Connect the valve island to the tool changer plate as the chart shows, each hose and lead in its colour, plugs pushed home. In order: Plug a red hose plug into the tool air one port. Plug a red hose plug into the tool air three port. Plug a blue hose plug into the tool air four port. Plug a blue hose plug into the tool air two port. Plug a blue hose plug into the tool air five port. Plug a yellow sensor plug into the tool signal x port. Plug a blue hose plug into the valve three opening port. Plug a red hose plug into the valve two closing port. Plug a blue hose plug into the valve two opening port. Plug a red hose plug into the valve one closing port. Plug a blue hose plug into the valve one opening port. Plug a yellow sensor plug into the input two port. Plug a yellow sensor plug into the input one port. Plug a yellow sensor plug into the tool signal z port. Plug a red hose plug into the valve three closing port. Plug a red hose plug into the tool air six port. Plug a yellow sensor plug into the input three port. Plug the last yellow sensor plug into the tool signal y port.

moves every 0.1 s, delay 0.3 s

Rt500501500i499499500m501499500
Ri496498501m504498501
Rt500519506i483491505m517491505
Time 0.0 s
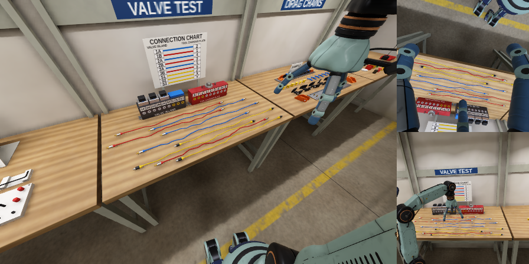C546 R578551327500600499402500480142t500418647i571541647m429541647e550508248 E489546

Rt500524507i483491505m517491505
Rt500524506i483490504m517490504
Rt500528502i483490502m517490502
Rt500531497i483490501m517490501
Rt500531495i483490500m517490500
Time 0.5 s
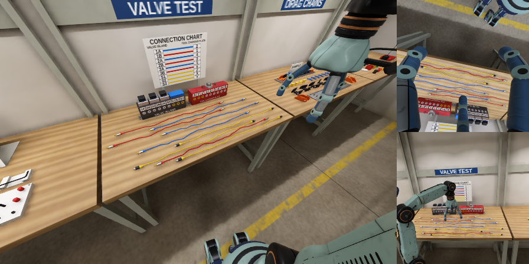C546 R578551327500600499402500480118t500434652i558534651m442534651e550508248 E489546

Rt500530491i484490499m516490499
Rt500528488i487492498m513492498
Rt500526485i490494497m510494497
Rt500524482i493496497m507496497
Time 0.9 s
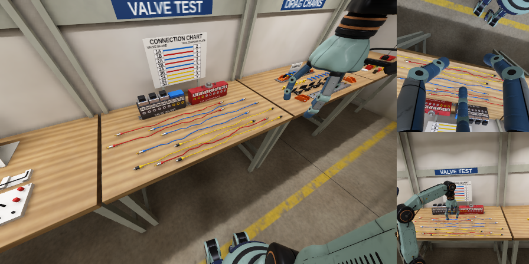C546 R578551327500600499402500480063t500470651i538522653m462522653e550508248 E489546

Rt500521480i495497497m505497497
Rt500518481i495498497m505498497
Rt500514482 B503500501
Rt500510481i498499499m502499499 B510498504
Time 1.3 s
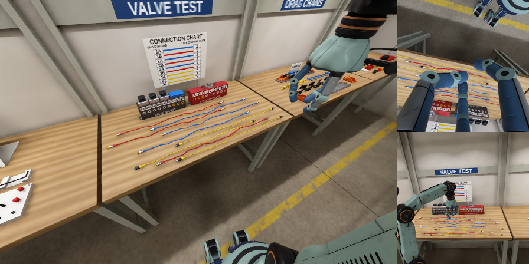C546 R578551327500600499402500480026t500509631i524513649m476513649e550508248 E489546

Rt500505491 B520496508
Rt500502495 B531495513
Rt500500497 B540494517
B548493520
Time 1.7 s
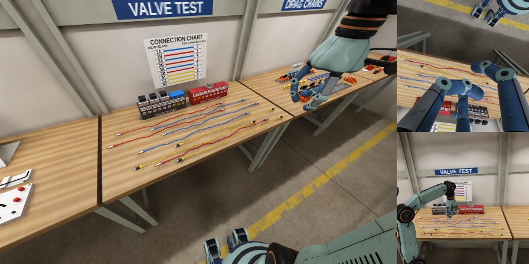C546 R578551327500600500402500480032t500526610i520512647m480512647e550508249 E489546

Rt500500497 B555492522
Rt500500496 B560491525
Rt500500496 B563490526
B566490527
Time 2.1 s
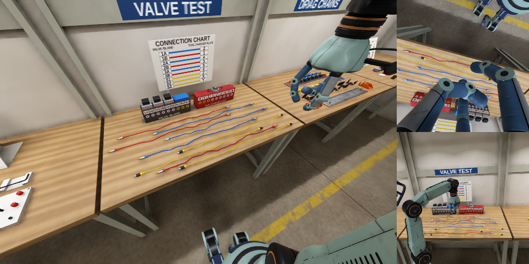C546 R578551327500600500402500480033t500527603i520512647m480512647e550508249 E489546

B566490527
Rt500500501 B566491527
B563491526
B559491525
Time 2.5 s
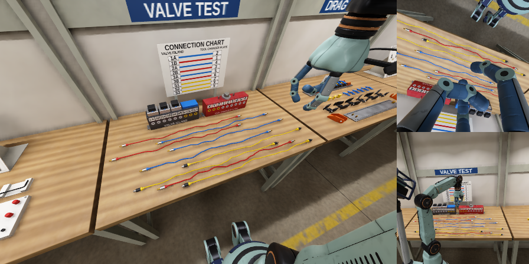C546 R578551327500600499402500480033t500528599i520512647m480512647e550508248 E489546

Rt500500502 B554492522
Rt500501502 B547493520
Rt500501502 B539494516
B529495512
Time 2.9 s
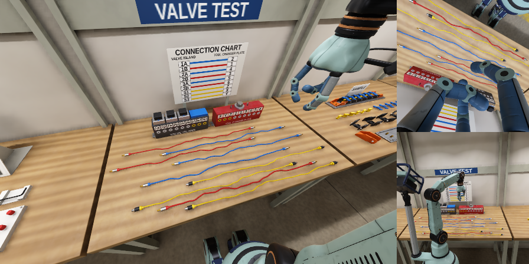C546 R578551327500600499402500480033t500528600i520512647m480512647e550508248 E489546

B520497508
B509499504
hold
hold
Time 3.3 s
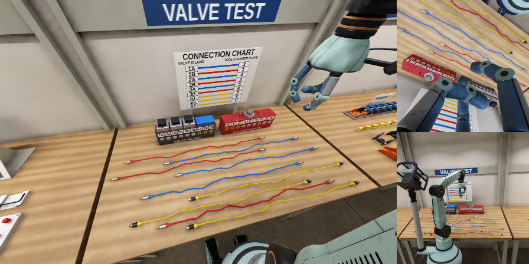C546 R578551327500600499402500480033t500529602i520512647m480512647e550508248 E489546

hold
hold
hold
hold
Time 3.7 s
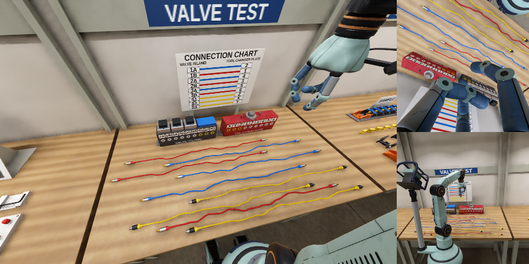C546 R578551327500600499402500480033t500529602i520512647m480512647e550508249 E489546

hold
E501504
E504521
E507545
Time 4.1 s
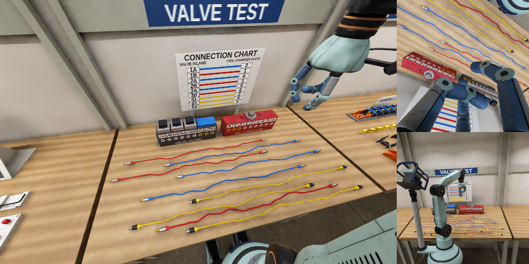C546 R578551327500600499402500480033t500529602i520512647m480512647e550508248 E489546

E510559
E509553
hold
hold
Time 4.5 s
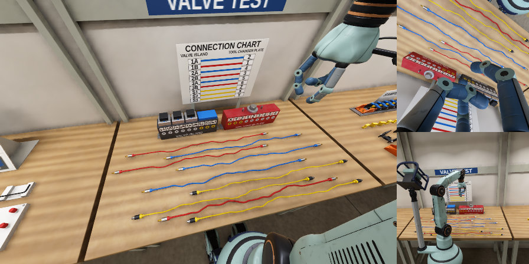C551 R580550327500600499402500482033t500529602i520512647m480512647e550506249 E490550

hold
hold
hold
hold
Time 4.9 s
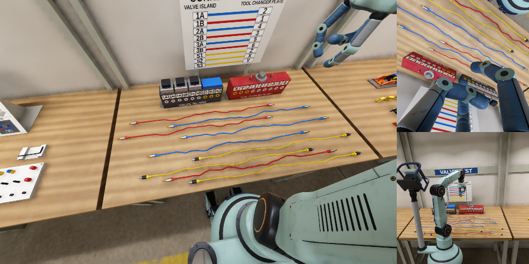C561 R583546328500600499401500485033t500529602i520512647m480512647e551503250 E491561

hold
R501506502500507500500
R502513505500515501500
R503520509500523502500
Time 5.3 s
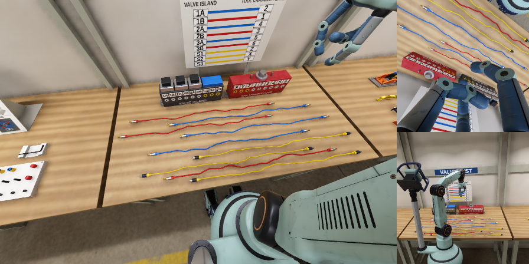C561 R583546328500600499401500485033t500529602i520512647m480512647e551503250 E491561

R504525511500529502500
R504527512501532502500
R504527512501532502500
R504527511501532502500
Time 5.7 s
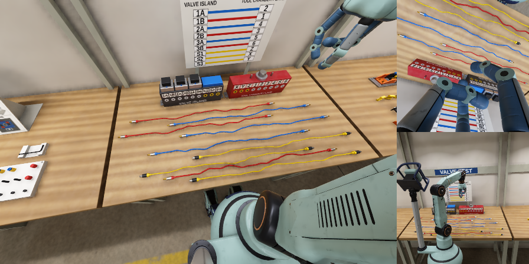C561 R583551330499600499400499505033t500529602i520512647m480512647e551503252 E491561

R503527511501532502500
R503527512502533502500
R503527512502533502500
R503527511502532501500
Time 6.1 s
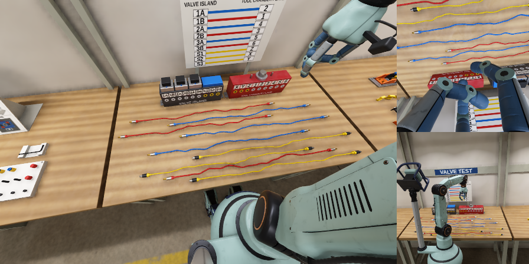C561 R585563335496600501414496551033t500529602i520511647m480511647e553503255 E491561

R503527511502532501500
R503526512503532501500
R503527512503532500500
R502527512502532500500
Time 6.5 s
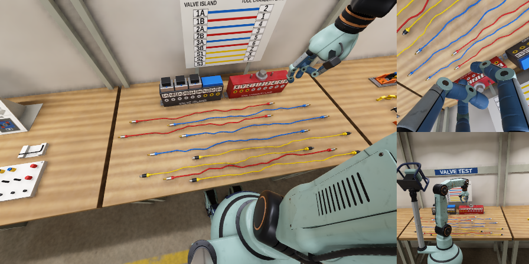C561 R586575340496600506449493586033t500529602i520511647m480511647e554504258 E491561

R502527512502532500500
R503527513503532500500
R502527513503532500500
R502527512502532499500
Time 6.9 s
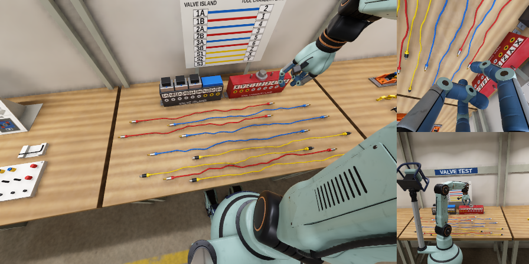C561 R588587346499599510495490599033t500529602i520511647m480511647e555505262 E491561

R502527512502533499500
R502527513502533499500
R502528514502533499500
R502528514502532499500
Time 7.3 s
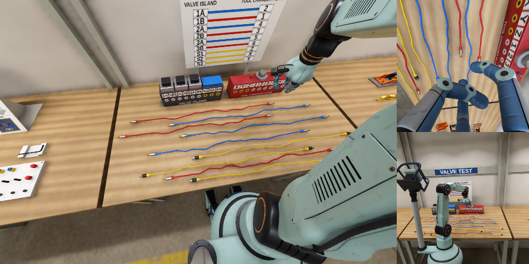C561 R589599351506599512542487590033t500529602i520511647m480511647e557506268 E491561

R503526513502531498500
R502522511502527498500
R502518509501521499500
R501513506501516499500
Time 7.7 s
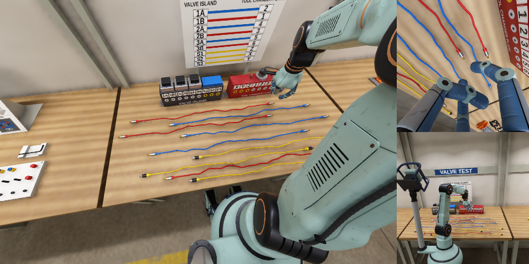C561 R591611357513599509579484559033t500529602i520511647m480511647e559510278 E491561

R501509504501511499500
R500505502500505500500
R500502501500502500500
hold
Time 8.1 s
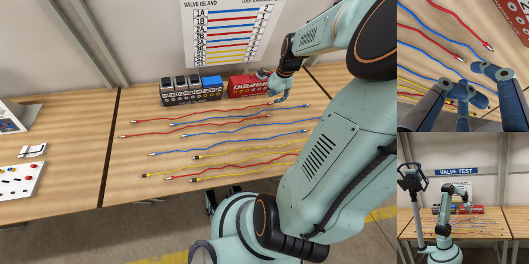C561 R592619361518598506594481529033t500529602i520511647m480511647e560514285 E491561

hold
R502506497500501500500
R503514494500503500500
R505522491500504500500
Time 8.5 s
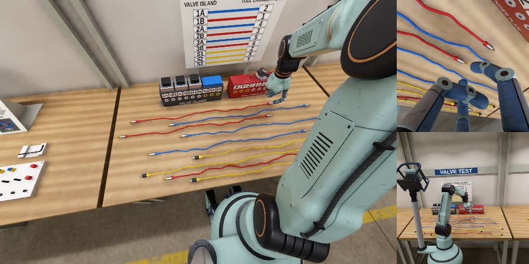C561 R592621361519598505595481524033t500529602i520511647m480511647e560515287 E491561

R506528489500505500500
R506532489500505500500
R504532491500504500500
R502526495500503500500
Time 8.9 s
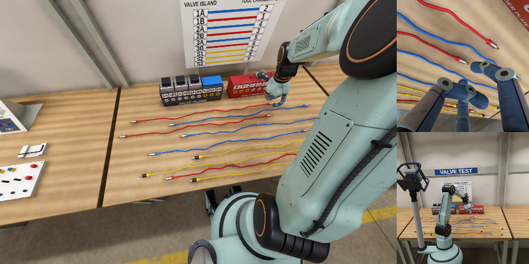C561 R593626359519598504596481521033t500529602i520511647m480511647e561516288 E491561

R501521498
R501515500
R500510500
hold
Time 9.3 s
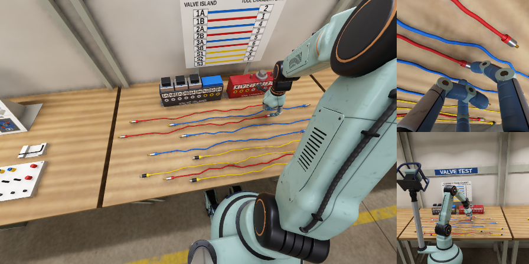C561 R595639355519598503597481514033t500529602i520511647m480511647e563519293 E491561

hold
R500500500
hold
hold
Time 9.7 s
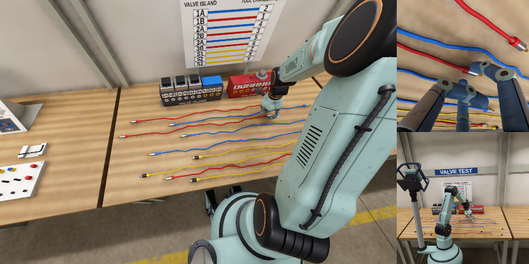C561 R595644355519598503597481514033t500529602i520511647m480511647e564521296 E491561

R500501500500499500500
R499503499499498500500
R499504499
R500504500500499500500
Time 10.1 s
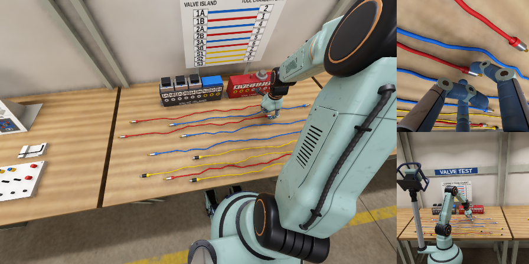C561 R595644355519598503597481514033t500529602i520511647m480511647e564521296 E491561

R500504500
R500505500
R500505500
R500504500
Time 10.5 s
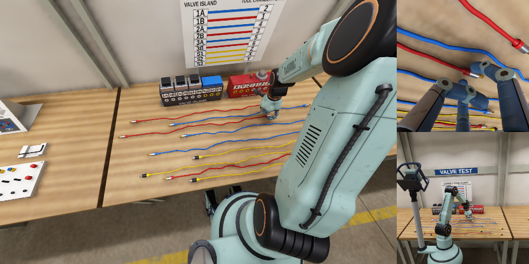C561 R595645355519598503597481516033t500529602i520511647m480511647e564522296 E491561

R500504500
R500500500
hold
hold
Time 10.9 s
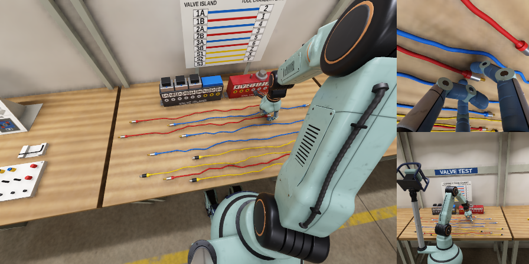C561 R595647355519598503597481517033t500529602i520511647m480511647e564522297 E491561

hold
hold
Rm499500499
hold
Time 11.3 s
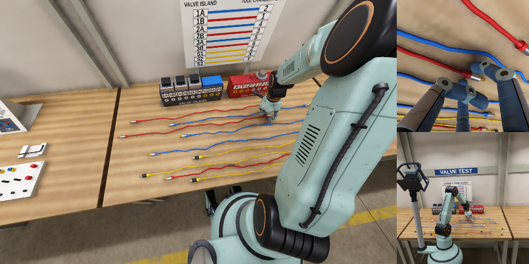C561 R595647355519598503597481517033t500529602i520511647m480512647e564522297 E491561

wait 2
R500499500m500500501
hold
R500500500
hold
Ri494496500m507496500
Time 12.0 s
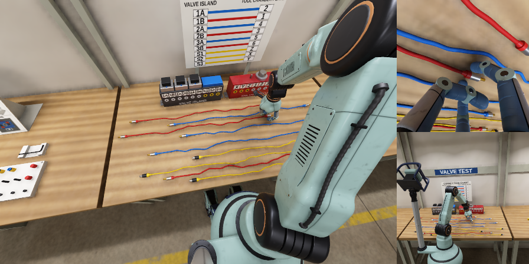C561 R595647355519598503597481517034t500529602i520511647m480512646e564522297 E491561

Ri486492494m514492494
Ri486492493m514492493
Ri486492492m514492492
Ri486494491m515494491
Ri485496491m515496491
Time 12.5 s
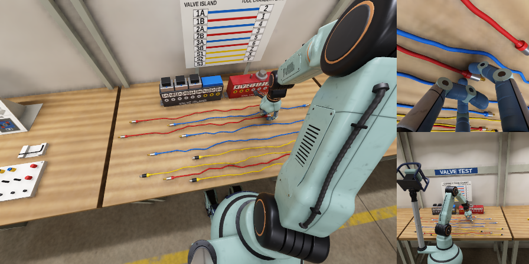C561 R595647355519598503597481517025t500529602i514508646m485508646e564522297 E491561

Ri486498492m514498492
Rm514499493
Ri486499493
Rt500499498
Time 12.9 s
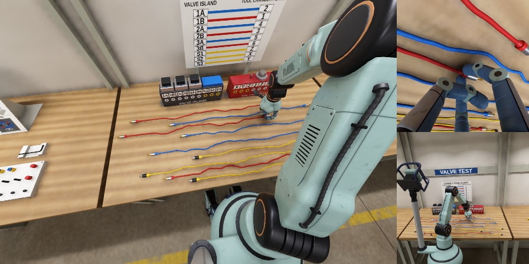C561 R595647355519598503597481517018t500529602i511502643m489502643e564522297 E491561

hold
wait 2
R500493500
R501485500
R505477503500497500500
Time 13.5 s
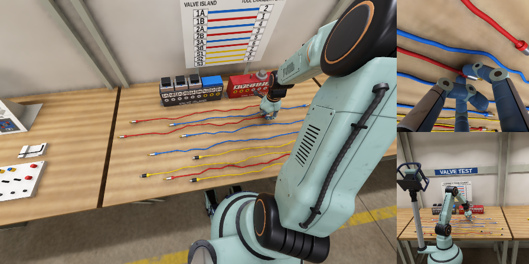C561 R595647355519598503597481517017t500528600i511502643m489502643e564522297 E491561

R512472507500493501500
R523475513500488501500
R533480518500484501500
R536487520499481501500
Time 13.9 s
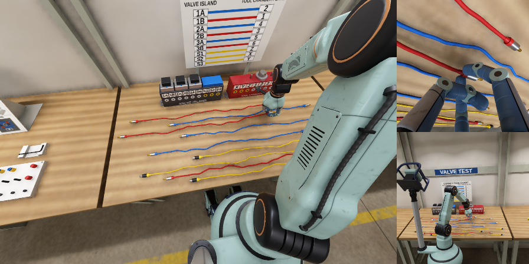C561 R596640356519598503596481520017t500528600i511502643m489502643e564520294 E491561

R533490520499479501500
R523492517500476501500
R512494514500475500500
R501496512500475500500
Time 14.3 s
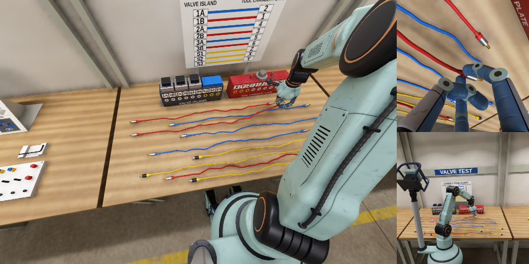C561 R610632364515599507589484543017t500528600i511502643m489502643e569521294 E491561

R491497510500475500500
R481500507499474501500
R472501505499474501500
R465502503499475500500
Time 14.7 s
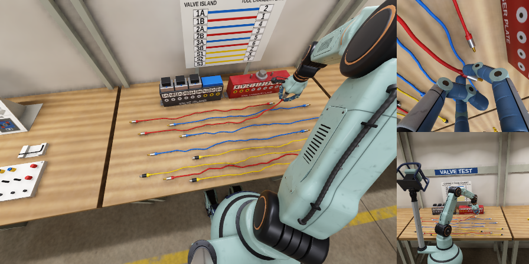C561 R613629370510599511567485573017t500528600i511502643m489502643e573523296 E491561

R460503503499475500500
R459505505499475501500
R460508507499475501500
R467510510499477500500
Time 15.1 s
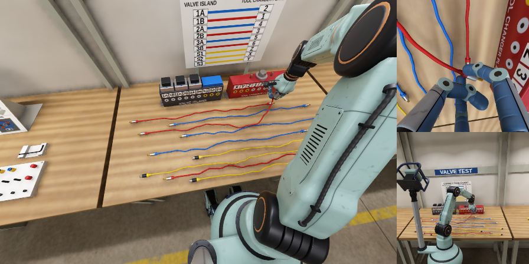C561 R600630372505599513535486593017t500527600i511502643m489502643e569523296 E491561

R475510512500480500500
R483509512500484501500
R489508510500489501500
R495504506500495500500
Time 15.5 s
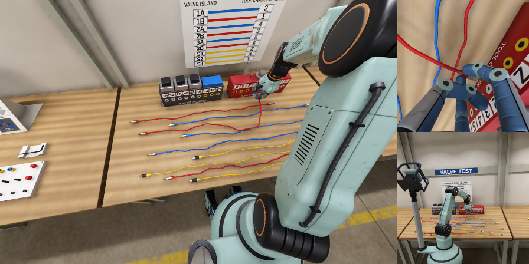C561 R585634376500599512500488599017t500528600i511502643m489502643e565523298 E491561

R498501502
hold
hold
hold
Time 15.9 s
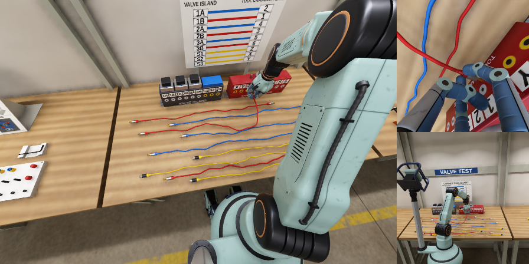C561 R580636379498599512486488598017t500528600i511502643m489502643e563526302 E491561

R497499500501500500500
R494499500
R492498500501500501500
R492498500502500501500
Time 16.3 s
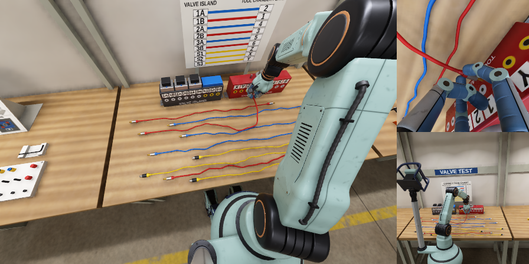C561 R580636379498599512486488598017t500528600i511502643m489502643e563526302 E491561

R493498500
R495499501501500500500
hold
R499500500
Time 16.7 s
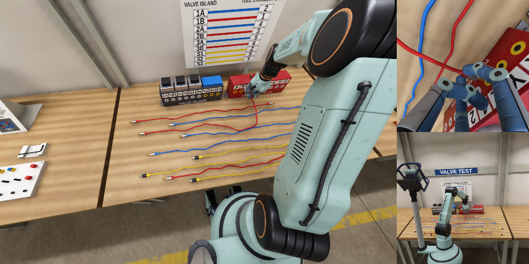C561 R577635379498599514486485598017t500528600i511502643m489502643e562525301 E491561

hold
hold
R500501502
R500501503
R500501503
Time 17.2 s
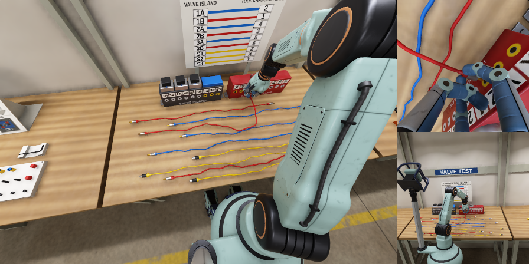C561 R576635380498599515486485598017t500527600i511502643m489502643e562525300 E491561

R500500503
R501501503
R501502503
R501502503
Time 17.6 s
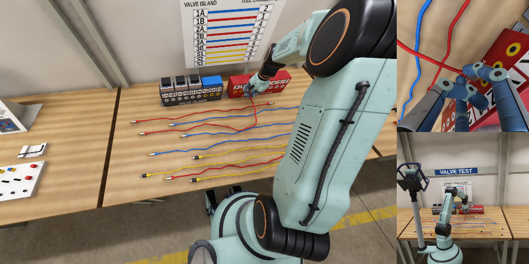C561 R576636381498599515486485598017t500528600i511502643m489502643e562525301 E491561

R501502503
R500501503
hold
R499498501
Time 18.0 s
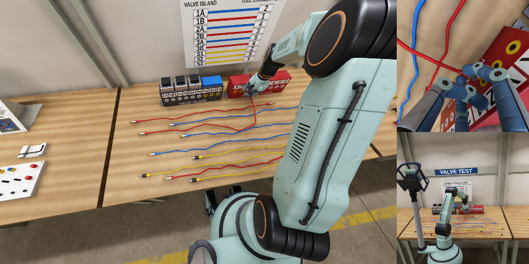C561 R576636382498599515486485598017t500528600i511502643m489502643e562526302 E491561

R498497501
R498497502
R499499502
hold
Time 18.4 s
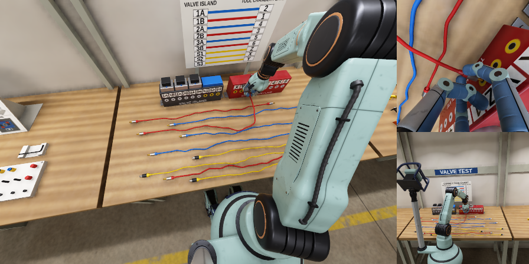C561 R576636383498599515486485598017t500528600i511502643m489503643e562527303 E491561

hold
hold
hold
R499499501506500501500
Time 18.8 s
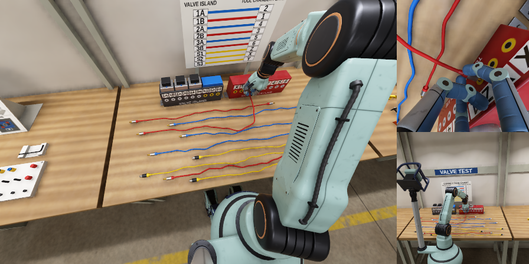C561 R576636384498599515486485598017t500528600i511502643m489503643e562527303 E491561

R499499502512500502500
R499499503514500502500
R500499504513500502500
R500500507509500501500
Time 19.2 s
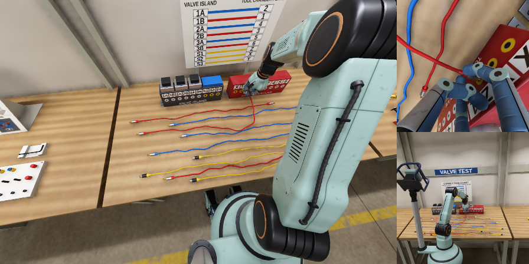C561 R576636384497598518486482597017t500527600i511502643m489502643e562526302 E491561

R499499510
R498500511
R498500511
hold
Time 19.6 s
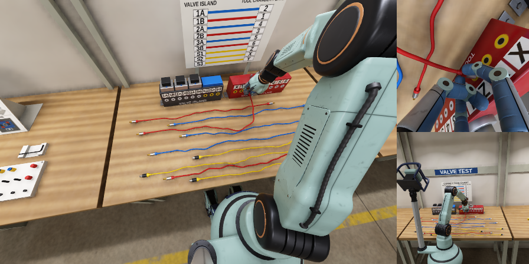C561 R575635386495594535487465593017t500528600i511500642m489500642e562523299 E491561

R499499507t500501502m514507496
Rt500501501i487508496
Rt500500498
Rt500498498
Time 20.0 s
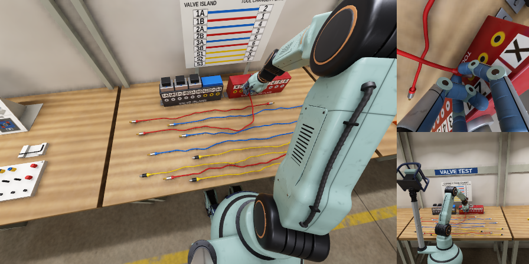C561 R575635388495593535486464592020t500528600i511494640m488494640e562524300 E491561

R499500508502500500500
R499500509503500500500t500499499
hold
Rt500501499
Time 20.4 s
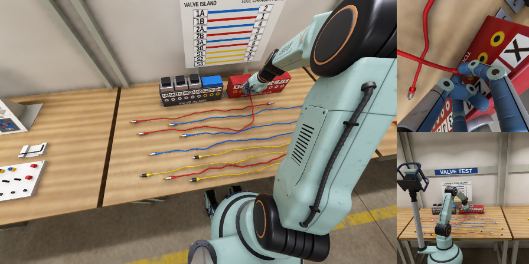C561 R575635388495593535486464592020t500528600i511494640m488494640e562524300 E491561

Ri486504495
Rt500502498
Rt500502499
R500500502i486503494
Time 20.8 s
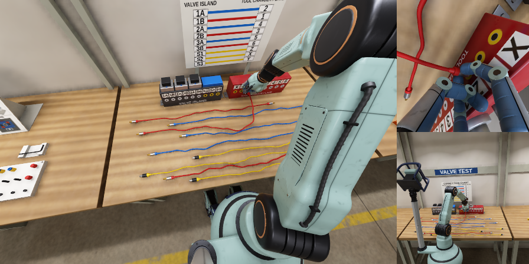C561 R575635389495592538486462591017t500526598i512497641m489497641e562524300 E491561

R500500500t500498498
Rt500498502
Rt500499503
hold
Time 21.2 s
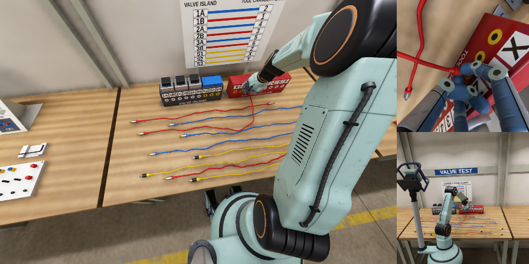C561 R575635389495592538486462591018t500528596i512498641m489498641e562524300 E491561

hold
Rt500501502i507504499m493504499
hold
Ri507504499
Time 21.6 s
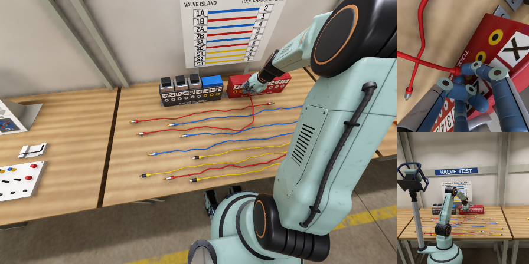C561 R575635389495592538486462591017t500527598i512499642m489499642e562524300 E491561

Rt500500501i508504500m491504501
Rt500499499
Rt500498498i507504501m496502501
Rt500497500i507506503m498502502
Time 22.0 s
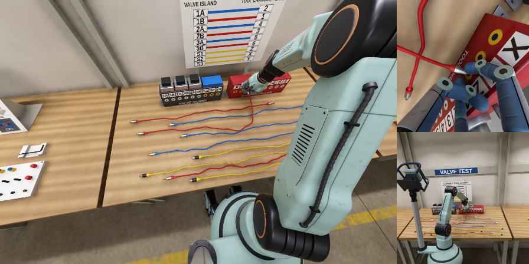C561 R575635389495592538486461591026t500527599i518502640m483502641e562524299 E491561

Rt500499498i506508504
Rt500501500i504509505m499504503
Rt500502500i501510504
Rt500502502i499510504
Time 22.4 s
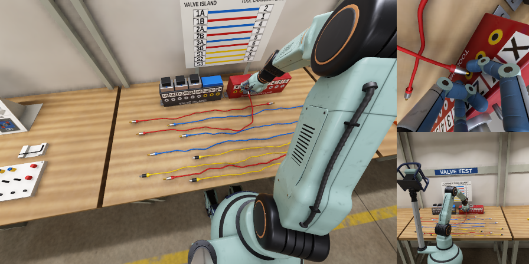C561 R575635389495592538486462591031t500526598i522502640m478504641e562524299 E491561

hold
R500500502
R501501499498501500500
R501502495496501500500t500501503i497498496m502498497
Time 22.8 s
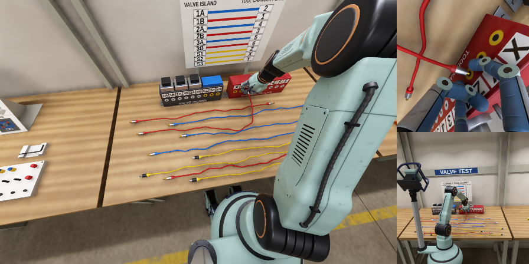C561 R575635389494592538486462591034t500527599i523505643m477506644e562524299 E491561

R502503490495501499500i499497496
R502503487494501499500i497494496m501499499
R499499504501500500500i497501502m502502503
Ri494503503m505503503
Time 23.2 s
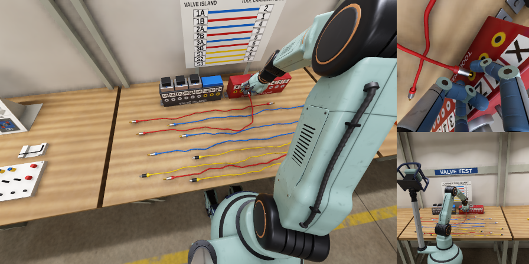C561 R575636387495594535486465593033t500528601i521507642m478506643e562523299 E491561

Ri494503503
Ri497503503m503502502
Ri500502503
R501500497i501502502
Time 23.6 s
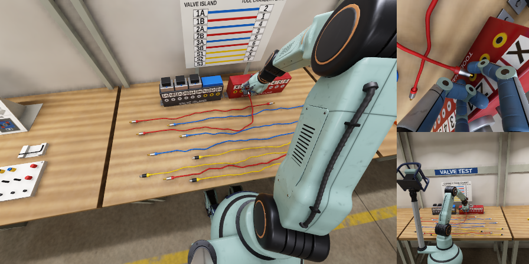C561 R575636387495594535486465593029t500528603i518507643m481508645e562523299 E491561

R502500490498500500500
R502501486496500500500
R502502488
R501502492
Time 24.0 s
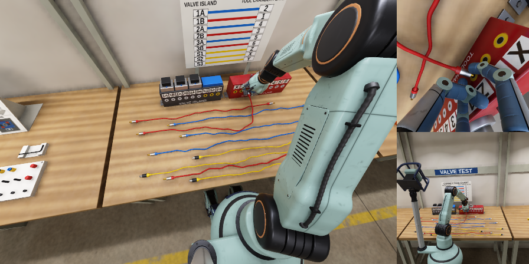C561 R575636386495594535486465593029t500529602i516509646m483509646e562523299 E491561

R500501496
R500500499
hold
hold
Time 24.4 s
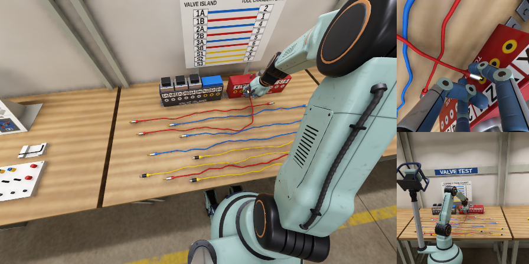C561 R576636381495595532486468594028t500529603i516509646m483509646e562522297 E491561

R501504499502498500500
R502507498504497500500
R502506498
hold
hold
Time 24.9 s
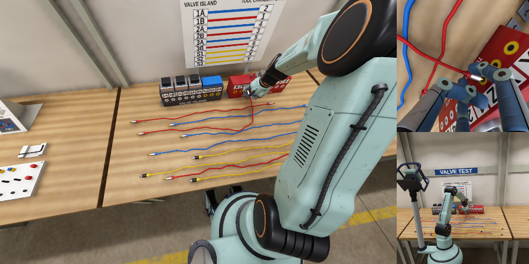C561 R576637381494594533485466593028t500529603i516509646m483509646e562522297 E491561

hold
Ri493496501m507497500
Ri486492492m514492492
Ri486492492m514492492
Ri486492491m514492491
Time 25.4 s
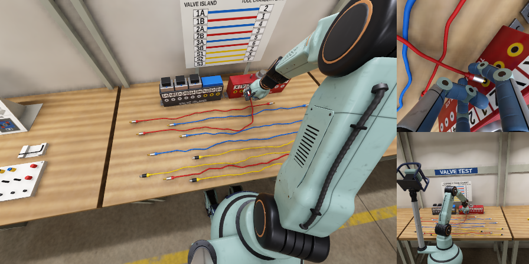C561 R577638381494594535484465592028t500529602i516509646m483509646e563522297 E491561

Ri487493490m513493490
Ri486494490m513494490
Ri486495490m514495490
Rt500499498i485496490m514496490
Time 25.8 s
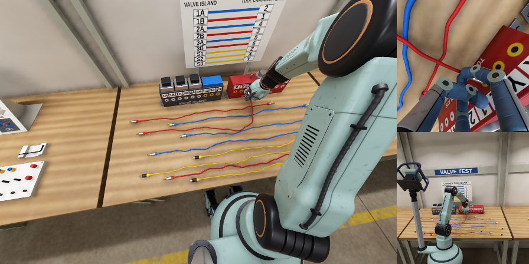C561 R577638381494594535484465592011t500528603i506501641m494501641e563522297 E491561

Rt500499497i485497490m515497490
Ri485498490
Rm515498490
Ri485498490
Rt500500501i503508506m499507505
Ri511513508m490512508
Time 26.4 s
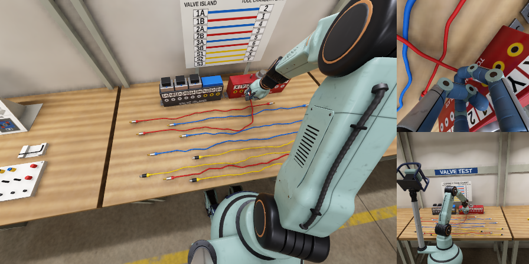C561 R577638381494594535484465592011t500528600i505496639m494497639e563522297 E491561

Rt500501502m490512507
Rt500501502i509507503
Ri504503501
Rt500499498
hold
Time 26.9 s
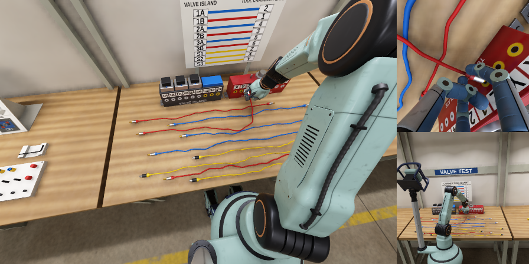C561 R577638381494594535484465592024t500528601i514508646m486508646e563522297 E491561

Rm499500500
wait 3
Rt500501501
Rt500501502
Rt500501502
R500501500
R500502501t500500501
hold
hold
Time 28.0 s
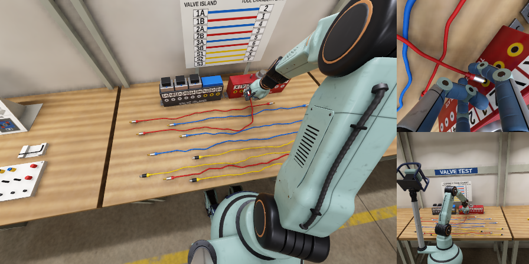C561 R577638381494594535484465592028t500528602i516509647m483509646e563522297 E491561

hold
Ri493496501m507496501
Ri486492492m514492492
Ri486492492m514492492
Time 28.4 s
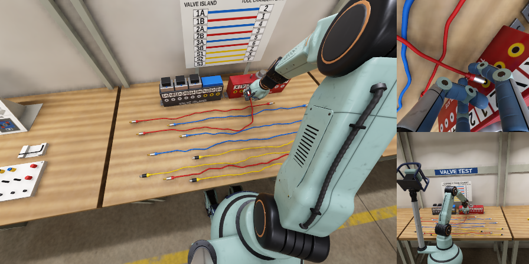C561 R577639381494594535484465592028t500528603i516509647m483509646e563522297 E491561

Ri486492491m514492491
Ri487493490m513493490
Ri486494490m514494490
Rt500500498i486495490m514495490
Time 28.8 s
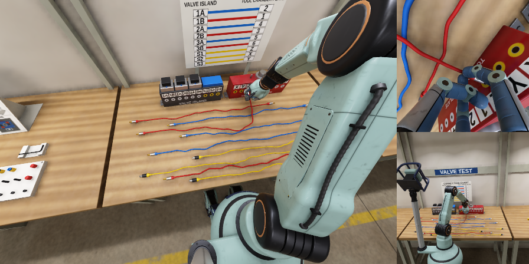C561 R577639381494594535484465592012t500528603i506503642m493503642e563522297 E491561

Rt500499497i485496490m515496490
Ri485497490m515497490
hold
Ri485498490m515498490
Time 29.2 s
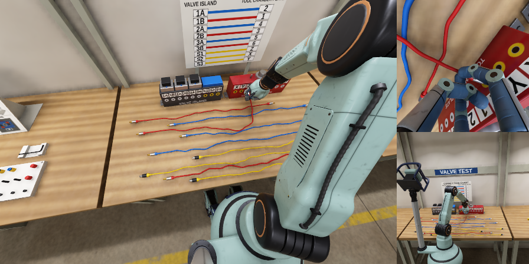C561 R577639381494594535484465592011t500528602i505497640m495497640e563522297 E491561

Rt500500501
Rt500501501i503508505m497508505
Rt500501502i510513507m489513508
Rt500501502i510512506
Rt500500501i509507503
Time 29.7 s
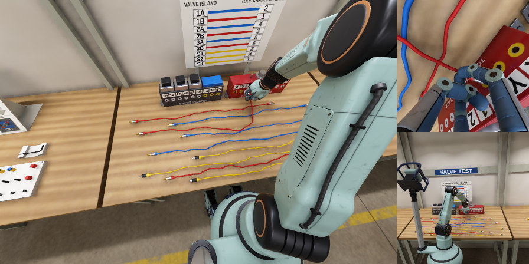C561 R577639381494594535484465592011t500527600i505496639m495497639e563522297 E491561

Rt500499498m496503501
Ri502501501
hold
hold
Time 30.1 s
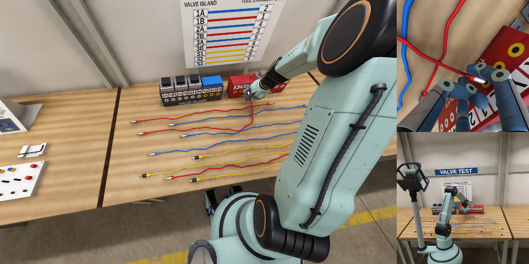C561 R577639381494594535484465592026t500528602i514508646m485509647e563522297 E491561

hold
hold
R500501500t500501501
R500502501t500501502
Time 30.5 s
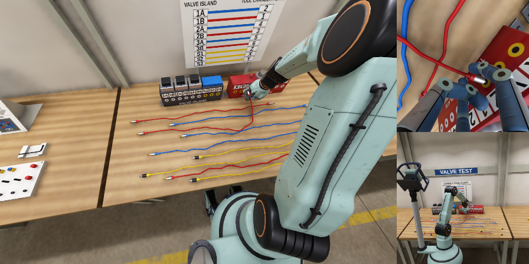C561 R577639381494594535484465592028t500527600i517510647m484509647e563522297 E491561

R500502501t500501502
hold
hold
Ri493496500m507496501
Ri486492492m514492492
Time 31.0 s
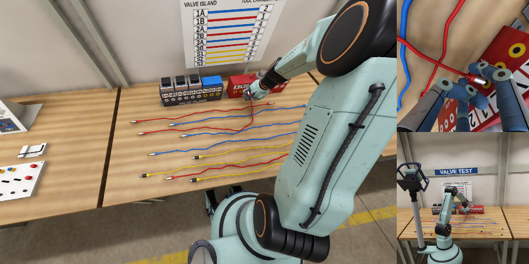C561 R577640381494594535484465592028t500528602i517510647m483510647e563523298 E491561

Ri486492492m514492492
Ri486492491m514492491
Ri486494490m514494490
Ri485496491m515496491
Ri486498491m514498491
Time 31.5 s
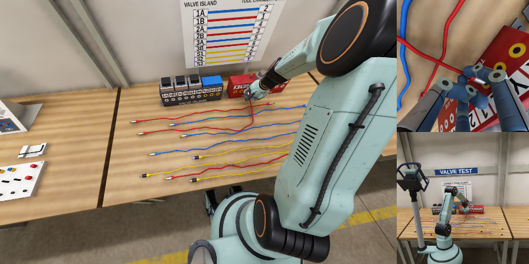C561 R577640381494594535484465592015t500529602i509503643m491503644e563523298 E491561

Rt500499498i486499493m514500493
hold
Rt500499498i487499493
hold
hold
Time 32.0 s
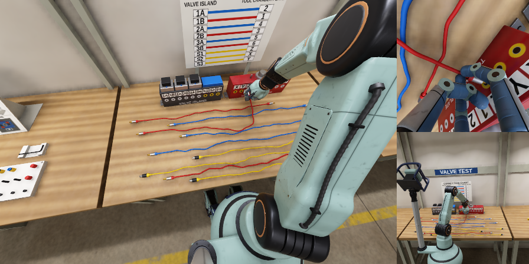C561 R577640381494594535484465592014t500528600i508500642m491500642e563523298 E491561

R499498500
R499497501500501500500
R498496502
R498496503500501500500
R499497505
R499499506
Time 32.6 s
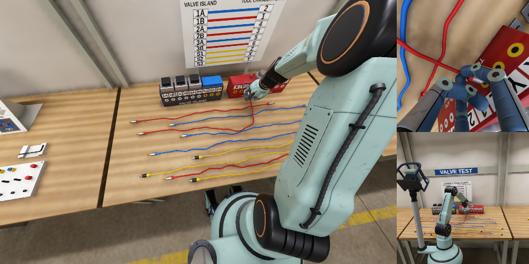C561 R576639381494594535485465592013t500527600i508500642m491500642e563522298 E491561

hold
hold
hold
R499500504
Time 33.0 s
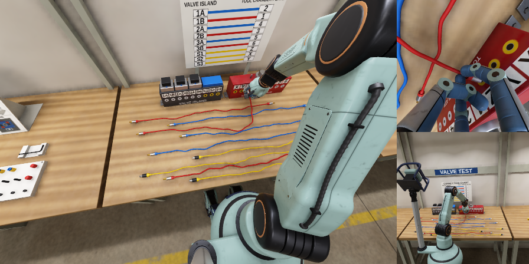C561 R576638383495594535485465593013t500527600i508499642m491499642e562523298 E491561

R499500507
R499499509
R498499510
R498499511
R498499511t500501502i487505495
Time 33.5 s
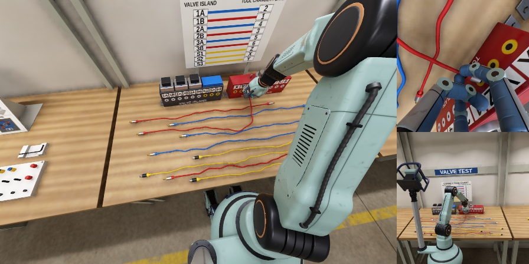C561 R576638384494594534485465593014t500527600i508497641m492497641e562523299 E491561

R499499509t500500499i487508496m512507496
Ri487508496m513508496
hold
hold
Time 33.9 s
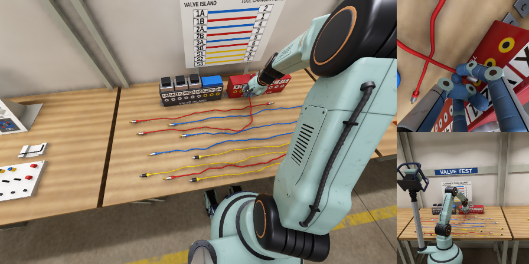C561 R575638386494594534485466593018t500528600i508492639m492492639e562524301 E491561

R499498508502500500500t500500501
R499499509504501500500
R500499509
hold
hold
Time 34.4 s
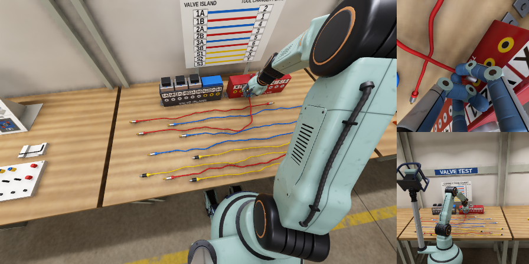C561 R575638387494594535486465593018t500527599i508491639m492491639e562524301 E491561

hold
R499498509502500500500
R499498510504500500500
hold
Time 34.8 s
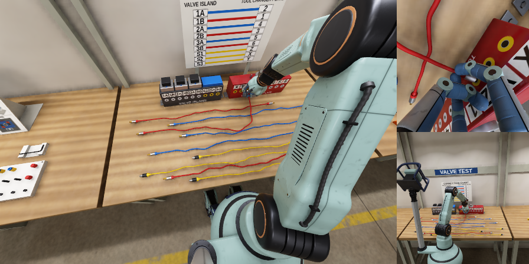C561 R575638387494593536486463592019t500527600i508490638m492491639e562524301 E491561

hold
R499498509
hold
Rt500501501
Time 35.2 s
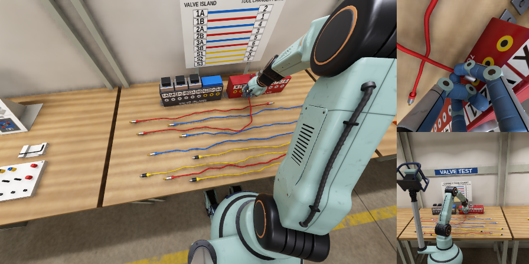C561 R575638387494592539486461591020t500527600i508489638m492489638e562524300 E491561

R500498505t500501502
R500498501t500501502
R500498501
hold
hold
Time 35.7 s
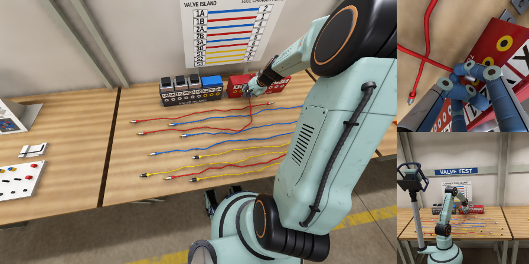C561 R575638387494592539487461591021t500528601i508489638m492490638e562524300 E491561

hold
Rt500499498i510505503m491505502
Rt500499499m493504501
Ri510505503m493504500
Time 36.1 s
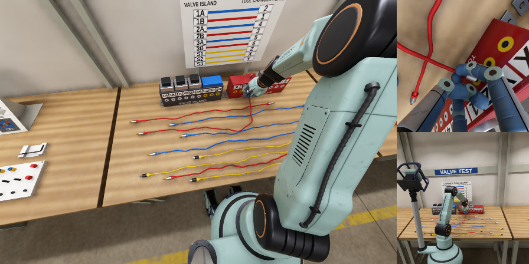C561 R575638386494592539487461591018t500529602i508492639m492493639e562523299 E491561

Ri511506504m492506502
Rt500500501i510505503m490506503
Rt500500502i503507503m495507505
Rt500500501i497508503m501507504
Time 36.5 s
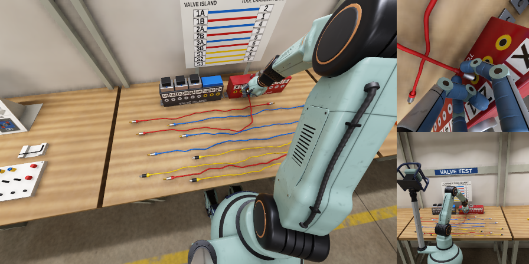C561 R575638387494592540486460591024t500528601i516496641m486496640e562523299 E491561

Rt500500498i494507502m504507503
Rt500500497i495505501m504505502
hold
Rm501502501
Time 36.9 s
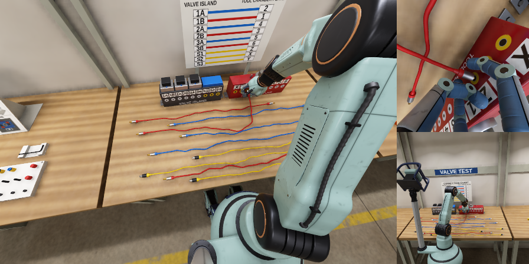C561 R575638387494592540486460591032t500528602i522504645m479504644e562523299 E491561

hold
R500500499t500500501
R501501495
R502501491t500500502i499501501
R502501490t500500502
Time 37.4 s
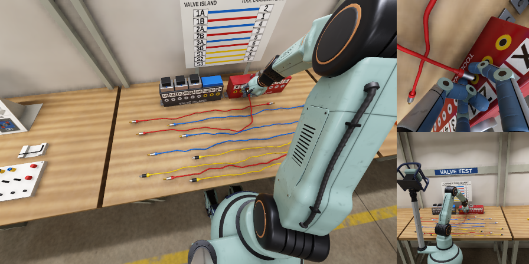C561 R575638387494592540486460591029t500528599i517509646m483509647e562523299 E491561

R501501492
R500501495
hold
hold
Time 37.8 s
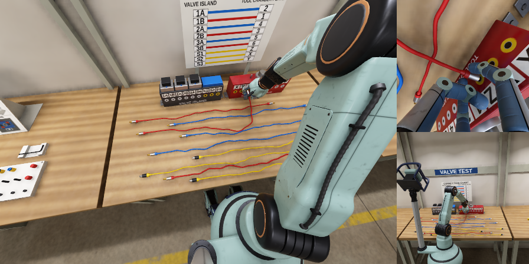C561 R576638383494592540486460591029t500528602i517510647m483510647e562522297 E491561

hold
R501501502501499501500
R501502503502499501500
R501502502
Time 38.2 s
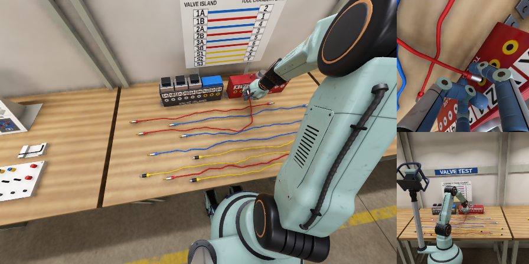C561 R576638382494592540486460591028t500528602i517510647m483510647e562522297 E491561

hold
hold
hold
Ri492495500m507496501
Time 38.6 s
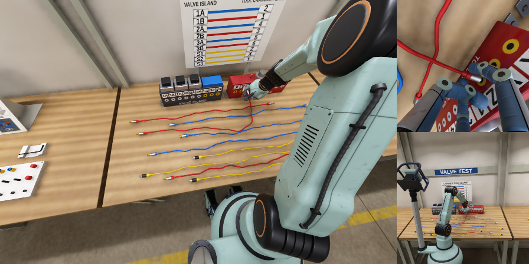C561 R576639383493591541486458590028t500528602i517510647m483510647e563522297 E491561

Ri486492492m514492492
Ri486492492m514492492
Ri485493491m515493491
Ri484496491m516497491
Ri483499491m518500491
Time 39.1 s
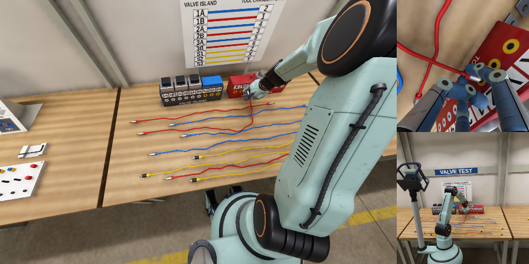C561 R576639383493591541486458590020t500528602i512505646m487505646e563522297 E491561

hold
Rt500500498
Rt500500497m517499491
hold
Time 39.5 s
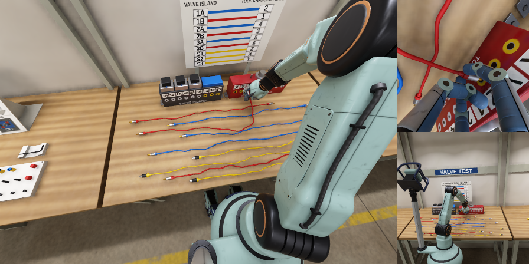C561 R576639383493591541486458590019t500528602i512502644m488503644e563522297 E491561

hold
hold
R501501496
R502502492
R504501489498501500500
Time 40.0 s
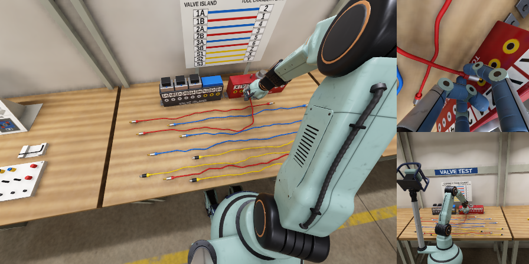C561 R576639383493591541486458590019t500528599i512503644m488504644e563522297 E491561

R506500488495501499500
R508497492491500499500
R511494497488500498500
R512494502487500498500
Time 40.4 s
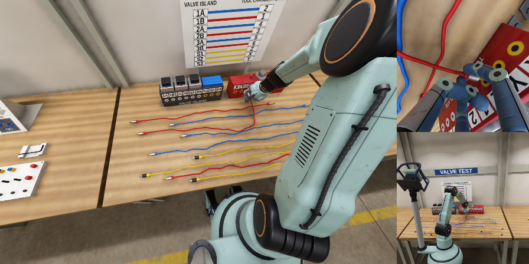C561 R577639380494592539487460591019t500528599i512503644m488504644e563521296 E491561

R512494505487501498500
R511495506489501498500
R508496506491500498500
R504498503
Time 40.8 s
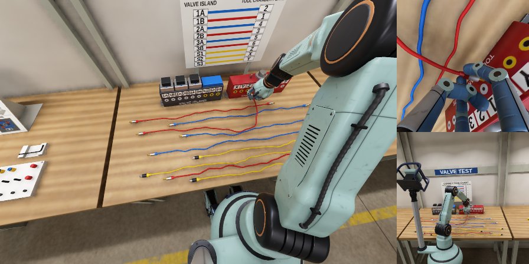C561 R581637378496597526486474596019t500528599i512503644m488504644e564523298 E491561

hold
R500500500
hold
R500500501
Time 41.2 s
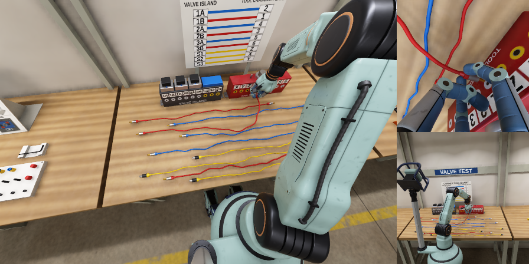C561 R585636380498599513486487598019t500528599i512503644m488504644e565527302 E491561

R500499503
R499498505
R499498504
R499499503
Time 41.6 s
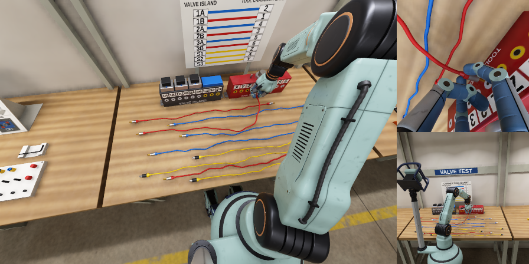C561 R585636380498599513486487598019t500528599i512503644m488504644e565527302 E491561

R500501503
R501502504
R501502503
R501502503
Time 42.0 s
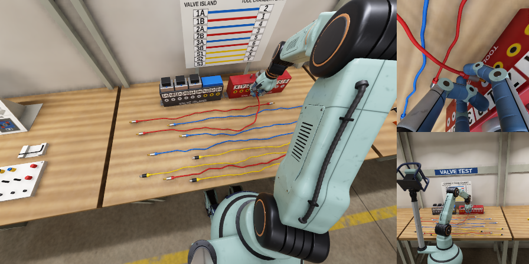C561 R585635382498599513486487598019t500528599i512503644m488504644e565527303 E491561

hold
R500500502
R499499502
R498499501
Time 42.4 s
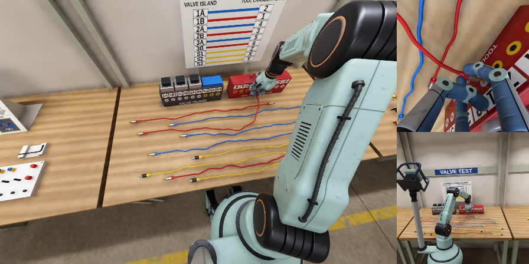C561 R585636383498599513486487598019t500528599i512503644m488504644e566529304 E491561

R498499502
R499499503
hold
hold
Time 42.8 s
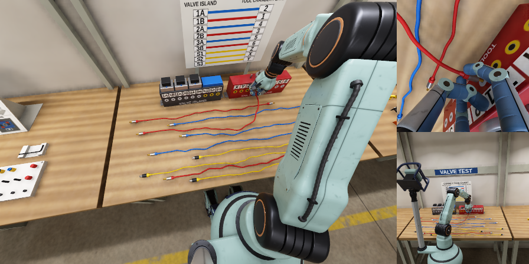C561 R585636384498599513486487598019t500528599i512503644m488504644e566529305 E491561

hold
R500499501506500501500
R499499502512500502500
R499499504515500502500
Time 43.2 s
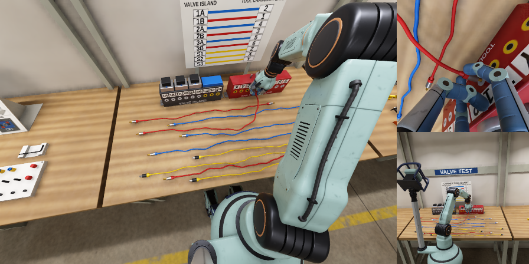C561 R585636384498599513486487598019t500528599i512503644m488503643e566529305 E491561

R500499506515500502500
R500499509510500501500
R499499511
R498500511
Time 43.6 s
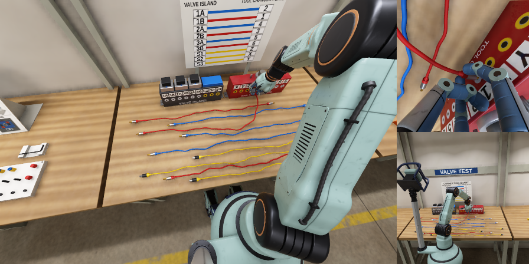C561 R584635386495595532486468594019t500528599i512501644m488501643e566525300 E491561

R499500510
R499500507
hold
hold
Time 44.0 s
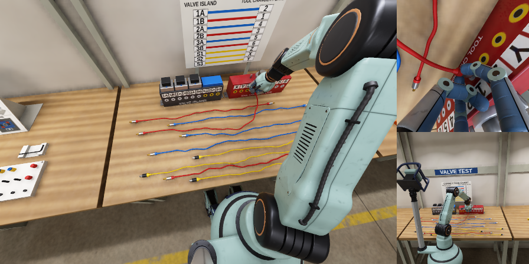C561 R584635389495594535487465593018t500528599i511498642m488500642e566526301 E491561

hold
R500500502
R501500500
hold
hold
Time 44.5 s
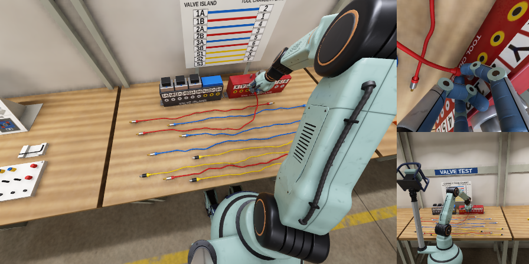C561 R584635390495594535487465593018t500528599i511498642m488500642e566526301 E491561

hold
Rt500500501i507504499m493504499
hold
Rt500500502
Ri509506501m492505501
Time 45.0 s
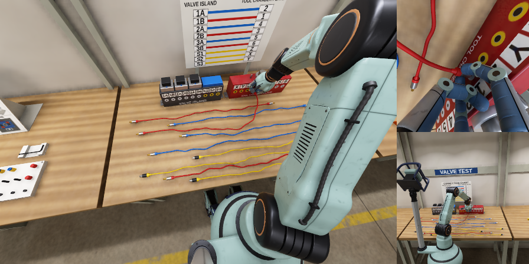C561 R584635389495593535486464592018t500528599i511499642m488501642e566525301 E491561

Ri504504502m496504502
Rt500499499i501503502m499502502
Rt500497500
Rt500497499i497501502
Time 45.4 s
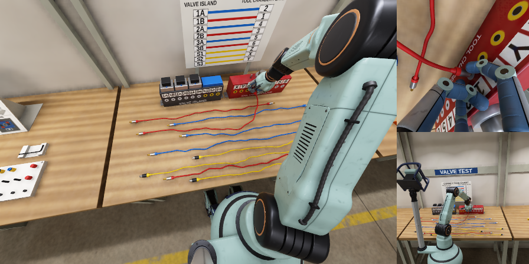C561 R584635389495593535486464592030t500528601i519505642m480506642e566525301 E491561

Rt500500498i497501502
Ri496501501
Rt500502500
Ri499501498
R500500499t500501502i502500498
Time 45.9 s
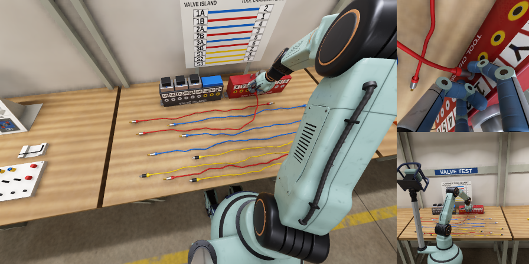C561 R584635389495593535486464592028t500526599i519506645m480507644e566525301 E491561

R500500496498500500500t500501502i506501498
R501501492497500500500t500501503i504501500m501501501
R502502489497500500500i500502502m502501502
R502502487497500499500i497502503m502502502
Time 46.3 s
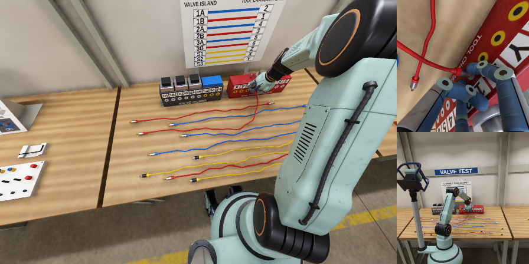C561 R584635389495594535486465593029t500528600i517506643m480507644e566525301 E491561

R501502489m502501501
R500502492499500500500i498501502m502501501
hold
R501500499
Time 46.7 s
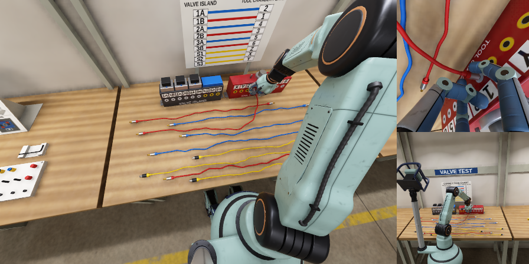C561 R585636384496595531486469594030t500529603i518509645m482509646e566524299 E491561

hold
hold
R501499502500497500500
R503498503500495500500
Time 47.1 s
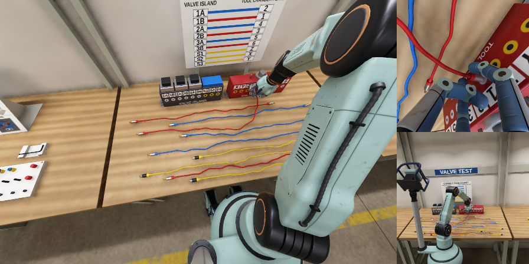C561 R585636382496595531486469594029t500529603i517509647m483509646e566524299 E491561

R502499502500496500500
hold
hold
hold
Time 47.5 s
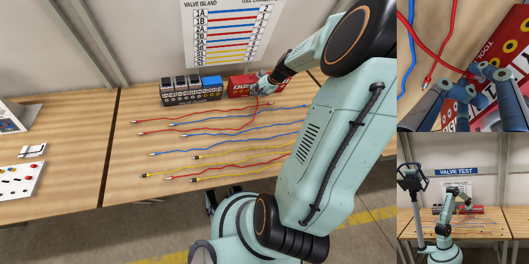C561 R586636383494595530482469593029t500529603i517509647m483509647e566524299 E491561

Ri493496501m507496501
Ri486492492m514492492
Ri485492492m514492492
Ri485493491m514492491
Ri485495491m514493491
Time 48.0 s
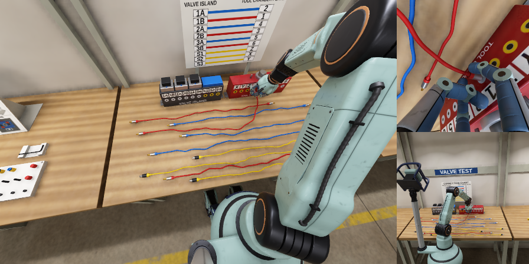C561 R585636383494595530481469593027t500529603i516509647m484509647e566524299 E491561

R501500499i485496491m514494491
Rt500499498m514495491
Rt500499497i485497491
hold
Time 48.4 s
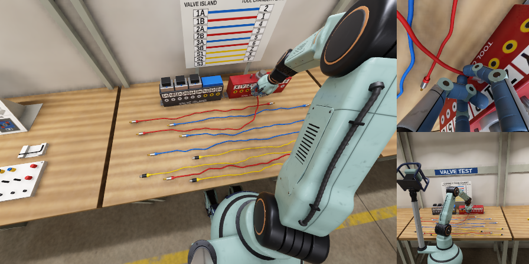C561 R585636383494595530481469593016t500529603i510503644m492503643e566524299 E491561

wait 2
R499500501
R497500504
R496500507
R497500510
R497500511t500501502i486501493
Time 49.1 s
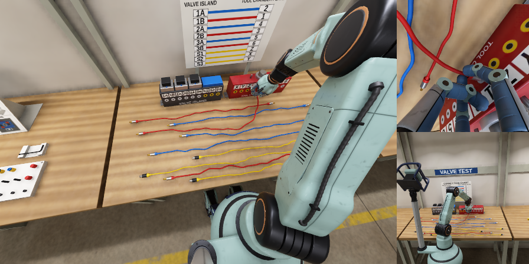C561 R585636384494595530481469593015t500528600i510502643m492502643e566525300 E491561

R498500511t500500499i487505495m513502495
R498500509i488507496m512505496
Ri488508497
Ri489508497m511506497
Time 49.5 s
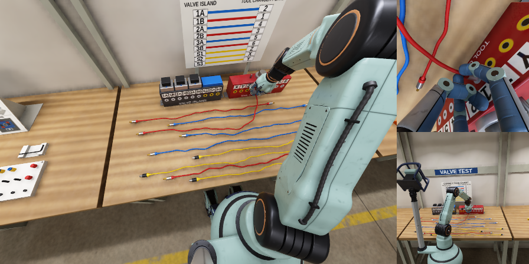C561 R584636387494595530481470593016t500528601i509495641m492495640e566526302 E491561

Rt500500501i489509498
R499501504
R500501500
R500501496
R500501494
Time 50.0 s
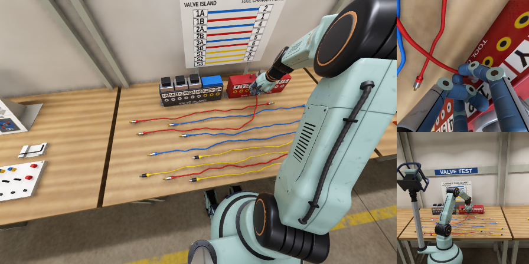C561 R584636388494595530481470593016t500528599i509495641m492495640e566526302 E491561

R501500494
R500500495t500500499
Ri489500494m512497493
Ri488498494m512495493
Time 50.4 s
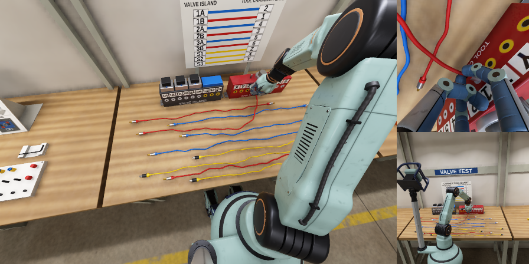C561 R585636385494595530481469593015t500528600i509502643m491502643e566525300 E491561

hold
Rt500500501i506504499m495503499
Ri507504499m493504499
Rt500500502
Ri508504500m493504499
Rt500501502i507504502m492505502
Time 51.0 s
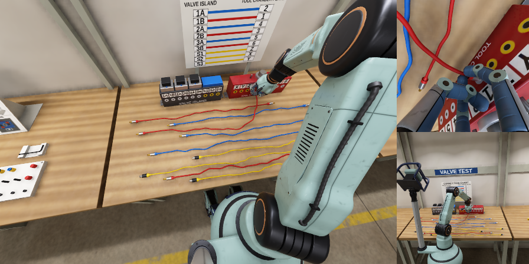C561 R585636384494595530481469593017t500528599i510505644m491505643e566524299 E491561

Ri505503503m495504504
Rt500500498i502501503m499502503
Ri500500502m500500502
hold
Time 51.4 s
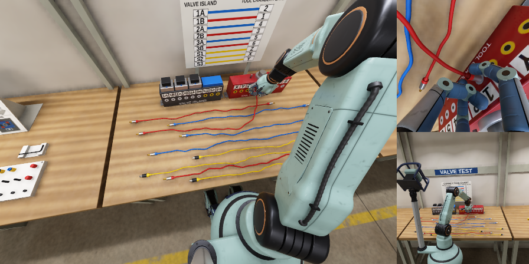C561 R584636384494595530481469593032t500528602i520511644m481510643e566524299 E491561

Rm500500501
Ri499500500
Rt500500501
hold
R500498499t500500502
R501489495t500500502
R503478489500501500500
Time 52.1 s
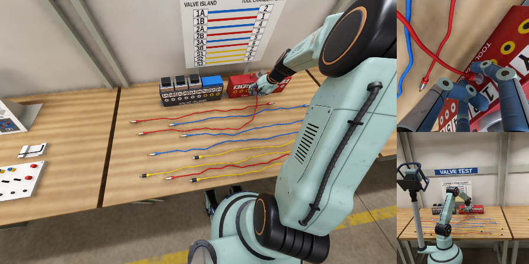C561 R584636384494595530481469593033t500528600i520512646m480512646e566524300 E491561

R507468483500508500500
R511466481499516500500
R514477486497523500500
R516490493496528501500
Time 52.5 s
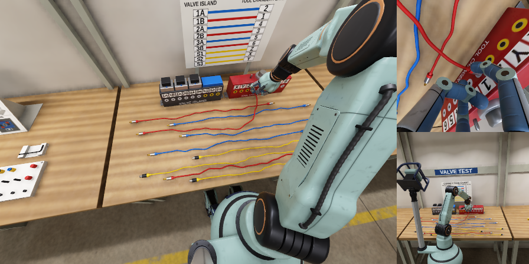C561 R586627380495595531486469594033t500528602i520512646m480512646e565519293 E491561

R517498497497530501500
R517500498497530500500
R516500500497531501500
R516499503497531501500
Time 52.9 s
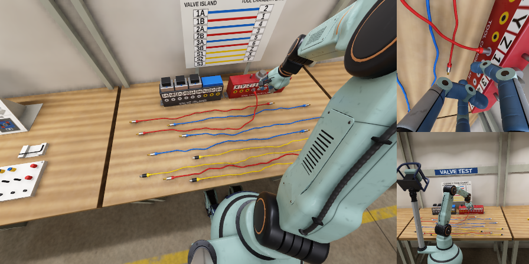C561 R592621375504596527518472594033t500528602i520512646m480512646e564516289 E491561

R516500507497531502500
R514500512498530502500
R512500513498525501500
R509500512499520501500
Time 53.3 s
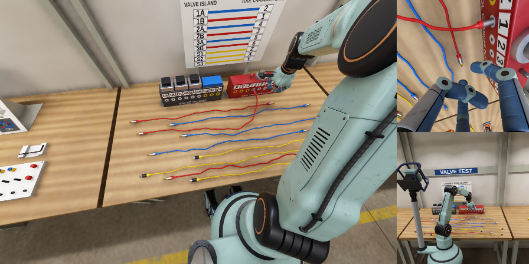C561 R600621376514597517564478574033t500528602i520512646m480512646e565519293 E491561

R506500510500515501500
R505500507500511501500
hold
R501500501500501500500
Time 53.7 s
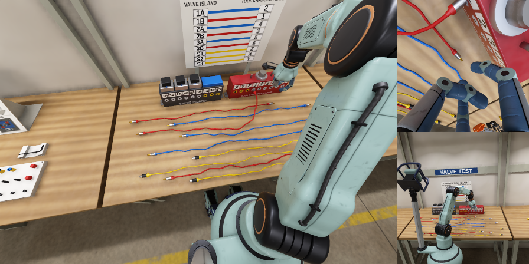C561 R604621381517598511583480552033t500528602i520512646m480512646e567524298 E491561

hold
hold
R499507498500501500500
R497515495500502500500
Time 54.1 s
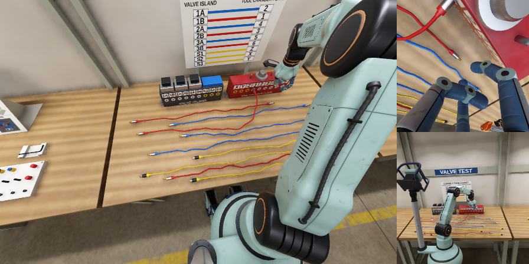C561 R605621382517598509586481546033t500528602i520512646m480512646e568526301 E491561

R496524492500504500500
R495530491500504500500
R496534493500503500500
R497534495500503500500
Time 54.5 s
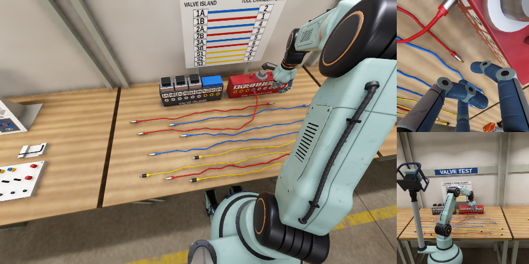C561 R605625380517598509587480545033t500528602i520512646m480512646e568526301 E491561

R499528497
R500522498
R500515499500500500500
R500510500
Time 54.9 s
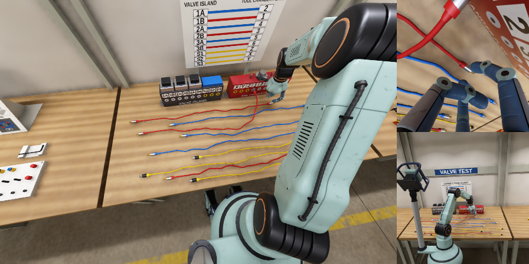C561 R603640377518598508590481540033t500528602i520512646m480512646e568529304 E491561

hold
R500502500
hold
hold
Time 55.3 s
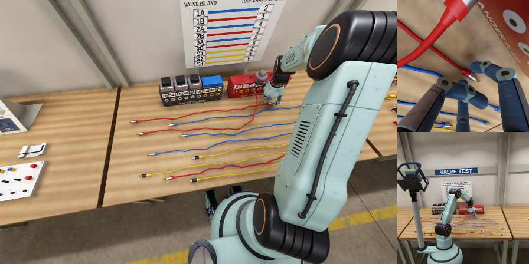C561 R603646377518598508590481540033t500528602i520512646m480512646e569532307 E491561

hold
R498501500
R497503500
R498504500
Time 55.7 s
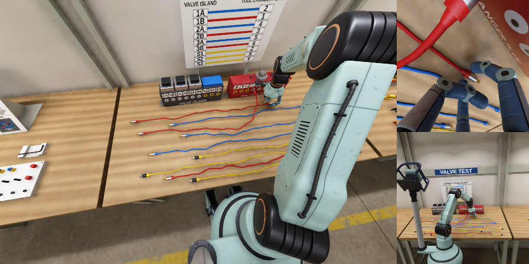C561 R603646377518598508590481540033t500528602i520512646m480512646e569532307 E491561

R499504500
R500504500
R500505500
R500500500m500500501
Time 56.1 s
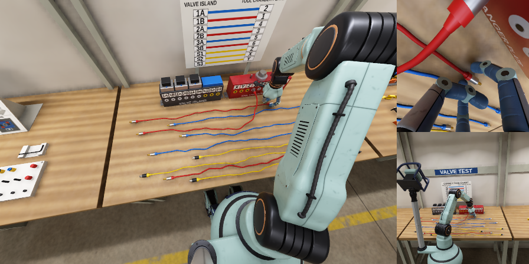C561 R602647377518598508590481540033t500528602i520512646m480512646e569533308 E491561

Ri500500501
Rm500499502
Rm500499501
hold
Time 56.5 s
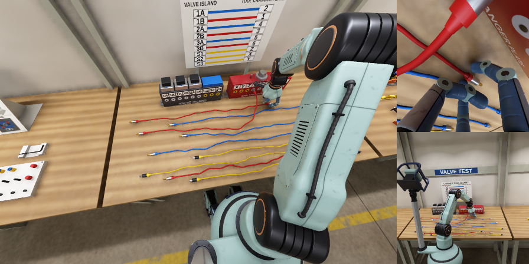C561 R602647377518598508590481540033t500528602i520512646m480512647e569533308 E491561

Rm499499500
Rm499499499
Rm498500498
hold
R500500500i500500499
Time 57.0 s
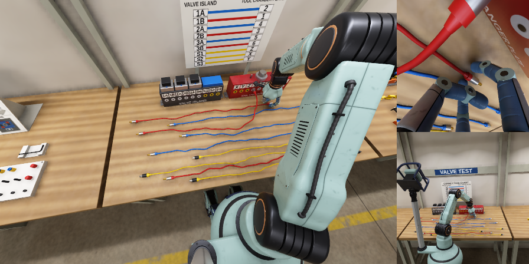C561 R602647377518598508590481540033t500528602i520512647m481511647e569533308 E491561

Ri500499499m500500501
Rm501500501
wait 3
R501500500
hold
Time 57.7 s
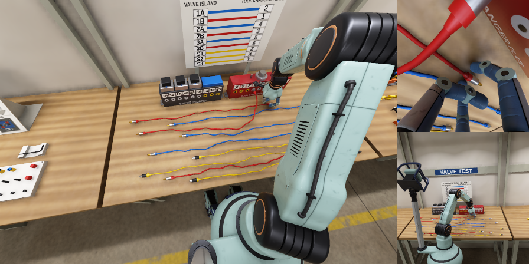C561 R602647377518598508590481540033t500528602i519511646m480511646e569533308 E491561

hold
hold
hold
Ri493496501m507497501
Ri486492493m514492493
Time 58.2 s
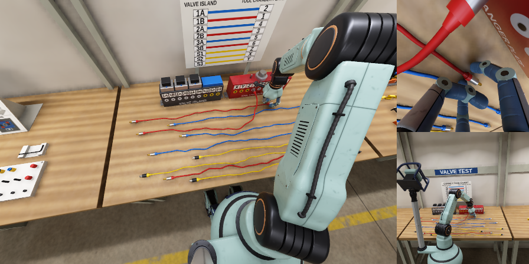C561 R603647377518598508590481540033t500528602i519511646m480511646e569533308 E491561

Ri486492493m505497500
Ri486492491m514492492
Ri486493491m514493491
Ri486494490m514494491
Ri485497490
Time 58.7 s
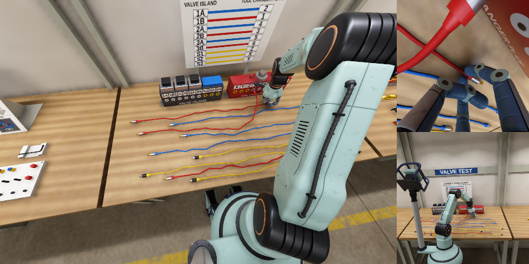C561 R603647377518598508590481540019t500528602i510505642m488506644e569533308 E491561

Rt500500498i485499491m511499495
Rt500500497
hold
hold
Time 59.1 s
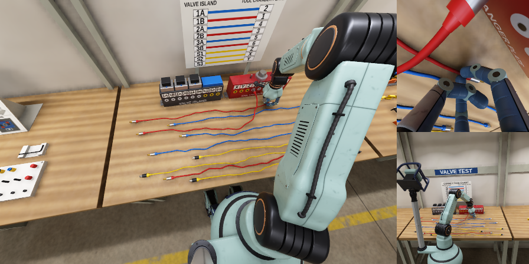C561 R603647377518598508590481540014t500528602i507500640m491501642e569533308 E491561

hold
Rt500500501i507504499m493504499
Rt500500502
Rt500500502
Rt500500502i510506503m491506501
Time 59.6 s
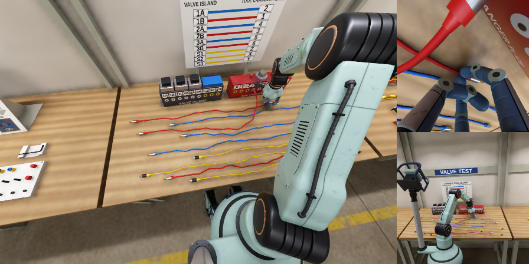C561 R603647377518598508590481540014t500528599i507500640m491501642e569533308 E491561

Ri509507506m493506504
Rt500500498i505505505m497505504
Ri501503503m501502503
Ri500502503m501501503
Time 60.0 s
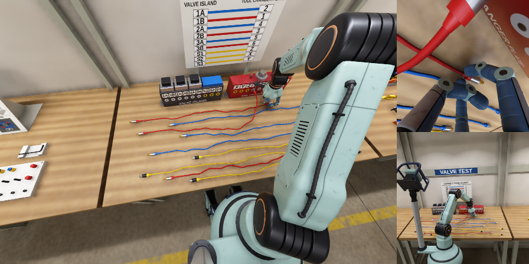C561 R603647377518598508590481540027t500528602i516506640m482507641e569533308 E491561

hold
hold
Rt500500501
Rm501501500
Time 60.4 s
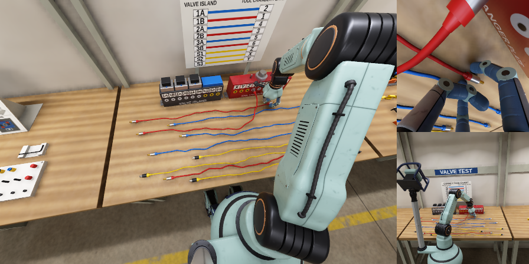C561 R603647377518598508590481540033t500528600i520511646m480511646e569533308 E491561

R500500500500499500500t500500502
R501500500500495500500t500500502
R502500500500491500500
R502500500
R501500500500498500500m500499500
hold
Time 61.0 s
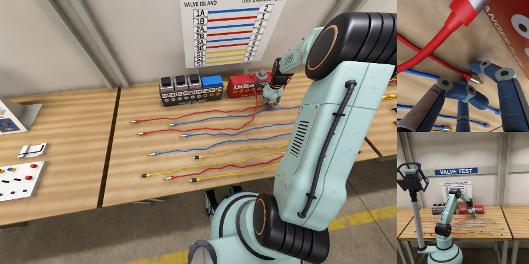C561 R603647377517598508588481543033t500528602i520511647m480512647e569533308 E491561

hold
Ri491495499m508495499
Ri486492493m514492493
Ri486492493m514492493
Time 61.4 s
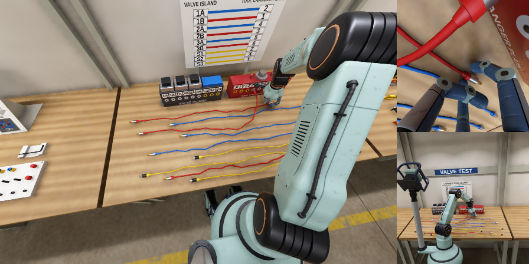C561 R603647377517598509586481548033t500528602i520511647m480511647e570532307 E491561

Ri486492492m514492492
Ri486494491m514493491
Ri485497491m515496491
Rm514498492
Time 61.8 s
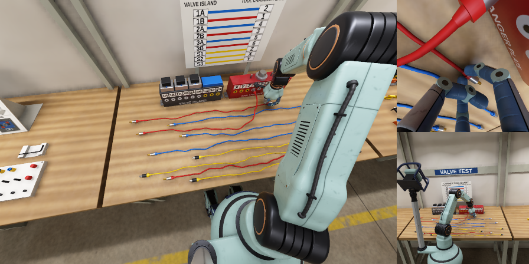C561 R603647377517598509586481548019t500528602i511504643m489505643e569532307 E491561

Rt500500498i486499492m514499492
Rt500500497
hold
hold
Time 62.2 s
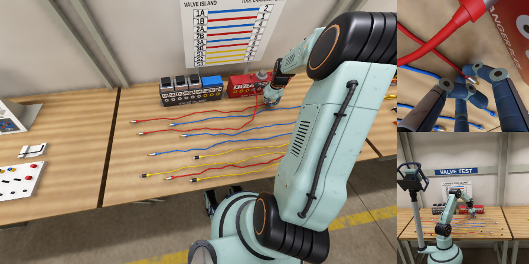C561 R603647377517598509586481548018t500528602i511502642m489502642e570532307 E491561

hold
R500493500
R500485500
R500476500500504501500
R502467500500508501500
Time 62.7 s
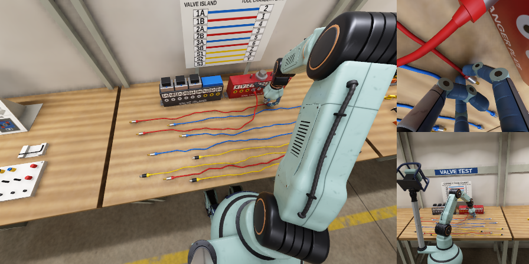C561 R603647377517598509586481548018t500528599i511502642m489502642e570532307 E491561

R510461501500506500500
R520459502500502500500
R533469503499495501500
R545481504499487501500
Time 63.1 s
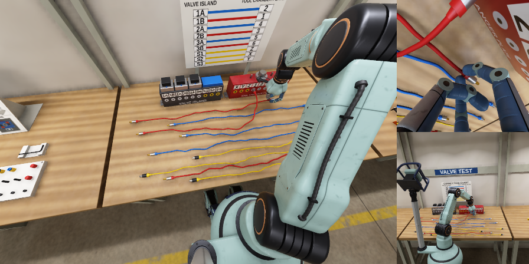C561 R603637377517598508589481543018t500528599i511502642m489502642e569529304 E491561

R550492505499481501500
R549497504499477501500
R538501503500476501500
R526503501500475500500
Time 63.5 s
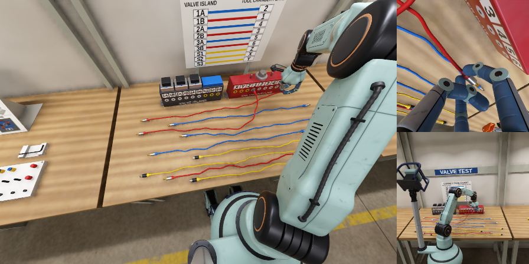C561 R620623379514598509583483552018t500528599i511503642m489501642e577529302 E491561

R507505499499474500500
R488507497499474500500
R471510495499475500500
R458510494499475500500
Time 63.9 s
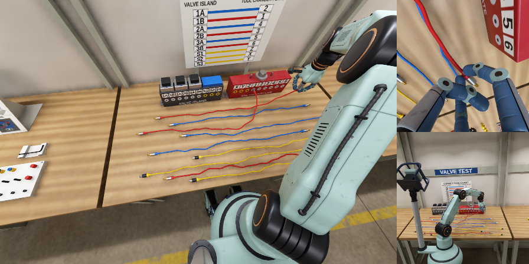C561 R633624380509599512563484576018t500528599i511503642m489501642e583533303 E491561

R452512495498475500500
R453513499498475500500
R462514505499477501500
R473513510499480501500
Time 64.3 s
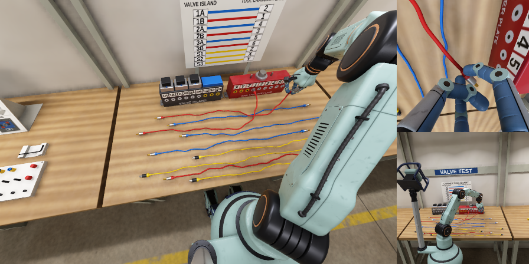C561 R622628378504599513529486595018t500528599i511503642m489501642e580530302 E491561

R483511511499484500500
R489508510500489500500
R495504506501494501500
hold
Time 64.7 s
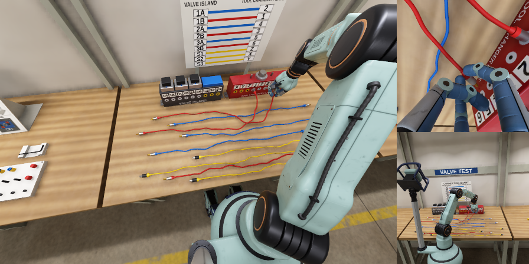C561 R606633380499599512496488599018t500528599i511503642m489501642e574530303 E491561

R500500500
hold
R499500500
R494498501
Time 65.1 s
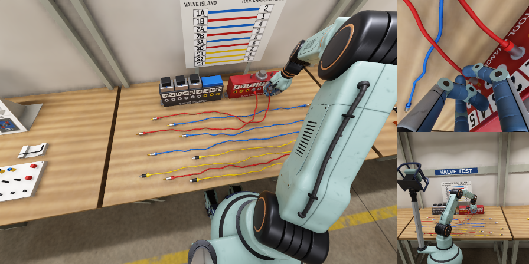C561 R603636382497599512485488598016t500528599i509503641m489501642e574532305 E491561

R489496501
R491497501
R496499501
R499500501
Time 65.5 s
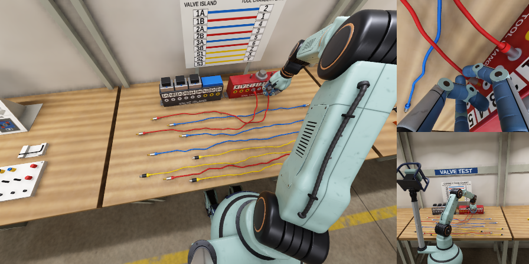C561 R601635383497599512485488598016t500528599i509503641m489501642e573531305 E491561

hold
hold
R499500501
R499500502
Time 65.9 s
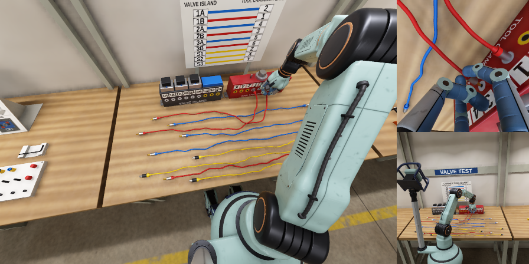C561 R599635383497599512485488598016t500528599i509503641m489501642e572531305 E491561

hold
R500499501
R500500502
R501502503
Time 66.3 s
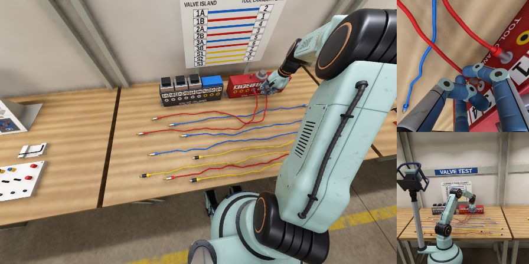C561 R599635384497599512485488598016t500528599i509503641m489501642e572531305 E491561

R501503503
R501502503
R501501503
R502500502
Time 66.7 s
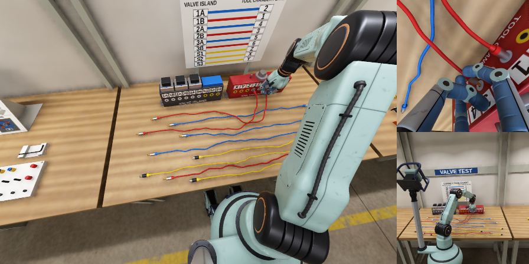C561 R599635385497599512485488598016t500528599i509503641m489501642e572532306 E491561

R503500501
R504499500
R505499501
R506500501
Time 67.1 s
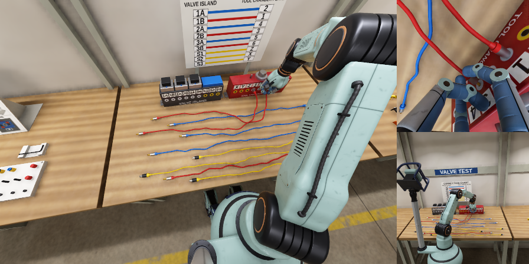C561 R600635386497599512485488598016t500528599i509503641m489501642e573533307 E491561

R505501503
hold
R501500502t500500501
Rt500500502i489501495
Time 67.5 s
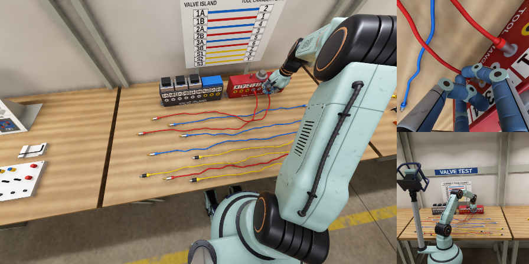C561 R602635386497599512485488598014t500528599i508501640m492500640e574533307 E491561

Rt500500502
Rt500500502
hold
hold
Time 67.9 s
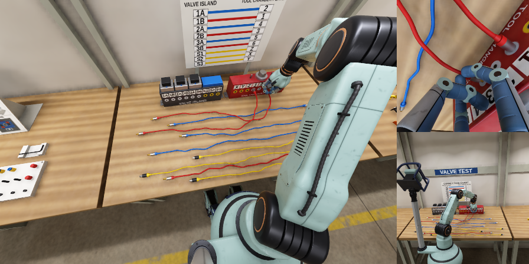C561 R603635386497599512485488598014t500528601i508501640m492500640e574534308 E491561

R500500502506500501500
R500500503512500502500
R500500504515501502500
R500500505515501502500
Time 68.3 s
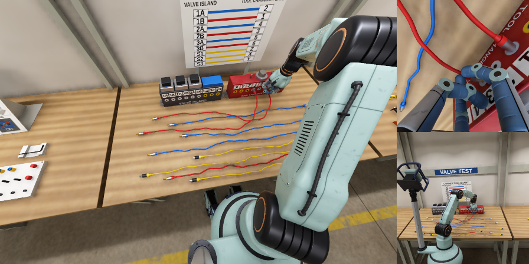C561 R603635386497599513485487598014t500528602i508501640m492500640e574534308 E491561

R500500508511500501500
R499500511
R498499513
R498499512
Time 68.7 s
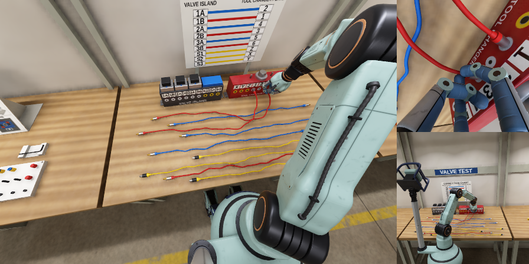C561 R602636388494594533486467593014t500528602i509498640m492498639e574529303 E491561

R499499510i489508497m510507497
R499500507t500500498
Rt500499497i490510498
Ri489508497m511507497
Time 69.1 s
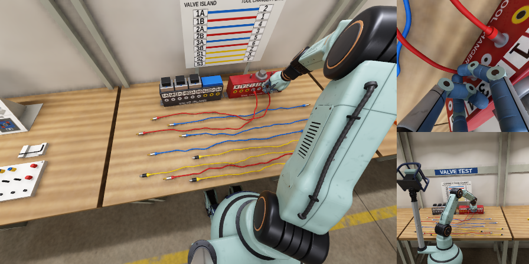C561 R602635391494594535486465593017t500528602i509494638m492494638e574530304 E491561

hold
R500499502
R501499497
R501500494
R501500494
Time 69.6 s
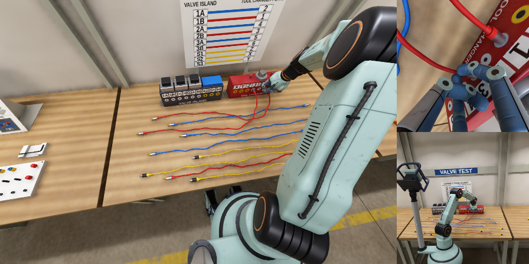C561 R602635391494594535486465592017t500527599i509493638m492494638e574530304 E491561

R501499496t500501503i488502495m511501495
Rt500501502i488499493m511499493
R500499499t500500499m511497493
hold
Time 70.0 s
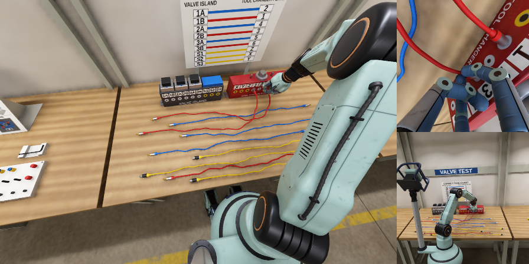C561 R603636388494593535486464592013t500527600i509501641m492501640e574528302 E491561

Ri505503500m494504502
Ri507504499m493504499
hold
Rt500500501i508506501m492505501
Rt500501502i508507505m491507505
Ri504505504m495505504
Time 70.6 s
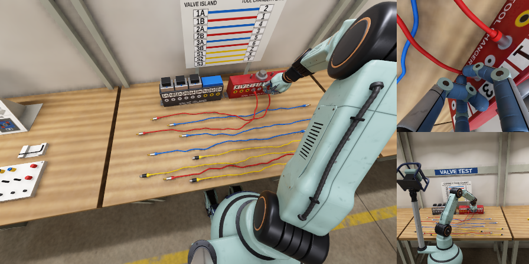C561 R603635388494593535486464592018t500527599i512503640m489503641e574528302 E491561

Rt500501502i500502503m498503503
Rt500500501i499501503m500502503
Rt500499498
hold
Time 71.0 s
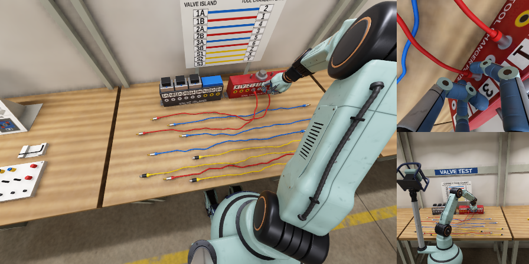C561 R603635388494593535486464592033t500528601i521510644m480510644e574528302 E491561

hold
R501489494
R504477488500502500500
R512469483499509500500t500500501
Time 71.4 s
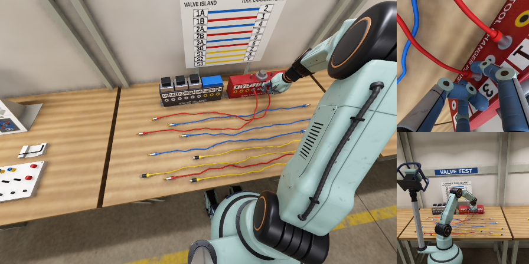C561 R603635388494593535486464592033t500528600i520511647m480512647e574528302 E491561

R522468481498517500500
R529479487497523501500t500501502
R533492494496528501500t500501502
R534498498496530501500
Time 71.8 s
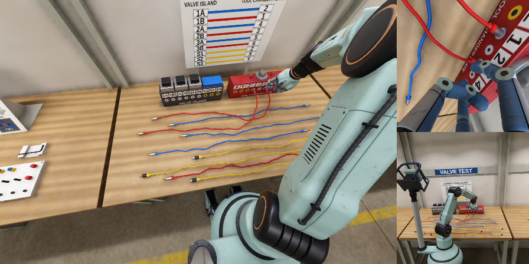C561 R606625382498594535495465594033t500528600i520511647m480512647e573523296 E491561

R536499498496531501500
R535500498497531501500
R535500499497531501500
R536499499497531502500
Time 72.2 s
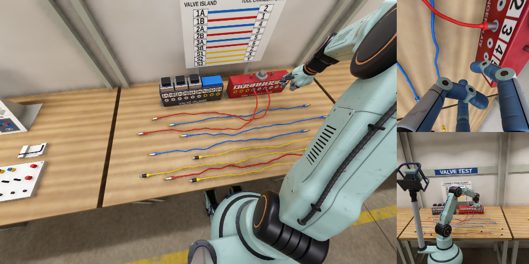C561 R621621379509595528534470589034t500529602i520511647m480512647e575522294 E491561

R536500499497531502500
R536500498498531502500
R535500498498529502500
R530500499499525502500
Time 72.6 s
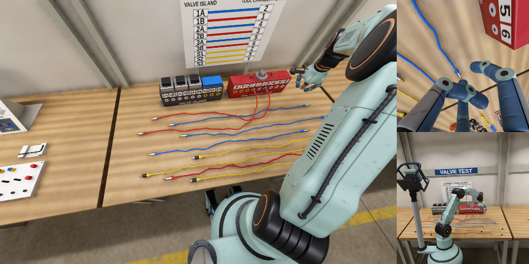C561 R639621378518597515576476561033t500528602i520511647m480512647e583530300 E491561

R523500500499520502500
R517500500500515501500
R512500499500510501500
R507500499500506500500
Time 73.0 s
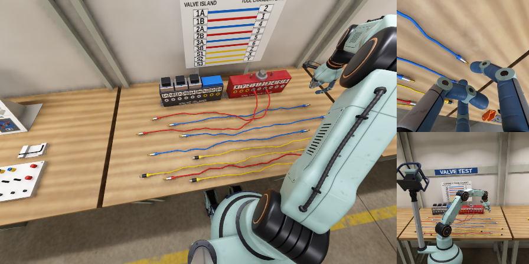C561 R651621377519598507593480532034t500529602i520511647m480512647e589537304 E491561

hold
hold
hold
R499507499
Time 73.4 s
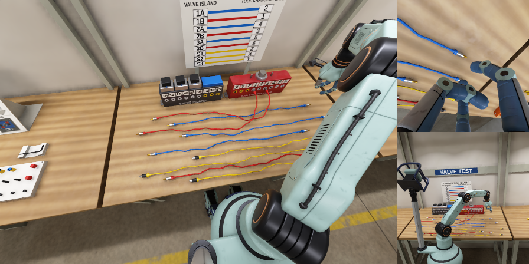C561 R655621376519598504596481519033t500529602i520511647m480512647e593541306 E491561

R498516497500501500500
R498525495
R498530495500501500500
R498534495500502500500
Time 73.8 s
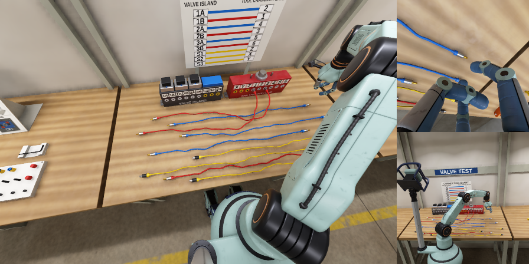C561 R655624376519598504596481518034t500529602i520511647m480512647e593542306 E491561

R498534496
R499528498
R500522499
R500515500
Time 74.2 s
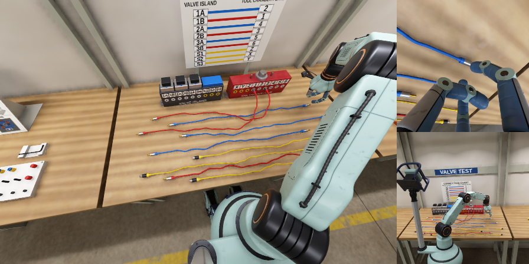C561 R654636374519598503597481516034t500529602i520511647m480512647e593543307 E491561

R500510500
R500505500
hold
hold
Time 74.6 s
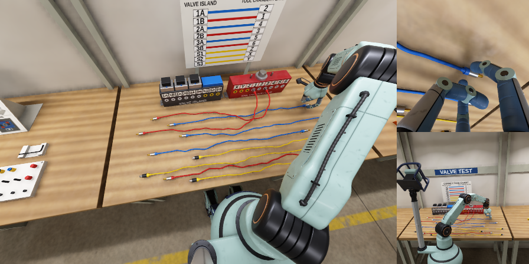C561 R654645374519598503597481516033t500529602i520511647m480512647e594547309 E491561

R500500500
R500502500
R501503499499500501500
R501504499
R500504500500500500500
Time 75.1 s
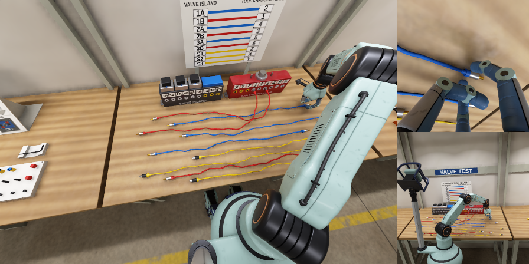C561 R654646374519598504597481516034t500529602i520511647m480512647e595547309 E491561

R500504500
R500500500
Rm501499500
Ri500501500
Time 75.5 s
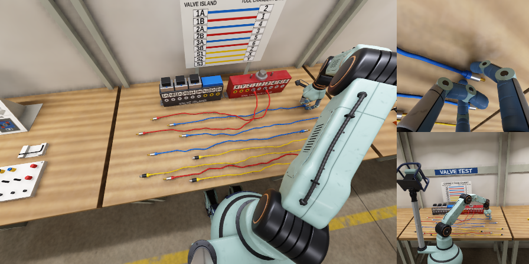C561 R654647374519598503597481517034t500529602i520511647m480512647e595548310 E491561

Rm500499500
hold
hold
hold
Ri500499500m499500500
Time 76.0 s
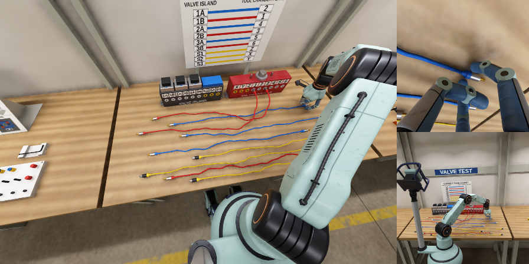C561 R654647373519598503597481517033t500529602i520512647m481511647e595548310 E491561

hold
Rm499501500
R500499500
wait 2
Rm501500500
Ri490495498m508495500
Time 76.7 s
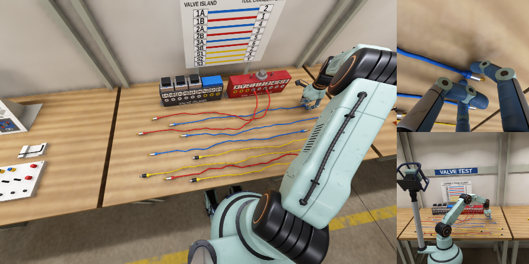C561 R654647373519598503597481517034t500529602i520511647m480512647e595548310 E491561

Ri486492493m514492493
Ri486492493m514492493
Ri486492492m514492492
Ri486494491m514493491
Ri485496491m515495491
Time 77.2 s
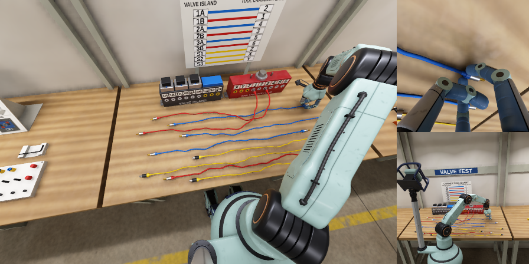C561 R654647373519598503597481517021t500529602i511506644m488507644e595548310 E491561

Ri485498491m514497491
Ri485499492m514499492
hold
hold
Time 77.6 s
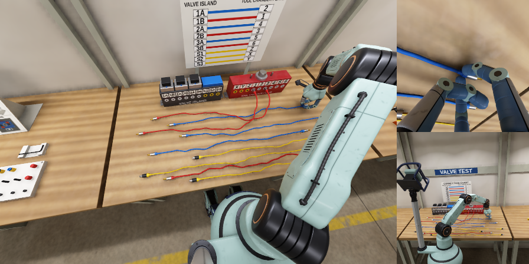C561 R654647373519598503597481517018t500528602i511501642m488502643e595548310 E491561

hold
R500494500
R499486500
R498476499500498500500
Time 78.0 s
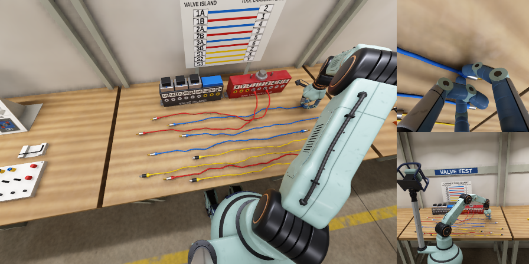C561 R654647373519598503597481517018t500529602i511501642m488503642e595548310 E491561

R495471498500494501500
R491473497500489501500
R488480496500484501500
R487486496499480501500
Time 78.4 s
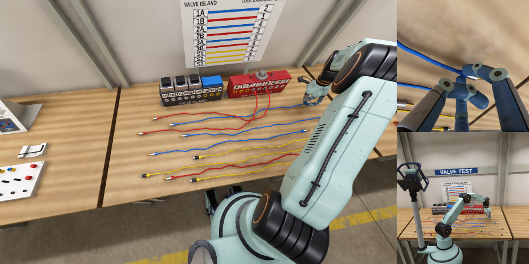C561 R653638373518598504596482520018t500529602i511501642m488503642e593543307 E491561

R486489497499477501500
R483492499499476501500
R480495500499475502500
R478497501499475502500
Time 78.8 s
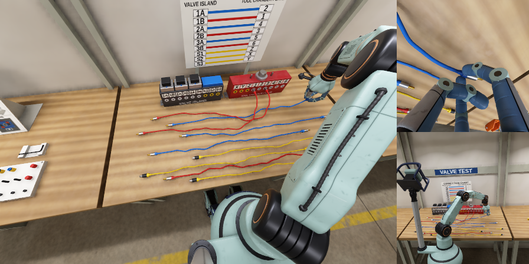C561 R648631372516598507589483543018t500529602i511501642m488503642e590537304 E491561

R476498503499475501500
R474500504499475501500
R473501505499475501500
R471502507499475501500
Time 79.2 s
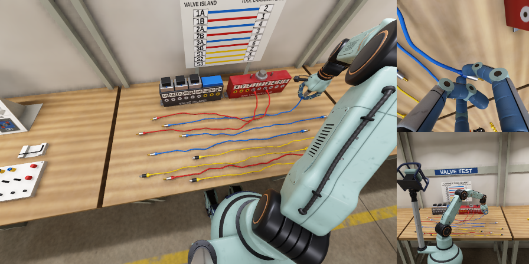C561 R639629372510599511567485573018t500528602i511501642m488503642e587533301 E491561

R470504508499475500500
R470505510499475500500
R470506511499475501500
R474508513499477501500
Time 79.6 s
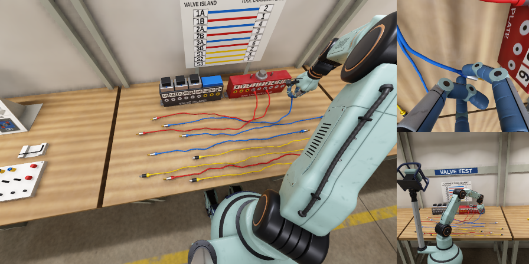C561 R627630375505599513534487593018t500529602i511501642m488503642e582531301 E491561

R480510515500480500500
R487510514500484500500
R492508511500489500500
R496504506500494500500
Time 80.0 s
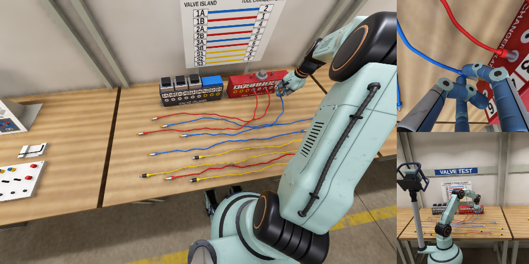C561 R615633380500599512500488599018t500529602i511501642m488503642e579532304 E491561

R498501502
hold
R500500500
hold
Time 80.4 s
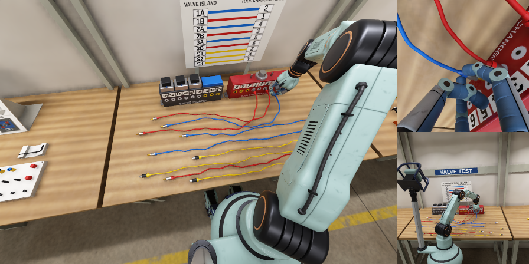C561 R612636384498599512485488598018t500529602i511501642m488503642e578535307 E491561

R501498503
R501496507
R500497507
R499499505
R500501504
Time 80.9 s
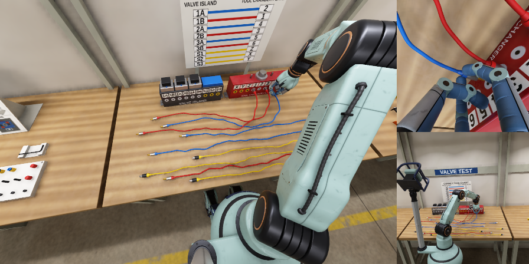C561 R612636385498599512485488598018t500529602i511501642m488503642e578535308 E491561

R501502503
R501502503
R501501503
R500501503
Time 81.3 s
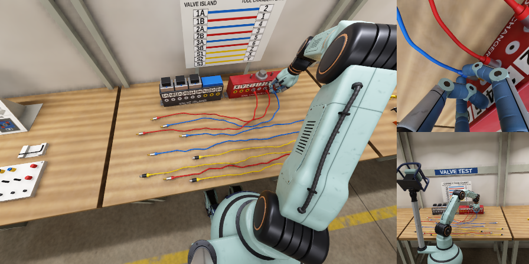C561 R612635387498599512485488598018t500529602i511501642m488503642e579537309 E491561

R499500502
R498500501
R497499501
R497499502
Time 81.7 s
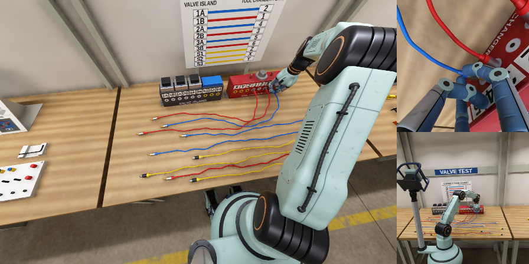C561 R612636388498599512485488598018t500529602i511501642m488503642e579538310 E491561

R498500503
hold
hold
hold
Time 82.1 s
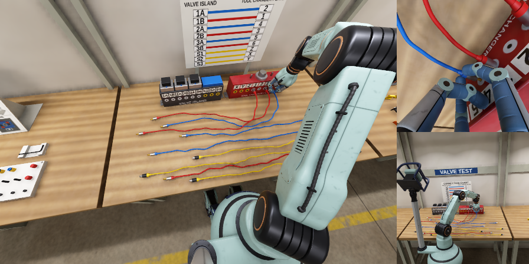C561 R611635389498599512485488598018t500528602i511501642m488502642e578539310 E491561

R500499502507500501500
R500499503514500502500
R499498503517500503500
R500499505516500502500
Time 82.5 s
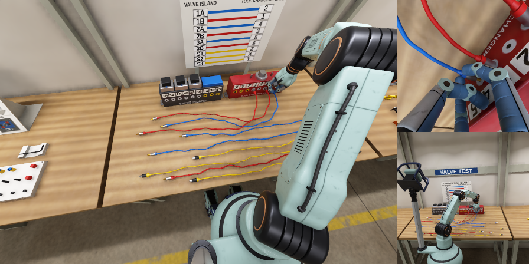C561 R611635389498599512485488598018t500529602i510501642m488502642e578539310 E491561

R500499508510500501500
R499499511
R498500512
R498500511501500500500t500499498i486505494m514505495
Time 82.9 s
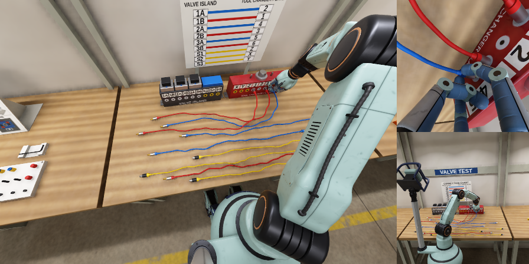C561 R611635391495594533486467593018t500529602i510499641m487500642e578533305 E491561

Rt500499497
Rt500498498
Rt500499497i486506495
Rt500500499i486507496m513507496
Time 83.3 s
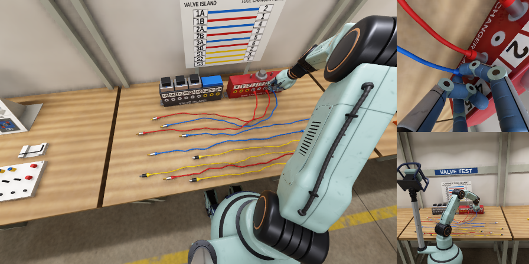C561 R610635394495593535486464592019t500528602i511496640m488496640e578533306 E491561

Rt500501500m513508496
R500500501
R501500497
R501500495
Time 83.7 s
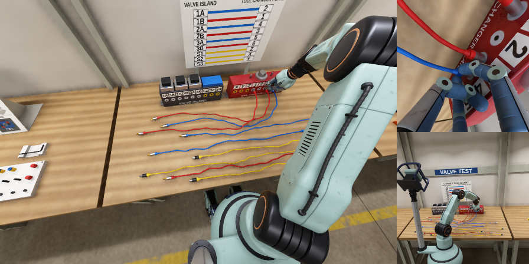C561 R610635394495593536486464592019t500527598i511495640m488495640e578534306 E491561

R501499494
hold
hold
hold
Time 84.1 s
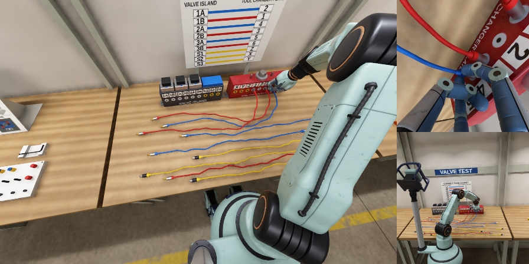C561 R611635392495593536486464592017t500527599i510501642m487501642e578532305 E491561

Ri507504499m493504499
Rt500500501
Rm493503499
Rt500501502i509506502m491506502
Ri506505503m496505504
Rt500501502i503504504m500503503
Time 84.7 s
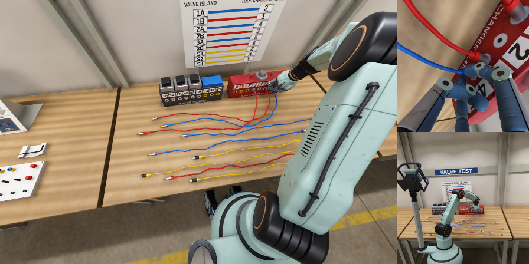C561 R611635391495593536486464592025t500527599i515505641m483506641e578532304 E491561

Ri500502503m503501502
Rm502500502
hold
Ri499500501
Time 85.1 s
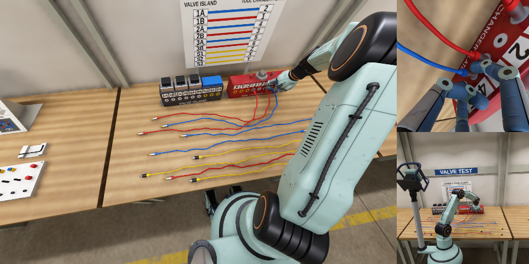C561 R611635391495593536486464592035t500528601i521510644m478511644e578532304 E491561

hold
hold
R501490494
R503478486500501500500m500500501
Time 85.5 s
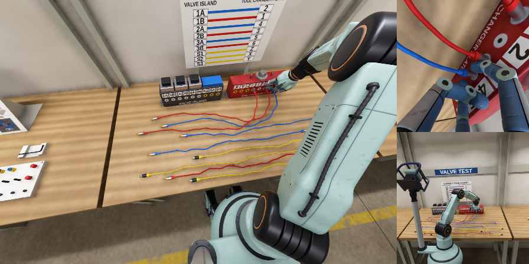C561 R611635391495593536486464592034t500529602i520511646m480511646e578532304 E491561

R507470474499508500500
R511469465498515500500
R515479463497522500500
R517491464496528501500
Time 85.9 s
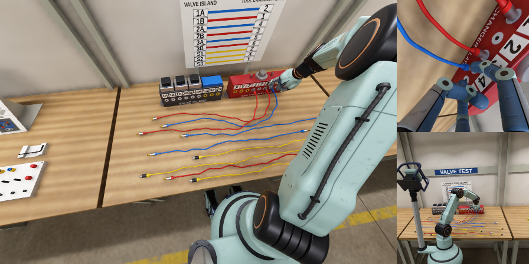C561 R612629387496593536488464592034t500529602i520511647m480511647e577528301 E491561

R518498466496530501500
R518499466496530501500
R518499466496530502500
R518499466496531502500
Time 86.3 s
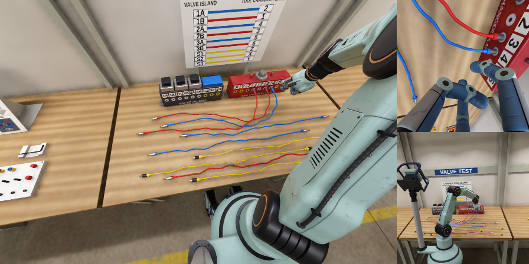C561 R618622371507595532522467592034t500529602i520511647m480511647e574519290 E491561

R518500467496531502500
R519500467496531503500
R519500466497530503500
R519499468497529503500
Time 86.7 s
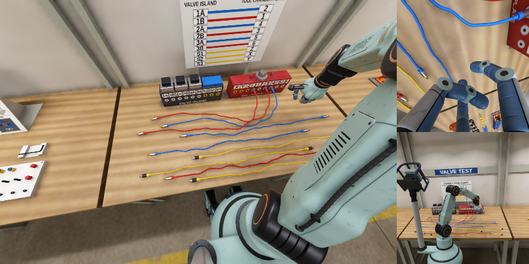C561 R627621354517596520565473571034t500529602i520511647m480511647e572515283 E491561

R516499473498525503500
R512500478499520502500
R509500484499514501500
R506500489499509501500
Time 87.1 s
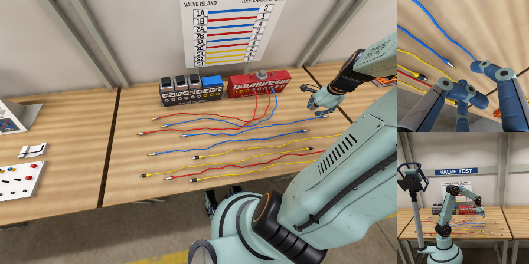C561 R634621341519598510589479541034t500529602i520511647m480511647e573514281 E491561

R503500495499505500500
hold
R500500500
hold
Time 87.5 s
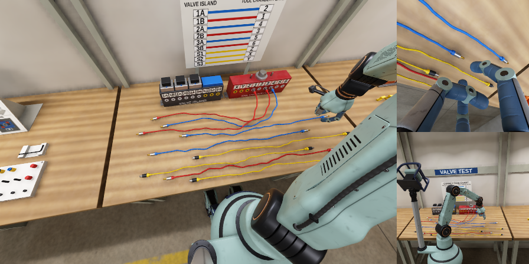C561 R638621335518598505595481524034t500529602i520511647m480511647e575513279 E491561

R500501500
R498507499500501500500
R497515497500503501500
R496523494500504501500
R495530493500505500500
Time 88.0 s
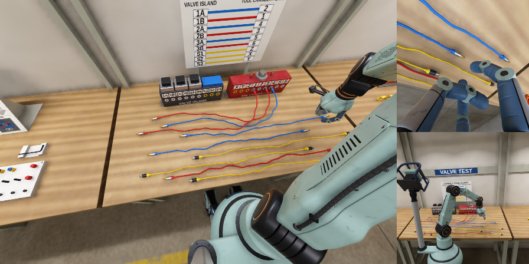C561 R638621335519598505595481523034t500529602i520511647m480511647e575513280 E491561

R495534494500505500500
R496534496500503500500
R498528498
R499522499
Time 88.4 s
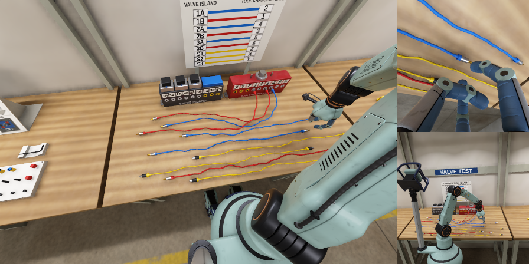C561 R636634332518598503597481516034t500529602i520511647m480511647e578516284 E491561

R500515500
R500510500
R500505500
hold
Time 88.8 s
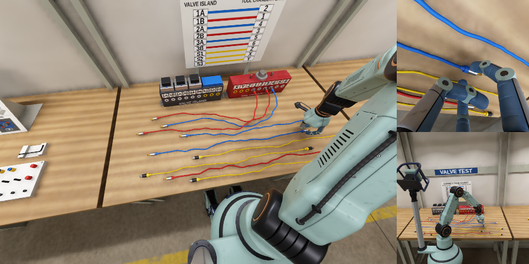C561 R635644331518598503597482515034t500529602i520511647m480511647e580519287 E491561

R500500500500501500500
hold
hold
hold
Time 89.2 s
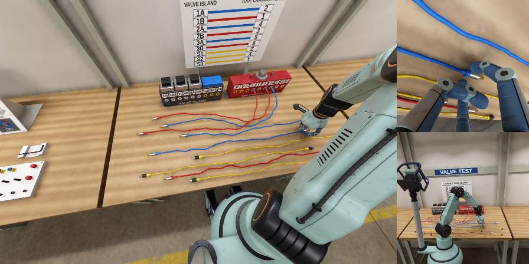C561 R635646331518598503597481515034t500529602i520511647m480511647e582520289 E491561

R499501500500499500500
R499503500500498499500
R500504500
R500504500
R500504500
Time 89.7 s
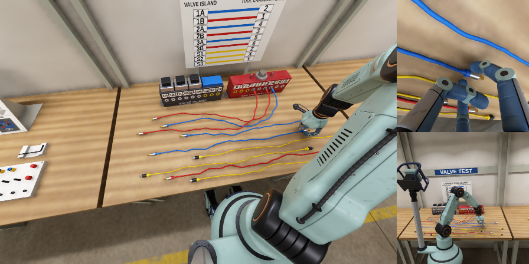C561 R635646331519598503597481515034t500529602i520511647m480511647e582520289 E491561

R500505500
R500500500m501501500
Ri500501500
hold
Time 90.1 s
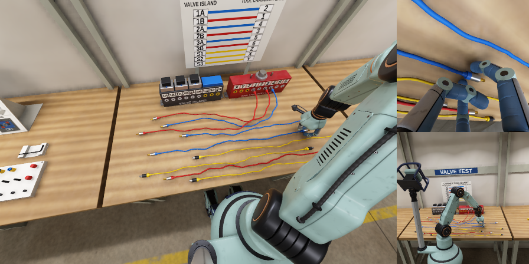C561 R635647331519598503597480516034t500529602i520511647m480511647e582521289 E491561

hold
Rm500499500
hold
Rm499499500
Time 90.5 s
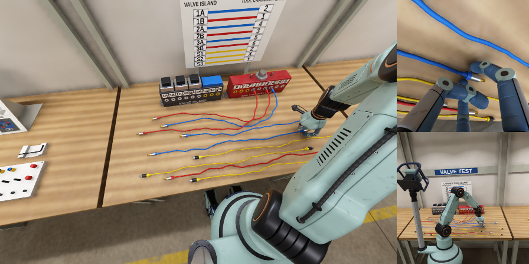C561 R635647331519598503597481516034t500529602i520512647m481512647e582521289 E491561

hold
R500499500m499499500
hold
Rm500501500
Rm500501500
hold
Ri493496501m507496501
Ri486491493m514492493
Ri486491493m514492493
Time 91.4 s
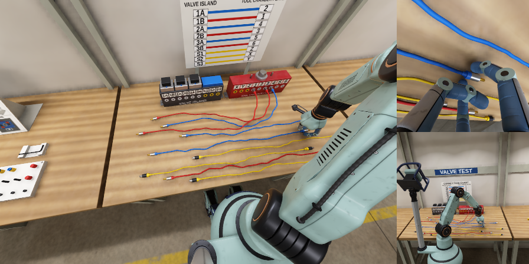C561 R635647331519598503597481516034t500529602i520512647m480511647e582521289 E491561

Ri486492492m514492492
Ri486494491m514494491
Ri485496491m515496491
Ri485498491
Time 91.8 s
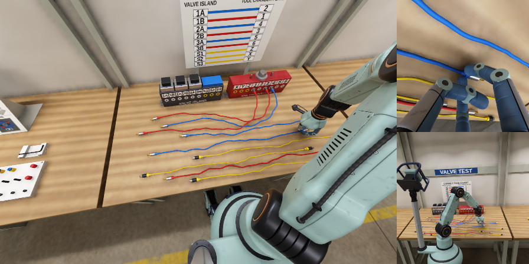C561 R635647331519598503597481516019t500529602i511504643m488505643e582521289 E491561

Ri485499492m515499492
Rt500499498
Rt500499497
hold
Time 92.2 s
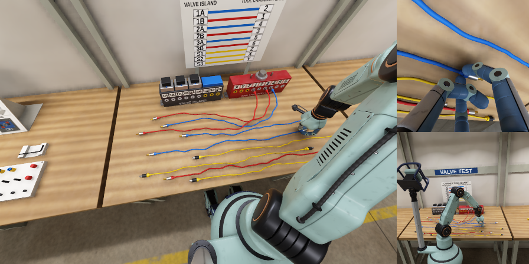C561 R635647331519598503597481516018t500529602i511502643m489502642e582521289 E491561

hold
R500499500
R500493500
R500486501500499500500
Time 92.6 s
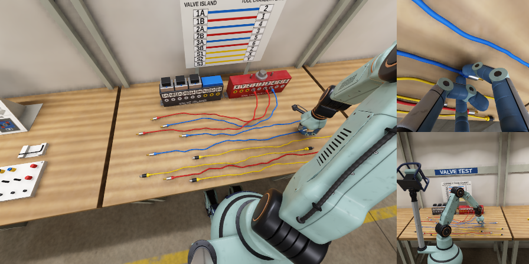C561 R635647331519598503597481516017t500528599i511502642m489502643e582521289 E491561

R498478507500495500500
R496472515500491501500
R494473528500488501500
R492476539500485501500
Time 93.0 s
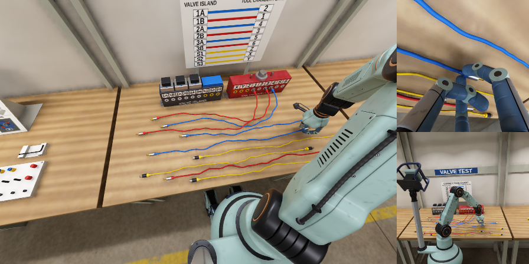C561 R635643332519598503597481518017t500528599i511502642m489502643e581520288 E491561

R490480545499482501500
R490483545499479501500
R489485543500476501500
R488487541500475501500
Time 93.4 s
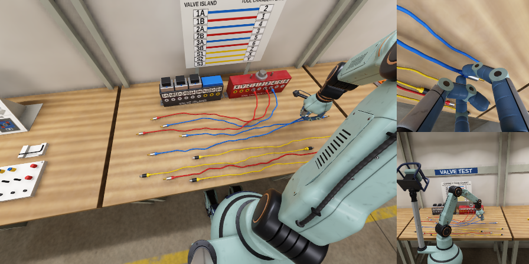C561 R632631345517598507591482536017t500528599i511502642m489503643e577518287 E491561

R486489538500475501500
R483491534500475501500
R478492528500475501500
R473495521499475501500
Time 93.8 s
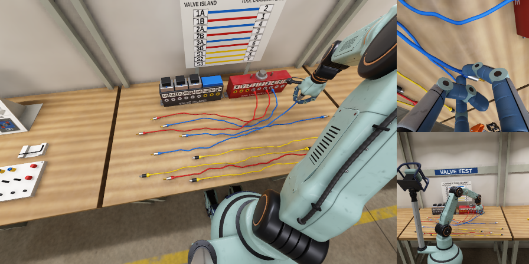C561 R627625364512599511573484567017t500528599i511502642m489502643e577522293 E491561

R466499512499475501500
R460504505499474501500
R456510502499474500500
R457517503499475500500
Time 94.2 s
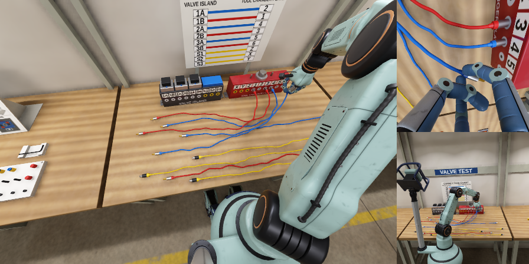C561 R617622375506599513543486589017t500528599i511502642m489502643e576525298 E491561

R468522508499477501500
R480523511499480501500
R489520511500485500500
R494514509500489500500
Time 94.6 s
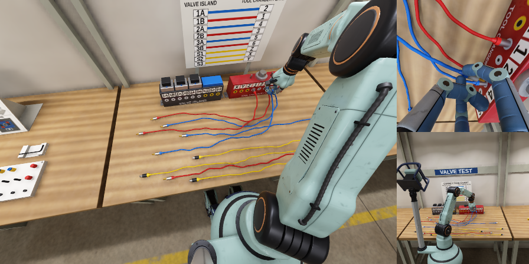C561 R598628377501599513506487599017t500528599i511502642m489503643e570524298 E491561

R497507504
R499502501
R500500500
hold
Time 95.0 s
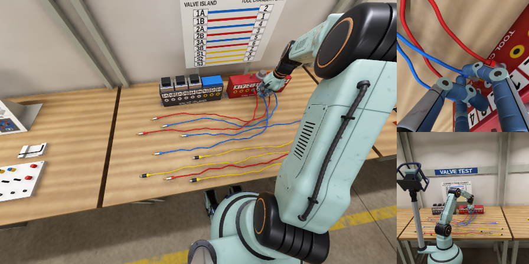C561 R594636381498599511485488598017t500528599i511502642m489503643e569529304 E491561

hold
R501499503
R501497505
R501498505
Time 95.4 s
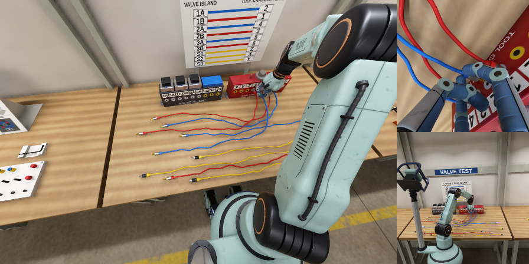C561 R594636382498599512486488598017t500528599i511502642m489503643e569529304 E491561

R500500504500499500500
R500501503
R501501503
R501502503
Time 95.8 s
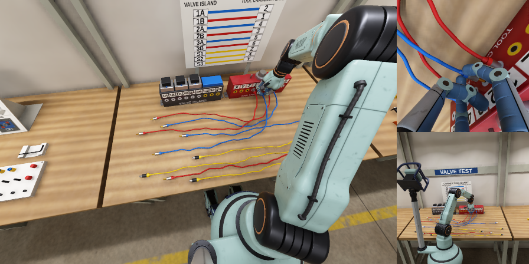C561 R594635383498599512486488598018t500528599i511502643m489503643e570530305 E491561

R501502503
R500501502
R499500502
R499499502
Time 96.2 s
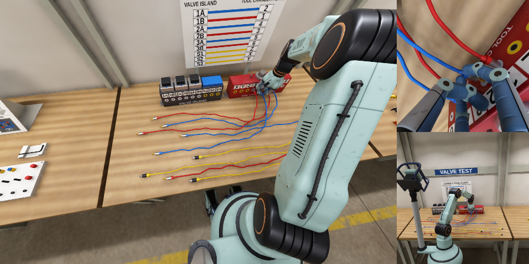C561 R594636385498599512485488598017t500528599i511502643m489503643e570531306 E491561

R499498501
R498498502
R498499503
hold
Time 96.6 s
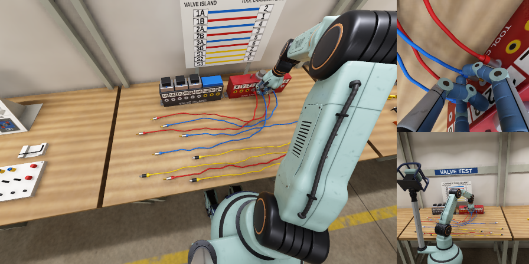C561 R594636385498599512485488598017t500528599i511501642m489502643e570532307 E491561

hold
hold
R500499502507500501500
R500499502514500503500
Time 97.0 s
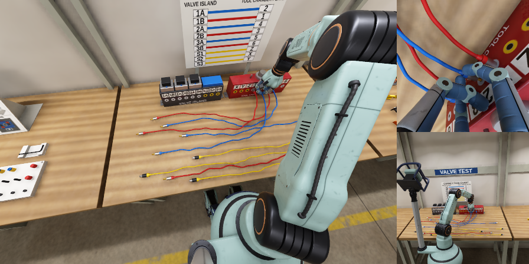C561 R594635386498599512485488598017t500528599i511501642m489502642e570532307 E491561

R500499503517500503500
R500499505516501502500
R500499508510501501500
R499499510
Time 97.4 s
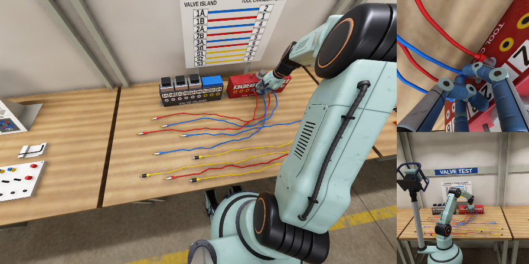C561 R593635387496597524485475596017t500528599i511501642m488501642e570529304 E491561

R498500511
R498500510t500500502
R499500508i486508495
Rt500501502i487510497m514501493
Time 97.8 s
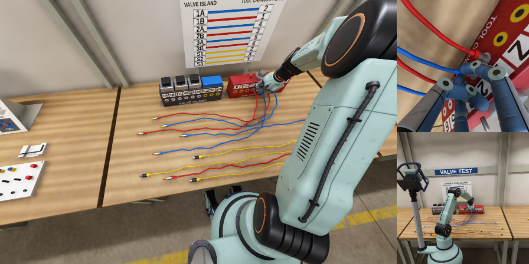C561 R593635390495593536486464592018t500528599i512496641m489500641e570527302 E491561

Ri487512498
Rt500500498i488513498
Rt500498498i489513499m514500493
R499500506502500500500
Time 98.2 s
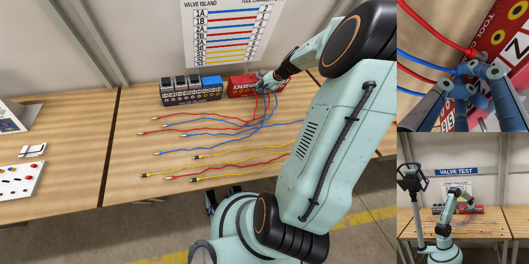C561 R593635391495593535486464592020t500528601i511492639m489499641e570528303 E491561

R499500507503500500500
hold
hold
R500500500
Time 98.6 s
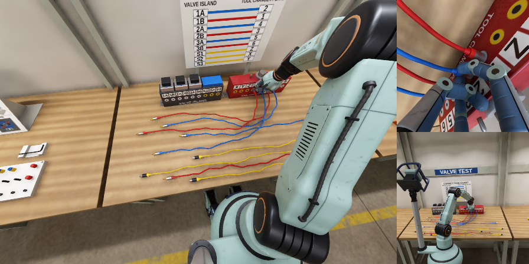C561 R593635392495593537486463592018t500527599i512492639m489500641e570528303 E491561

R501500496
R501500495
R501499495
hold
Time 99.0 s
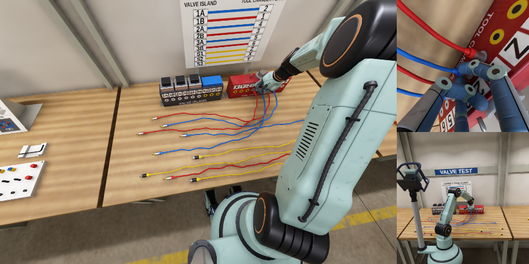C561 R593635391495592538486462591018t500526599i512494640m489502642e570527302 E491561

R500500498
hold
hold
Rt500501500i506504499m496502498
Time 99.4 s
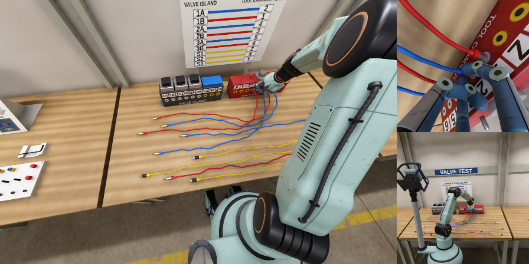C561 R593635389495592538486462591017t500526599i513500642m490505642e570526301 E491561

Ri507504499m493504499
Rt500501501i507503499m493504499
Rt500501502i509506501m491506502
Rt500501502i505506503m493505504
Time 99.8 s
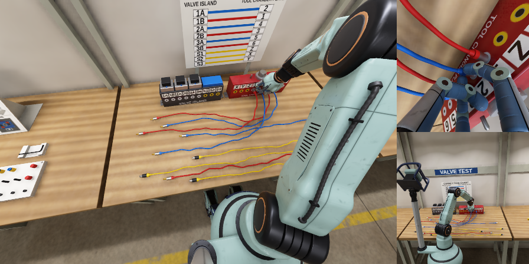C561 R593635389495592538486462591019t500527600i514503642m490505641e570526301 E491561

Rt500501502i501505504m497503504
Ri498503503
Ri497501502m501500502
Ri498501501
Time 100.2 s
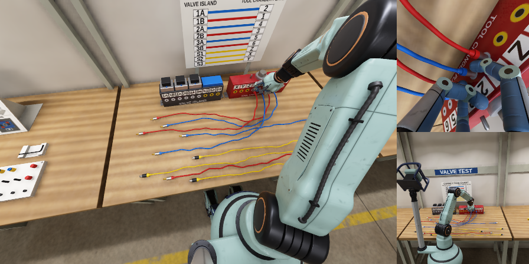C561 R593635389495592538486462591034t500528602i523509643m480511643e570526301 E491561

hold
hold
hold
R501489494
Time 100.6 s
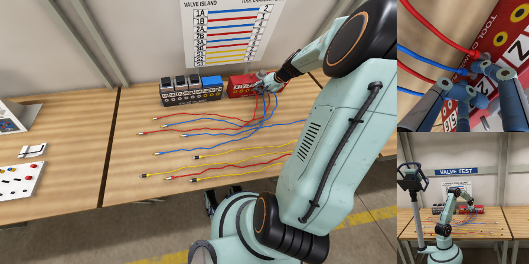C561 R593635389495592538486462591034t500529603i520511646m480512646e570526301 E491561

R504477487500501500500
R515469479499507500500
R529469475498514500500
R541480477497521501500
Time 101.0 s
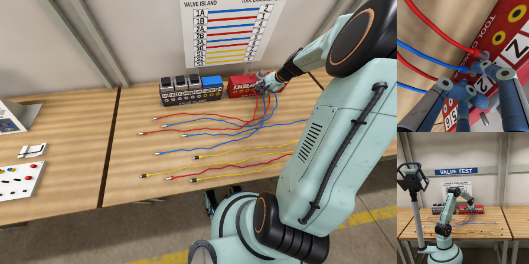C561 R594632387495592538487462591034t500529602i520512646m480512646e570525299 E491561

R551492480496527501500
R554498482495530501500
R556499483495531501500
R556500483496530501500
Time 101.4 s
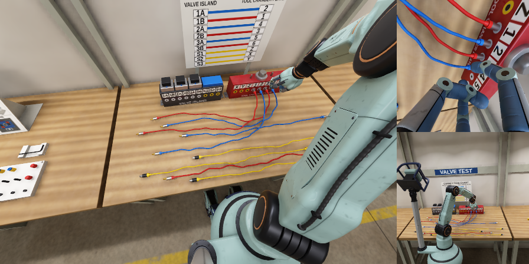C561 R608621378503593536510464593034t500529603i520512646m480512646e570518290 E491561

R557500483496531501500
R556500484496531502500
R556500484497531502500
R557500483497531503500
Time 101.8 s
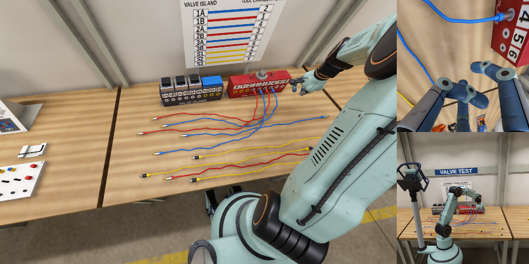C561 R632621369515596525551471581034t500529602i520512646m480512646e577520291 E491561

R554500484497529503500
R546500486498524502500
R537500489499520501500
R527500492499515501500
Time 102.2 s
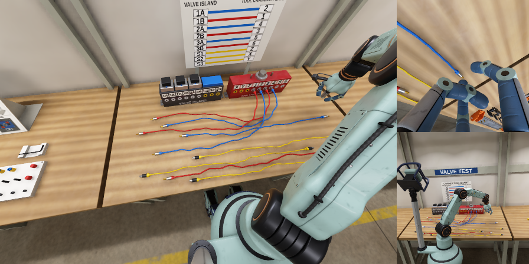C561 R656621361519597513583477550034t500529603i520512646m480512646e588527294 E491561

R519500495500510501500
R509500498500505500500
R502500499
hold
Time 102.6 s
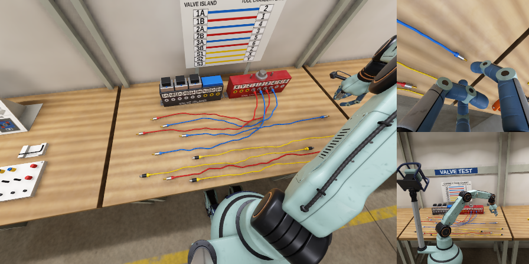C561 R671621357518598505595481526034t500529602i520512646m480512646e598535296 E491561

hold
R500507499500501500500
R499515497500503500500
R497525496500504500500
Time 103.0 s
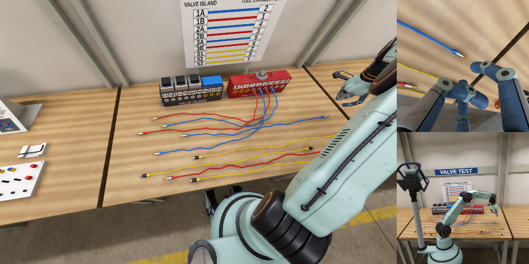C561 R673621356519598505595481523034t500529602i520512646m480512646e600536296 E491561

R496531495500505500500
R497534495500504500500
R498533496500503500500
R499529498
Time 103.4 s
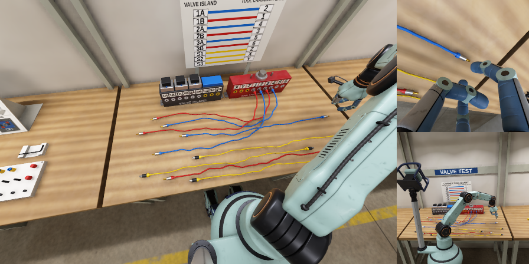C561 R672629355519598504596481519034t500529603i520512646m480512646e600537297 E491561

R499523499
R500516500
R500511500
R500507500
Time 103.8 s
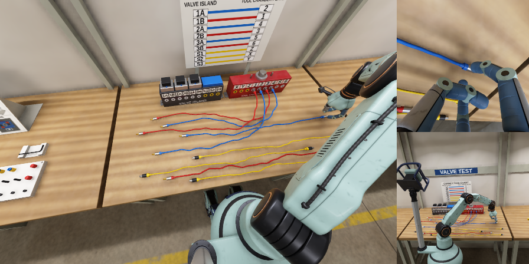C561 R671643353519598503597481515034t500529602i520512646m480512646e602542300 E491561

R500505500
hold
hold
hold
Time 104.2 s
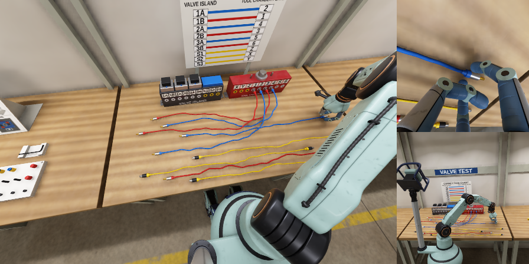C561 R671646353519598503597481515034t500529603i520512646m480512646e603543301 E491561

Ri492495500m508495499
Ri486492493m514492493
Ri486492493m514492493
Ri486492492m514492492
Ri486494491m514494491
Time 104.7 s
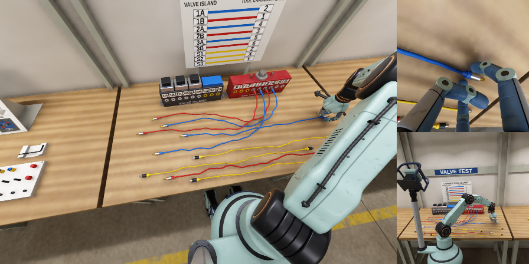C561 R671647353519598503597481515032t500529602i519511647m481511646e603543301 E491561

hold
Ri486498492m514498492
Rt500499497
hold
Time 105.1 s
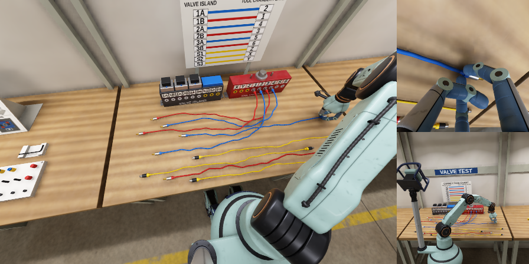C561 R671647353519598503597481515019t500529603i511502643m489503642e603543301 E491561

hold
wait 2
R500493500
R499486500
R495478503500496501500
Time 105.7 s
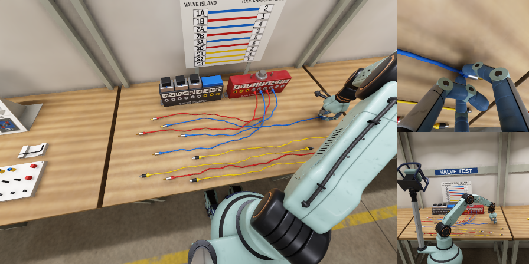C561 R671647353519598503597481515018t500528600i511502642m489502642e603543301 E491561

R490472507500491501500
R483474512500487501500
R476481516499484501500
R473487519499481501500
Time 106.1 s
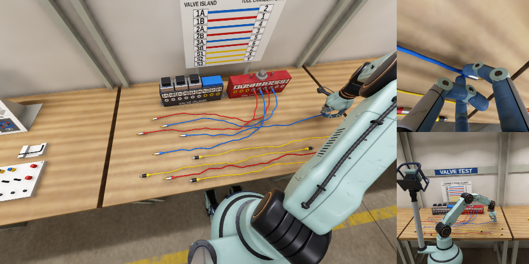C561 R670640354518598504596481519018t500528600i511502642m489502642e601541300 E491561

R472490519499478501500
R472492517499476501500
R472494516500476501500
R473496516500476501500
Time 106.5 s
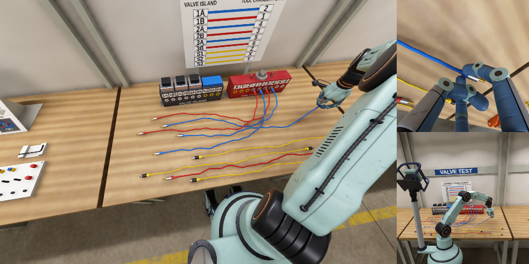C561 R659632362516598508588483544018t500528600i511502642m489502642e596536299 E491561

R473497515499475501500
R472498514498474501500
R471499513499475501500
R471501512499475501500
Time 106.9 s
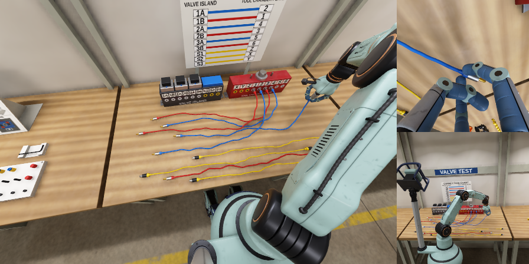C561 R647629369511599512567484573018t500528600i512501642m489503642e590533300 E491561

R472503511499475501500
R471505513499475501500
R473507514499475501500
R477509516499477500500
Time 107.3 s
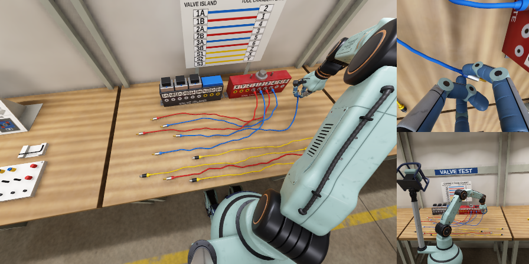C561 R635629375505599513534486593018t500528600i512501642m489503642e586533302 E491561

R482510517499480500500
R488509515500485500500
R492509511501489501500
R496504506501494501500
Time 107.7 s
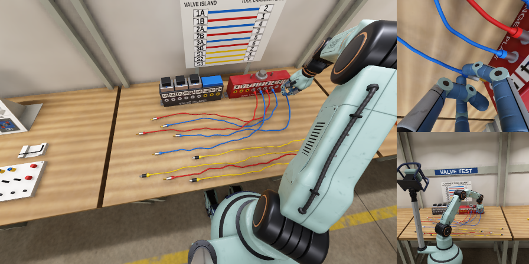C561 R624633381500599512499488599018t500528600i512501642m489503642e583535305 E491561

R499502502500498500500
hold
hold
R502500503
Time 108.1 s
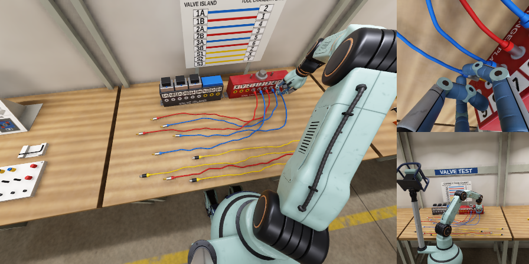C561 R621636385498599512485488598018t500528600i512501642m489503642e583539308 E491561

R503501507
R503501507
R501501505
R500501504
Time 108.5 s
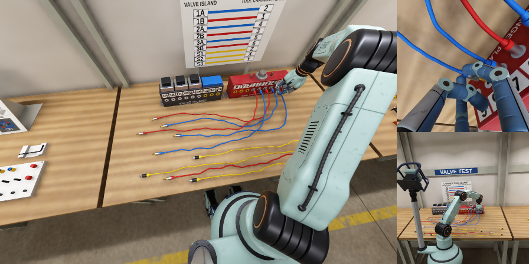C561 R621636386498599512485488598018t500528600i512501642m489503642e583539309 E491561

R500502503
R501502503
R501502503
R500501503
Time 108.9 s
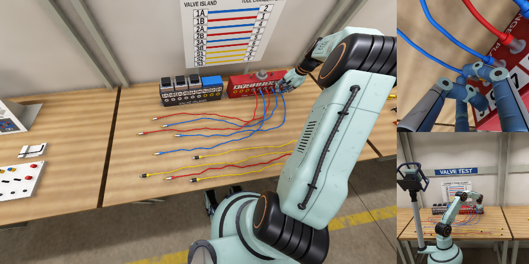C561 R622636389498599512486488598018t500528600i512501642m489503642e584542311 E491561

R499499502
R497497501
R496496500
R496496501
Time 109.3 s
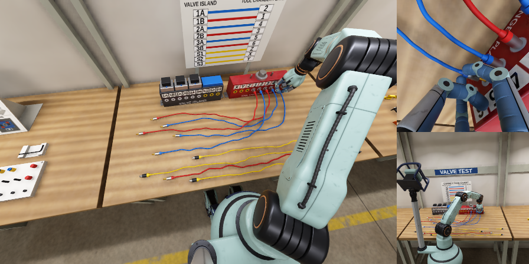C561 R622637390498599512486488598018t500528600i512501642m489503642e584543311 E491561

R497497502
R499499502
hold
R500500501
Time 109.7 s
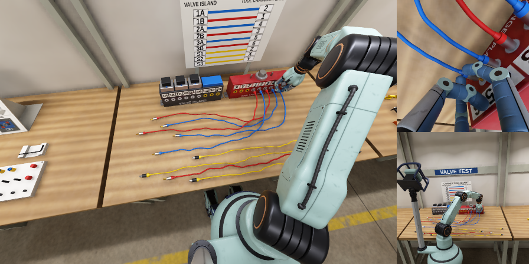C561 R621635390498599512486488598018t500528600i511501642m489502642e583542311 E491561

hold
hold
R499500501507500501500
R499500502513500502500
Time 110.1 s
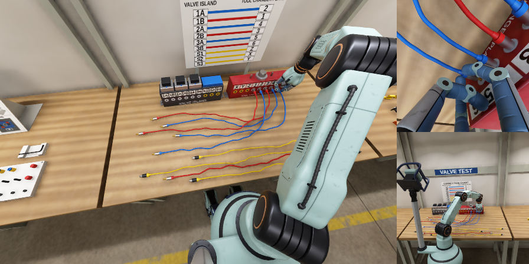C561 R620635390498599512486488598017t500528600i511501642m489502642e583542311 E491561

R499499503516500502500
R499499505515500502500
R499500508510500502500
R499500510
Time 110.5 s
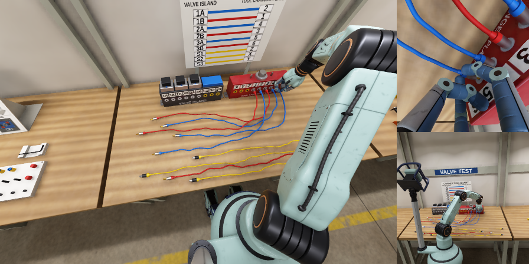C561 R620635391496597524486476596017t500528600i511500641m489501641e583539309 E491561

R499500511501500500500
R498500510t500500502
Rt500501503
Rt500500502
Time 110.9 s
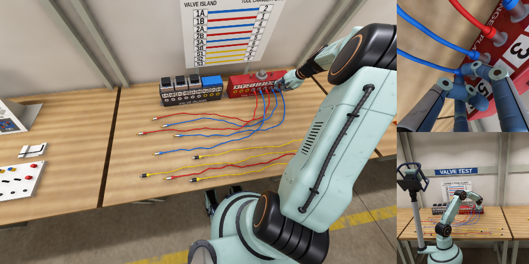C561 R620635395495593535486464592018t500528600i512498641m489499641e583537307 E491561

Rt500498498
Rt500496500
hold
R499500501
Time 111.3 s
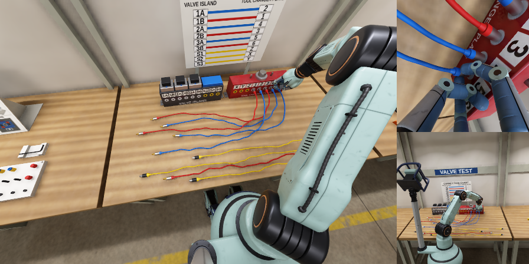C561 R619635396495593536486464592018t500527600i512498641m489499641e583537307 E491561

R500500499
hold
hold
hold
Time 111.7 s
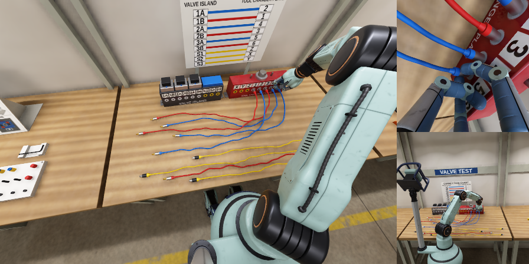C561 R619635396495593536487464592016t500524600i512498641m488500641e583537307 E491561

Rt500504501i507504499m493504499
Rt500504502
Rt500503501m493503499
Rt500501495i509505501m492504500
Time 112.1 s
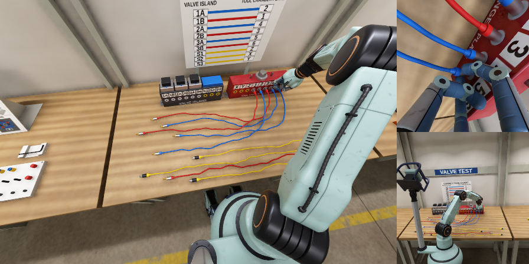C561 R619635395495593535486464592016t500525601i512499641m488501641e583537307 E491561

Rt500499496i506504501m496503500
Ri503502502m498502501
Rt500500499i498503503m501502503
Rt500501501i493503502
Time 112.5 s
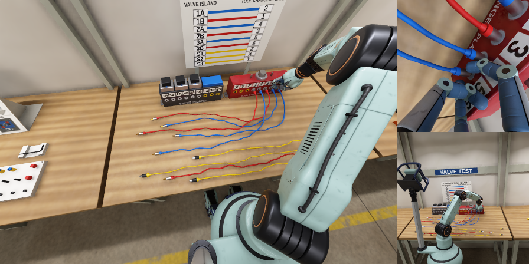C561 R620635395495593536486464592031t500527598i521505641m480506640e583537307 E491561

Rt500501502i490504502
Ri491505502m502500502
Rt500501503i496506503m503500502
Ri503506502m502500501
Rt500501502i508505500m500500499
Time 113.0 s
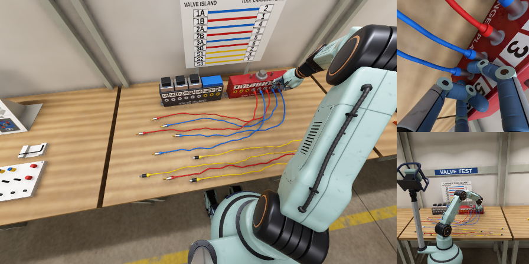C561 R619635395495593536486464592028t500527599i517506643m480507643e583537307 E491561

R500501497498501500500t500500503i508501499
R501502493497501500500t500499504i510499498
R502503489496500499500t500499503i508498499
R502502487496500499500t500500501i500500501m501501502
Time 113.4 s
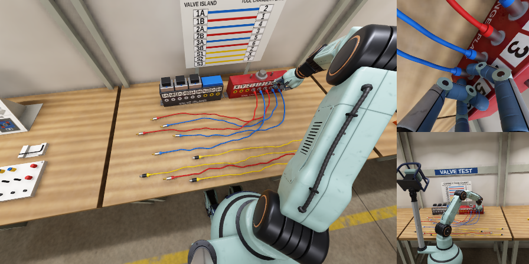C561 R620635395495593536486464592027t500529600i515507645m482507644e583537307 E491561

R501502489t500500499i493501502
R501503492i490502501
R501502496i490501501
Rt500500499i498500501
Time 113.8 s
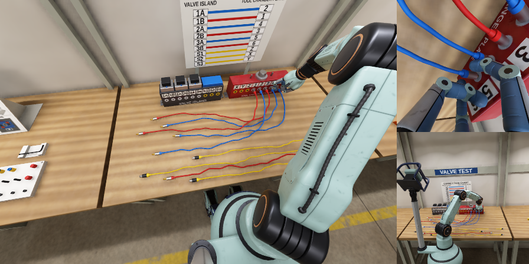C561 R620636391496595531486468594032t500528604i522507643m481508644e583536306 E491561

Ri502500502m501501501
Ri506500502
R500500500500499500500i504500501
R501499500500497500500i501500500
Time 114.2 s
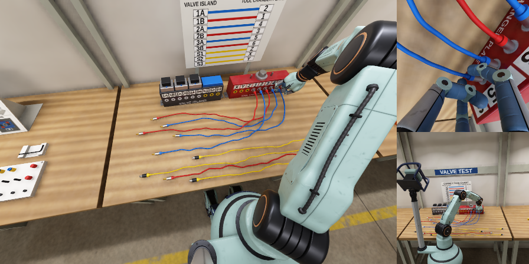C561 R620637389496595531487469594027t500528603i513509645m482508645e583535305 E491561

R503499500501495500500
R502499500501496500500
hold
R500500500
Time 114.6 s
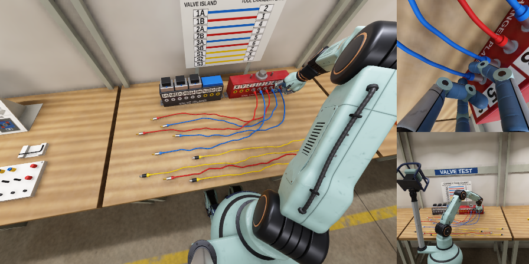C561 R621636389495595530485469594029t500528602i518509647m483509646e583535305 E491561

hold
Ri493497500m507496500
Ri485492492m514492492
Ri486492492m514492492
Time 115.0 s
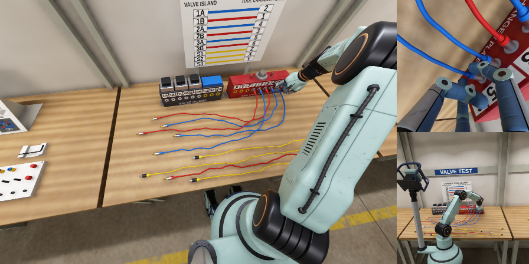C561 R621636389494595531481468593029t500528602i517509647m483509646e584535305 E491561

Ri486493491m514492491
Ri485494491m514494491
Ri485495491m514495491
Rt500500498i485496491
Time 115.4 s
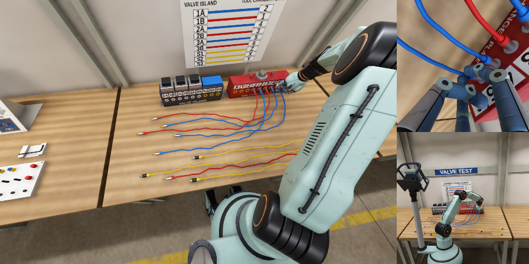C561 R621636389494595531481468593016t500528602i510504644m491503642e584535305 E491561

Rt500500497
hold
hold
hold
R499500501
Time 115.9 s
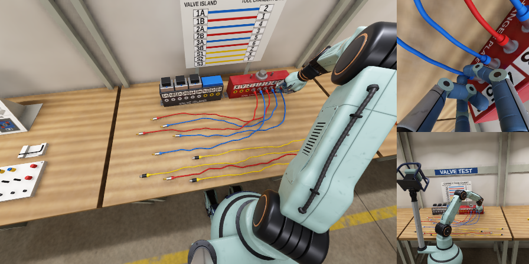C561 R621636389494595531481468593016t500528600i510504643m492503642e584535305 E491561

R497499504
R497499507
R497500510
R498500511
R498500511i486503494m513502494
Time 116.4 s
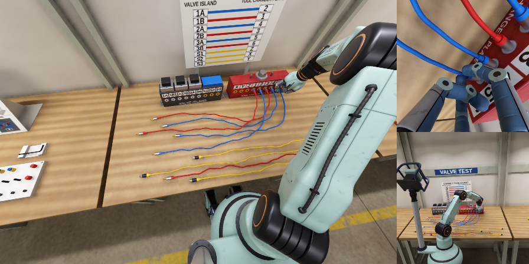C561 R620636390494595531481468593015t500528599i510500642m492499641e584536306 E491561

Rm513505495
Ri487507496m512506496
hold
Rt500500501
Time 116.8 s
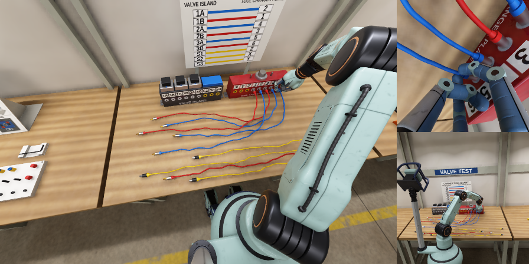C561 R620636393494595531481469593017t500528599i510495640m492495639e584538308 E491561

R499500503
R500500500
R500500495
R500500493
R501499494
R501499496t500500499
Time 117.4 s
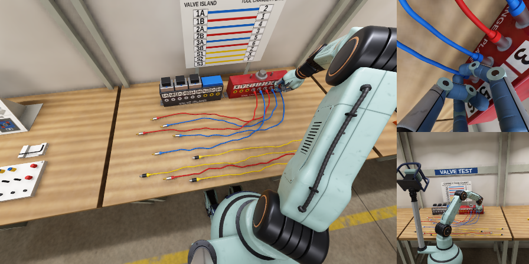C561 R620636393494595531481468593016t500528600i510497641m492496640e584537307 E491561

Ri487498493m513497493
hold
Rm513496492
Rt500500501i505503499m495504500
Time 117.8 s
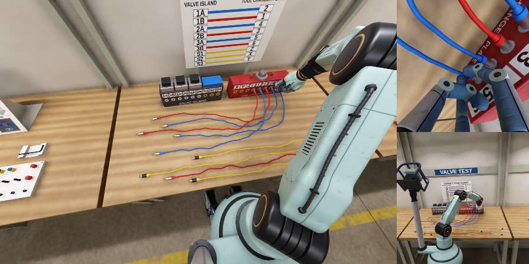C561 R620636390494595531481468593015t500528600i510504643m491503642e583536306 E491561

Ri507504499m493504499
Rt500500502
Ri507504500m492504500
Rt500500502i507505503m492506504
Rt500500501i504504504m495504505
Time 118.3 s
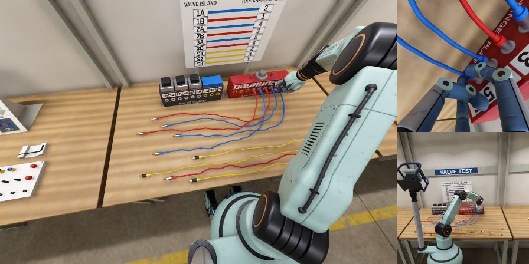C561 R620636390494595531481468593022t500528600i514506642m487506641e583536306 E491561

Rt500500498m499502503
Rm500501502
Ri500500502
Ri500500502m500500501
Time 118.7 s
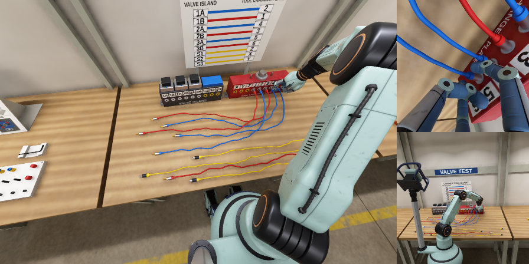C561 R620636390494595531481468593034t500528602i520511645m479511645e583536306 E491561

Ri500500502
Rt500500501
Ri501499500
R500499499t500500502i501499499
R501489493t500500502i502499498
R504476486500502500500i502500498
R514468474499508500500i500501499
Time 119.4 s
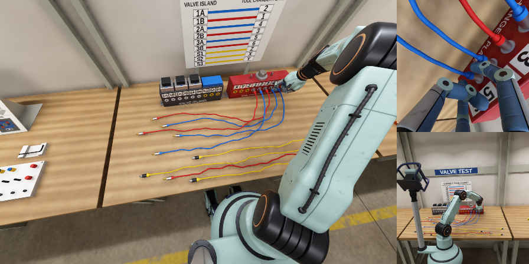C561 R620636390494595531481468593033t500528601i519511647m480511646e583535306 E491561

R526468465499516500500i500501500
R538479461498524500500i499501501
R546491461497531501500
R549498463497533501500
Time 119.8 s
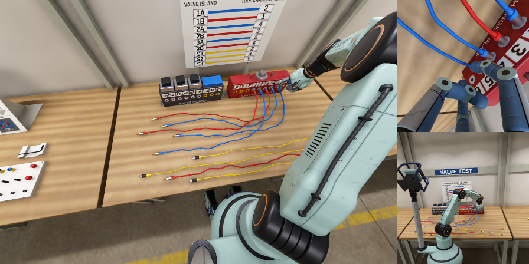C561 R623627383496595531486469594034t500528602i521511646m480511646e582529300 E491561

R551499462497534501500
R550499462497534501500
R550500462497534501500
R550500463497534501500
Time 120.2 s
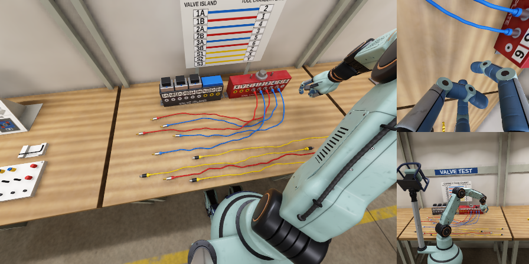C561 R641622367507596528527471592033t500528603i520512646m480511646e585524291 E491561

R551500464497534502500
R551500463498534502500
R549501464498533502500
R542500469498528502500
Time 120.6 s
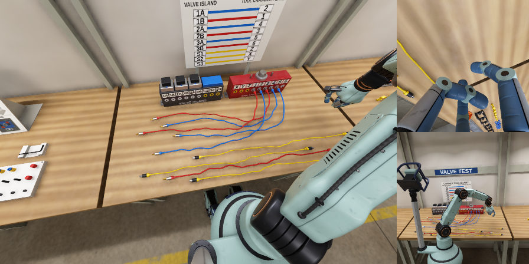C561 R663621350517597518569476568033t500528602i520512646m480511646e592525288 E491561

R534500475499523501500
R525500482499516500500
R517500488500511500500
R509500494500506500500
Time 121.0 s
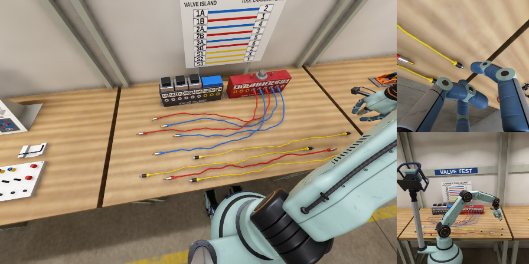C561 R685621333519598506595481525033t500528602i520512646m480511646e605532286 E491561

hold
hold
hold
R498507500500499500500
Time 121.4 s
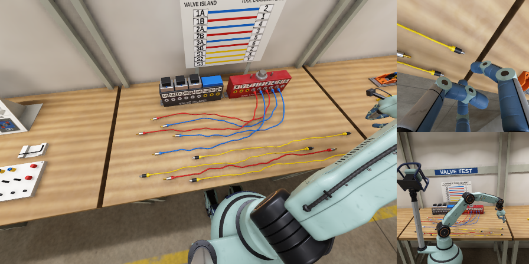C561 R692621328519598503598481511033t500528602i520512646m480511646e608534285 E491561

R495515499500498500500
R491524498499497500500
R490530498499497500500
R491533498500497500500
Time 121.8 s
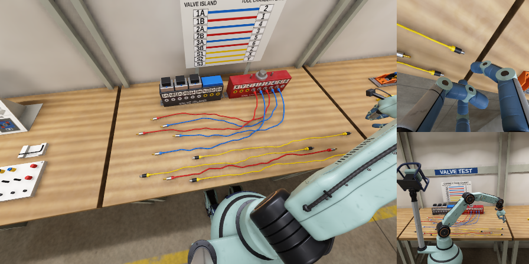C561 R691622328519598503597481512033t500528602i520512646m480511646e608534286 E491561

R494534498
R497528499
R499521500
R499515500
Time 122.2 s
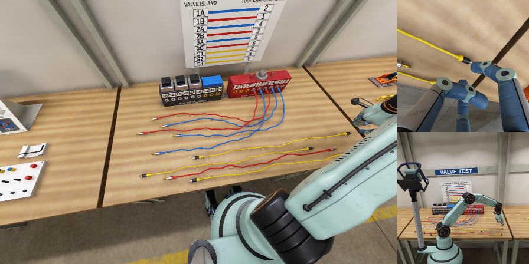C561 R687634327519598503597481516033t500528603i520512646m480511646e608535287 E491561

R500510500
hold
R500501500
hold
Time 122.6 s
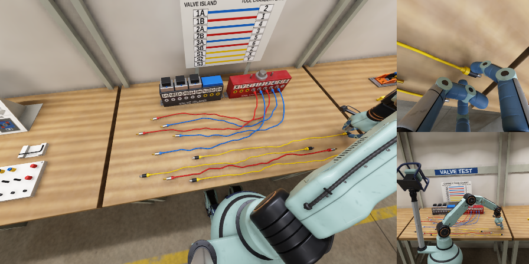C561 R687645327519598503597481517033t500528602i520512646m480511646e610539289 E491561

hold
hold
R500502500
R499503499
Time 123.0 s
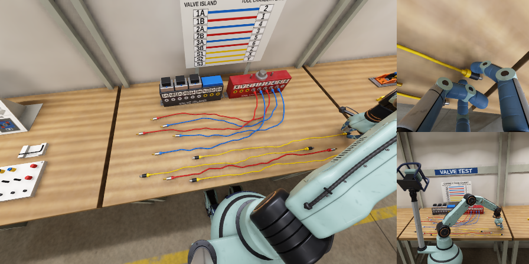C561 R687645327519598503597481517033t500528602i520512646m480511646e611539289 E491561

R499504500
R500504500500500499500
R500504500
R500504500
R500500500
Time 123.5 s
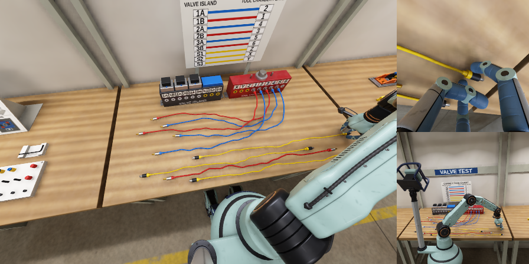C561 R686647327519598503597481517033t500528602i520512646m480511646e611539289 E491561

Ri500499500m501500501
hold
hold
hold
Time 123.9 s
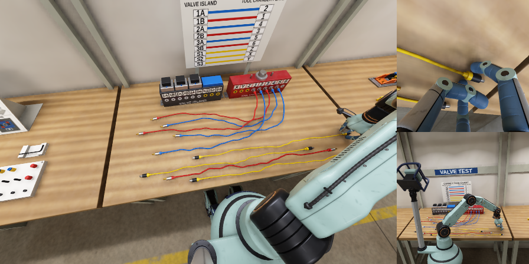C561 R687647327520598503597480517033t500528602i520512646m480511646e611539289 E491561

hold
R500500500m500501499
R500499500m499501499
hold
R500499500m499500500
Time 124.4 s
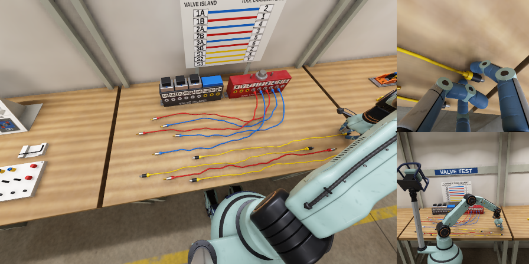C561 R686647327520598503597480517033t500528602i520511646m481511647e611539289 E491561

hold
hold
Ri493496501m507496501
Ri486492493m513492494
Ri486492493m514492493
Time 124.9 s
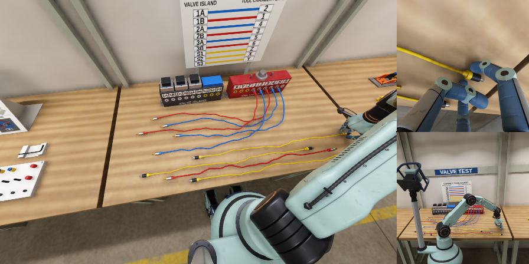C561 R686647327519598503597480517034t500528602i520511646m480512646e610539289 E491561

Ri486492492m514492492
Ri485494491m514494491
Ri485497491m515496491
Rm514498492
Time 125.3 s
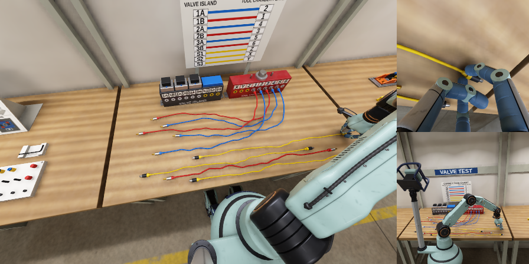C561 R686647327519598503597480517020t500528602i511504643m488505643e610539289 E491561

Rt500500498i485499492
Rt500500497
hold
hold
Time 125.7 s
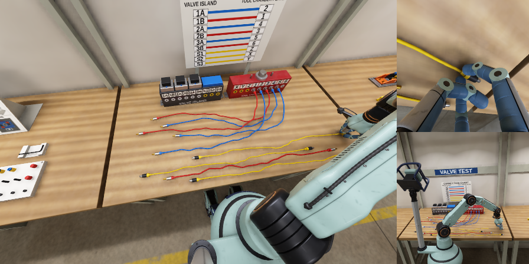C561 R686647327519598503597480517019t500528603i511502643m488503642e610539289 E491561

hold
R500493500
R498485501
R488479504
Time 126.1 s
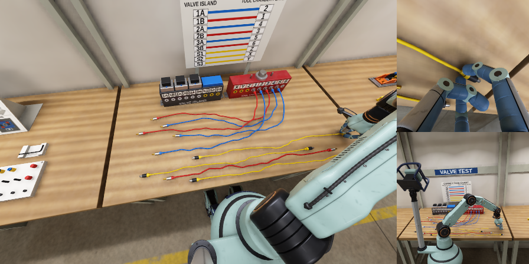C561 R686647327519598503597480517019t500528599i511502643m488503642e610539289 E491561

R476477508500499501500
R462481512500496501500
R452487515500491501500
R447491516500485501500
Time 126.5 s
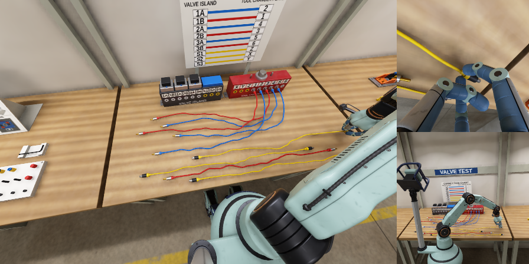C561 R683640328519598503597480517019t500528600i511502643m488503642e607536288 E491561

R447493516499481501500
R447494517499477501500
R446494517500475501500
R446495517500475501500
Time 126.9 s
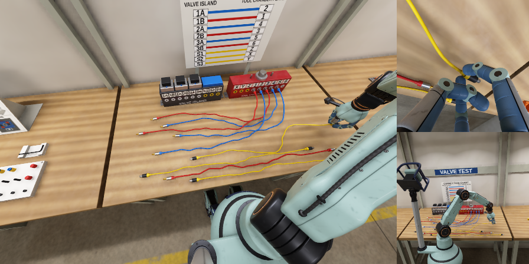C561 R662635335518598506592481533019t500528599i511502643m488502642e595526288 E491561

R447495516499475501500
R447496517499475502500
R447496517499475502500
R447497517500475501500
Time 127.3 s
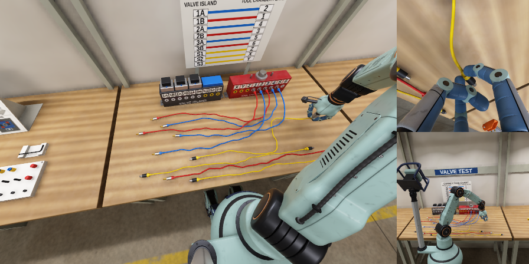C561 R639632342514598512574481565018t500528599i510504643m488501642e582519286 E491561

R447497517500475501500
R447497517499475501500
R447497518499475501500
R446497518499474501500
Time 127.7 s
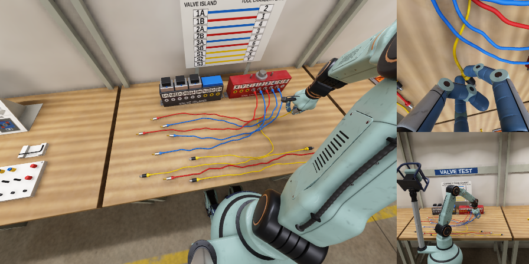C561 R612630351508599515541483590018t500528600i510505643m488501642e570515285 E491561

R447497518499475501500
R447499519499475501500
R448501520499476501500
R449503523499481501500
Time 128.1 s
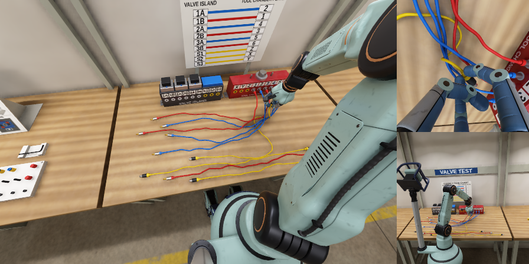C561 R592629358502599515508485598018t500528599i510504643m488501642e565514285 E491561

R452507524498487501500
R461511524498495501500
R472513522499503501500
R484511518500508500500
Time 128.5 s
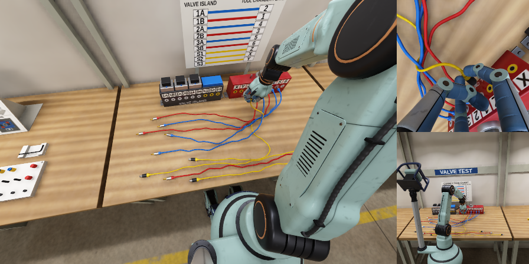C561 R567631369497599512475488596018t500528600i510504643m488501642e557518292 E491561

R491509513501509500500
R496505507501506501500
hold
hold
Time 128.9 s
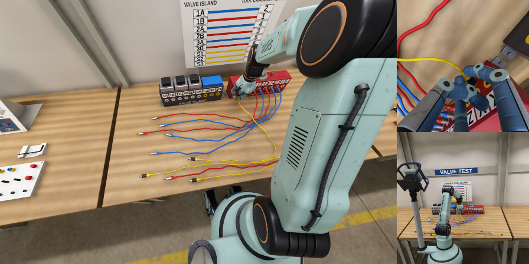C561 R558635377498599511483489598018t500528599i510504643m488501642e555523299 E491561

hold
hold
R493497500
R487494501
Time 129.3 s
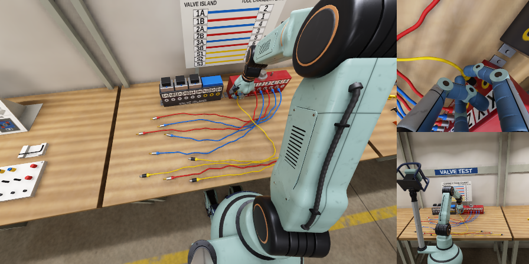C561 R558636377498599512485488598018t500528599i510504643m488501642e554524300 E491561

R489495501
R494497501
hold
hold
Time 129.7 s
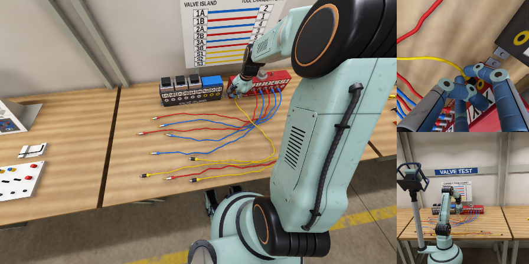C561 R555634378498599512485488598018t500528600i510504643m488501642e554523299 E491561

hold
hold
R500501500
R500501501
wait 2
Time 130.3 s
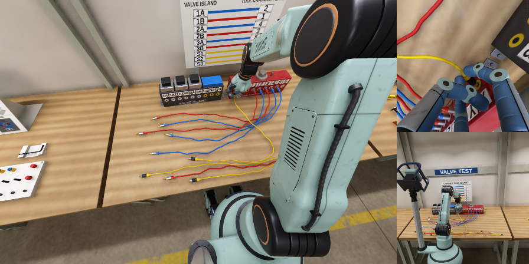C561 R554634378498599512485488598018t500528599i510504643m488501642e553523299 E491561

R500501502
R501502503
R501502503
R501502503
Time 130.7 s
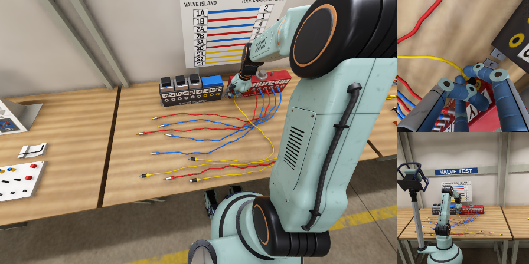C561 R554634378498599512485488598018t500528600i510504643m488501642e553523299 E491561

R502501502
R503500502
R504501501
R506501500
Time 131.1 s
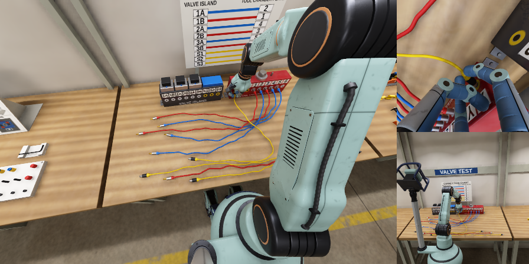C561 R554635380498599512485488598018t500528599i510504643m488501642e553524301 E491561

R507501500
R507501501
R506501503
R504501504
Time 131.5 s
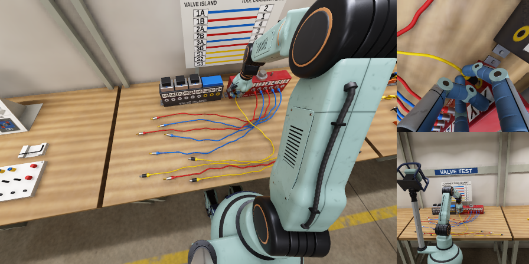C561 R557635380498599512485488598017t500528600i510501642m489501641e554525301 E491561

hold
hold
hold
hold
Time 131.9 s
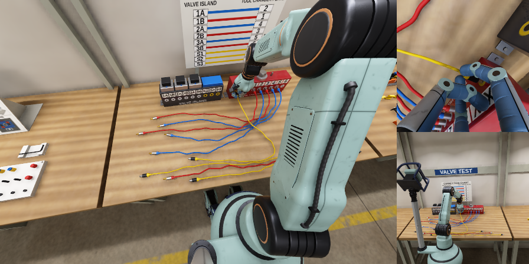C561 R559636380498599511485488598016t500528599i509498641m489501641e555525302 E491561

R500500500
R500500498
R496499496
R492498496
R489496496
R490496497t500499499m510500495
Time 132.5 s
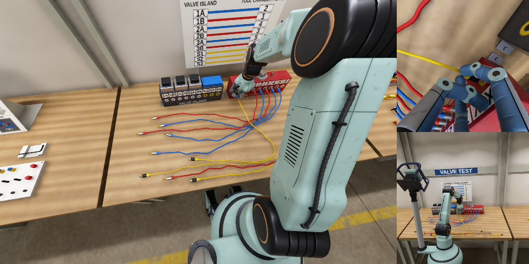C561 R559636379498599512485488598016t500528600i509499641m489501641e555524301 E491561

R494498498
Ri489500494
R500500500t500500501
hold
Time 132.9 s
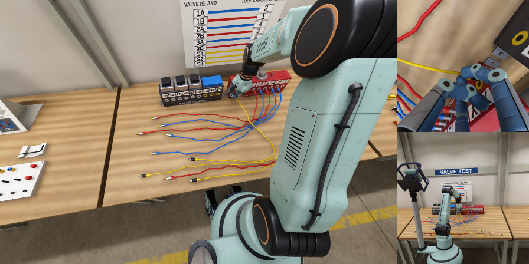C561 R555634378498599512485488598013t500528599i507500641m491502641e553523299 E491561

Rt500501502m509500496
R500499497
R501497492
R507495487501498500500
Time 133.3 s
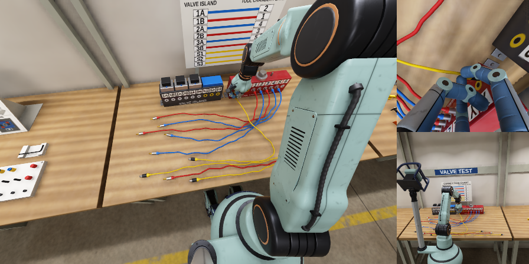C561 R554634378498599512485488598013t500527600i507500641m491502641e553523299 E491561

R517493484501495500500
R528494482500494500500
R538494484500498500500
R545495484501504500500
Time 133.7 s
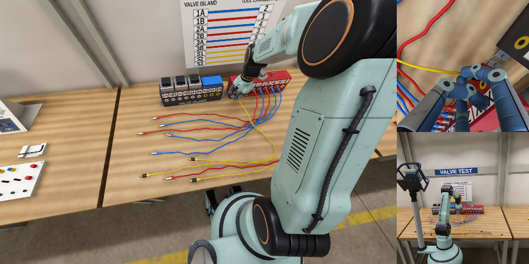C561 R556633373498599513483487598014t500528601i507501641m491503641e554521296 E491561

R547496482501511500500
R546497481501515499500
R545498481501518499500
R545500482501519500500
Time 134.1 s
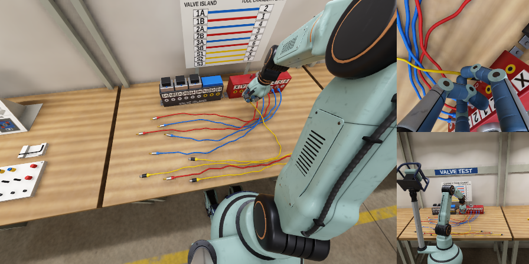C561 R573630366497599514484486598014t500528601i507501641m491503641e559517290 E491561

R546500483501520500500
R547501483500521499500
R547502484500522499500
R546503485500522499500
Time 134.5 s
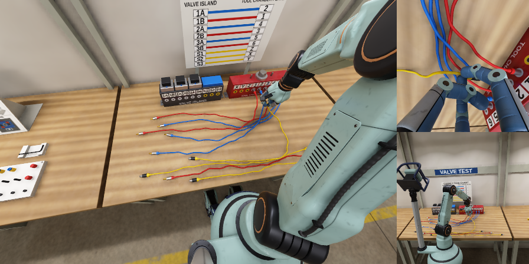C561 R593630358501599516511484598014t500528601i507501641m491503641e564515286 E491561

R546503485500522499500
R546503485500522499500
R546503485501522499500
R546503486501522499500
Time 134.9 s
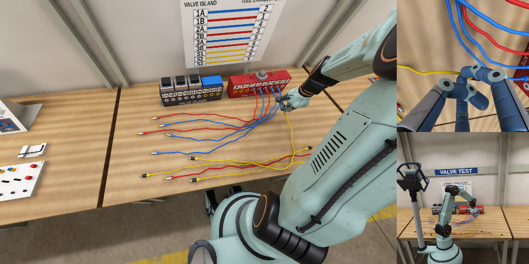C561 R613631351506599515541484589014t500528601i507501641m491503641e570515285 E491561

R546504486500522499500
R546504486500522499500
R546504486500521499500
R546504486500520499500
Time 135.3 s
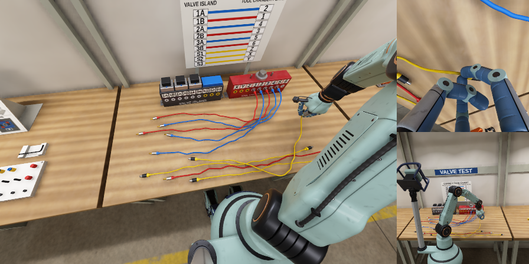C561 R633632344512598513569483570014t500528601i507501641m491503641e578517286 E491561

R546505486500518499500
R547506485500517498500
R547507485500515498500
R546508486500512499500
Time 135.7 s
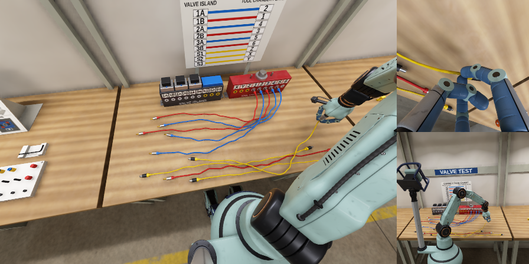C561 R653634338515598509587482546014t500528601i507501641m491503641e587522287 E491561

R546509486500511499500
R541511487500510499500
R531514490500507499500
R520515494500505499500
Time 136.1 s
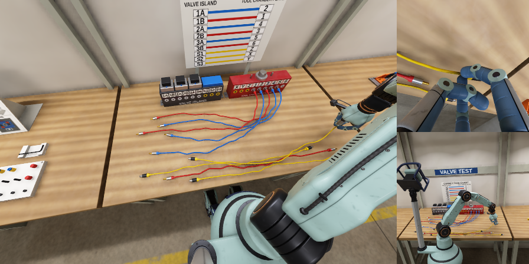C561 R674637331518598505595482526014t500528601i507501641m491503641e599529288 E491561

R510515497
R503513499
R500509500500500499500
R500505500
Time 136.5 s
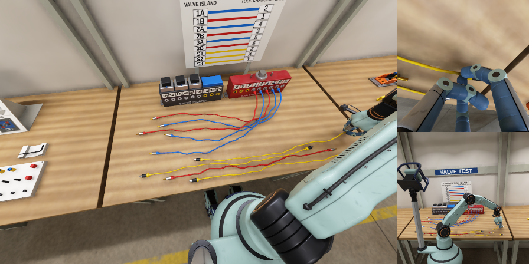C561 R686643327519598503597481517014t500528601i507501641m491503641e609537288 E491561

hold
hold
hold
Ri507504499m493504499
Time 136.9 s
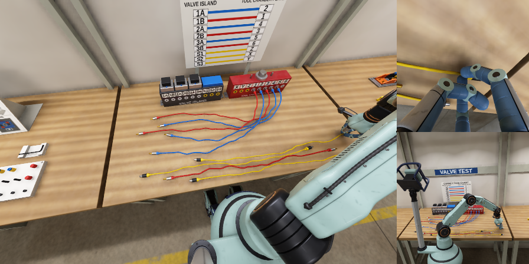C561 R686646327519598503597480517014t500528601i507501641m491503641e610539289 E491561

hold
Rt500500501
Rt500500502i509506502m491505501
Rt500500501i510507505m492505504
Rt500499498i506505505m496503504
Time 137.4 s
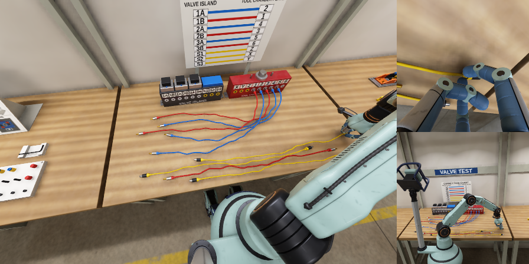C561 R686646327520598503597480517021t500528601i512504639m487506640e610539289 E491561

Ri501503503m501501503
Ri500502503m501500503
Ri499501502
hold
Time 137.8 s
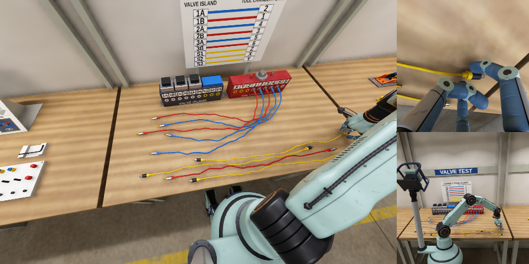C561 R686646327520598503597480517033t500528600i520510645m480511644e610539289 E491561

Rm500500501
Rt500501501
hold
Rt500501502
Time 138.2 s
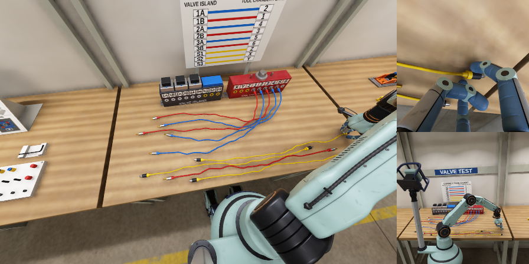C561 R686646327520598503597480517033t500527600i520511646m480511646e610539289 E491561

hold
hold
R501500500500497500500
R501500499500493500500
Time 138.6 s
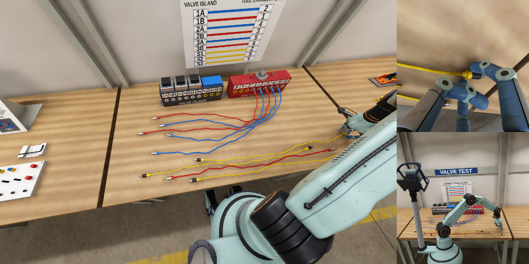C561 R686646327520598503597480517033t500528602i520511646m480511647e610539289 E491561

R502500498500491500500
R502500498500490500500
R502501498500490501500
R502501498500490501500
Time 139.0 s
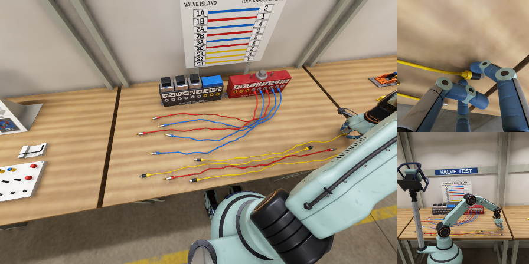C561 R687646327519598504595480523033t500529602i520511646m480511647e611539289 E491561

R502500499501493500500
hold
hold
hold
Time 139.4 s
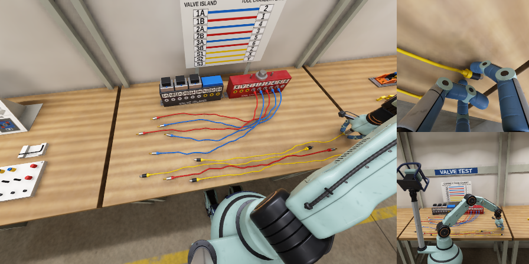C561 R688647326518598508591481538033t500529602i520511646m480511647e612539287 E491561

hold
Ri493496501m507496501
Ri486492493m514492493
Ri486492493m515492493
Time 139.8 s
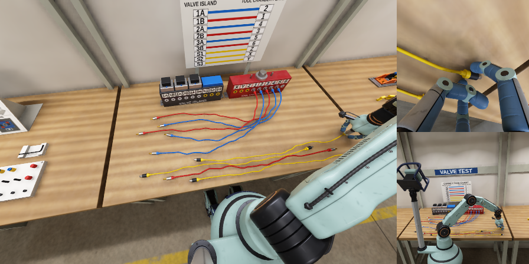C561 R688646326518598508591481538033t500528602i520511646m480511647e612539287 E491561

Ri486492492m514492492
Ri485495491m515495491
Ri484497491m516497491
Ri485499492m516499492
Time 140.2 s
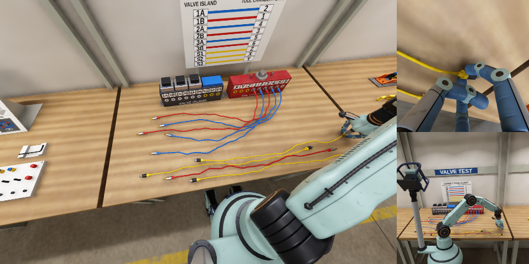C561 R688646326518598508591481538021t500529602i513504644m487505644e612539287 E491561

Rt500499499
Rt500499498
hold
hold
hold
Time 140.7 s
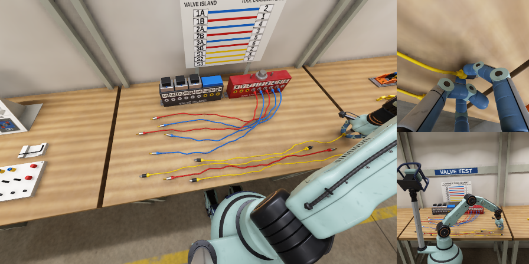C561 R688646326518598508591481538020t500528602i512503643m488503643e612539287 E491561

R500494500
R498486500
R490480503500501500500
R479478507499502501500
R466481512499498501500
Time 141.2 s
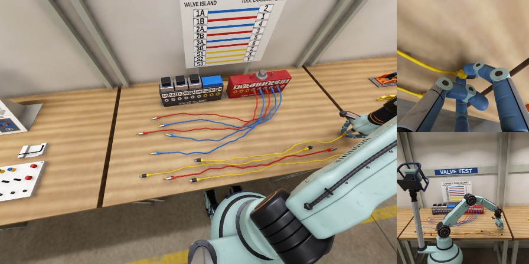C561 R688645326518598508591481538019t500528600i512503643m488503643e611538287 E491561

R456487514500491500500
R451490515500484500500
R450492515499479501500
R451494516499476501500
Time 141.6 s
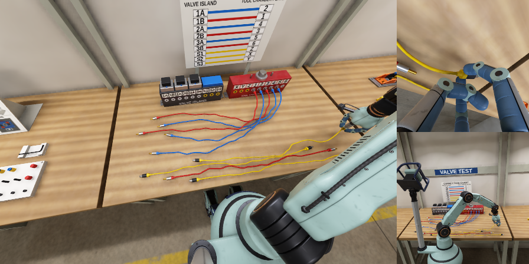C561 R674636331517598508589481542019t500527600i512503643m488503643e600529287 E491561

R451495516499475501500
R451496516499475501500
R450496516500475502500
R450496516500474501500
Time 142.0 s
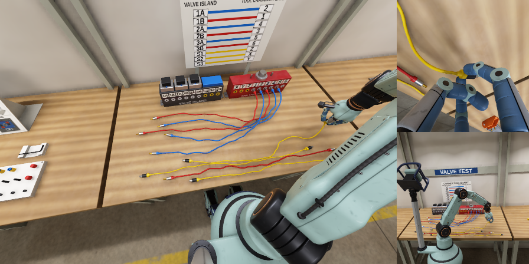C561 R655633337514598512572481566019t500528600i512503643m488503643e591523286 E491561

R451496516499475501500
R451497516499475501500
R451497516499475501500
R451497516500475501500
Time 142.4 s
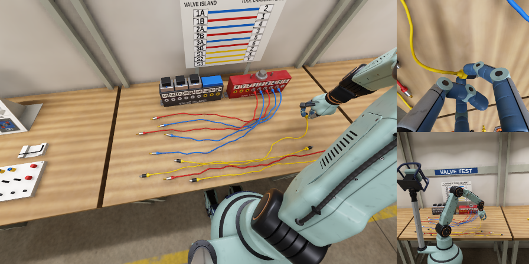C561 R633632344508598515542482589019t500527600i512503643m488503643e581518285 E491561

R451497516500475501500
R452497517499475501500
R451498517499475501500
R451498518499475500500
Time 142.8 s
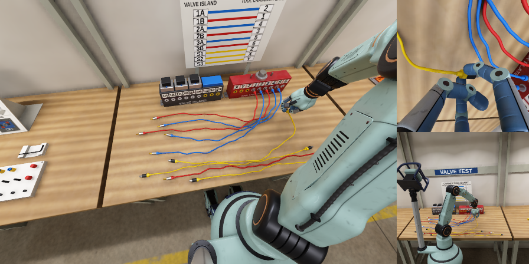C561 R609630352501599516501484599019t500528600i512503643m488503643e570515285 E491561

R451498518499477500500
R450499518499482500500
R450501519499488501500
R451504521499499501500
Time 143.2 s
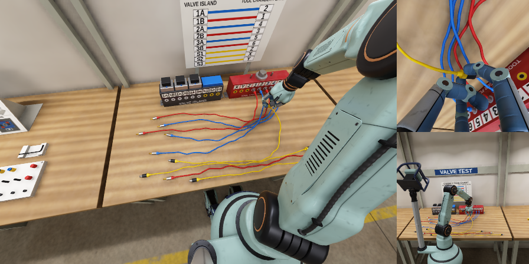C561 R587629360496599514465486593019t500528600i512503643m488503643e564515287 E491561

R454508522499509500500
R464511522499516500500
R475512521500518500500
R486511517500515501500
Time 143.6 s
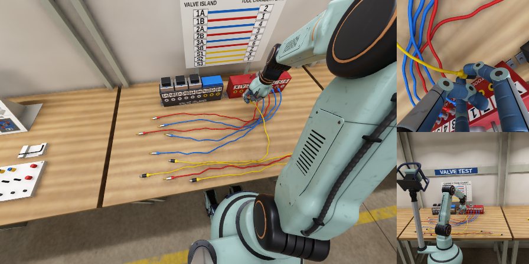C561 R569630367495599511460488591019t500527600i512503643m488503643e559517291 E491561

R491508512500511501500
R496505507501506500500
R499502502501502500500
hold
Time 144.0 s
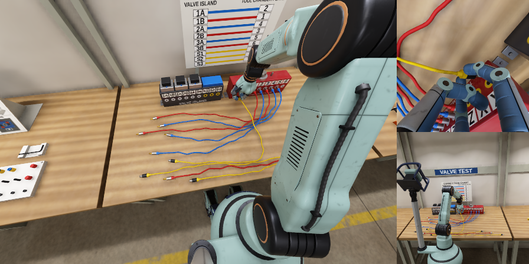C561 R559636376498599511483489598019t500528600i512503643m488503643e555523299 E491561

hold
R500499500503500501500
R500498501506500501500
R500498501509500501500
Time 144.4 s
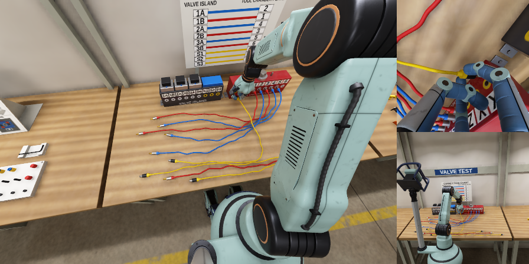C561 R559636377499599512485488598019t500527600i512503643m488503643e554523300 E491561

R499498502511500502500
R499498501510500502500
R500498501509500501500
R500498501507500501500
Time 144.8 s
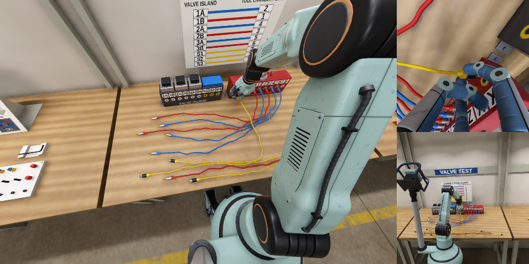C561 R558635378497597524485476596019t500528600i512503643m488503643e555520296 E491561

R500499500504500501500
hold
hold
hold
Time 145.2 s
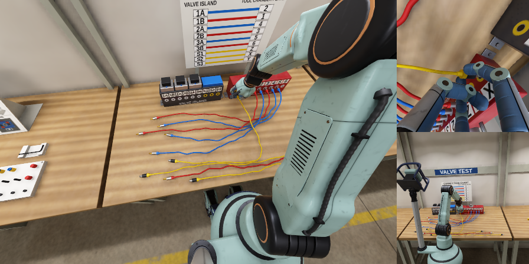C561 R558635378495594533486467593019t500528600i512503643m488503643e555519293 E491561

R500501501500503500500
R500502501499506500500
R500503501498508500500
R500503501497508500500
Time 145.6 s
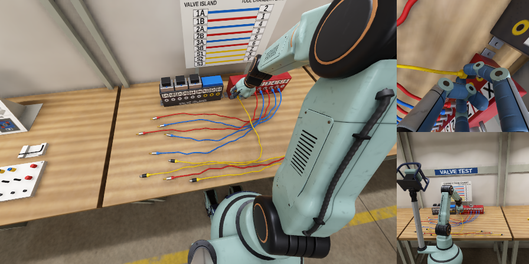C561 R558635378495594534486466593019t500527600i512503643m488503643e555518293 E491561

R500502500498507500500
R501501500499505499500
hold
R500501500
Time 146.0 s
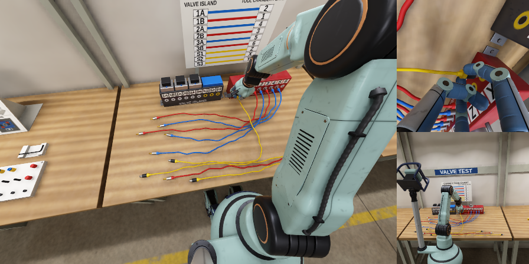C561 R558636379499595531497469595019t500528600i512503643m488503643e554519294 E491561

hold
R500500500
hold
R498498501
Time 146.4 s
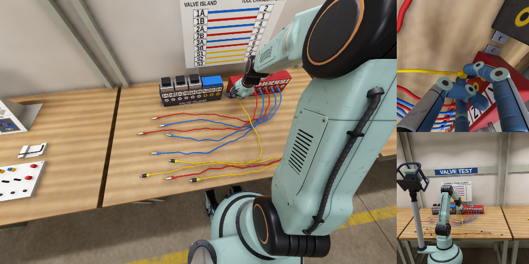C561 R559636379501595531500469595019t500527600i512503643m488503643e554520294 E491561

R494495502
R493495503
R496497503
R499500503499500501500
R500501503
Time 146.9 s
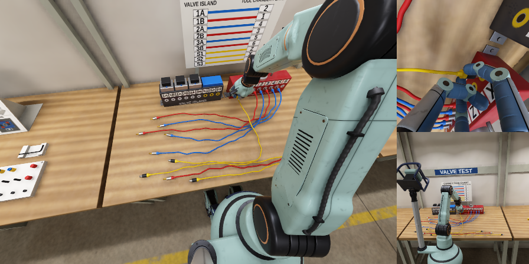C561 R557635379501595531500469595019t500528600i512503643m488503643e553519294 E491561

R501502503
R501502503
R501501503
R501501503
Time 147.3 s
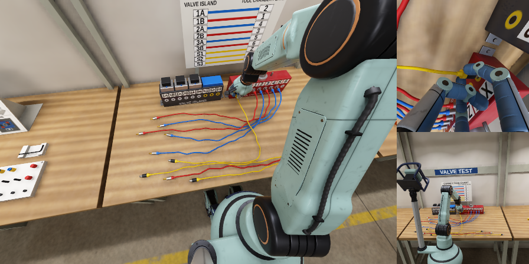C561 R557635381500595530500470595019t500528600i512503643m488503643e553520295 E491561

R501501502501499500500
R501501501501497500500
R502501501500496500500
R502501502500496500500
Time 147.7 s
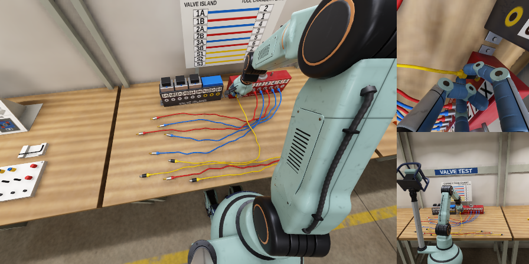C561 R557635382500595530500470595019t500527600i512502643m488503643e553521296 E491561

R502501502500496500500
R502501503500496500500
R501501503500496500500
hold
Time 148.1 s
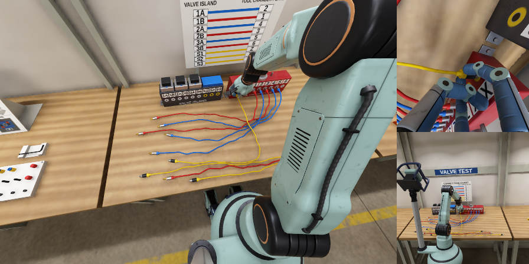C561 R558636382498595530495469595019t500528600i512502643m488503643e554521296 E491561

hold
hold
hold
R499501503502500500500
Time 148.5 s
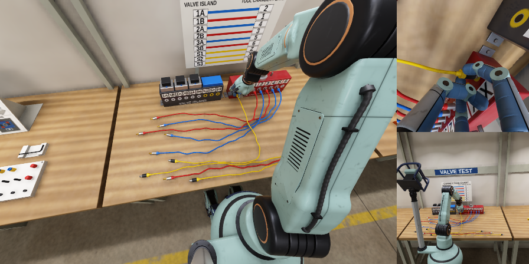C561 R558636382497595530490470595019t500527600i512501642m488502643e555521297 E491561

R499501504503500500500
R499500504504500500500
R499500506504500500500
R498500509
R498500511
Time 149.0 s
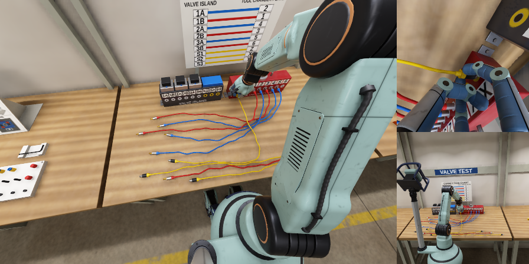C561 R558636383497594533490467594019t500528600i512501642m488502643e555521297 E491561

R498501510
R499500509
Rt500500496
R499500508t500500496
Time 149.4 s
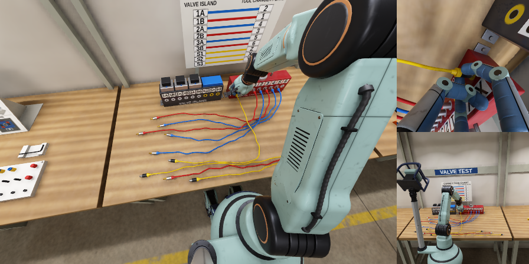C561 R557636385497594535490465593018t500527600i512499641m488500642e554522298 E491561

Rt500500496
R499501505t500499496
hold
R500501501
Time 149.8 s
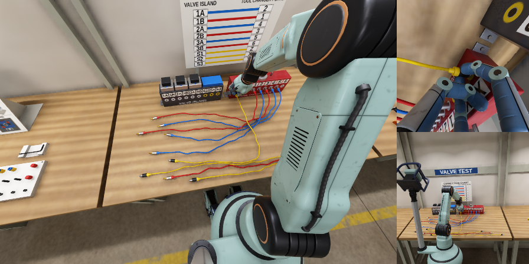C561 R557636387497593536490464593017t500526597i512498641m488499642e554522298 E491561

R500501499
R500501499
hold
hold
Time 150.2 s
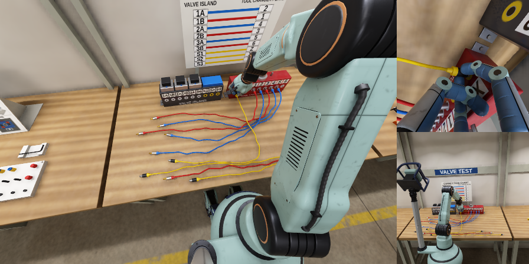C561 R557636387497593535490464593017t500525593i512498641m488500642e554522298 E491561

hold
Rt500502505i504503499m496503499
Rt500502504i507504499m493504499
hold
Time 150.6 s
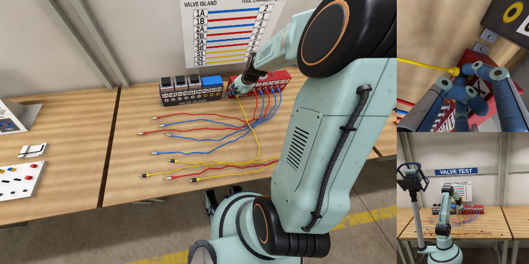C561 R557636386497593535490464593016t500525593i512500642m489502642e554522298 E491561

Rt500501502i507503499m493504499
Rt500500502i507504500m494503500
Rt500499501i504502500m497502500
Rt500498502i501501501m496502502
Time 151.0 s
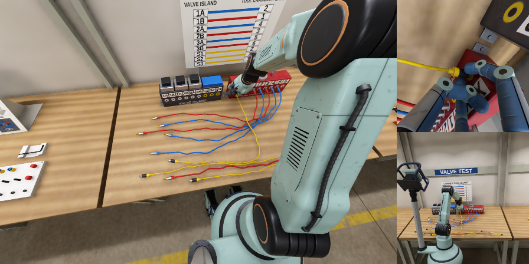C561 R557636386497593536490464593025t500527596i517503641m484505641e554522298 E491561

Rm497503502
Rt500499503m497504503
Rt500501504m498505503
Rt500502505m500505502
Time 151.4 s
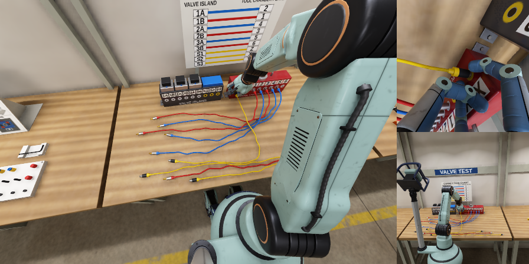C561 R557636386497593536490464593031t500526598i522505641m478506642e554522298 E491561

Rt500504507m502505500
R500501501
R501501499498499500500t500501505m502497497
R502503495496498500500t500498508m502494496
R502504490495497500500t500495510m501495498
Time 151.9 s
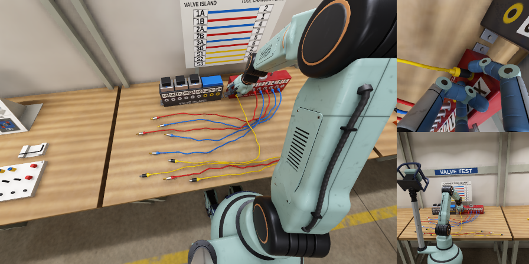C561 R557636386497593536490464593033t500528598i522505641m478509643e554522298 E491561

R503504487495497500500t500496507i499501501m501499501
R500499503501501500500t500500499i497502503m503502503
Rt500502495i494502503m505502503
Rt500502494m504502502
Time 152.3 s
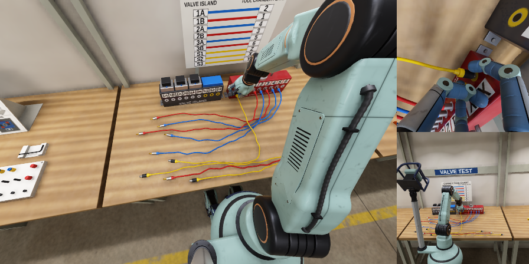C561 R558636383496594533488467594031t500528606i521505641m480505640e555521296 E491561

Rt500501497i498502503m502502503
Rm500502503
R500500498i500501502
R501500492498498500500
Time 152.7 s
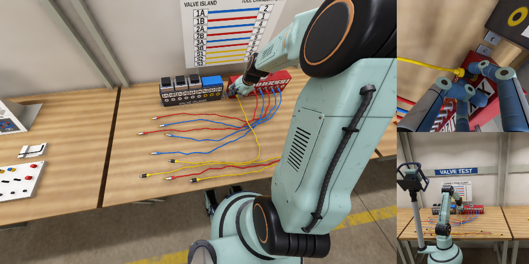C561 R558636384496594534489466593027t500528604i517508644m484508643e555521297 E491561

R501501487497497500500
R502502488
R502501492499499499500
R501500496
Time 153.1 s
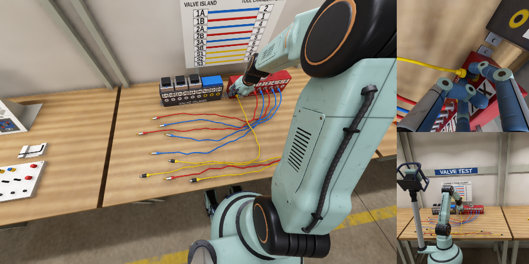C561 R558636382496594533488467594029t500528603i517509647m484510646e555521296 E491561

hold
hold
hold
R501501501501498501500
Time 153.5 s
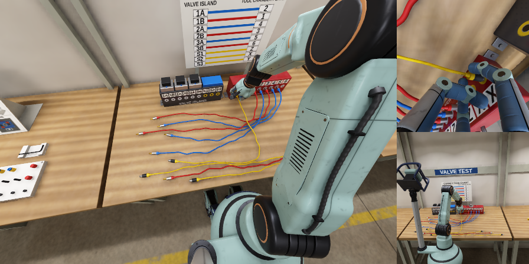C561 R559636378496595531485469594028t500528603i517509647m484510646e555520295 E491561

R501501502501497501500
R501500502
R501500501500499500500
hold
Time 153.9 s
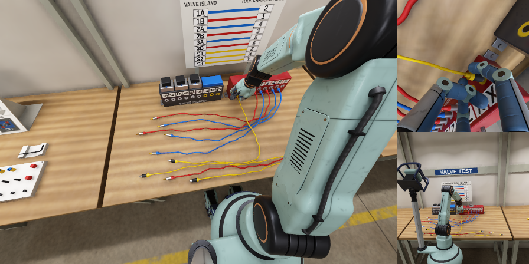C561 R559637379494595531484468593028t500528603i517509647m484510646e555520295 E491561

R500500500
Ri492496500m507496501
Ri486492492m514492492
Ri486492492m514492492
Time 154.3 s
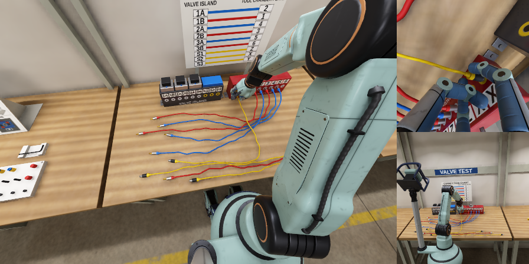C561 R559637379494595531483468593028t500528603i517509647m484510646e556520295 E491561

Ri485493491m514492491
Ri485495491m514494491
Ri484497491m515495491
Rt500500498i485497491
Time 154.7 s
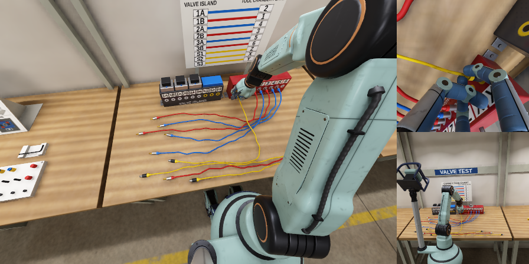C561 R559637379494595531483468593016t500528603i510503644m491504643e556520295 E491561

Rt500499497
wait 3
R498499501
R497499505
R497499508
R497500510
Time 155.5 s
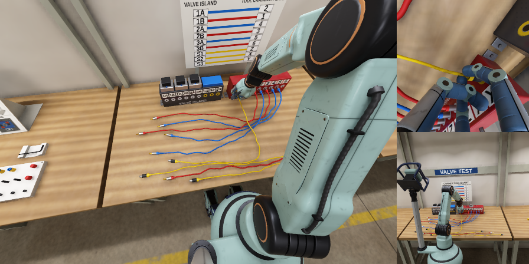C561 R559637379494595531483468593015t500527600i509503643m491503643e556520295 E491561

R497500511t500501502
R498500511t500500499i486504494m514503494
R499500509i487506495m514506495
hold
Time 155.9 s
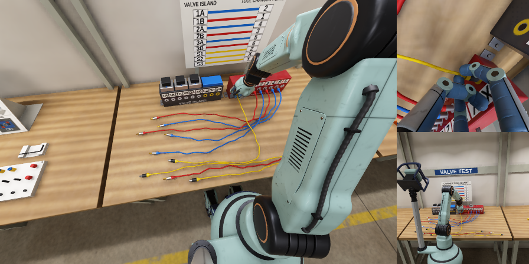C561 R558636382494595531483468593015t500527600i509497641m491496641e555521297 E491561

Ri487507496m513506496
Rt500500501
R499500505
R500500500
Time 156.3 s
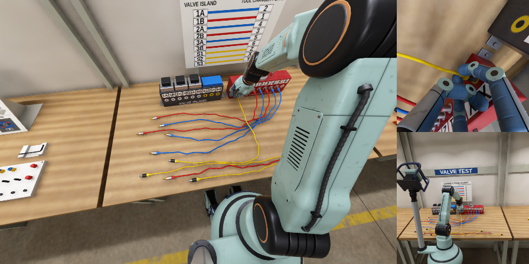C561 R557636383494595531483469593016t500527599i509495640m491495640e555522298 E491561

R500500496
R501500494
R501500493
hold
Rt500500499
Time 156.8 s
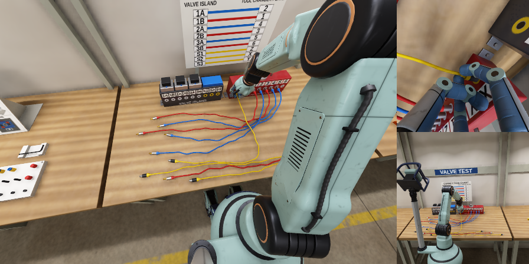C561 R558636382494595531483468593014t500527600i509498642m491498642e555521297 E491561

Ri487498493m514497493
hold
Ri505503499m496503499
Rt500500501i507504499m493504499
Rt500501502i507504499
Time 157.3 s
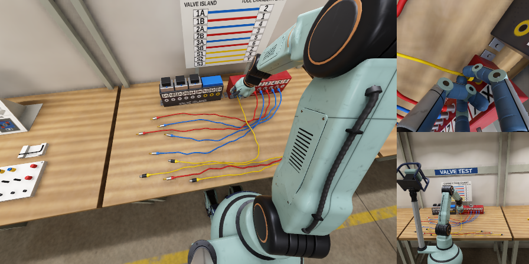C561 R558636380494595531483468593015t500527599i509503643m491503643e555520295 E491561

Rt500501502i507504499m493504499
Rt500501502i508505502m492506502
Ri505504504m495504503
Rt500499498i502502503m498503503
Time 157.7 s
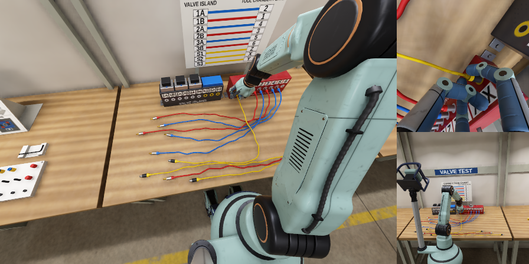C561 R558636380494595531483468593024t500528600i515507642m485506642e555520295 E491561

Ri500501503m501501503
hold
Rm501500501
hold
Rt500500501
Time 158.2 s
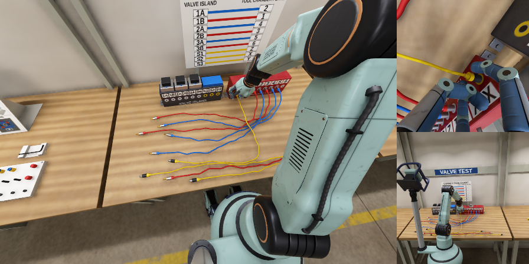C561 R558636380494595531483468593034t500528600i520511645m479511645e555520295 E491561

Rt500501501
R500498499t500501502
R501488494t500501502
R500476487500499500500
R489468477500494500500
R476467469499489500500
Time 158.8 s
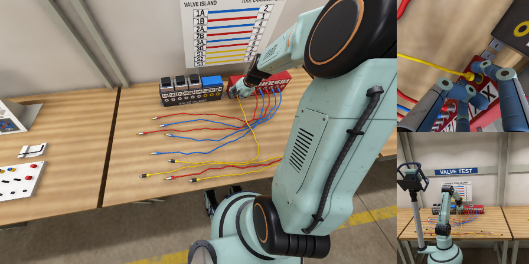C561 R558636379494595531483468593034t500528601i520512647m480511647e555520295 E491561

R461477467498483499500
R450490468497478499500
R445498471497477499500
R444499471497477499500
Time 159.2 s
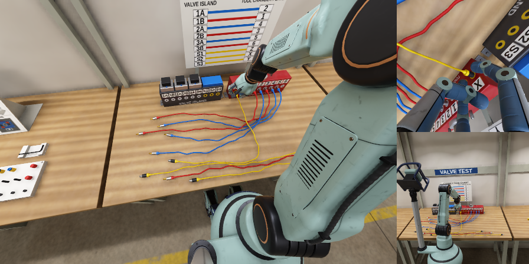C561 R551623369490595530472468591034t500529602i520512647m480511647e554512283 E491561

R444499470497476499500
R444499471498476499500
R442500471498476499500
R443500471498477499500
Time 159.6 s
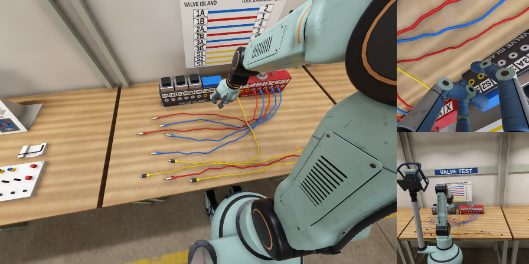C561 R528621356484596522443473577034t500529602i520512647m480512647e549509274 E491561

R443500471498477499500
R442500470498476499500
R443500470498476499500
R445500472499477499500
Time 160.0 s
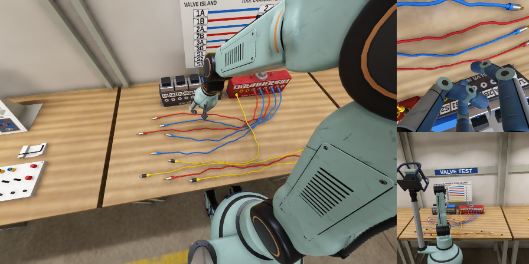C561 R503621343481597514419476553034t500529602i520512647m480512647e545508272 E491561

R452500475499480499500
R461500480499484499500
R472500485499488500500
R480500490499492500500
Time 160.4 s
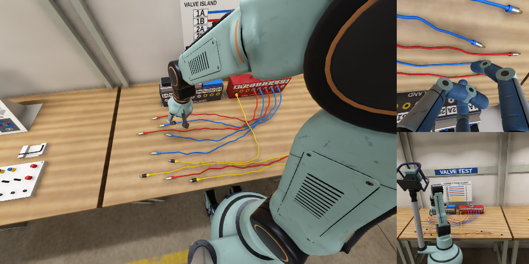C561 R480621331480598506405480523034t500529602i520512647m480512647e538509273 E491561

R489500495
hold
R500500500500499501500
hold
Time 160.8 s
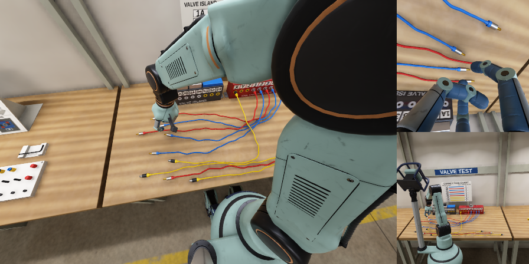C561 R469620325481598502402481508034t500529602i520512647m480512647e533511274 E491561

hold
R503507500500502500500
R506516501500504500500
R509524502500505500500
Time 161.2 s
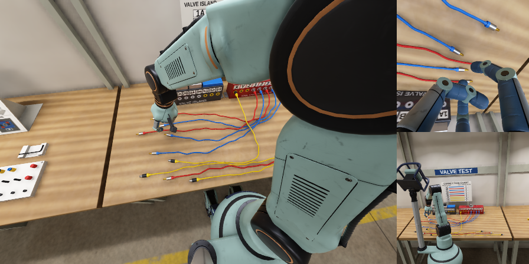C561 R468621325480598501402480507034t500529602i520512647m480512647e532511274 E491561

R510530502500506500500
R509534501500506499500
R507534501500504499500
R504528501500502500500
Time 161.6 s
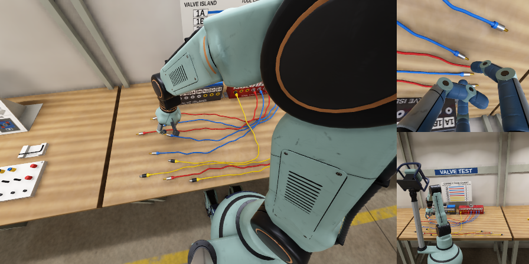C561 R471628326481598502403480513034t500529602i520512647m480512647e531512276 E491561

R502522500
R500514500
R500510499
R500505500
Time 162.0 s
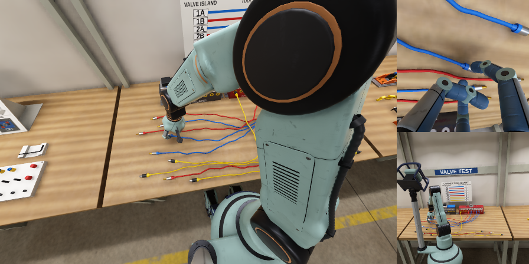C561 R474642326481598503404481518034t500529602i520512647m480512647e527516282 E491561

hold
R500500500
hold
hold
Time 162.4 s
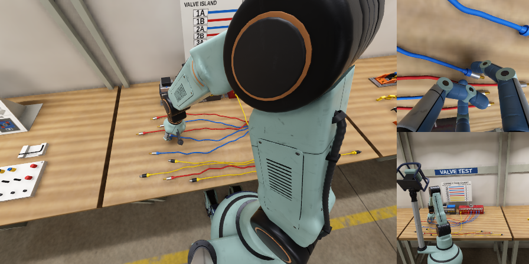C561 R474645326481598503404481518034t500529602i520512647m480512647e525518284 E491561

R500501500501500500500
R499503500
R499504500
R500504500
R500505500
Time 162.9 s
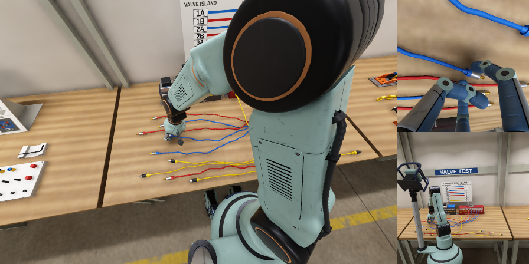C561 R474646326481598504404481518034t500529602i520512647m480512647e525518284 E491561

R500505500
R500504500
R500500500i499500500
Ri499500501
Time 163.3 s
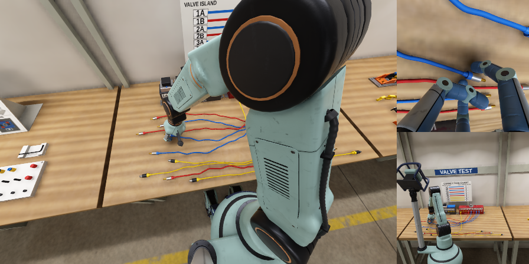C561 R473648326481598504404481518034t500529602i520511646m480511646e524519285 E491561

hold
hold
hold
Ri501500500
hold
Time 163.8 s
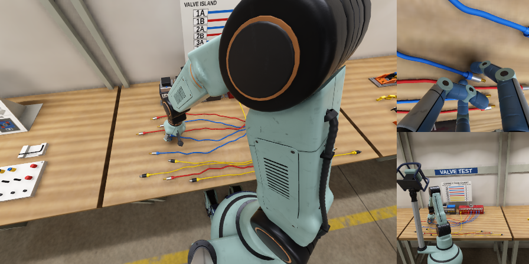C561 R473647326481598504404481518033t500529602i519511647m480512646e524519285 E491561

Ri501500499
R500500501i501500499
hold
R500500500
hold
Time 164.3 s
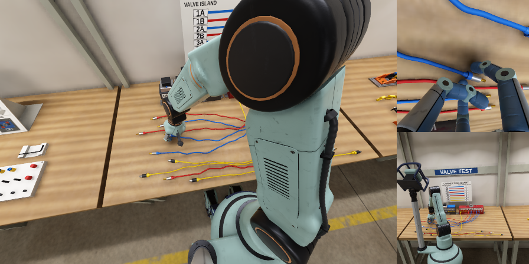C561 R473648326481598504404481518034t500529602i520511646m480512646e524519285 E491561

Ri500500501
Ri493496501m507496501
Ri486492493m514492493
Ri486492493m514492493
Ri486492492m514492492
Ri486494491m514493491
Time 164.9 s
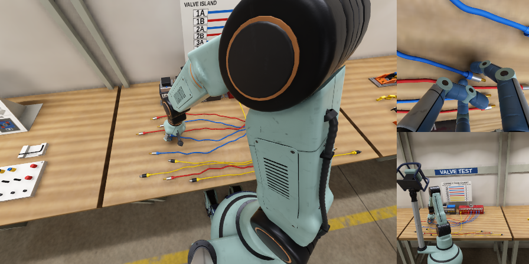C561 R473647326481598504404481518030t500529602i518510647m483510647e524519285 E491561

Ri485496491m514495491
Rm514497491
Rt500499498i489500494m511500494
Rt500499497
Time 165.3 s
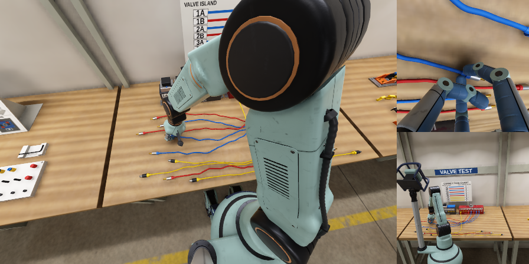C561 R473648326481598504404481518017t500529602i511502642m490502642e524519285 E491561

hold
hold
Ri502502500m498502500
Rt500500501i507504499m493504499
Rt500500502
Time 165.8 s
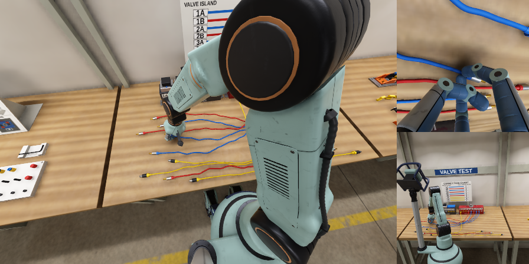C561 R473648326481598504404481518014t500528599i509502641m492501641e524519285 E491561

Ri507504499m493504499
Rt500501502i509507504m491507504
Ri504505505m495505505
Rt500500498i501503503m499503503
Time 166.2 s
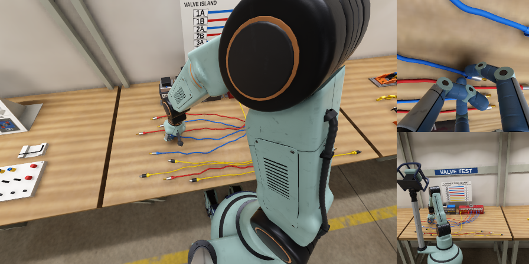C561 R473648326481598504404481518023t500528601i515506639m486505640e524519285 E491561

Ri499501503m500502503
Ri500501503
hold
Rm500500501
Rt500500501m500500501
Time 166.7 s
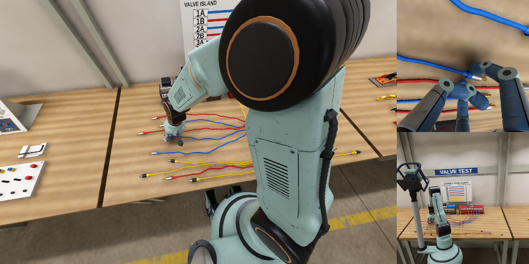C561 R473648326481598504404481518032t500528600i519511645m481511645e524519285 E491561

R500500500500499500500
R499500501500497500500t500500502
R498500502500495500500t500500502
hold
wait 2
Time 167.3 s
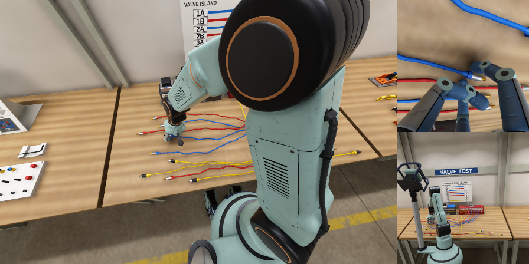C561 R473647326481598503403481515033t500528601i520511647m480511647e524520285 E491561

hold
Ri493496501m507496501
Ri486492493m514492493
Ri495497500m514492493
Ri486492492m514492492
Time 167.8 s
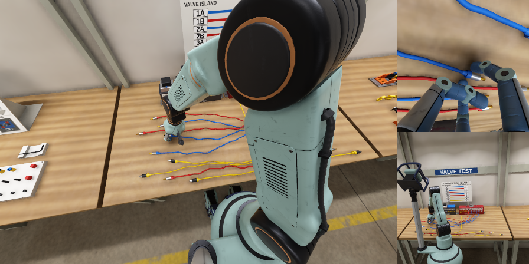C561 R473647327481598503403481513033t500528602i520511647m480511647e524520285 E491561

Ri485493491m514493491
Ri485494491m514495490
Ri486497493m516498491
Rt500500498i487499494
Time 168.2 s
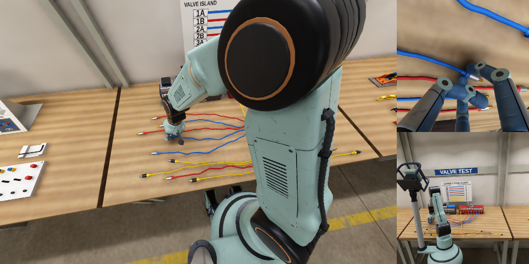C561 R473647327481598503403481513020t500528602i514506646m490504643e524520285 E491561

Rt500500497
hold
hold
hold
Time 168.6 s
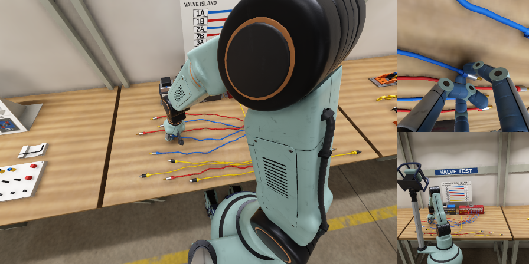C561 R473648327481598503403481513018t500528602i513502644m490501642e524520285 E491561

R500493500
R500485500
R497477503500499499500
R494472508499499499500
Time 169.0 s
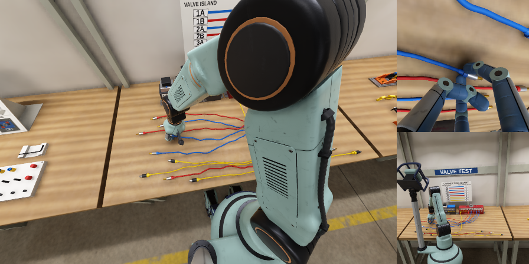C561 R473647326481598503403481513018t500528599i513502644m490502642e524520285 E491561

R488473516499505499500
R483477523499513499500
R484484525499519498500
R489489525499523498500
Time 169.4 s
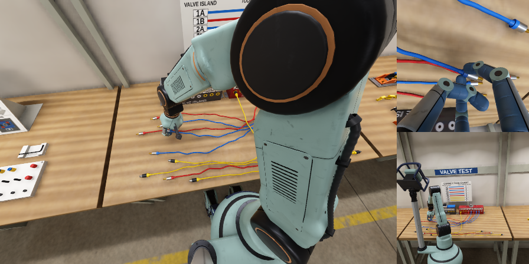C561 R470635330482598503403482516018t500528599i513502644m490502642e527517282 E491561

R499492524500525499500
R510495523500525499500
R520498522499525499500
R527500520499525499500
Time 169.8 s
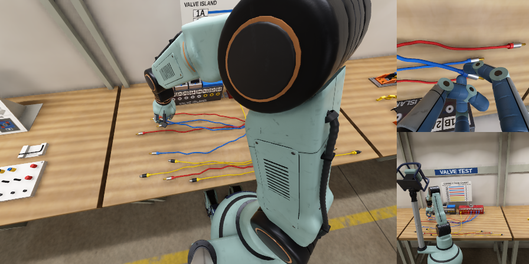C561 R466630340486599506411485542018t500528599i514502644m491503642e524519284 E491561

R536502520499525499500
R541504520499525499500
R542505522500525499500
R539507524500525499500
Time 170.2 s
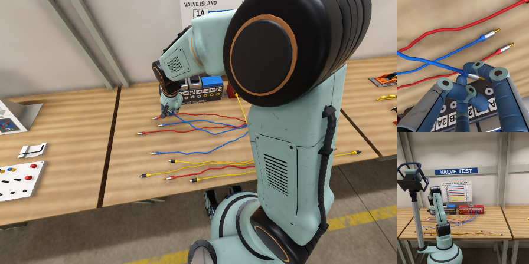C561 R476629349490599509433487573018t500528599i514502644m491503642e526520287 E491561

R531509523499523499500
R520511521499520500500
R512510518500516500500
R507508513501511499500
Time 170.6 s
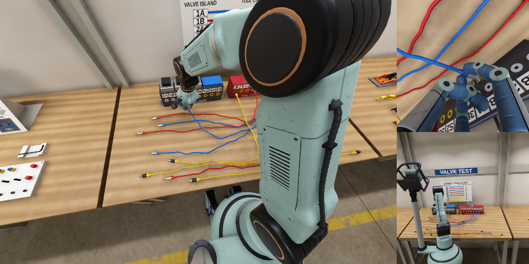C561 R493632359495599511464488593018t500528599i514502644m491503642e531520290 E491561

R503504507501506499500
hold
hold
hold
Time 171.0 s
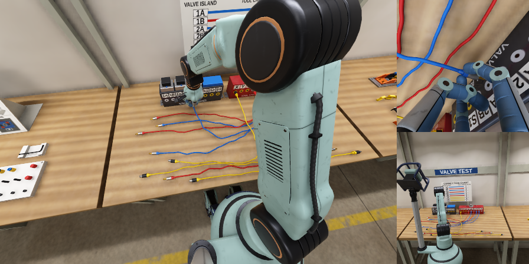C561 R498636366498599511484489598018t500528599i514502644m491503642e531524295 E491561

R502498504
R504496508
R503497508
R501499506
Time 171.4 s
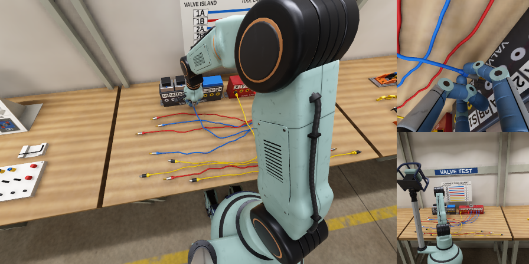C561 R498636366498599512485488598018t500528599i514502644m491503642e531524295 E491561

R500501504
R501502504
R501502503
R501502503
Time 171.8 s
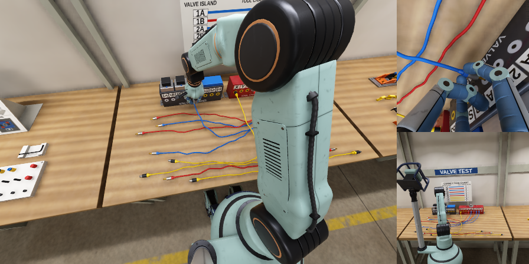C561 R499635369498599512485488598018t500528599i514502644m491503642e532525297 E491561

R500501502
R499500502
R497499501
R496499501
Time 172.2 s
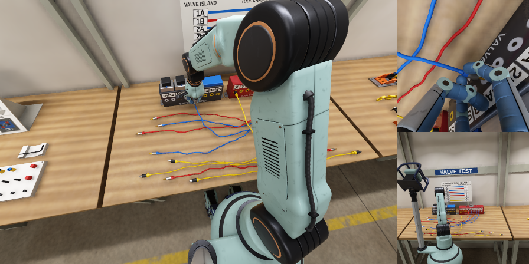C561 R500636371498599512485488598018t500528599i514502644m491503642e531526298 E491561

R497499501
R498499502
hold
hold
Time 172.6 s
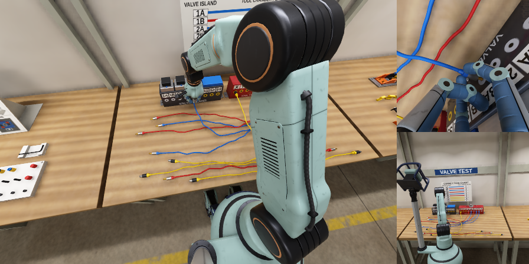C561 R498635371498599512485488598018t500528599i513502644m491502642e531526298 E491561

hold
R500501502507500501500
R500501502514500502500
R499499503516500503500
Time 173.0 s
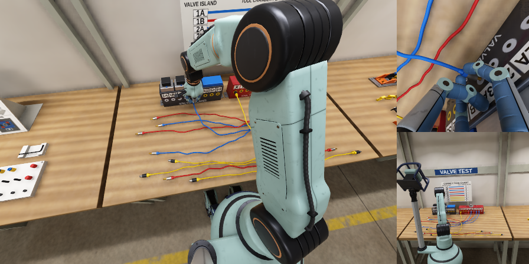C561 R498635371498599512485488598018t500528599i513502644m491501642e531526298 E491561

R499499505515500503500
R498500508510500502500
R497500510
R497500511
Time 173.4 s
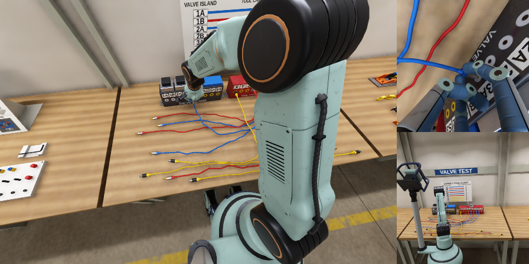C561 R498635373495595530486470594018t500528599i514501644m491500642e532523295 E491561

R498500511i488503496m515505494
Rt500500501m515508495
R499500506m514510496
Ri488503496
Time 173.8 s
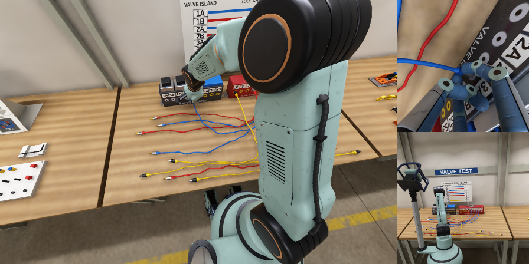C561 R497635376495594535486465592019t500528599i513498642m490494640e532523294 E491561

Rt500499500i488502496
hold
R499500500t500500502
R500500496t500501500
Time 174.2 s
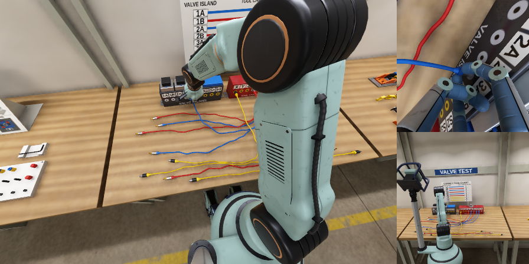C561 R497635377494593535486464592019t500528599i513499642m490494640e532523295 E491561

R500500495t500500499
R500500495t500500499i488498495m515505494
R500500496i488496494m515502493
Rt500500501m516500491
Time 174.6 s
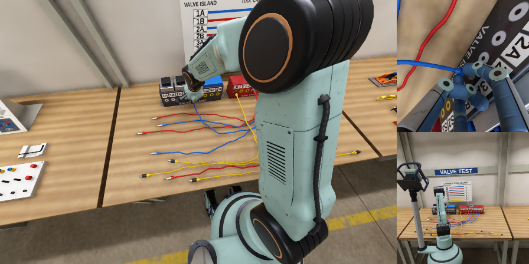C561 R498635375494593536486464592018t500528600i512502644m490498641e532522294 E491561

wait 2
Rt500501502i507504499m493504499
hold
Rm493504499
Rt500499499i509505501m492505500
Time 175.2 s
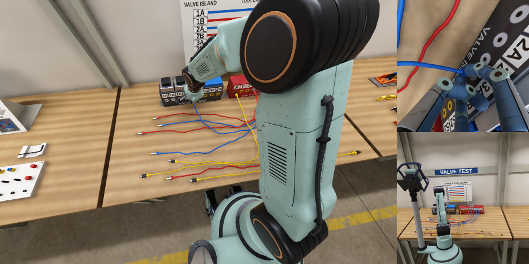C561 R498635374494593536486464592018t500528600i512504644m490501643e532522293 E491561

Rt500499498i504504502m494506503
Ri501503502m497505504
Ri498501502m501503503
Rm501502502
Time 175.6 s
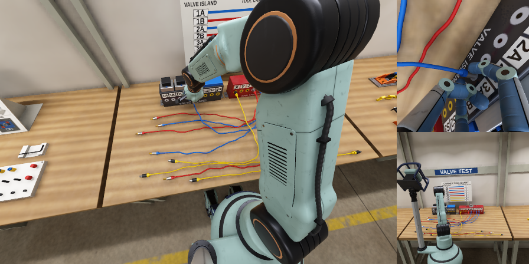C561 R498635374494593535486464592029t500528601i519508643m482505641e532522293 E491561

Rt500500501i499500501m501501502
hold
Rt500501502
Rt500501502
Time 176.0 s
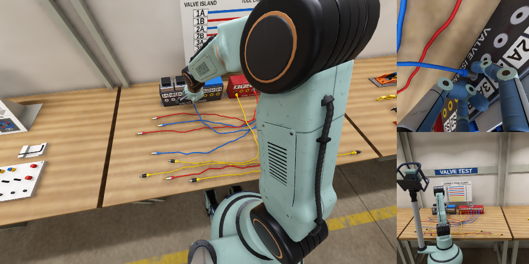C561 R498635374494593535486464592033t500528600i520511646m480511646e532522293 E491561

R501498499
R501489494
R500478487500498500500
R493470478499491500500
R485468472498483499500
R475479472497476499500
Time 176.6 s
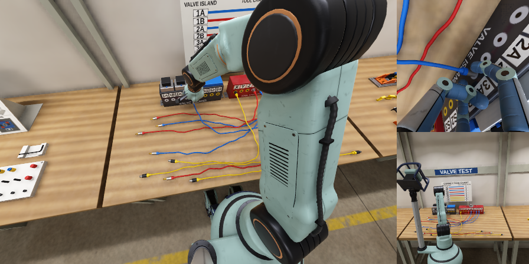C561 R498633373494593536486464592034t500529602i520511646m480511647e533520291 E491561

R469492477496471498500
R465498481496468498500
R464499483497468498500
R464500485497468498500
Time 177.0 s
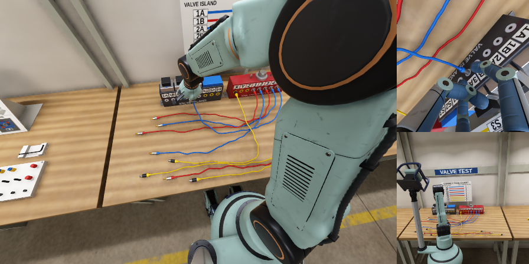C561 R491622362487594531465466587034t500529602i520511646m480511647e536514282 E491561

R464500487497468498500
R463500491498469497500
R462500494499468497500
R462500498499468497500
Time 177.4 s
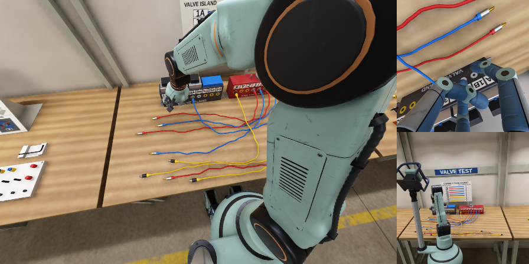C561 R476621354479596519427472562034t500529602i520511646m480511647e532516283 E491561

R462499501499469497500
R467500503499474498500
R474500503500480498500
R481500502501485499500
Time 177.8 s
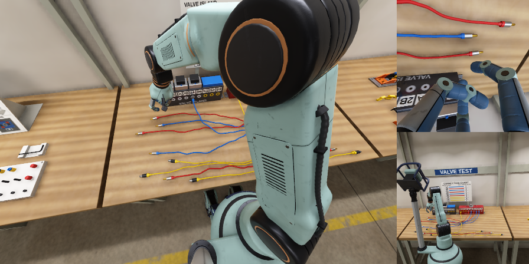C561 R460621351478597505405477522034t500529602i520511646m480511647e523522288 E491561

R486500501500489499500
R493500501500495500500
hold
R501500500500500500500
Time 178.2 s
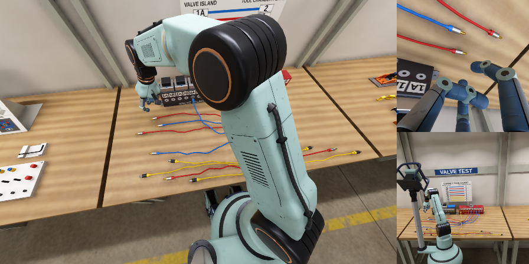C561 R448621352481598498402481490034t500529602i520511646m480511647e515530293 E491561

hold
hold
R502508501500498500500
R506516503500496500500
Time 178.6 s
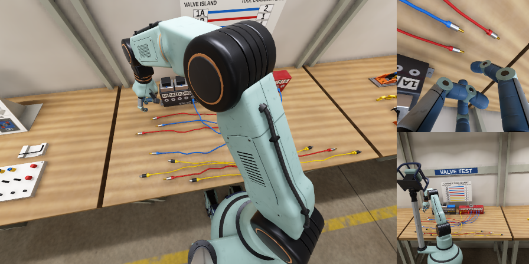C561 R446620353481598497403481485034t500529602i520511646m480511647e513531294 E491561

R509525505500494500500
R510531507501492500500
R510535506501493500500
R507535504500495500500
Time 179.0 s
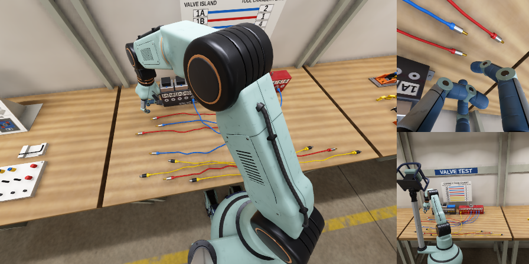C561 R448625353482598496404481481034t500529602i520511646m480511647e513532295 E491561

R504529502
R501522501
R500516500
R500511500
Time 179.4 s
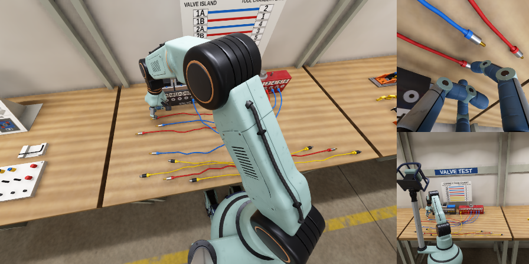C561 R451640355482598494406481473034t500529602i520511646m480511647e512537300 E491561

R500505500
hold
R500500500
hold
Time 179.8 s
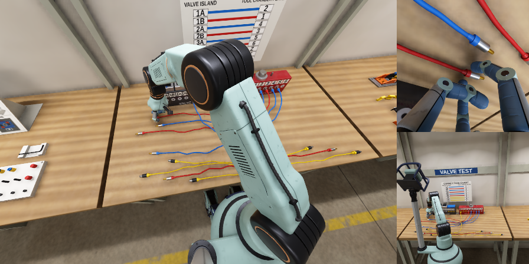C561 R451646356482598495406481473034t500529602i520511646m480511647e511541302 E491561

hold
R499501500500499500500
R498503501
R499504501
R500505500
R500505500
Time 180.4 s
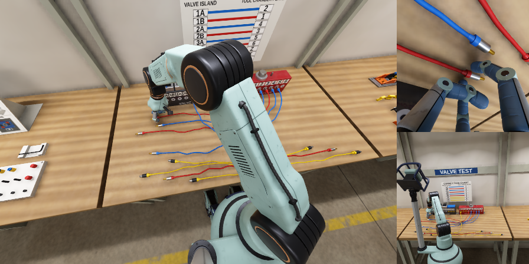C561 R451647356482598495406481472034t500529602i520511646m480511647e510541302 E491561

R500500500i499500500
Ri499500501
hold
hold
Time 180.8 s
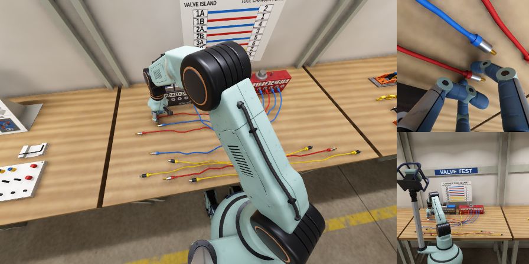C561 R451648356482598495406481472034t500529602i520511646m480511646e510542303 E491561

hold
Ri501500500
hold
R500500500i502500499
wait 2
Ri500500501
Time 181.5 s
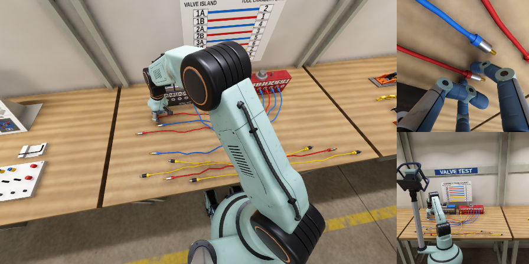C561 R451647356482598494406481472034t500529602i520511647m480511647e510542302 E491561

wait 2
Rm507496501
Ri501501500m514492493
Ri493497501m514492493
Ri485492493m505497500
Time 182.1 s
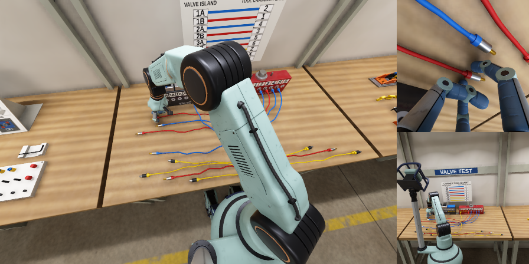C561 R451647356482598494406481472034t500529602i521511647m480511647e510542302 E491561

Ri501501499m512493492
Ri494496499m513493490
Ri486492492m513494491
Ri483491491m507498497
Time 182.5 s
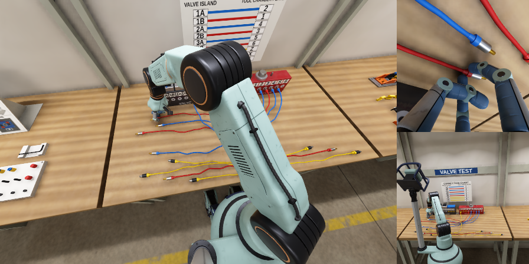C561 R451647356482598494406481472020t500529602i515508645m491503644e510542302 E491561

Rt500499498i489494492m505499498
hold
Rt500499498m503502499
hold
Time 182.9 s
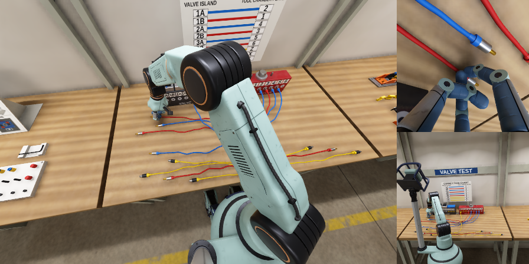C561 R451647356482598494406481472013t500529602i508505642m502496635e510542302 E491561

hold
Rt500500501i512506506m493508508
Ri512506505m489510509
Rt500501502m488509508
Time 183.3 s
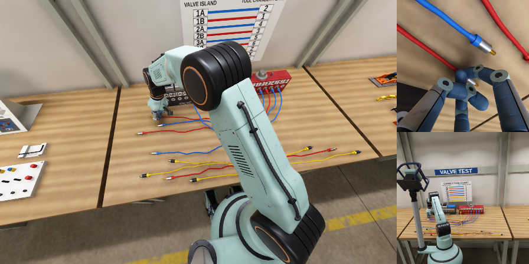C561 R451647356482598495406481472013t500528600i508505641m504494634e510542302 E491561

Rm488509508
Rm486509508
Rt500499498m486510507
Rm485509506
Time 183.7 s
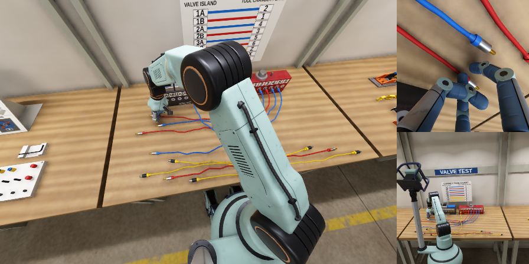C561 R451647356482598495406481472020t500528602i519511646m496502640e510542302 E491561

Rm485508505
Rm485507505
Rm484506504
Rm484505504
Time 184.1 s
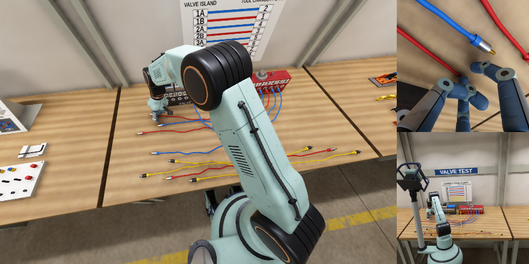C561 R451647356482598495406481472028t500527600i519511646m487509645e510541302 E491561

Rt500501501m485505503
Rt500501502m485505503
R499502500t500501502m492503501
R500492497m498501501
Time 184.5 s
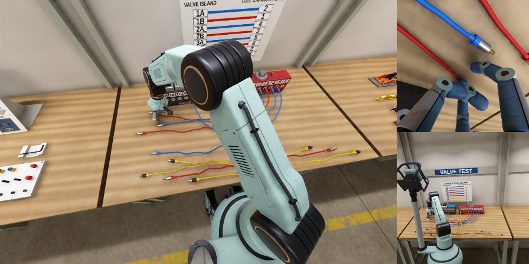C561 R451647356482598495406481472033t500527600i519511646m479511647e510541302 E491561

R500479494m505499500
R501463489m507498499
R501451486
R498453490m503499499
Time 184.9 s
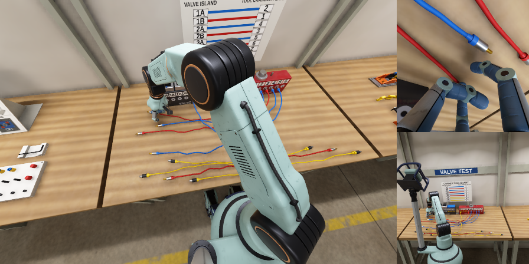C561 R451642354482598495406481472038t500529602i519511646m474513648e512538300 E491561

R493464497499499500500
R488480504
R487492508
R492499506
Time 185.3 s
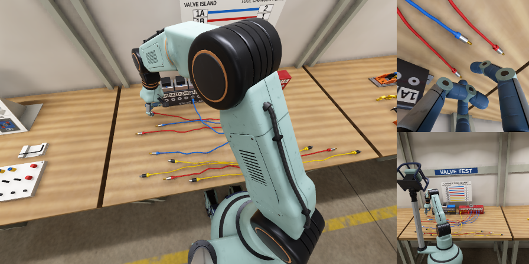C561 R450625351482598495406481472034t500529602i519511646m479512647e515531295 E491561

R497500502
hold
hold
R499507505500506500500
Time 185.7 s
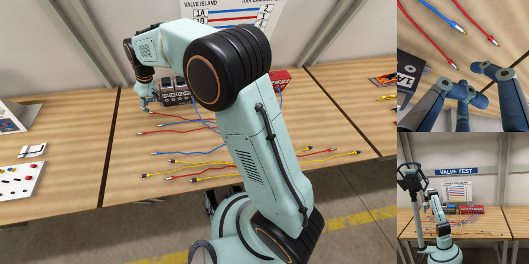C561 R446621353482598494406481471034t500529602i519511646m479512647e513533295 E491561

R498514510500513500500
R497522515500520500500
R497528518500525501500
R497533517501524501500
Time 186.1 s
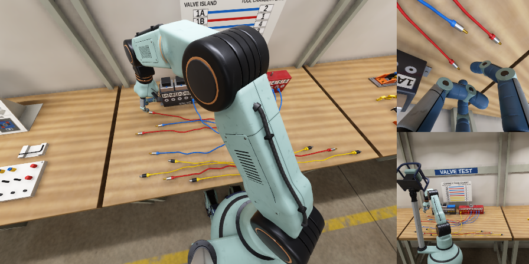C561 R446623354482598495405481477034t500529602i520511646m479512647e512533296 E491561

R497535514501519500500
R498530508500511500500
R499524503
R500517500
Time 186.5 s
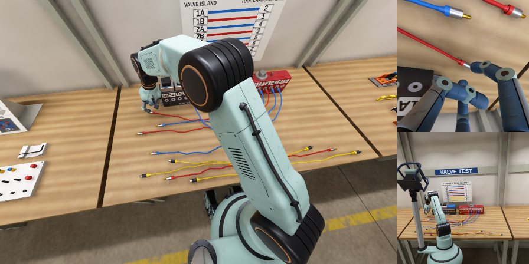C561 R445636361481598502402481510034t500529602i520511646m480512647e510539300 E491561

R500511500501500500500
R500505500
hold
hold
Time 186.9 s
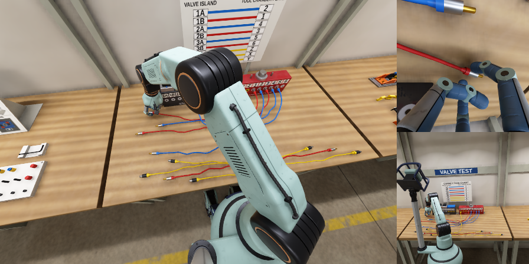C561 R444646363481598503403481516034t500529602i520511646m480512647e507545303 E491561

hold
R500501500
R500502500
R500503500499501500500
R500504500
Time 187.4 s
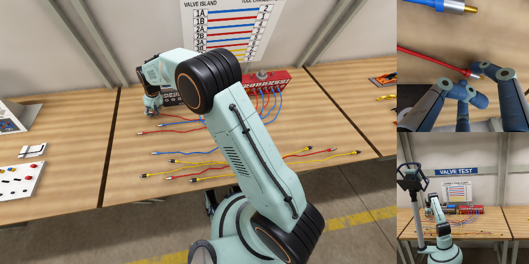C561 R444646363481598504403481516034t500529602i520511646m480512647e507545303 E491561

R500504501500500500500
R500504500
R500500500m500499500
Ri500500501
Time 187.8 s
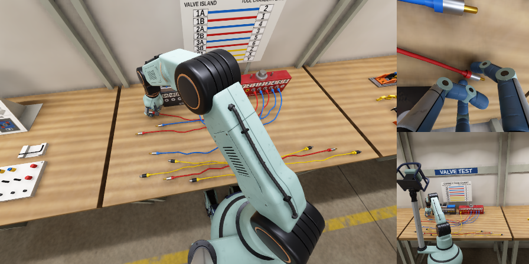C561 R444647363481598503403481517034t500529602i520511646m480512647e507546303 E491561

R500500500
hold
hold
Ri501500499m500501500
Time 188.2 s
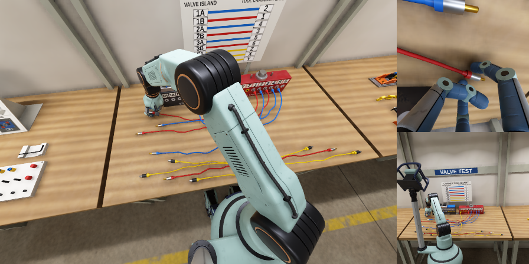C561 R444648363481598503403481517033t500529602i520511647m480511646e507546303 E491561

Ri502500499
R500500500
Ri501500500
Ri499500500
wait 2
Ri493496501m508495500
Ri486492493m514492493
Ri486492493m514492493
Ri486492492m514492492
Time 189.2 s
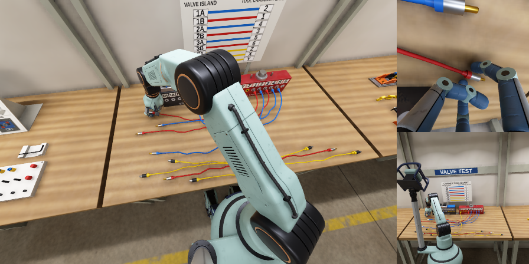C561 R444647363481598503403481517034t500529602i520511646m480512646e507546303 E491561

Ri485494491m514494491
Ri485497491m515496491
Ri485499492m514498492
Rt500499498i486500493m514499493
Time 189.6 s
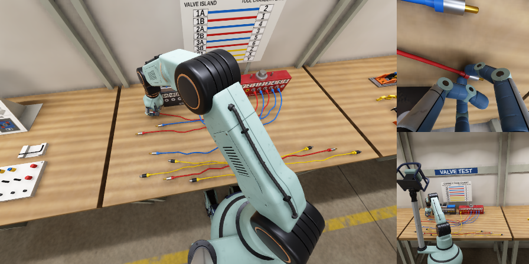C561 R444647363481598503403481517020t500529602i512504643m488504643e507546303 E491561

Rt500499497
Ri486499493
hold
hold
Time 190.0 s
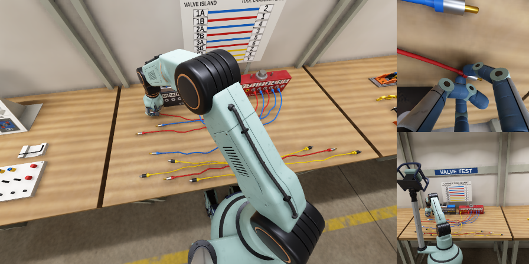C561 R444648363481598503403481517018t500528601i511502642m489502642e507546303 E491561

R500492500
R501484499500501500500
R502475496500505500500
R504469493500511499500
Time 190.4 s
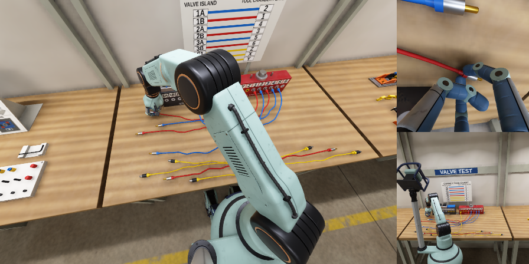C561 R444647363481598503403481517017t500528599i511502642m489502642e507546303 E491561

R507471487499516498500
R511477482499520498500
R517484483499523498500
R522488487499524498500
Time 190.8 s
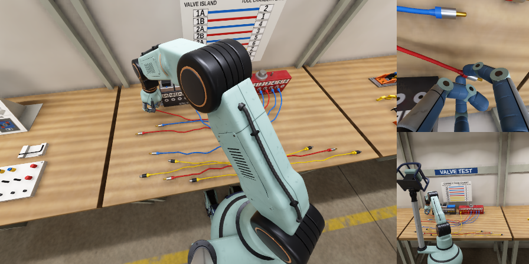C561 R446635360483598506407482531017t500527599i511502642m489502642e510537298 E491561

R530493493498525498500
R536497498498525499500
R543500502499525499500
R547502506499525498500
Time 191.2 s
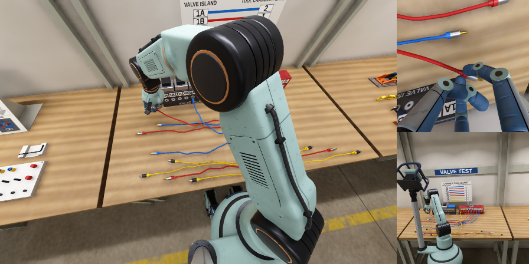C561 R454629354487599510420484558017t500528599i511502642m489502642e514530293 E491561

R549505510498525499500
R547507513498525499500
R537509516499523499500
R526511518499520499500
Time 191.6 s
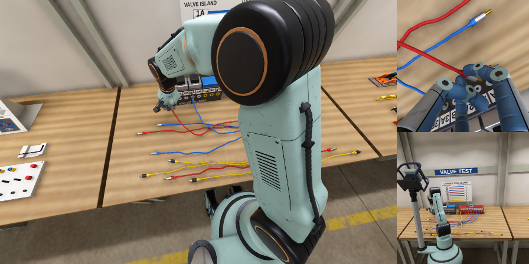C561 R473630356493599512448486584017t500528599i511502642m489502642e523523290 E491561

R515511517499515499500
R508509514500511499500
R504505508501506500500
hold
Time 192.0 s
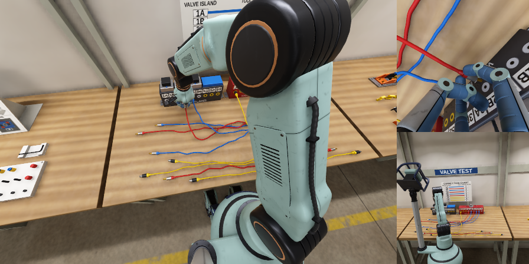C561 R488634362497599511478488597017t500528599i511503642m489502642e528523293 E491561

hold
hold
R497498503
R496497506
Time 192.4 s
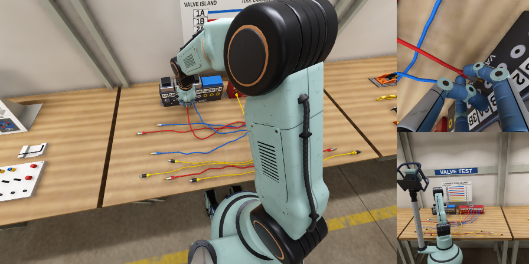C561 R490636365498599512485488598018t500528599i511503642m489502642e528525296 E491561

R496498505
R498499504
R500501503
R501502503
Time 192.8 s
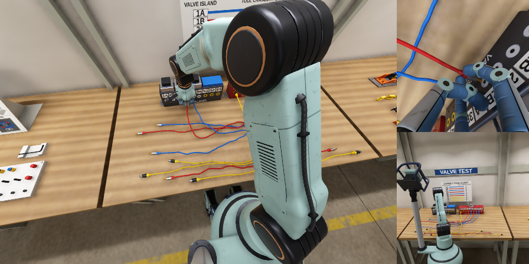C561 R489635367498599512485488598017t500527599i511503642m489502642e527526296 E491561

R501502504
R501502504
hold
R501500502
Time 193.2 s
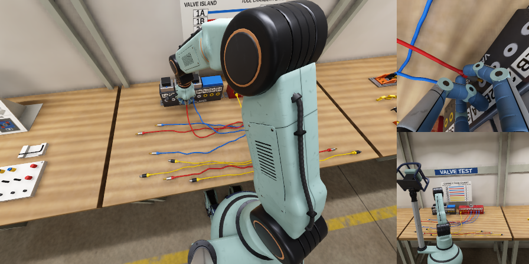C561 R489635368498599512485488598017t500528599i511503642m489502642e527527297 E491561

R501499502
hold
R500500502
R500500503
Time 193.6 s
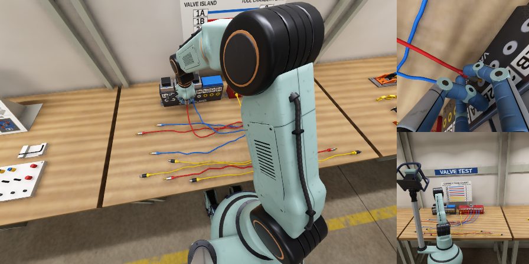C561 R489636369498599512485488598017t500528599i511502642m489502642e527528298 E491561

hold
hold
hold
R500499502507500501500
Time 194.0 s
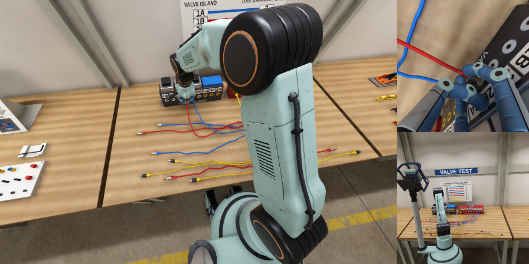C561 R489636370498599512485488598017t500528599i511502642m489502642e527528299 E491561

R501499503513500502500
R500499504516501502500
R499500505515500502500
R498500507510500502500
R498499510504500501500
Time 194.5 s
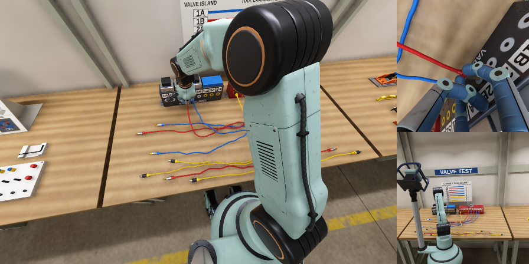C561 R489635371497598521485479597017t500528599i512501642m489501642e528526296 E491561

R498499512
R498500511
R499500508
hold
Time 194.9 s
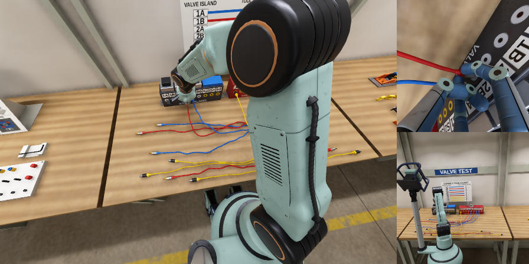C561 R489635374495594535486465593018t500527599i512497641m489497641e528524294 E491561

hold
R500499501t500500501
R501499497
R501499494t500501502
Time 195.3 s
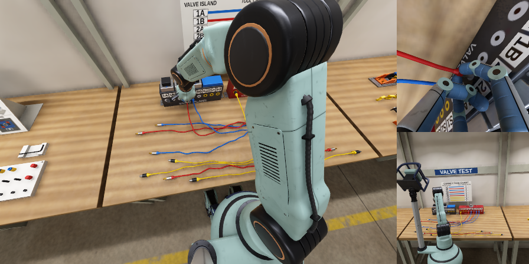C561 R488635375495594535486465593019t500528599i512495640m489495640e528525295 E491561

R501499494i485503494m514502494
R501499496
hold
hold
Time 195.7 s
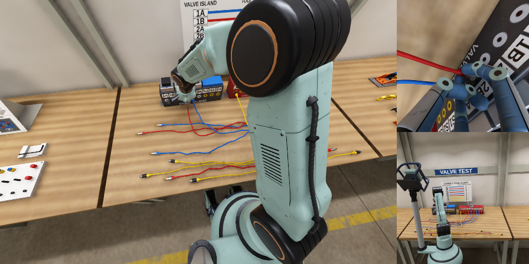C561 R489636373495593535486464592018t500528601i512501642m489501642e528524293 E491561

Rt500499498i503503498m496503498
Rt500499499i507504499m493504499
Rm493504499
Ri507504500m492505500
Rt500500501i507506503m493506503
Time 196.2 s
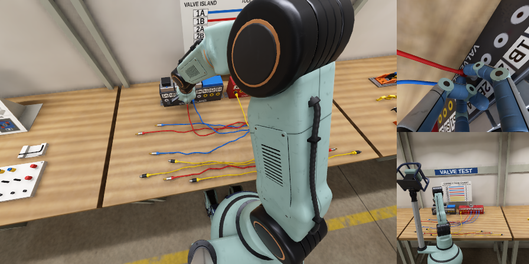C561 R489635372495593535486464592019t500528600i512503642m488503641e528523293 E491561

Ri503505504m497504504
Rt500501502i500503503m501502503
Ri499501503m502501503
hold
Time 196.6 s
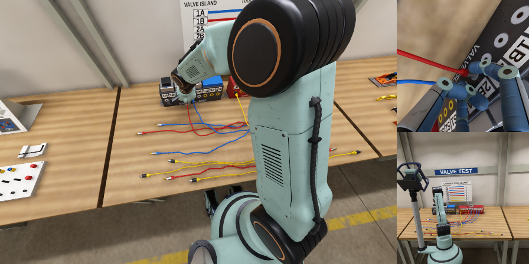C561 R489635372495593535486464592033t500528601i521509643m479509643e528523293 E491561

Ri499501501
hold
Ri499500500
R500498499
R501488494
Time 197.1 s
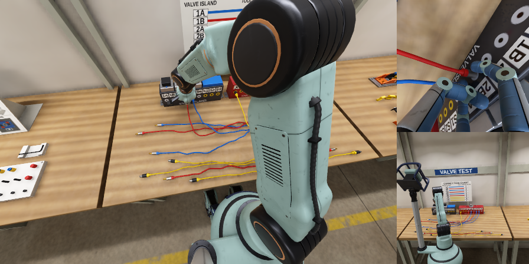C561 R489635372495593535486464592034t500529602i520511647m480511647e528523293 E491561

R501478487500498500500
R496470478499491500500
R490468471498482499500
R484479474497474499500
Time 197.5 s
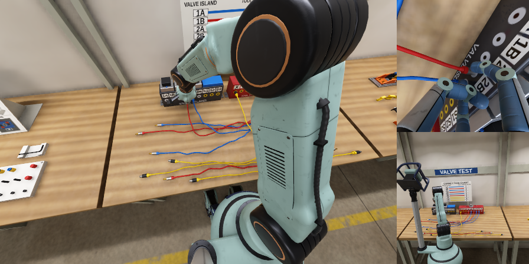C561 R489632370495593535486464592034t500529602i520511647m480511647e529522291 E491561

R479492479496470499500
R477499483497468498500
R476500484497467498500
R476499485497467498500
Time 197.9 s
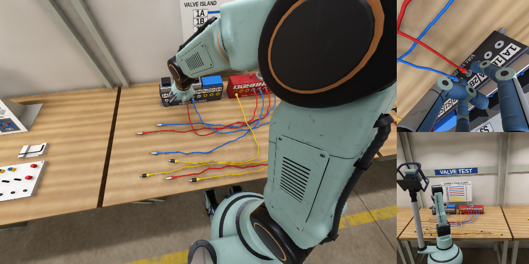C561 R484621360486594530459467585033t500529603i520511647m480511647e533515282 E491561

R476499486497468497500
R476500487498468497500
R476500487499468497500
R476499486499467497500
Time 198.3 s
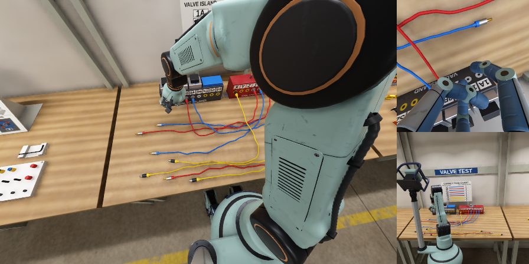C561 R472621352478596515419473552033t500529602i520511647m480511647e530516283 E491561

R476499486499469497500
R480500488499474497500
R484500490500479498500
R488500492500484499500
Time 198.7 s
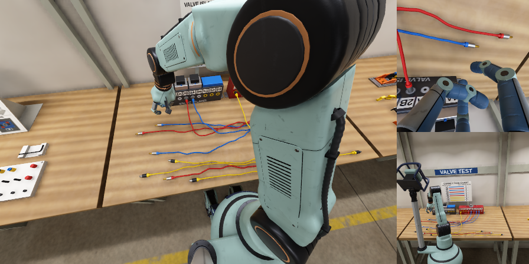C561 R461621345478598502403478509033t500529603i520511647m480511647e525520286 E491561

R492499494500489499500
R496500497
R498501500500498500500
hold
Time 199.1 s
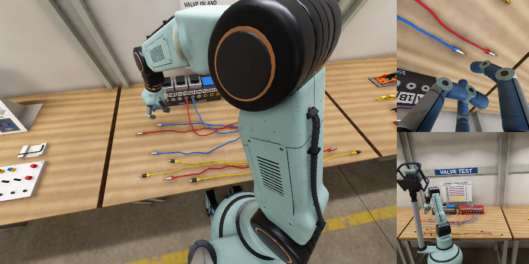C561 R456621342481598497403481485033t500529602i520511647m480511647e522522287 E491561

R500500500
R501501500500501500500
R502507501500502500500
R504515502500503500500
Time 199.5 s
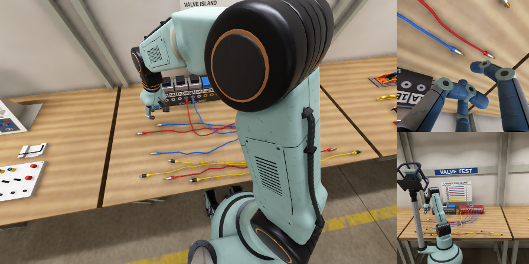C561 R455621341481598496403481482033t500529603i520511647m480511647e521522287 E491561

R506524504500504500500
R507531505500505500500
R506534504501505500500
R505533502501504500500
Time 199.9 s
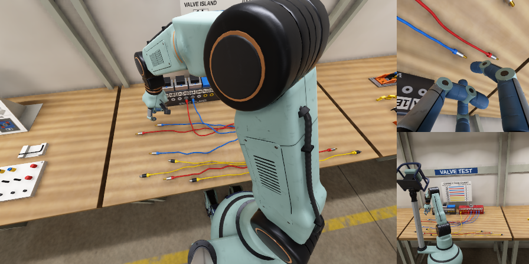C561 R457627342481598497403481486033t500529602i520511647m480511647e520524289 E491561

R503529501
R501523501
R500517500
R500512500
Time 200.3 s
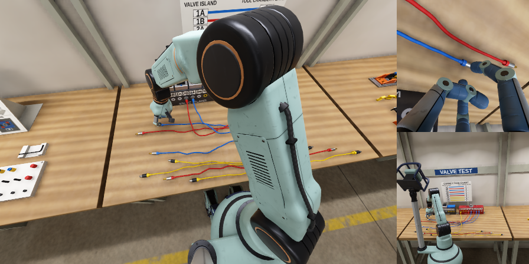C561 R459641344481598498402481491033t500529602i520511647m480511647e517528293 E491561

R500508500
R500505500
hold
hold
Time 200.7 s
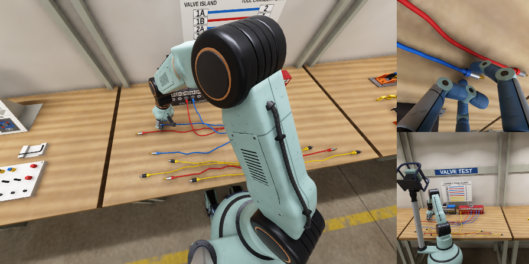C561 R459647344481598498402481491033t500529603i520511647m480511647e516530295 E491561

hold
Ri491495499m509495499
Ri486492493m514492493
Ri486492493m514492493
Ri486492492m514492492
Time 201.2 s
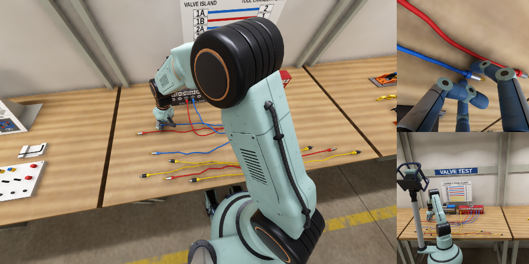C561 R459647344481598499402481491033t500529602i520511647m480511647e516531295 E491561

Ri485494491m515494491
Ri485497491m515497491
Ri486499492m515499492
Rt500499498
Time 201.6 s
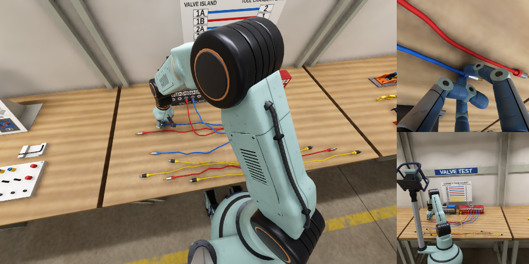C561 R459647344481598499402481491019t500529603i511503643m489503643e516531295 E491561

Rt500499497
hold
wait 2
R500493500
R500486500
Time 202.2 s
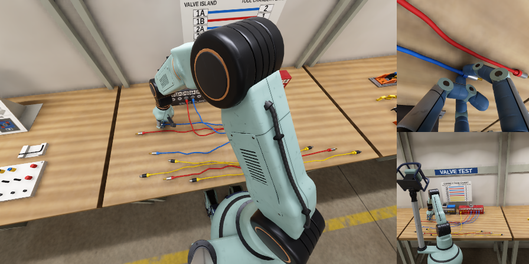C561 R459647344481598499402481491018t500528600i511502642m489502642e516531295 E491561

R497477501500501500500
R492472503500503500500
R484473506500508499500
R478479508499514499500
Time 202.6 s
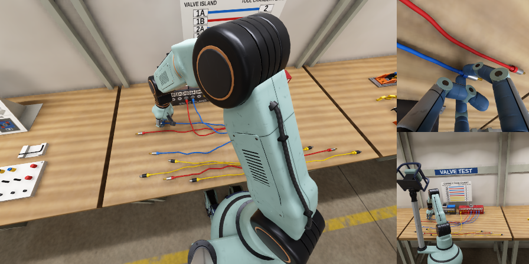C561 R459642344481598499402481492018t500528600i511502642m489502642e517528293 E491561

R478486509499519499500
R481489510500523499500
R490492509500525499500
R499494508499526499500
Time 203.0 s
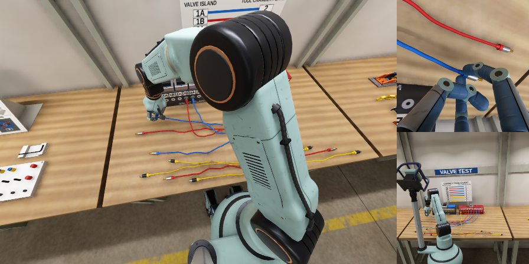C561 R452633347482598501402482507018t500528600i511502642m489502642e516528292 E491561

R508496507499525499500
R516498506500524499500
R524500506500525499500
R529501506499525499500
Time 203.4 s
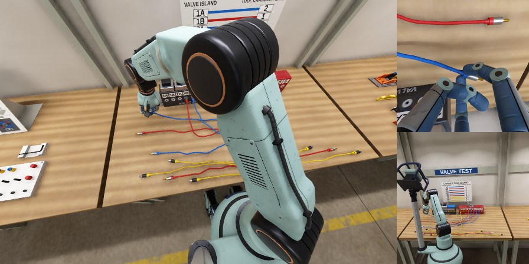C561 R450629351486599507413485547018t500528599i511502642m489502642e513529292 E491561

R534502506499525499500
R537503507499526499500
R537504509499525499500
R535507511499524500500
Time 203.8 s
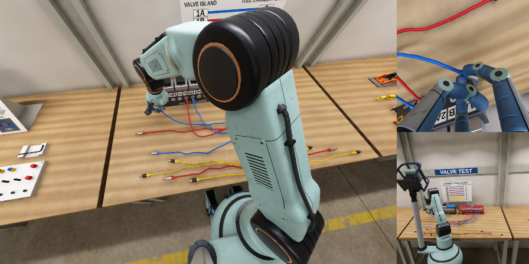C561 R460630353490599510433486573017t500528600i511502642m489502642e517527291 E491561

R528509514499523500500
R520510517499521499500
R512510516500516499500
R507508512500511500500
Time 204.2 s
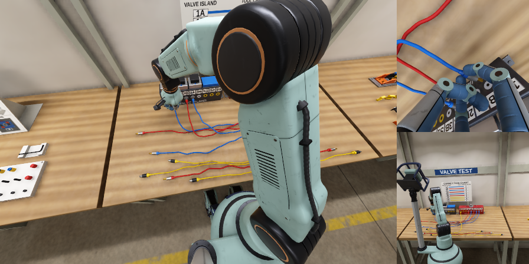C561 R476632357495599512465487593018t500528599i511503642m489502642e523524291 E491561

R504504506
R501501502
R500500500501500499500
hold
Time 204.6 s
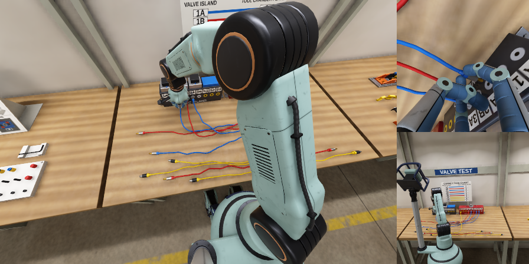C561 R481636363498599512486488598018t500528600i511503642m489502642e524527296 E491561

hold
R498498503
R497496506
R497497506
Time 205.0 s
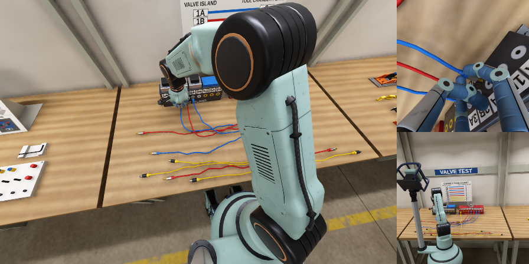C561 R481636364498599512486487598018t500528600i511503642m489502642e523527296 E491561

R499499505
R500501504
R501502503
R501502503
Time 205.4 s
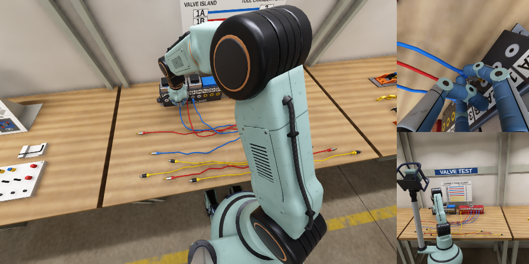C561 R480635366498599512486487598018t500528599i511503642m489502642e523528296 E491561

R501502503
R501501503
R500499502
R500499502
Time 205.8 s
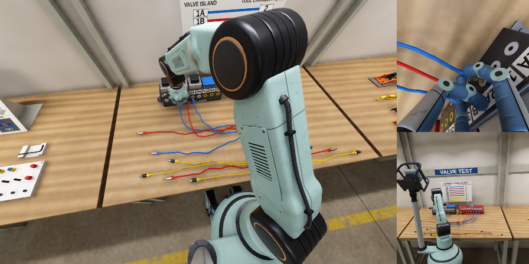C561 R480636367498599512486488598017t500528600i511503642m489502642e523529298 E491561

hold
R500500502
R500499503
hold
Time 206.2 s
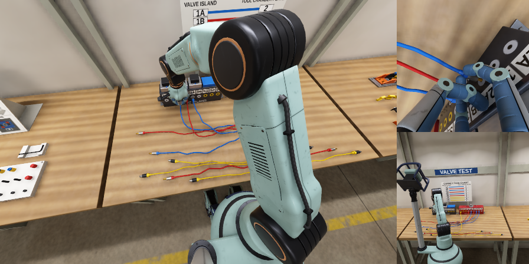C561 R480636368498599512486488598018t500528599i511502642m489502642e523530298 E491561

hold
hold
R500501502506500501500
R500501502513500502500
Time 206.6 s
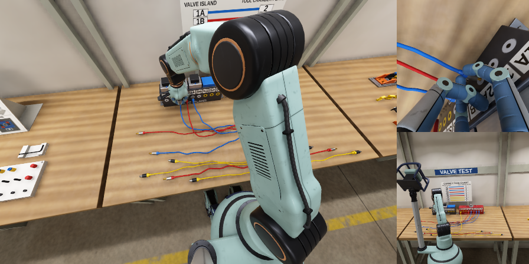C561 R480635369498599512486488598017t500528599i512502642m489502642e522530298 E491561

R500500503516500503500
R499500505515500503500
R498500508509500502500
R498500510
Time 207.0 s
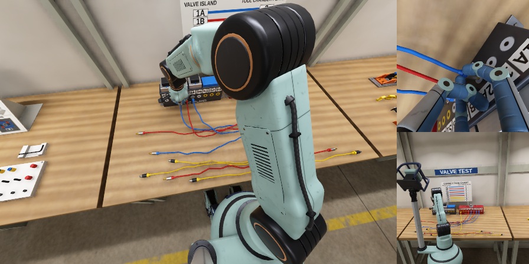C561 R480636370497597524486475596017t500528600i512501642m489501642e523528296 E491561

R498500511501500500500
R498500511
R499500509t500500502
Rt500501503
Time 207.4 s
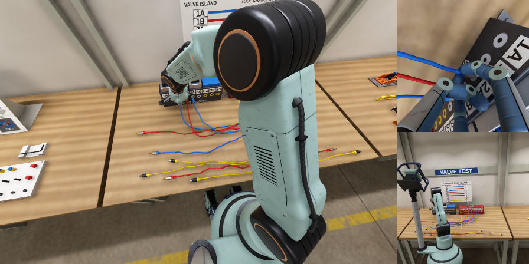C561 R480636372495594534487465593018t500528599i512497640m489497641e524526294 E491561

Rt500500501i486506495
Rt500498498
R499500504t500496501
R500500500t500497500
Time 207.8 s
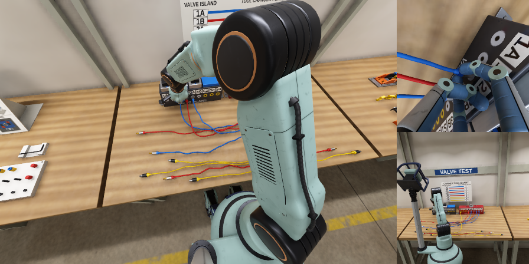C561 R480636374495594535486465593019t500528600i512496640m489496640e523526295 E491561

R500500496
R501500494
R501500493
hold
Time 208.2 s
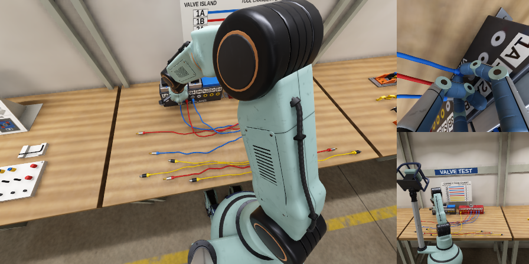C561 R480636373495593535486465593016t500525600i512497641m489497641e524526294 E491561

hold
hold
Rt500503501i504503499m497503499
Rt500503499i507504499m493504499
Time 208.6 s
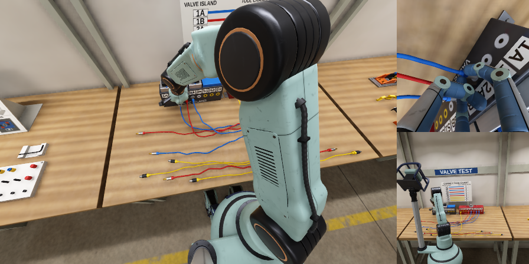C561 R480636371495593535486464592016t500524600i512504643m489504643e524525293 E491561

Rt500502498
Rt500501499i507504499m493503499
Ri506505503m493505502
Rt500500501i502503504m496504504
Rt500500501i498501503m500502503
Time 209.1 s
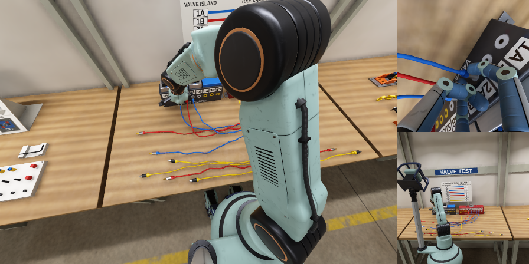C561 R480636371495593535486464592027t500527599i518507641m484507642e524525293 E491561

Rt500500502i498501503m501501503
Rt500501502
Rt500501502
hold
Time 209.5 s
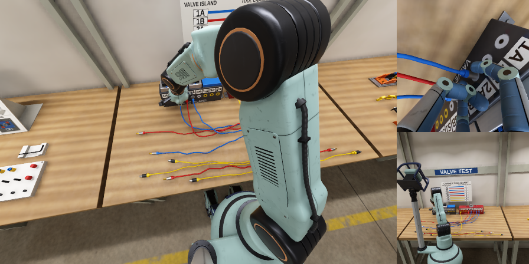C561 R480636371495593535486465593033t500528600i520511645m479511645e524525293 E491561

hold
R501488494
R500476486500499500500
R494469476499491500500
R485469470498483499500
R476478470498476499500
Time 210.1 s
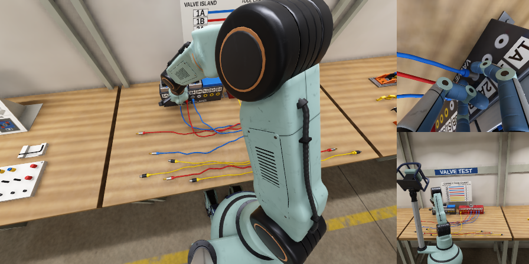C561 R480632369494593535486464592034t500529602i520512647m480512646e526521289 E491561

R469491474497470498500
R466498476496468498500
R465500477497468498500
R465500476497467498500
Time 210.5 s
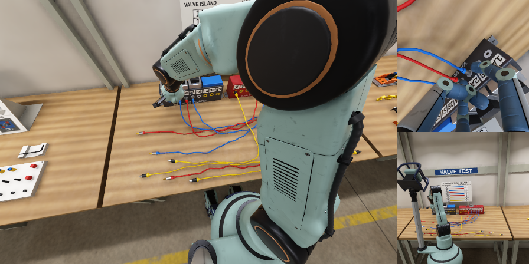C561 R472621357486594531461466586034t500529602i520512647m480511646e528516282 E491561

R465500476497467497500
R465499476498468497500
R465500476498468497500
R465500477499468497500
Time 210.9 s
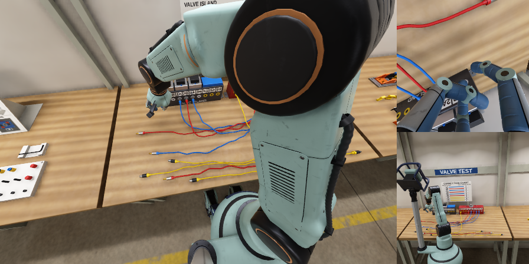C561 R459621348479596519427472563034t500529602i520512647m480511646e525518282 E491561

R466500478499469497500
R471500480499473498500
R477500484500479498500
R483499489500485499500
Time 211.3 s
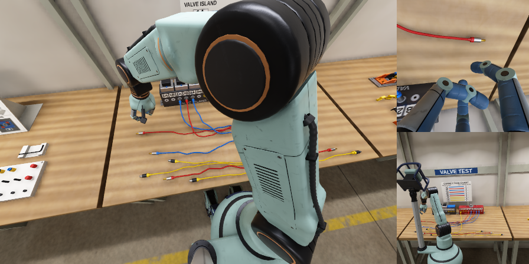C561 R443621337478597506405477522034t500529602i520512647m480511646e517522284 E491561

R488500493500490499500
R494500496500495500500
hold
hold
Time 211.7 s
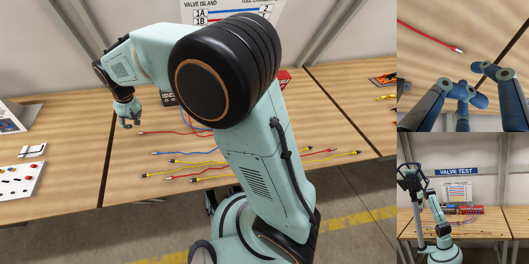C561 R433621330481598498402481489034t500529602i520512647m480511646e510526284 E491561

R501500500500500500500
R501501501
R503507502
R506515503500501500500
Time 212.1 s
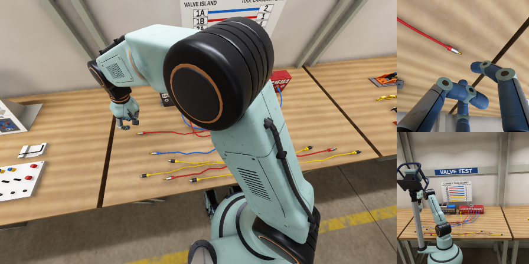C561 R431620329481598497403481485034t500529602i520512647m480511646e509527284 E491561

R509524505500502500500
R511531506500503500500
R510534506
R508535504500502499500
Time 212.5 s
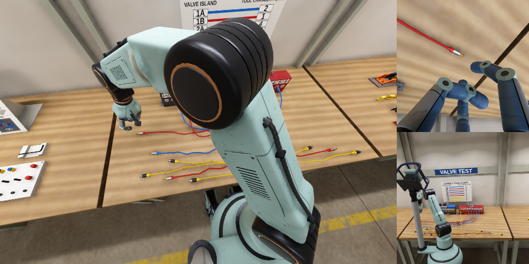C561 R432624329481598497403481485034t500529602i520512647m480511646e509527285 E491561

R505530502
R502524501
R500517500
R500512500
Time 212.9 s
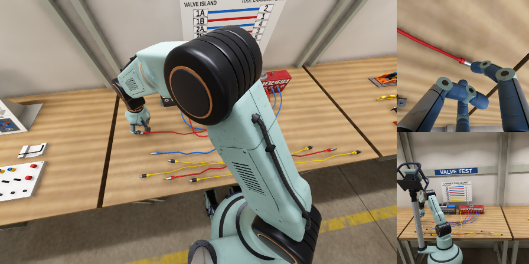C561 R437638332481598498402481489034t500529602i520512647m480511646e507531288 E491561

R500508500
R500505500
hold
hold
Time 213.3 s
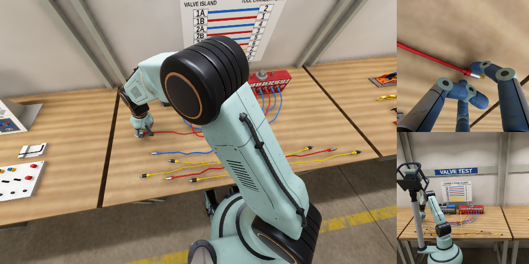C561 R437646332482598498402482489034t500529602i520512647m480511646e505535291 E491561

Ri500499500
hold
hold
R500500499500500501500
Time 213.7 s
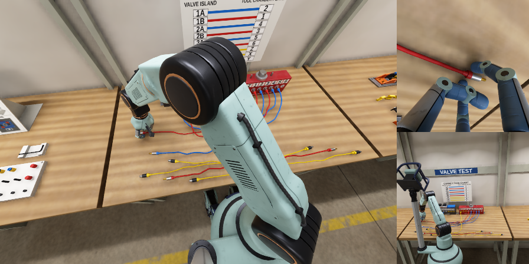C561 R437648332482598498402482489034t500529602i520512647m480511646e504535291 E491561

R499500499
hold
hold
hold
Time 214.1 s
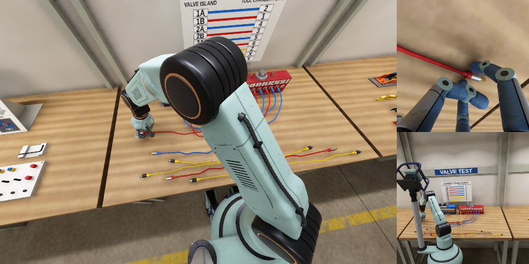C561 R437648332481598498402481489034t500529602i520511647m480511646e505535291 E491561

Ri497499500m507496501
Ri488494497m514492494
Ri486492493m510495495
Ri486492492m510494497
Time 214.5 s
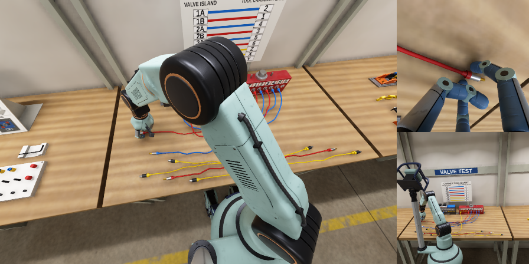C561 R437648332481598498402481489033t500529602i520511647m480511646e504535291 E491561

Ri486493491m514493491
Ri485495491m515495491
Ri484497491
Rt500499499i483499491m513499493
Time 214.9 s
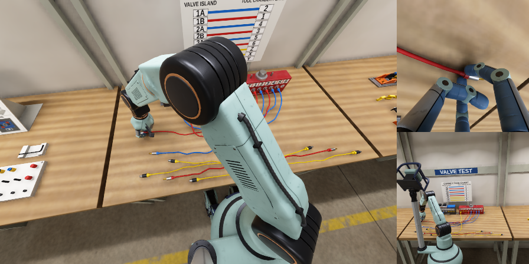C561 R437648332481598498402481489020t500529602i511504643m487503645e505535291 E491561

Rt500499498
Ri484498491
hold
hold
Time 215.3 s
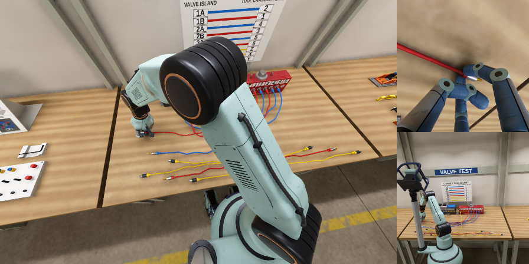C561 R437648332481598498402481489018t500528601i511503642m488502642e504535291 E491561

R500493500
R500486500
R500477502500501500500
R499471504500503499500
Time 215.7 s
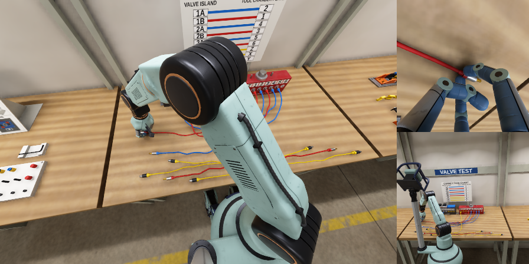C561 R437647332481598498402481489018t500528600i510504642m488502643e505535291 E491561

R497473506500509499500
R496478509500515499500
R498485510499521498500
R501489511499524498500
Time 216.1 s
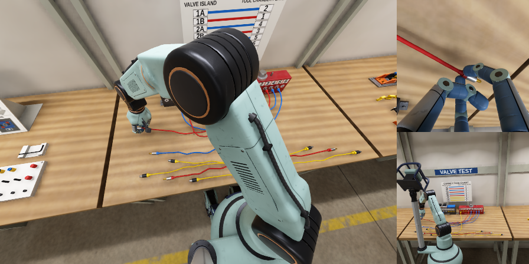C561 R436637333481598499402481493017t500527600i510504642m488501643e507531289 E491561

R506492512500525499500
R511494513500525499500
R517496513499525499500
R522498514499526499500
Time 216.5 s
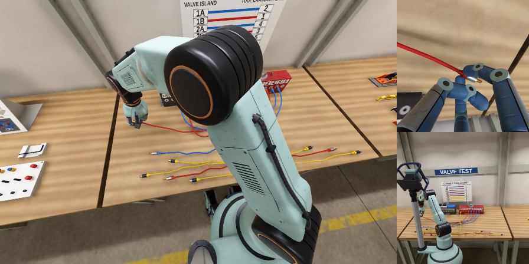C561 R437631338484599504404484524018t500528600i510504642m488501643e508530288 E491561

R527500515500526499500
R531502516499525499500
R534502517499525499500
R535503518499525499500
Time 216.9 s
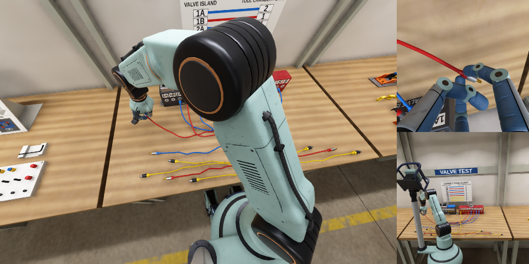C561 R445629344488599509421485559018t500528600i510504642m488501643e511528288 E491561

R535505519499525499500
R534507521499524499500
R527509521499522499500
R519510520500520499500
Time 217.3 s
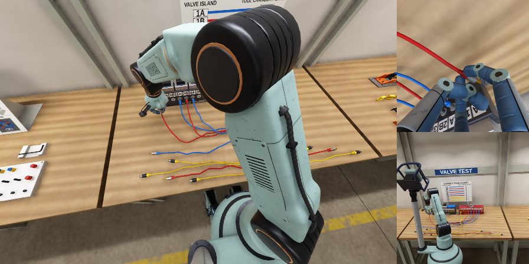C561 R460630351492599511449487585018t500528600i510504642m488501643e516526290 E491561

R512510518500516499500
R506508513500511500500
R503504507501506500500
hold
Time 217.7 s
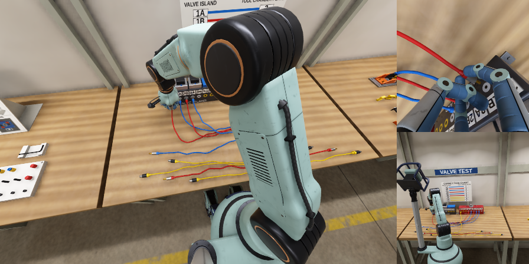C561 R471634360497599512478488597018t500528600i510504642m488501643e519528294 E491561

hold
hold
R499500501500497500500
R499499502500494500500
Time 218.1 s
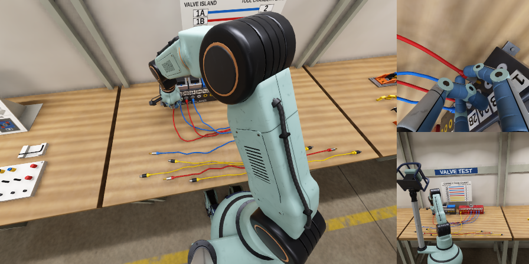C561 R472636363498599512486487598017t500527600i510504642m488501643e519530296 E491561

R500499502500492500500
R500499502501491500500
R499499502501493500500
R499499501500495500500
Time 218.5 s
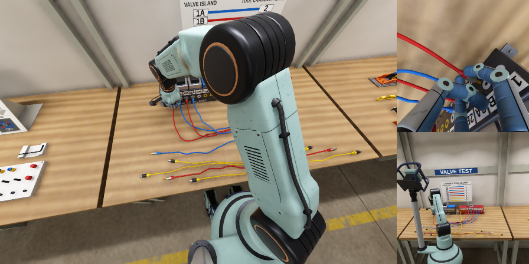C561 R472636363497599512480487597018t500528600i510504642m488501643e519530296 E491561

hold
hold
R500500502
R500500504
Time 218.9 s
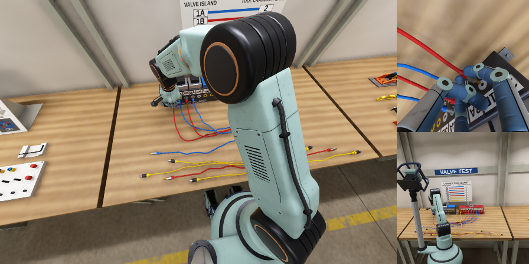C561 R471635364496599513470487595018t500528600i510504642m488501643e519530296 E491561

R500500504
R500500504
R500501503
R500502503
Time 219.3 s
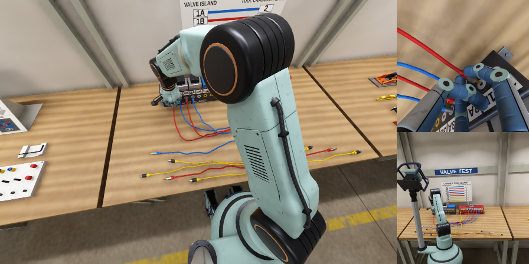C561 R471635365496599512471487595018t500528600i510504642m488501643e519530297 E491561

R501502503
R501502503
R500501503
R500500502
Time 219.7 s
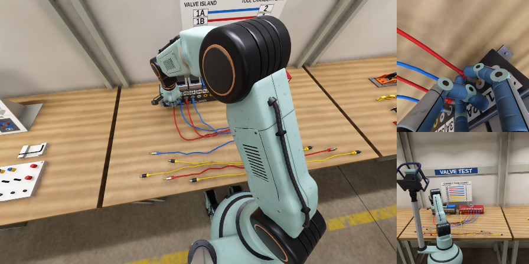C561 R471636366496599512471487595018t500528600i510504642m488501643e519531298 E491561

R500499502500503500500
R500499502500506501500
R499499502500507501500
R499499503501506500500
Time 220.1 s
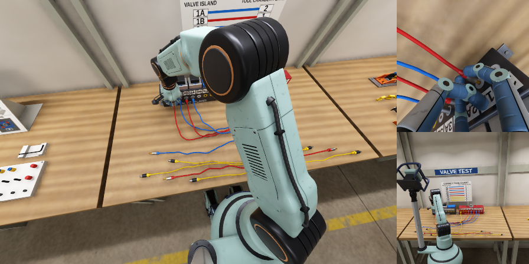C561 R472636367496599512471487595017t500527600i510504642m488501642e519532299 E491561

R499500503501504500500
R500500502500502500500
hold
R500500501
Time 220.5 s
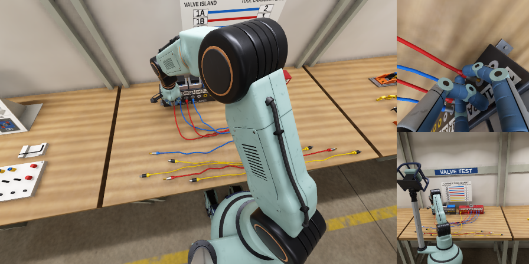C561 R471636368497599513480486597017t500528600i510502642m488501642e519532299 E491561

R500500501501500500500
R500500502506500501500
R499499503512500502500
R499499503515500503500
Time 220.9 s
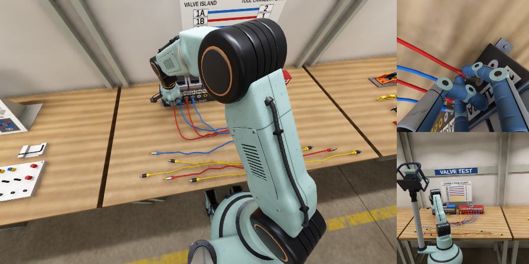C561 R471636368497599513481486597017t500528600i510501642m488500642e518532299 E491561

R499499505514500503500
R498499508509500502500
R498500510
R498500511
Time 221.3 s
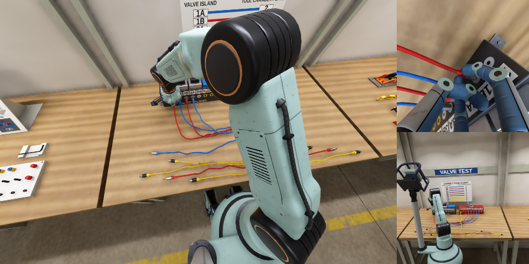C561 R471636370494595532482467593017t500528600i511500641m488499641e520528294 E491561

R499500511
R499500509t500500501
Rt500501500i485506494m514506496
Rt500501499i484505493m514506495
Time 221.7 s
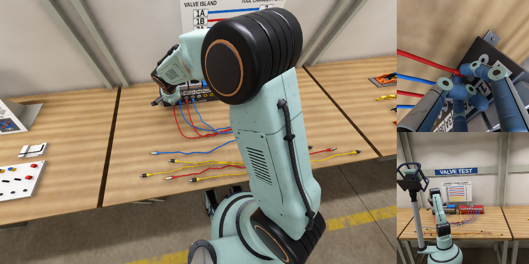C561 R470636372493594534482465592018t500528600i511496640m488496640e520528295 E491561

Rt500500497
R500500505t500499497i484506494m514506496
R500500500
R501500496t500500501
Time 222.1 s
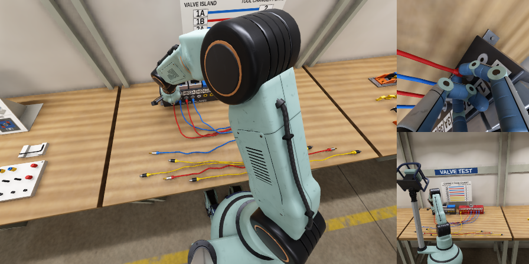C561 R470636373493593535482465592019t500528599i511495639m488494640e519529296 E491561

R501500494i484505493m514505495
R501500493t500501503i483502492m514502494
R501500495i484499491m515499493
Rt500501502i484496490m515496492
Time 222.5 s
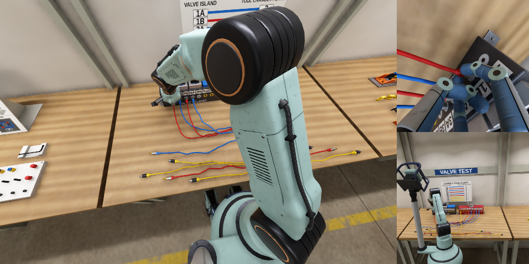C561 R471636371493593535482464592017t500527597i511499641m488498642e520528294 E491561

Rt500500503
hold
Rt500500501i502502498m498502498
Rt500500498i507504499m493504499
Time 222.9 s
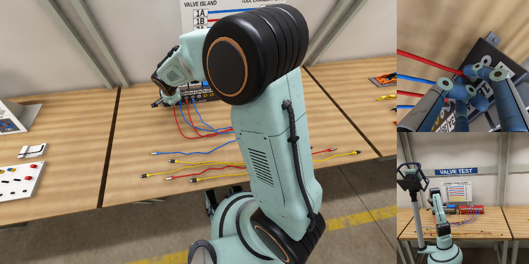C561 R471636370493593535482464592018t500528600i510503642m488502643e520527293 E491561

Rt500500497
Ri507504499m493504499
Ri508506503m494506503
Rt500500501i505505504m497505504
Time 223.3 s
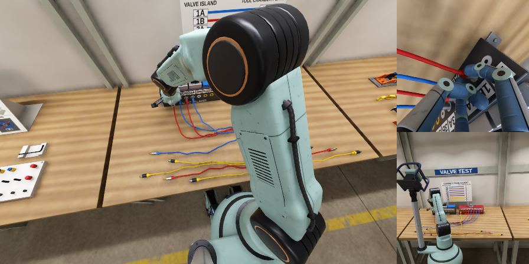C561 R471636369493593535482464592023t500528601i514505641m484504641e520527293 E491561

Ri500502503m501503503
Rt500500502i499501503m502502503
hold
Rt500500502
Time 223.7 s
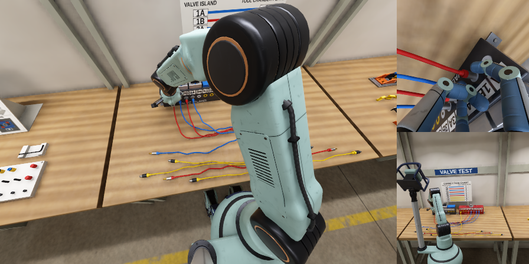C561 R471636369493593535482464592035t500528600i521511644m478510644e520527293 E491561

hold
hold
R501488493
R502475484500498500500
R500467469499491500500
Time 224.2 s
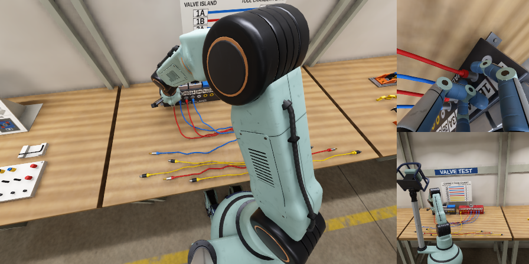C561 R471636369493593535482464592033t500528602i520511646m480511647e520527293 E491561

R496468457498482499500
R491479451497474499500
R487492449496468498500
R486498450496467497500
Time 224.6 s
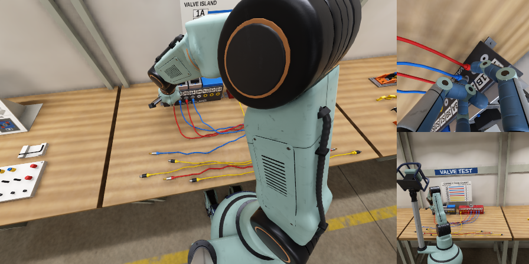C561 R471625360490594534473465590033t500528602i520511646m480511647e524520286 E491561

R486499450496466497500
R486500450496466497500
R485500449497465496500
R484499449497465496500
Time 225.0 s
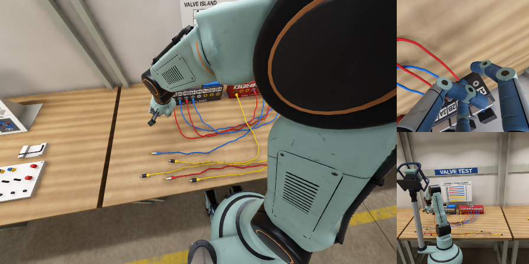C561 R465621338480595522435470569033t500528602i520511646m480511647e530513276 E491561

R485500450497466496500
R487500458498471497500
R489500467499477497500
R492500475499483498500
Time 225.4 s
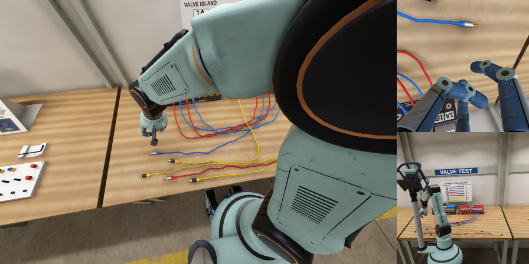C561 R458621313478597506405477523033t500528602i520511646m480511647e531510270 E491561

R494500483499488499500
R497500491499493499500
hold
R500501500500500500500
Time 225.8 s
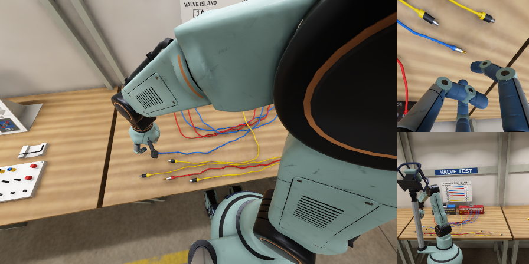C561 R454620301480598499402480497033t500528602i520511646m480511647e529510268 E491561

hold
hold
R502507501
R505515503
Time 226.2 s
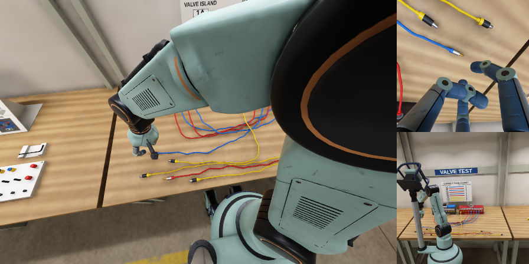C561 R454621301481598499402481495033t500528602i520511646m480511647e529510268 E491561

R508525506500501500500
R509531507
R507534506
R505534505
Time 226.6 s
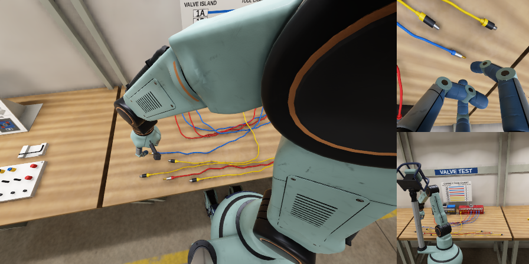C561 R455625302481598499402481495033t500528602i520511646m480511647e528511269 E491561

R504530502
R502524500
R501517500
R500512500
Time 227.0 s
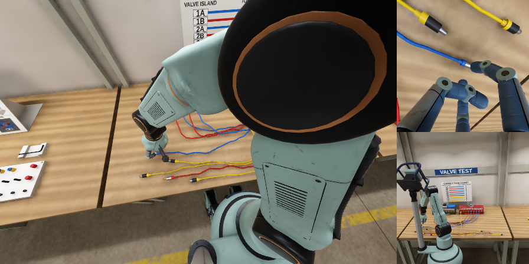C561 R458640304481598499402481496033t500528602i520511646m480511647e522515274 E491561

R500508500
R500505500
hold
R500500500500501500500
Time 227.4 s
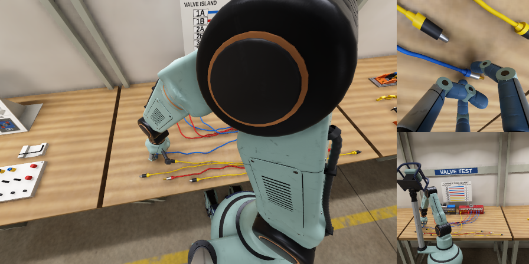C561 R459647304481598499402481496033t500528602i520511646m480511647e518518277 E491561

hold
hold
Ri493496501m508496500
Ri486492493m514492493
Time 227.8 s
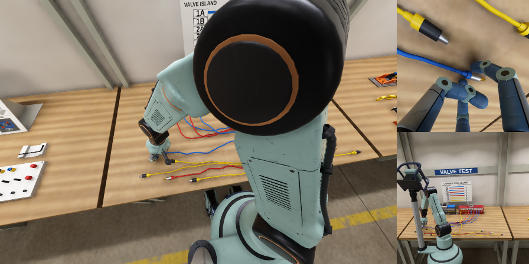C561 R459647304481598499402481497033t500528602i520511646m480511647e518518278 E491561

Ri486492493m514492493
Ri486492492m514492492
Ri485495491m514494491
Ri484497491m515496491
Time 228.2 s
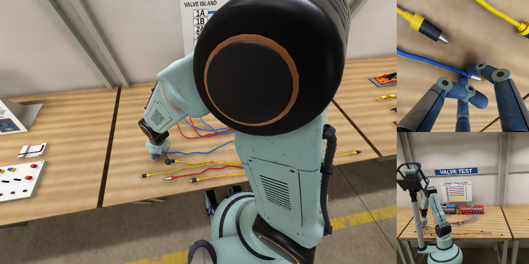C561 R458647304481598499402481497021t500528602i513506644m488506644e518518278 E491561

Ri485499492m514498492
Rt500500498m514500493
Rt500500497
hold
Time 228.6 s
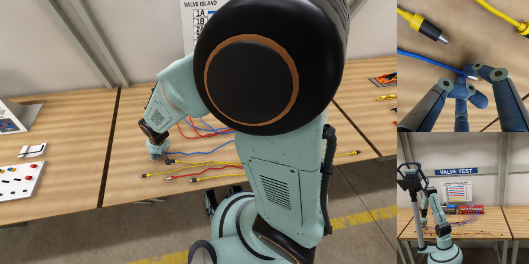C561 R458647304481598499402481497018t500528603i511502642m489502642e518518278 E491561

hold
hold
R500493500
R499485501
R496477508500506500500
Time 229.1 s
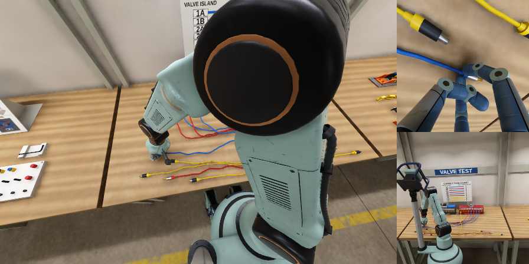C561 R459647304481598499402481497018t500528599i511502642m489502642e518518278 E491561

R491474517500512500500
R483477530500517499500
R477482541500520499500
R474487546500523499500
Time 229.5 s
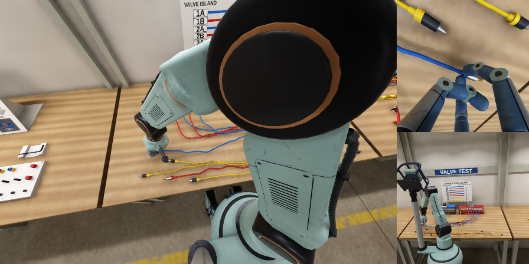C561 R457640306481598500402481503018t500528600i511502642m489502642e520516276 E491561

R474490546500524499500
R476492545500525499500
R480493543500525499500
R487494540500526500500
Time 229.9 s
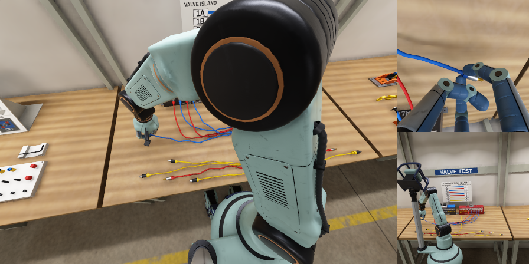C561 R446632327484599506409483538018t500528599i511502642m489502642e515522281 E491561

R495496537500525500500
R508498532499525499500
R521500526499525499500
R536504520499526499500
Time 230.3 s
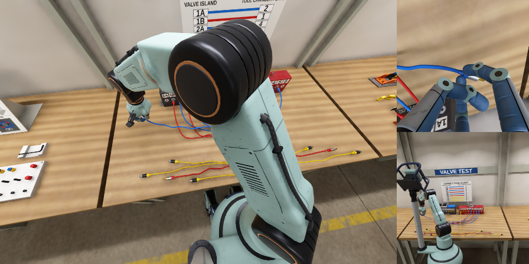C561 R441630343488599510426484566018t500528599i511502642m489503642e509528287 E491561

R545507515499525499500
R539510516499523500500
R525511519500520500500
R513512518500516499500
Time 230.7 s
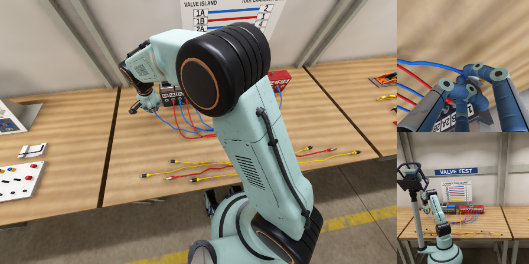C561 R452631353494599512456487589018t500528600i511502642m489503643e511531292 E491561

R507510514500511499500
R503505507500505500500
R501501502500502500500
hold
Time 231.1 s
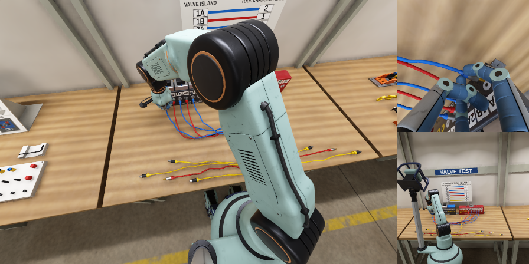C561 R462635360498599512482488598018t500528599i511502642m489503643e515532295 E491561

hold
R500499503
R501498506
R502498506
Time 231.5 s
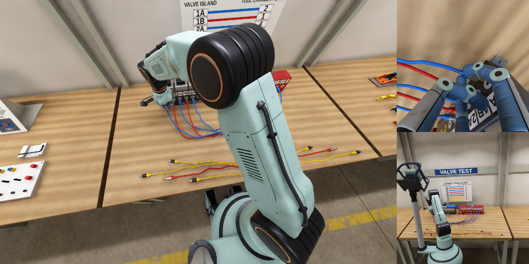C561 R463636362498599512485488598018t500528600i511502642m489503643e514533297 E491561

R501499504
R500501503
R500502503
R501502503
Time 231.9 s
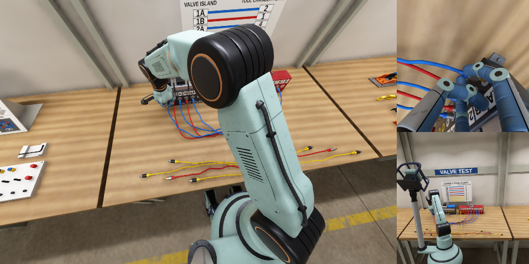C561 R463635364498599512485488598018t500528599i511502642m489503643e514534297 E491561

R501502503
R500501502
R499499502
R498498502
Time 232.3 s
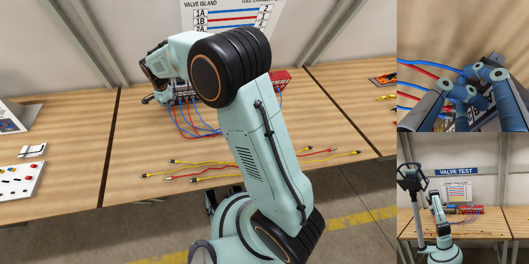C561 R464636365498599512485488598018t500528599i511502642m489503643e514534298 E491561

R498498501
R498498502
R498498503
hold
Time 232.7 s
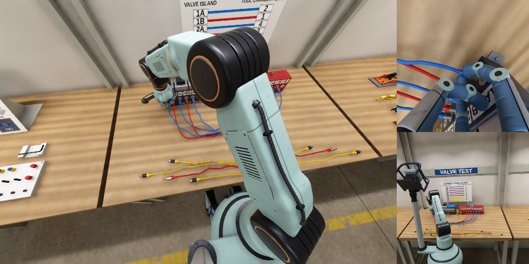C561 R463636366498599512485488598018t500528600i511502642m489503642e514535299 E491561

hold
hold
hold
R500500502507500501500
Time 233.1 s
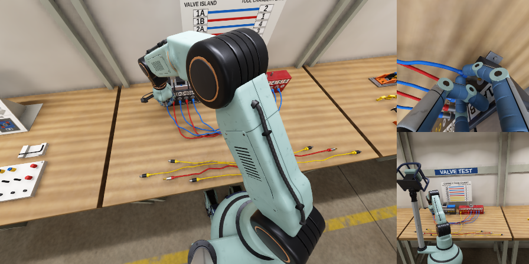C561 R463635366498599512485488598018t500528599i511502642m489502642e513535299 E491561

R500500503514500502500
R500499503516500503500
R500500505515500503500
R499500508510500502500
R498500510
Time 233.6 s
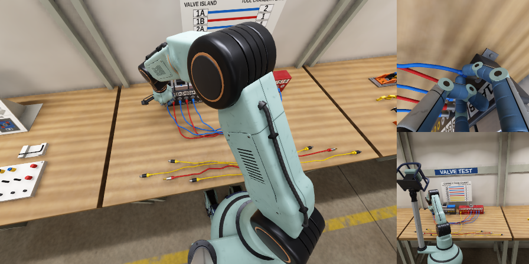C561 R463635368496596527486472595018t500528600i511500642m489501642e515531295 E491561

R498500511
R498500511
Rt500500501m514505495
Ri486506495m514506496
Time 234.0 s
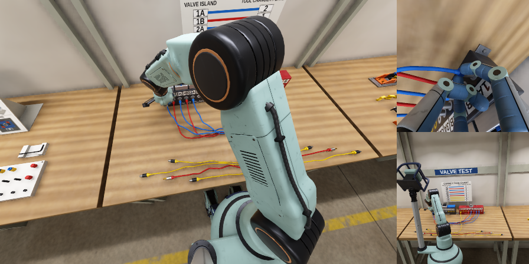C561 R462635370494593535486464592018t500528599i511496641m488497641e515530295 E491561

Rt500500502i486507495m514507496
hold
Rt500499500
R500500501
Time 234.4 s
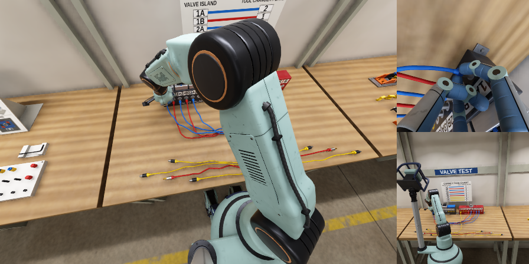C561 R462635371495593535486464592019t500528600i511495640m489496640e515531295 E491561

R501500497t500499497
R501499495t500500498
R501499495t500500499i485503493m514503494
R501499497t500500501i485500492m514500493
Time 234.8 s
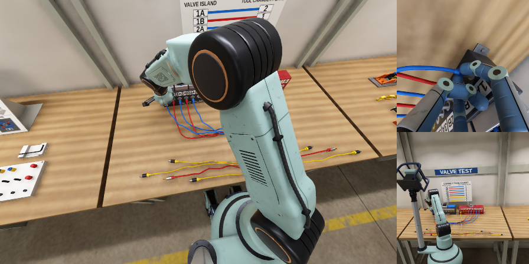C561 R462635370494593536486464592018t500527600i512497641m489498641e515531295 E491561

R501499498t500500502
Rt500501502i485497491m513497492
hold
Rt500501502i503503498m495503499
Ri507504499m493504499
Rt500499499i507504499
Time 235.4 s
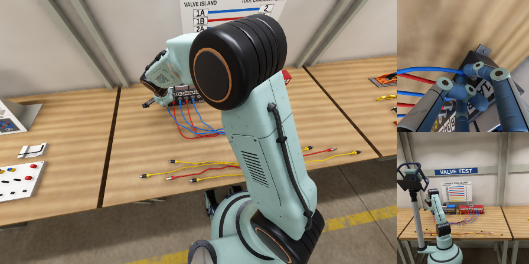C561 R462635368494593536486464592018t500528600i512502642m489502642e515529293 E491561

Rt500499498i508505500m493505500
Ri506506503m494506503
Ri501504504m497505504
Ri498502503m500502503
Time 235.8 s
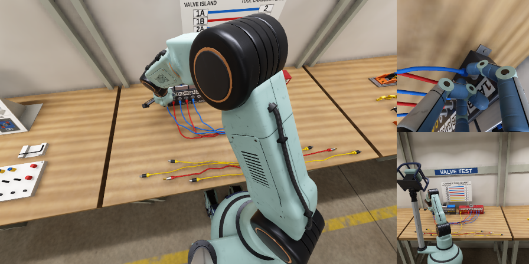C561 R462635368494593536486464592027t500528601i518506641m483506641e515529293 E491561

Rt500500501i498501503m501501503
hold
Rt500501502
Rt500501502
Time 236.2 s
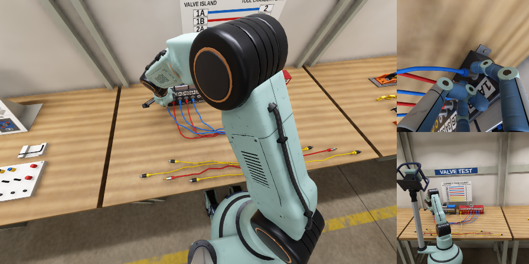C561 R462635368494593536486464592033t500528600i520511645m480511646e516529293 E491561

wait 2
R501488493
R502476484500498500500
R506469469499492499500
R509469455498484499500
R511479446497475499500
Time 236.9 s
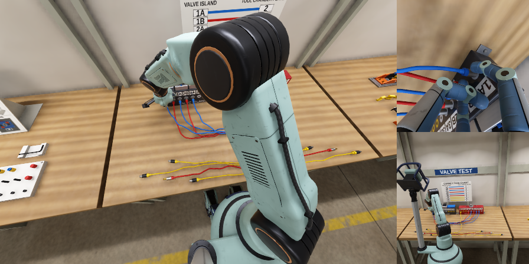C561 R463633367494593536486464592034t500529602i520511646m480512647e516528292 E491561

R512492443496469498500
R512498441495466497500
R511499441496466497500
R511499442496466496500
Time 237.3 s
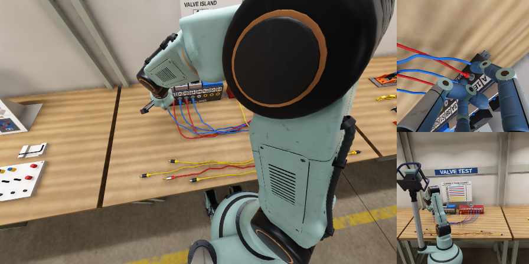C561 R466622350487594532465465587034t500529602i520511646m480512647e526516280 E491561

R511499443496466496500
R511500441497466496500
R510500443497467496500
R508500451498471496500
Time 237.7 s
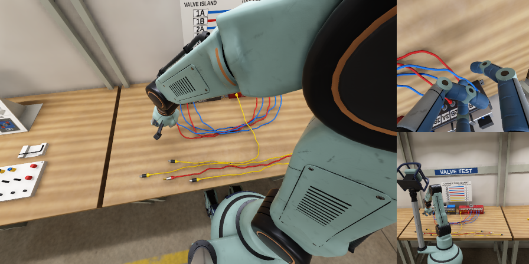C561 R470621324479596519426472561033t500529602i520511646m480512647e536508268 E491561

R506500461498477496500
R505500472498483497500
R503500481499488498500
R502500489499494499500
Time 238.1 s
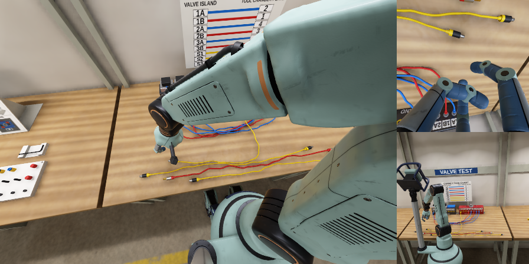C561 R475621298479598505404479517034t500529602i520511646m480512647e545505259 E491561

hold
hold
hold
R502507502
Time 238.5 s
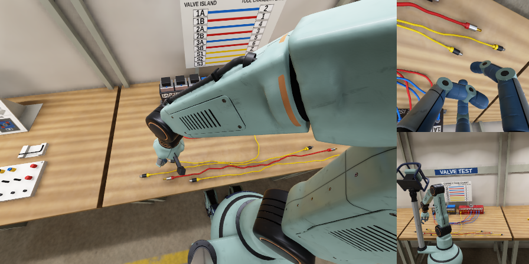C561 R476621291481598501402481503033t500529602i520511646m480512647e546504258 E491561

R505516503
R508525504500501500500
R509531505500502500500
R508535505500502500500
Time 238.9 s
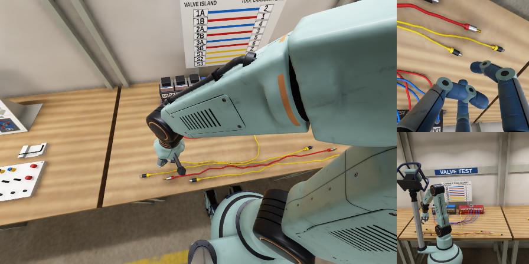C561 R477623291481598500402481503034t500529602i520511646m480512647e545505259 E491561

R506535504
R504530502501501500500
R502522501
R501515499
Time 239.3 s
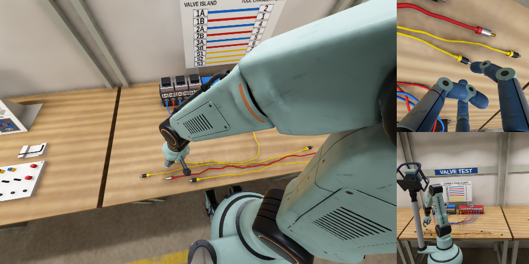C561 R480635293481598500402481505033t500529602i520511646m480512647e539506264 E491561

R500510499
R500505500
hold
hold
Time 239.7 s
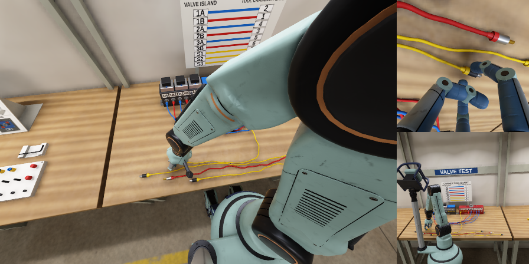C561 R481645293481598501402481505034t500529602i520511646m480512647e532510270 E491561

hold
R500501500
R500502501
R500504501
R500504500
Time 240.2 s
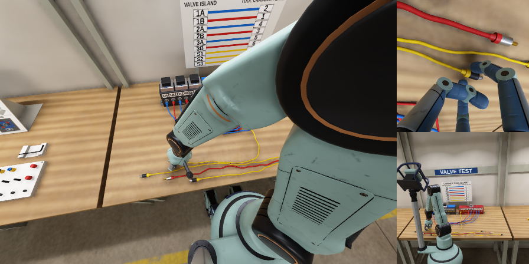C561 R481646293481598501402481505034t500529602i520511646m480512647e531510270 E491561

R500505500
R500505500
R500500500i500500501
Ri500501502
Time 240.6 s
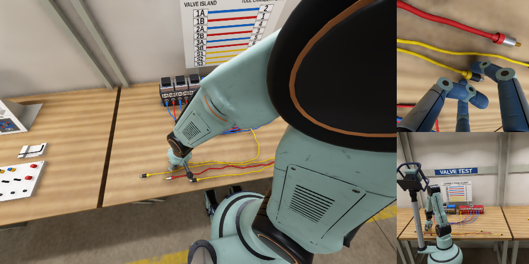C561 R481648293481598502402481505033t500529602i520511646m480511646e530511271 E491561

R500500500i500500501
hold
hold
Ri501500499
R500500500
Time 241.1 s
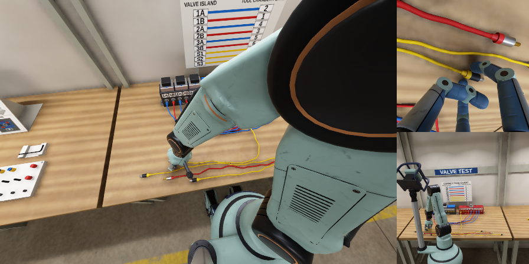C561 R481647293481598501402481505034t500529602i519511647m480512647e530511271 E491561

R500499500i501499499
hold
R500499500
Ri500500501
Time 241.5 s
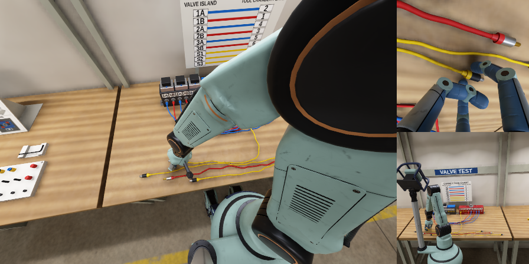C561 R481647293481598501402481505034t500529602i520512646m480512647e530511271 E491561

hold
hold
Ri491496500m508495500
Ri485492493m514492493
Ri485492493m514492493
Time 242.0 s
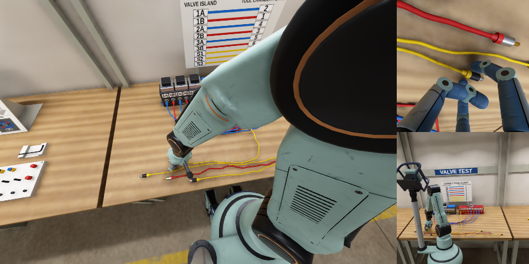C561 R481647293481598501402481505034t500529602i521511647m480512647e531511271 E491561

Ri486492492m514492492
Ri485494491m514494491
Ri485497491m515496491
Ri485499492m515498492
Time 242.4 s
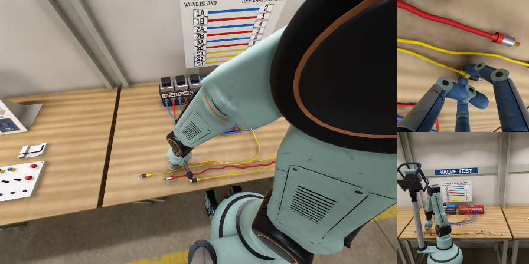C561 R481647293481598501402481505021t500529602i512505644m488505644e531511271 E491561

Rt500499499
Rt500499497
hold
hold
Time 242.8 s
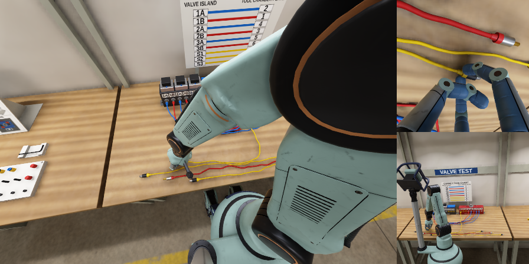C561 R481647293481598501402481505019t500529603i511502643m488502643e531511271 E491561

hold
R500493500
R501486501499502500500
R505479507499507500500
R510476515500513500500
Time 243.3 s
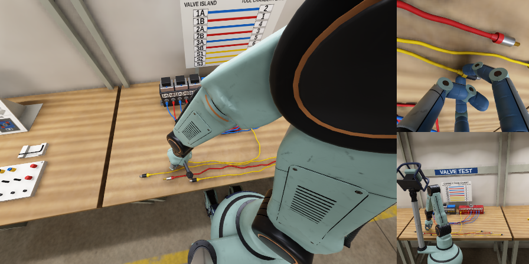C561 R481646293481598501402481505018t500528599i511502643m488502643e532510270 E491561

R517479528500518499500
R524484538500520499500
R527488543500523499500
R527491544500524499500
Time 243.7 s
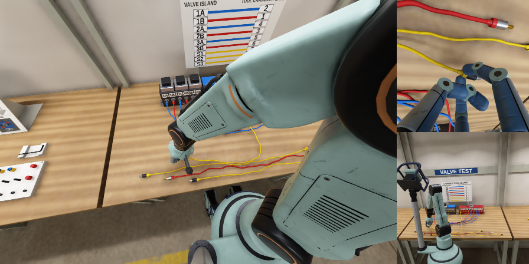C561 R484638298481598503404481519018t500527600i511502643m488502643e538507266 E491561

R527493544500525499500
R527494544500525499500
R527495544499526498500
R527495544499526498500
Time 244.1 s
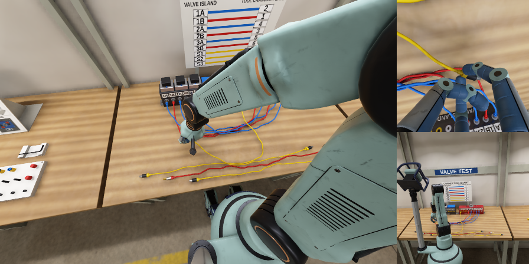C561 R495633316484598509416482551018t500528599i511502643m488502643e543507266 E491561

R528496545500526499500
R527497545500525499500
R526497545500524499500
R526499545499523499500
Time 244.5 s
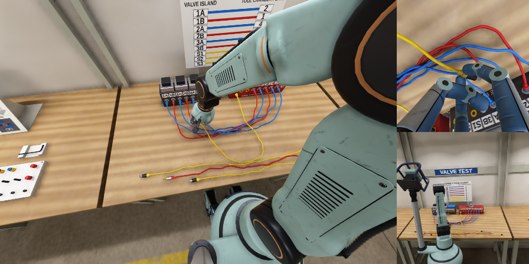C561 R508630335489599512441484579018t500528599i511502643m488502643e543508271 E491561

R525503544499520499500
R522508542498517499500
R515511535499512499500
R509513529500507499500
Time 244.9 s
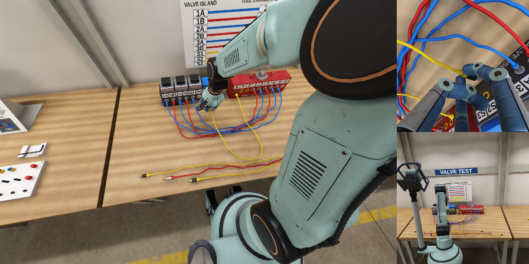C561 R519629355495599513472486595018t500528599i511502643m488502643e543512281 E491561

R504512522
R501509515
R500505507501499500500
R500501502
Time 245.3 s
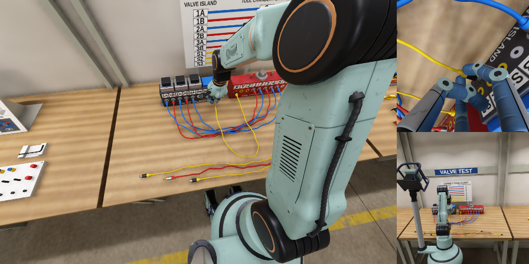C561 R525634369498599511487489598018t500528599i511502643m488502643e543519293 E491561

hold
hold
R497497503
R495495506
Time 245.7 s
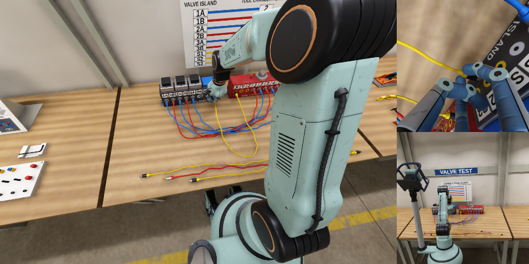C561 R525636372498599512486488598018t500527600i511502643m488502643e542522297 E491561

R496496506
R498498504
R499500503
R500502503
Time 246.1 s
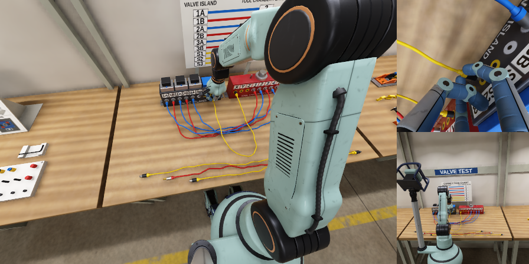C561 R524634374498599512486488598018t500528599i511502643m488502643e542522297 E491561

R501503503
R501503503
R501501503
R500500502
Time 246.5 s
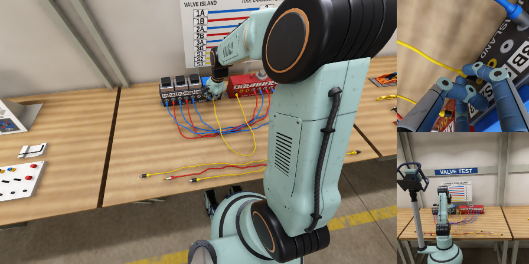C561 R524635375498599512486488598018t500528600i511502643m488502643e542524298 E491561

R500500502
R499501502
R499501503
hold
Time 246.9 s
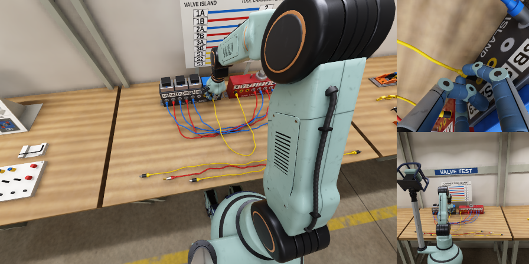C561 R524635376498599512486488598018t500528599i511501643m488502643e542524299 E491561

hold
R500500502
hold
hold
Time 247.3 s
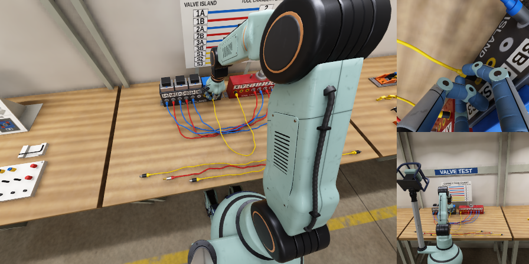C561 R524635377498599512486488598018t500528599i511501642m488501642e541524299 E491561

R500501502507500501500
R500501502513500502500
R500500503516500502500
R499500505516500502500
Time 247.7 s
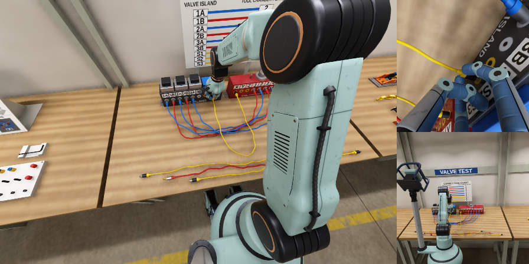C561 R524636377497599516486484598018t500527600i511500642m488501642e542524298 E491561

R498499507510500502500
R498499510504500501500
R498500511
R498500511
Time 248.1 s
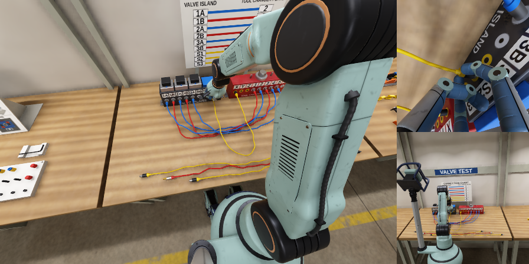C561 R524636378495594534487466593018t500528599i512498642m488498642e542520294 E491561

hold
Rt500501502m515506495
R499500506i485507495
Rt500499497
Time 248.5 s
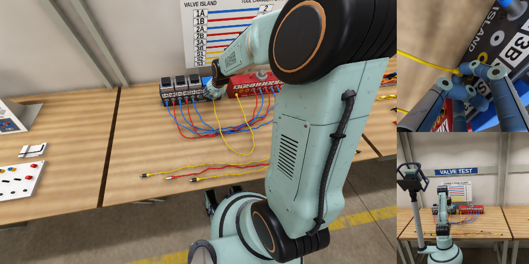C561 R524635381495594535487465593019t500528599i511495640m488495640e542521295 E491561

R499500505t500497500
R500500501t500496501
R500500497t500499500
R501500494
R501500493
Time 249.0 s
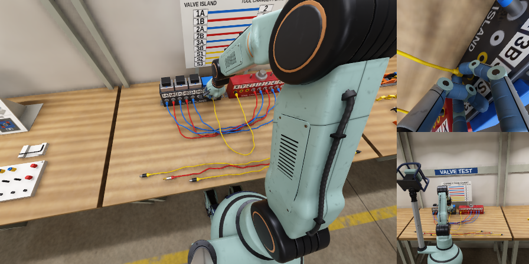C561 R524635380495593535487465593018t500526599i511495640m488495640e542521295 E491561

hold
hold
hold
Rt500502503i507504499m493504499
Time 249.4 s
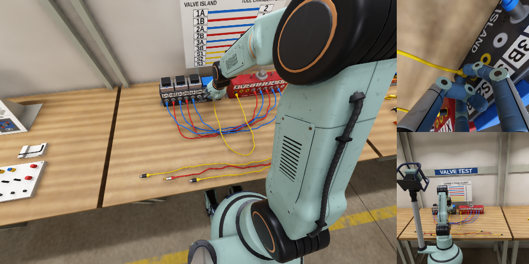C561 R524636378494593536487464592017t500526598i512502643m488503643e543519293 E491561

R500499499t500501500
Ri507503499m493503499
Rt500500499i509505501m491505501
Ri505505503m495505503
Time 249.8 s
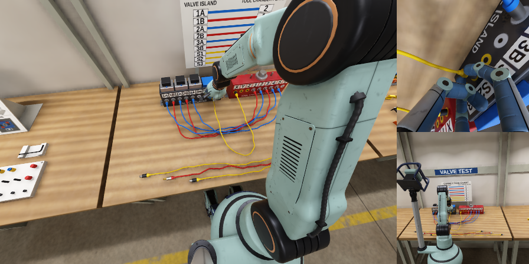C561 R524635378494593535487464592020t500527600i513504642m487504642e543519293 E491561

Rt500501501i501504504m499504504
Rt500501501m502502503
Rt500501502i498501502
hold
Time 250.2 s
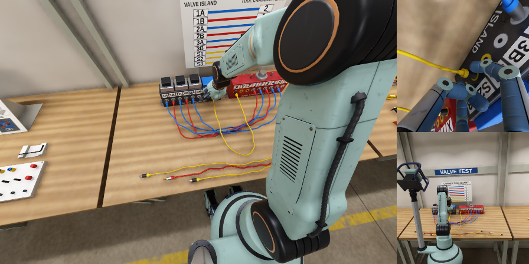C561 R524635377494593535487464592034t500527599i522510644m478510644e543519292 E491561

Rt500500503m501500501
Rt500500502
hold
R500499498
R502491490
R503481481
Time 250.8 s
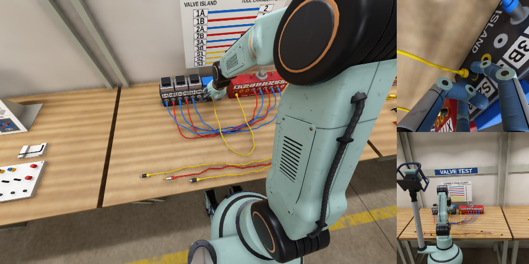C561 R524635377494593535487464592033t500528603i520511647m480511647e543519293 E491561

R504475475
R504475474
R504479478
R503484484
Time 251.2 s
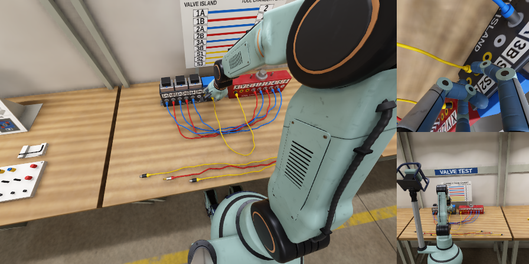C561 R525630372494593536487464592033t500528603i520511647m480511647e544516287 E491561

R501492492
hold
hold
hold
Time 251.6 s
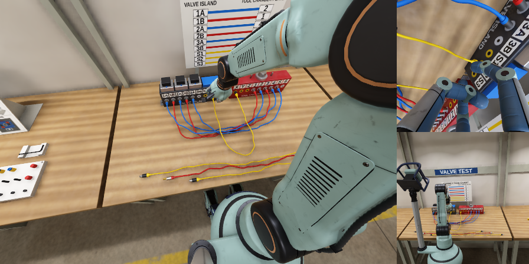C561 R526622363494593536487464592033t500528603i520511647m480511647e547510276 E491561

hold
B498496500
B493489500
B489481500
B485475500
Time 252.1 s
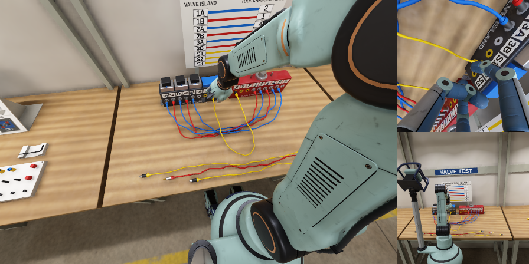C561 R526622363494593536487464592033t500528603i520511647m480511647e547509275 E491561

B483471500
B481468500
B481468500
B482470500
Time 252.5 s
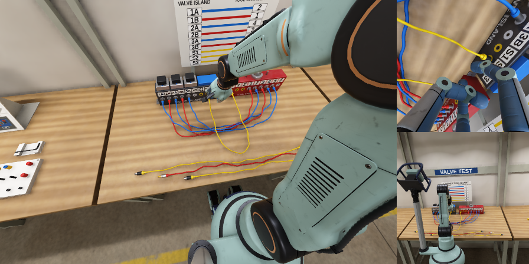C561 R526622363494593535487464592033t500528603i520511647m480511647e547509275 E491561

B485474500
B489481500
B493488500
hold
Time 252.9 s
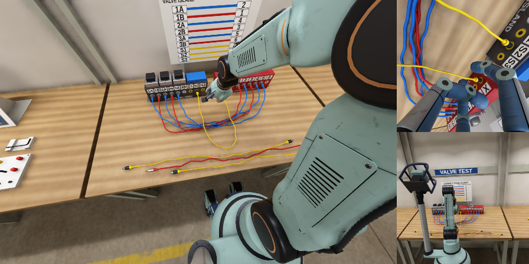C561 R526622363494593536487464592033t500528603i520511647m480511647e546509275 E491561

hold
hold
hold
hold
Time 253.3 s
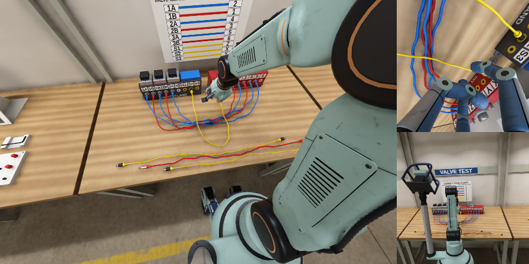C561 R526622363494593536487464592033t500528603i520511647m480511647e546509275 E491561

R490500492500495500500
R476500483499490500500
R462499472498484499500
R453499465498480499500
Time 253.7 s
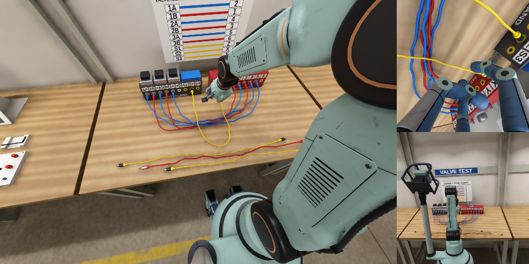C561 R526622363494593535486464592033t500528603i520511647m480511647e546509275 E491561

R449499463498478499500
R448499462497478499500
R447499461497477499500
R447500461497477500500
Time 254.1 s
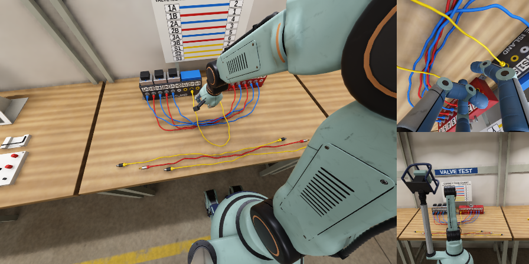C561 R508621350487594531463466587033t500528603i520511646m480511647e545507270 E491561

R447500461497477499500
R447499462498478499500
R447499463498478499500
R447500462498477499500
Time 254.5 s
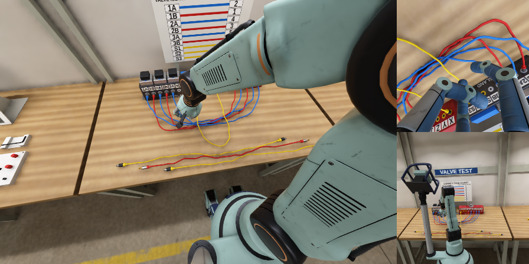C561 R488621336481595524439470573033t500528603i520511647m480511647e542507268 E491561

R447500462498477499500
R447500462498477498500
R446500461498477498500
R446500462498478498500
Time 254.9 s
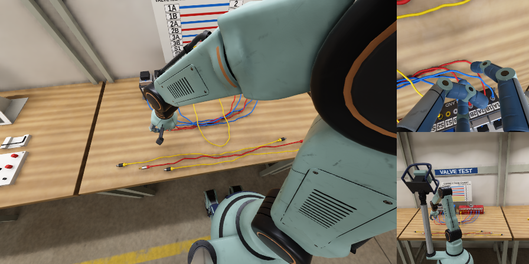C561 R463621317477596513415474546033t500528603i520511647m480511647e532509269 E491561

R447499462499478499500
R448499462499478499500
R455500468499481499500
R464500475500485499500
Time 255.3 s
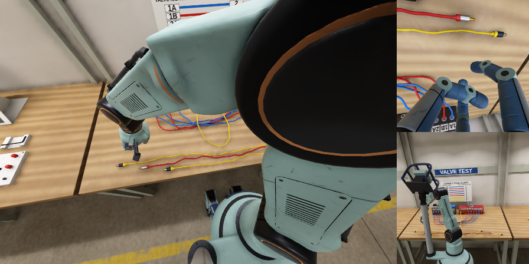C561 R443621303478598505405478520033t500528603i520511647m480511647e522513269 E491561

R474500482500489500500
R482500487500492500500
R491500493
hold
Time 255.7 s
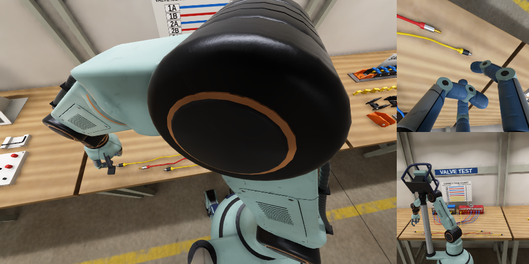C561 R423621289481598499402481493033t500528603i520511646m480511647e509519268 E491561

hold
hold
hold
R502507503500499500500
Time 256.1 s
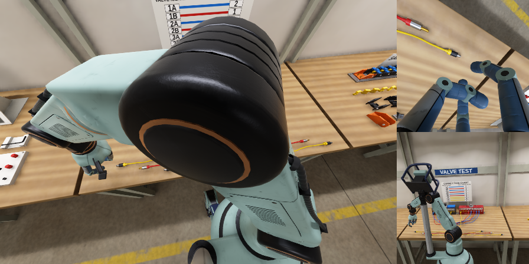C561 R418621286481598498403481486033t500528603i520511646m480511647e505521267 E491561

R505515507
R507524510499499500500
R508530511499498500500
R508533510
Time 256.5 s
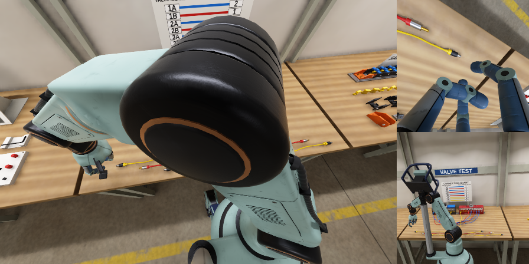C561 R419623287481598497403481485033t500528603i520511647m480511647e505522268 E491561

R505533507500499500500
R503529504
R501524502
R501518500
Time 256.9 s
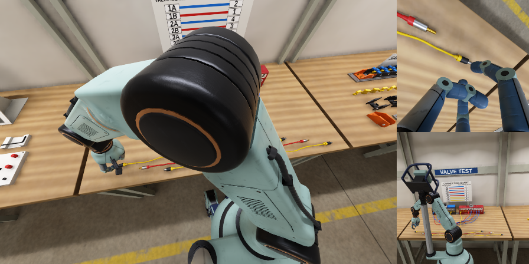C561 R422634290481598496403481483033t500528603i520511646m480511647e502524271 E491561

R500512500
R500508500
R500505500
hold
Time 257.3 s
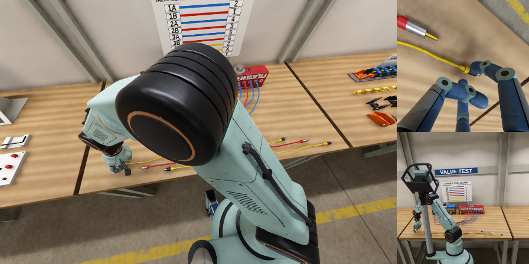C561 R423645292481598496403481483033t500528603i520511646m480511647e498529274 E491561

hold
hold
Ri492496500m510494498
Ri486492493m514492493
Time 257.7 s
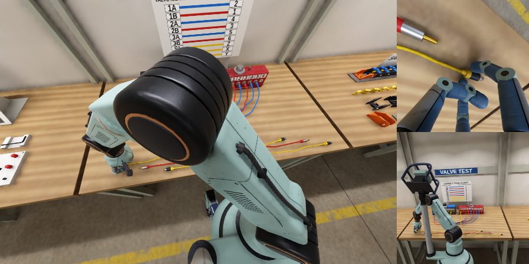C561 R423647292481598496403481483033t500528603i520511647m480511647e497530274 E491561

Ri486492493m514492493
Ri486492492m514492492
Ri486494491m515494491
Ri485496491m515497491
Ri485498492m515499492
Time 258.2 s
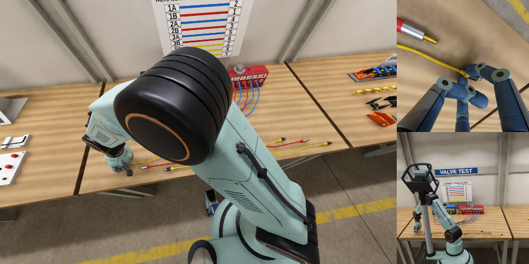C561 R423647292481598496403481483020t500528603i512506644m489505643e497530274 E491561

Rt500500497
hold
Rm515500492
hold
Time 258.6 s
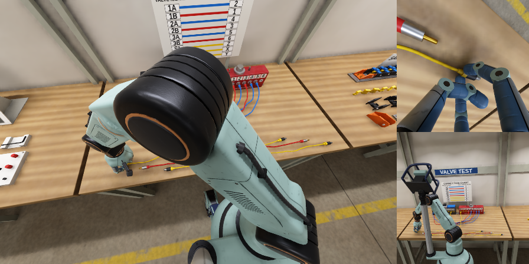C561 R423647292481598496403481483019t500528603i512503643m489501643e497530274 E491561

hold
R500493500
R501485502
R504478509501502500500
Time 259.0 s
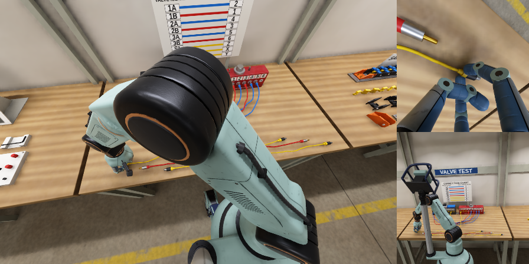C561 R423647292481598496403481483019t500528600i512503643m489501643e497530274 E491561

R507475518500505499500
R512475531500508499500
R517479542500512499500
R519484547500517499500
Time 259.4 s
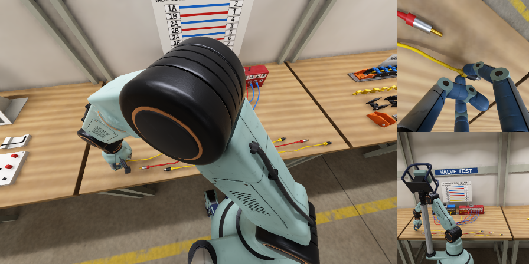C561 R424640294481598497403481485019t500528600i512503643m489501643e500527273 E491561

R519486548500520499500
R519487547501523499500
R520488548501525499500
R520489548500525499500
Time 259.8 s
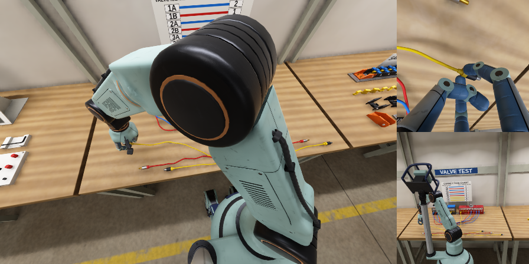C561 R431631312482598500402482506019t500528600i512503643m489502643e507524277 E491561

R521490547500525499500
R524491547500525499500
R526492545500525499500
R528493544500525499500
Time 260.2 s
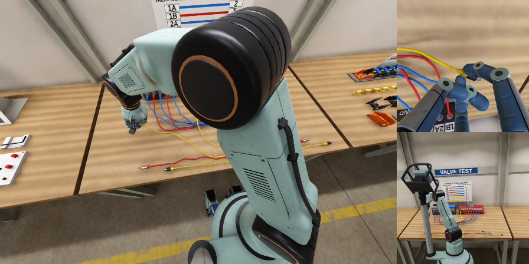C561 R440626333484599506410483541019t500528600i512503643m489502643e511524283 E491561

R531495543500525499500
R535497539500524498500
R540499536499523498500
R543503531499523499500
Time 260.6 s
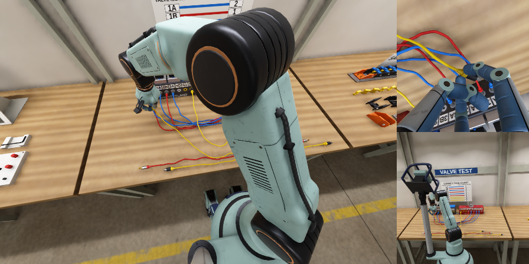C561 R454623355490599511435485575019t500528600i512503643m489502643e516527291 E491561

R544507527499523499500
R543512527499522499500
R540516528500519499500
R529520525500514500500
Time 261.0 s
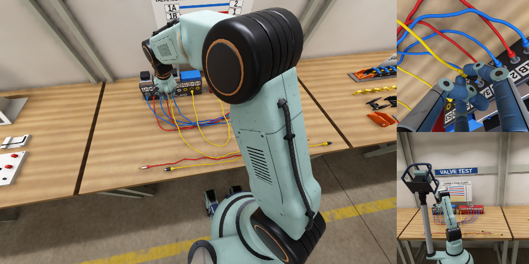C561 R470623368495599512461487591019t500528600i512503643m489502643e520528295 E491561

R517522519500508500500
R509519514
R505514511501499499500
R502507506
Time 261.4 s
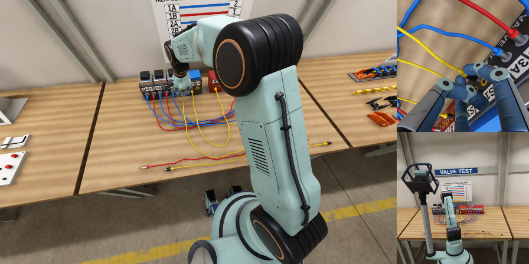C561 R485631378498599511485488598019t500528600i512503643m489502643e524532301 E491561

hold
hold
hold
hold
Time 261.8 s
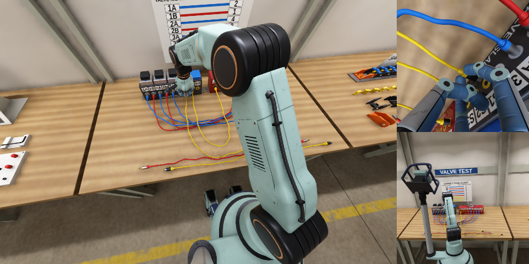C561 R487636382499599512485488598019t500528600i512503643m489502643e524536306 E491561

R499499503
R498498506
R498498506
R499500505
R500501504
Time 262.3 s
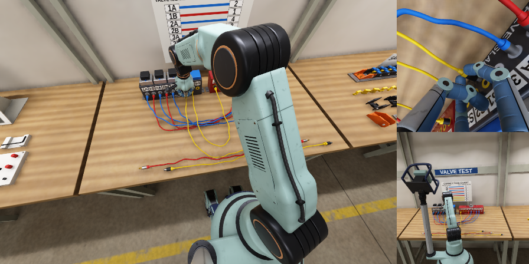C561 R487635383499599512485488598019t500528600i512503643m489502643e524536306 E491561

R501502503
R502502503
R501502503
R500501503
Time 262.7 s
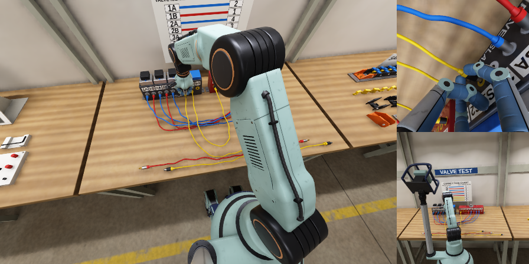C561 R487635385499599512485488598019t500528600i512503643m489502643e523538307 E491561

R500500502
R500499502
R500498502
R500499502
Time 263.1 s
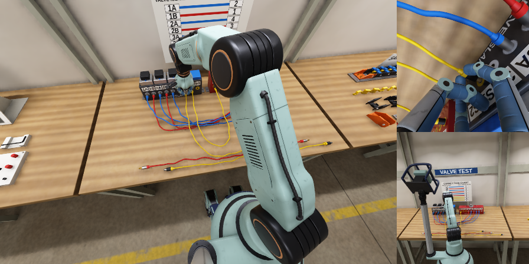C561 R487636386499599512485488598019t500528600i512502643m489502643e523539308 E491561

R500499503
hold
R500500502500500501500
hold
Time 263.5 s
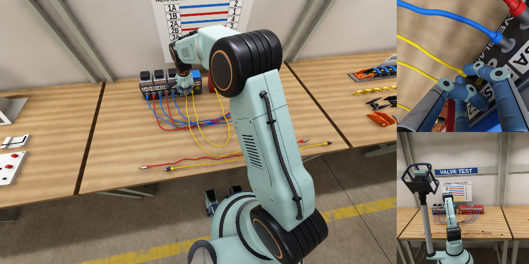C561 R487635387499599512485488598018t500528600i512502643m489501642e523540308 E491561

hold
hold
R499500501507500501500
R499500502514500502500
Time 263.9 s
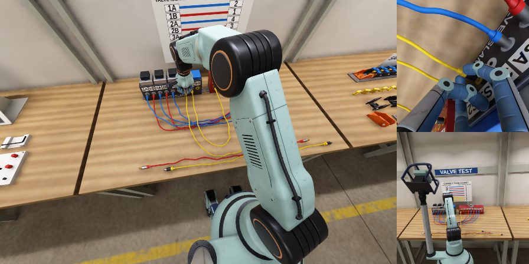C561 R487635387498599512485488598018t500528600i512501642m489501642e524540309 E491561

R499499502517500502500
R499499504516500503500
R498499507510500502500
R497499510
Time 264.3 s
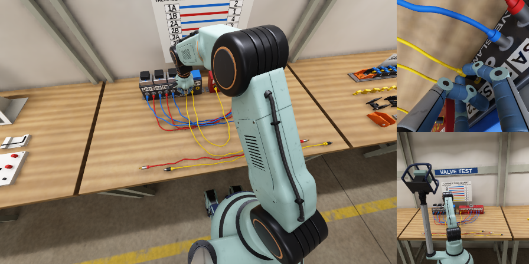C561 R487636388497598521485478597018t500528600i512501642m489501642e524536306 E491561

R497499511t500499499i486504494m515504494
R498499510i486506495m514507495
Rm515507495
R499499506t500500501i487507497m514508496
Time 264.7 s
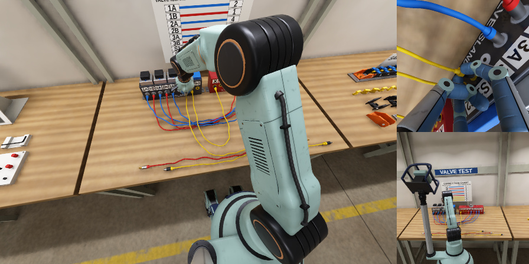C561 R486635390495594535486465592019t500528600i512496641m489496641e525533303 E491561

hold
hold
R499499501
R500500497
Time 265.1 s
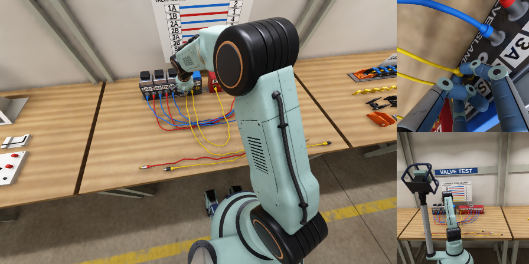C561 R486635391496594535486465592019t500527599i512495640m488496640e525534304 E491561

R500500495
R500500494
R500499496
hold
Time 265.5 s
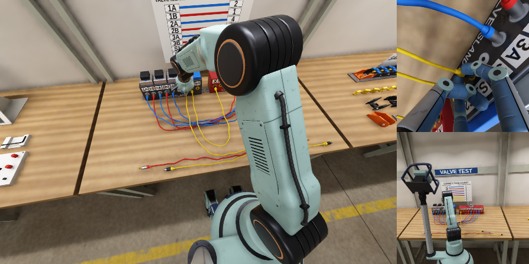C561 R487635390495593536486464592018t500527600i512499642m488499642e525532303 E491561

hold
Ri505503499m495503499
Ri507504499m493504499
Rt500500501i507503499m493504499
Ri508505500m492505500
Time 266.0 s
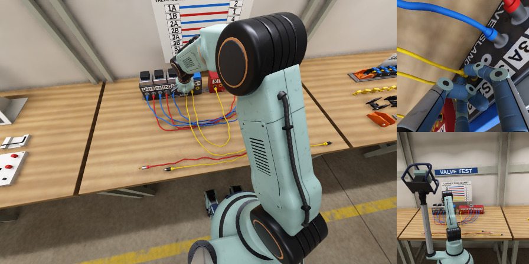C561 R487635388495593536486464592019t500528600i512503643m488504643e525531301 E491561

Rt500501502i505505503m495505503
Ri502504504m498503504
Rt500500498i499502503m501501503
Ri498501502m502500502
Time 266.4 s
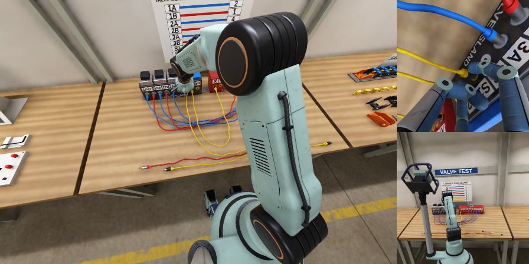C561 R487635388495593536486464592031t500528601i520508642m480509642e525531301 E491561

Ri499500501
hold
hold
R501489494t500500501
R505477487500501500500t500500502
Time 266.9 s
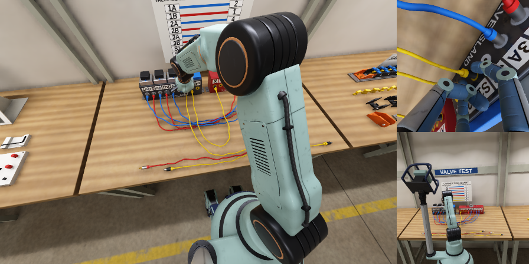C561 R487635388495593536486464592033t500528599i520512646m480511646e525531301 E491561

R517471478499505500500
R530471471498510500500t500500502
R542479470498515500500
R551488472498518500500
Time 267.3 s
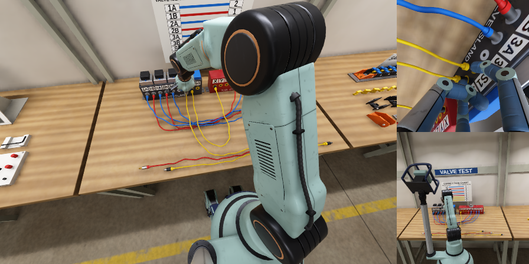C561 R488629384496593536487464592033t500528601i520511647m480511646e527528298 E491561

R553495475497519500500
R555498475497520500500
R555499476497520500500
R555499476497520500500
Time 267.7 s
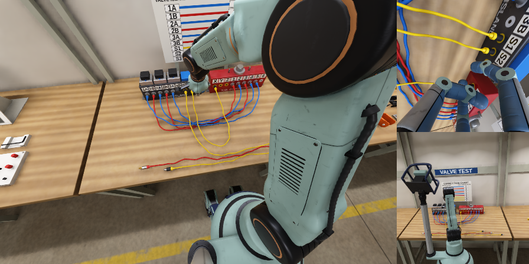C561 R507621372503594534509466594033t500528602i520511647m480511646e536516286 E491561

R556499475497520500500
R556498476497520500500
R556498476497520501500
R556499476497520501500
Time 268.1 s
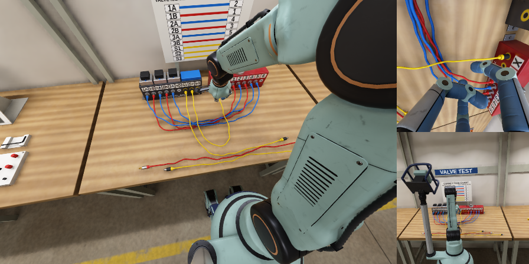C561 R531620360511595529536469588033t500528602i520511647m480511646e545510277 E491561

R556499475497520500500
R557498475498520500500
R557498476498520501500
R556498476498520501500
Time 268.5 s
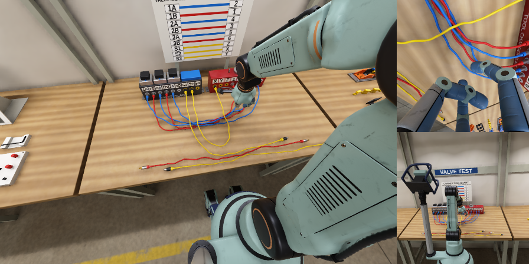C561 R555620349516596521561473575033t500528602i520511647m480511646e550507269 E491561

R556499476498520501500
R557499476498520501500
R558499476498520501500
R556499476499520501500
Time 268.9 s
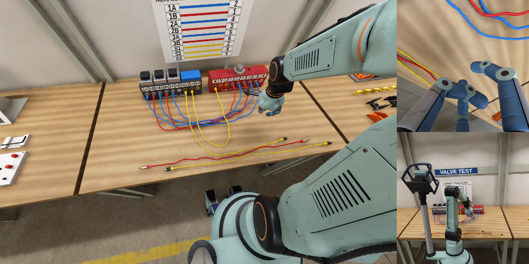C561 R579619338519597514581477554033t500528602i520511647m480511646e553505263 E491561

R547499480499517500500
R539498483499514500500
R529499488499510500500
R520500492499507500500
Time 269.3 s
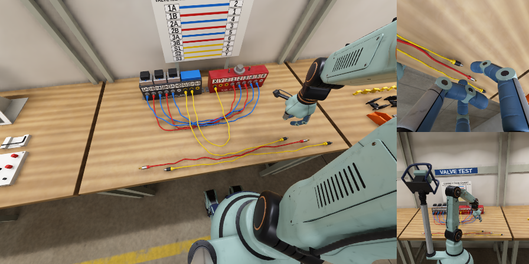C561 R602618328518598507594480529033t500528602i520511647m480511646e556505262 E491561

R510500496
hold
hold
hold
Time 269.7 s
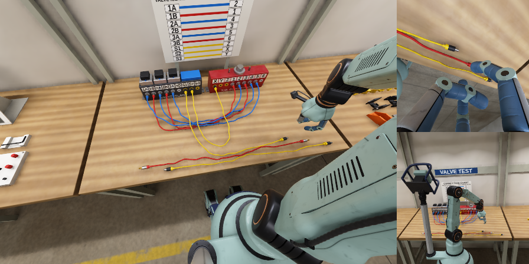C561 R613618323518598504597482516033t500528602i520511647m480511646e559505264 E491561

R497508498500495500500
R493516496500490500500
R488525494500485500500
R485532493500480499500
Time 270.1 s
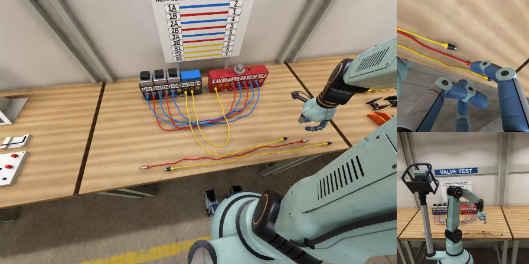C561 R613618323519598504597481517033t500528602i520511647m480511646e559505264 E491561

R485536493500481499500
R488537494500484500500
R493532497500491500500
R497527498500496500500
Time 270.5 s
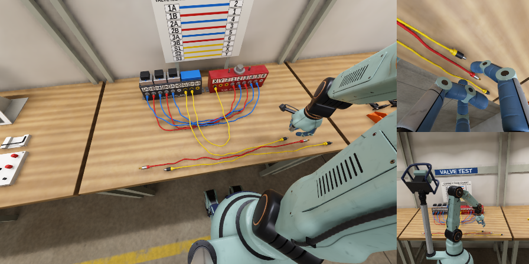C561 R607630320518598508589480541033t500528602i520511647m480511646e560506266 E491561

R499519499
R500513500
R500509500
R500506500
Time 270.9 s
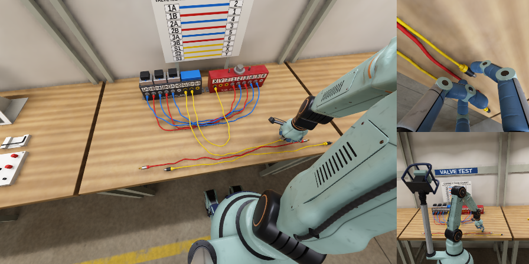C561 R605643319517598510584481551033t500528602i520511647m480511646e564509274 E491561

hold
hold
hold
R498500499
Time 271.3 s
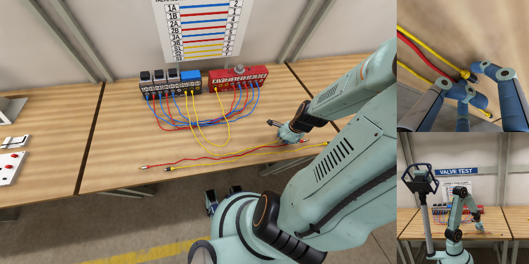C561 R605647319517598510584481551033t500528602i520511647m480511646e566511278 E491561

R497500499
hold
hold
hold
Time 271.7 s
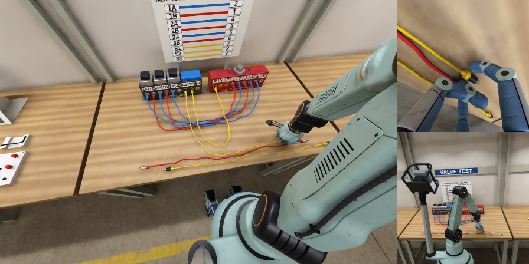C561 R604647319517598510584481551033t500528602i520511647m480511646e566511278 E491561

hold
Ri492496500m509495499
R499500500i486492493m514492493
Ri486492493m514492493
Ri486492492m514492492
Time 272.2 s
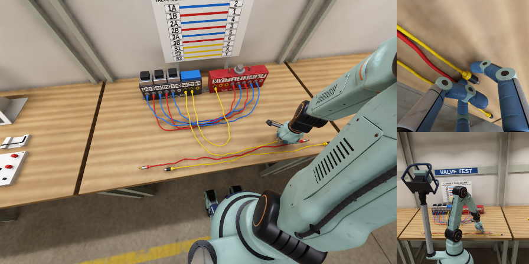C561 R604647319517598510584481551033t500528602i520511647m480511646e566511278 E491561

Ri486494491m514494491
Rm514496491
Ri486497491m514498491
Rt500500498m513500493
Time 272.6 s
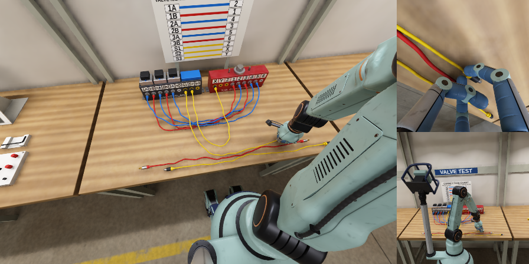C561 R604647319517598510584481551017t500528602i511504643m490503642e566511278 E491561

Rt500500497i490497494m509499495
hold
hold
hold
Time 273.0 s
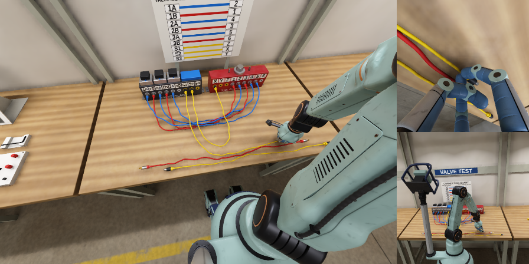C561 R604647319517598510584481551010t500528602i506502640m495499638e566511278 E491561

Rt500500501i509508505m490510507
Rt500500502i512509507m488511508
Rt500500502i512509506m487510507
Rt500500502m486510506
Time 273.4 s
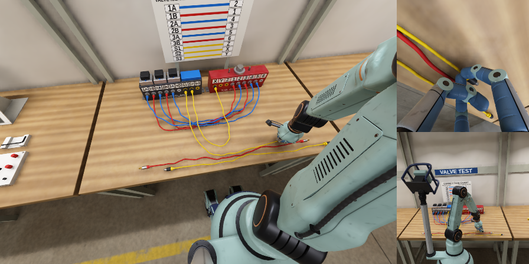C561 R604647319517598510584481551010t500528599i506501640m495499638e566511278 E491561

Ri504502501m486510506
Rt500500498m485510505
R501501500m485509504
Rm486506504
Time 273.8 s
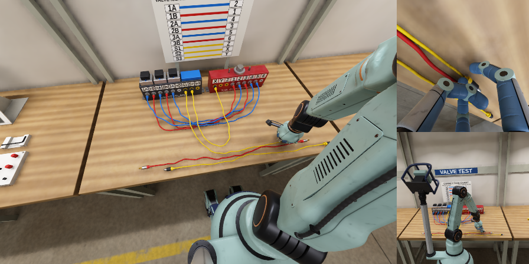C561 R604646319517598510584481551028t500528602i518511646m485509644e566511277 E491561

Rm491501503
Rm498495502
Rt500500501m504492500
R500501500500500501500m504492500
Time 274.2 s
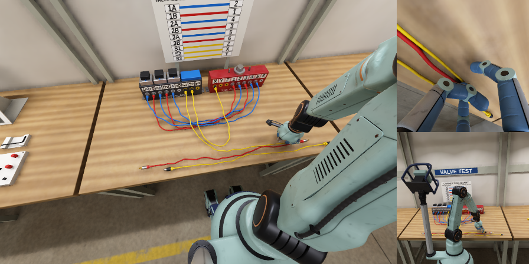C561 R604646319517598510584480551039t500528600i520511646m473517648e566511277 E491561

Rt500500502
Rt500500502
Rm503493500
R499500500
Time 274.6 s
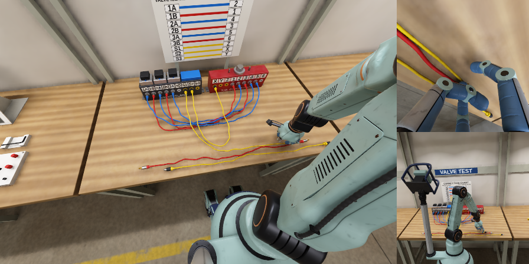C561 R604646319517598510584481551038t500528601i520511646m474515650e566511277 E491561

R499499500
R499499500m503493499
R499500500m502495500
hold
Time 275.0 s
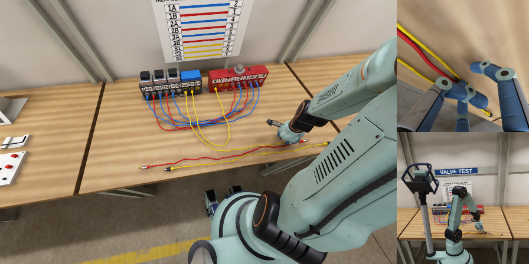C561 R604646319517598510584481551036t500528602i520511646m476511650e565510277 E491561

Rm501497500
Rm502496500
R499495500m502495499
R499482500m502494499
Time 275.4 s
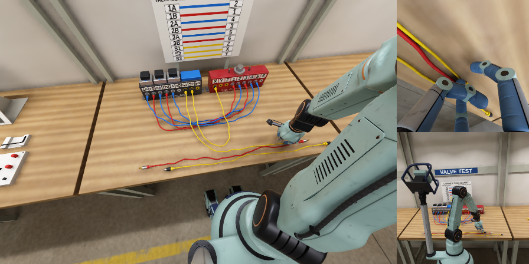C561 R604645319516598510584481551034t500528602i520511646m477509650e565510277 E491561

R500465500
R502449501500502500500m501498500
R504449503500506500500
R508465507500512500500
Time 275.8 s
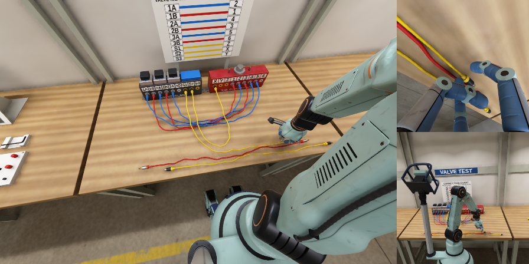C561 R604637318516598510584481551032t500528602i520511646m479503650e562507270 E491561

R510482509500515501500
R509493508500514501500
R506498505500510500500
R502500502
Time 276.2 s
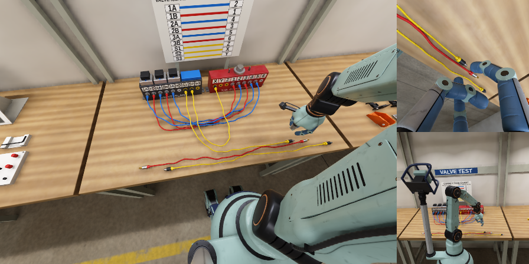C561 R607621321517598508591481538032t500528602i520511646m479503650e557505262 E491561

R500500501
hold
hold
R506506500500501500500
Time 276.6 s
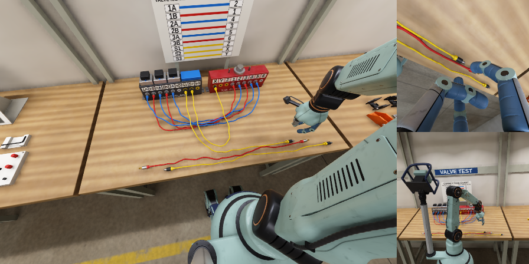C561 R608621322518598506594481529032t500528602i520511646m479503650e558505263 E491561

R513514501500503500500
R519523502500505500500
R523529502499506499500
R522533501499506499500
R517534501500504500500
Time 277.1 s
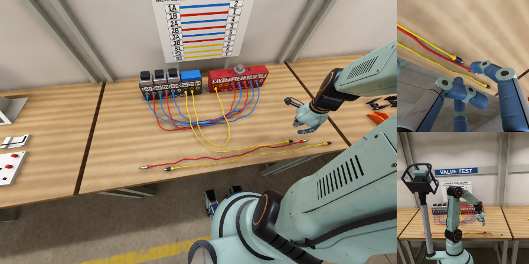C561 R611624322518598506594481528032t500528602i520511646m479503650e560506266 E491561

R509530500501502500500
R503524500500501499500
R500517500
R500511500
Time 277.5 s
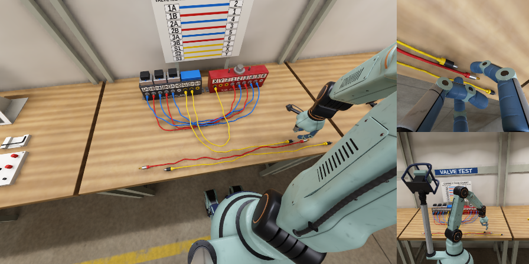C561 R620637323518598503596482520032t500528602i520511646m479503650e570511278 E491561

R500506500
hold
hold
hold
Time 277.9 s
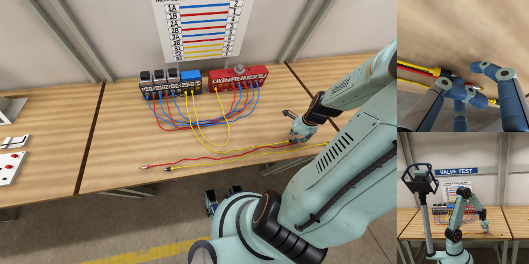C561 R621645323519598503596481519032t500528602i520511646m479503650e573515283 E491561

hold
R500500499501500500500
R500502499
R500504499
R500500500
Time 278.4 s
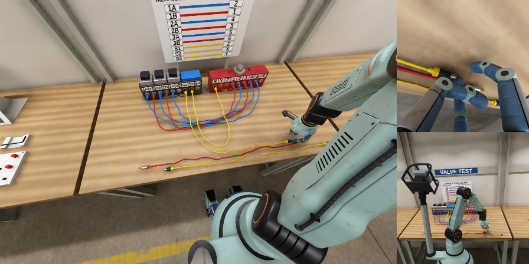C561 R621646323519598503596481519032t500528602i520511646m479503650e573515283 E491561

hold
hold
hold
hold
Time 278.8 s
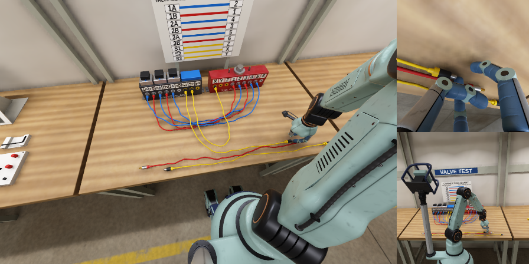C561 R621646323519598504596480519031t500528602i520511646m480503650e574515283 E491561

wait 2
R499500499
R499500496
R499500492
R500500491
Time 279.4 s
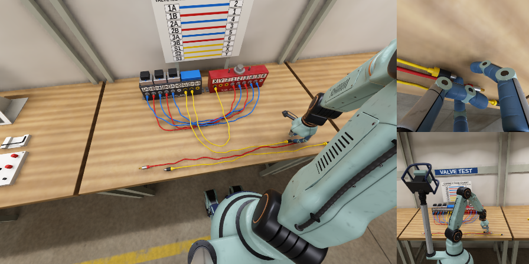C561 R621646323519598504596480519032t500528602i520511646m479503650e573515283 E491561

R499500491
R493500493
R487500496
R484500497
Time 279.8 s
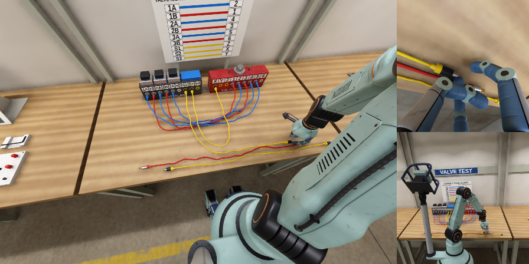C561 R620646319519598504596481519032t500528602i520511646m480503650e573514282 E491561

R484500497
R485499497500501501500
R486498497
R491499498
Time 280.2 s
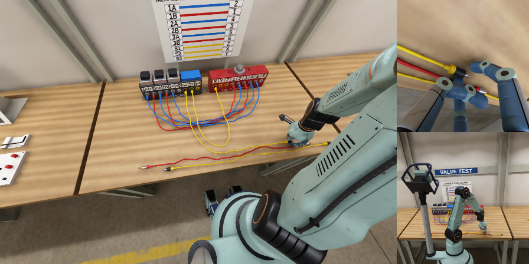C561 R615646317519598504596480519031t500528602i520511646m479503650e571513280 E491561

hold
hold
hold
R499500500
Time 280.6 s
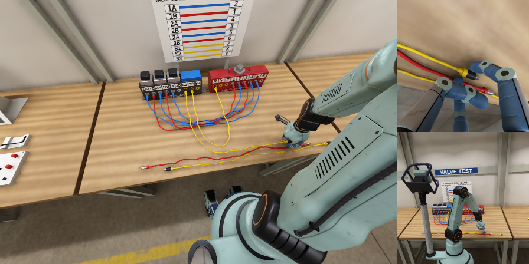C561 R610646316519598504596481518032t500528602i520511646m479503650e568511278 E491561

R497501499500501500500
R495502499500502500500
R496503500
R498505500
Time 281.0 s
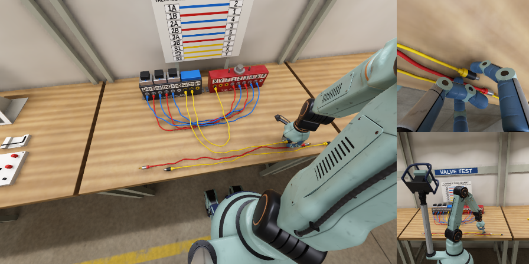C561 R610646316519598504597481518032t500528602i520511646m479503650e568511278 E491561

R500500500
hold
hold
hold
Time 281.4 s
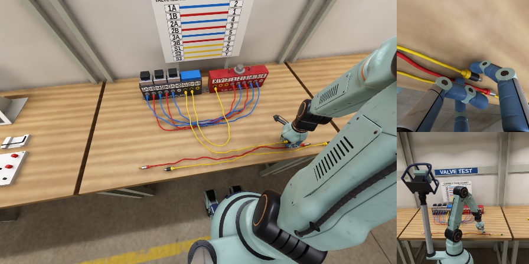C561 R608646316519598503597481517032t500528602i520511646m480505650e567511279 E491561

hold
hold
R500499500
R500498500
hold
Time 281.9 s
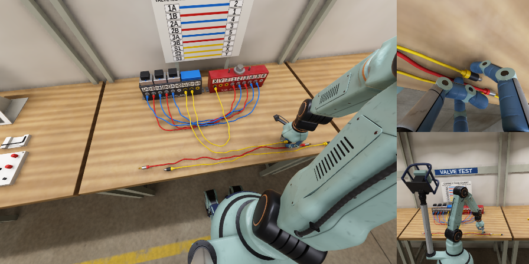C561 R609646316519598503597481517032t500528602i520511646m479503650e567511279 E491561

hold
hold
hold
R499502499
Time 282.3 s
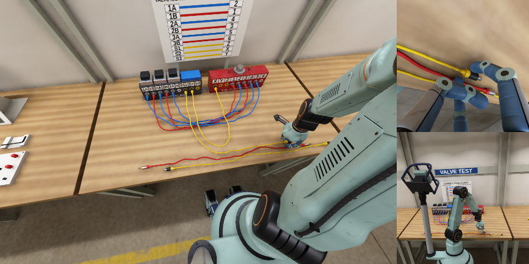C561 R609646316519598504597481517032t500528602i520511646m479503650e567511278 E491561

R499503499499500499500
R499504499
R500500500500500500500
hold
hold
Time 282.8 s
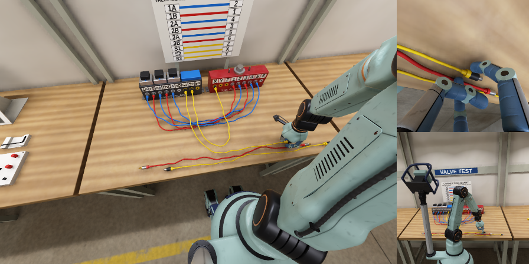C561 R608646316519598503597480517032t500528602i520511646m480503650e567511279 E491561

hold
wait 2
R500499500
hold
R500499500
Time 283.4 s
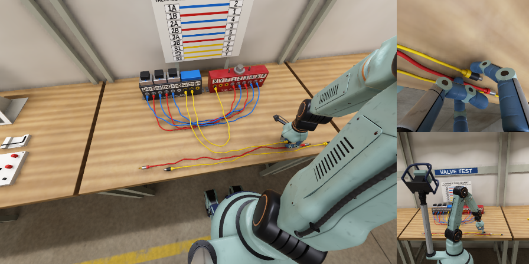C561 R608646316519598503597481517032t500528602i520511646m479503650e567511278 E491561

hold
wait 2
Rm498509499
Rm498510499
Rm499508499
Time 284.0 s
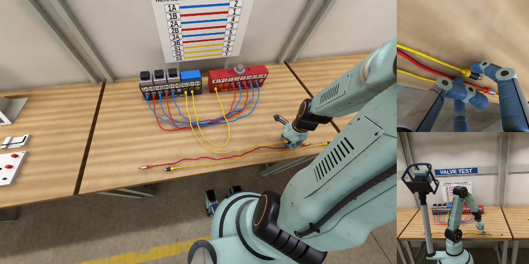C561 R608645316519598503597481517032t500528602i520511646m479503650e567511278 E491561

Rm501502498
Rm502500498
hold
hold
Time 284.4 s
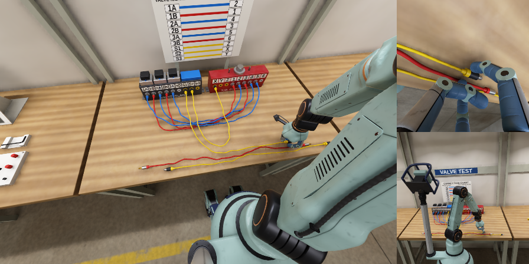C561 R608645316519598503597481517033t500528602i520511646m480511647e567511278 E491561

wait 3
R500501501500502500500
R500502502500504501500
R500503502500504501500
R500504501
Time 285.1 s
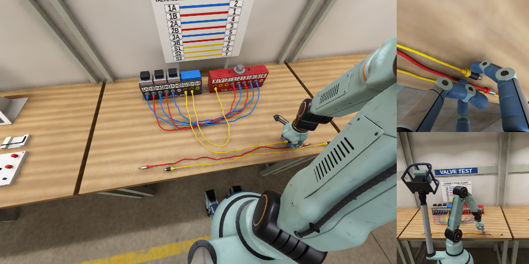C561 R608646316519598503597481516033t500528602i520511646m480511647e567511278 E491561

R500505500
R500505500
R500500500
hold
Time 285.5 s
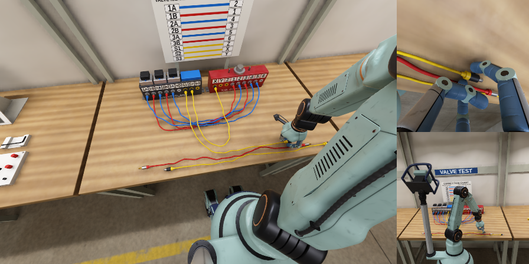C561 R608647317518598502598481512033t500528602i520511646m480511647e568512280 E491561

hold
hold
hold
hold
hold
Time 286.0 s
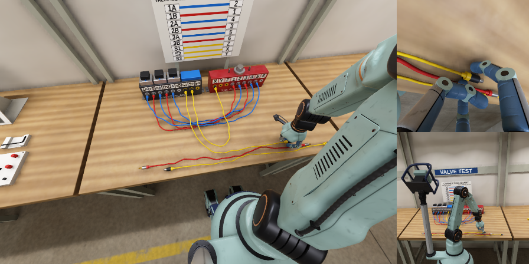C561 R608647317519598502598481512033t500528602i520511646m480511647e568512280 E491561

R500499500
hold
R500499500
hold
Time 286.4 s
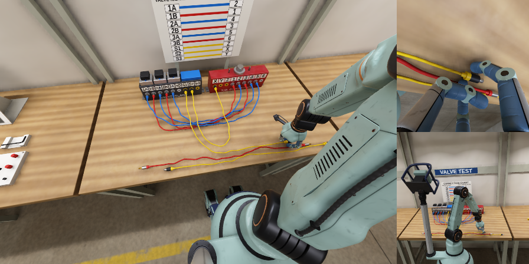C561 R608647317518598502598481512033t500528602i520511646m480511647e568512280 E491561

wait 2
R501500499
R501500498501501499500
hold
R500499500
hold
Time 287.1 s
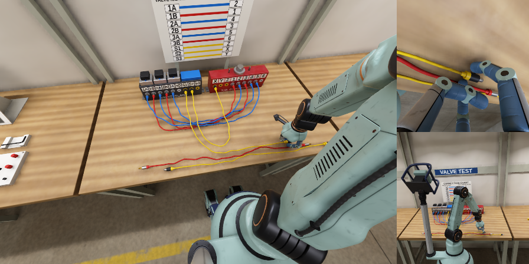C561 R609647316518598502598481512033t500528602i520511646m480511647e568512280 E491561

hold
Ri493496501m508495500
Ri486492493m514492493
Ri486492493m514492493
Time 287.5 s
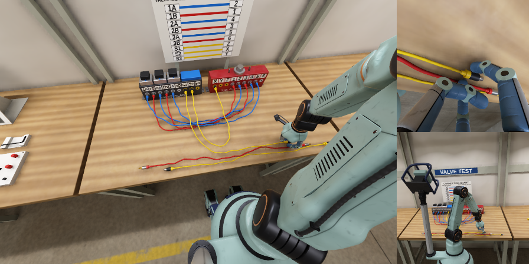C561 R609647316519598503597480511033t500528602i520511646m480511647e567512279 E491561

Ri486492492m514492492
Ri485494491m514494491
Ri485496491m515496491
Ri485498492m515498492
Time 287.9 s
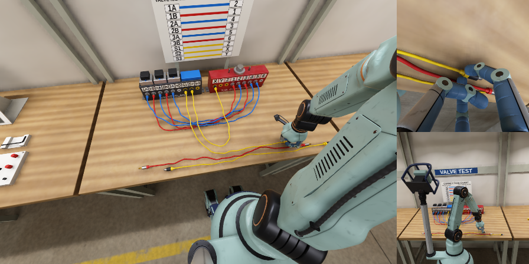C561 R609647316519598503597480511020t500528602i512504643m488504643e567512279 E491561

Rt500500497i485499492m515499492
hold
hold
hold
hold
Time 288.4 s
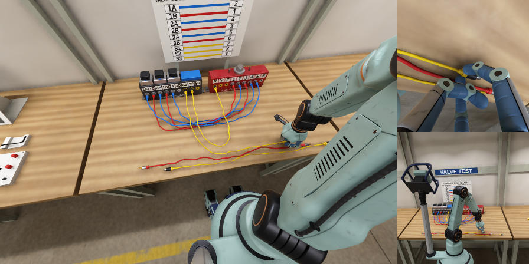C561 R609647316519598503597480511019t500528602i512502643m488502643e567512279 E491561

R500494500
R499486501500499500500
R496477505500496500500
R491472512500492501500
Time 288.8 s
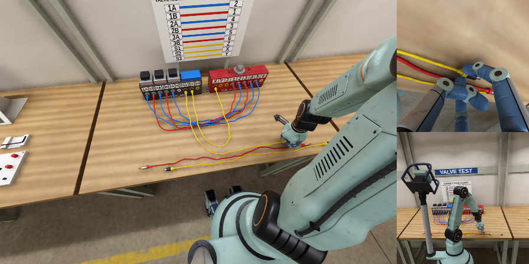C561 R609646316519598503597480511019t500528599i512502643m488502643e567512279 E491561

R482473523499488501500
R475477532499484501500
R472480537499480501500
R471483538499478501500
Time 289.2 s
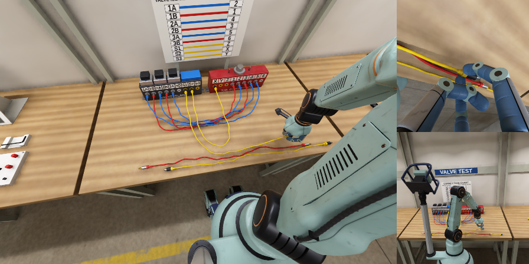C561 R606636320518598504596481519018t500528599i512502643m488502643e563508273 E491561

R470485539500476502500
R469487539500475502500
R469489538499475501500
R468491538499475501500
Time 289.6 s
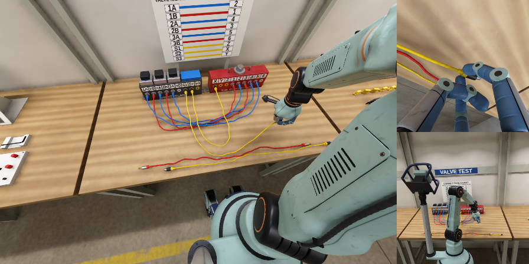C561 R594628336516598508586482548019t500528599i512502643m488502643e559508272 E491561

R467494539500475502500
R467496539500475502500
R467499538499475501500
R466502537499475501500
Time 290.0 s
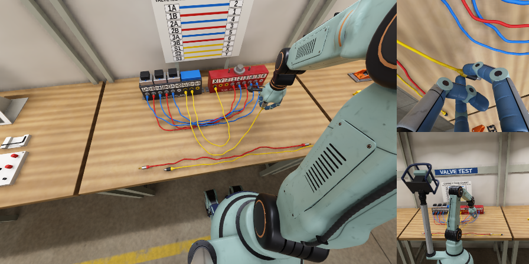C561 R578623356510599512559485580019t500528599i512502643m488502643e557511279 E491561

R465505537500477501500
R465508537500479501500
R466513537499480501500
R470517535500482500500
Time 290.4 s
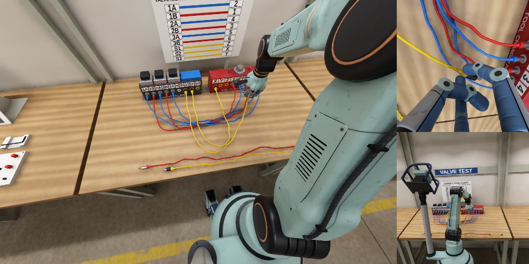C561 R565623370505599512530487595019t500528599i512502643m488502643e555515287 E491561

R477520528500484500500
R485521519500486501500
R492518513501488501500
R496513509501491500500
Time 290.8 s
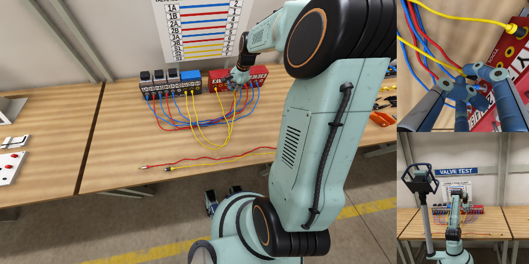C561 R551629386501599512501488599019t500528599i512502643m488502643e552525301 E491561

R498507504
R499502501501499500500
hold
hold
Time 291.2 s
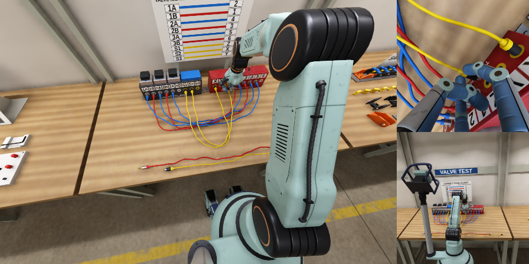C561 R548636391499599511485489598018t500528600i512502643m488502643e550532308 E491561

R500497504
R499495508
R499496508
R499498506
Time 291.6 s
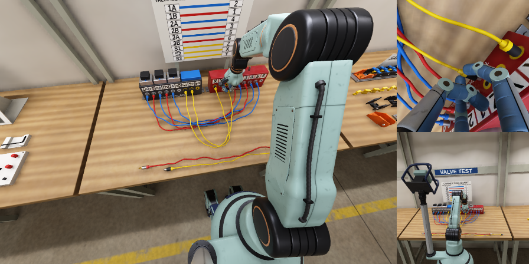C561 R548636391499599512485488598019t500528599i512502643m488502643e550532308 E491561

R500500505
R501502504
R501503503
R501502502
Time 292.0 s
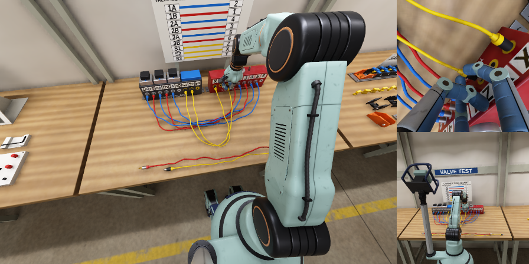C561 R547634395499599512485488598019t500528599i512502643m488502643e550533310 E491561

R501501502
R500500502
R499500502
R499500502
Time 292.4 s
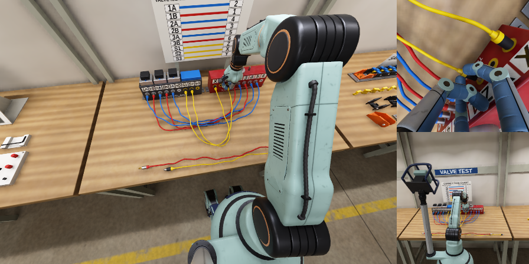C561 R548635396499599512485488598019t500528599i512501643m488502643e550535311 E491561

R499500503
R499500504
hold
hold
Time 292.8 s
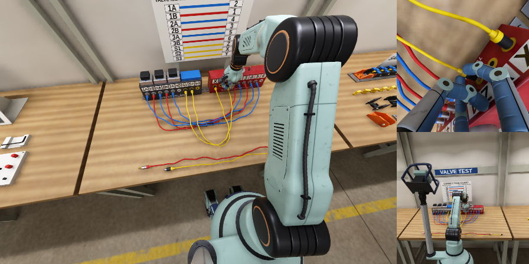C561 R548635396499599512485488598018t500528599i512501643m488501643e550535311 E491561

hold
hold
R499499501507500501500
R499499502514500502500
R499499503516500503500
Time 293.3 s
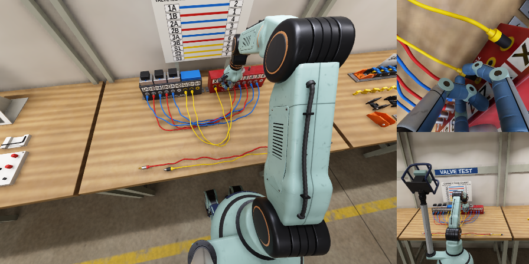C561 R547635397499599512485488598018t500528599i512501642m488501642e550536312 E491561

R499499505515500503500
R499499508510500502500
R499499510
R499500511502500500500
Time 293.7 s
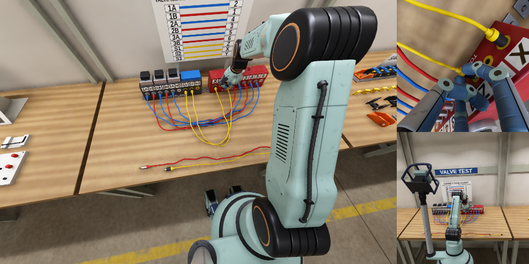C561 R547635398496595529486470594019t500528599i512499642m488499642e551529306 E491561

R498500511
R499500508
Rt500499499
Rt500498498
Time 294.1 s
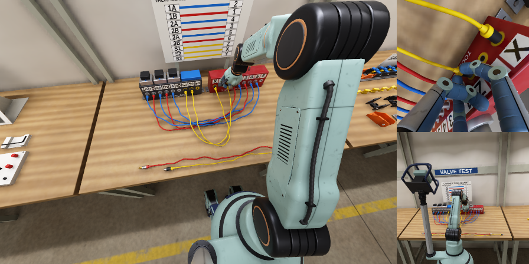C561 R547635400495594535486465593019t500528599i512496641m488496641e551529306 E491561

R499501504t500497500
Rt500497499
R500501499t500501501
R500501496
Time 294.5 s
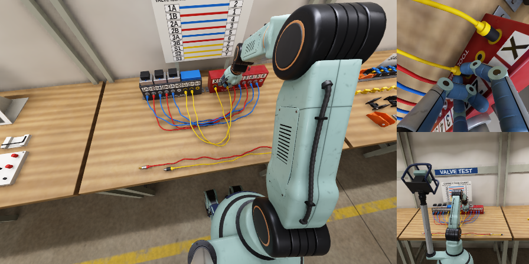C561 R547635401495593536486464592018t500526597i512497641m488497641e551530307 E491561

R501500495
R501500495
hold
R500500498
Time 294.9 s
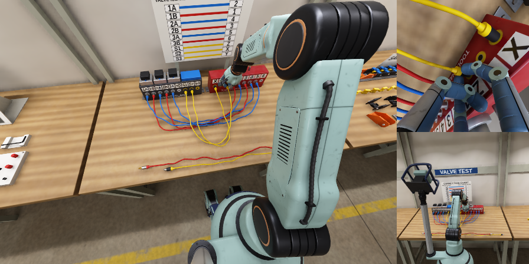C561 R547635400495593536486464592017t500526598i512499642m488500642e551529306 E491561

hold
hold
Rt500501500i504503499m497503499
Ri507504499m493504499
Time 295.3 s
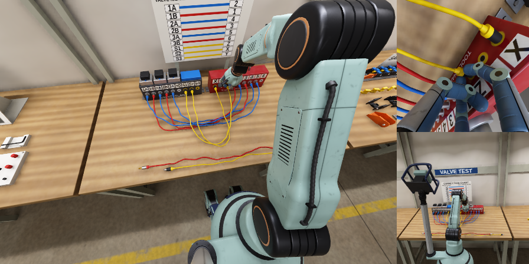C561 R547635399495593536486464592018t500526598i512503643m488503643e551528305 E491561

Rt500501501
Ri508505500m492504500
Rt500500502i505505503m494505503
Rt500500502i502504504m498504504
Ri499502503m501502503
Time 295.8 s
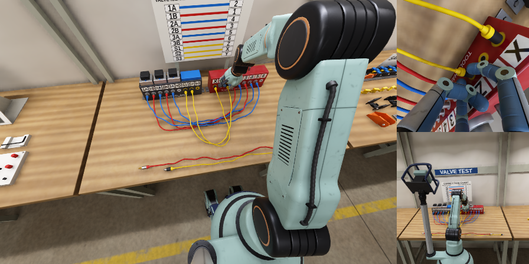C561 R547635399495593536486464592027t500528599i517507642m483507642e551528305 E491561

Rt500501502i499501502m502501502
hold
hold
Ri499500501
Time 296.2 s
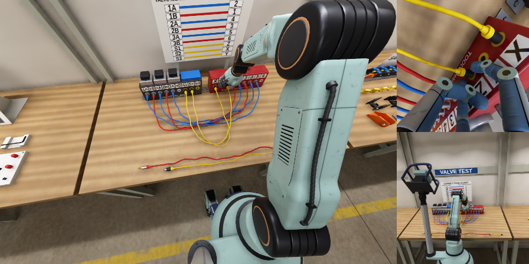C561 R547635399495593536486464592033t500528602i520511646m480511646e551528305 E491561

hold
R500498499
R501488493
R500477485499499500500
R490471471499494500500
R478473459499489499500
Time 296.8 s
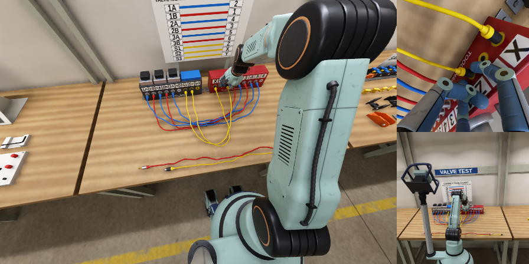C561 R547634398495593536486464592033t500529602i520511647m480511646e551528304 E491561

R467481453498485499500
R460491452497482499500
R457497453497480499500
R456499453497480500500
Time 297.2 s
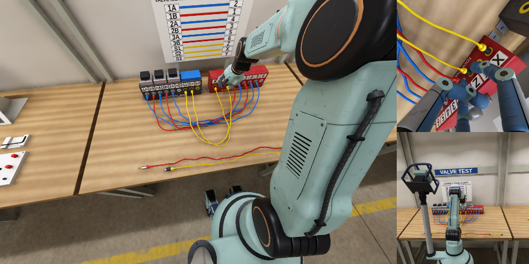C561 R540623385492594534475465590033t500529602i519511647m480511646e550518293 E491561

R456500454497480499500
R455500453497480499500
R455500453497480499500
R455500453498480499500
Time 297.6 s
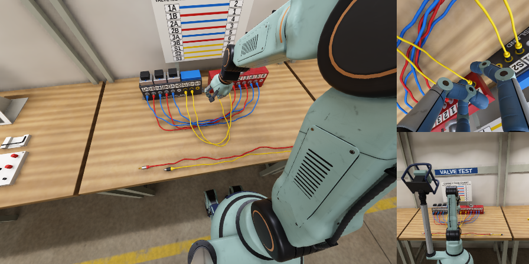C561 R522621364484595528451468581033t500529602i519511647m480511646e547511280 E491561

R454500453498479499500
R455500454497479499500
R455499454497480499500
R454500453498480498500
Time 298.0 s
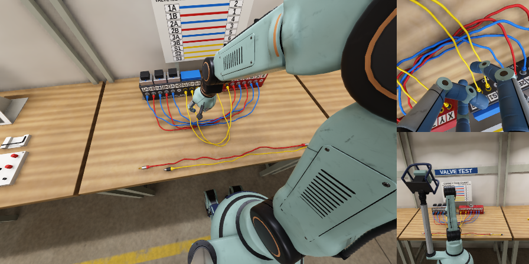C561 R502621344480596520428471563033t500529602i519511647m480511646e545508271 E491561

R454500453499480498500
R454500453498480499500
R454500452498479499500
R454500453499479498500
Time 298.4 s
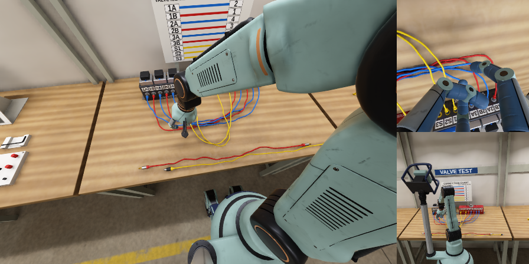C561 R483621324478597511412475540033t500529602i519511647m480511646e543507267 E491561

R454500453499480498500
R454500454499481499500
R461500461499483499500
R469500468499486499500
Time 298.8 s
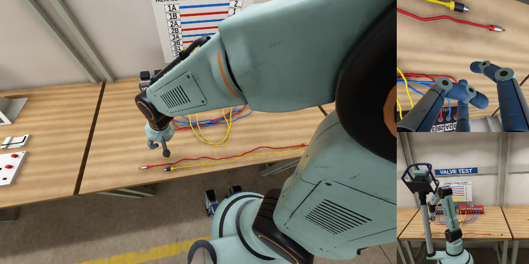C561 R464621304479598504403479512033t500529602i519511647m480511646e537507265 E491561

R478500477499490500500
R485500484499493500500
R492500492
R497500497
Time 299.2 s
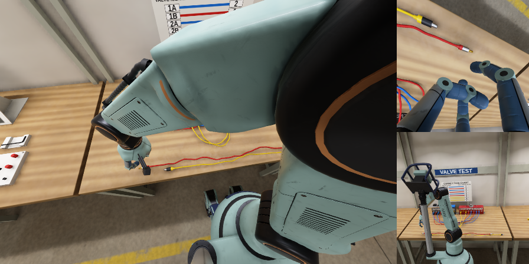C561 R448621288482598499402482490033t500529602i519511647m480511646e527510265 E491561

hold
hold
R502507502
R505516504500499500500
R507525505
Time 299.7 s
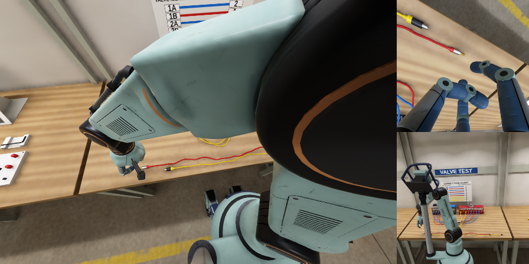C561 R445621285482598497403482486033t500529602i519511647m480511646e525510265 E491561

R508531506500499501500
R508534505
R506534503
R503530502
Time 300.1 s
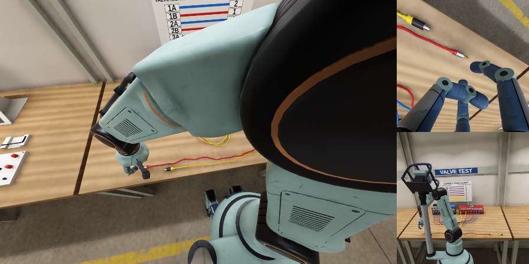C561 R447627286482598497403482485033t500529602i519511647m480511646e523512266 E491561

R501523501
R501517500
R501512500
R500507500
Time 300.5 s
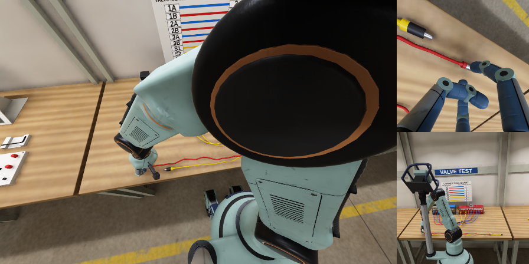C561 R450641288481598497403481484033t500529602i519511647m480511646e516516270 E491561

R500504500
R500502500
hold
Ri500500499
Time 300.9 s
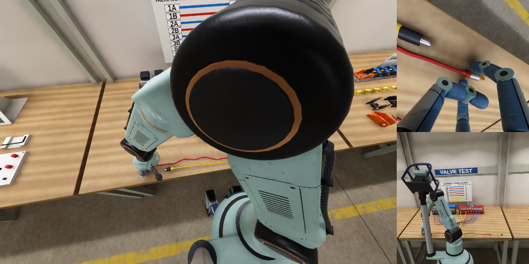C561 R450647288481598497403481484033t500529602i519511647m480511646e513518272 E491561

hold
Ri492496500m507496501
Ri486492493m514492493
Ri486492493m514492493
Ri486492492m514492492
Ri485494491m515494491
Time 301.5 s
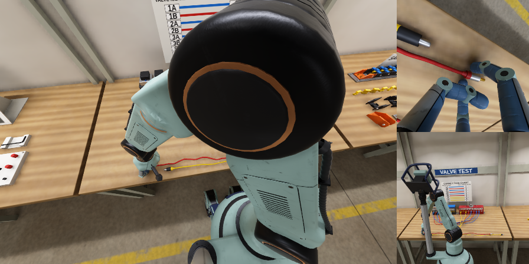C561 R450647288481598497403481484029t500529602i516509647m483510647e513518272 E491561

Ri485497491m515496491
Ri485499492m515498492
Rt500499498
Rm515499493
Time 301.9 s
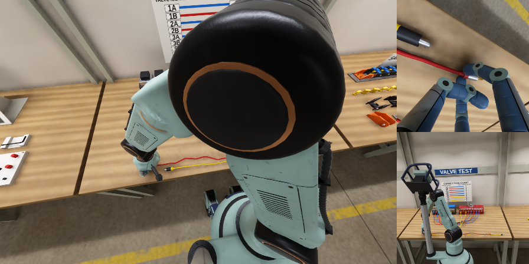C561 R450647288481598497403481484019t500529602i511502643m488503643e513518272 E491561

Rt500499498
hold
hold
R500493500
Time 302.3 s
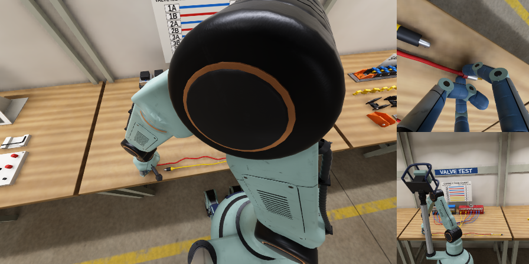C561 R450647288481598497403481484018t500528601i511502642m488502643e513518272 E491561

R500485502
R499477510500502500500
R497473520500505500500
R495475535500508499500
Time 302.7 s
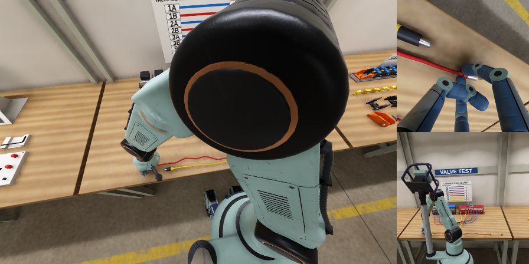C561 R450645288481598497403481484018t500528600i511502642m488503643e515517271 E491561

R494479547500510499500
R493483552500512499500
R493485553500515499500
R493486554500518499500
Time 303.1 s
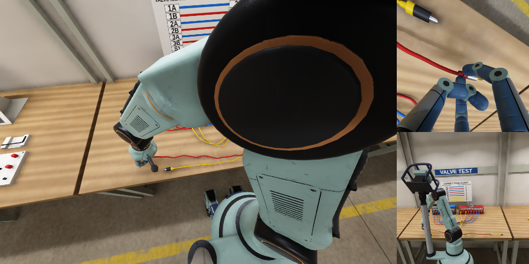C561 R448635300481598499402481493018t500527600i511502642m488503643e518516274 E491561

R493488554500520499500
R496489555501522499500
R499489555501524499500
R504490554500525499500
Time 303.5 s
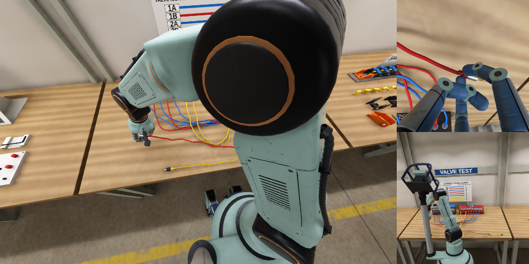C561 R446629320482598501402482513018t500528600i511502642m488503643e517519279 E491561

R510492553500525499500
R519495550500525499500
R529498545500525499500
R539502536500525499500
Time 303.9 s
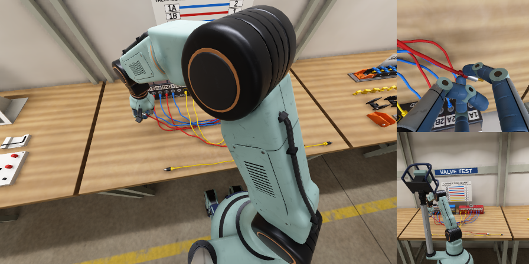C561 R446624344486599507413484546017t500527600i511502642m488503643e514526288 E491561

R545505530499525499500
R546511528499525499500
R542517527499525499500
R530521524500523499500
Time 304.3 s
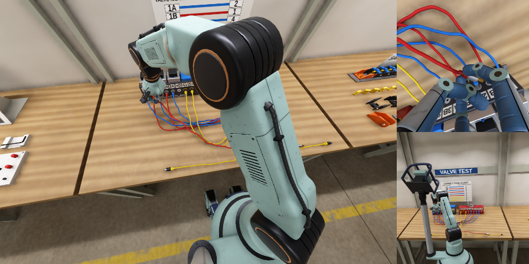C561 R458623363491599510436486575017t500528600i511502642m488503643e516530295 E491561

R518522520500520499500
R510520515500516499500
R505514511500511500500
R502507506501505500500
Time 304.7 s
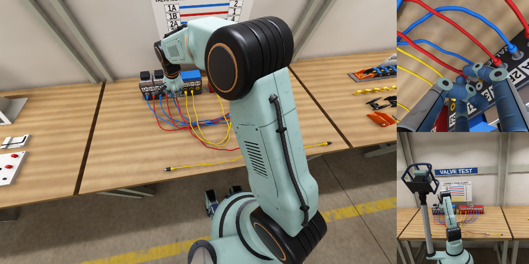C561 R476630375496599511468488594017t500528600i511502642m488503643e521533301 E491561

hold
hold
R500499500500500500500
R500500500
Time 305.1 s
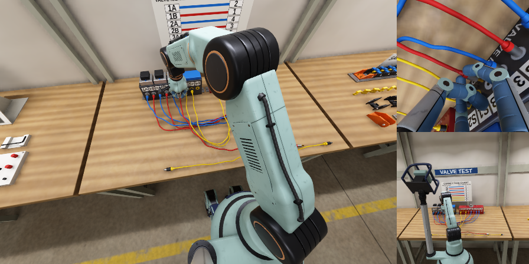C561 R479636380498599512485488598017t500527600i511502642m488503643e520538305 E491561

hold
R498498502
R497496505
R498497505
R500499504
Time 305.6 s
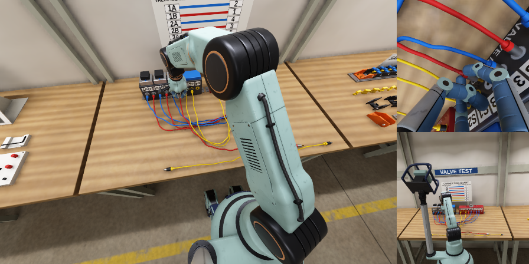C561 R479636380498599512485488598017t500528600i511502642m488503643e520538305 E491561

R500501503
R501502503
R501503503
R501502503
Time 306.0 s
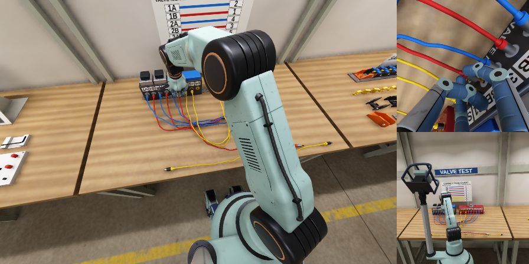C561 R478635382498599512485488598017t500527600i511502642m488503643e520539306 E491561

R500501503
R500499502
R499499502
hold
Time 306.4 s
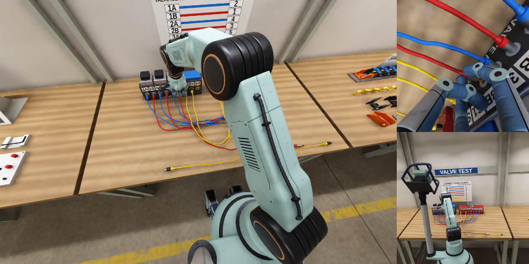C561 R478636383498599512485488598017t500528600i511502642m488503643e520540307 E491561

R500499502
R500499502
hold
hold
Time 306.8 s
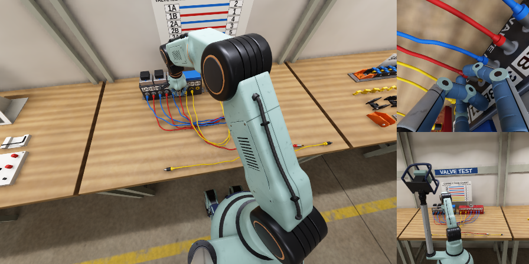C561 R478636384498599512485488598017t500528600i511502642m488503643e520541307 E491561

hold
R500500502507500501500
R500500503514500502500
R499499503516500503500
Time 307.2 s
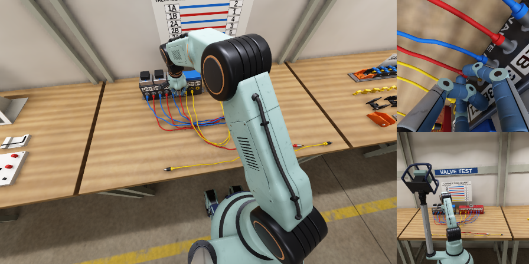C561 R478635384498599512485488598017t500527600i511502642m489502643e519541308 E491561

R499499505515500503500
R498500509510500502500
R498500510
R498500511
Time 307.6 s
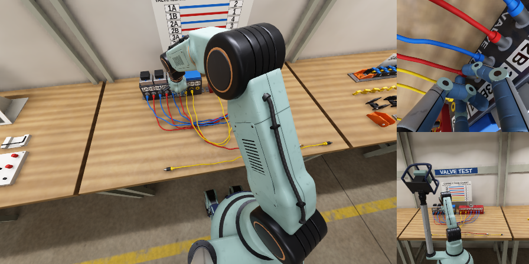C561 R478635386495595530485470594017t500528600i511501642m489501642e521535303 E491561

R498500511
hold
hold
hold
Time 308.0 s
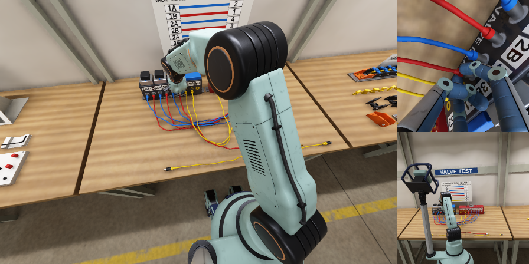C561 R477635389495593535485464592018t500527600i511496641m488496641e521535303 E491561

R500500500
R501500497
R501500495
R501500494
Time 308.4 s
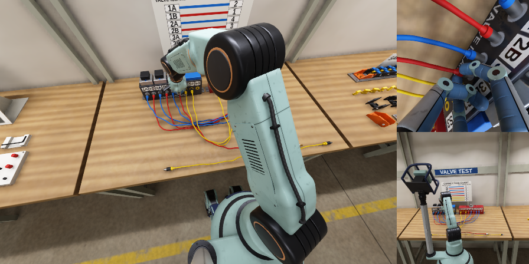C561 R477635390495593535485464592018t500528600i511496641m488496641e521535303 E491561

hold
R500499498
hold
hold
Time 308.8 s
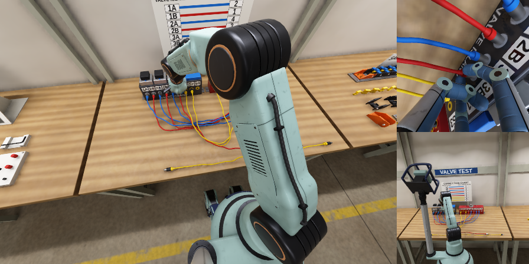C561 R478636387494593536486464592018t500528600i511503643m489502643e521534302 E491561

Rt500500499i503503499m496503499
Ri507504499m493504499
hold
Rt500500501i507503499m493504500
Ri507505502m494505502
Rt500501502i504505504m497504504
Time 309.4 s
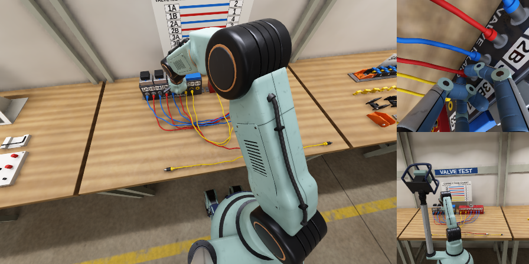C561 R478635387494593536486464592021t500527599i513505642m486505642e521533301 E491561

Ri500503503m500503503
Rt500501502i499501503m501501502
hold
Rt500500501m501500501
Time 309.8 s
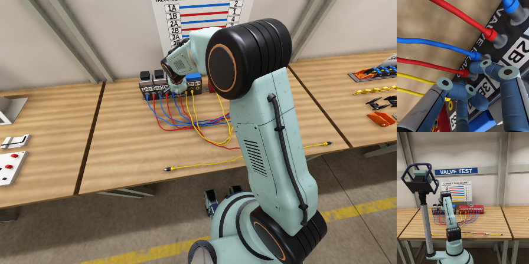C561 R478635387494593536486464592034t500528600i521510643m479510644e521533301 E491561

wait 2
R501488493
R505476486500501500500
R519470476499506500500
R535472470498511500500
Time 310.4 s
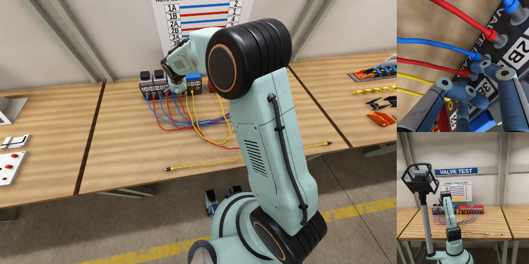C561 R478635387494593536486464592034t500529602i520511646m480511647e521533301 E491561

R547480470498515500500
R554489471497517500500
R557495473497519500500
R558498475497520499500
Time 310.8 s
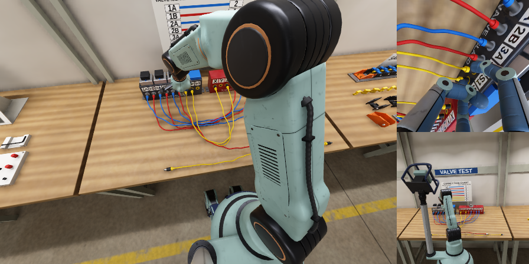C561 R486624378497593535493464593034t500529602i520511646m480511647e528522292 E491561

R559499475497520499500
R558499475497520500500
R559499475497520500500
R560499476497520500500
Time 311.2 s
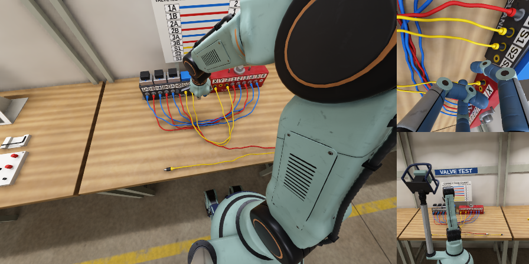C561 R510621365506594532519467593033t500528603i520511646m480511647e539513281 E491561

R560499476497520500500
R559499477497520500500
R560498477498520501500
R560498476498520501500
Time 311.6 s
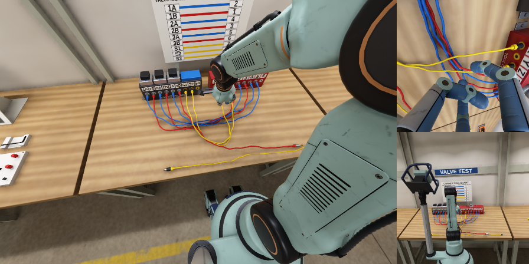C561 R535620354513596526545471584034t500529602i520511646m480511647e547508271 E491561

R560498475498520500500
R560499476498520500500
R561499475498520501500
R560498474498520501500
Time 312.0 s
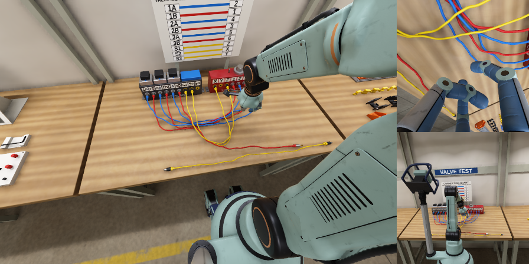C561 R561619343517597519568474568033t500528603i520511646m480511647e552505263 E491561

R559499473498520500500
R560499473498519500500
R560499473499519501500
R558499473499519501500
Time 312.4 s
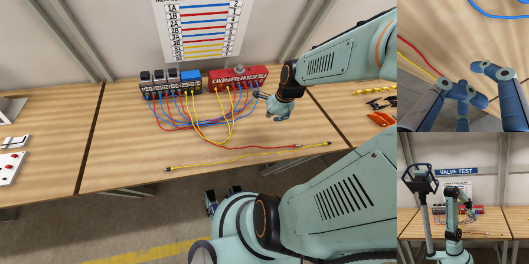C561 R586619332519597512586478546034t500529602i520511646m480511647e554504259 E491561

R551499476499516500500
R540499481499512500500
R529499486499509500500
R520500490499507500500
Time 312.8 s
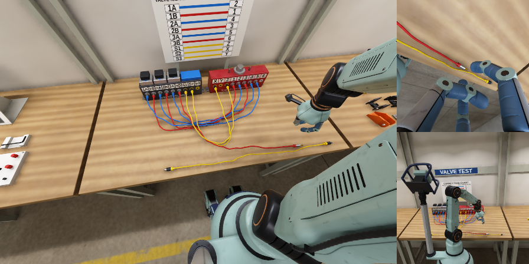C561 R611618320519598505596481520033t500529602i520511646m480511647e557505261 E491561

R511500495
hold
hold
hold
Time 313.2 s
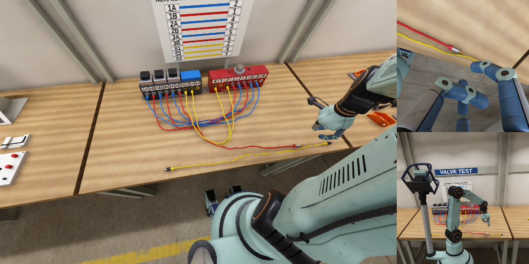C561 R624618313518598501598482506033t500529603i520511646m480511647e561505264 E491561

R494508500
R488517500500500499500
R482526500
R477533501
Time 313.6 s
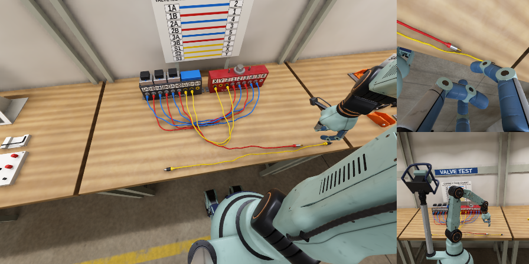C561 R625618312518598501598482505033t500529602i520511646m480511647e562506264 E491561

R478537501
R482538500501499500500
R490533500
R496526500
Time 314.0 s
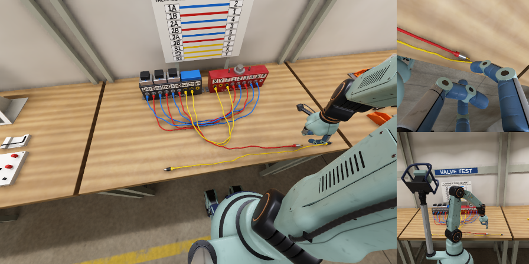C561 R617628313519598501598481505033t500528603i520511646m480511647e563506267 E491561

R499519500500500500500
R499513500
R499506500
hold
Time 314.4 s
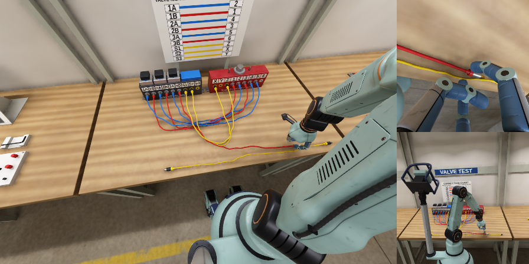C561 R612644313519598501598481506033t500529602i520511646m480511647e568511277 E491561

hold
R501500500
R501502500
R501503500
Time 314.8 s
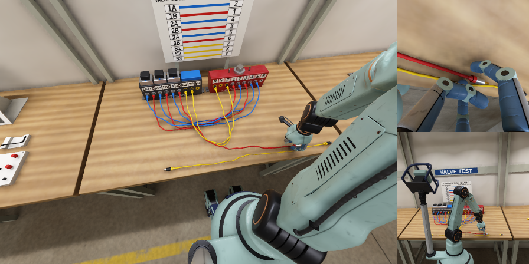C561 R612646313520598501598480506033t500528603i520511646m480511647e569511278 E491561

R501504500
R501504500
R500505500
R500500500
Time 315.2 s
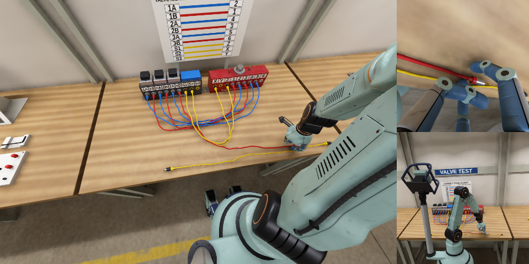C561 R612647313520598501598480506033t500529602i520511646m480511647e569512279 E491561

Ri499501501m500501502
hold
Rm500500501
Rm499500500
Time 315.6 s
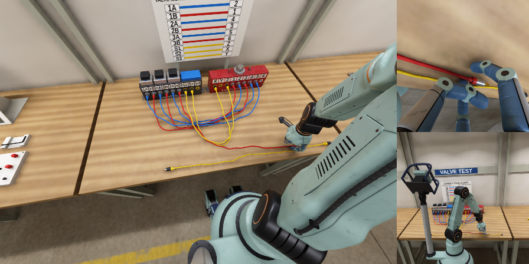C561 R613647313520598501598480506034t500529602i520511646m480511646e569512279 E491561

Ri500499499m499500499
hold
R500500500m499500499
R500500498
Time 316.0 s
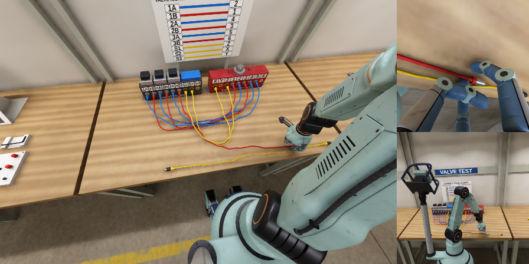C561 R613647313520598501598480506033t500528603i519512647m481511647e569512279 E491561

R500500495
R502500494m500500501
R507499496
R510499499
R512500501
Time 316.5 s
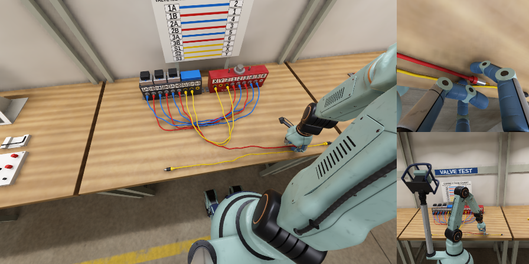C561 R613647312520598501598480506033t500529602i519511646m480511646e569512279 E491561

R510501501500499500500
hold
R502500500
hold
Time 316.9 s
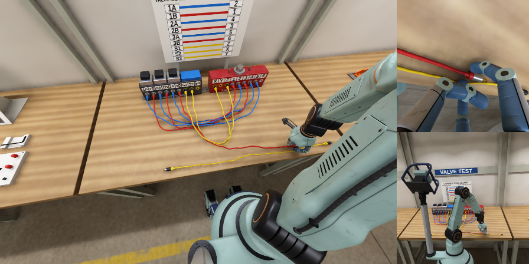C561 R617647311519598501598481506033t500528603i519511646m480511647e572512279 E491561

Rm500501500
hold
Ri497498500m503499500
Ri489494497m511494497
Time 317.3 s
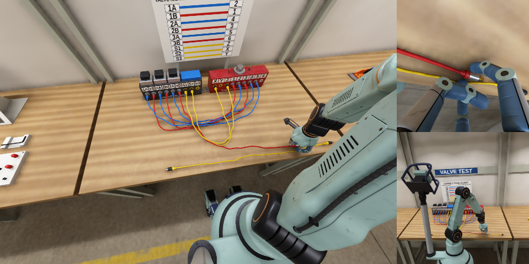C561 R618647311519598502598481507033t500529602i519511646m480510646e572512279 E491561

Ri486492493m514492493
Ri486492492m514492492
Ri486493491m514493491
Ri485495491m516496491
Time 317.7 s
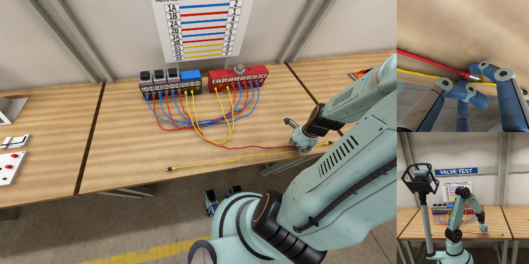C561 R618647311519598502598481507028t500529603i516509646m484509646e572512279 E491561

Ri484498491m516498492
Rt500500498i483500491
Rt500499497
Ri483499491
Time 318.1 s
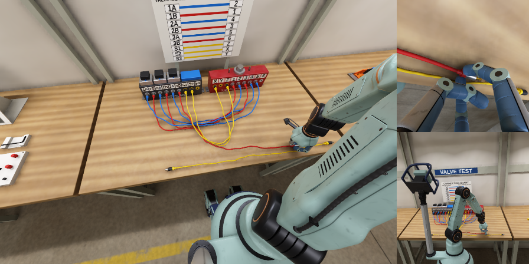C561 R618647311519598502598481507018t500528603i511502642m489502642e572512279 E491561

hold
hold
hold
R500493500
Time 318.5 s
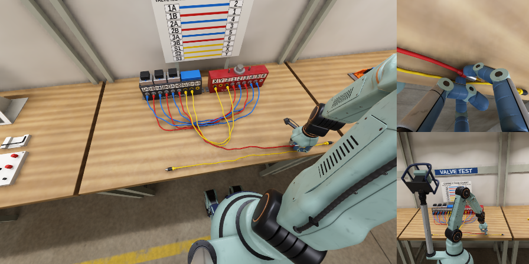C561 R618647311519598502598481507018t500528600i511504642m488502643e572512279 E491561

R500485502
R501479511500498500500
R503476522500495501500
R506480536500492501500
R509485548500489501500
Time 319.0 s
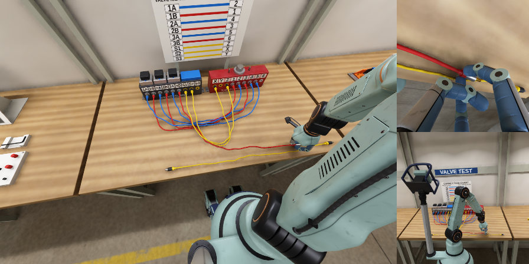C561 R618644311519598502598480507018t500527600i510504642m488502643e570511277 E491561

R509490554500485501500
R509492555500482500500
R509493554500479500500
R510494553500477501500
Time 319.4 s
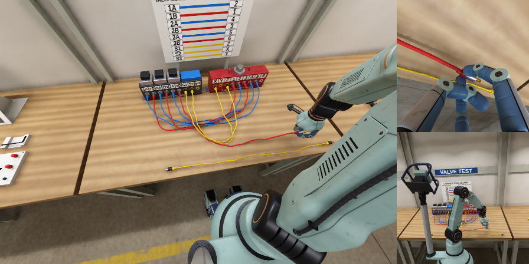C561 R620636326518598504597482518018t500527600i510504642m488502643e570512278 E491561

R510495554500475501500
R509495555501475500500
R507495555501475500500
R504496553500475500500
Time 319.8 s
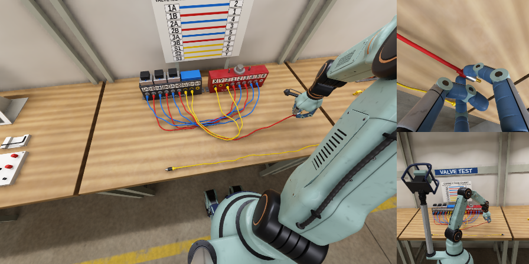C561 R625632350515599508587483547018t500527600i510504642m488502643e575518289 E491561

R500496553500474501500
R496497551500475501500
R485498543500475500500
R474500531500475500500
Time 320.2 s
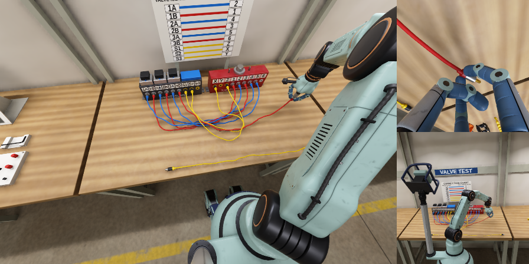C561 R628630374510599512563484576017t500527600i510504642m488502643e580529301 E491561

R460503515499475500500
R452506504499475501500
R459509504499477501500
R470511510500479500500
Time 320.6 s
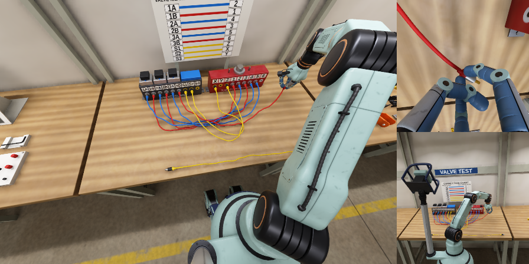C561 R621629392504599513530486594018t500527600i510504642m488502643e581540310 E491561

R481512513500484500500
R489509511500490500500
R495505506500495500500
hold
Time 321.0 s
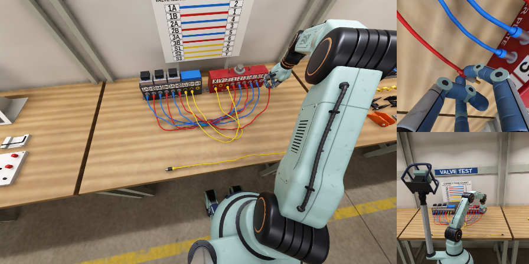C561 R604633396500599512496488599018t500527600i510504642m488502643e575540313 E491561

hold
R501500500500500501500
hold
R500501500500500500500
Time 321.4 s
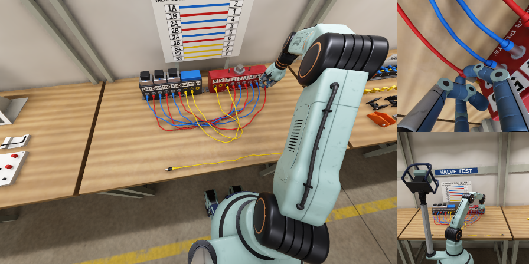C561 R601636399498599512486488598018t500527600i510505642m488502643e574543315 E491561

hold
hold
R500499500500498500500
R500499501500495500500
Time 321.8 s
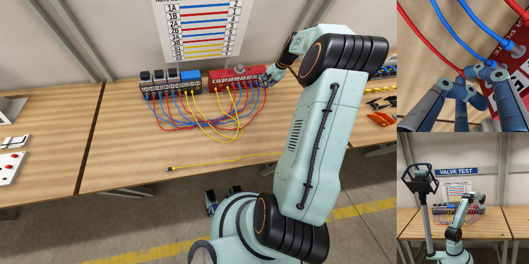C561 R601636399498599512486488598018t500527600i510505642m488502643e575543315 E491561

R499499502500492500500
R499499503500490500500
R499499503500491500500
R499499502500493500500
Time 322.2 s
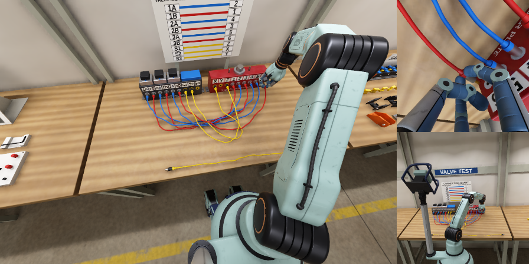C561 R601636399498599512482488598018t500527600i510505642m488502643e575543315 E491561

R499499501500495500500
R499499501500496500500
hold
hold
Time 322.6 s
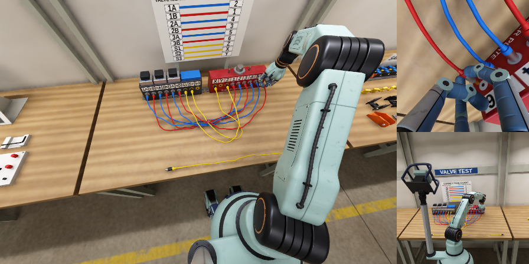C561 R601635400496599512469488594018t500527600i510505642m488502643e575545316 E491561

hold
R500500502
R500499503
R499499503
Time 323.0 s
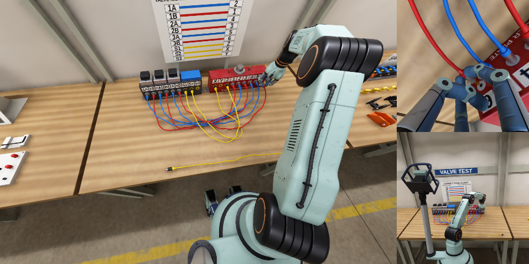C561 R600635400495599511467488593018t500527600i510505642m488502643e575545316 E491561

R499500503
R500501503
R501502503
R501503503
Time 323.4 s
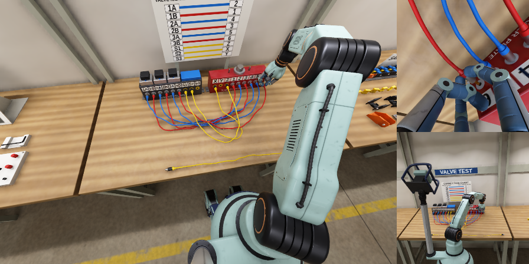C561 R600635401495599511467488594018t500527600i510505642m488502643e575546316 E491561

R501502503
R500500503
hold
R500499501500503500500
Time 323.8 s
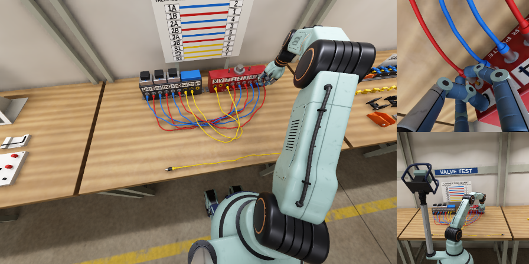C561 R600636402495599511467488594018t500527600i510505642m488502643e575548317 E491561

R500499501500507500500
R500499502500509500500
R500499503500509500500
hold
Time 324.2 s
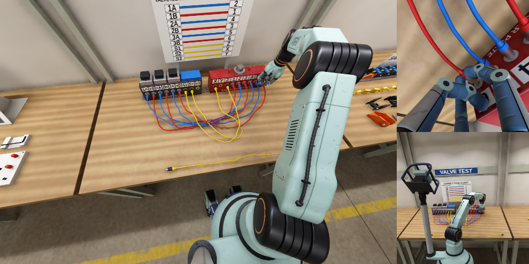C561 R600635403496599511470488595018t500527600i510505642m488502643e575548318 E491561

R500500501500502500500
hold
hold
R500499502507500501500
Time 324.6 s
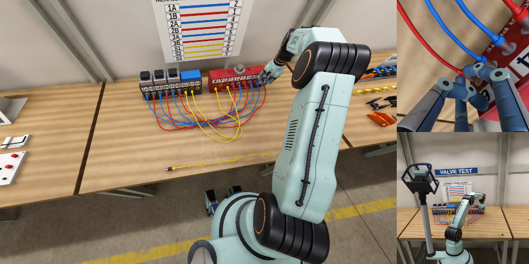C561 R600635404497599512479488597017t500527600i511503642m489501643e575549318 E491561

R500499502513500503500
R500498503516500503500
R500499505515500503500
R499499508510500502500
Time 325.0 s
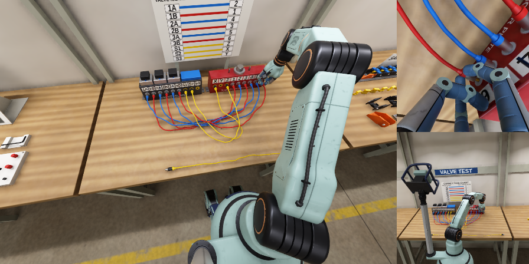C561 R600635404496599515480484597017t500527600i511503642m489501642e575547317 E491561

R499499510t500500499
R499499511i483501492m515504494
R498500511t500500501m514507495
Rm515508495
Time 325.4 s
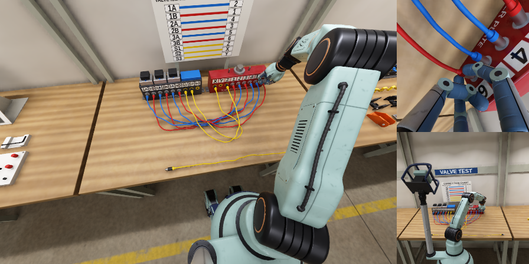C561 R600635407493594534480465592018t500527600i511501642m489497641e575540313 E491561

R499500504
Rt500500501m515506494
hold
hold
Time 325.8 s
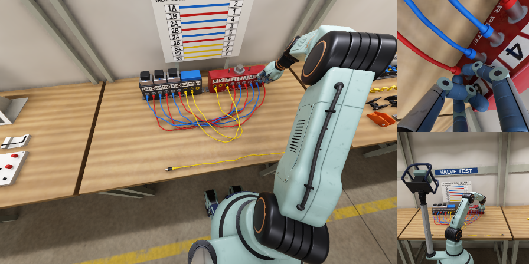C561 R600635409492593535480464591018t500527599i511500642m489497641e575542314 E491561

R500500502
R500500500
R500500500t500499497
Rt500499498
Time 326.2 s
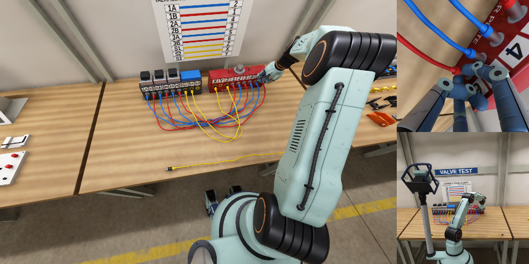C561 R600635409492593535480464591017t500527599i511500642m489497642e575542314 E491561

Rt500501500
Rt500501502
Rt500501503i502503499m496504499
Rt500501503i507504499m493504499
hold
Rt500500501i507503499m492503499
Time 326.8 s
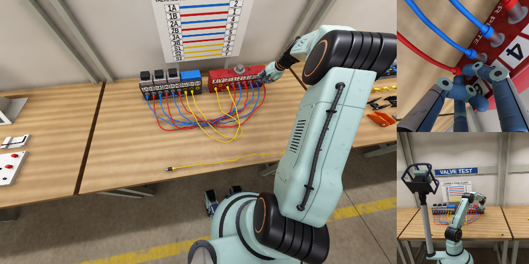C561 R600635409493593535480464591018t500528599i511502642m488499642e575541313 E491561

Rt500498498i506503500m494503500
Rt500496501m497502501
Rt500496501m499500501
Rt500500498i503503502
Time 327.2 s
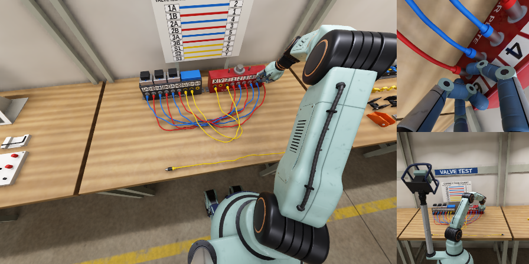C561 R600635409493593536480464591027t500528601i517505641m482503640e575541313 E491561

Rt500502498i502503503
Rt500503499i502504503
R500500500t500502501
Rt500502502i499504501
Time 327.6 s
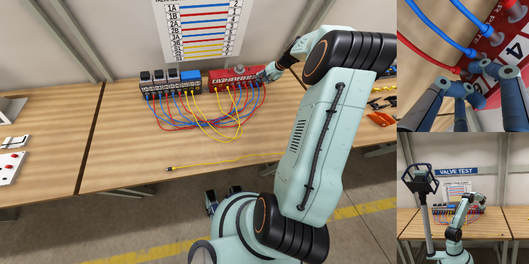C561 R600635409492593535480464591030t500525599i521506641m479504641e575541313 E491561

Rt500501502i498504499
R500500500t500501503i497503498
R500501497498502500500i496502497
R500502492497504500500t500500504i497501497
R501503488496504499500t500499505i500499499
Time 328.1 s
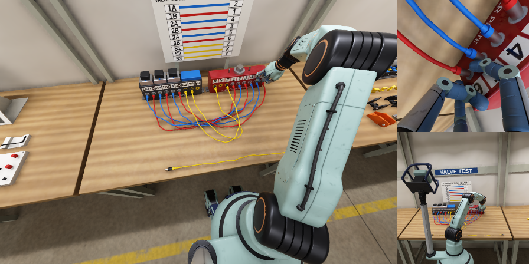C561 R600635409492593535480464591032t500528600i521508643m479504641e575541313 E491561

R502503487497504499500t500499502i501499503m502502502
R501502489498503500500t500500499i497498503m504503503
R501502492t500500497m505503502
R501501496i497500503m503503503
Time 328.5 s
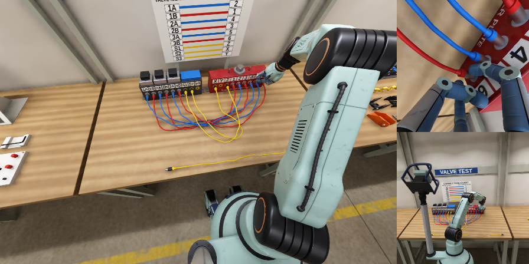C561 R600636405494595532484467593030t500528604i517509639m479504641e575540312 E491561

Rt500500499
Ri501502503m500502502
R500500500i501501502
hold
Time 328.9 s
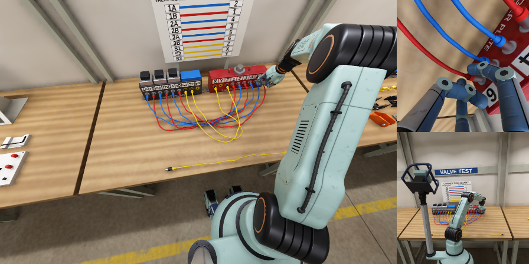C561 R600636402495595531486469594027t500528603i515508643m483508644e575538311 E491561

R501500501500499499500
R502499501500498499500
R501499501501498500500
hold
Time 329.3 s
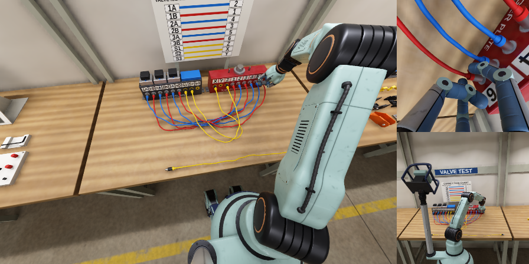C561 R601636402496595531486469594029t500528603i517509647m483509646e575538311 E491561

R500500500500500500500
hold
hold
Ri493496501m507496501
Ri486492492m514492492
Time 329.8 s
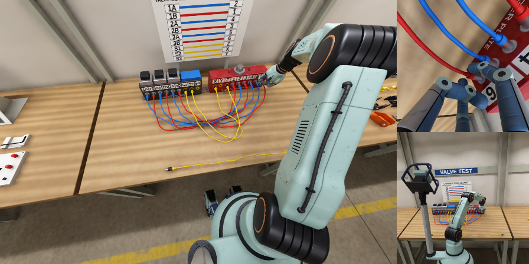C561 R601636402495595531484468594029t500528603i517509647m483509646e575538311 E491561

Ri486492492m514492492
Ri485493491m514492491
Ri485494491m514494491
Ri485496491
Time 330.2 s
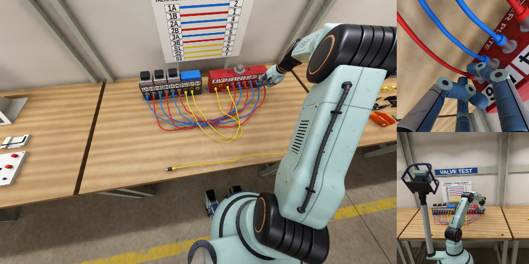C561 R601636402495595531484469594020t500528603i512506646m488506646e575538311 E491561

Rt500500498m514496491
Rt500500497
hold
hold
hold
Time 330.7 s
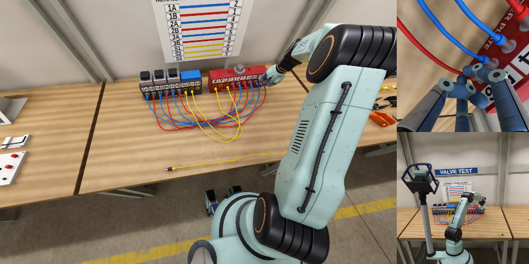C561 R601636402495595531484468594016t500528602i509503644m491503643e575538311 E491561

R500500501
R499500504
R498500507
R498500510
R498500511t500500502
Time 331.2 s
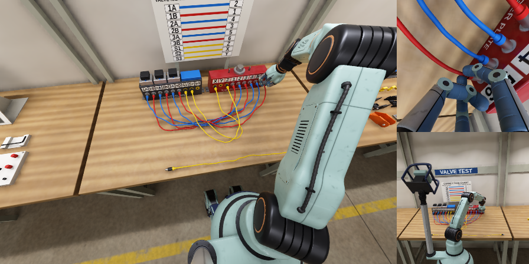C561 R601636403495595531484469594015t500528600i509502643m491503642e575538311 E491561

R497500511t500499500i486504495m513503495
Rt500499499i487506496m512506496
hold
Ri488507497m511507497
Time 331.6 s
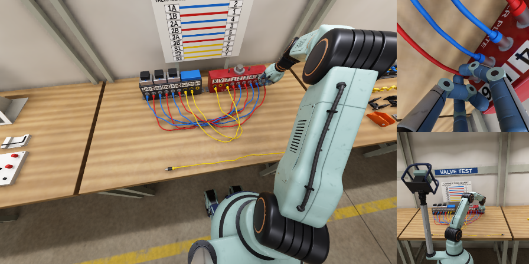C561 R600636406495595531484469594016t500528600i509495640m491496640e575541313 E491561

Ri489507497
R499500504
R500500500
R500500495
R501500493
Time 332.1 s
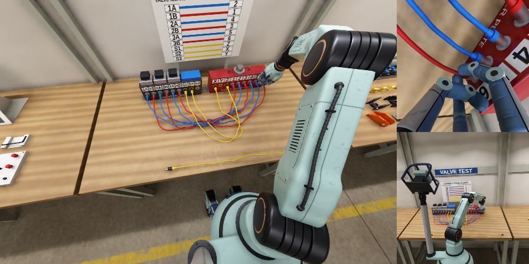C561 R600636406495595531484469594016t500527599i509495641m491495640e575541314 E491561

R501500494
R500500496i488500494m512500494
Rt500500499i488497493m512497493
R500500498
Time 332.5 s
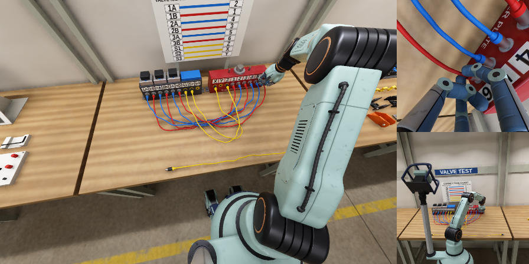C561 R600636404495595531484468594015t500527599i509503643m491503642e575539312 E491561

hold
Rt500501501i506504499m494503499
Rt500501502i507504499m493504499
Ri507504499m493504499
Rt500500502i508505500m492505500
Rt500500502i507505503m493505503
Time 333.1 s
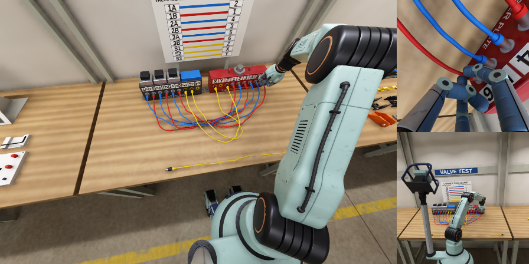C561 R600636403495595531484468594017t500527599i510504643m490504642e575539311 E491561

Ri504503504m497503504
Rt500500498i501501503m500501503
Ri500500502m501500502
Ri499500502
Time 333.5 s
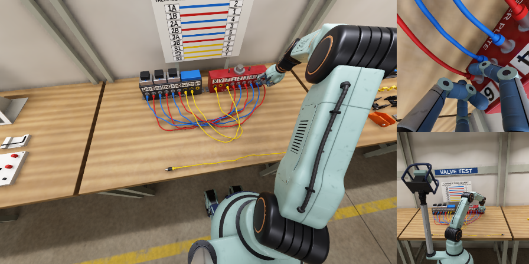C561 R600636403495595531484469594031t500528601i519510643m481510642e575538311 E491561

Ri499500503
hold
Rt500500501i501500501
Ri503500499
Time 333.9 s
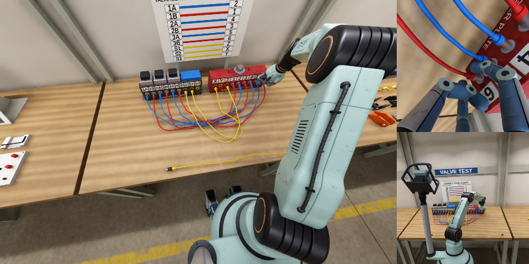C561 R600636403495595531484469594033t500528599i519511646m480511646e575538311 E491561

R500498499t500500502i505501498
R501488494t500500502i508502498
R500477487500499500500i507502498
R490470474500495500500i500501500
R479470463499491500500i496499501m500500501
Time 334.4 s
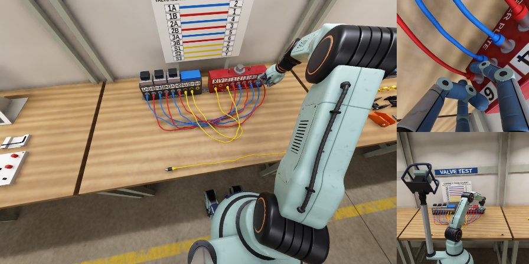C561 R600636403495595531484469594033t500528601i520511647m480511646e575538311 E491561

R468478458498488500500
R460489457498486500500
R456496458498484500500i498499500
R454498459498483499500
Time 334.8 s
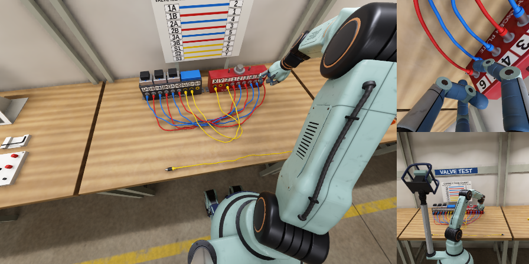C561 R596624392493595531478468592036t500528602i523513646m480511646e571527301 E491561

R453499459498483499500i499500500
R452499459498483500500
R452500458498483500500
R453500460498483500500
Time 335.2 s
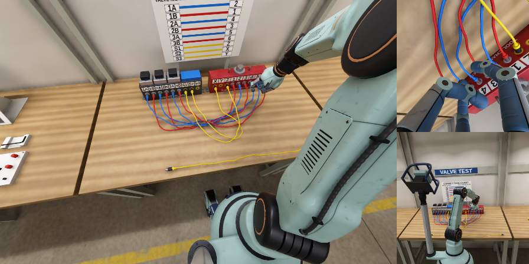C561 R575621372487596526454471584033t500528602i520511646m480511647e560514284 E491561

R453500460498483500500
R452499460498483499500
R452499460498483499500
R452500460498483500500
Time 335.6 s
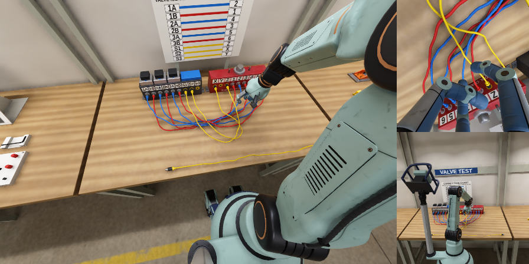C561 R557621356483596522437472572033t500528602i520511646m480511647e555509275 E491561

R451500460498482500500
R452499460498483500500
R451499459499483499500
R451500458499483499500
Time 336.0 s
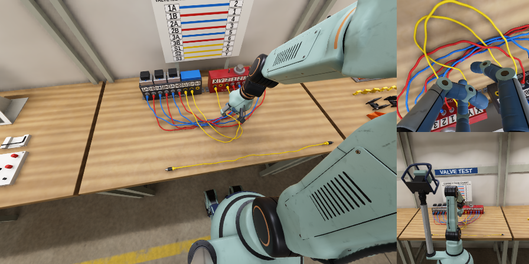C561 R536621339480597515420475555033t500528602i520511646m480511647e552505263 E491561

R452500458498483500500
R453499458498483500500
R453499458499483500500
R454499457499484500500
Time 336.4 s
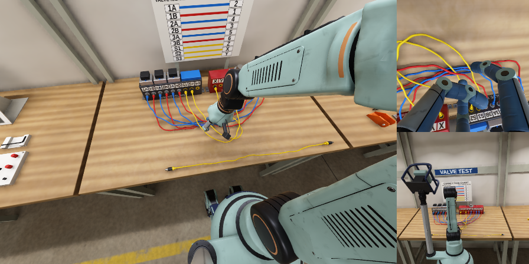C561 R515621321480597509408478533033t500528602i520511646m480511647e552503255 E491561

R453500456499484500500
R454500457499484500500
R460500463499486500500
R469499471499489500500
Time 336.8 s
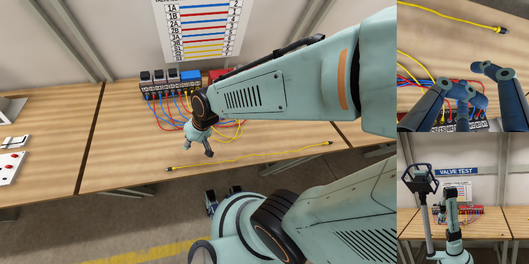C561 R496621303480598503403480510033t500528602i520511646m480511647e553503253 E491561

R477499479499492500500
R483500485499494501500
R491500492
R497500497
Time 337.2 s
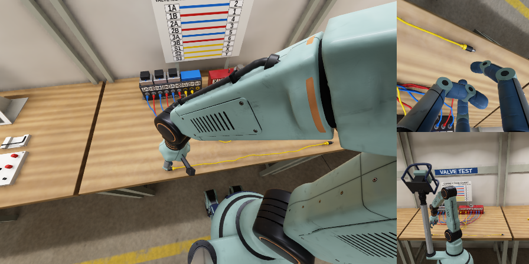C561 R479621288481598499402481491033t500528602i520511646m480511647e549504256 E491561

hold
hold
R502507501500499500500
R504515503
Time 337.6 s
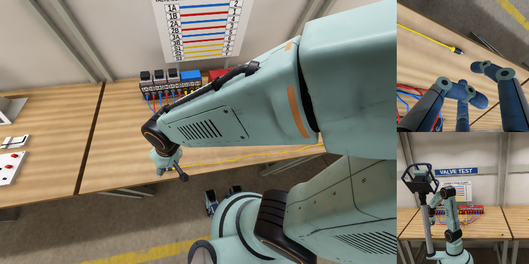C561 R475621283481598498403481486033t500528602i520511646m480511647e547504257 E491561

R506524505499498500500
R508531505499498500500
R507534504500498500500
R505534503
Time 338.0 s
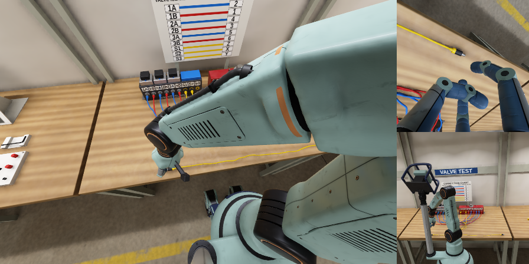C561 R476625284481598497403481485033t500528602i520511646m480511647e544505259 E491561

R503529502501499500500
R502523501
R501517500
R500512500
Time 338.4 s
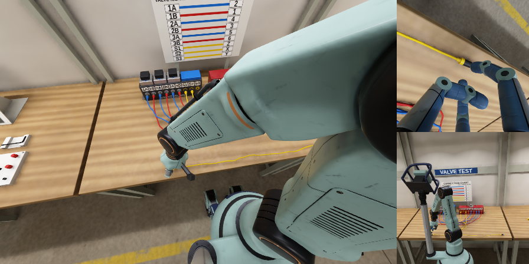C561 R478638286481598496404481482033t500528602i520511646m480511647e537507265 E491561

R500507500
R500504500
hold
R500501500
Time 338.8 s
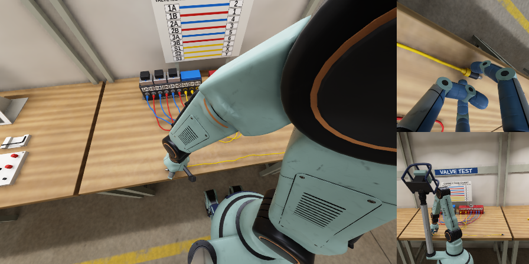C561 R479646286481598496404481482033t500528602i520511646m480511647e531510269 E491561

hold
hold
Ri493496501m508496500
Ri486492493m515492493
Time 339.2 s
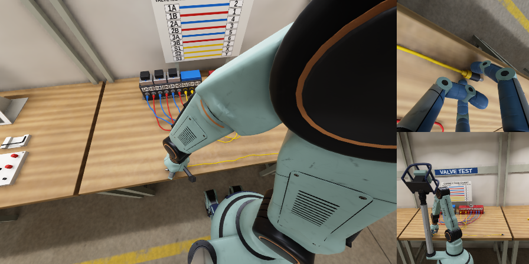C561 R479647286481598496404481482033t500528602i520511646m480511647e530510270 E491561

Ri486492493m515492493
Ri486492492m514492492
Ri486494491m515494491
Ri485496491m515496491
Ri485498492m515498492
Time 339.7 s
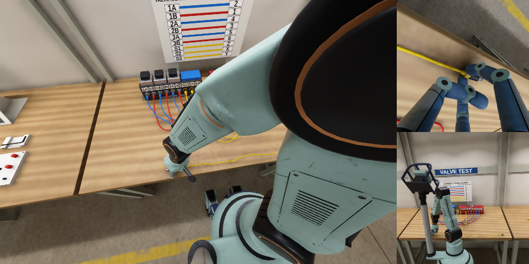C561 R479647286481598496404481482020t500528602i512505644m488505644e530510270 E491561

Ri485499492
hold
Rt500500497
hold
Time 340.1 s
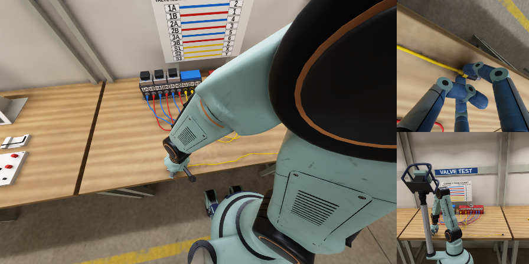C561 R479647286481598496404481482018t500528602i512502643m489502643e530510270 E491561

hold
R500493500
R500485501500501500500
R499478509500505500500
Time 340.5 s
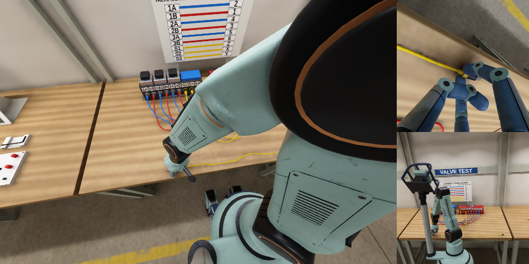C561 R479647286481598496404481482018t500528599i512502643m489502643e530510270 E491561

R497474519500508499500
R495476533500510499500
R493481545500510499500
R492484551500510499500
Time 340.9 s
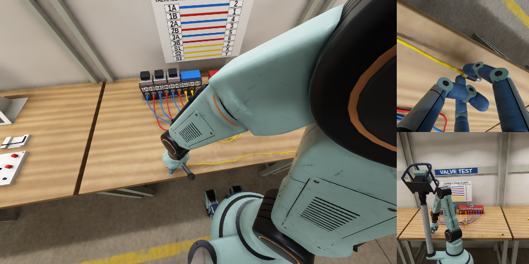C561 R478640289481598497403481486018t500528599i512502643m489502643e534508267 E491561

R492486552500510499500
R492488551500511499500
R492489552501512499500
R493490552501513499500
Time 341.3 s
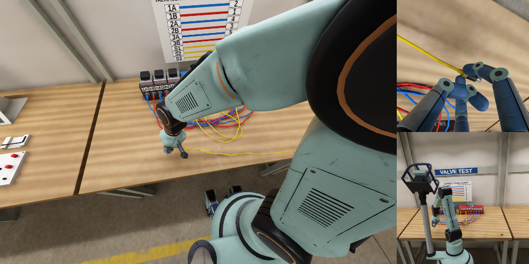C561 R476631308482598499402482501018t500528599i512502643m489502643e535509269 E491561

R495490552501516500500
R498491552501519500500
R501491553500521499500
R505493551500523499500
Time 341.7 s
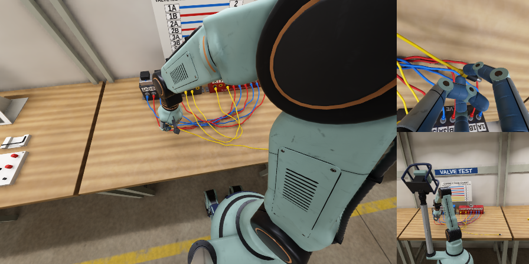C561 R473627331484599502403484520018t500528599i512502643m489502643e531513277 E491561

R511494550500525499500
R521497546500525499500
R530499542500525499500
R538503534500525499500
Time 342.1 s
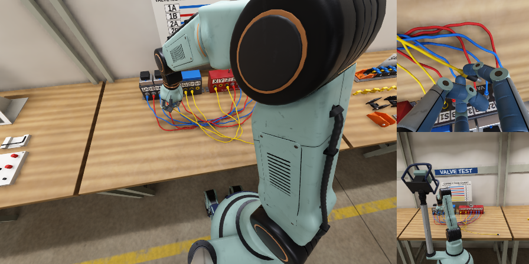C561 R474623353487599507415485551018t500528599i512502643m489502643e528519287 E491561

R543507528500525499500
R544512527500525499500
R540517528499525499500
R527520524499523499500
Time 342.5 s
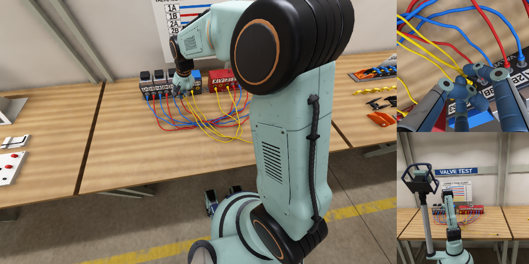C561 R491624372492599510444487582018t500528599i512502643m489502643e531524296 E491561

R516522520500521499500
R509519514501516500500
R505513510501511500500
R502507505
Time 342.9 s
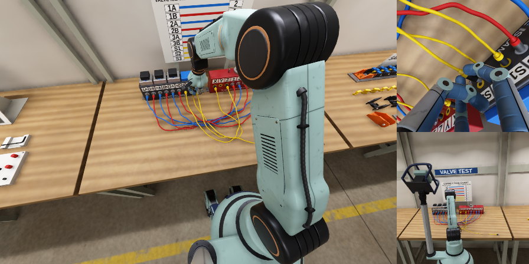C561 R504632382497599511476489596018t500528599i512502643m489502643e533530303 E491561

hold
hold
hold
R498499503
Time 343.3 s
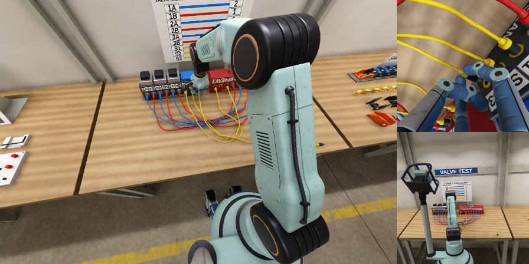C561 R505636385498599512485488598018t500528599i512502643m489502643e533533306 E491561

R497498506
R497499506
R498500504
R500501503
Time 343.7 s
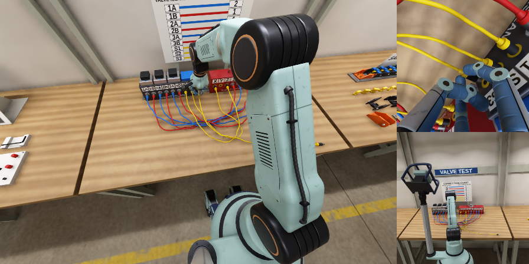C561 R505635386498599512485488598018t500528599i512502643m489502643e532534307 E491561

R501502503
R501502503
R501502503
R501501503
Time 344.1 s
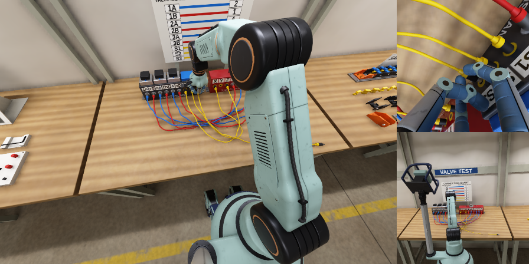C561 R504636388498599512485488598018t500528599i512502643m489502643e532535307 E491561

R500499502
R500498502
R500498502
R500498503
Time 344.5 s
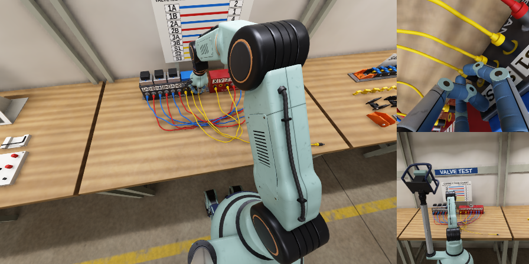C561 R505636389498599512485488598018t500528599i512502643m489502643e532536308 E491561

hold
R500499503
hold
hold
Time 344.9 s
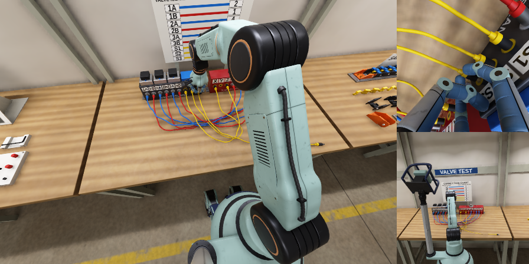C561 R505635390498599512485488598018t500528599i512501642m489501643e532536309 E491561

hold
hold
R500500501507501501500
R500500502514501502500
R499499502517500503500
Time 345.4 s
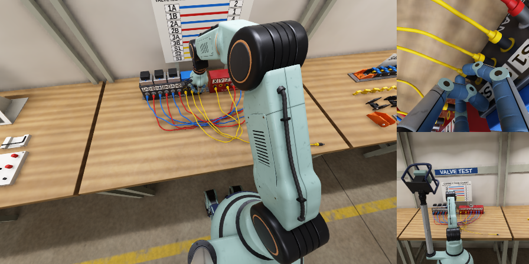C561 R505635390498599512485488598018t500528599i512501642m489501642e532536309 E491561

R499499504515500503500
R498499507510500502500
R498500510t500500502
R498500511t500500503i485504494m515503494
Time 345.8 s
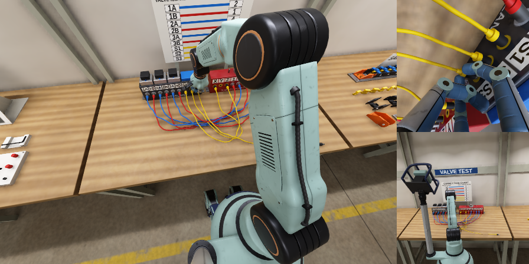C561 R504635391495595530486470594018t500528599i512500642m489499642e533531304 E491561

R498500510i486506495m514506495
Rt500500498
R499500506t500499497i486507496
Rt500498498
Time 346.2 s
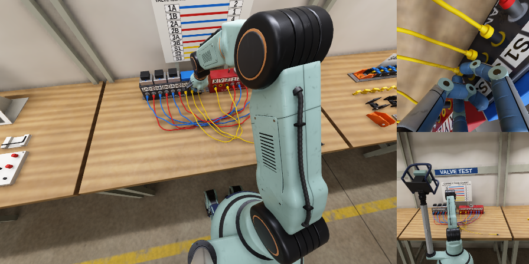C561 R504635394494593535486464592019t500528601i512496640m488496641e533530304 E491561

hold
hold
R499500501
R500500497
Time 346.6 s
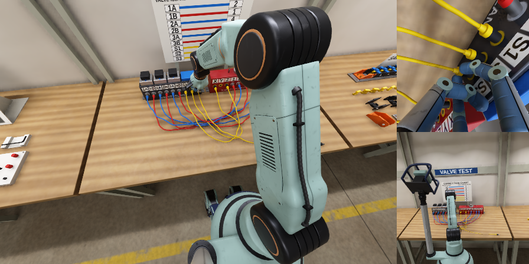C561 R504635394494594535486465593019t500526599i512495640m488495641e533530304 E491561

R501500494
R501500494
R500500496
Rt500502499i486500493m514499493
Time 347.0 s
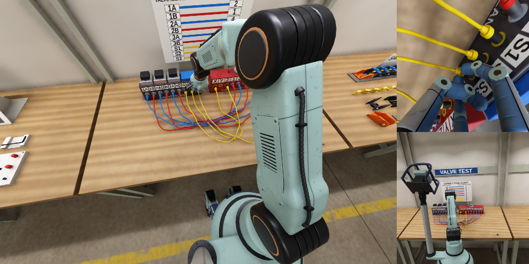C561 R504635392494593535486464592017t500526599i512499642m488499642e533529303 E491561

R500500499i486499493
hold
Ri505503499m496503499
Rt500500501i507504499m493504499
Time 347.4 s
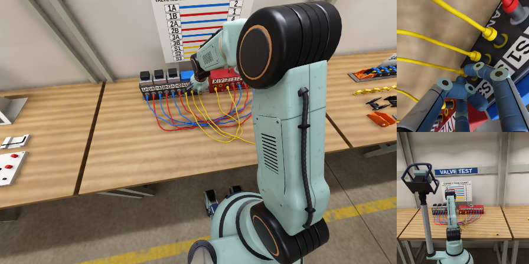C561 R504635391494593536487464592018t500527599i512503643m488503643e534528301 E491561

Rt500500502
Ri508505500m492504500
Rt500501502i505505503m494505503
Rt500501502i502504503m498504503
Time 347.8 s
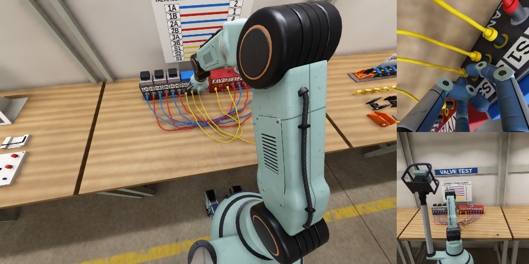C561 R504635391494593536487464592025t500528599i516506642m485506642e534528302 E491561

Ri499501503m500502503
Rt500500501i499500502
Rm501500501
Ri499500501m501500501
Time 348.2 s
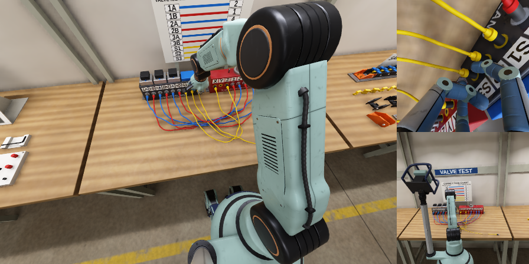C561 R504635391494593536487464592035t500529602i521511645m479511645e534528302 E491561

hold
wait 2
R501488494
R505476486500501500500
R519470476499505500500
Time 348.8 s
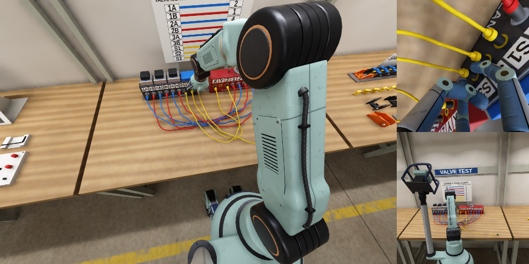C561 R504635391494593536487464592033t500528602i520511647m480511647e534528302 E491561

R534471470498511500500
R547479469498515500500
R554489471498518499500
R557495472497520499500
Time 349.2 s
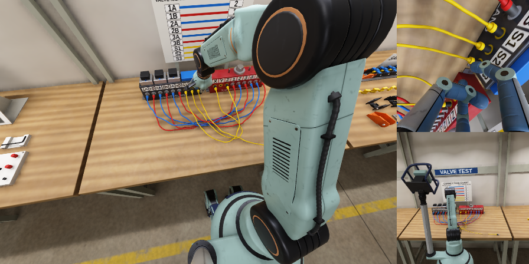C561 R512624381497594535494465593033t500528602i520511647m480511647e539519291 E491561

R557498473497520500500
R558499474497520500500
R558499474497520500500
R558499474497520500500
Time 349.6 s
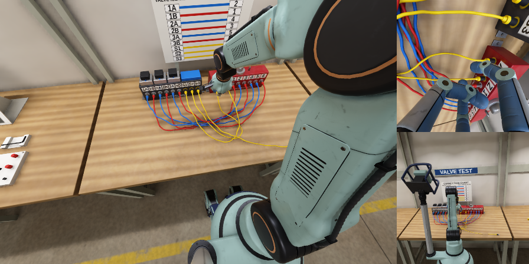C561 R536621368506594532520467592033t500528602i520511647m480511647e547511279 E491561

R559499474498520500500
R559498474498519500500
R560498473497520500500
R560499473497520500500
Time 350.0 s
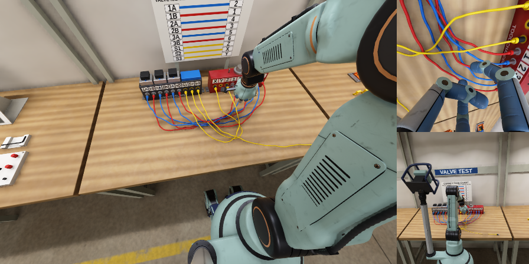C561 R558620358513595527543470585033t500528602i520511647m480511647e551508273 E491561

R560499474498520501500
R560499474498520501500
R560498473498521500500
R559498474498520500500
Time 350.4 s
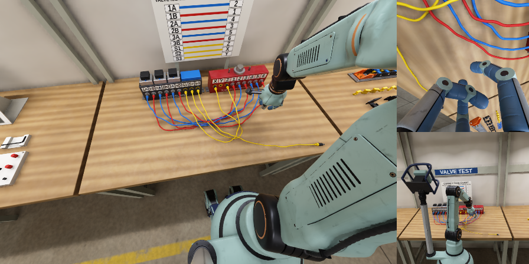C561 R583619346518596520566473570033t500528602i520511647m480511647e555506268 E491561

R560499473498520501500
R561499473498520501500
R560499474499520501500
R560499474499520501500
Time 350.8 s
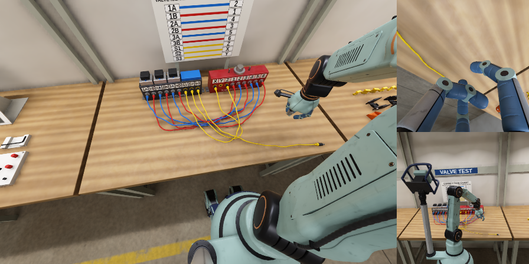C561 R611619333520597511586477545033t500528603i520511647m480511647e560506268 E491561

R559499474499520501500
R552499477499517501500
R540499482499513500500
R530499487499510500500
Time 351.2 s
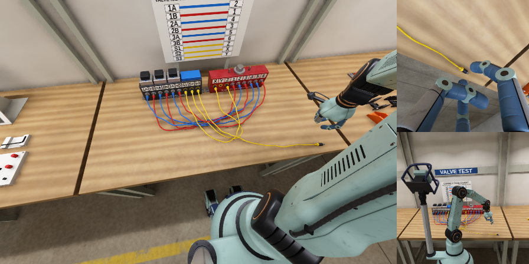C561 R633618323519598505596480522033t500528602i520511647m480511647e567508270 E491561

R521500491499507500500
R511500495
R503500498500501499500
R500500500
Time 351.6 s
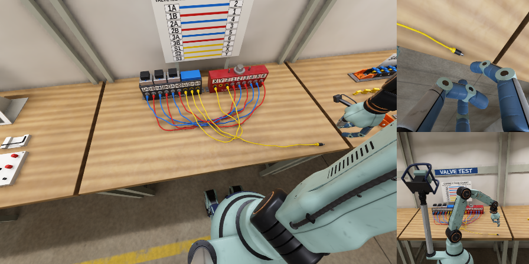C561 R649618315518598501598482504033t500528602i520511647m480511647e576511273 E491561

hold
hold
hold
R497508499
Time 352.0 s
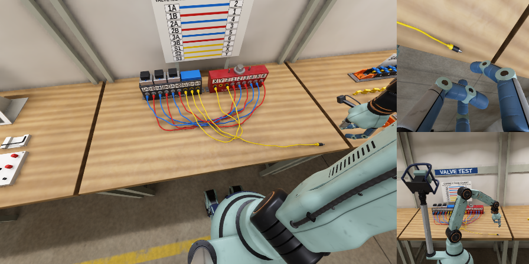C561 R651618314519598500598481502033t500528602i520511647m480511647e578511273 E491561

R494517498
R492527498
R490534497
R491537497
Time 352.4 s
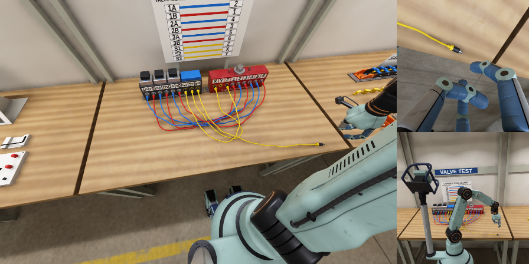C561 R650620314519598500598481502033t500528602i520511647m480511647e578511273 E491561

R493536498
R495532498
R498525499
R499518499
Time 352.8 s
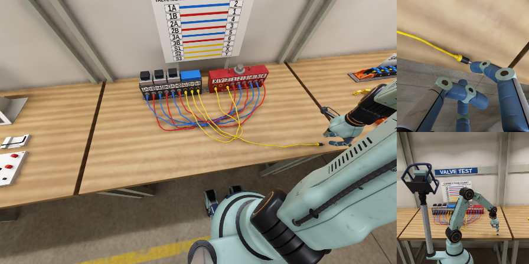C561 R646637313519598500598481502033t500528603i520511647m480511647e582515279 E491561

R500513500
R500508500
R500505500
hold
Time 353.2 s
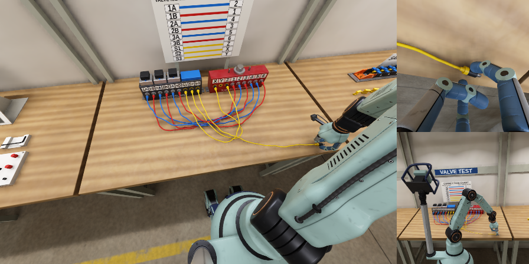C561 R645645313519598500598481502033t500528602i520511647m480511647e585518281 E491561

hold
R500500500
hold
Ri493496501m508496500
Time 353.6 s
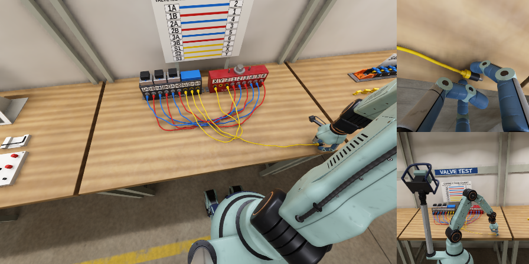C561 R645647313519598500598481502033t500528602i520511647m480511647e587519283 E491561

Ri486492493m515492493
Ri486492493m514492493
Ri486492492m514492492
Ri485494491m514494491
Ri485497491m515496491
Ri485499492m515498492
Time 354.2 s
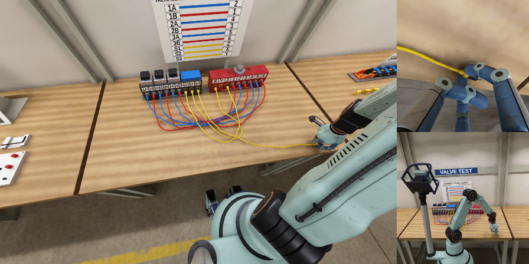C561 R645647313519598500598481502020t500528602i512504644m488504643e587519283 E491561

Rm515499492
Rt500500497
Rt500499497
hold
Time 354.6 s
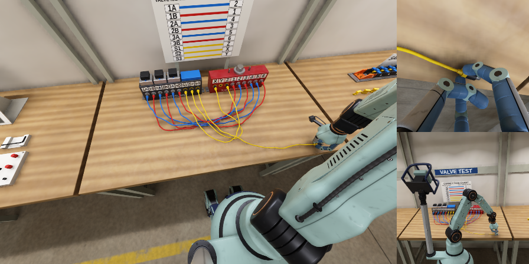C561 R645647313519598500598481502019t500528602i512502643m488502643e587519283 E491561

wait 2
R500493500
R498486501500499500500
R490480505500496500500
R480479511500492500500
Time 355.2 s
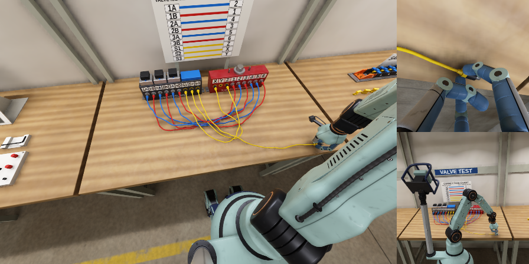C561 R645646313519598500598481503018t500527599i512502643m488502643e587519283 E491561

R467482518500487500500
R458487522500484501500
R454490524500481501500
R453493525500478501500
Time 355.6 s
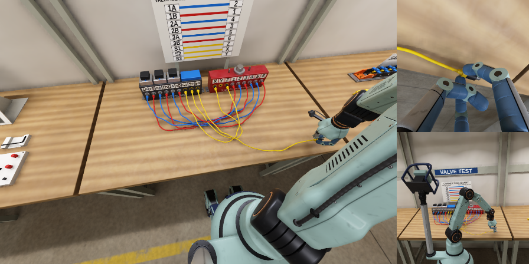C561 R639638316519598502598481511018t500527600i512502643m488502643e580515279 E491561

R453494525500476501500
R453495525500475501500
R453496525500475501500
R453496526500475501500
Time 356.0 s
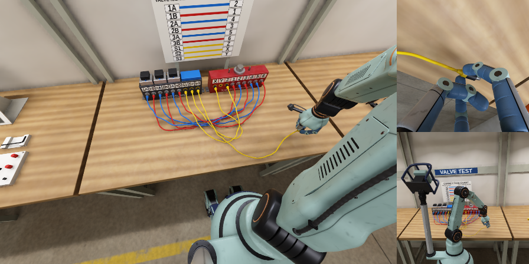C561 R619634327517598507590481540018t500527599i512502643m488502643e570511277 E491561

R453497526500474501500
R453497525500474501500
R453497526500475501500
R453497526500475501500
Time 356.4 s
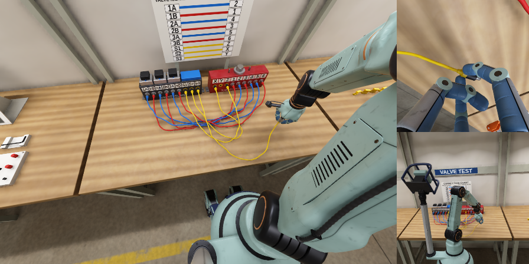C561 R599632338513598512569482570018t500527599i512502643m488502643e563510276 E491561

R453497527499474501500
R454497527499474501500
R454498528500474502500
R454498528500475502500
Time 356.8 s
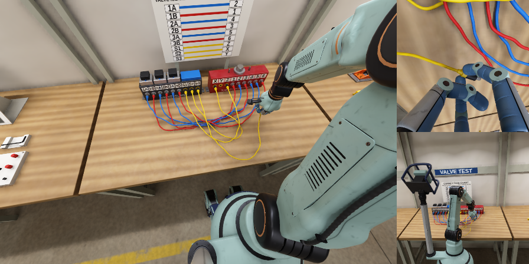C561 R579631349508598516537483591018t500527600i512502643m488502643e558510278 E491561

R455498529500475501500
R455498530500475500500
R457499532499477500500
R461501533499480501500
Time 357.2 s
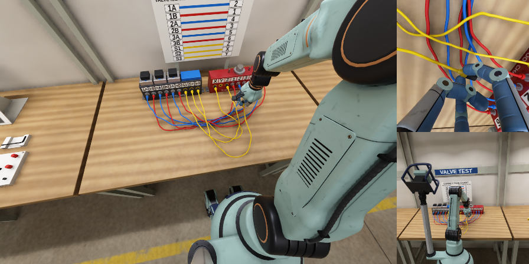C561 R557629363500599516496484599018t500527599i512502643m488502643e553514286 E491561

R474504533499488501500
R487507532498497500500
R493510529499505500500
R495512525500510500500
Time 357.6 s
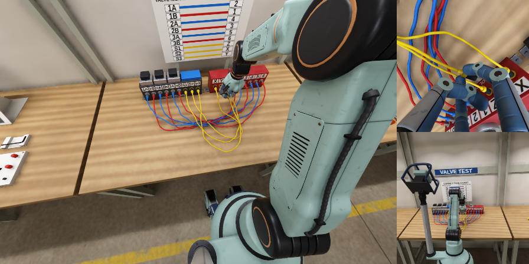C561 R541630378496599513469486594018t500527600i512502643m488502643e549521296 E491561

R497511520500511500500
R498509515501510501500
R498505507501506501500
hold
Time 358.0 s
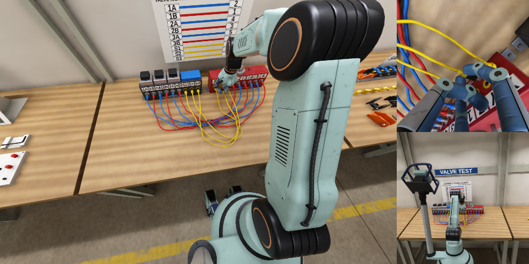C561 R539634388498599511478488597018t500527599i512502643m488502643e547528304 E491561

R500500500
hold
R500499501
R501498504
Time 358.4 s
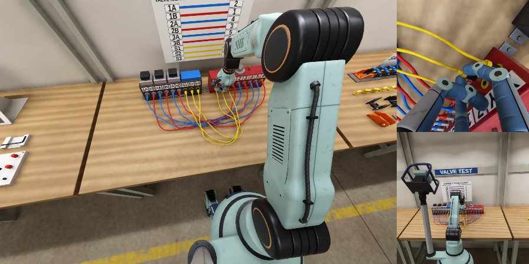C561 R538636391498599512485488598018t500527599i512502643m488502643e547531308 E491561

R501496507
R501497507
R501499505
R501501504
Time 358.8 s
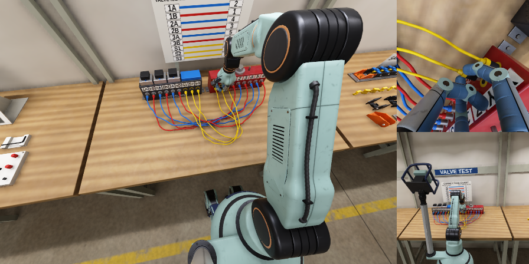C561 R539635392498599512485487598018t500527599i512502643m488502643e547532308 E491561

R501502503
R501503503
R501502503
R500501503
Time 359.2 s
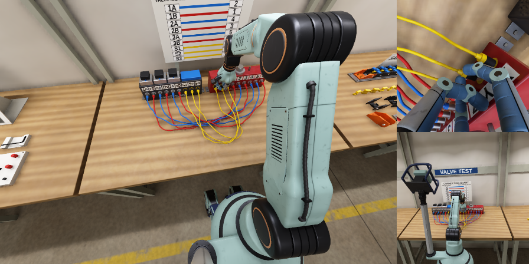C561 R539635394498599512485488598018t500527599i512502643m488502643e547533309 E491561

hold
R499500502
hold
R499500503
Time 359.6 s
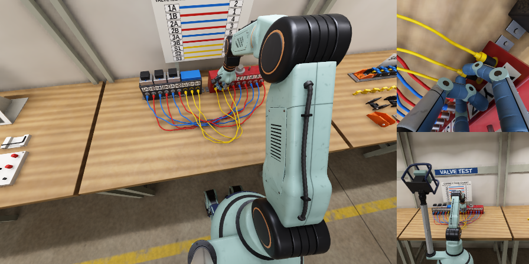C561 R539635395498599512485488598018t500527600i512501643m489502643e547534310 E491561

R499500504
R499500503
hold
hold
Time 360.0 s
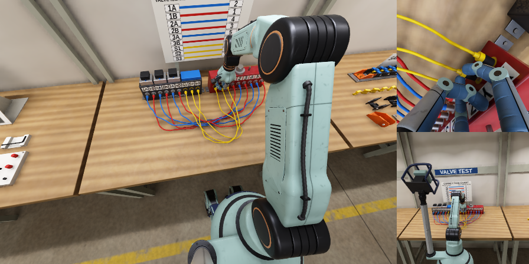C561 R539635396498599512485488598018t500527599i512500642m488501642e547535311 E491561

R499500502507500501500
R498500502514500502500
R498498503516501502500
R499499505515501502500
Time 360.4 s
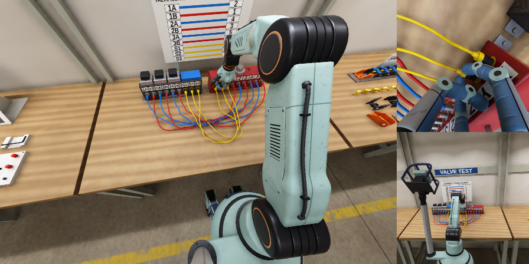C561 R539635396497599513485486598018t500527599i512500642m488501642e547535311 E491561

R499500508510500502500
R498499510
R498499511
R498500511
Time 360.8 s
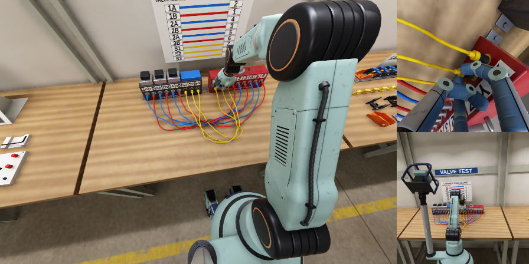C561 R538635397495594534486466593018t500527600i512497641m488498641e547529305 E491561

Rt500500501i486507495m515506495
Rt500500501i485507495m515506495
Rt500500499
Rt500499500
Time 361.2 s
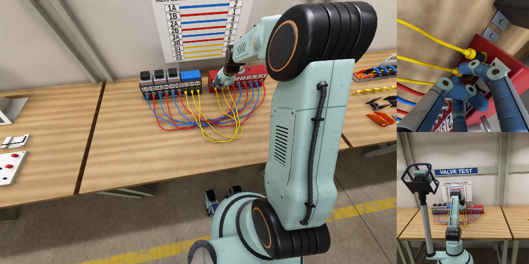C561 R538635400494594535486465593020t500527599i512494640m488494640e547529306 E491561

R499499506
R500499501
R501499496
R501500494t500501500
R501499494i484503493m515502493
R501499496t500501501i484500492m515499492
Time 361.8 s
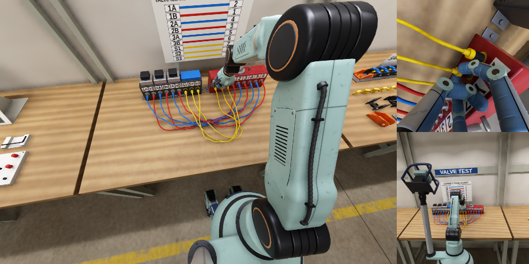C561 R538635399494594535486465593019t500527599i512494640m488495640e547529306 E491561

Ri485497491m515496491
hold
hold
Rt500501503i507504499m493504499
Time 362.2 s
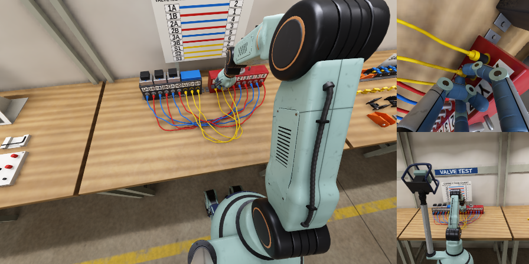C561 R538635397494593536486464592018t500528600i512501643m488501642e548527303 E491561

Rt500500502
Rt500500499i507504499m493504499
Ri508506501m492506501
Ri505507503m495507503
Ri501505504m499505504
Ri498503503m502502503
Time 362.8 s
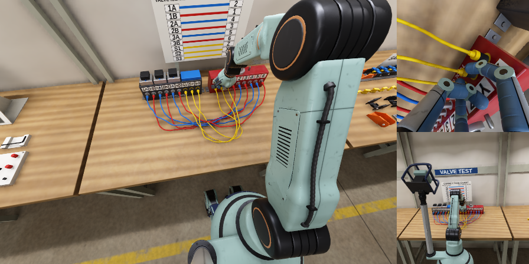C561 R538635397494593536486464592026t500528601i517504641m483504641e548527304 E491561

Rt500500501i499501502m502501502
Rt500500502m501501502
Ri500501501
Rt500500502
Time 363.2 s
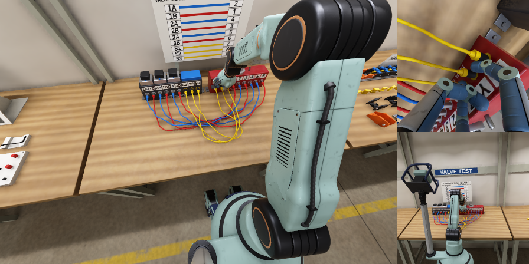C561 R538635396494593536486464592034t500528599i521510645m479511645e548527303 E491561

hold
R500498499
R501489494
R503477488
R511465479499504500500
R521460472497508499500
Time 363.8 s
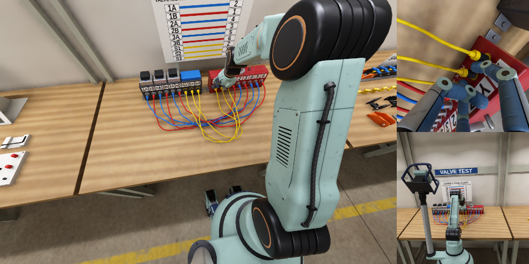C561 R538635396494593536486464592034t500528602i520512646m480511647e548527303 E491561

R532462469495513499500
R539469470493517500500
R544473470493519500500
R547476470493519500500
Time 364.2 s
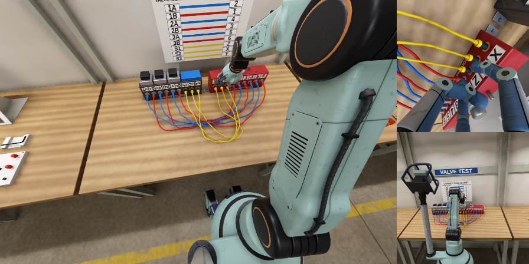C561 R543621388497594535491465593034t500528602i520512646m480512647e550518292 E491561

R549478470493518501500
R550480472494516501500
R553484473495512500500
R552488475496508500500
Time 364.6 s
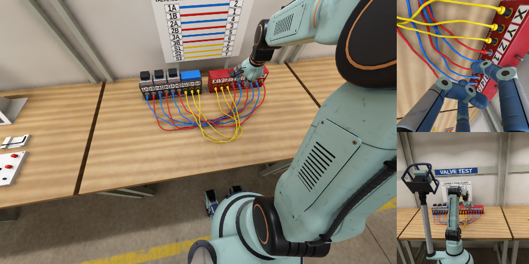C561 R564608373505597525520475595034t500528602i520512646m480512647e555510278 E491561

R546492479
R538495485499502499500
R528497489
R519498493
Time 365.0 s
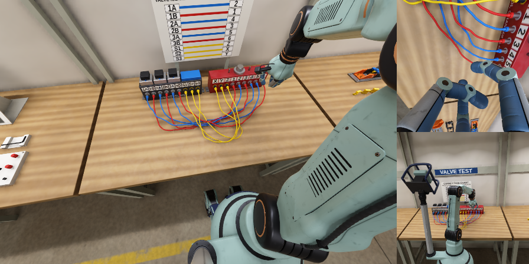C561 R583602362506598519534480592034t500528602i520512646m480512647e557508273 E491561

R510499496
hold
hold
hold
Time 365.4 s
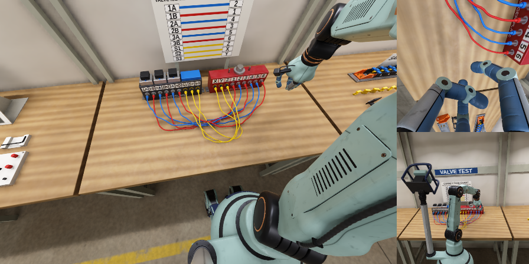C561 R596600357507598518536480591034t500528602i520512646m480512647e559508271 E491561

hold
hold
hold
hold
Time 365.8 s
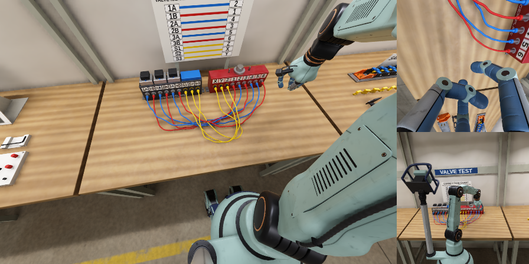C561 R597600356507598518536481591034t500528602i520512646m480512647e559508271 E491561

hold
hold
hold
hold
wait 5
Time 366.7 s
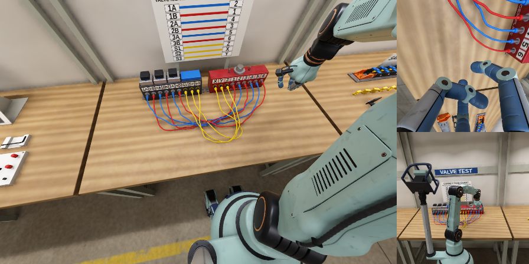C561 R597600356507598518536481591034t500528602i520512646m480512647e559508271 E491561

hold
hold
hold
hold
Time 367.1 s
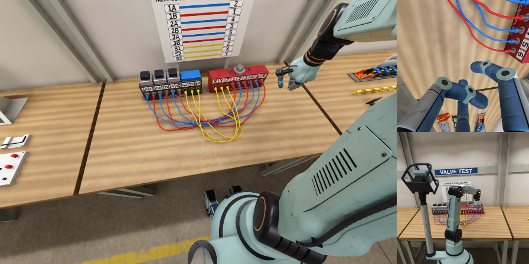C561 R597600356507598518536481591034t500528602i520512646m480512647e559508271 E491561

done
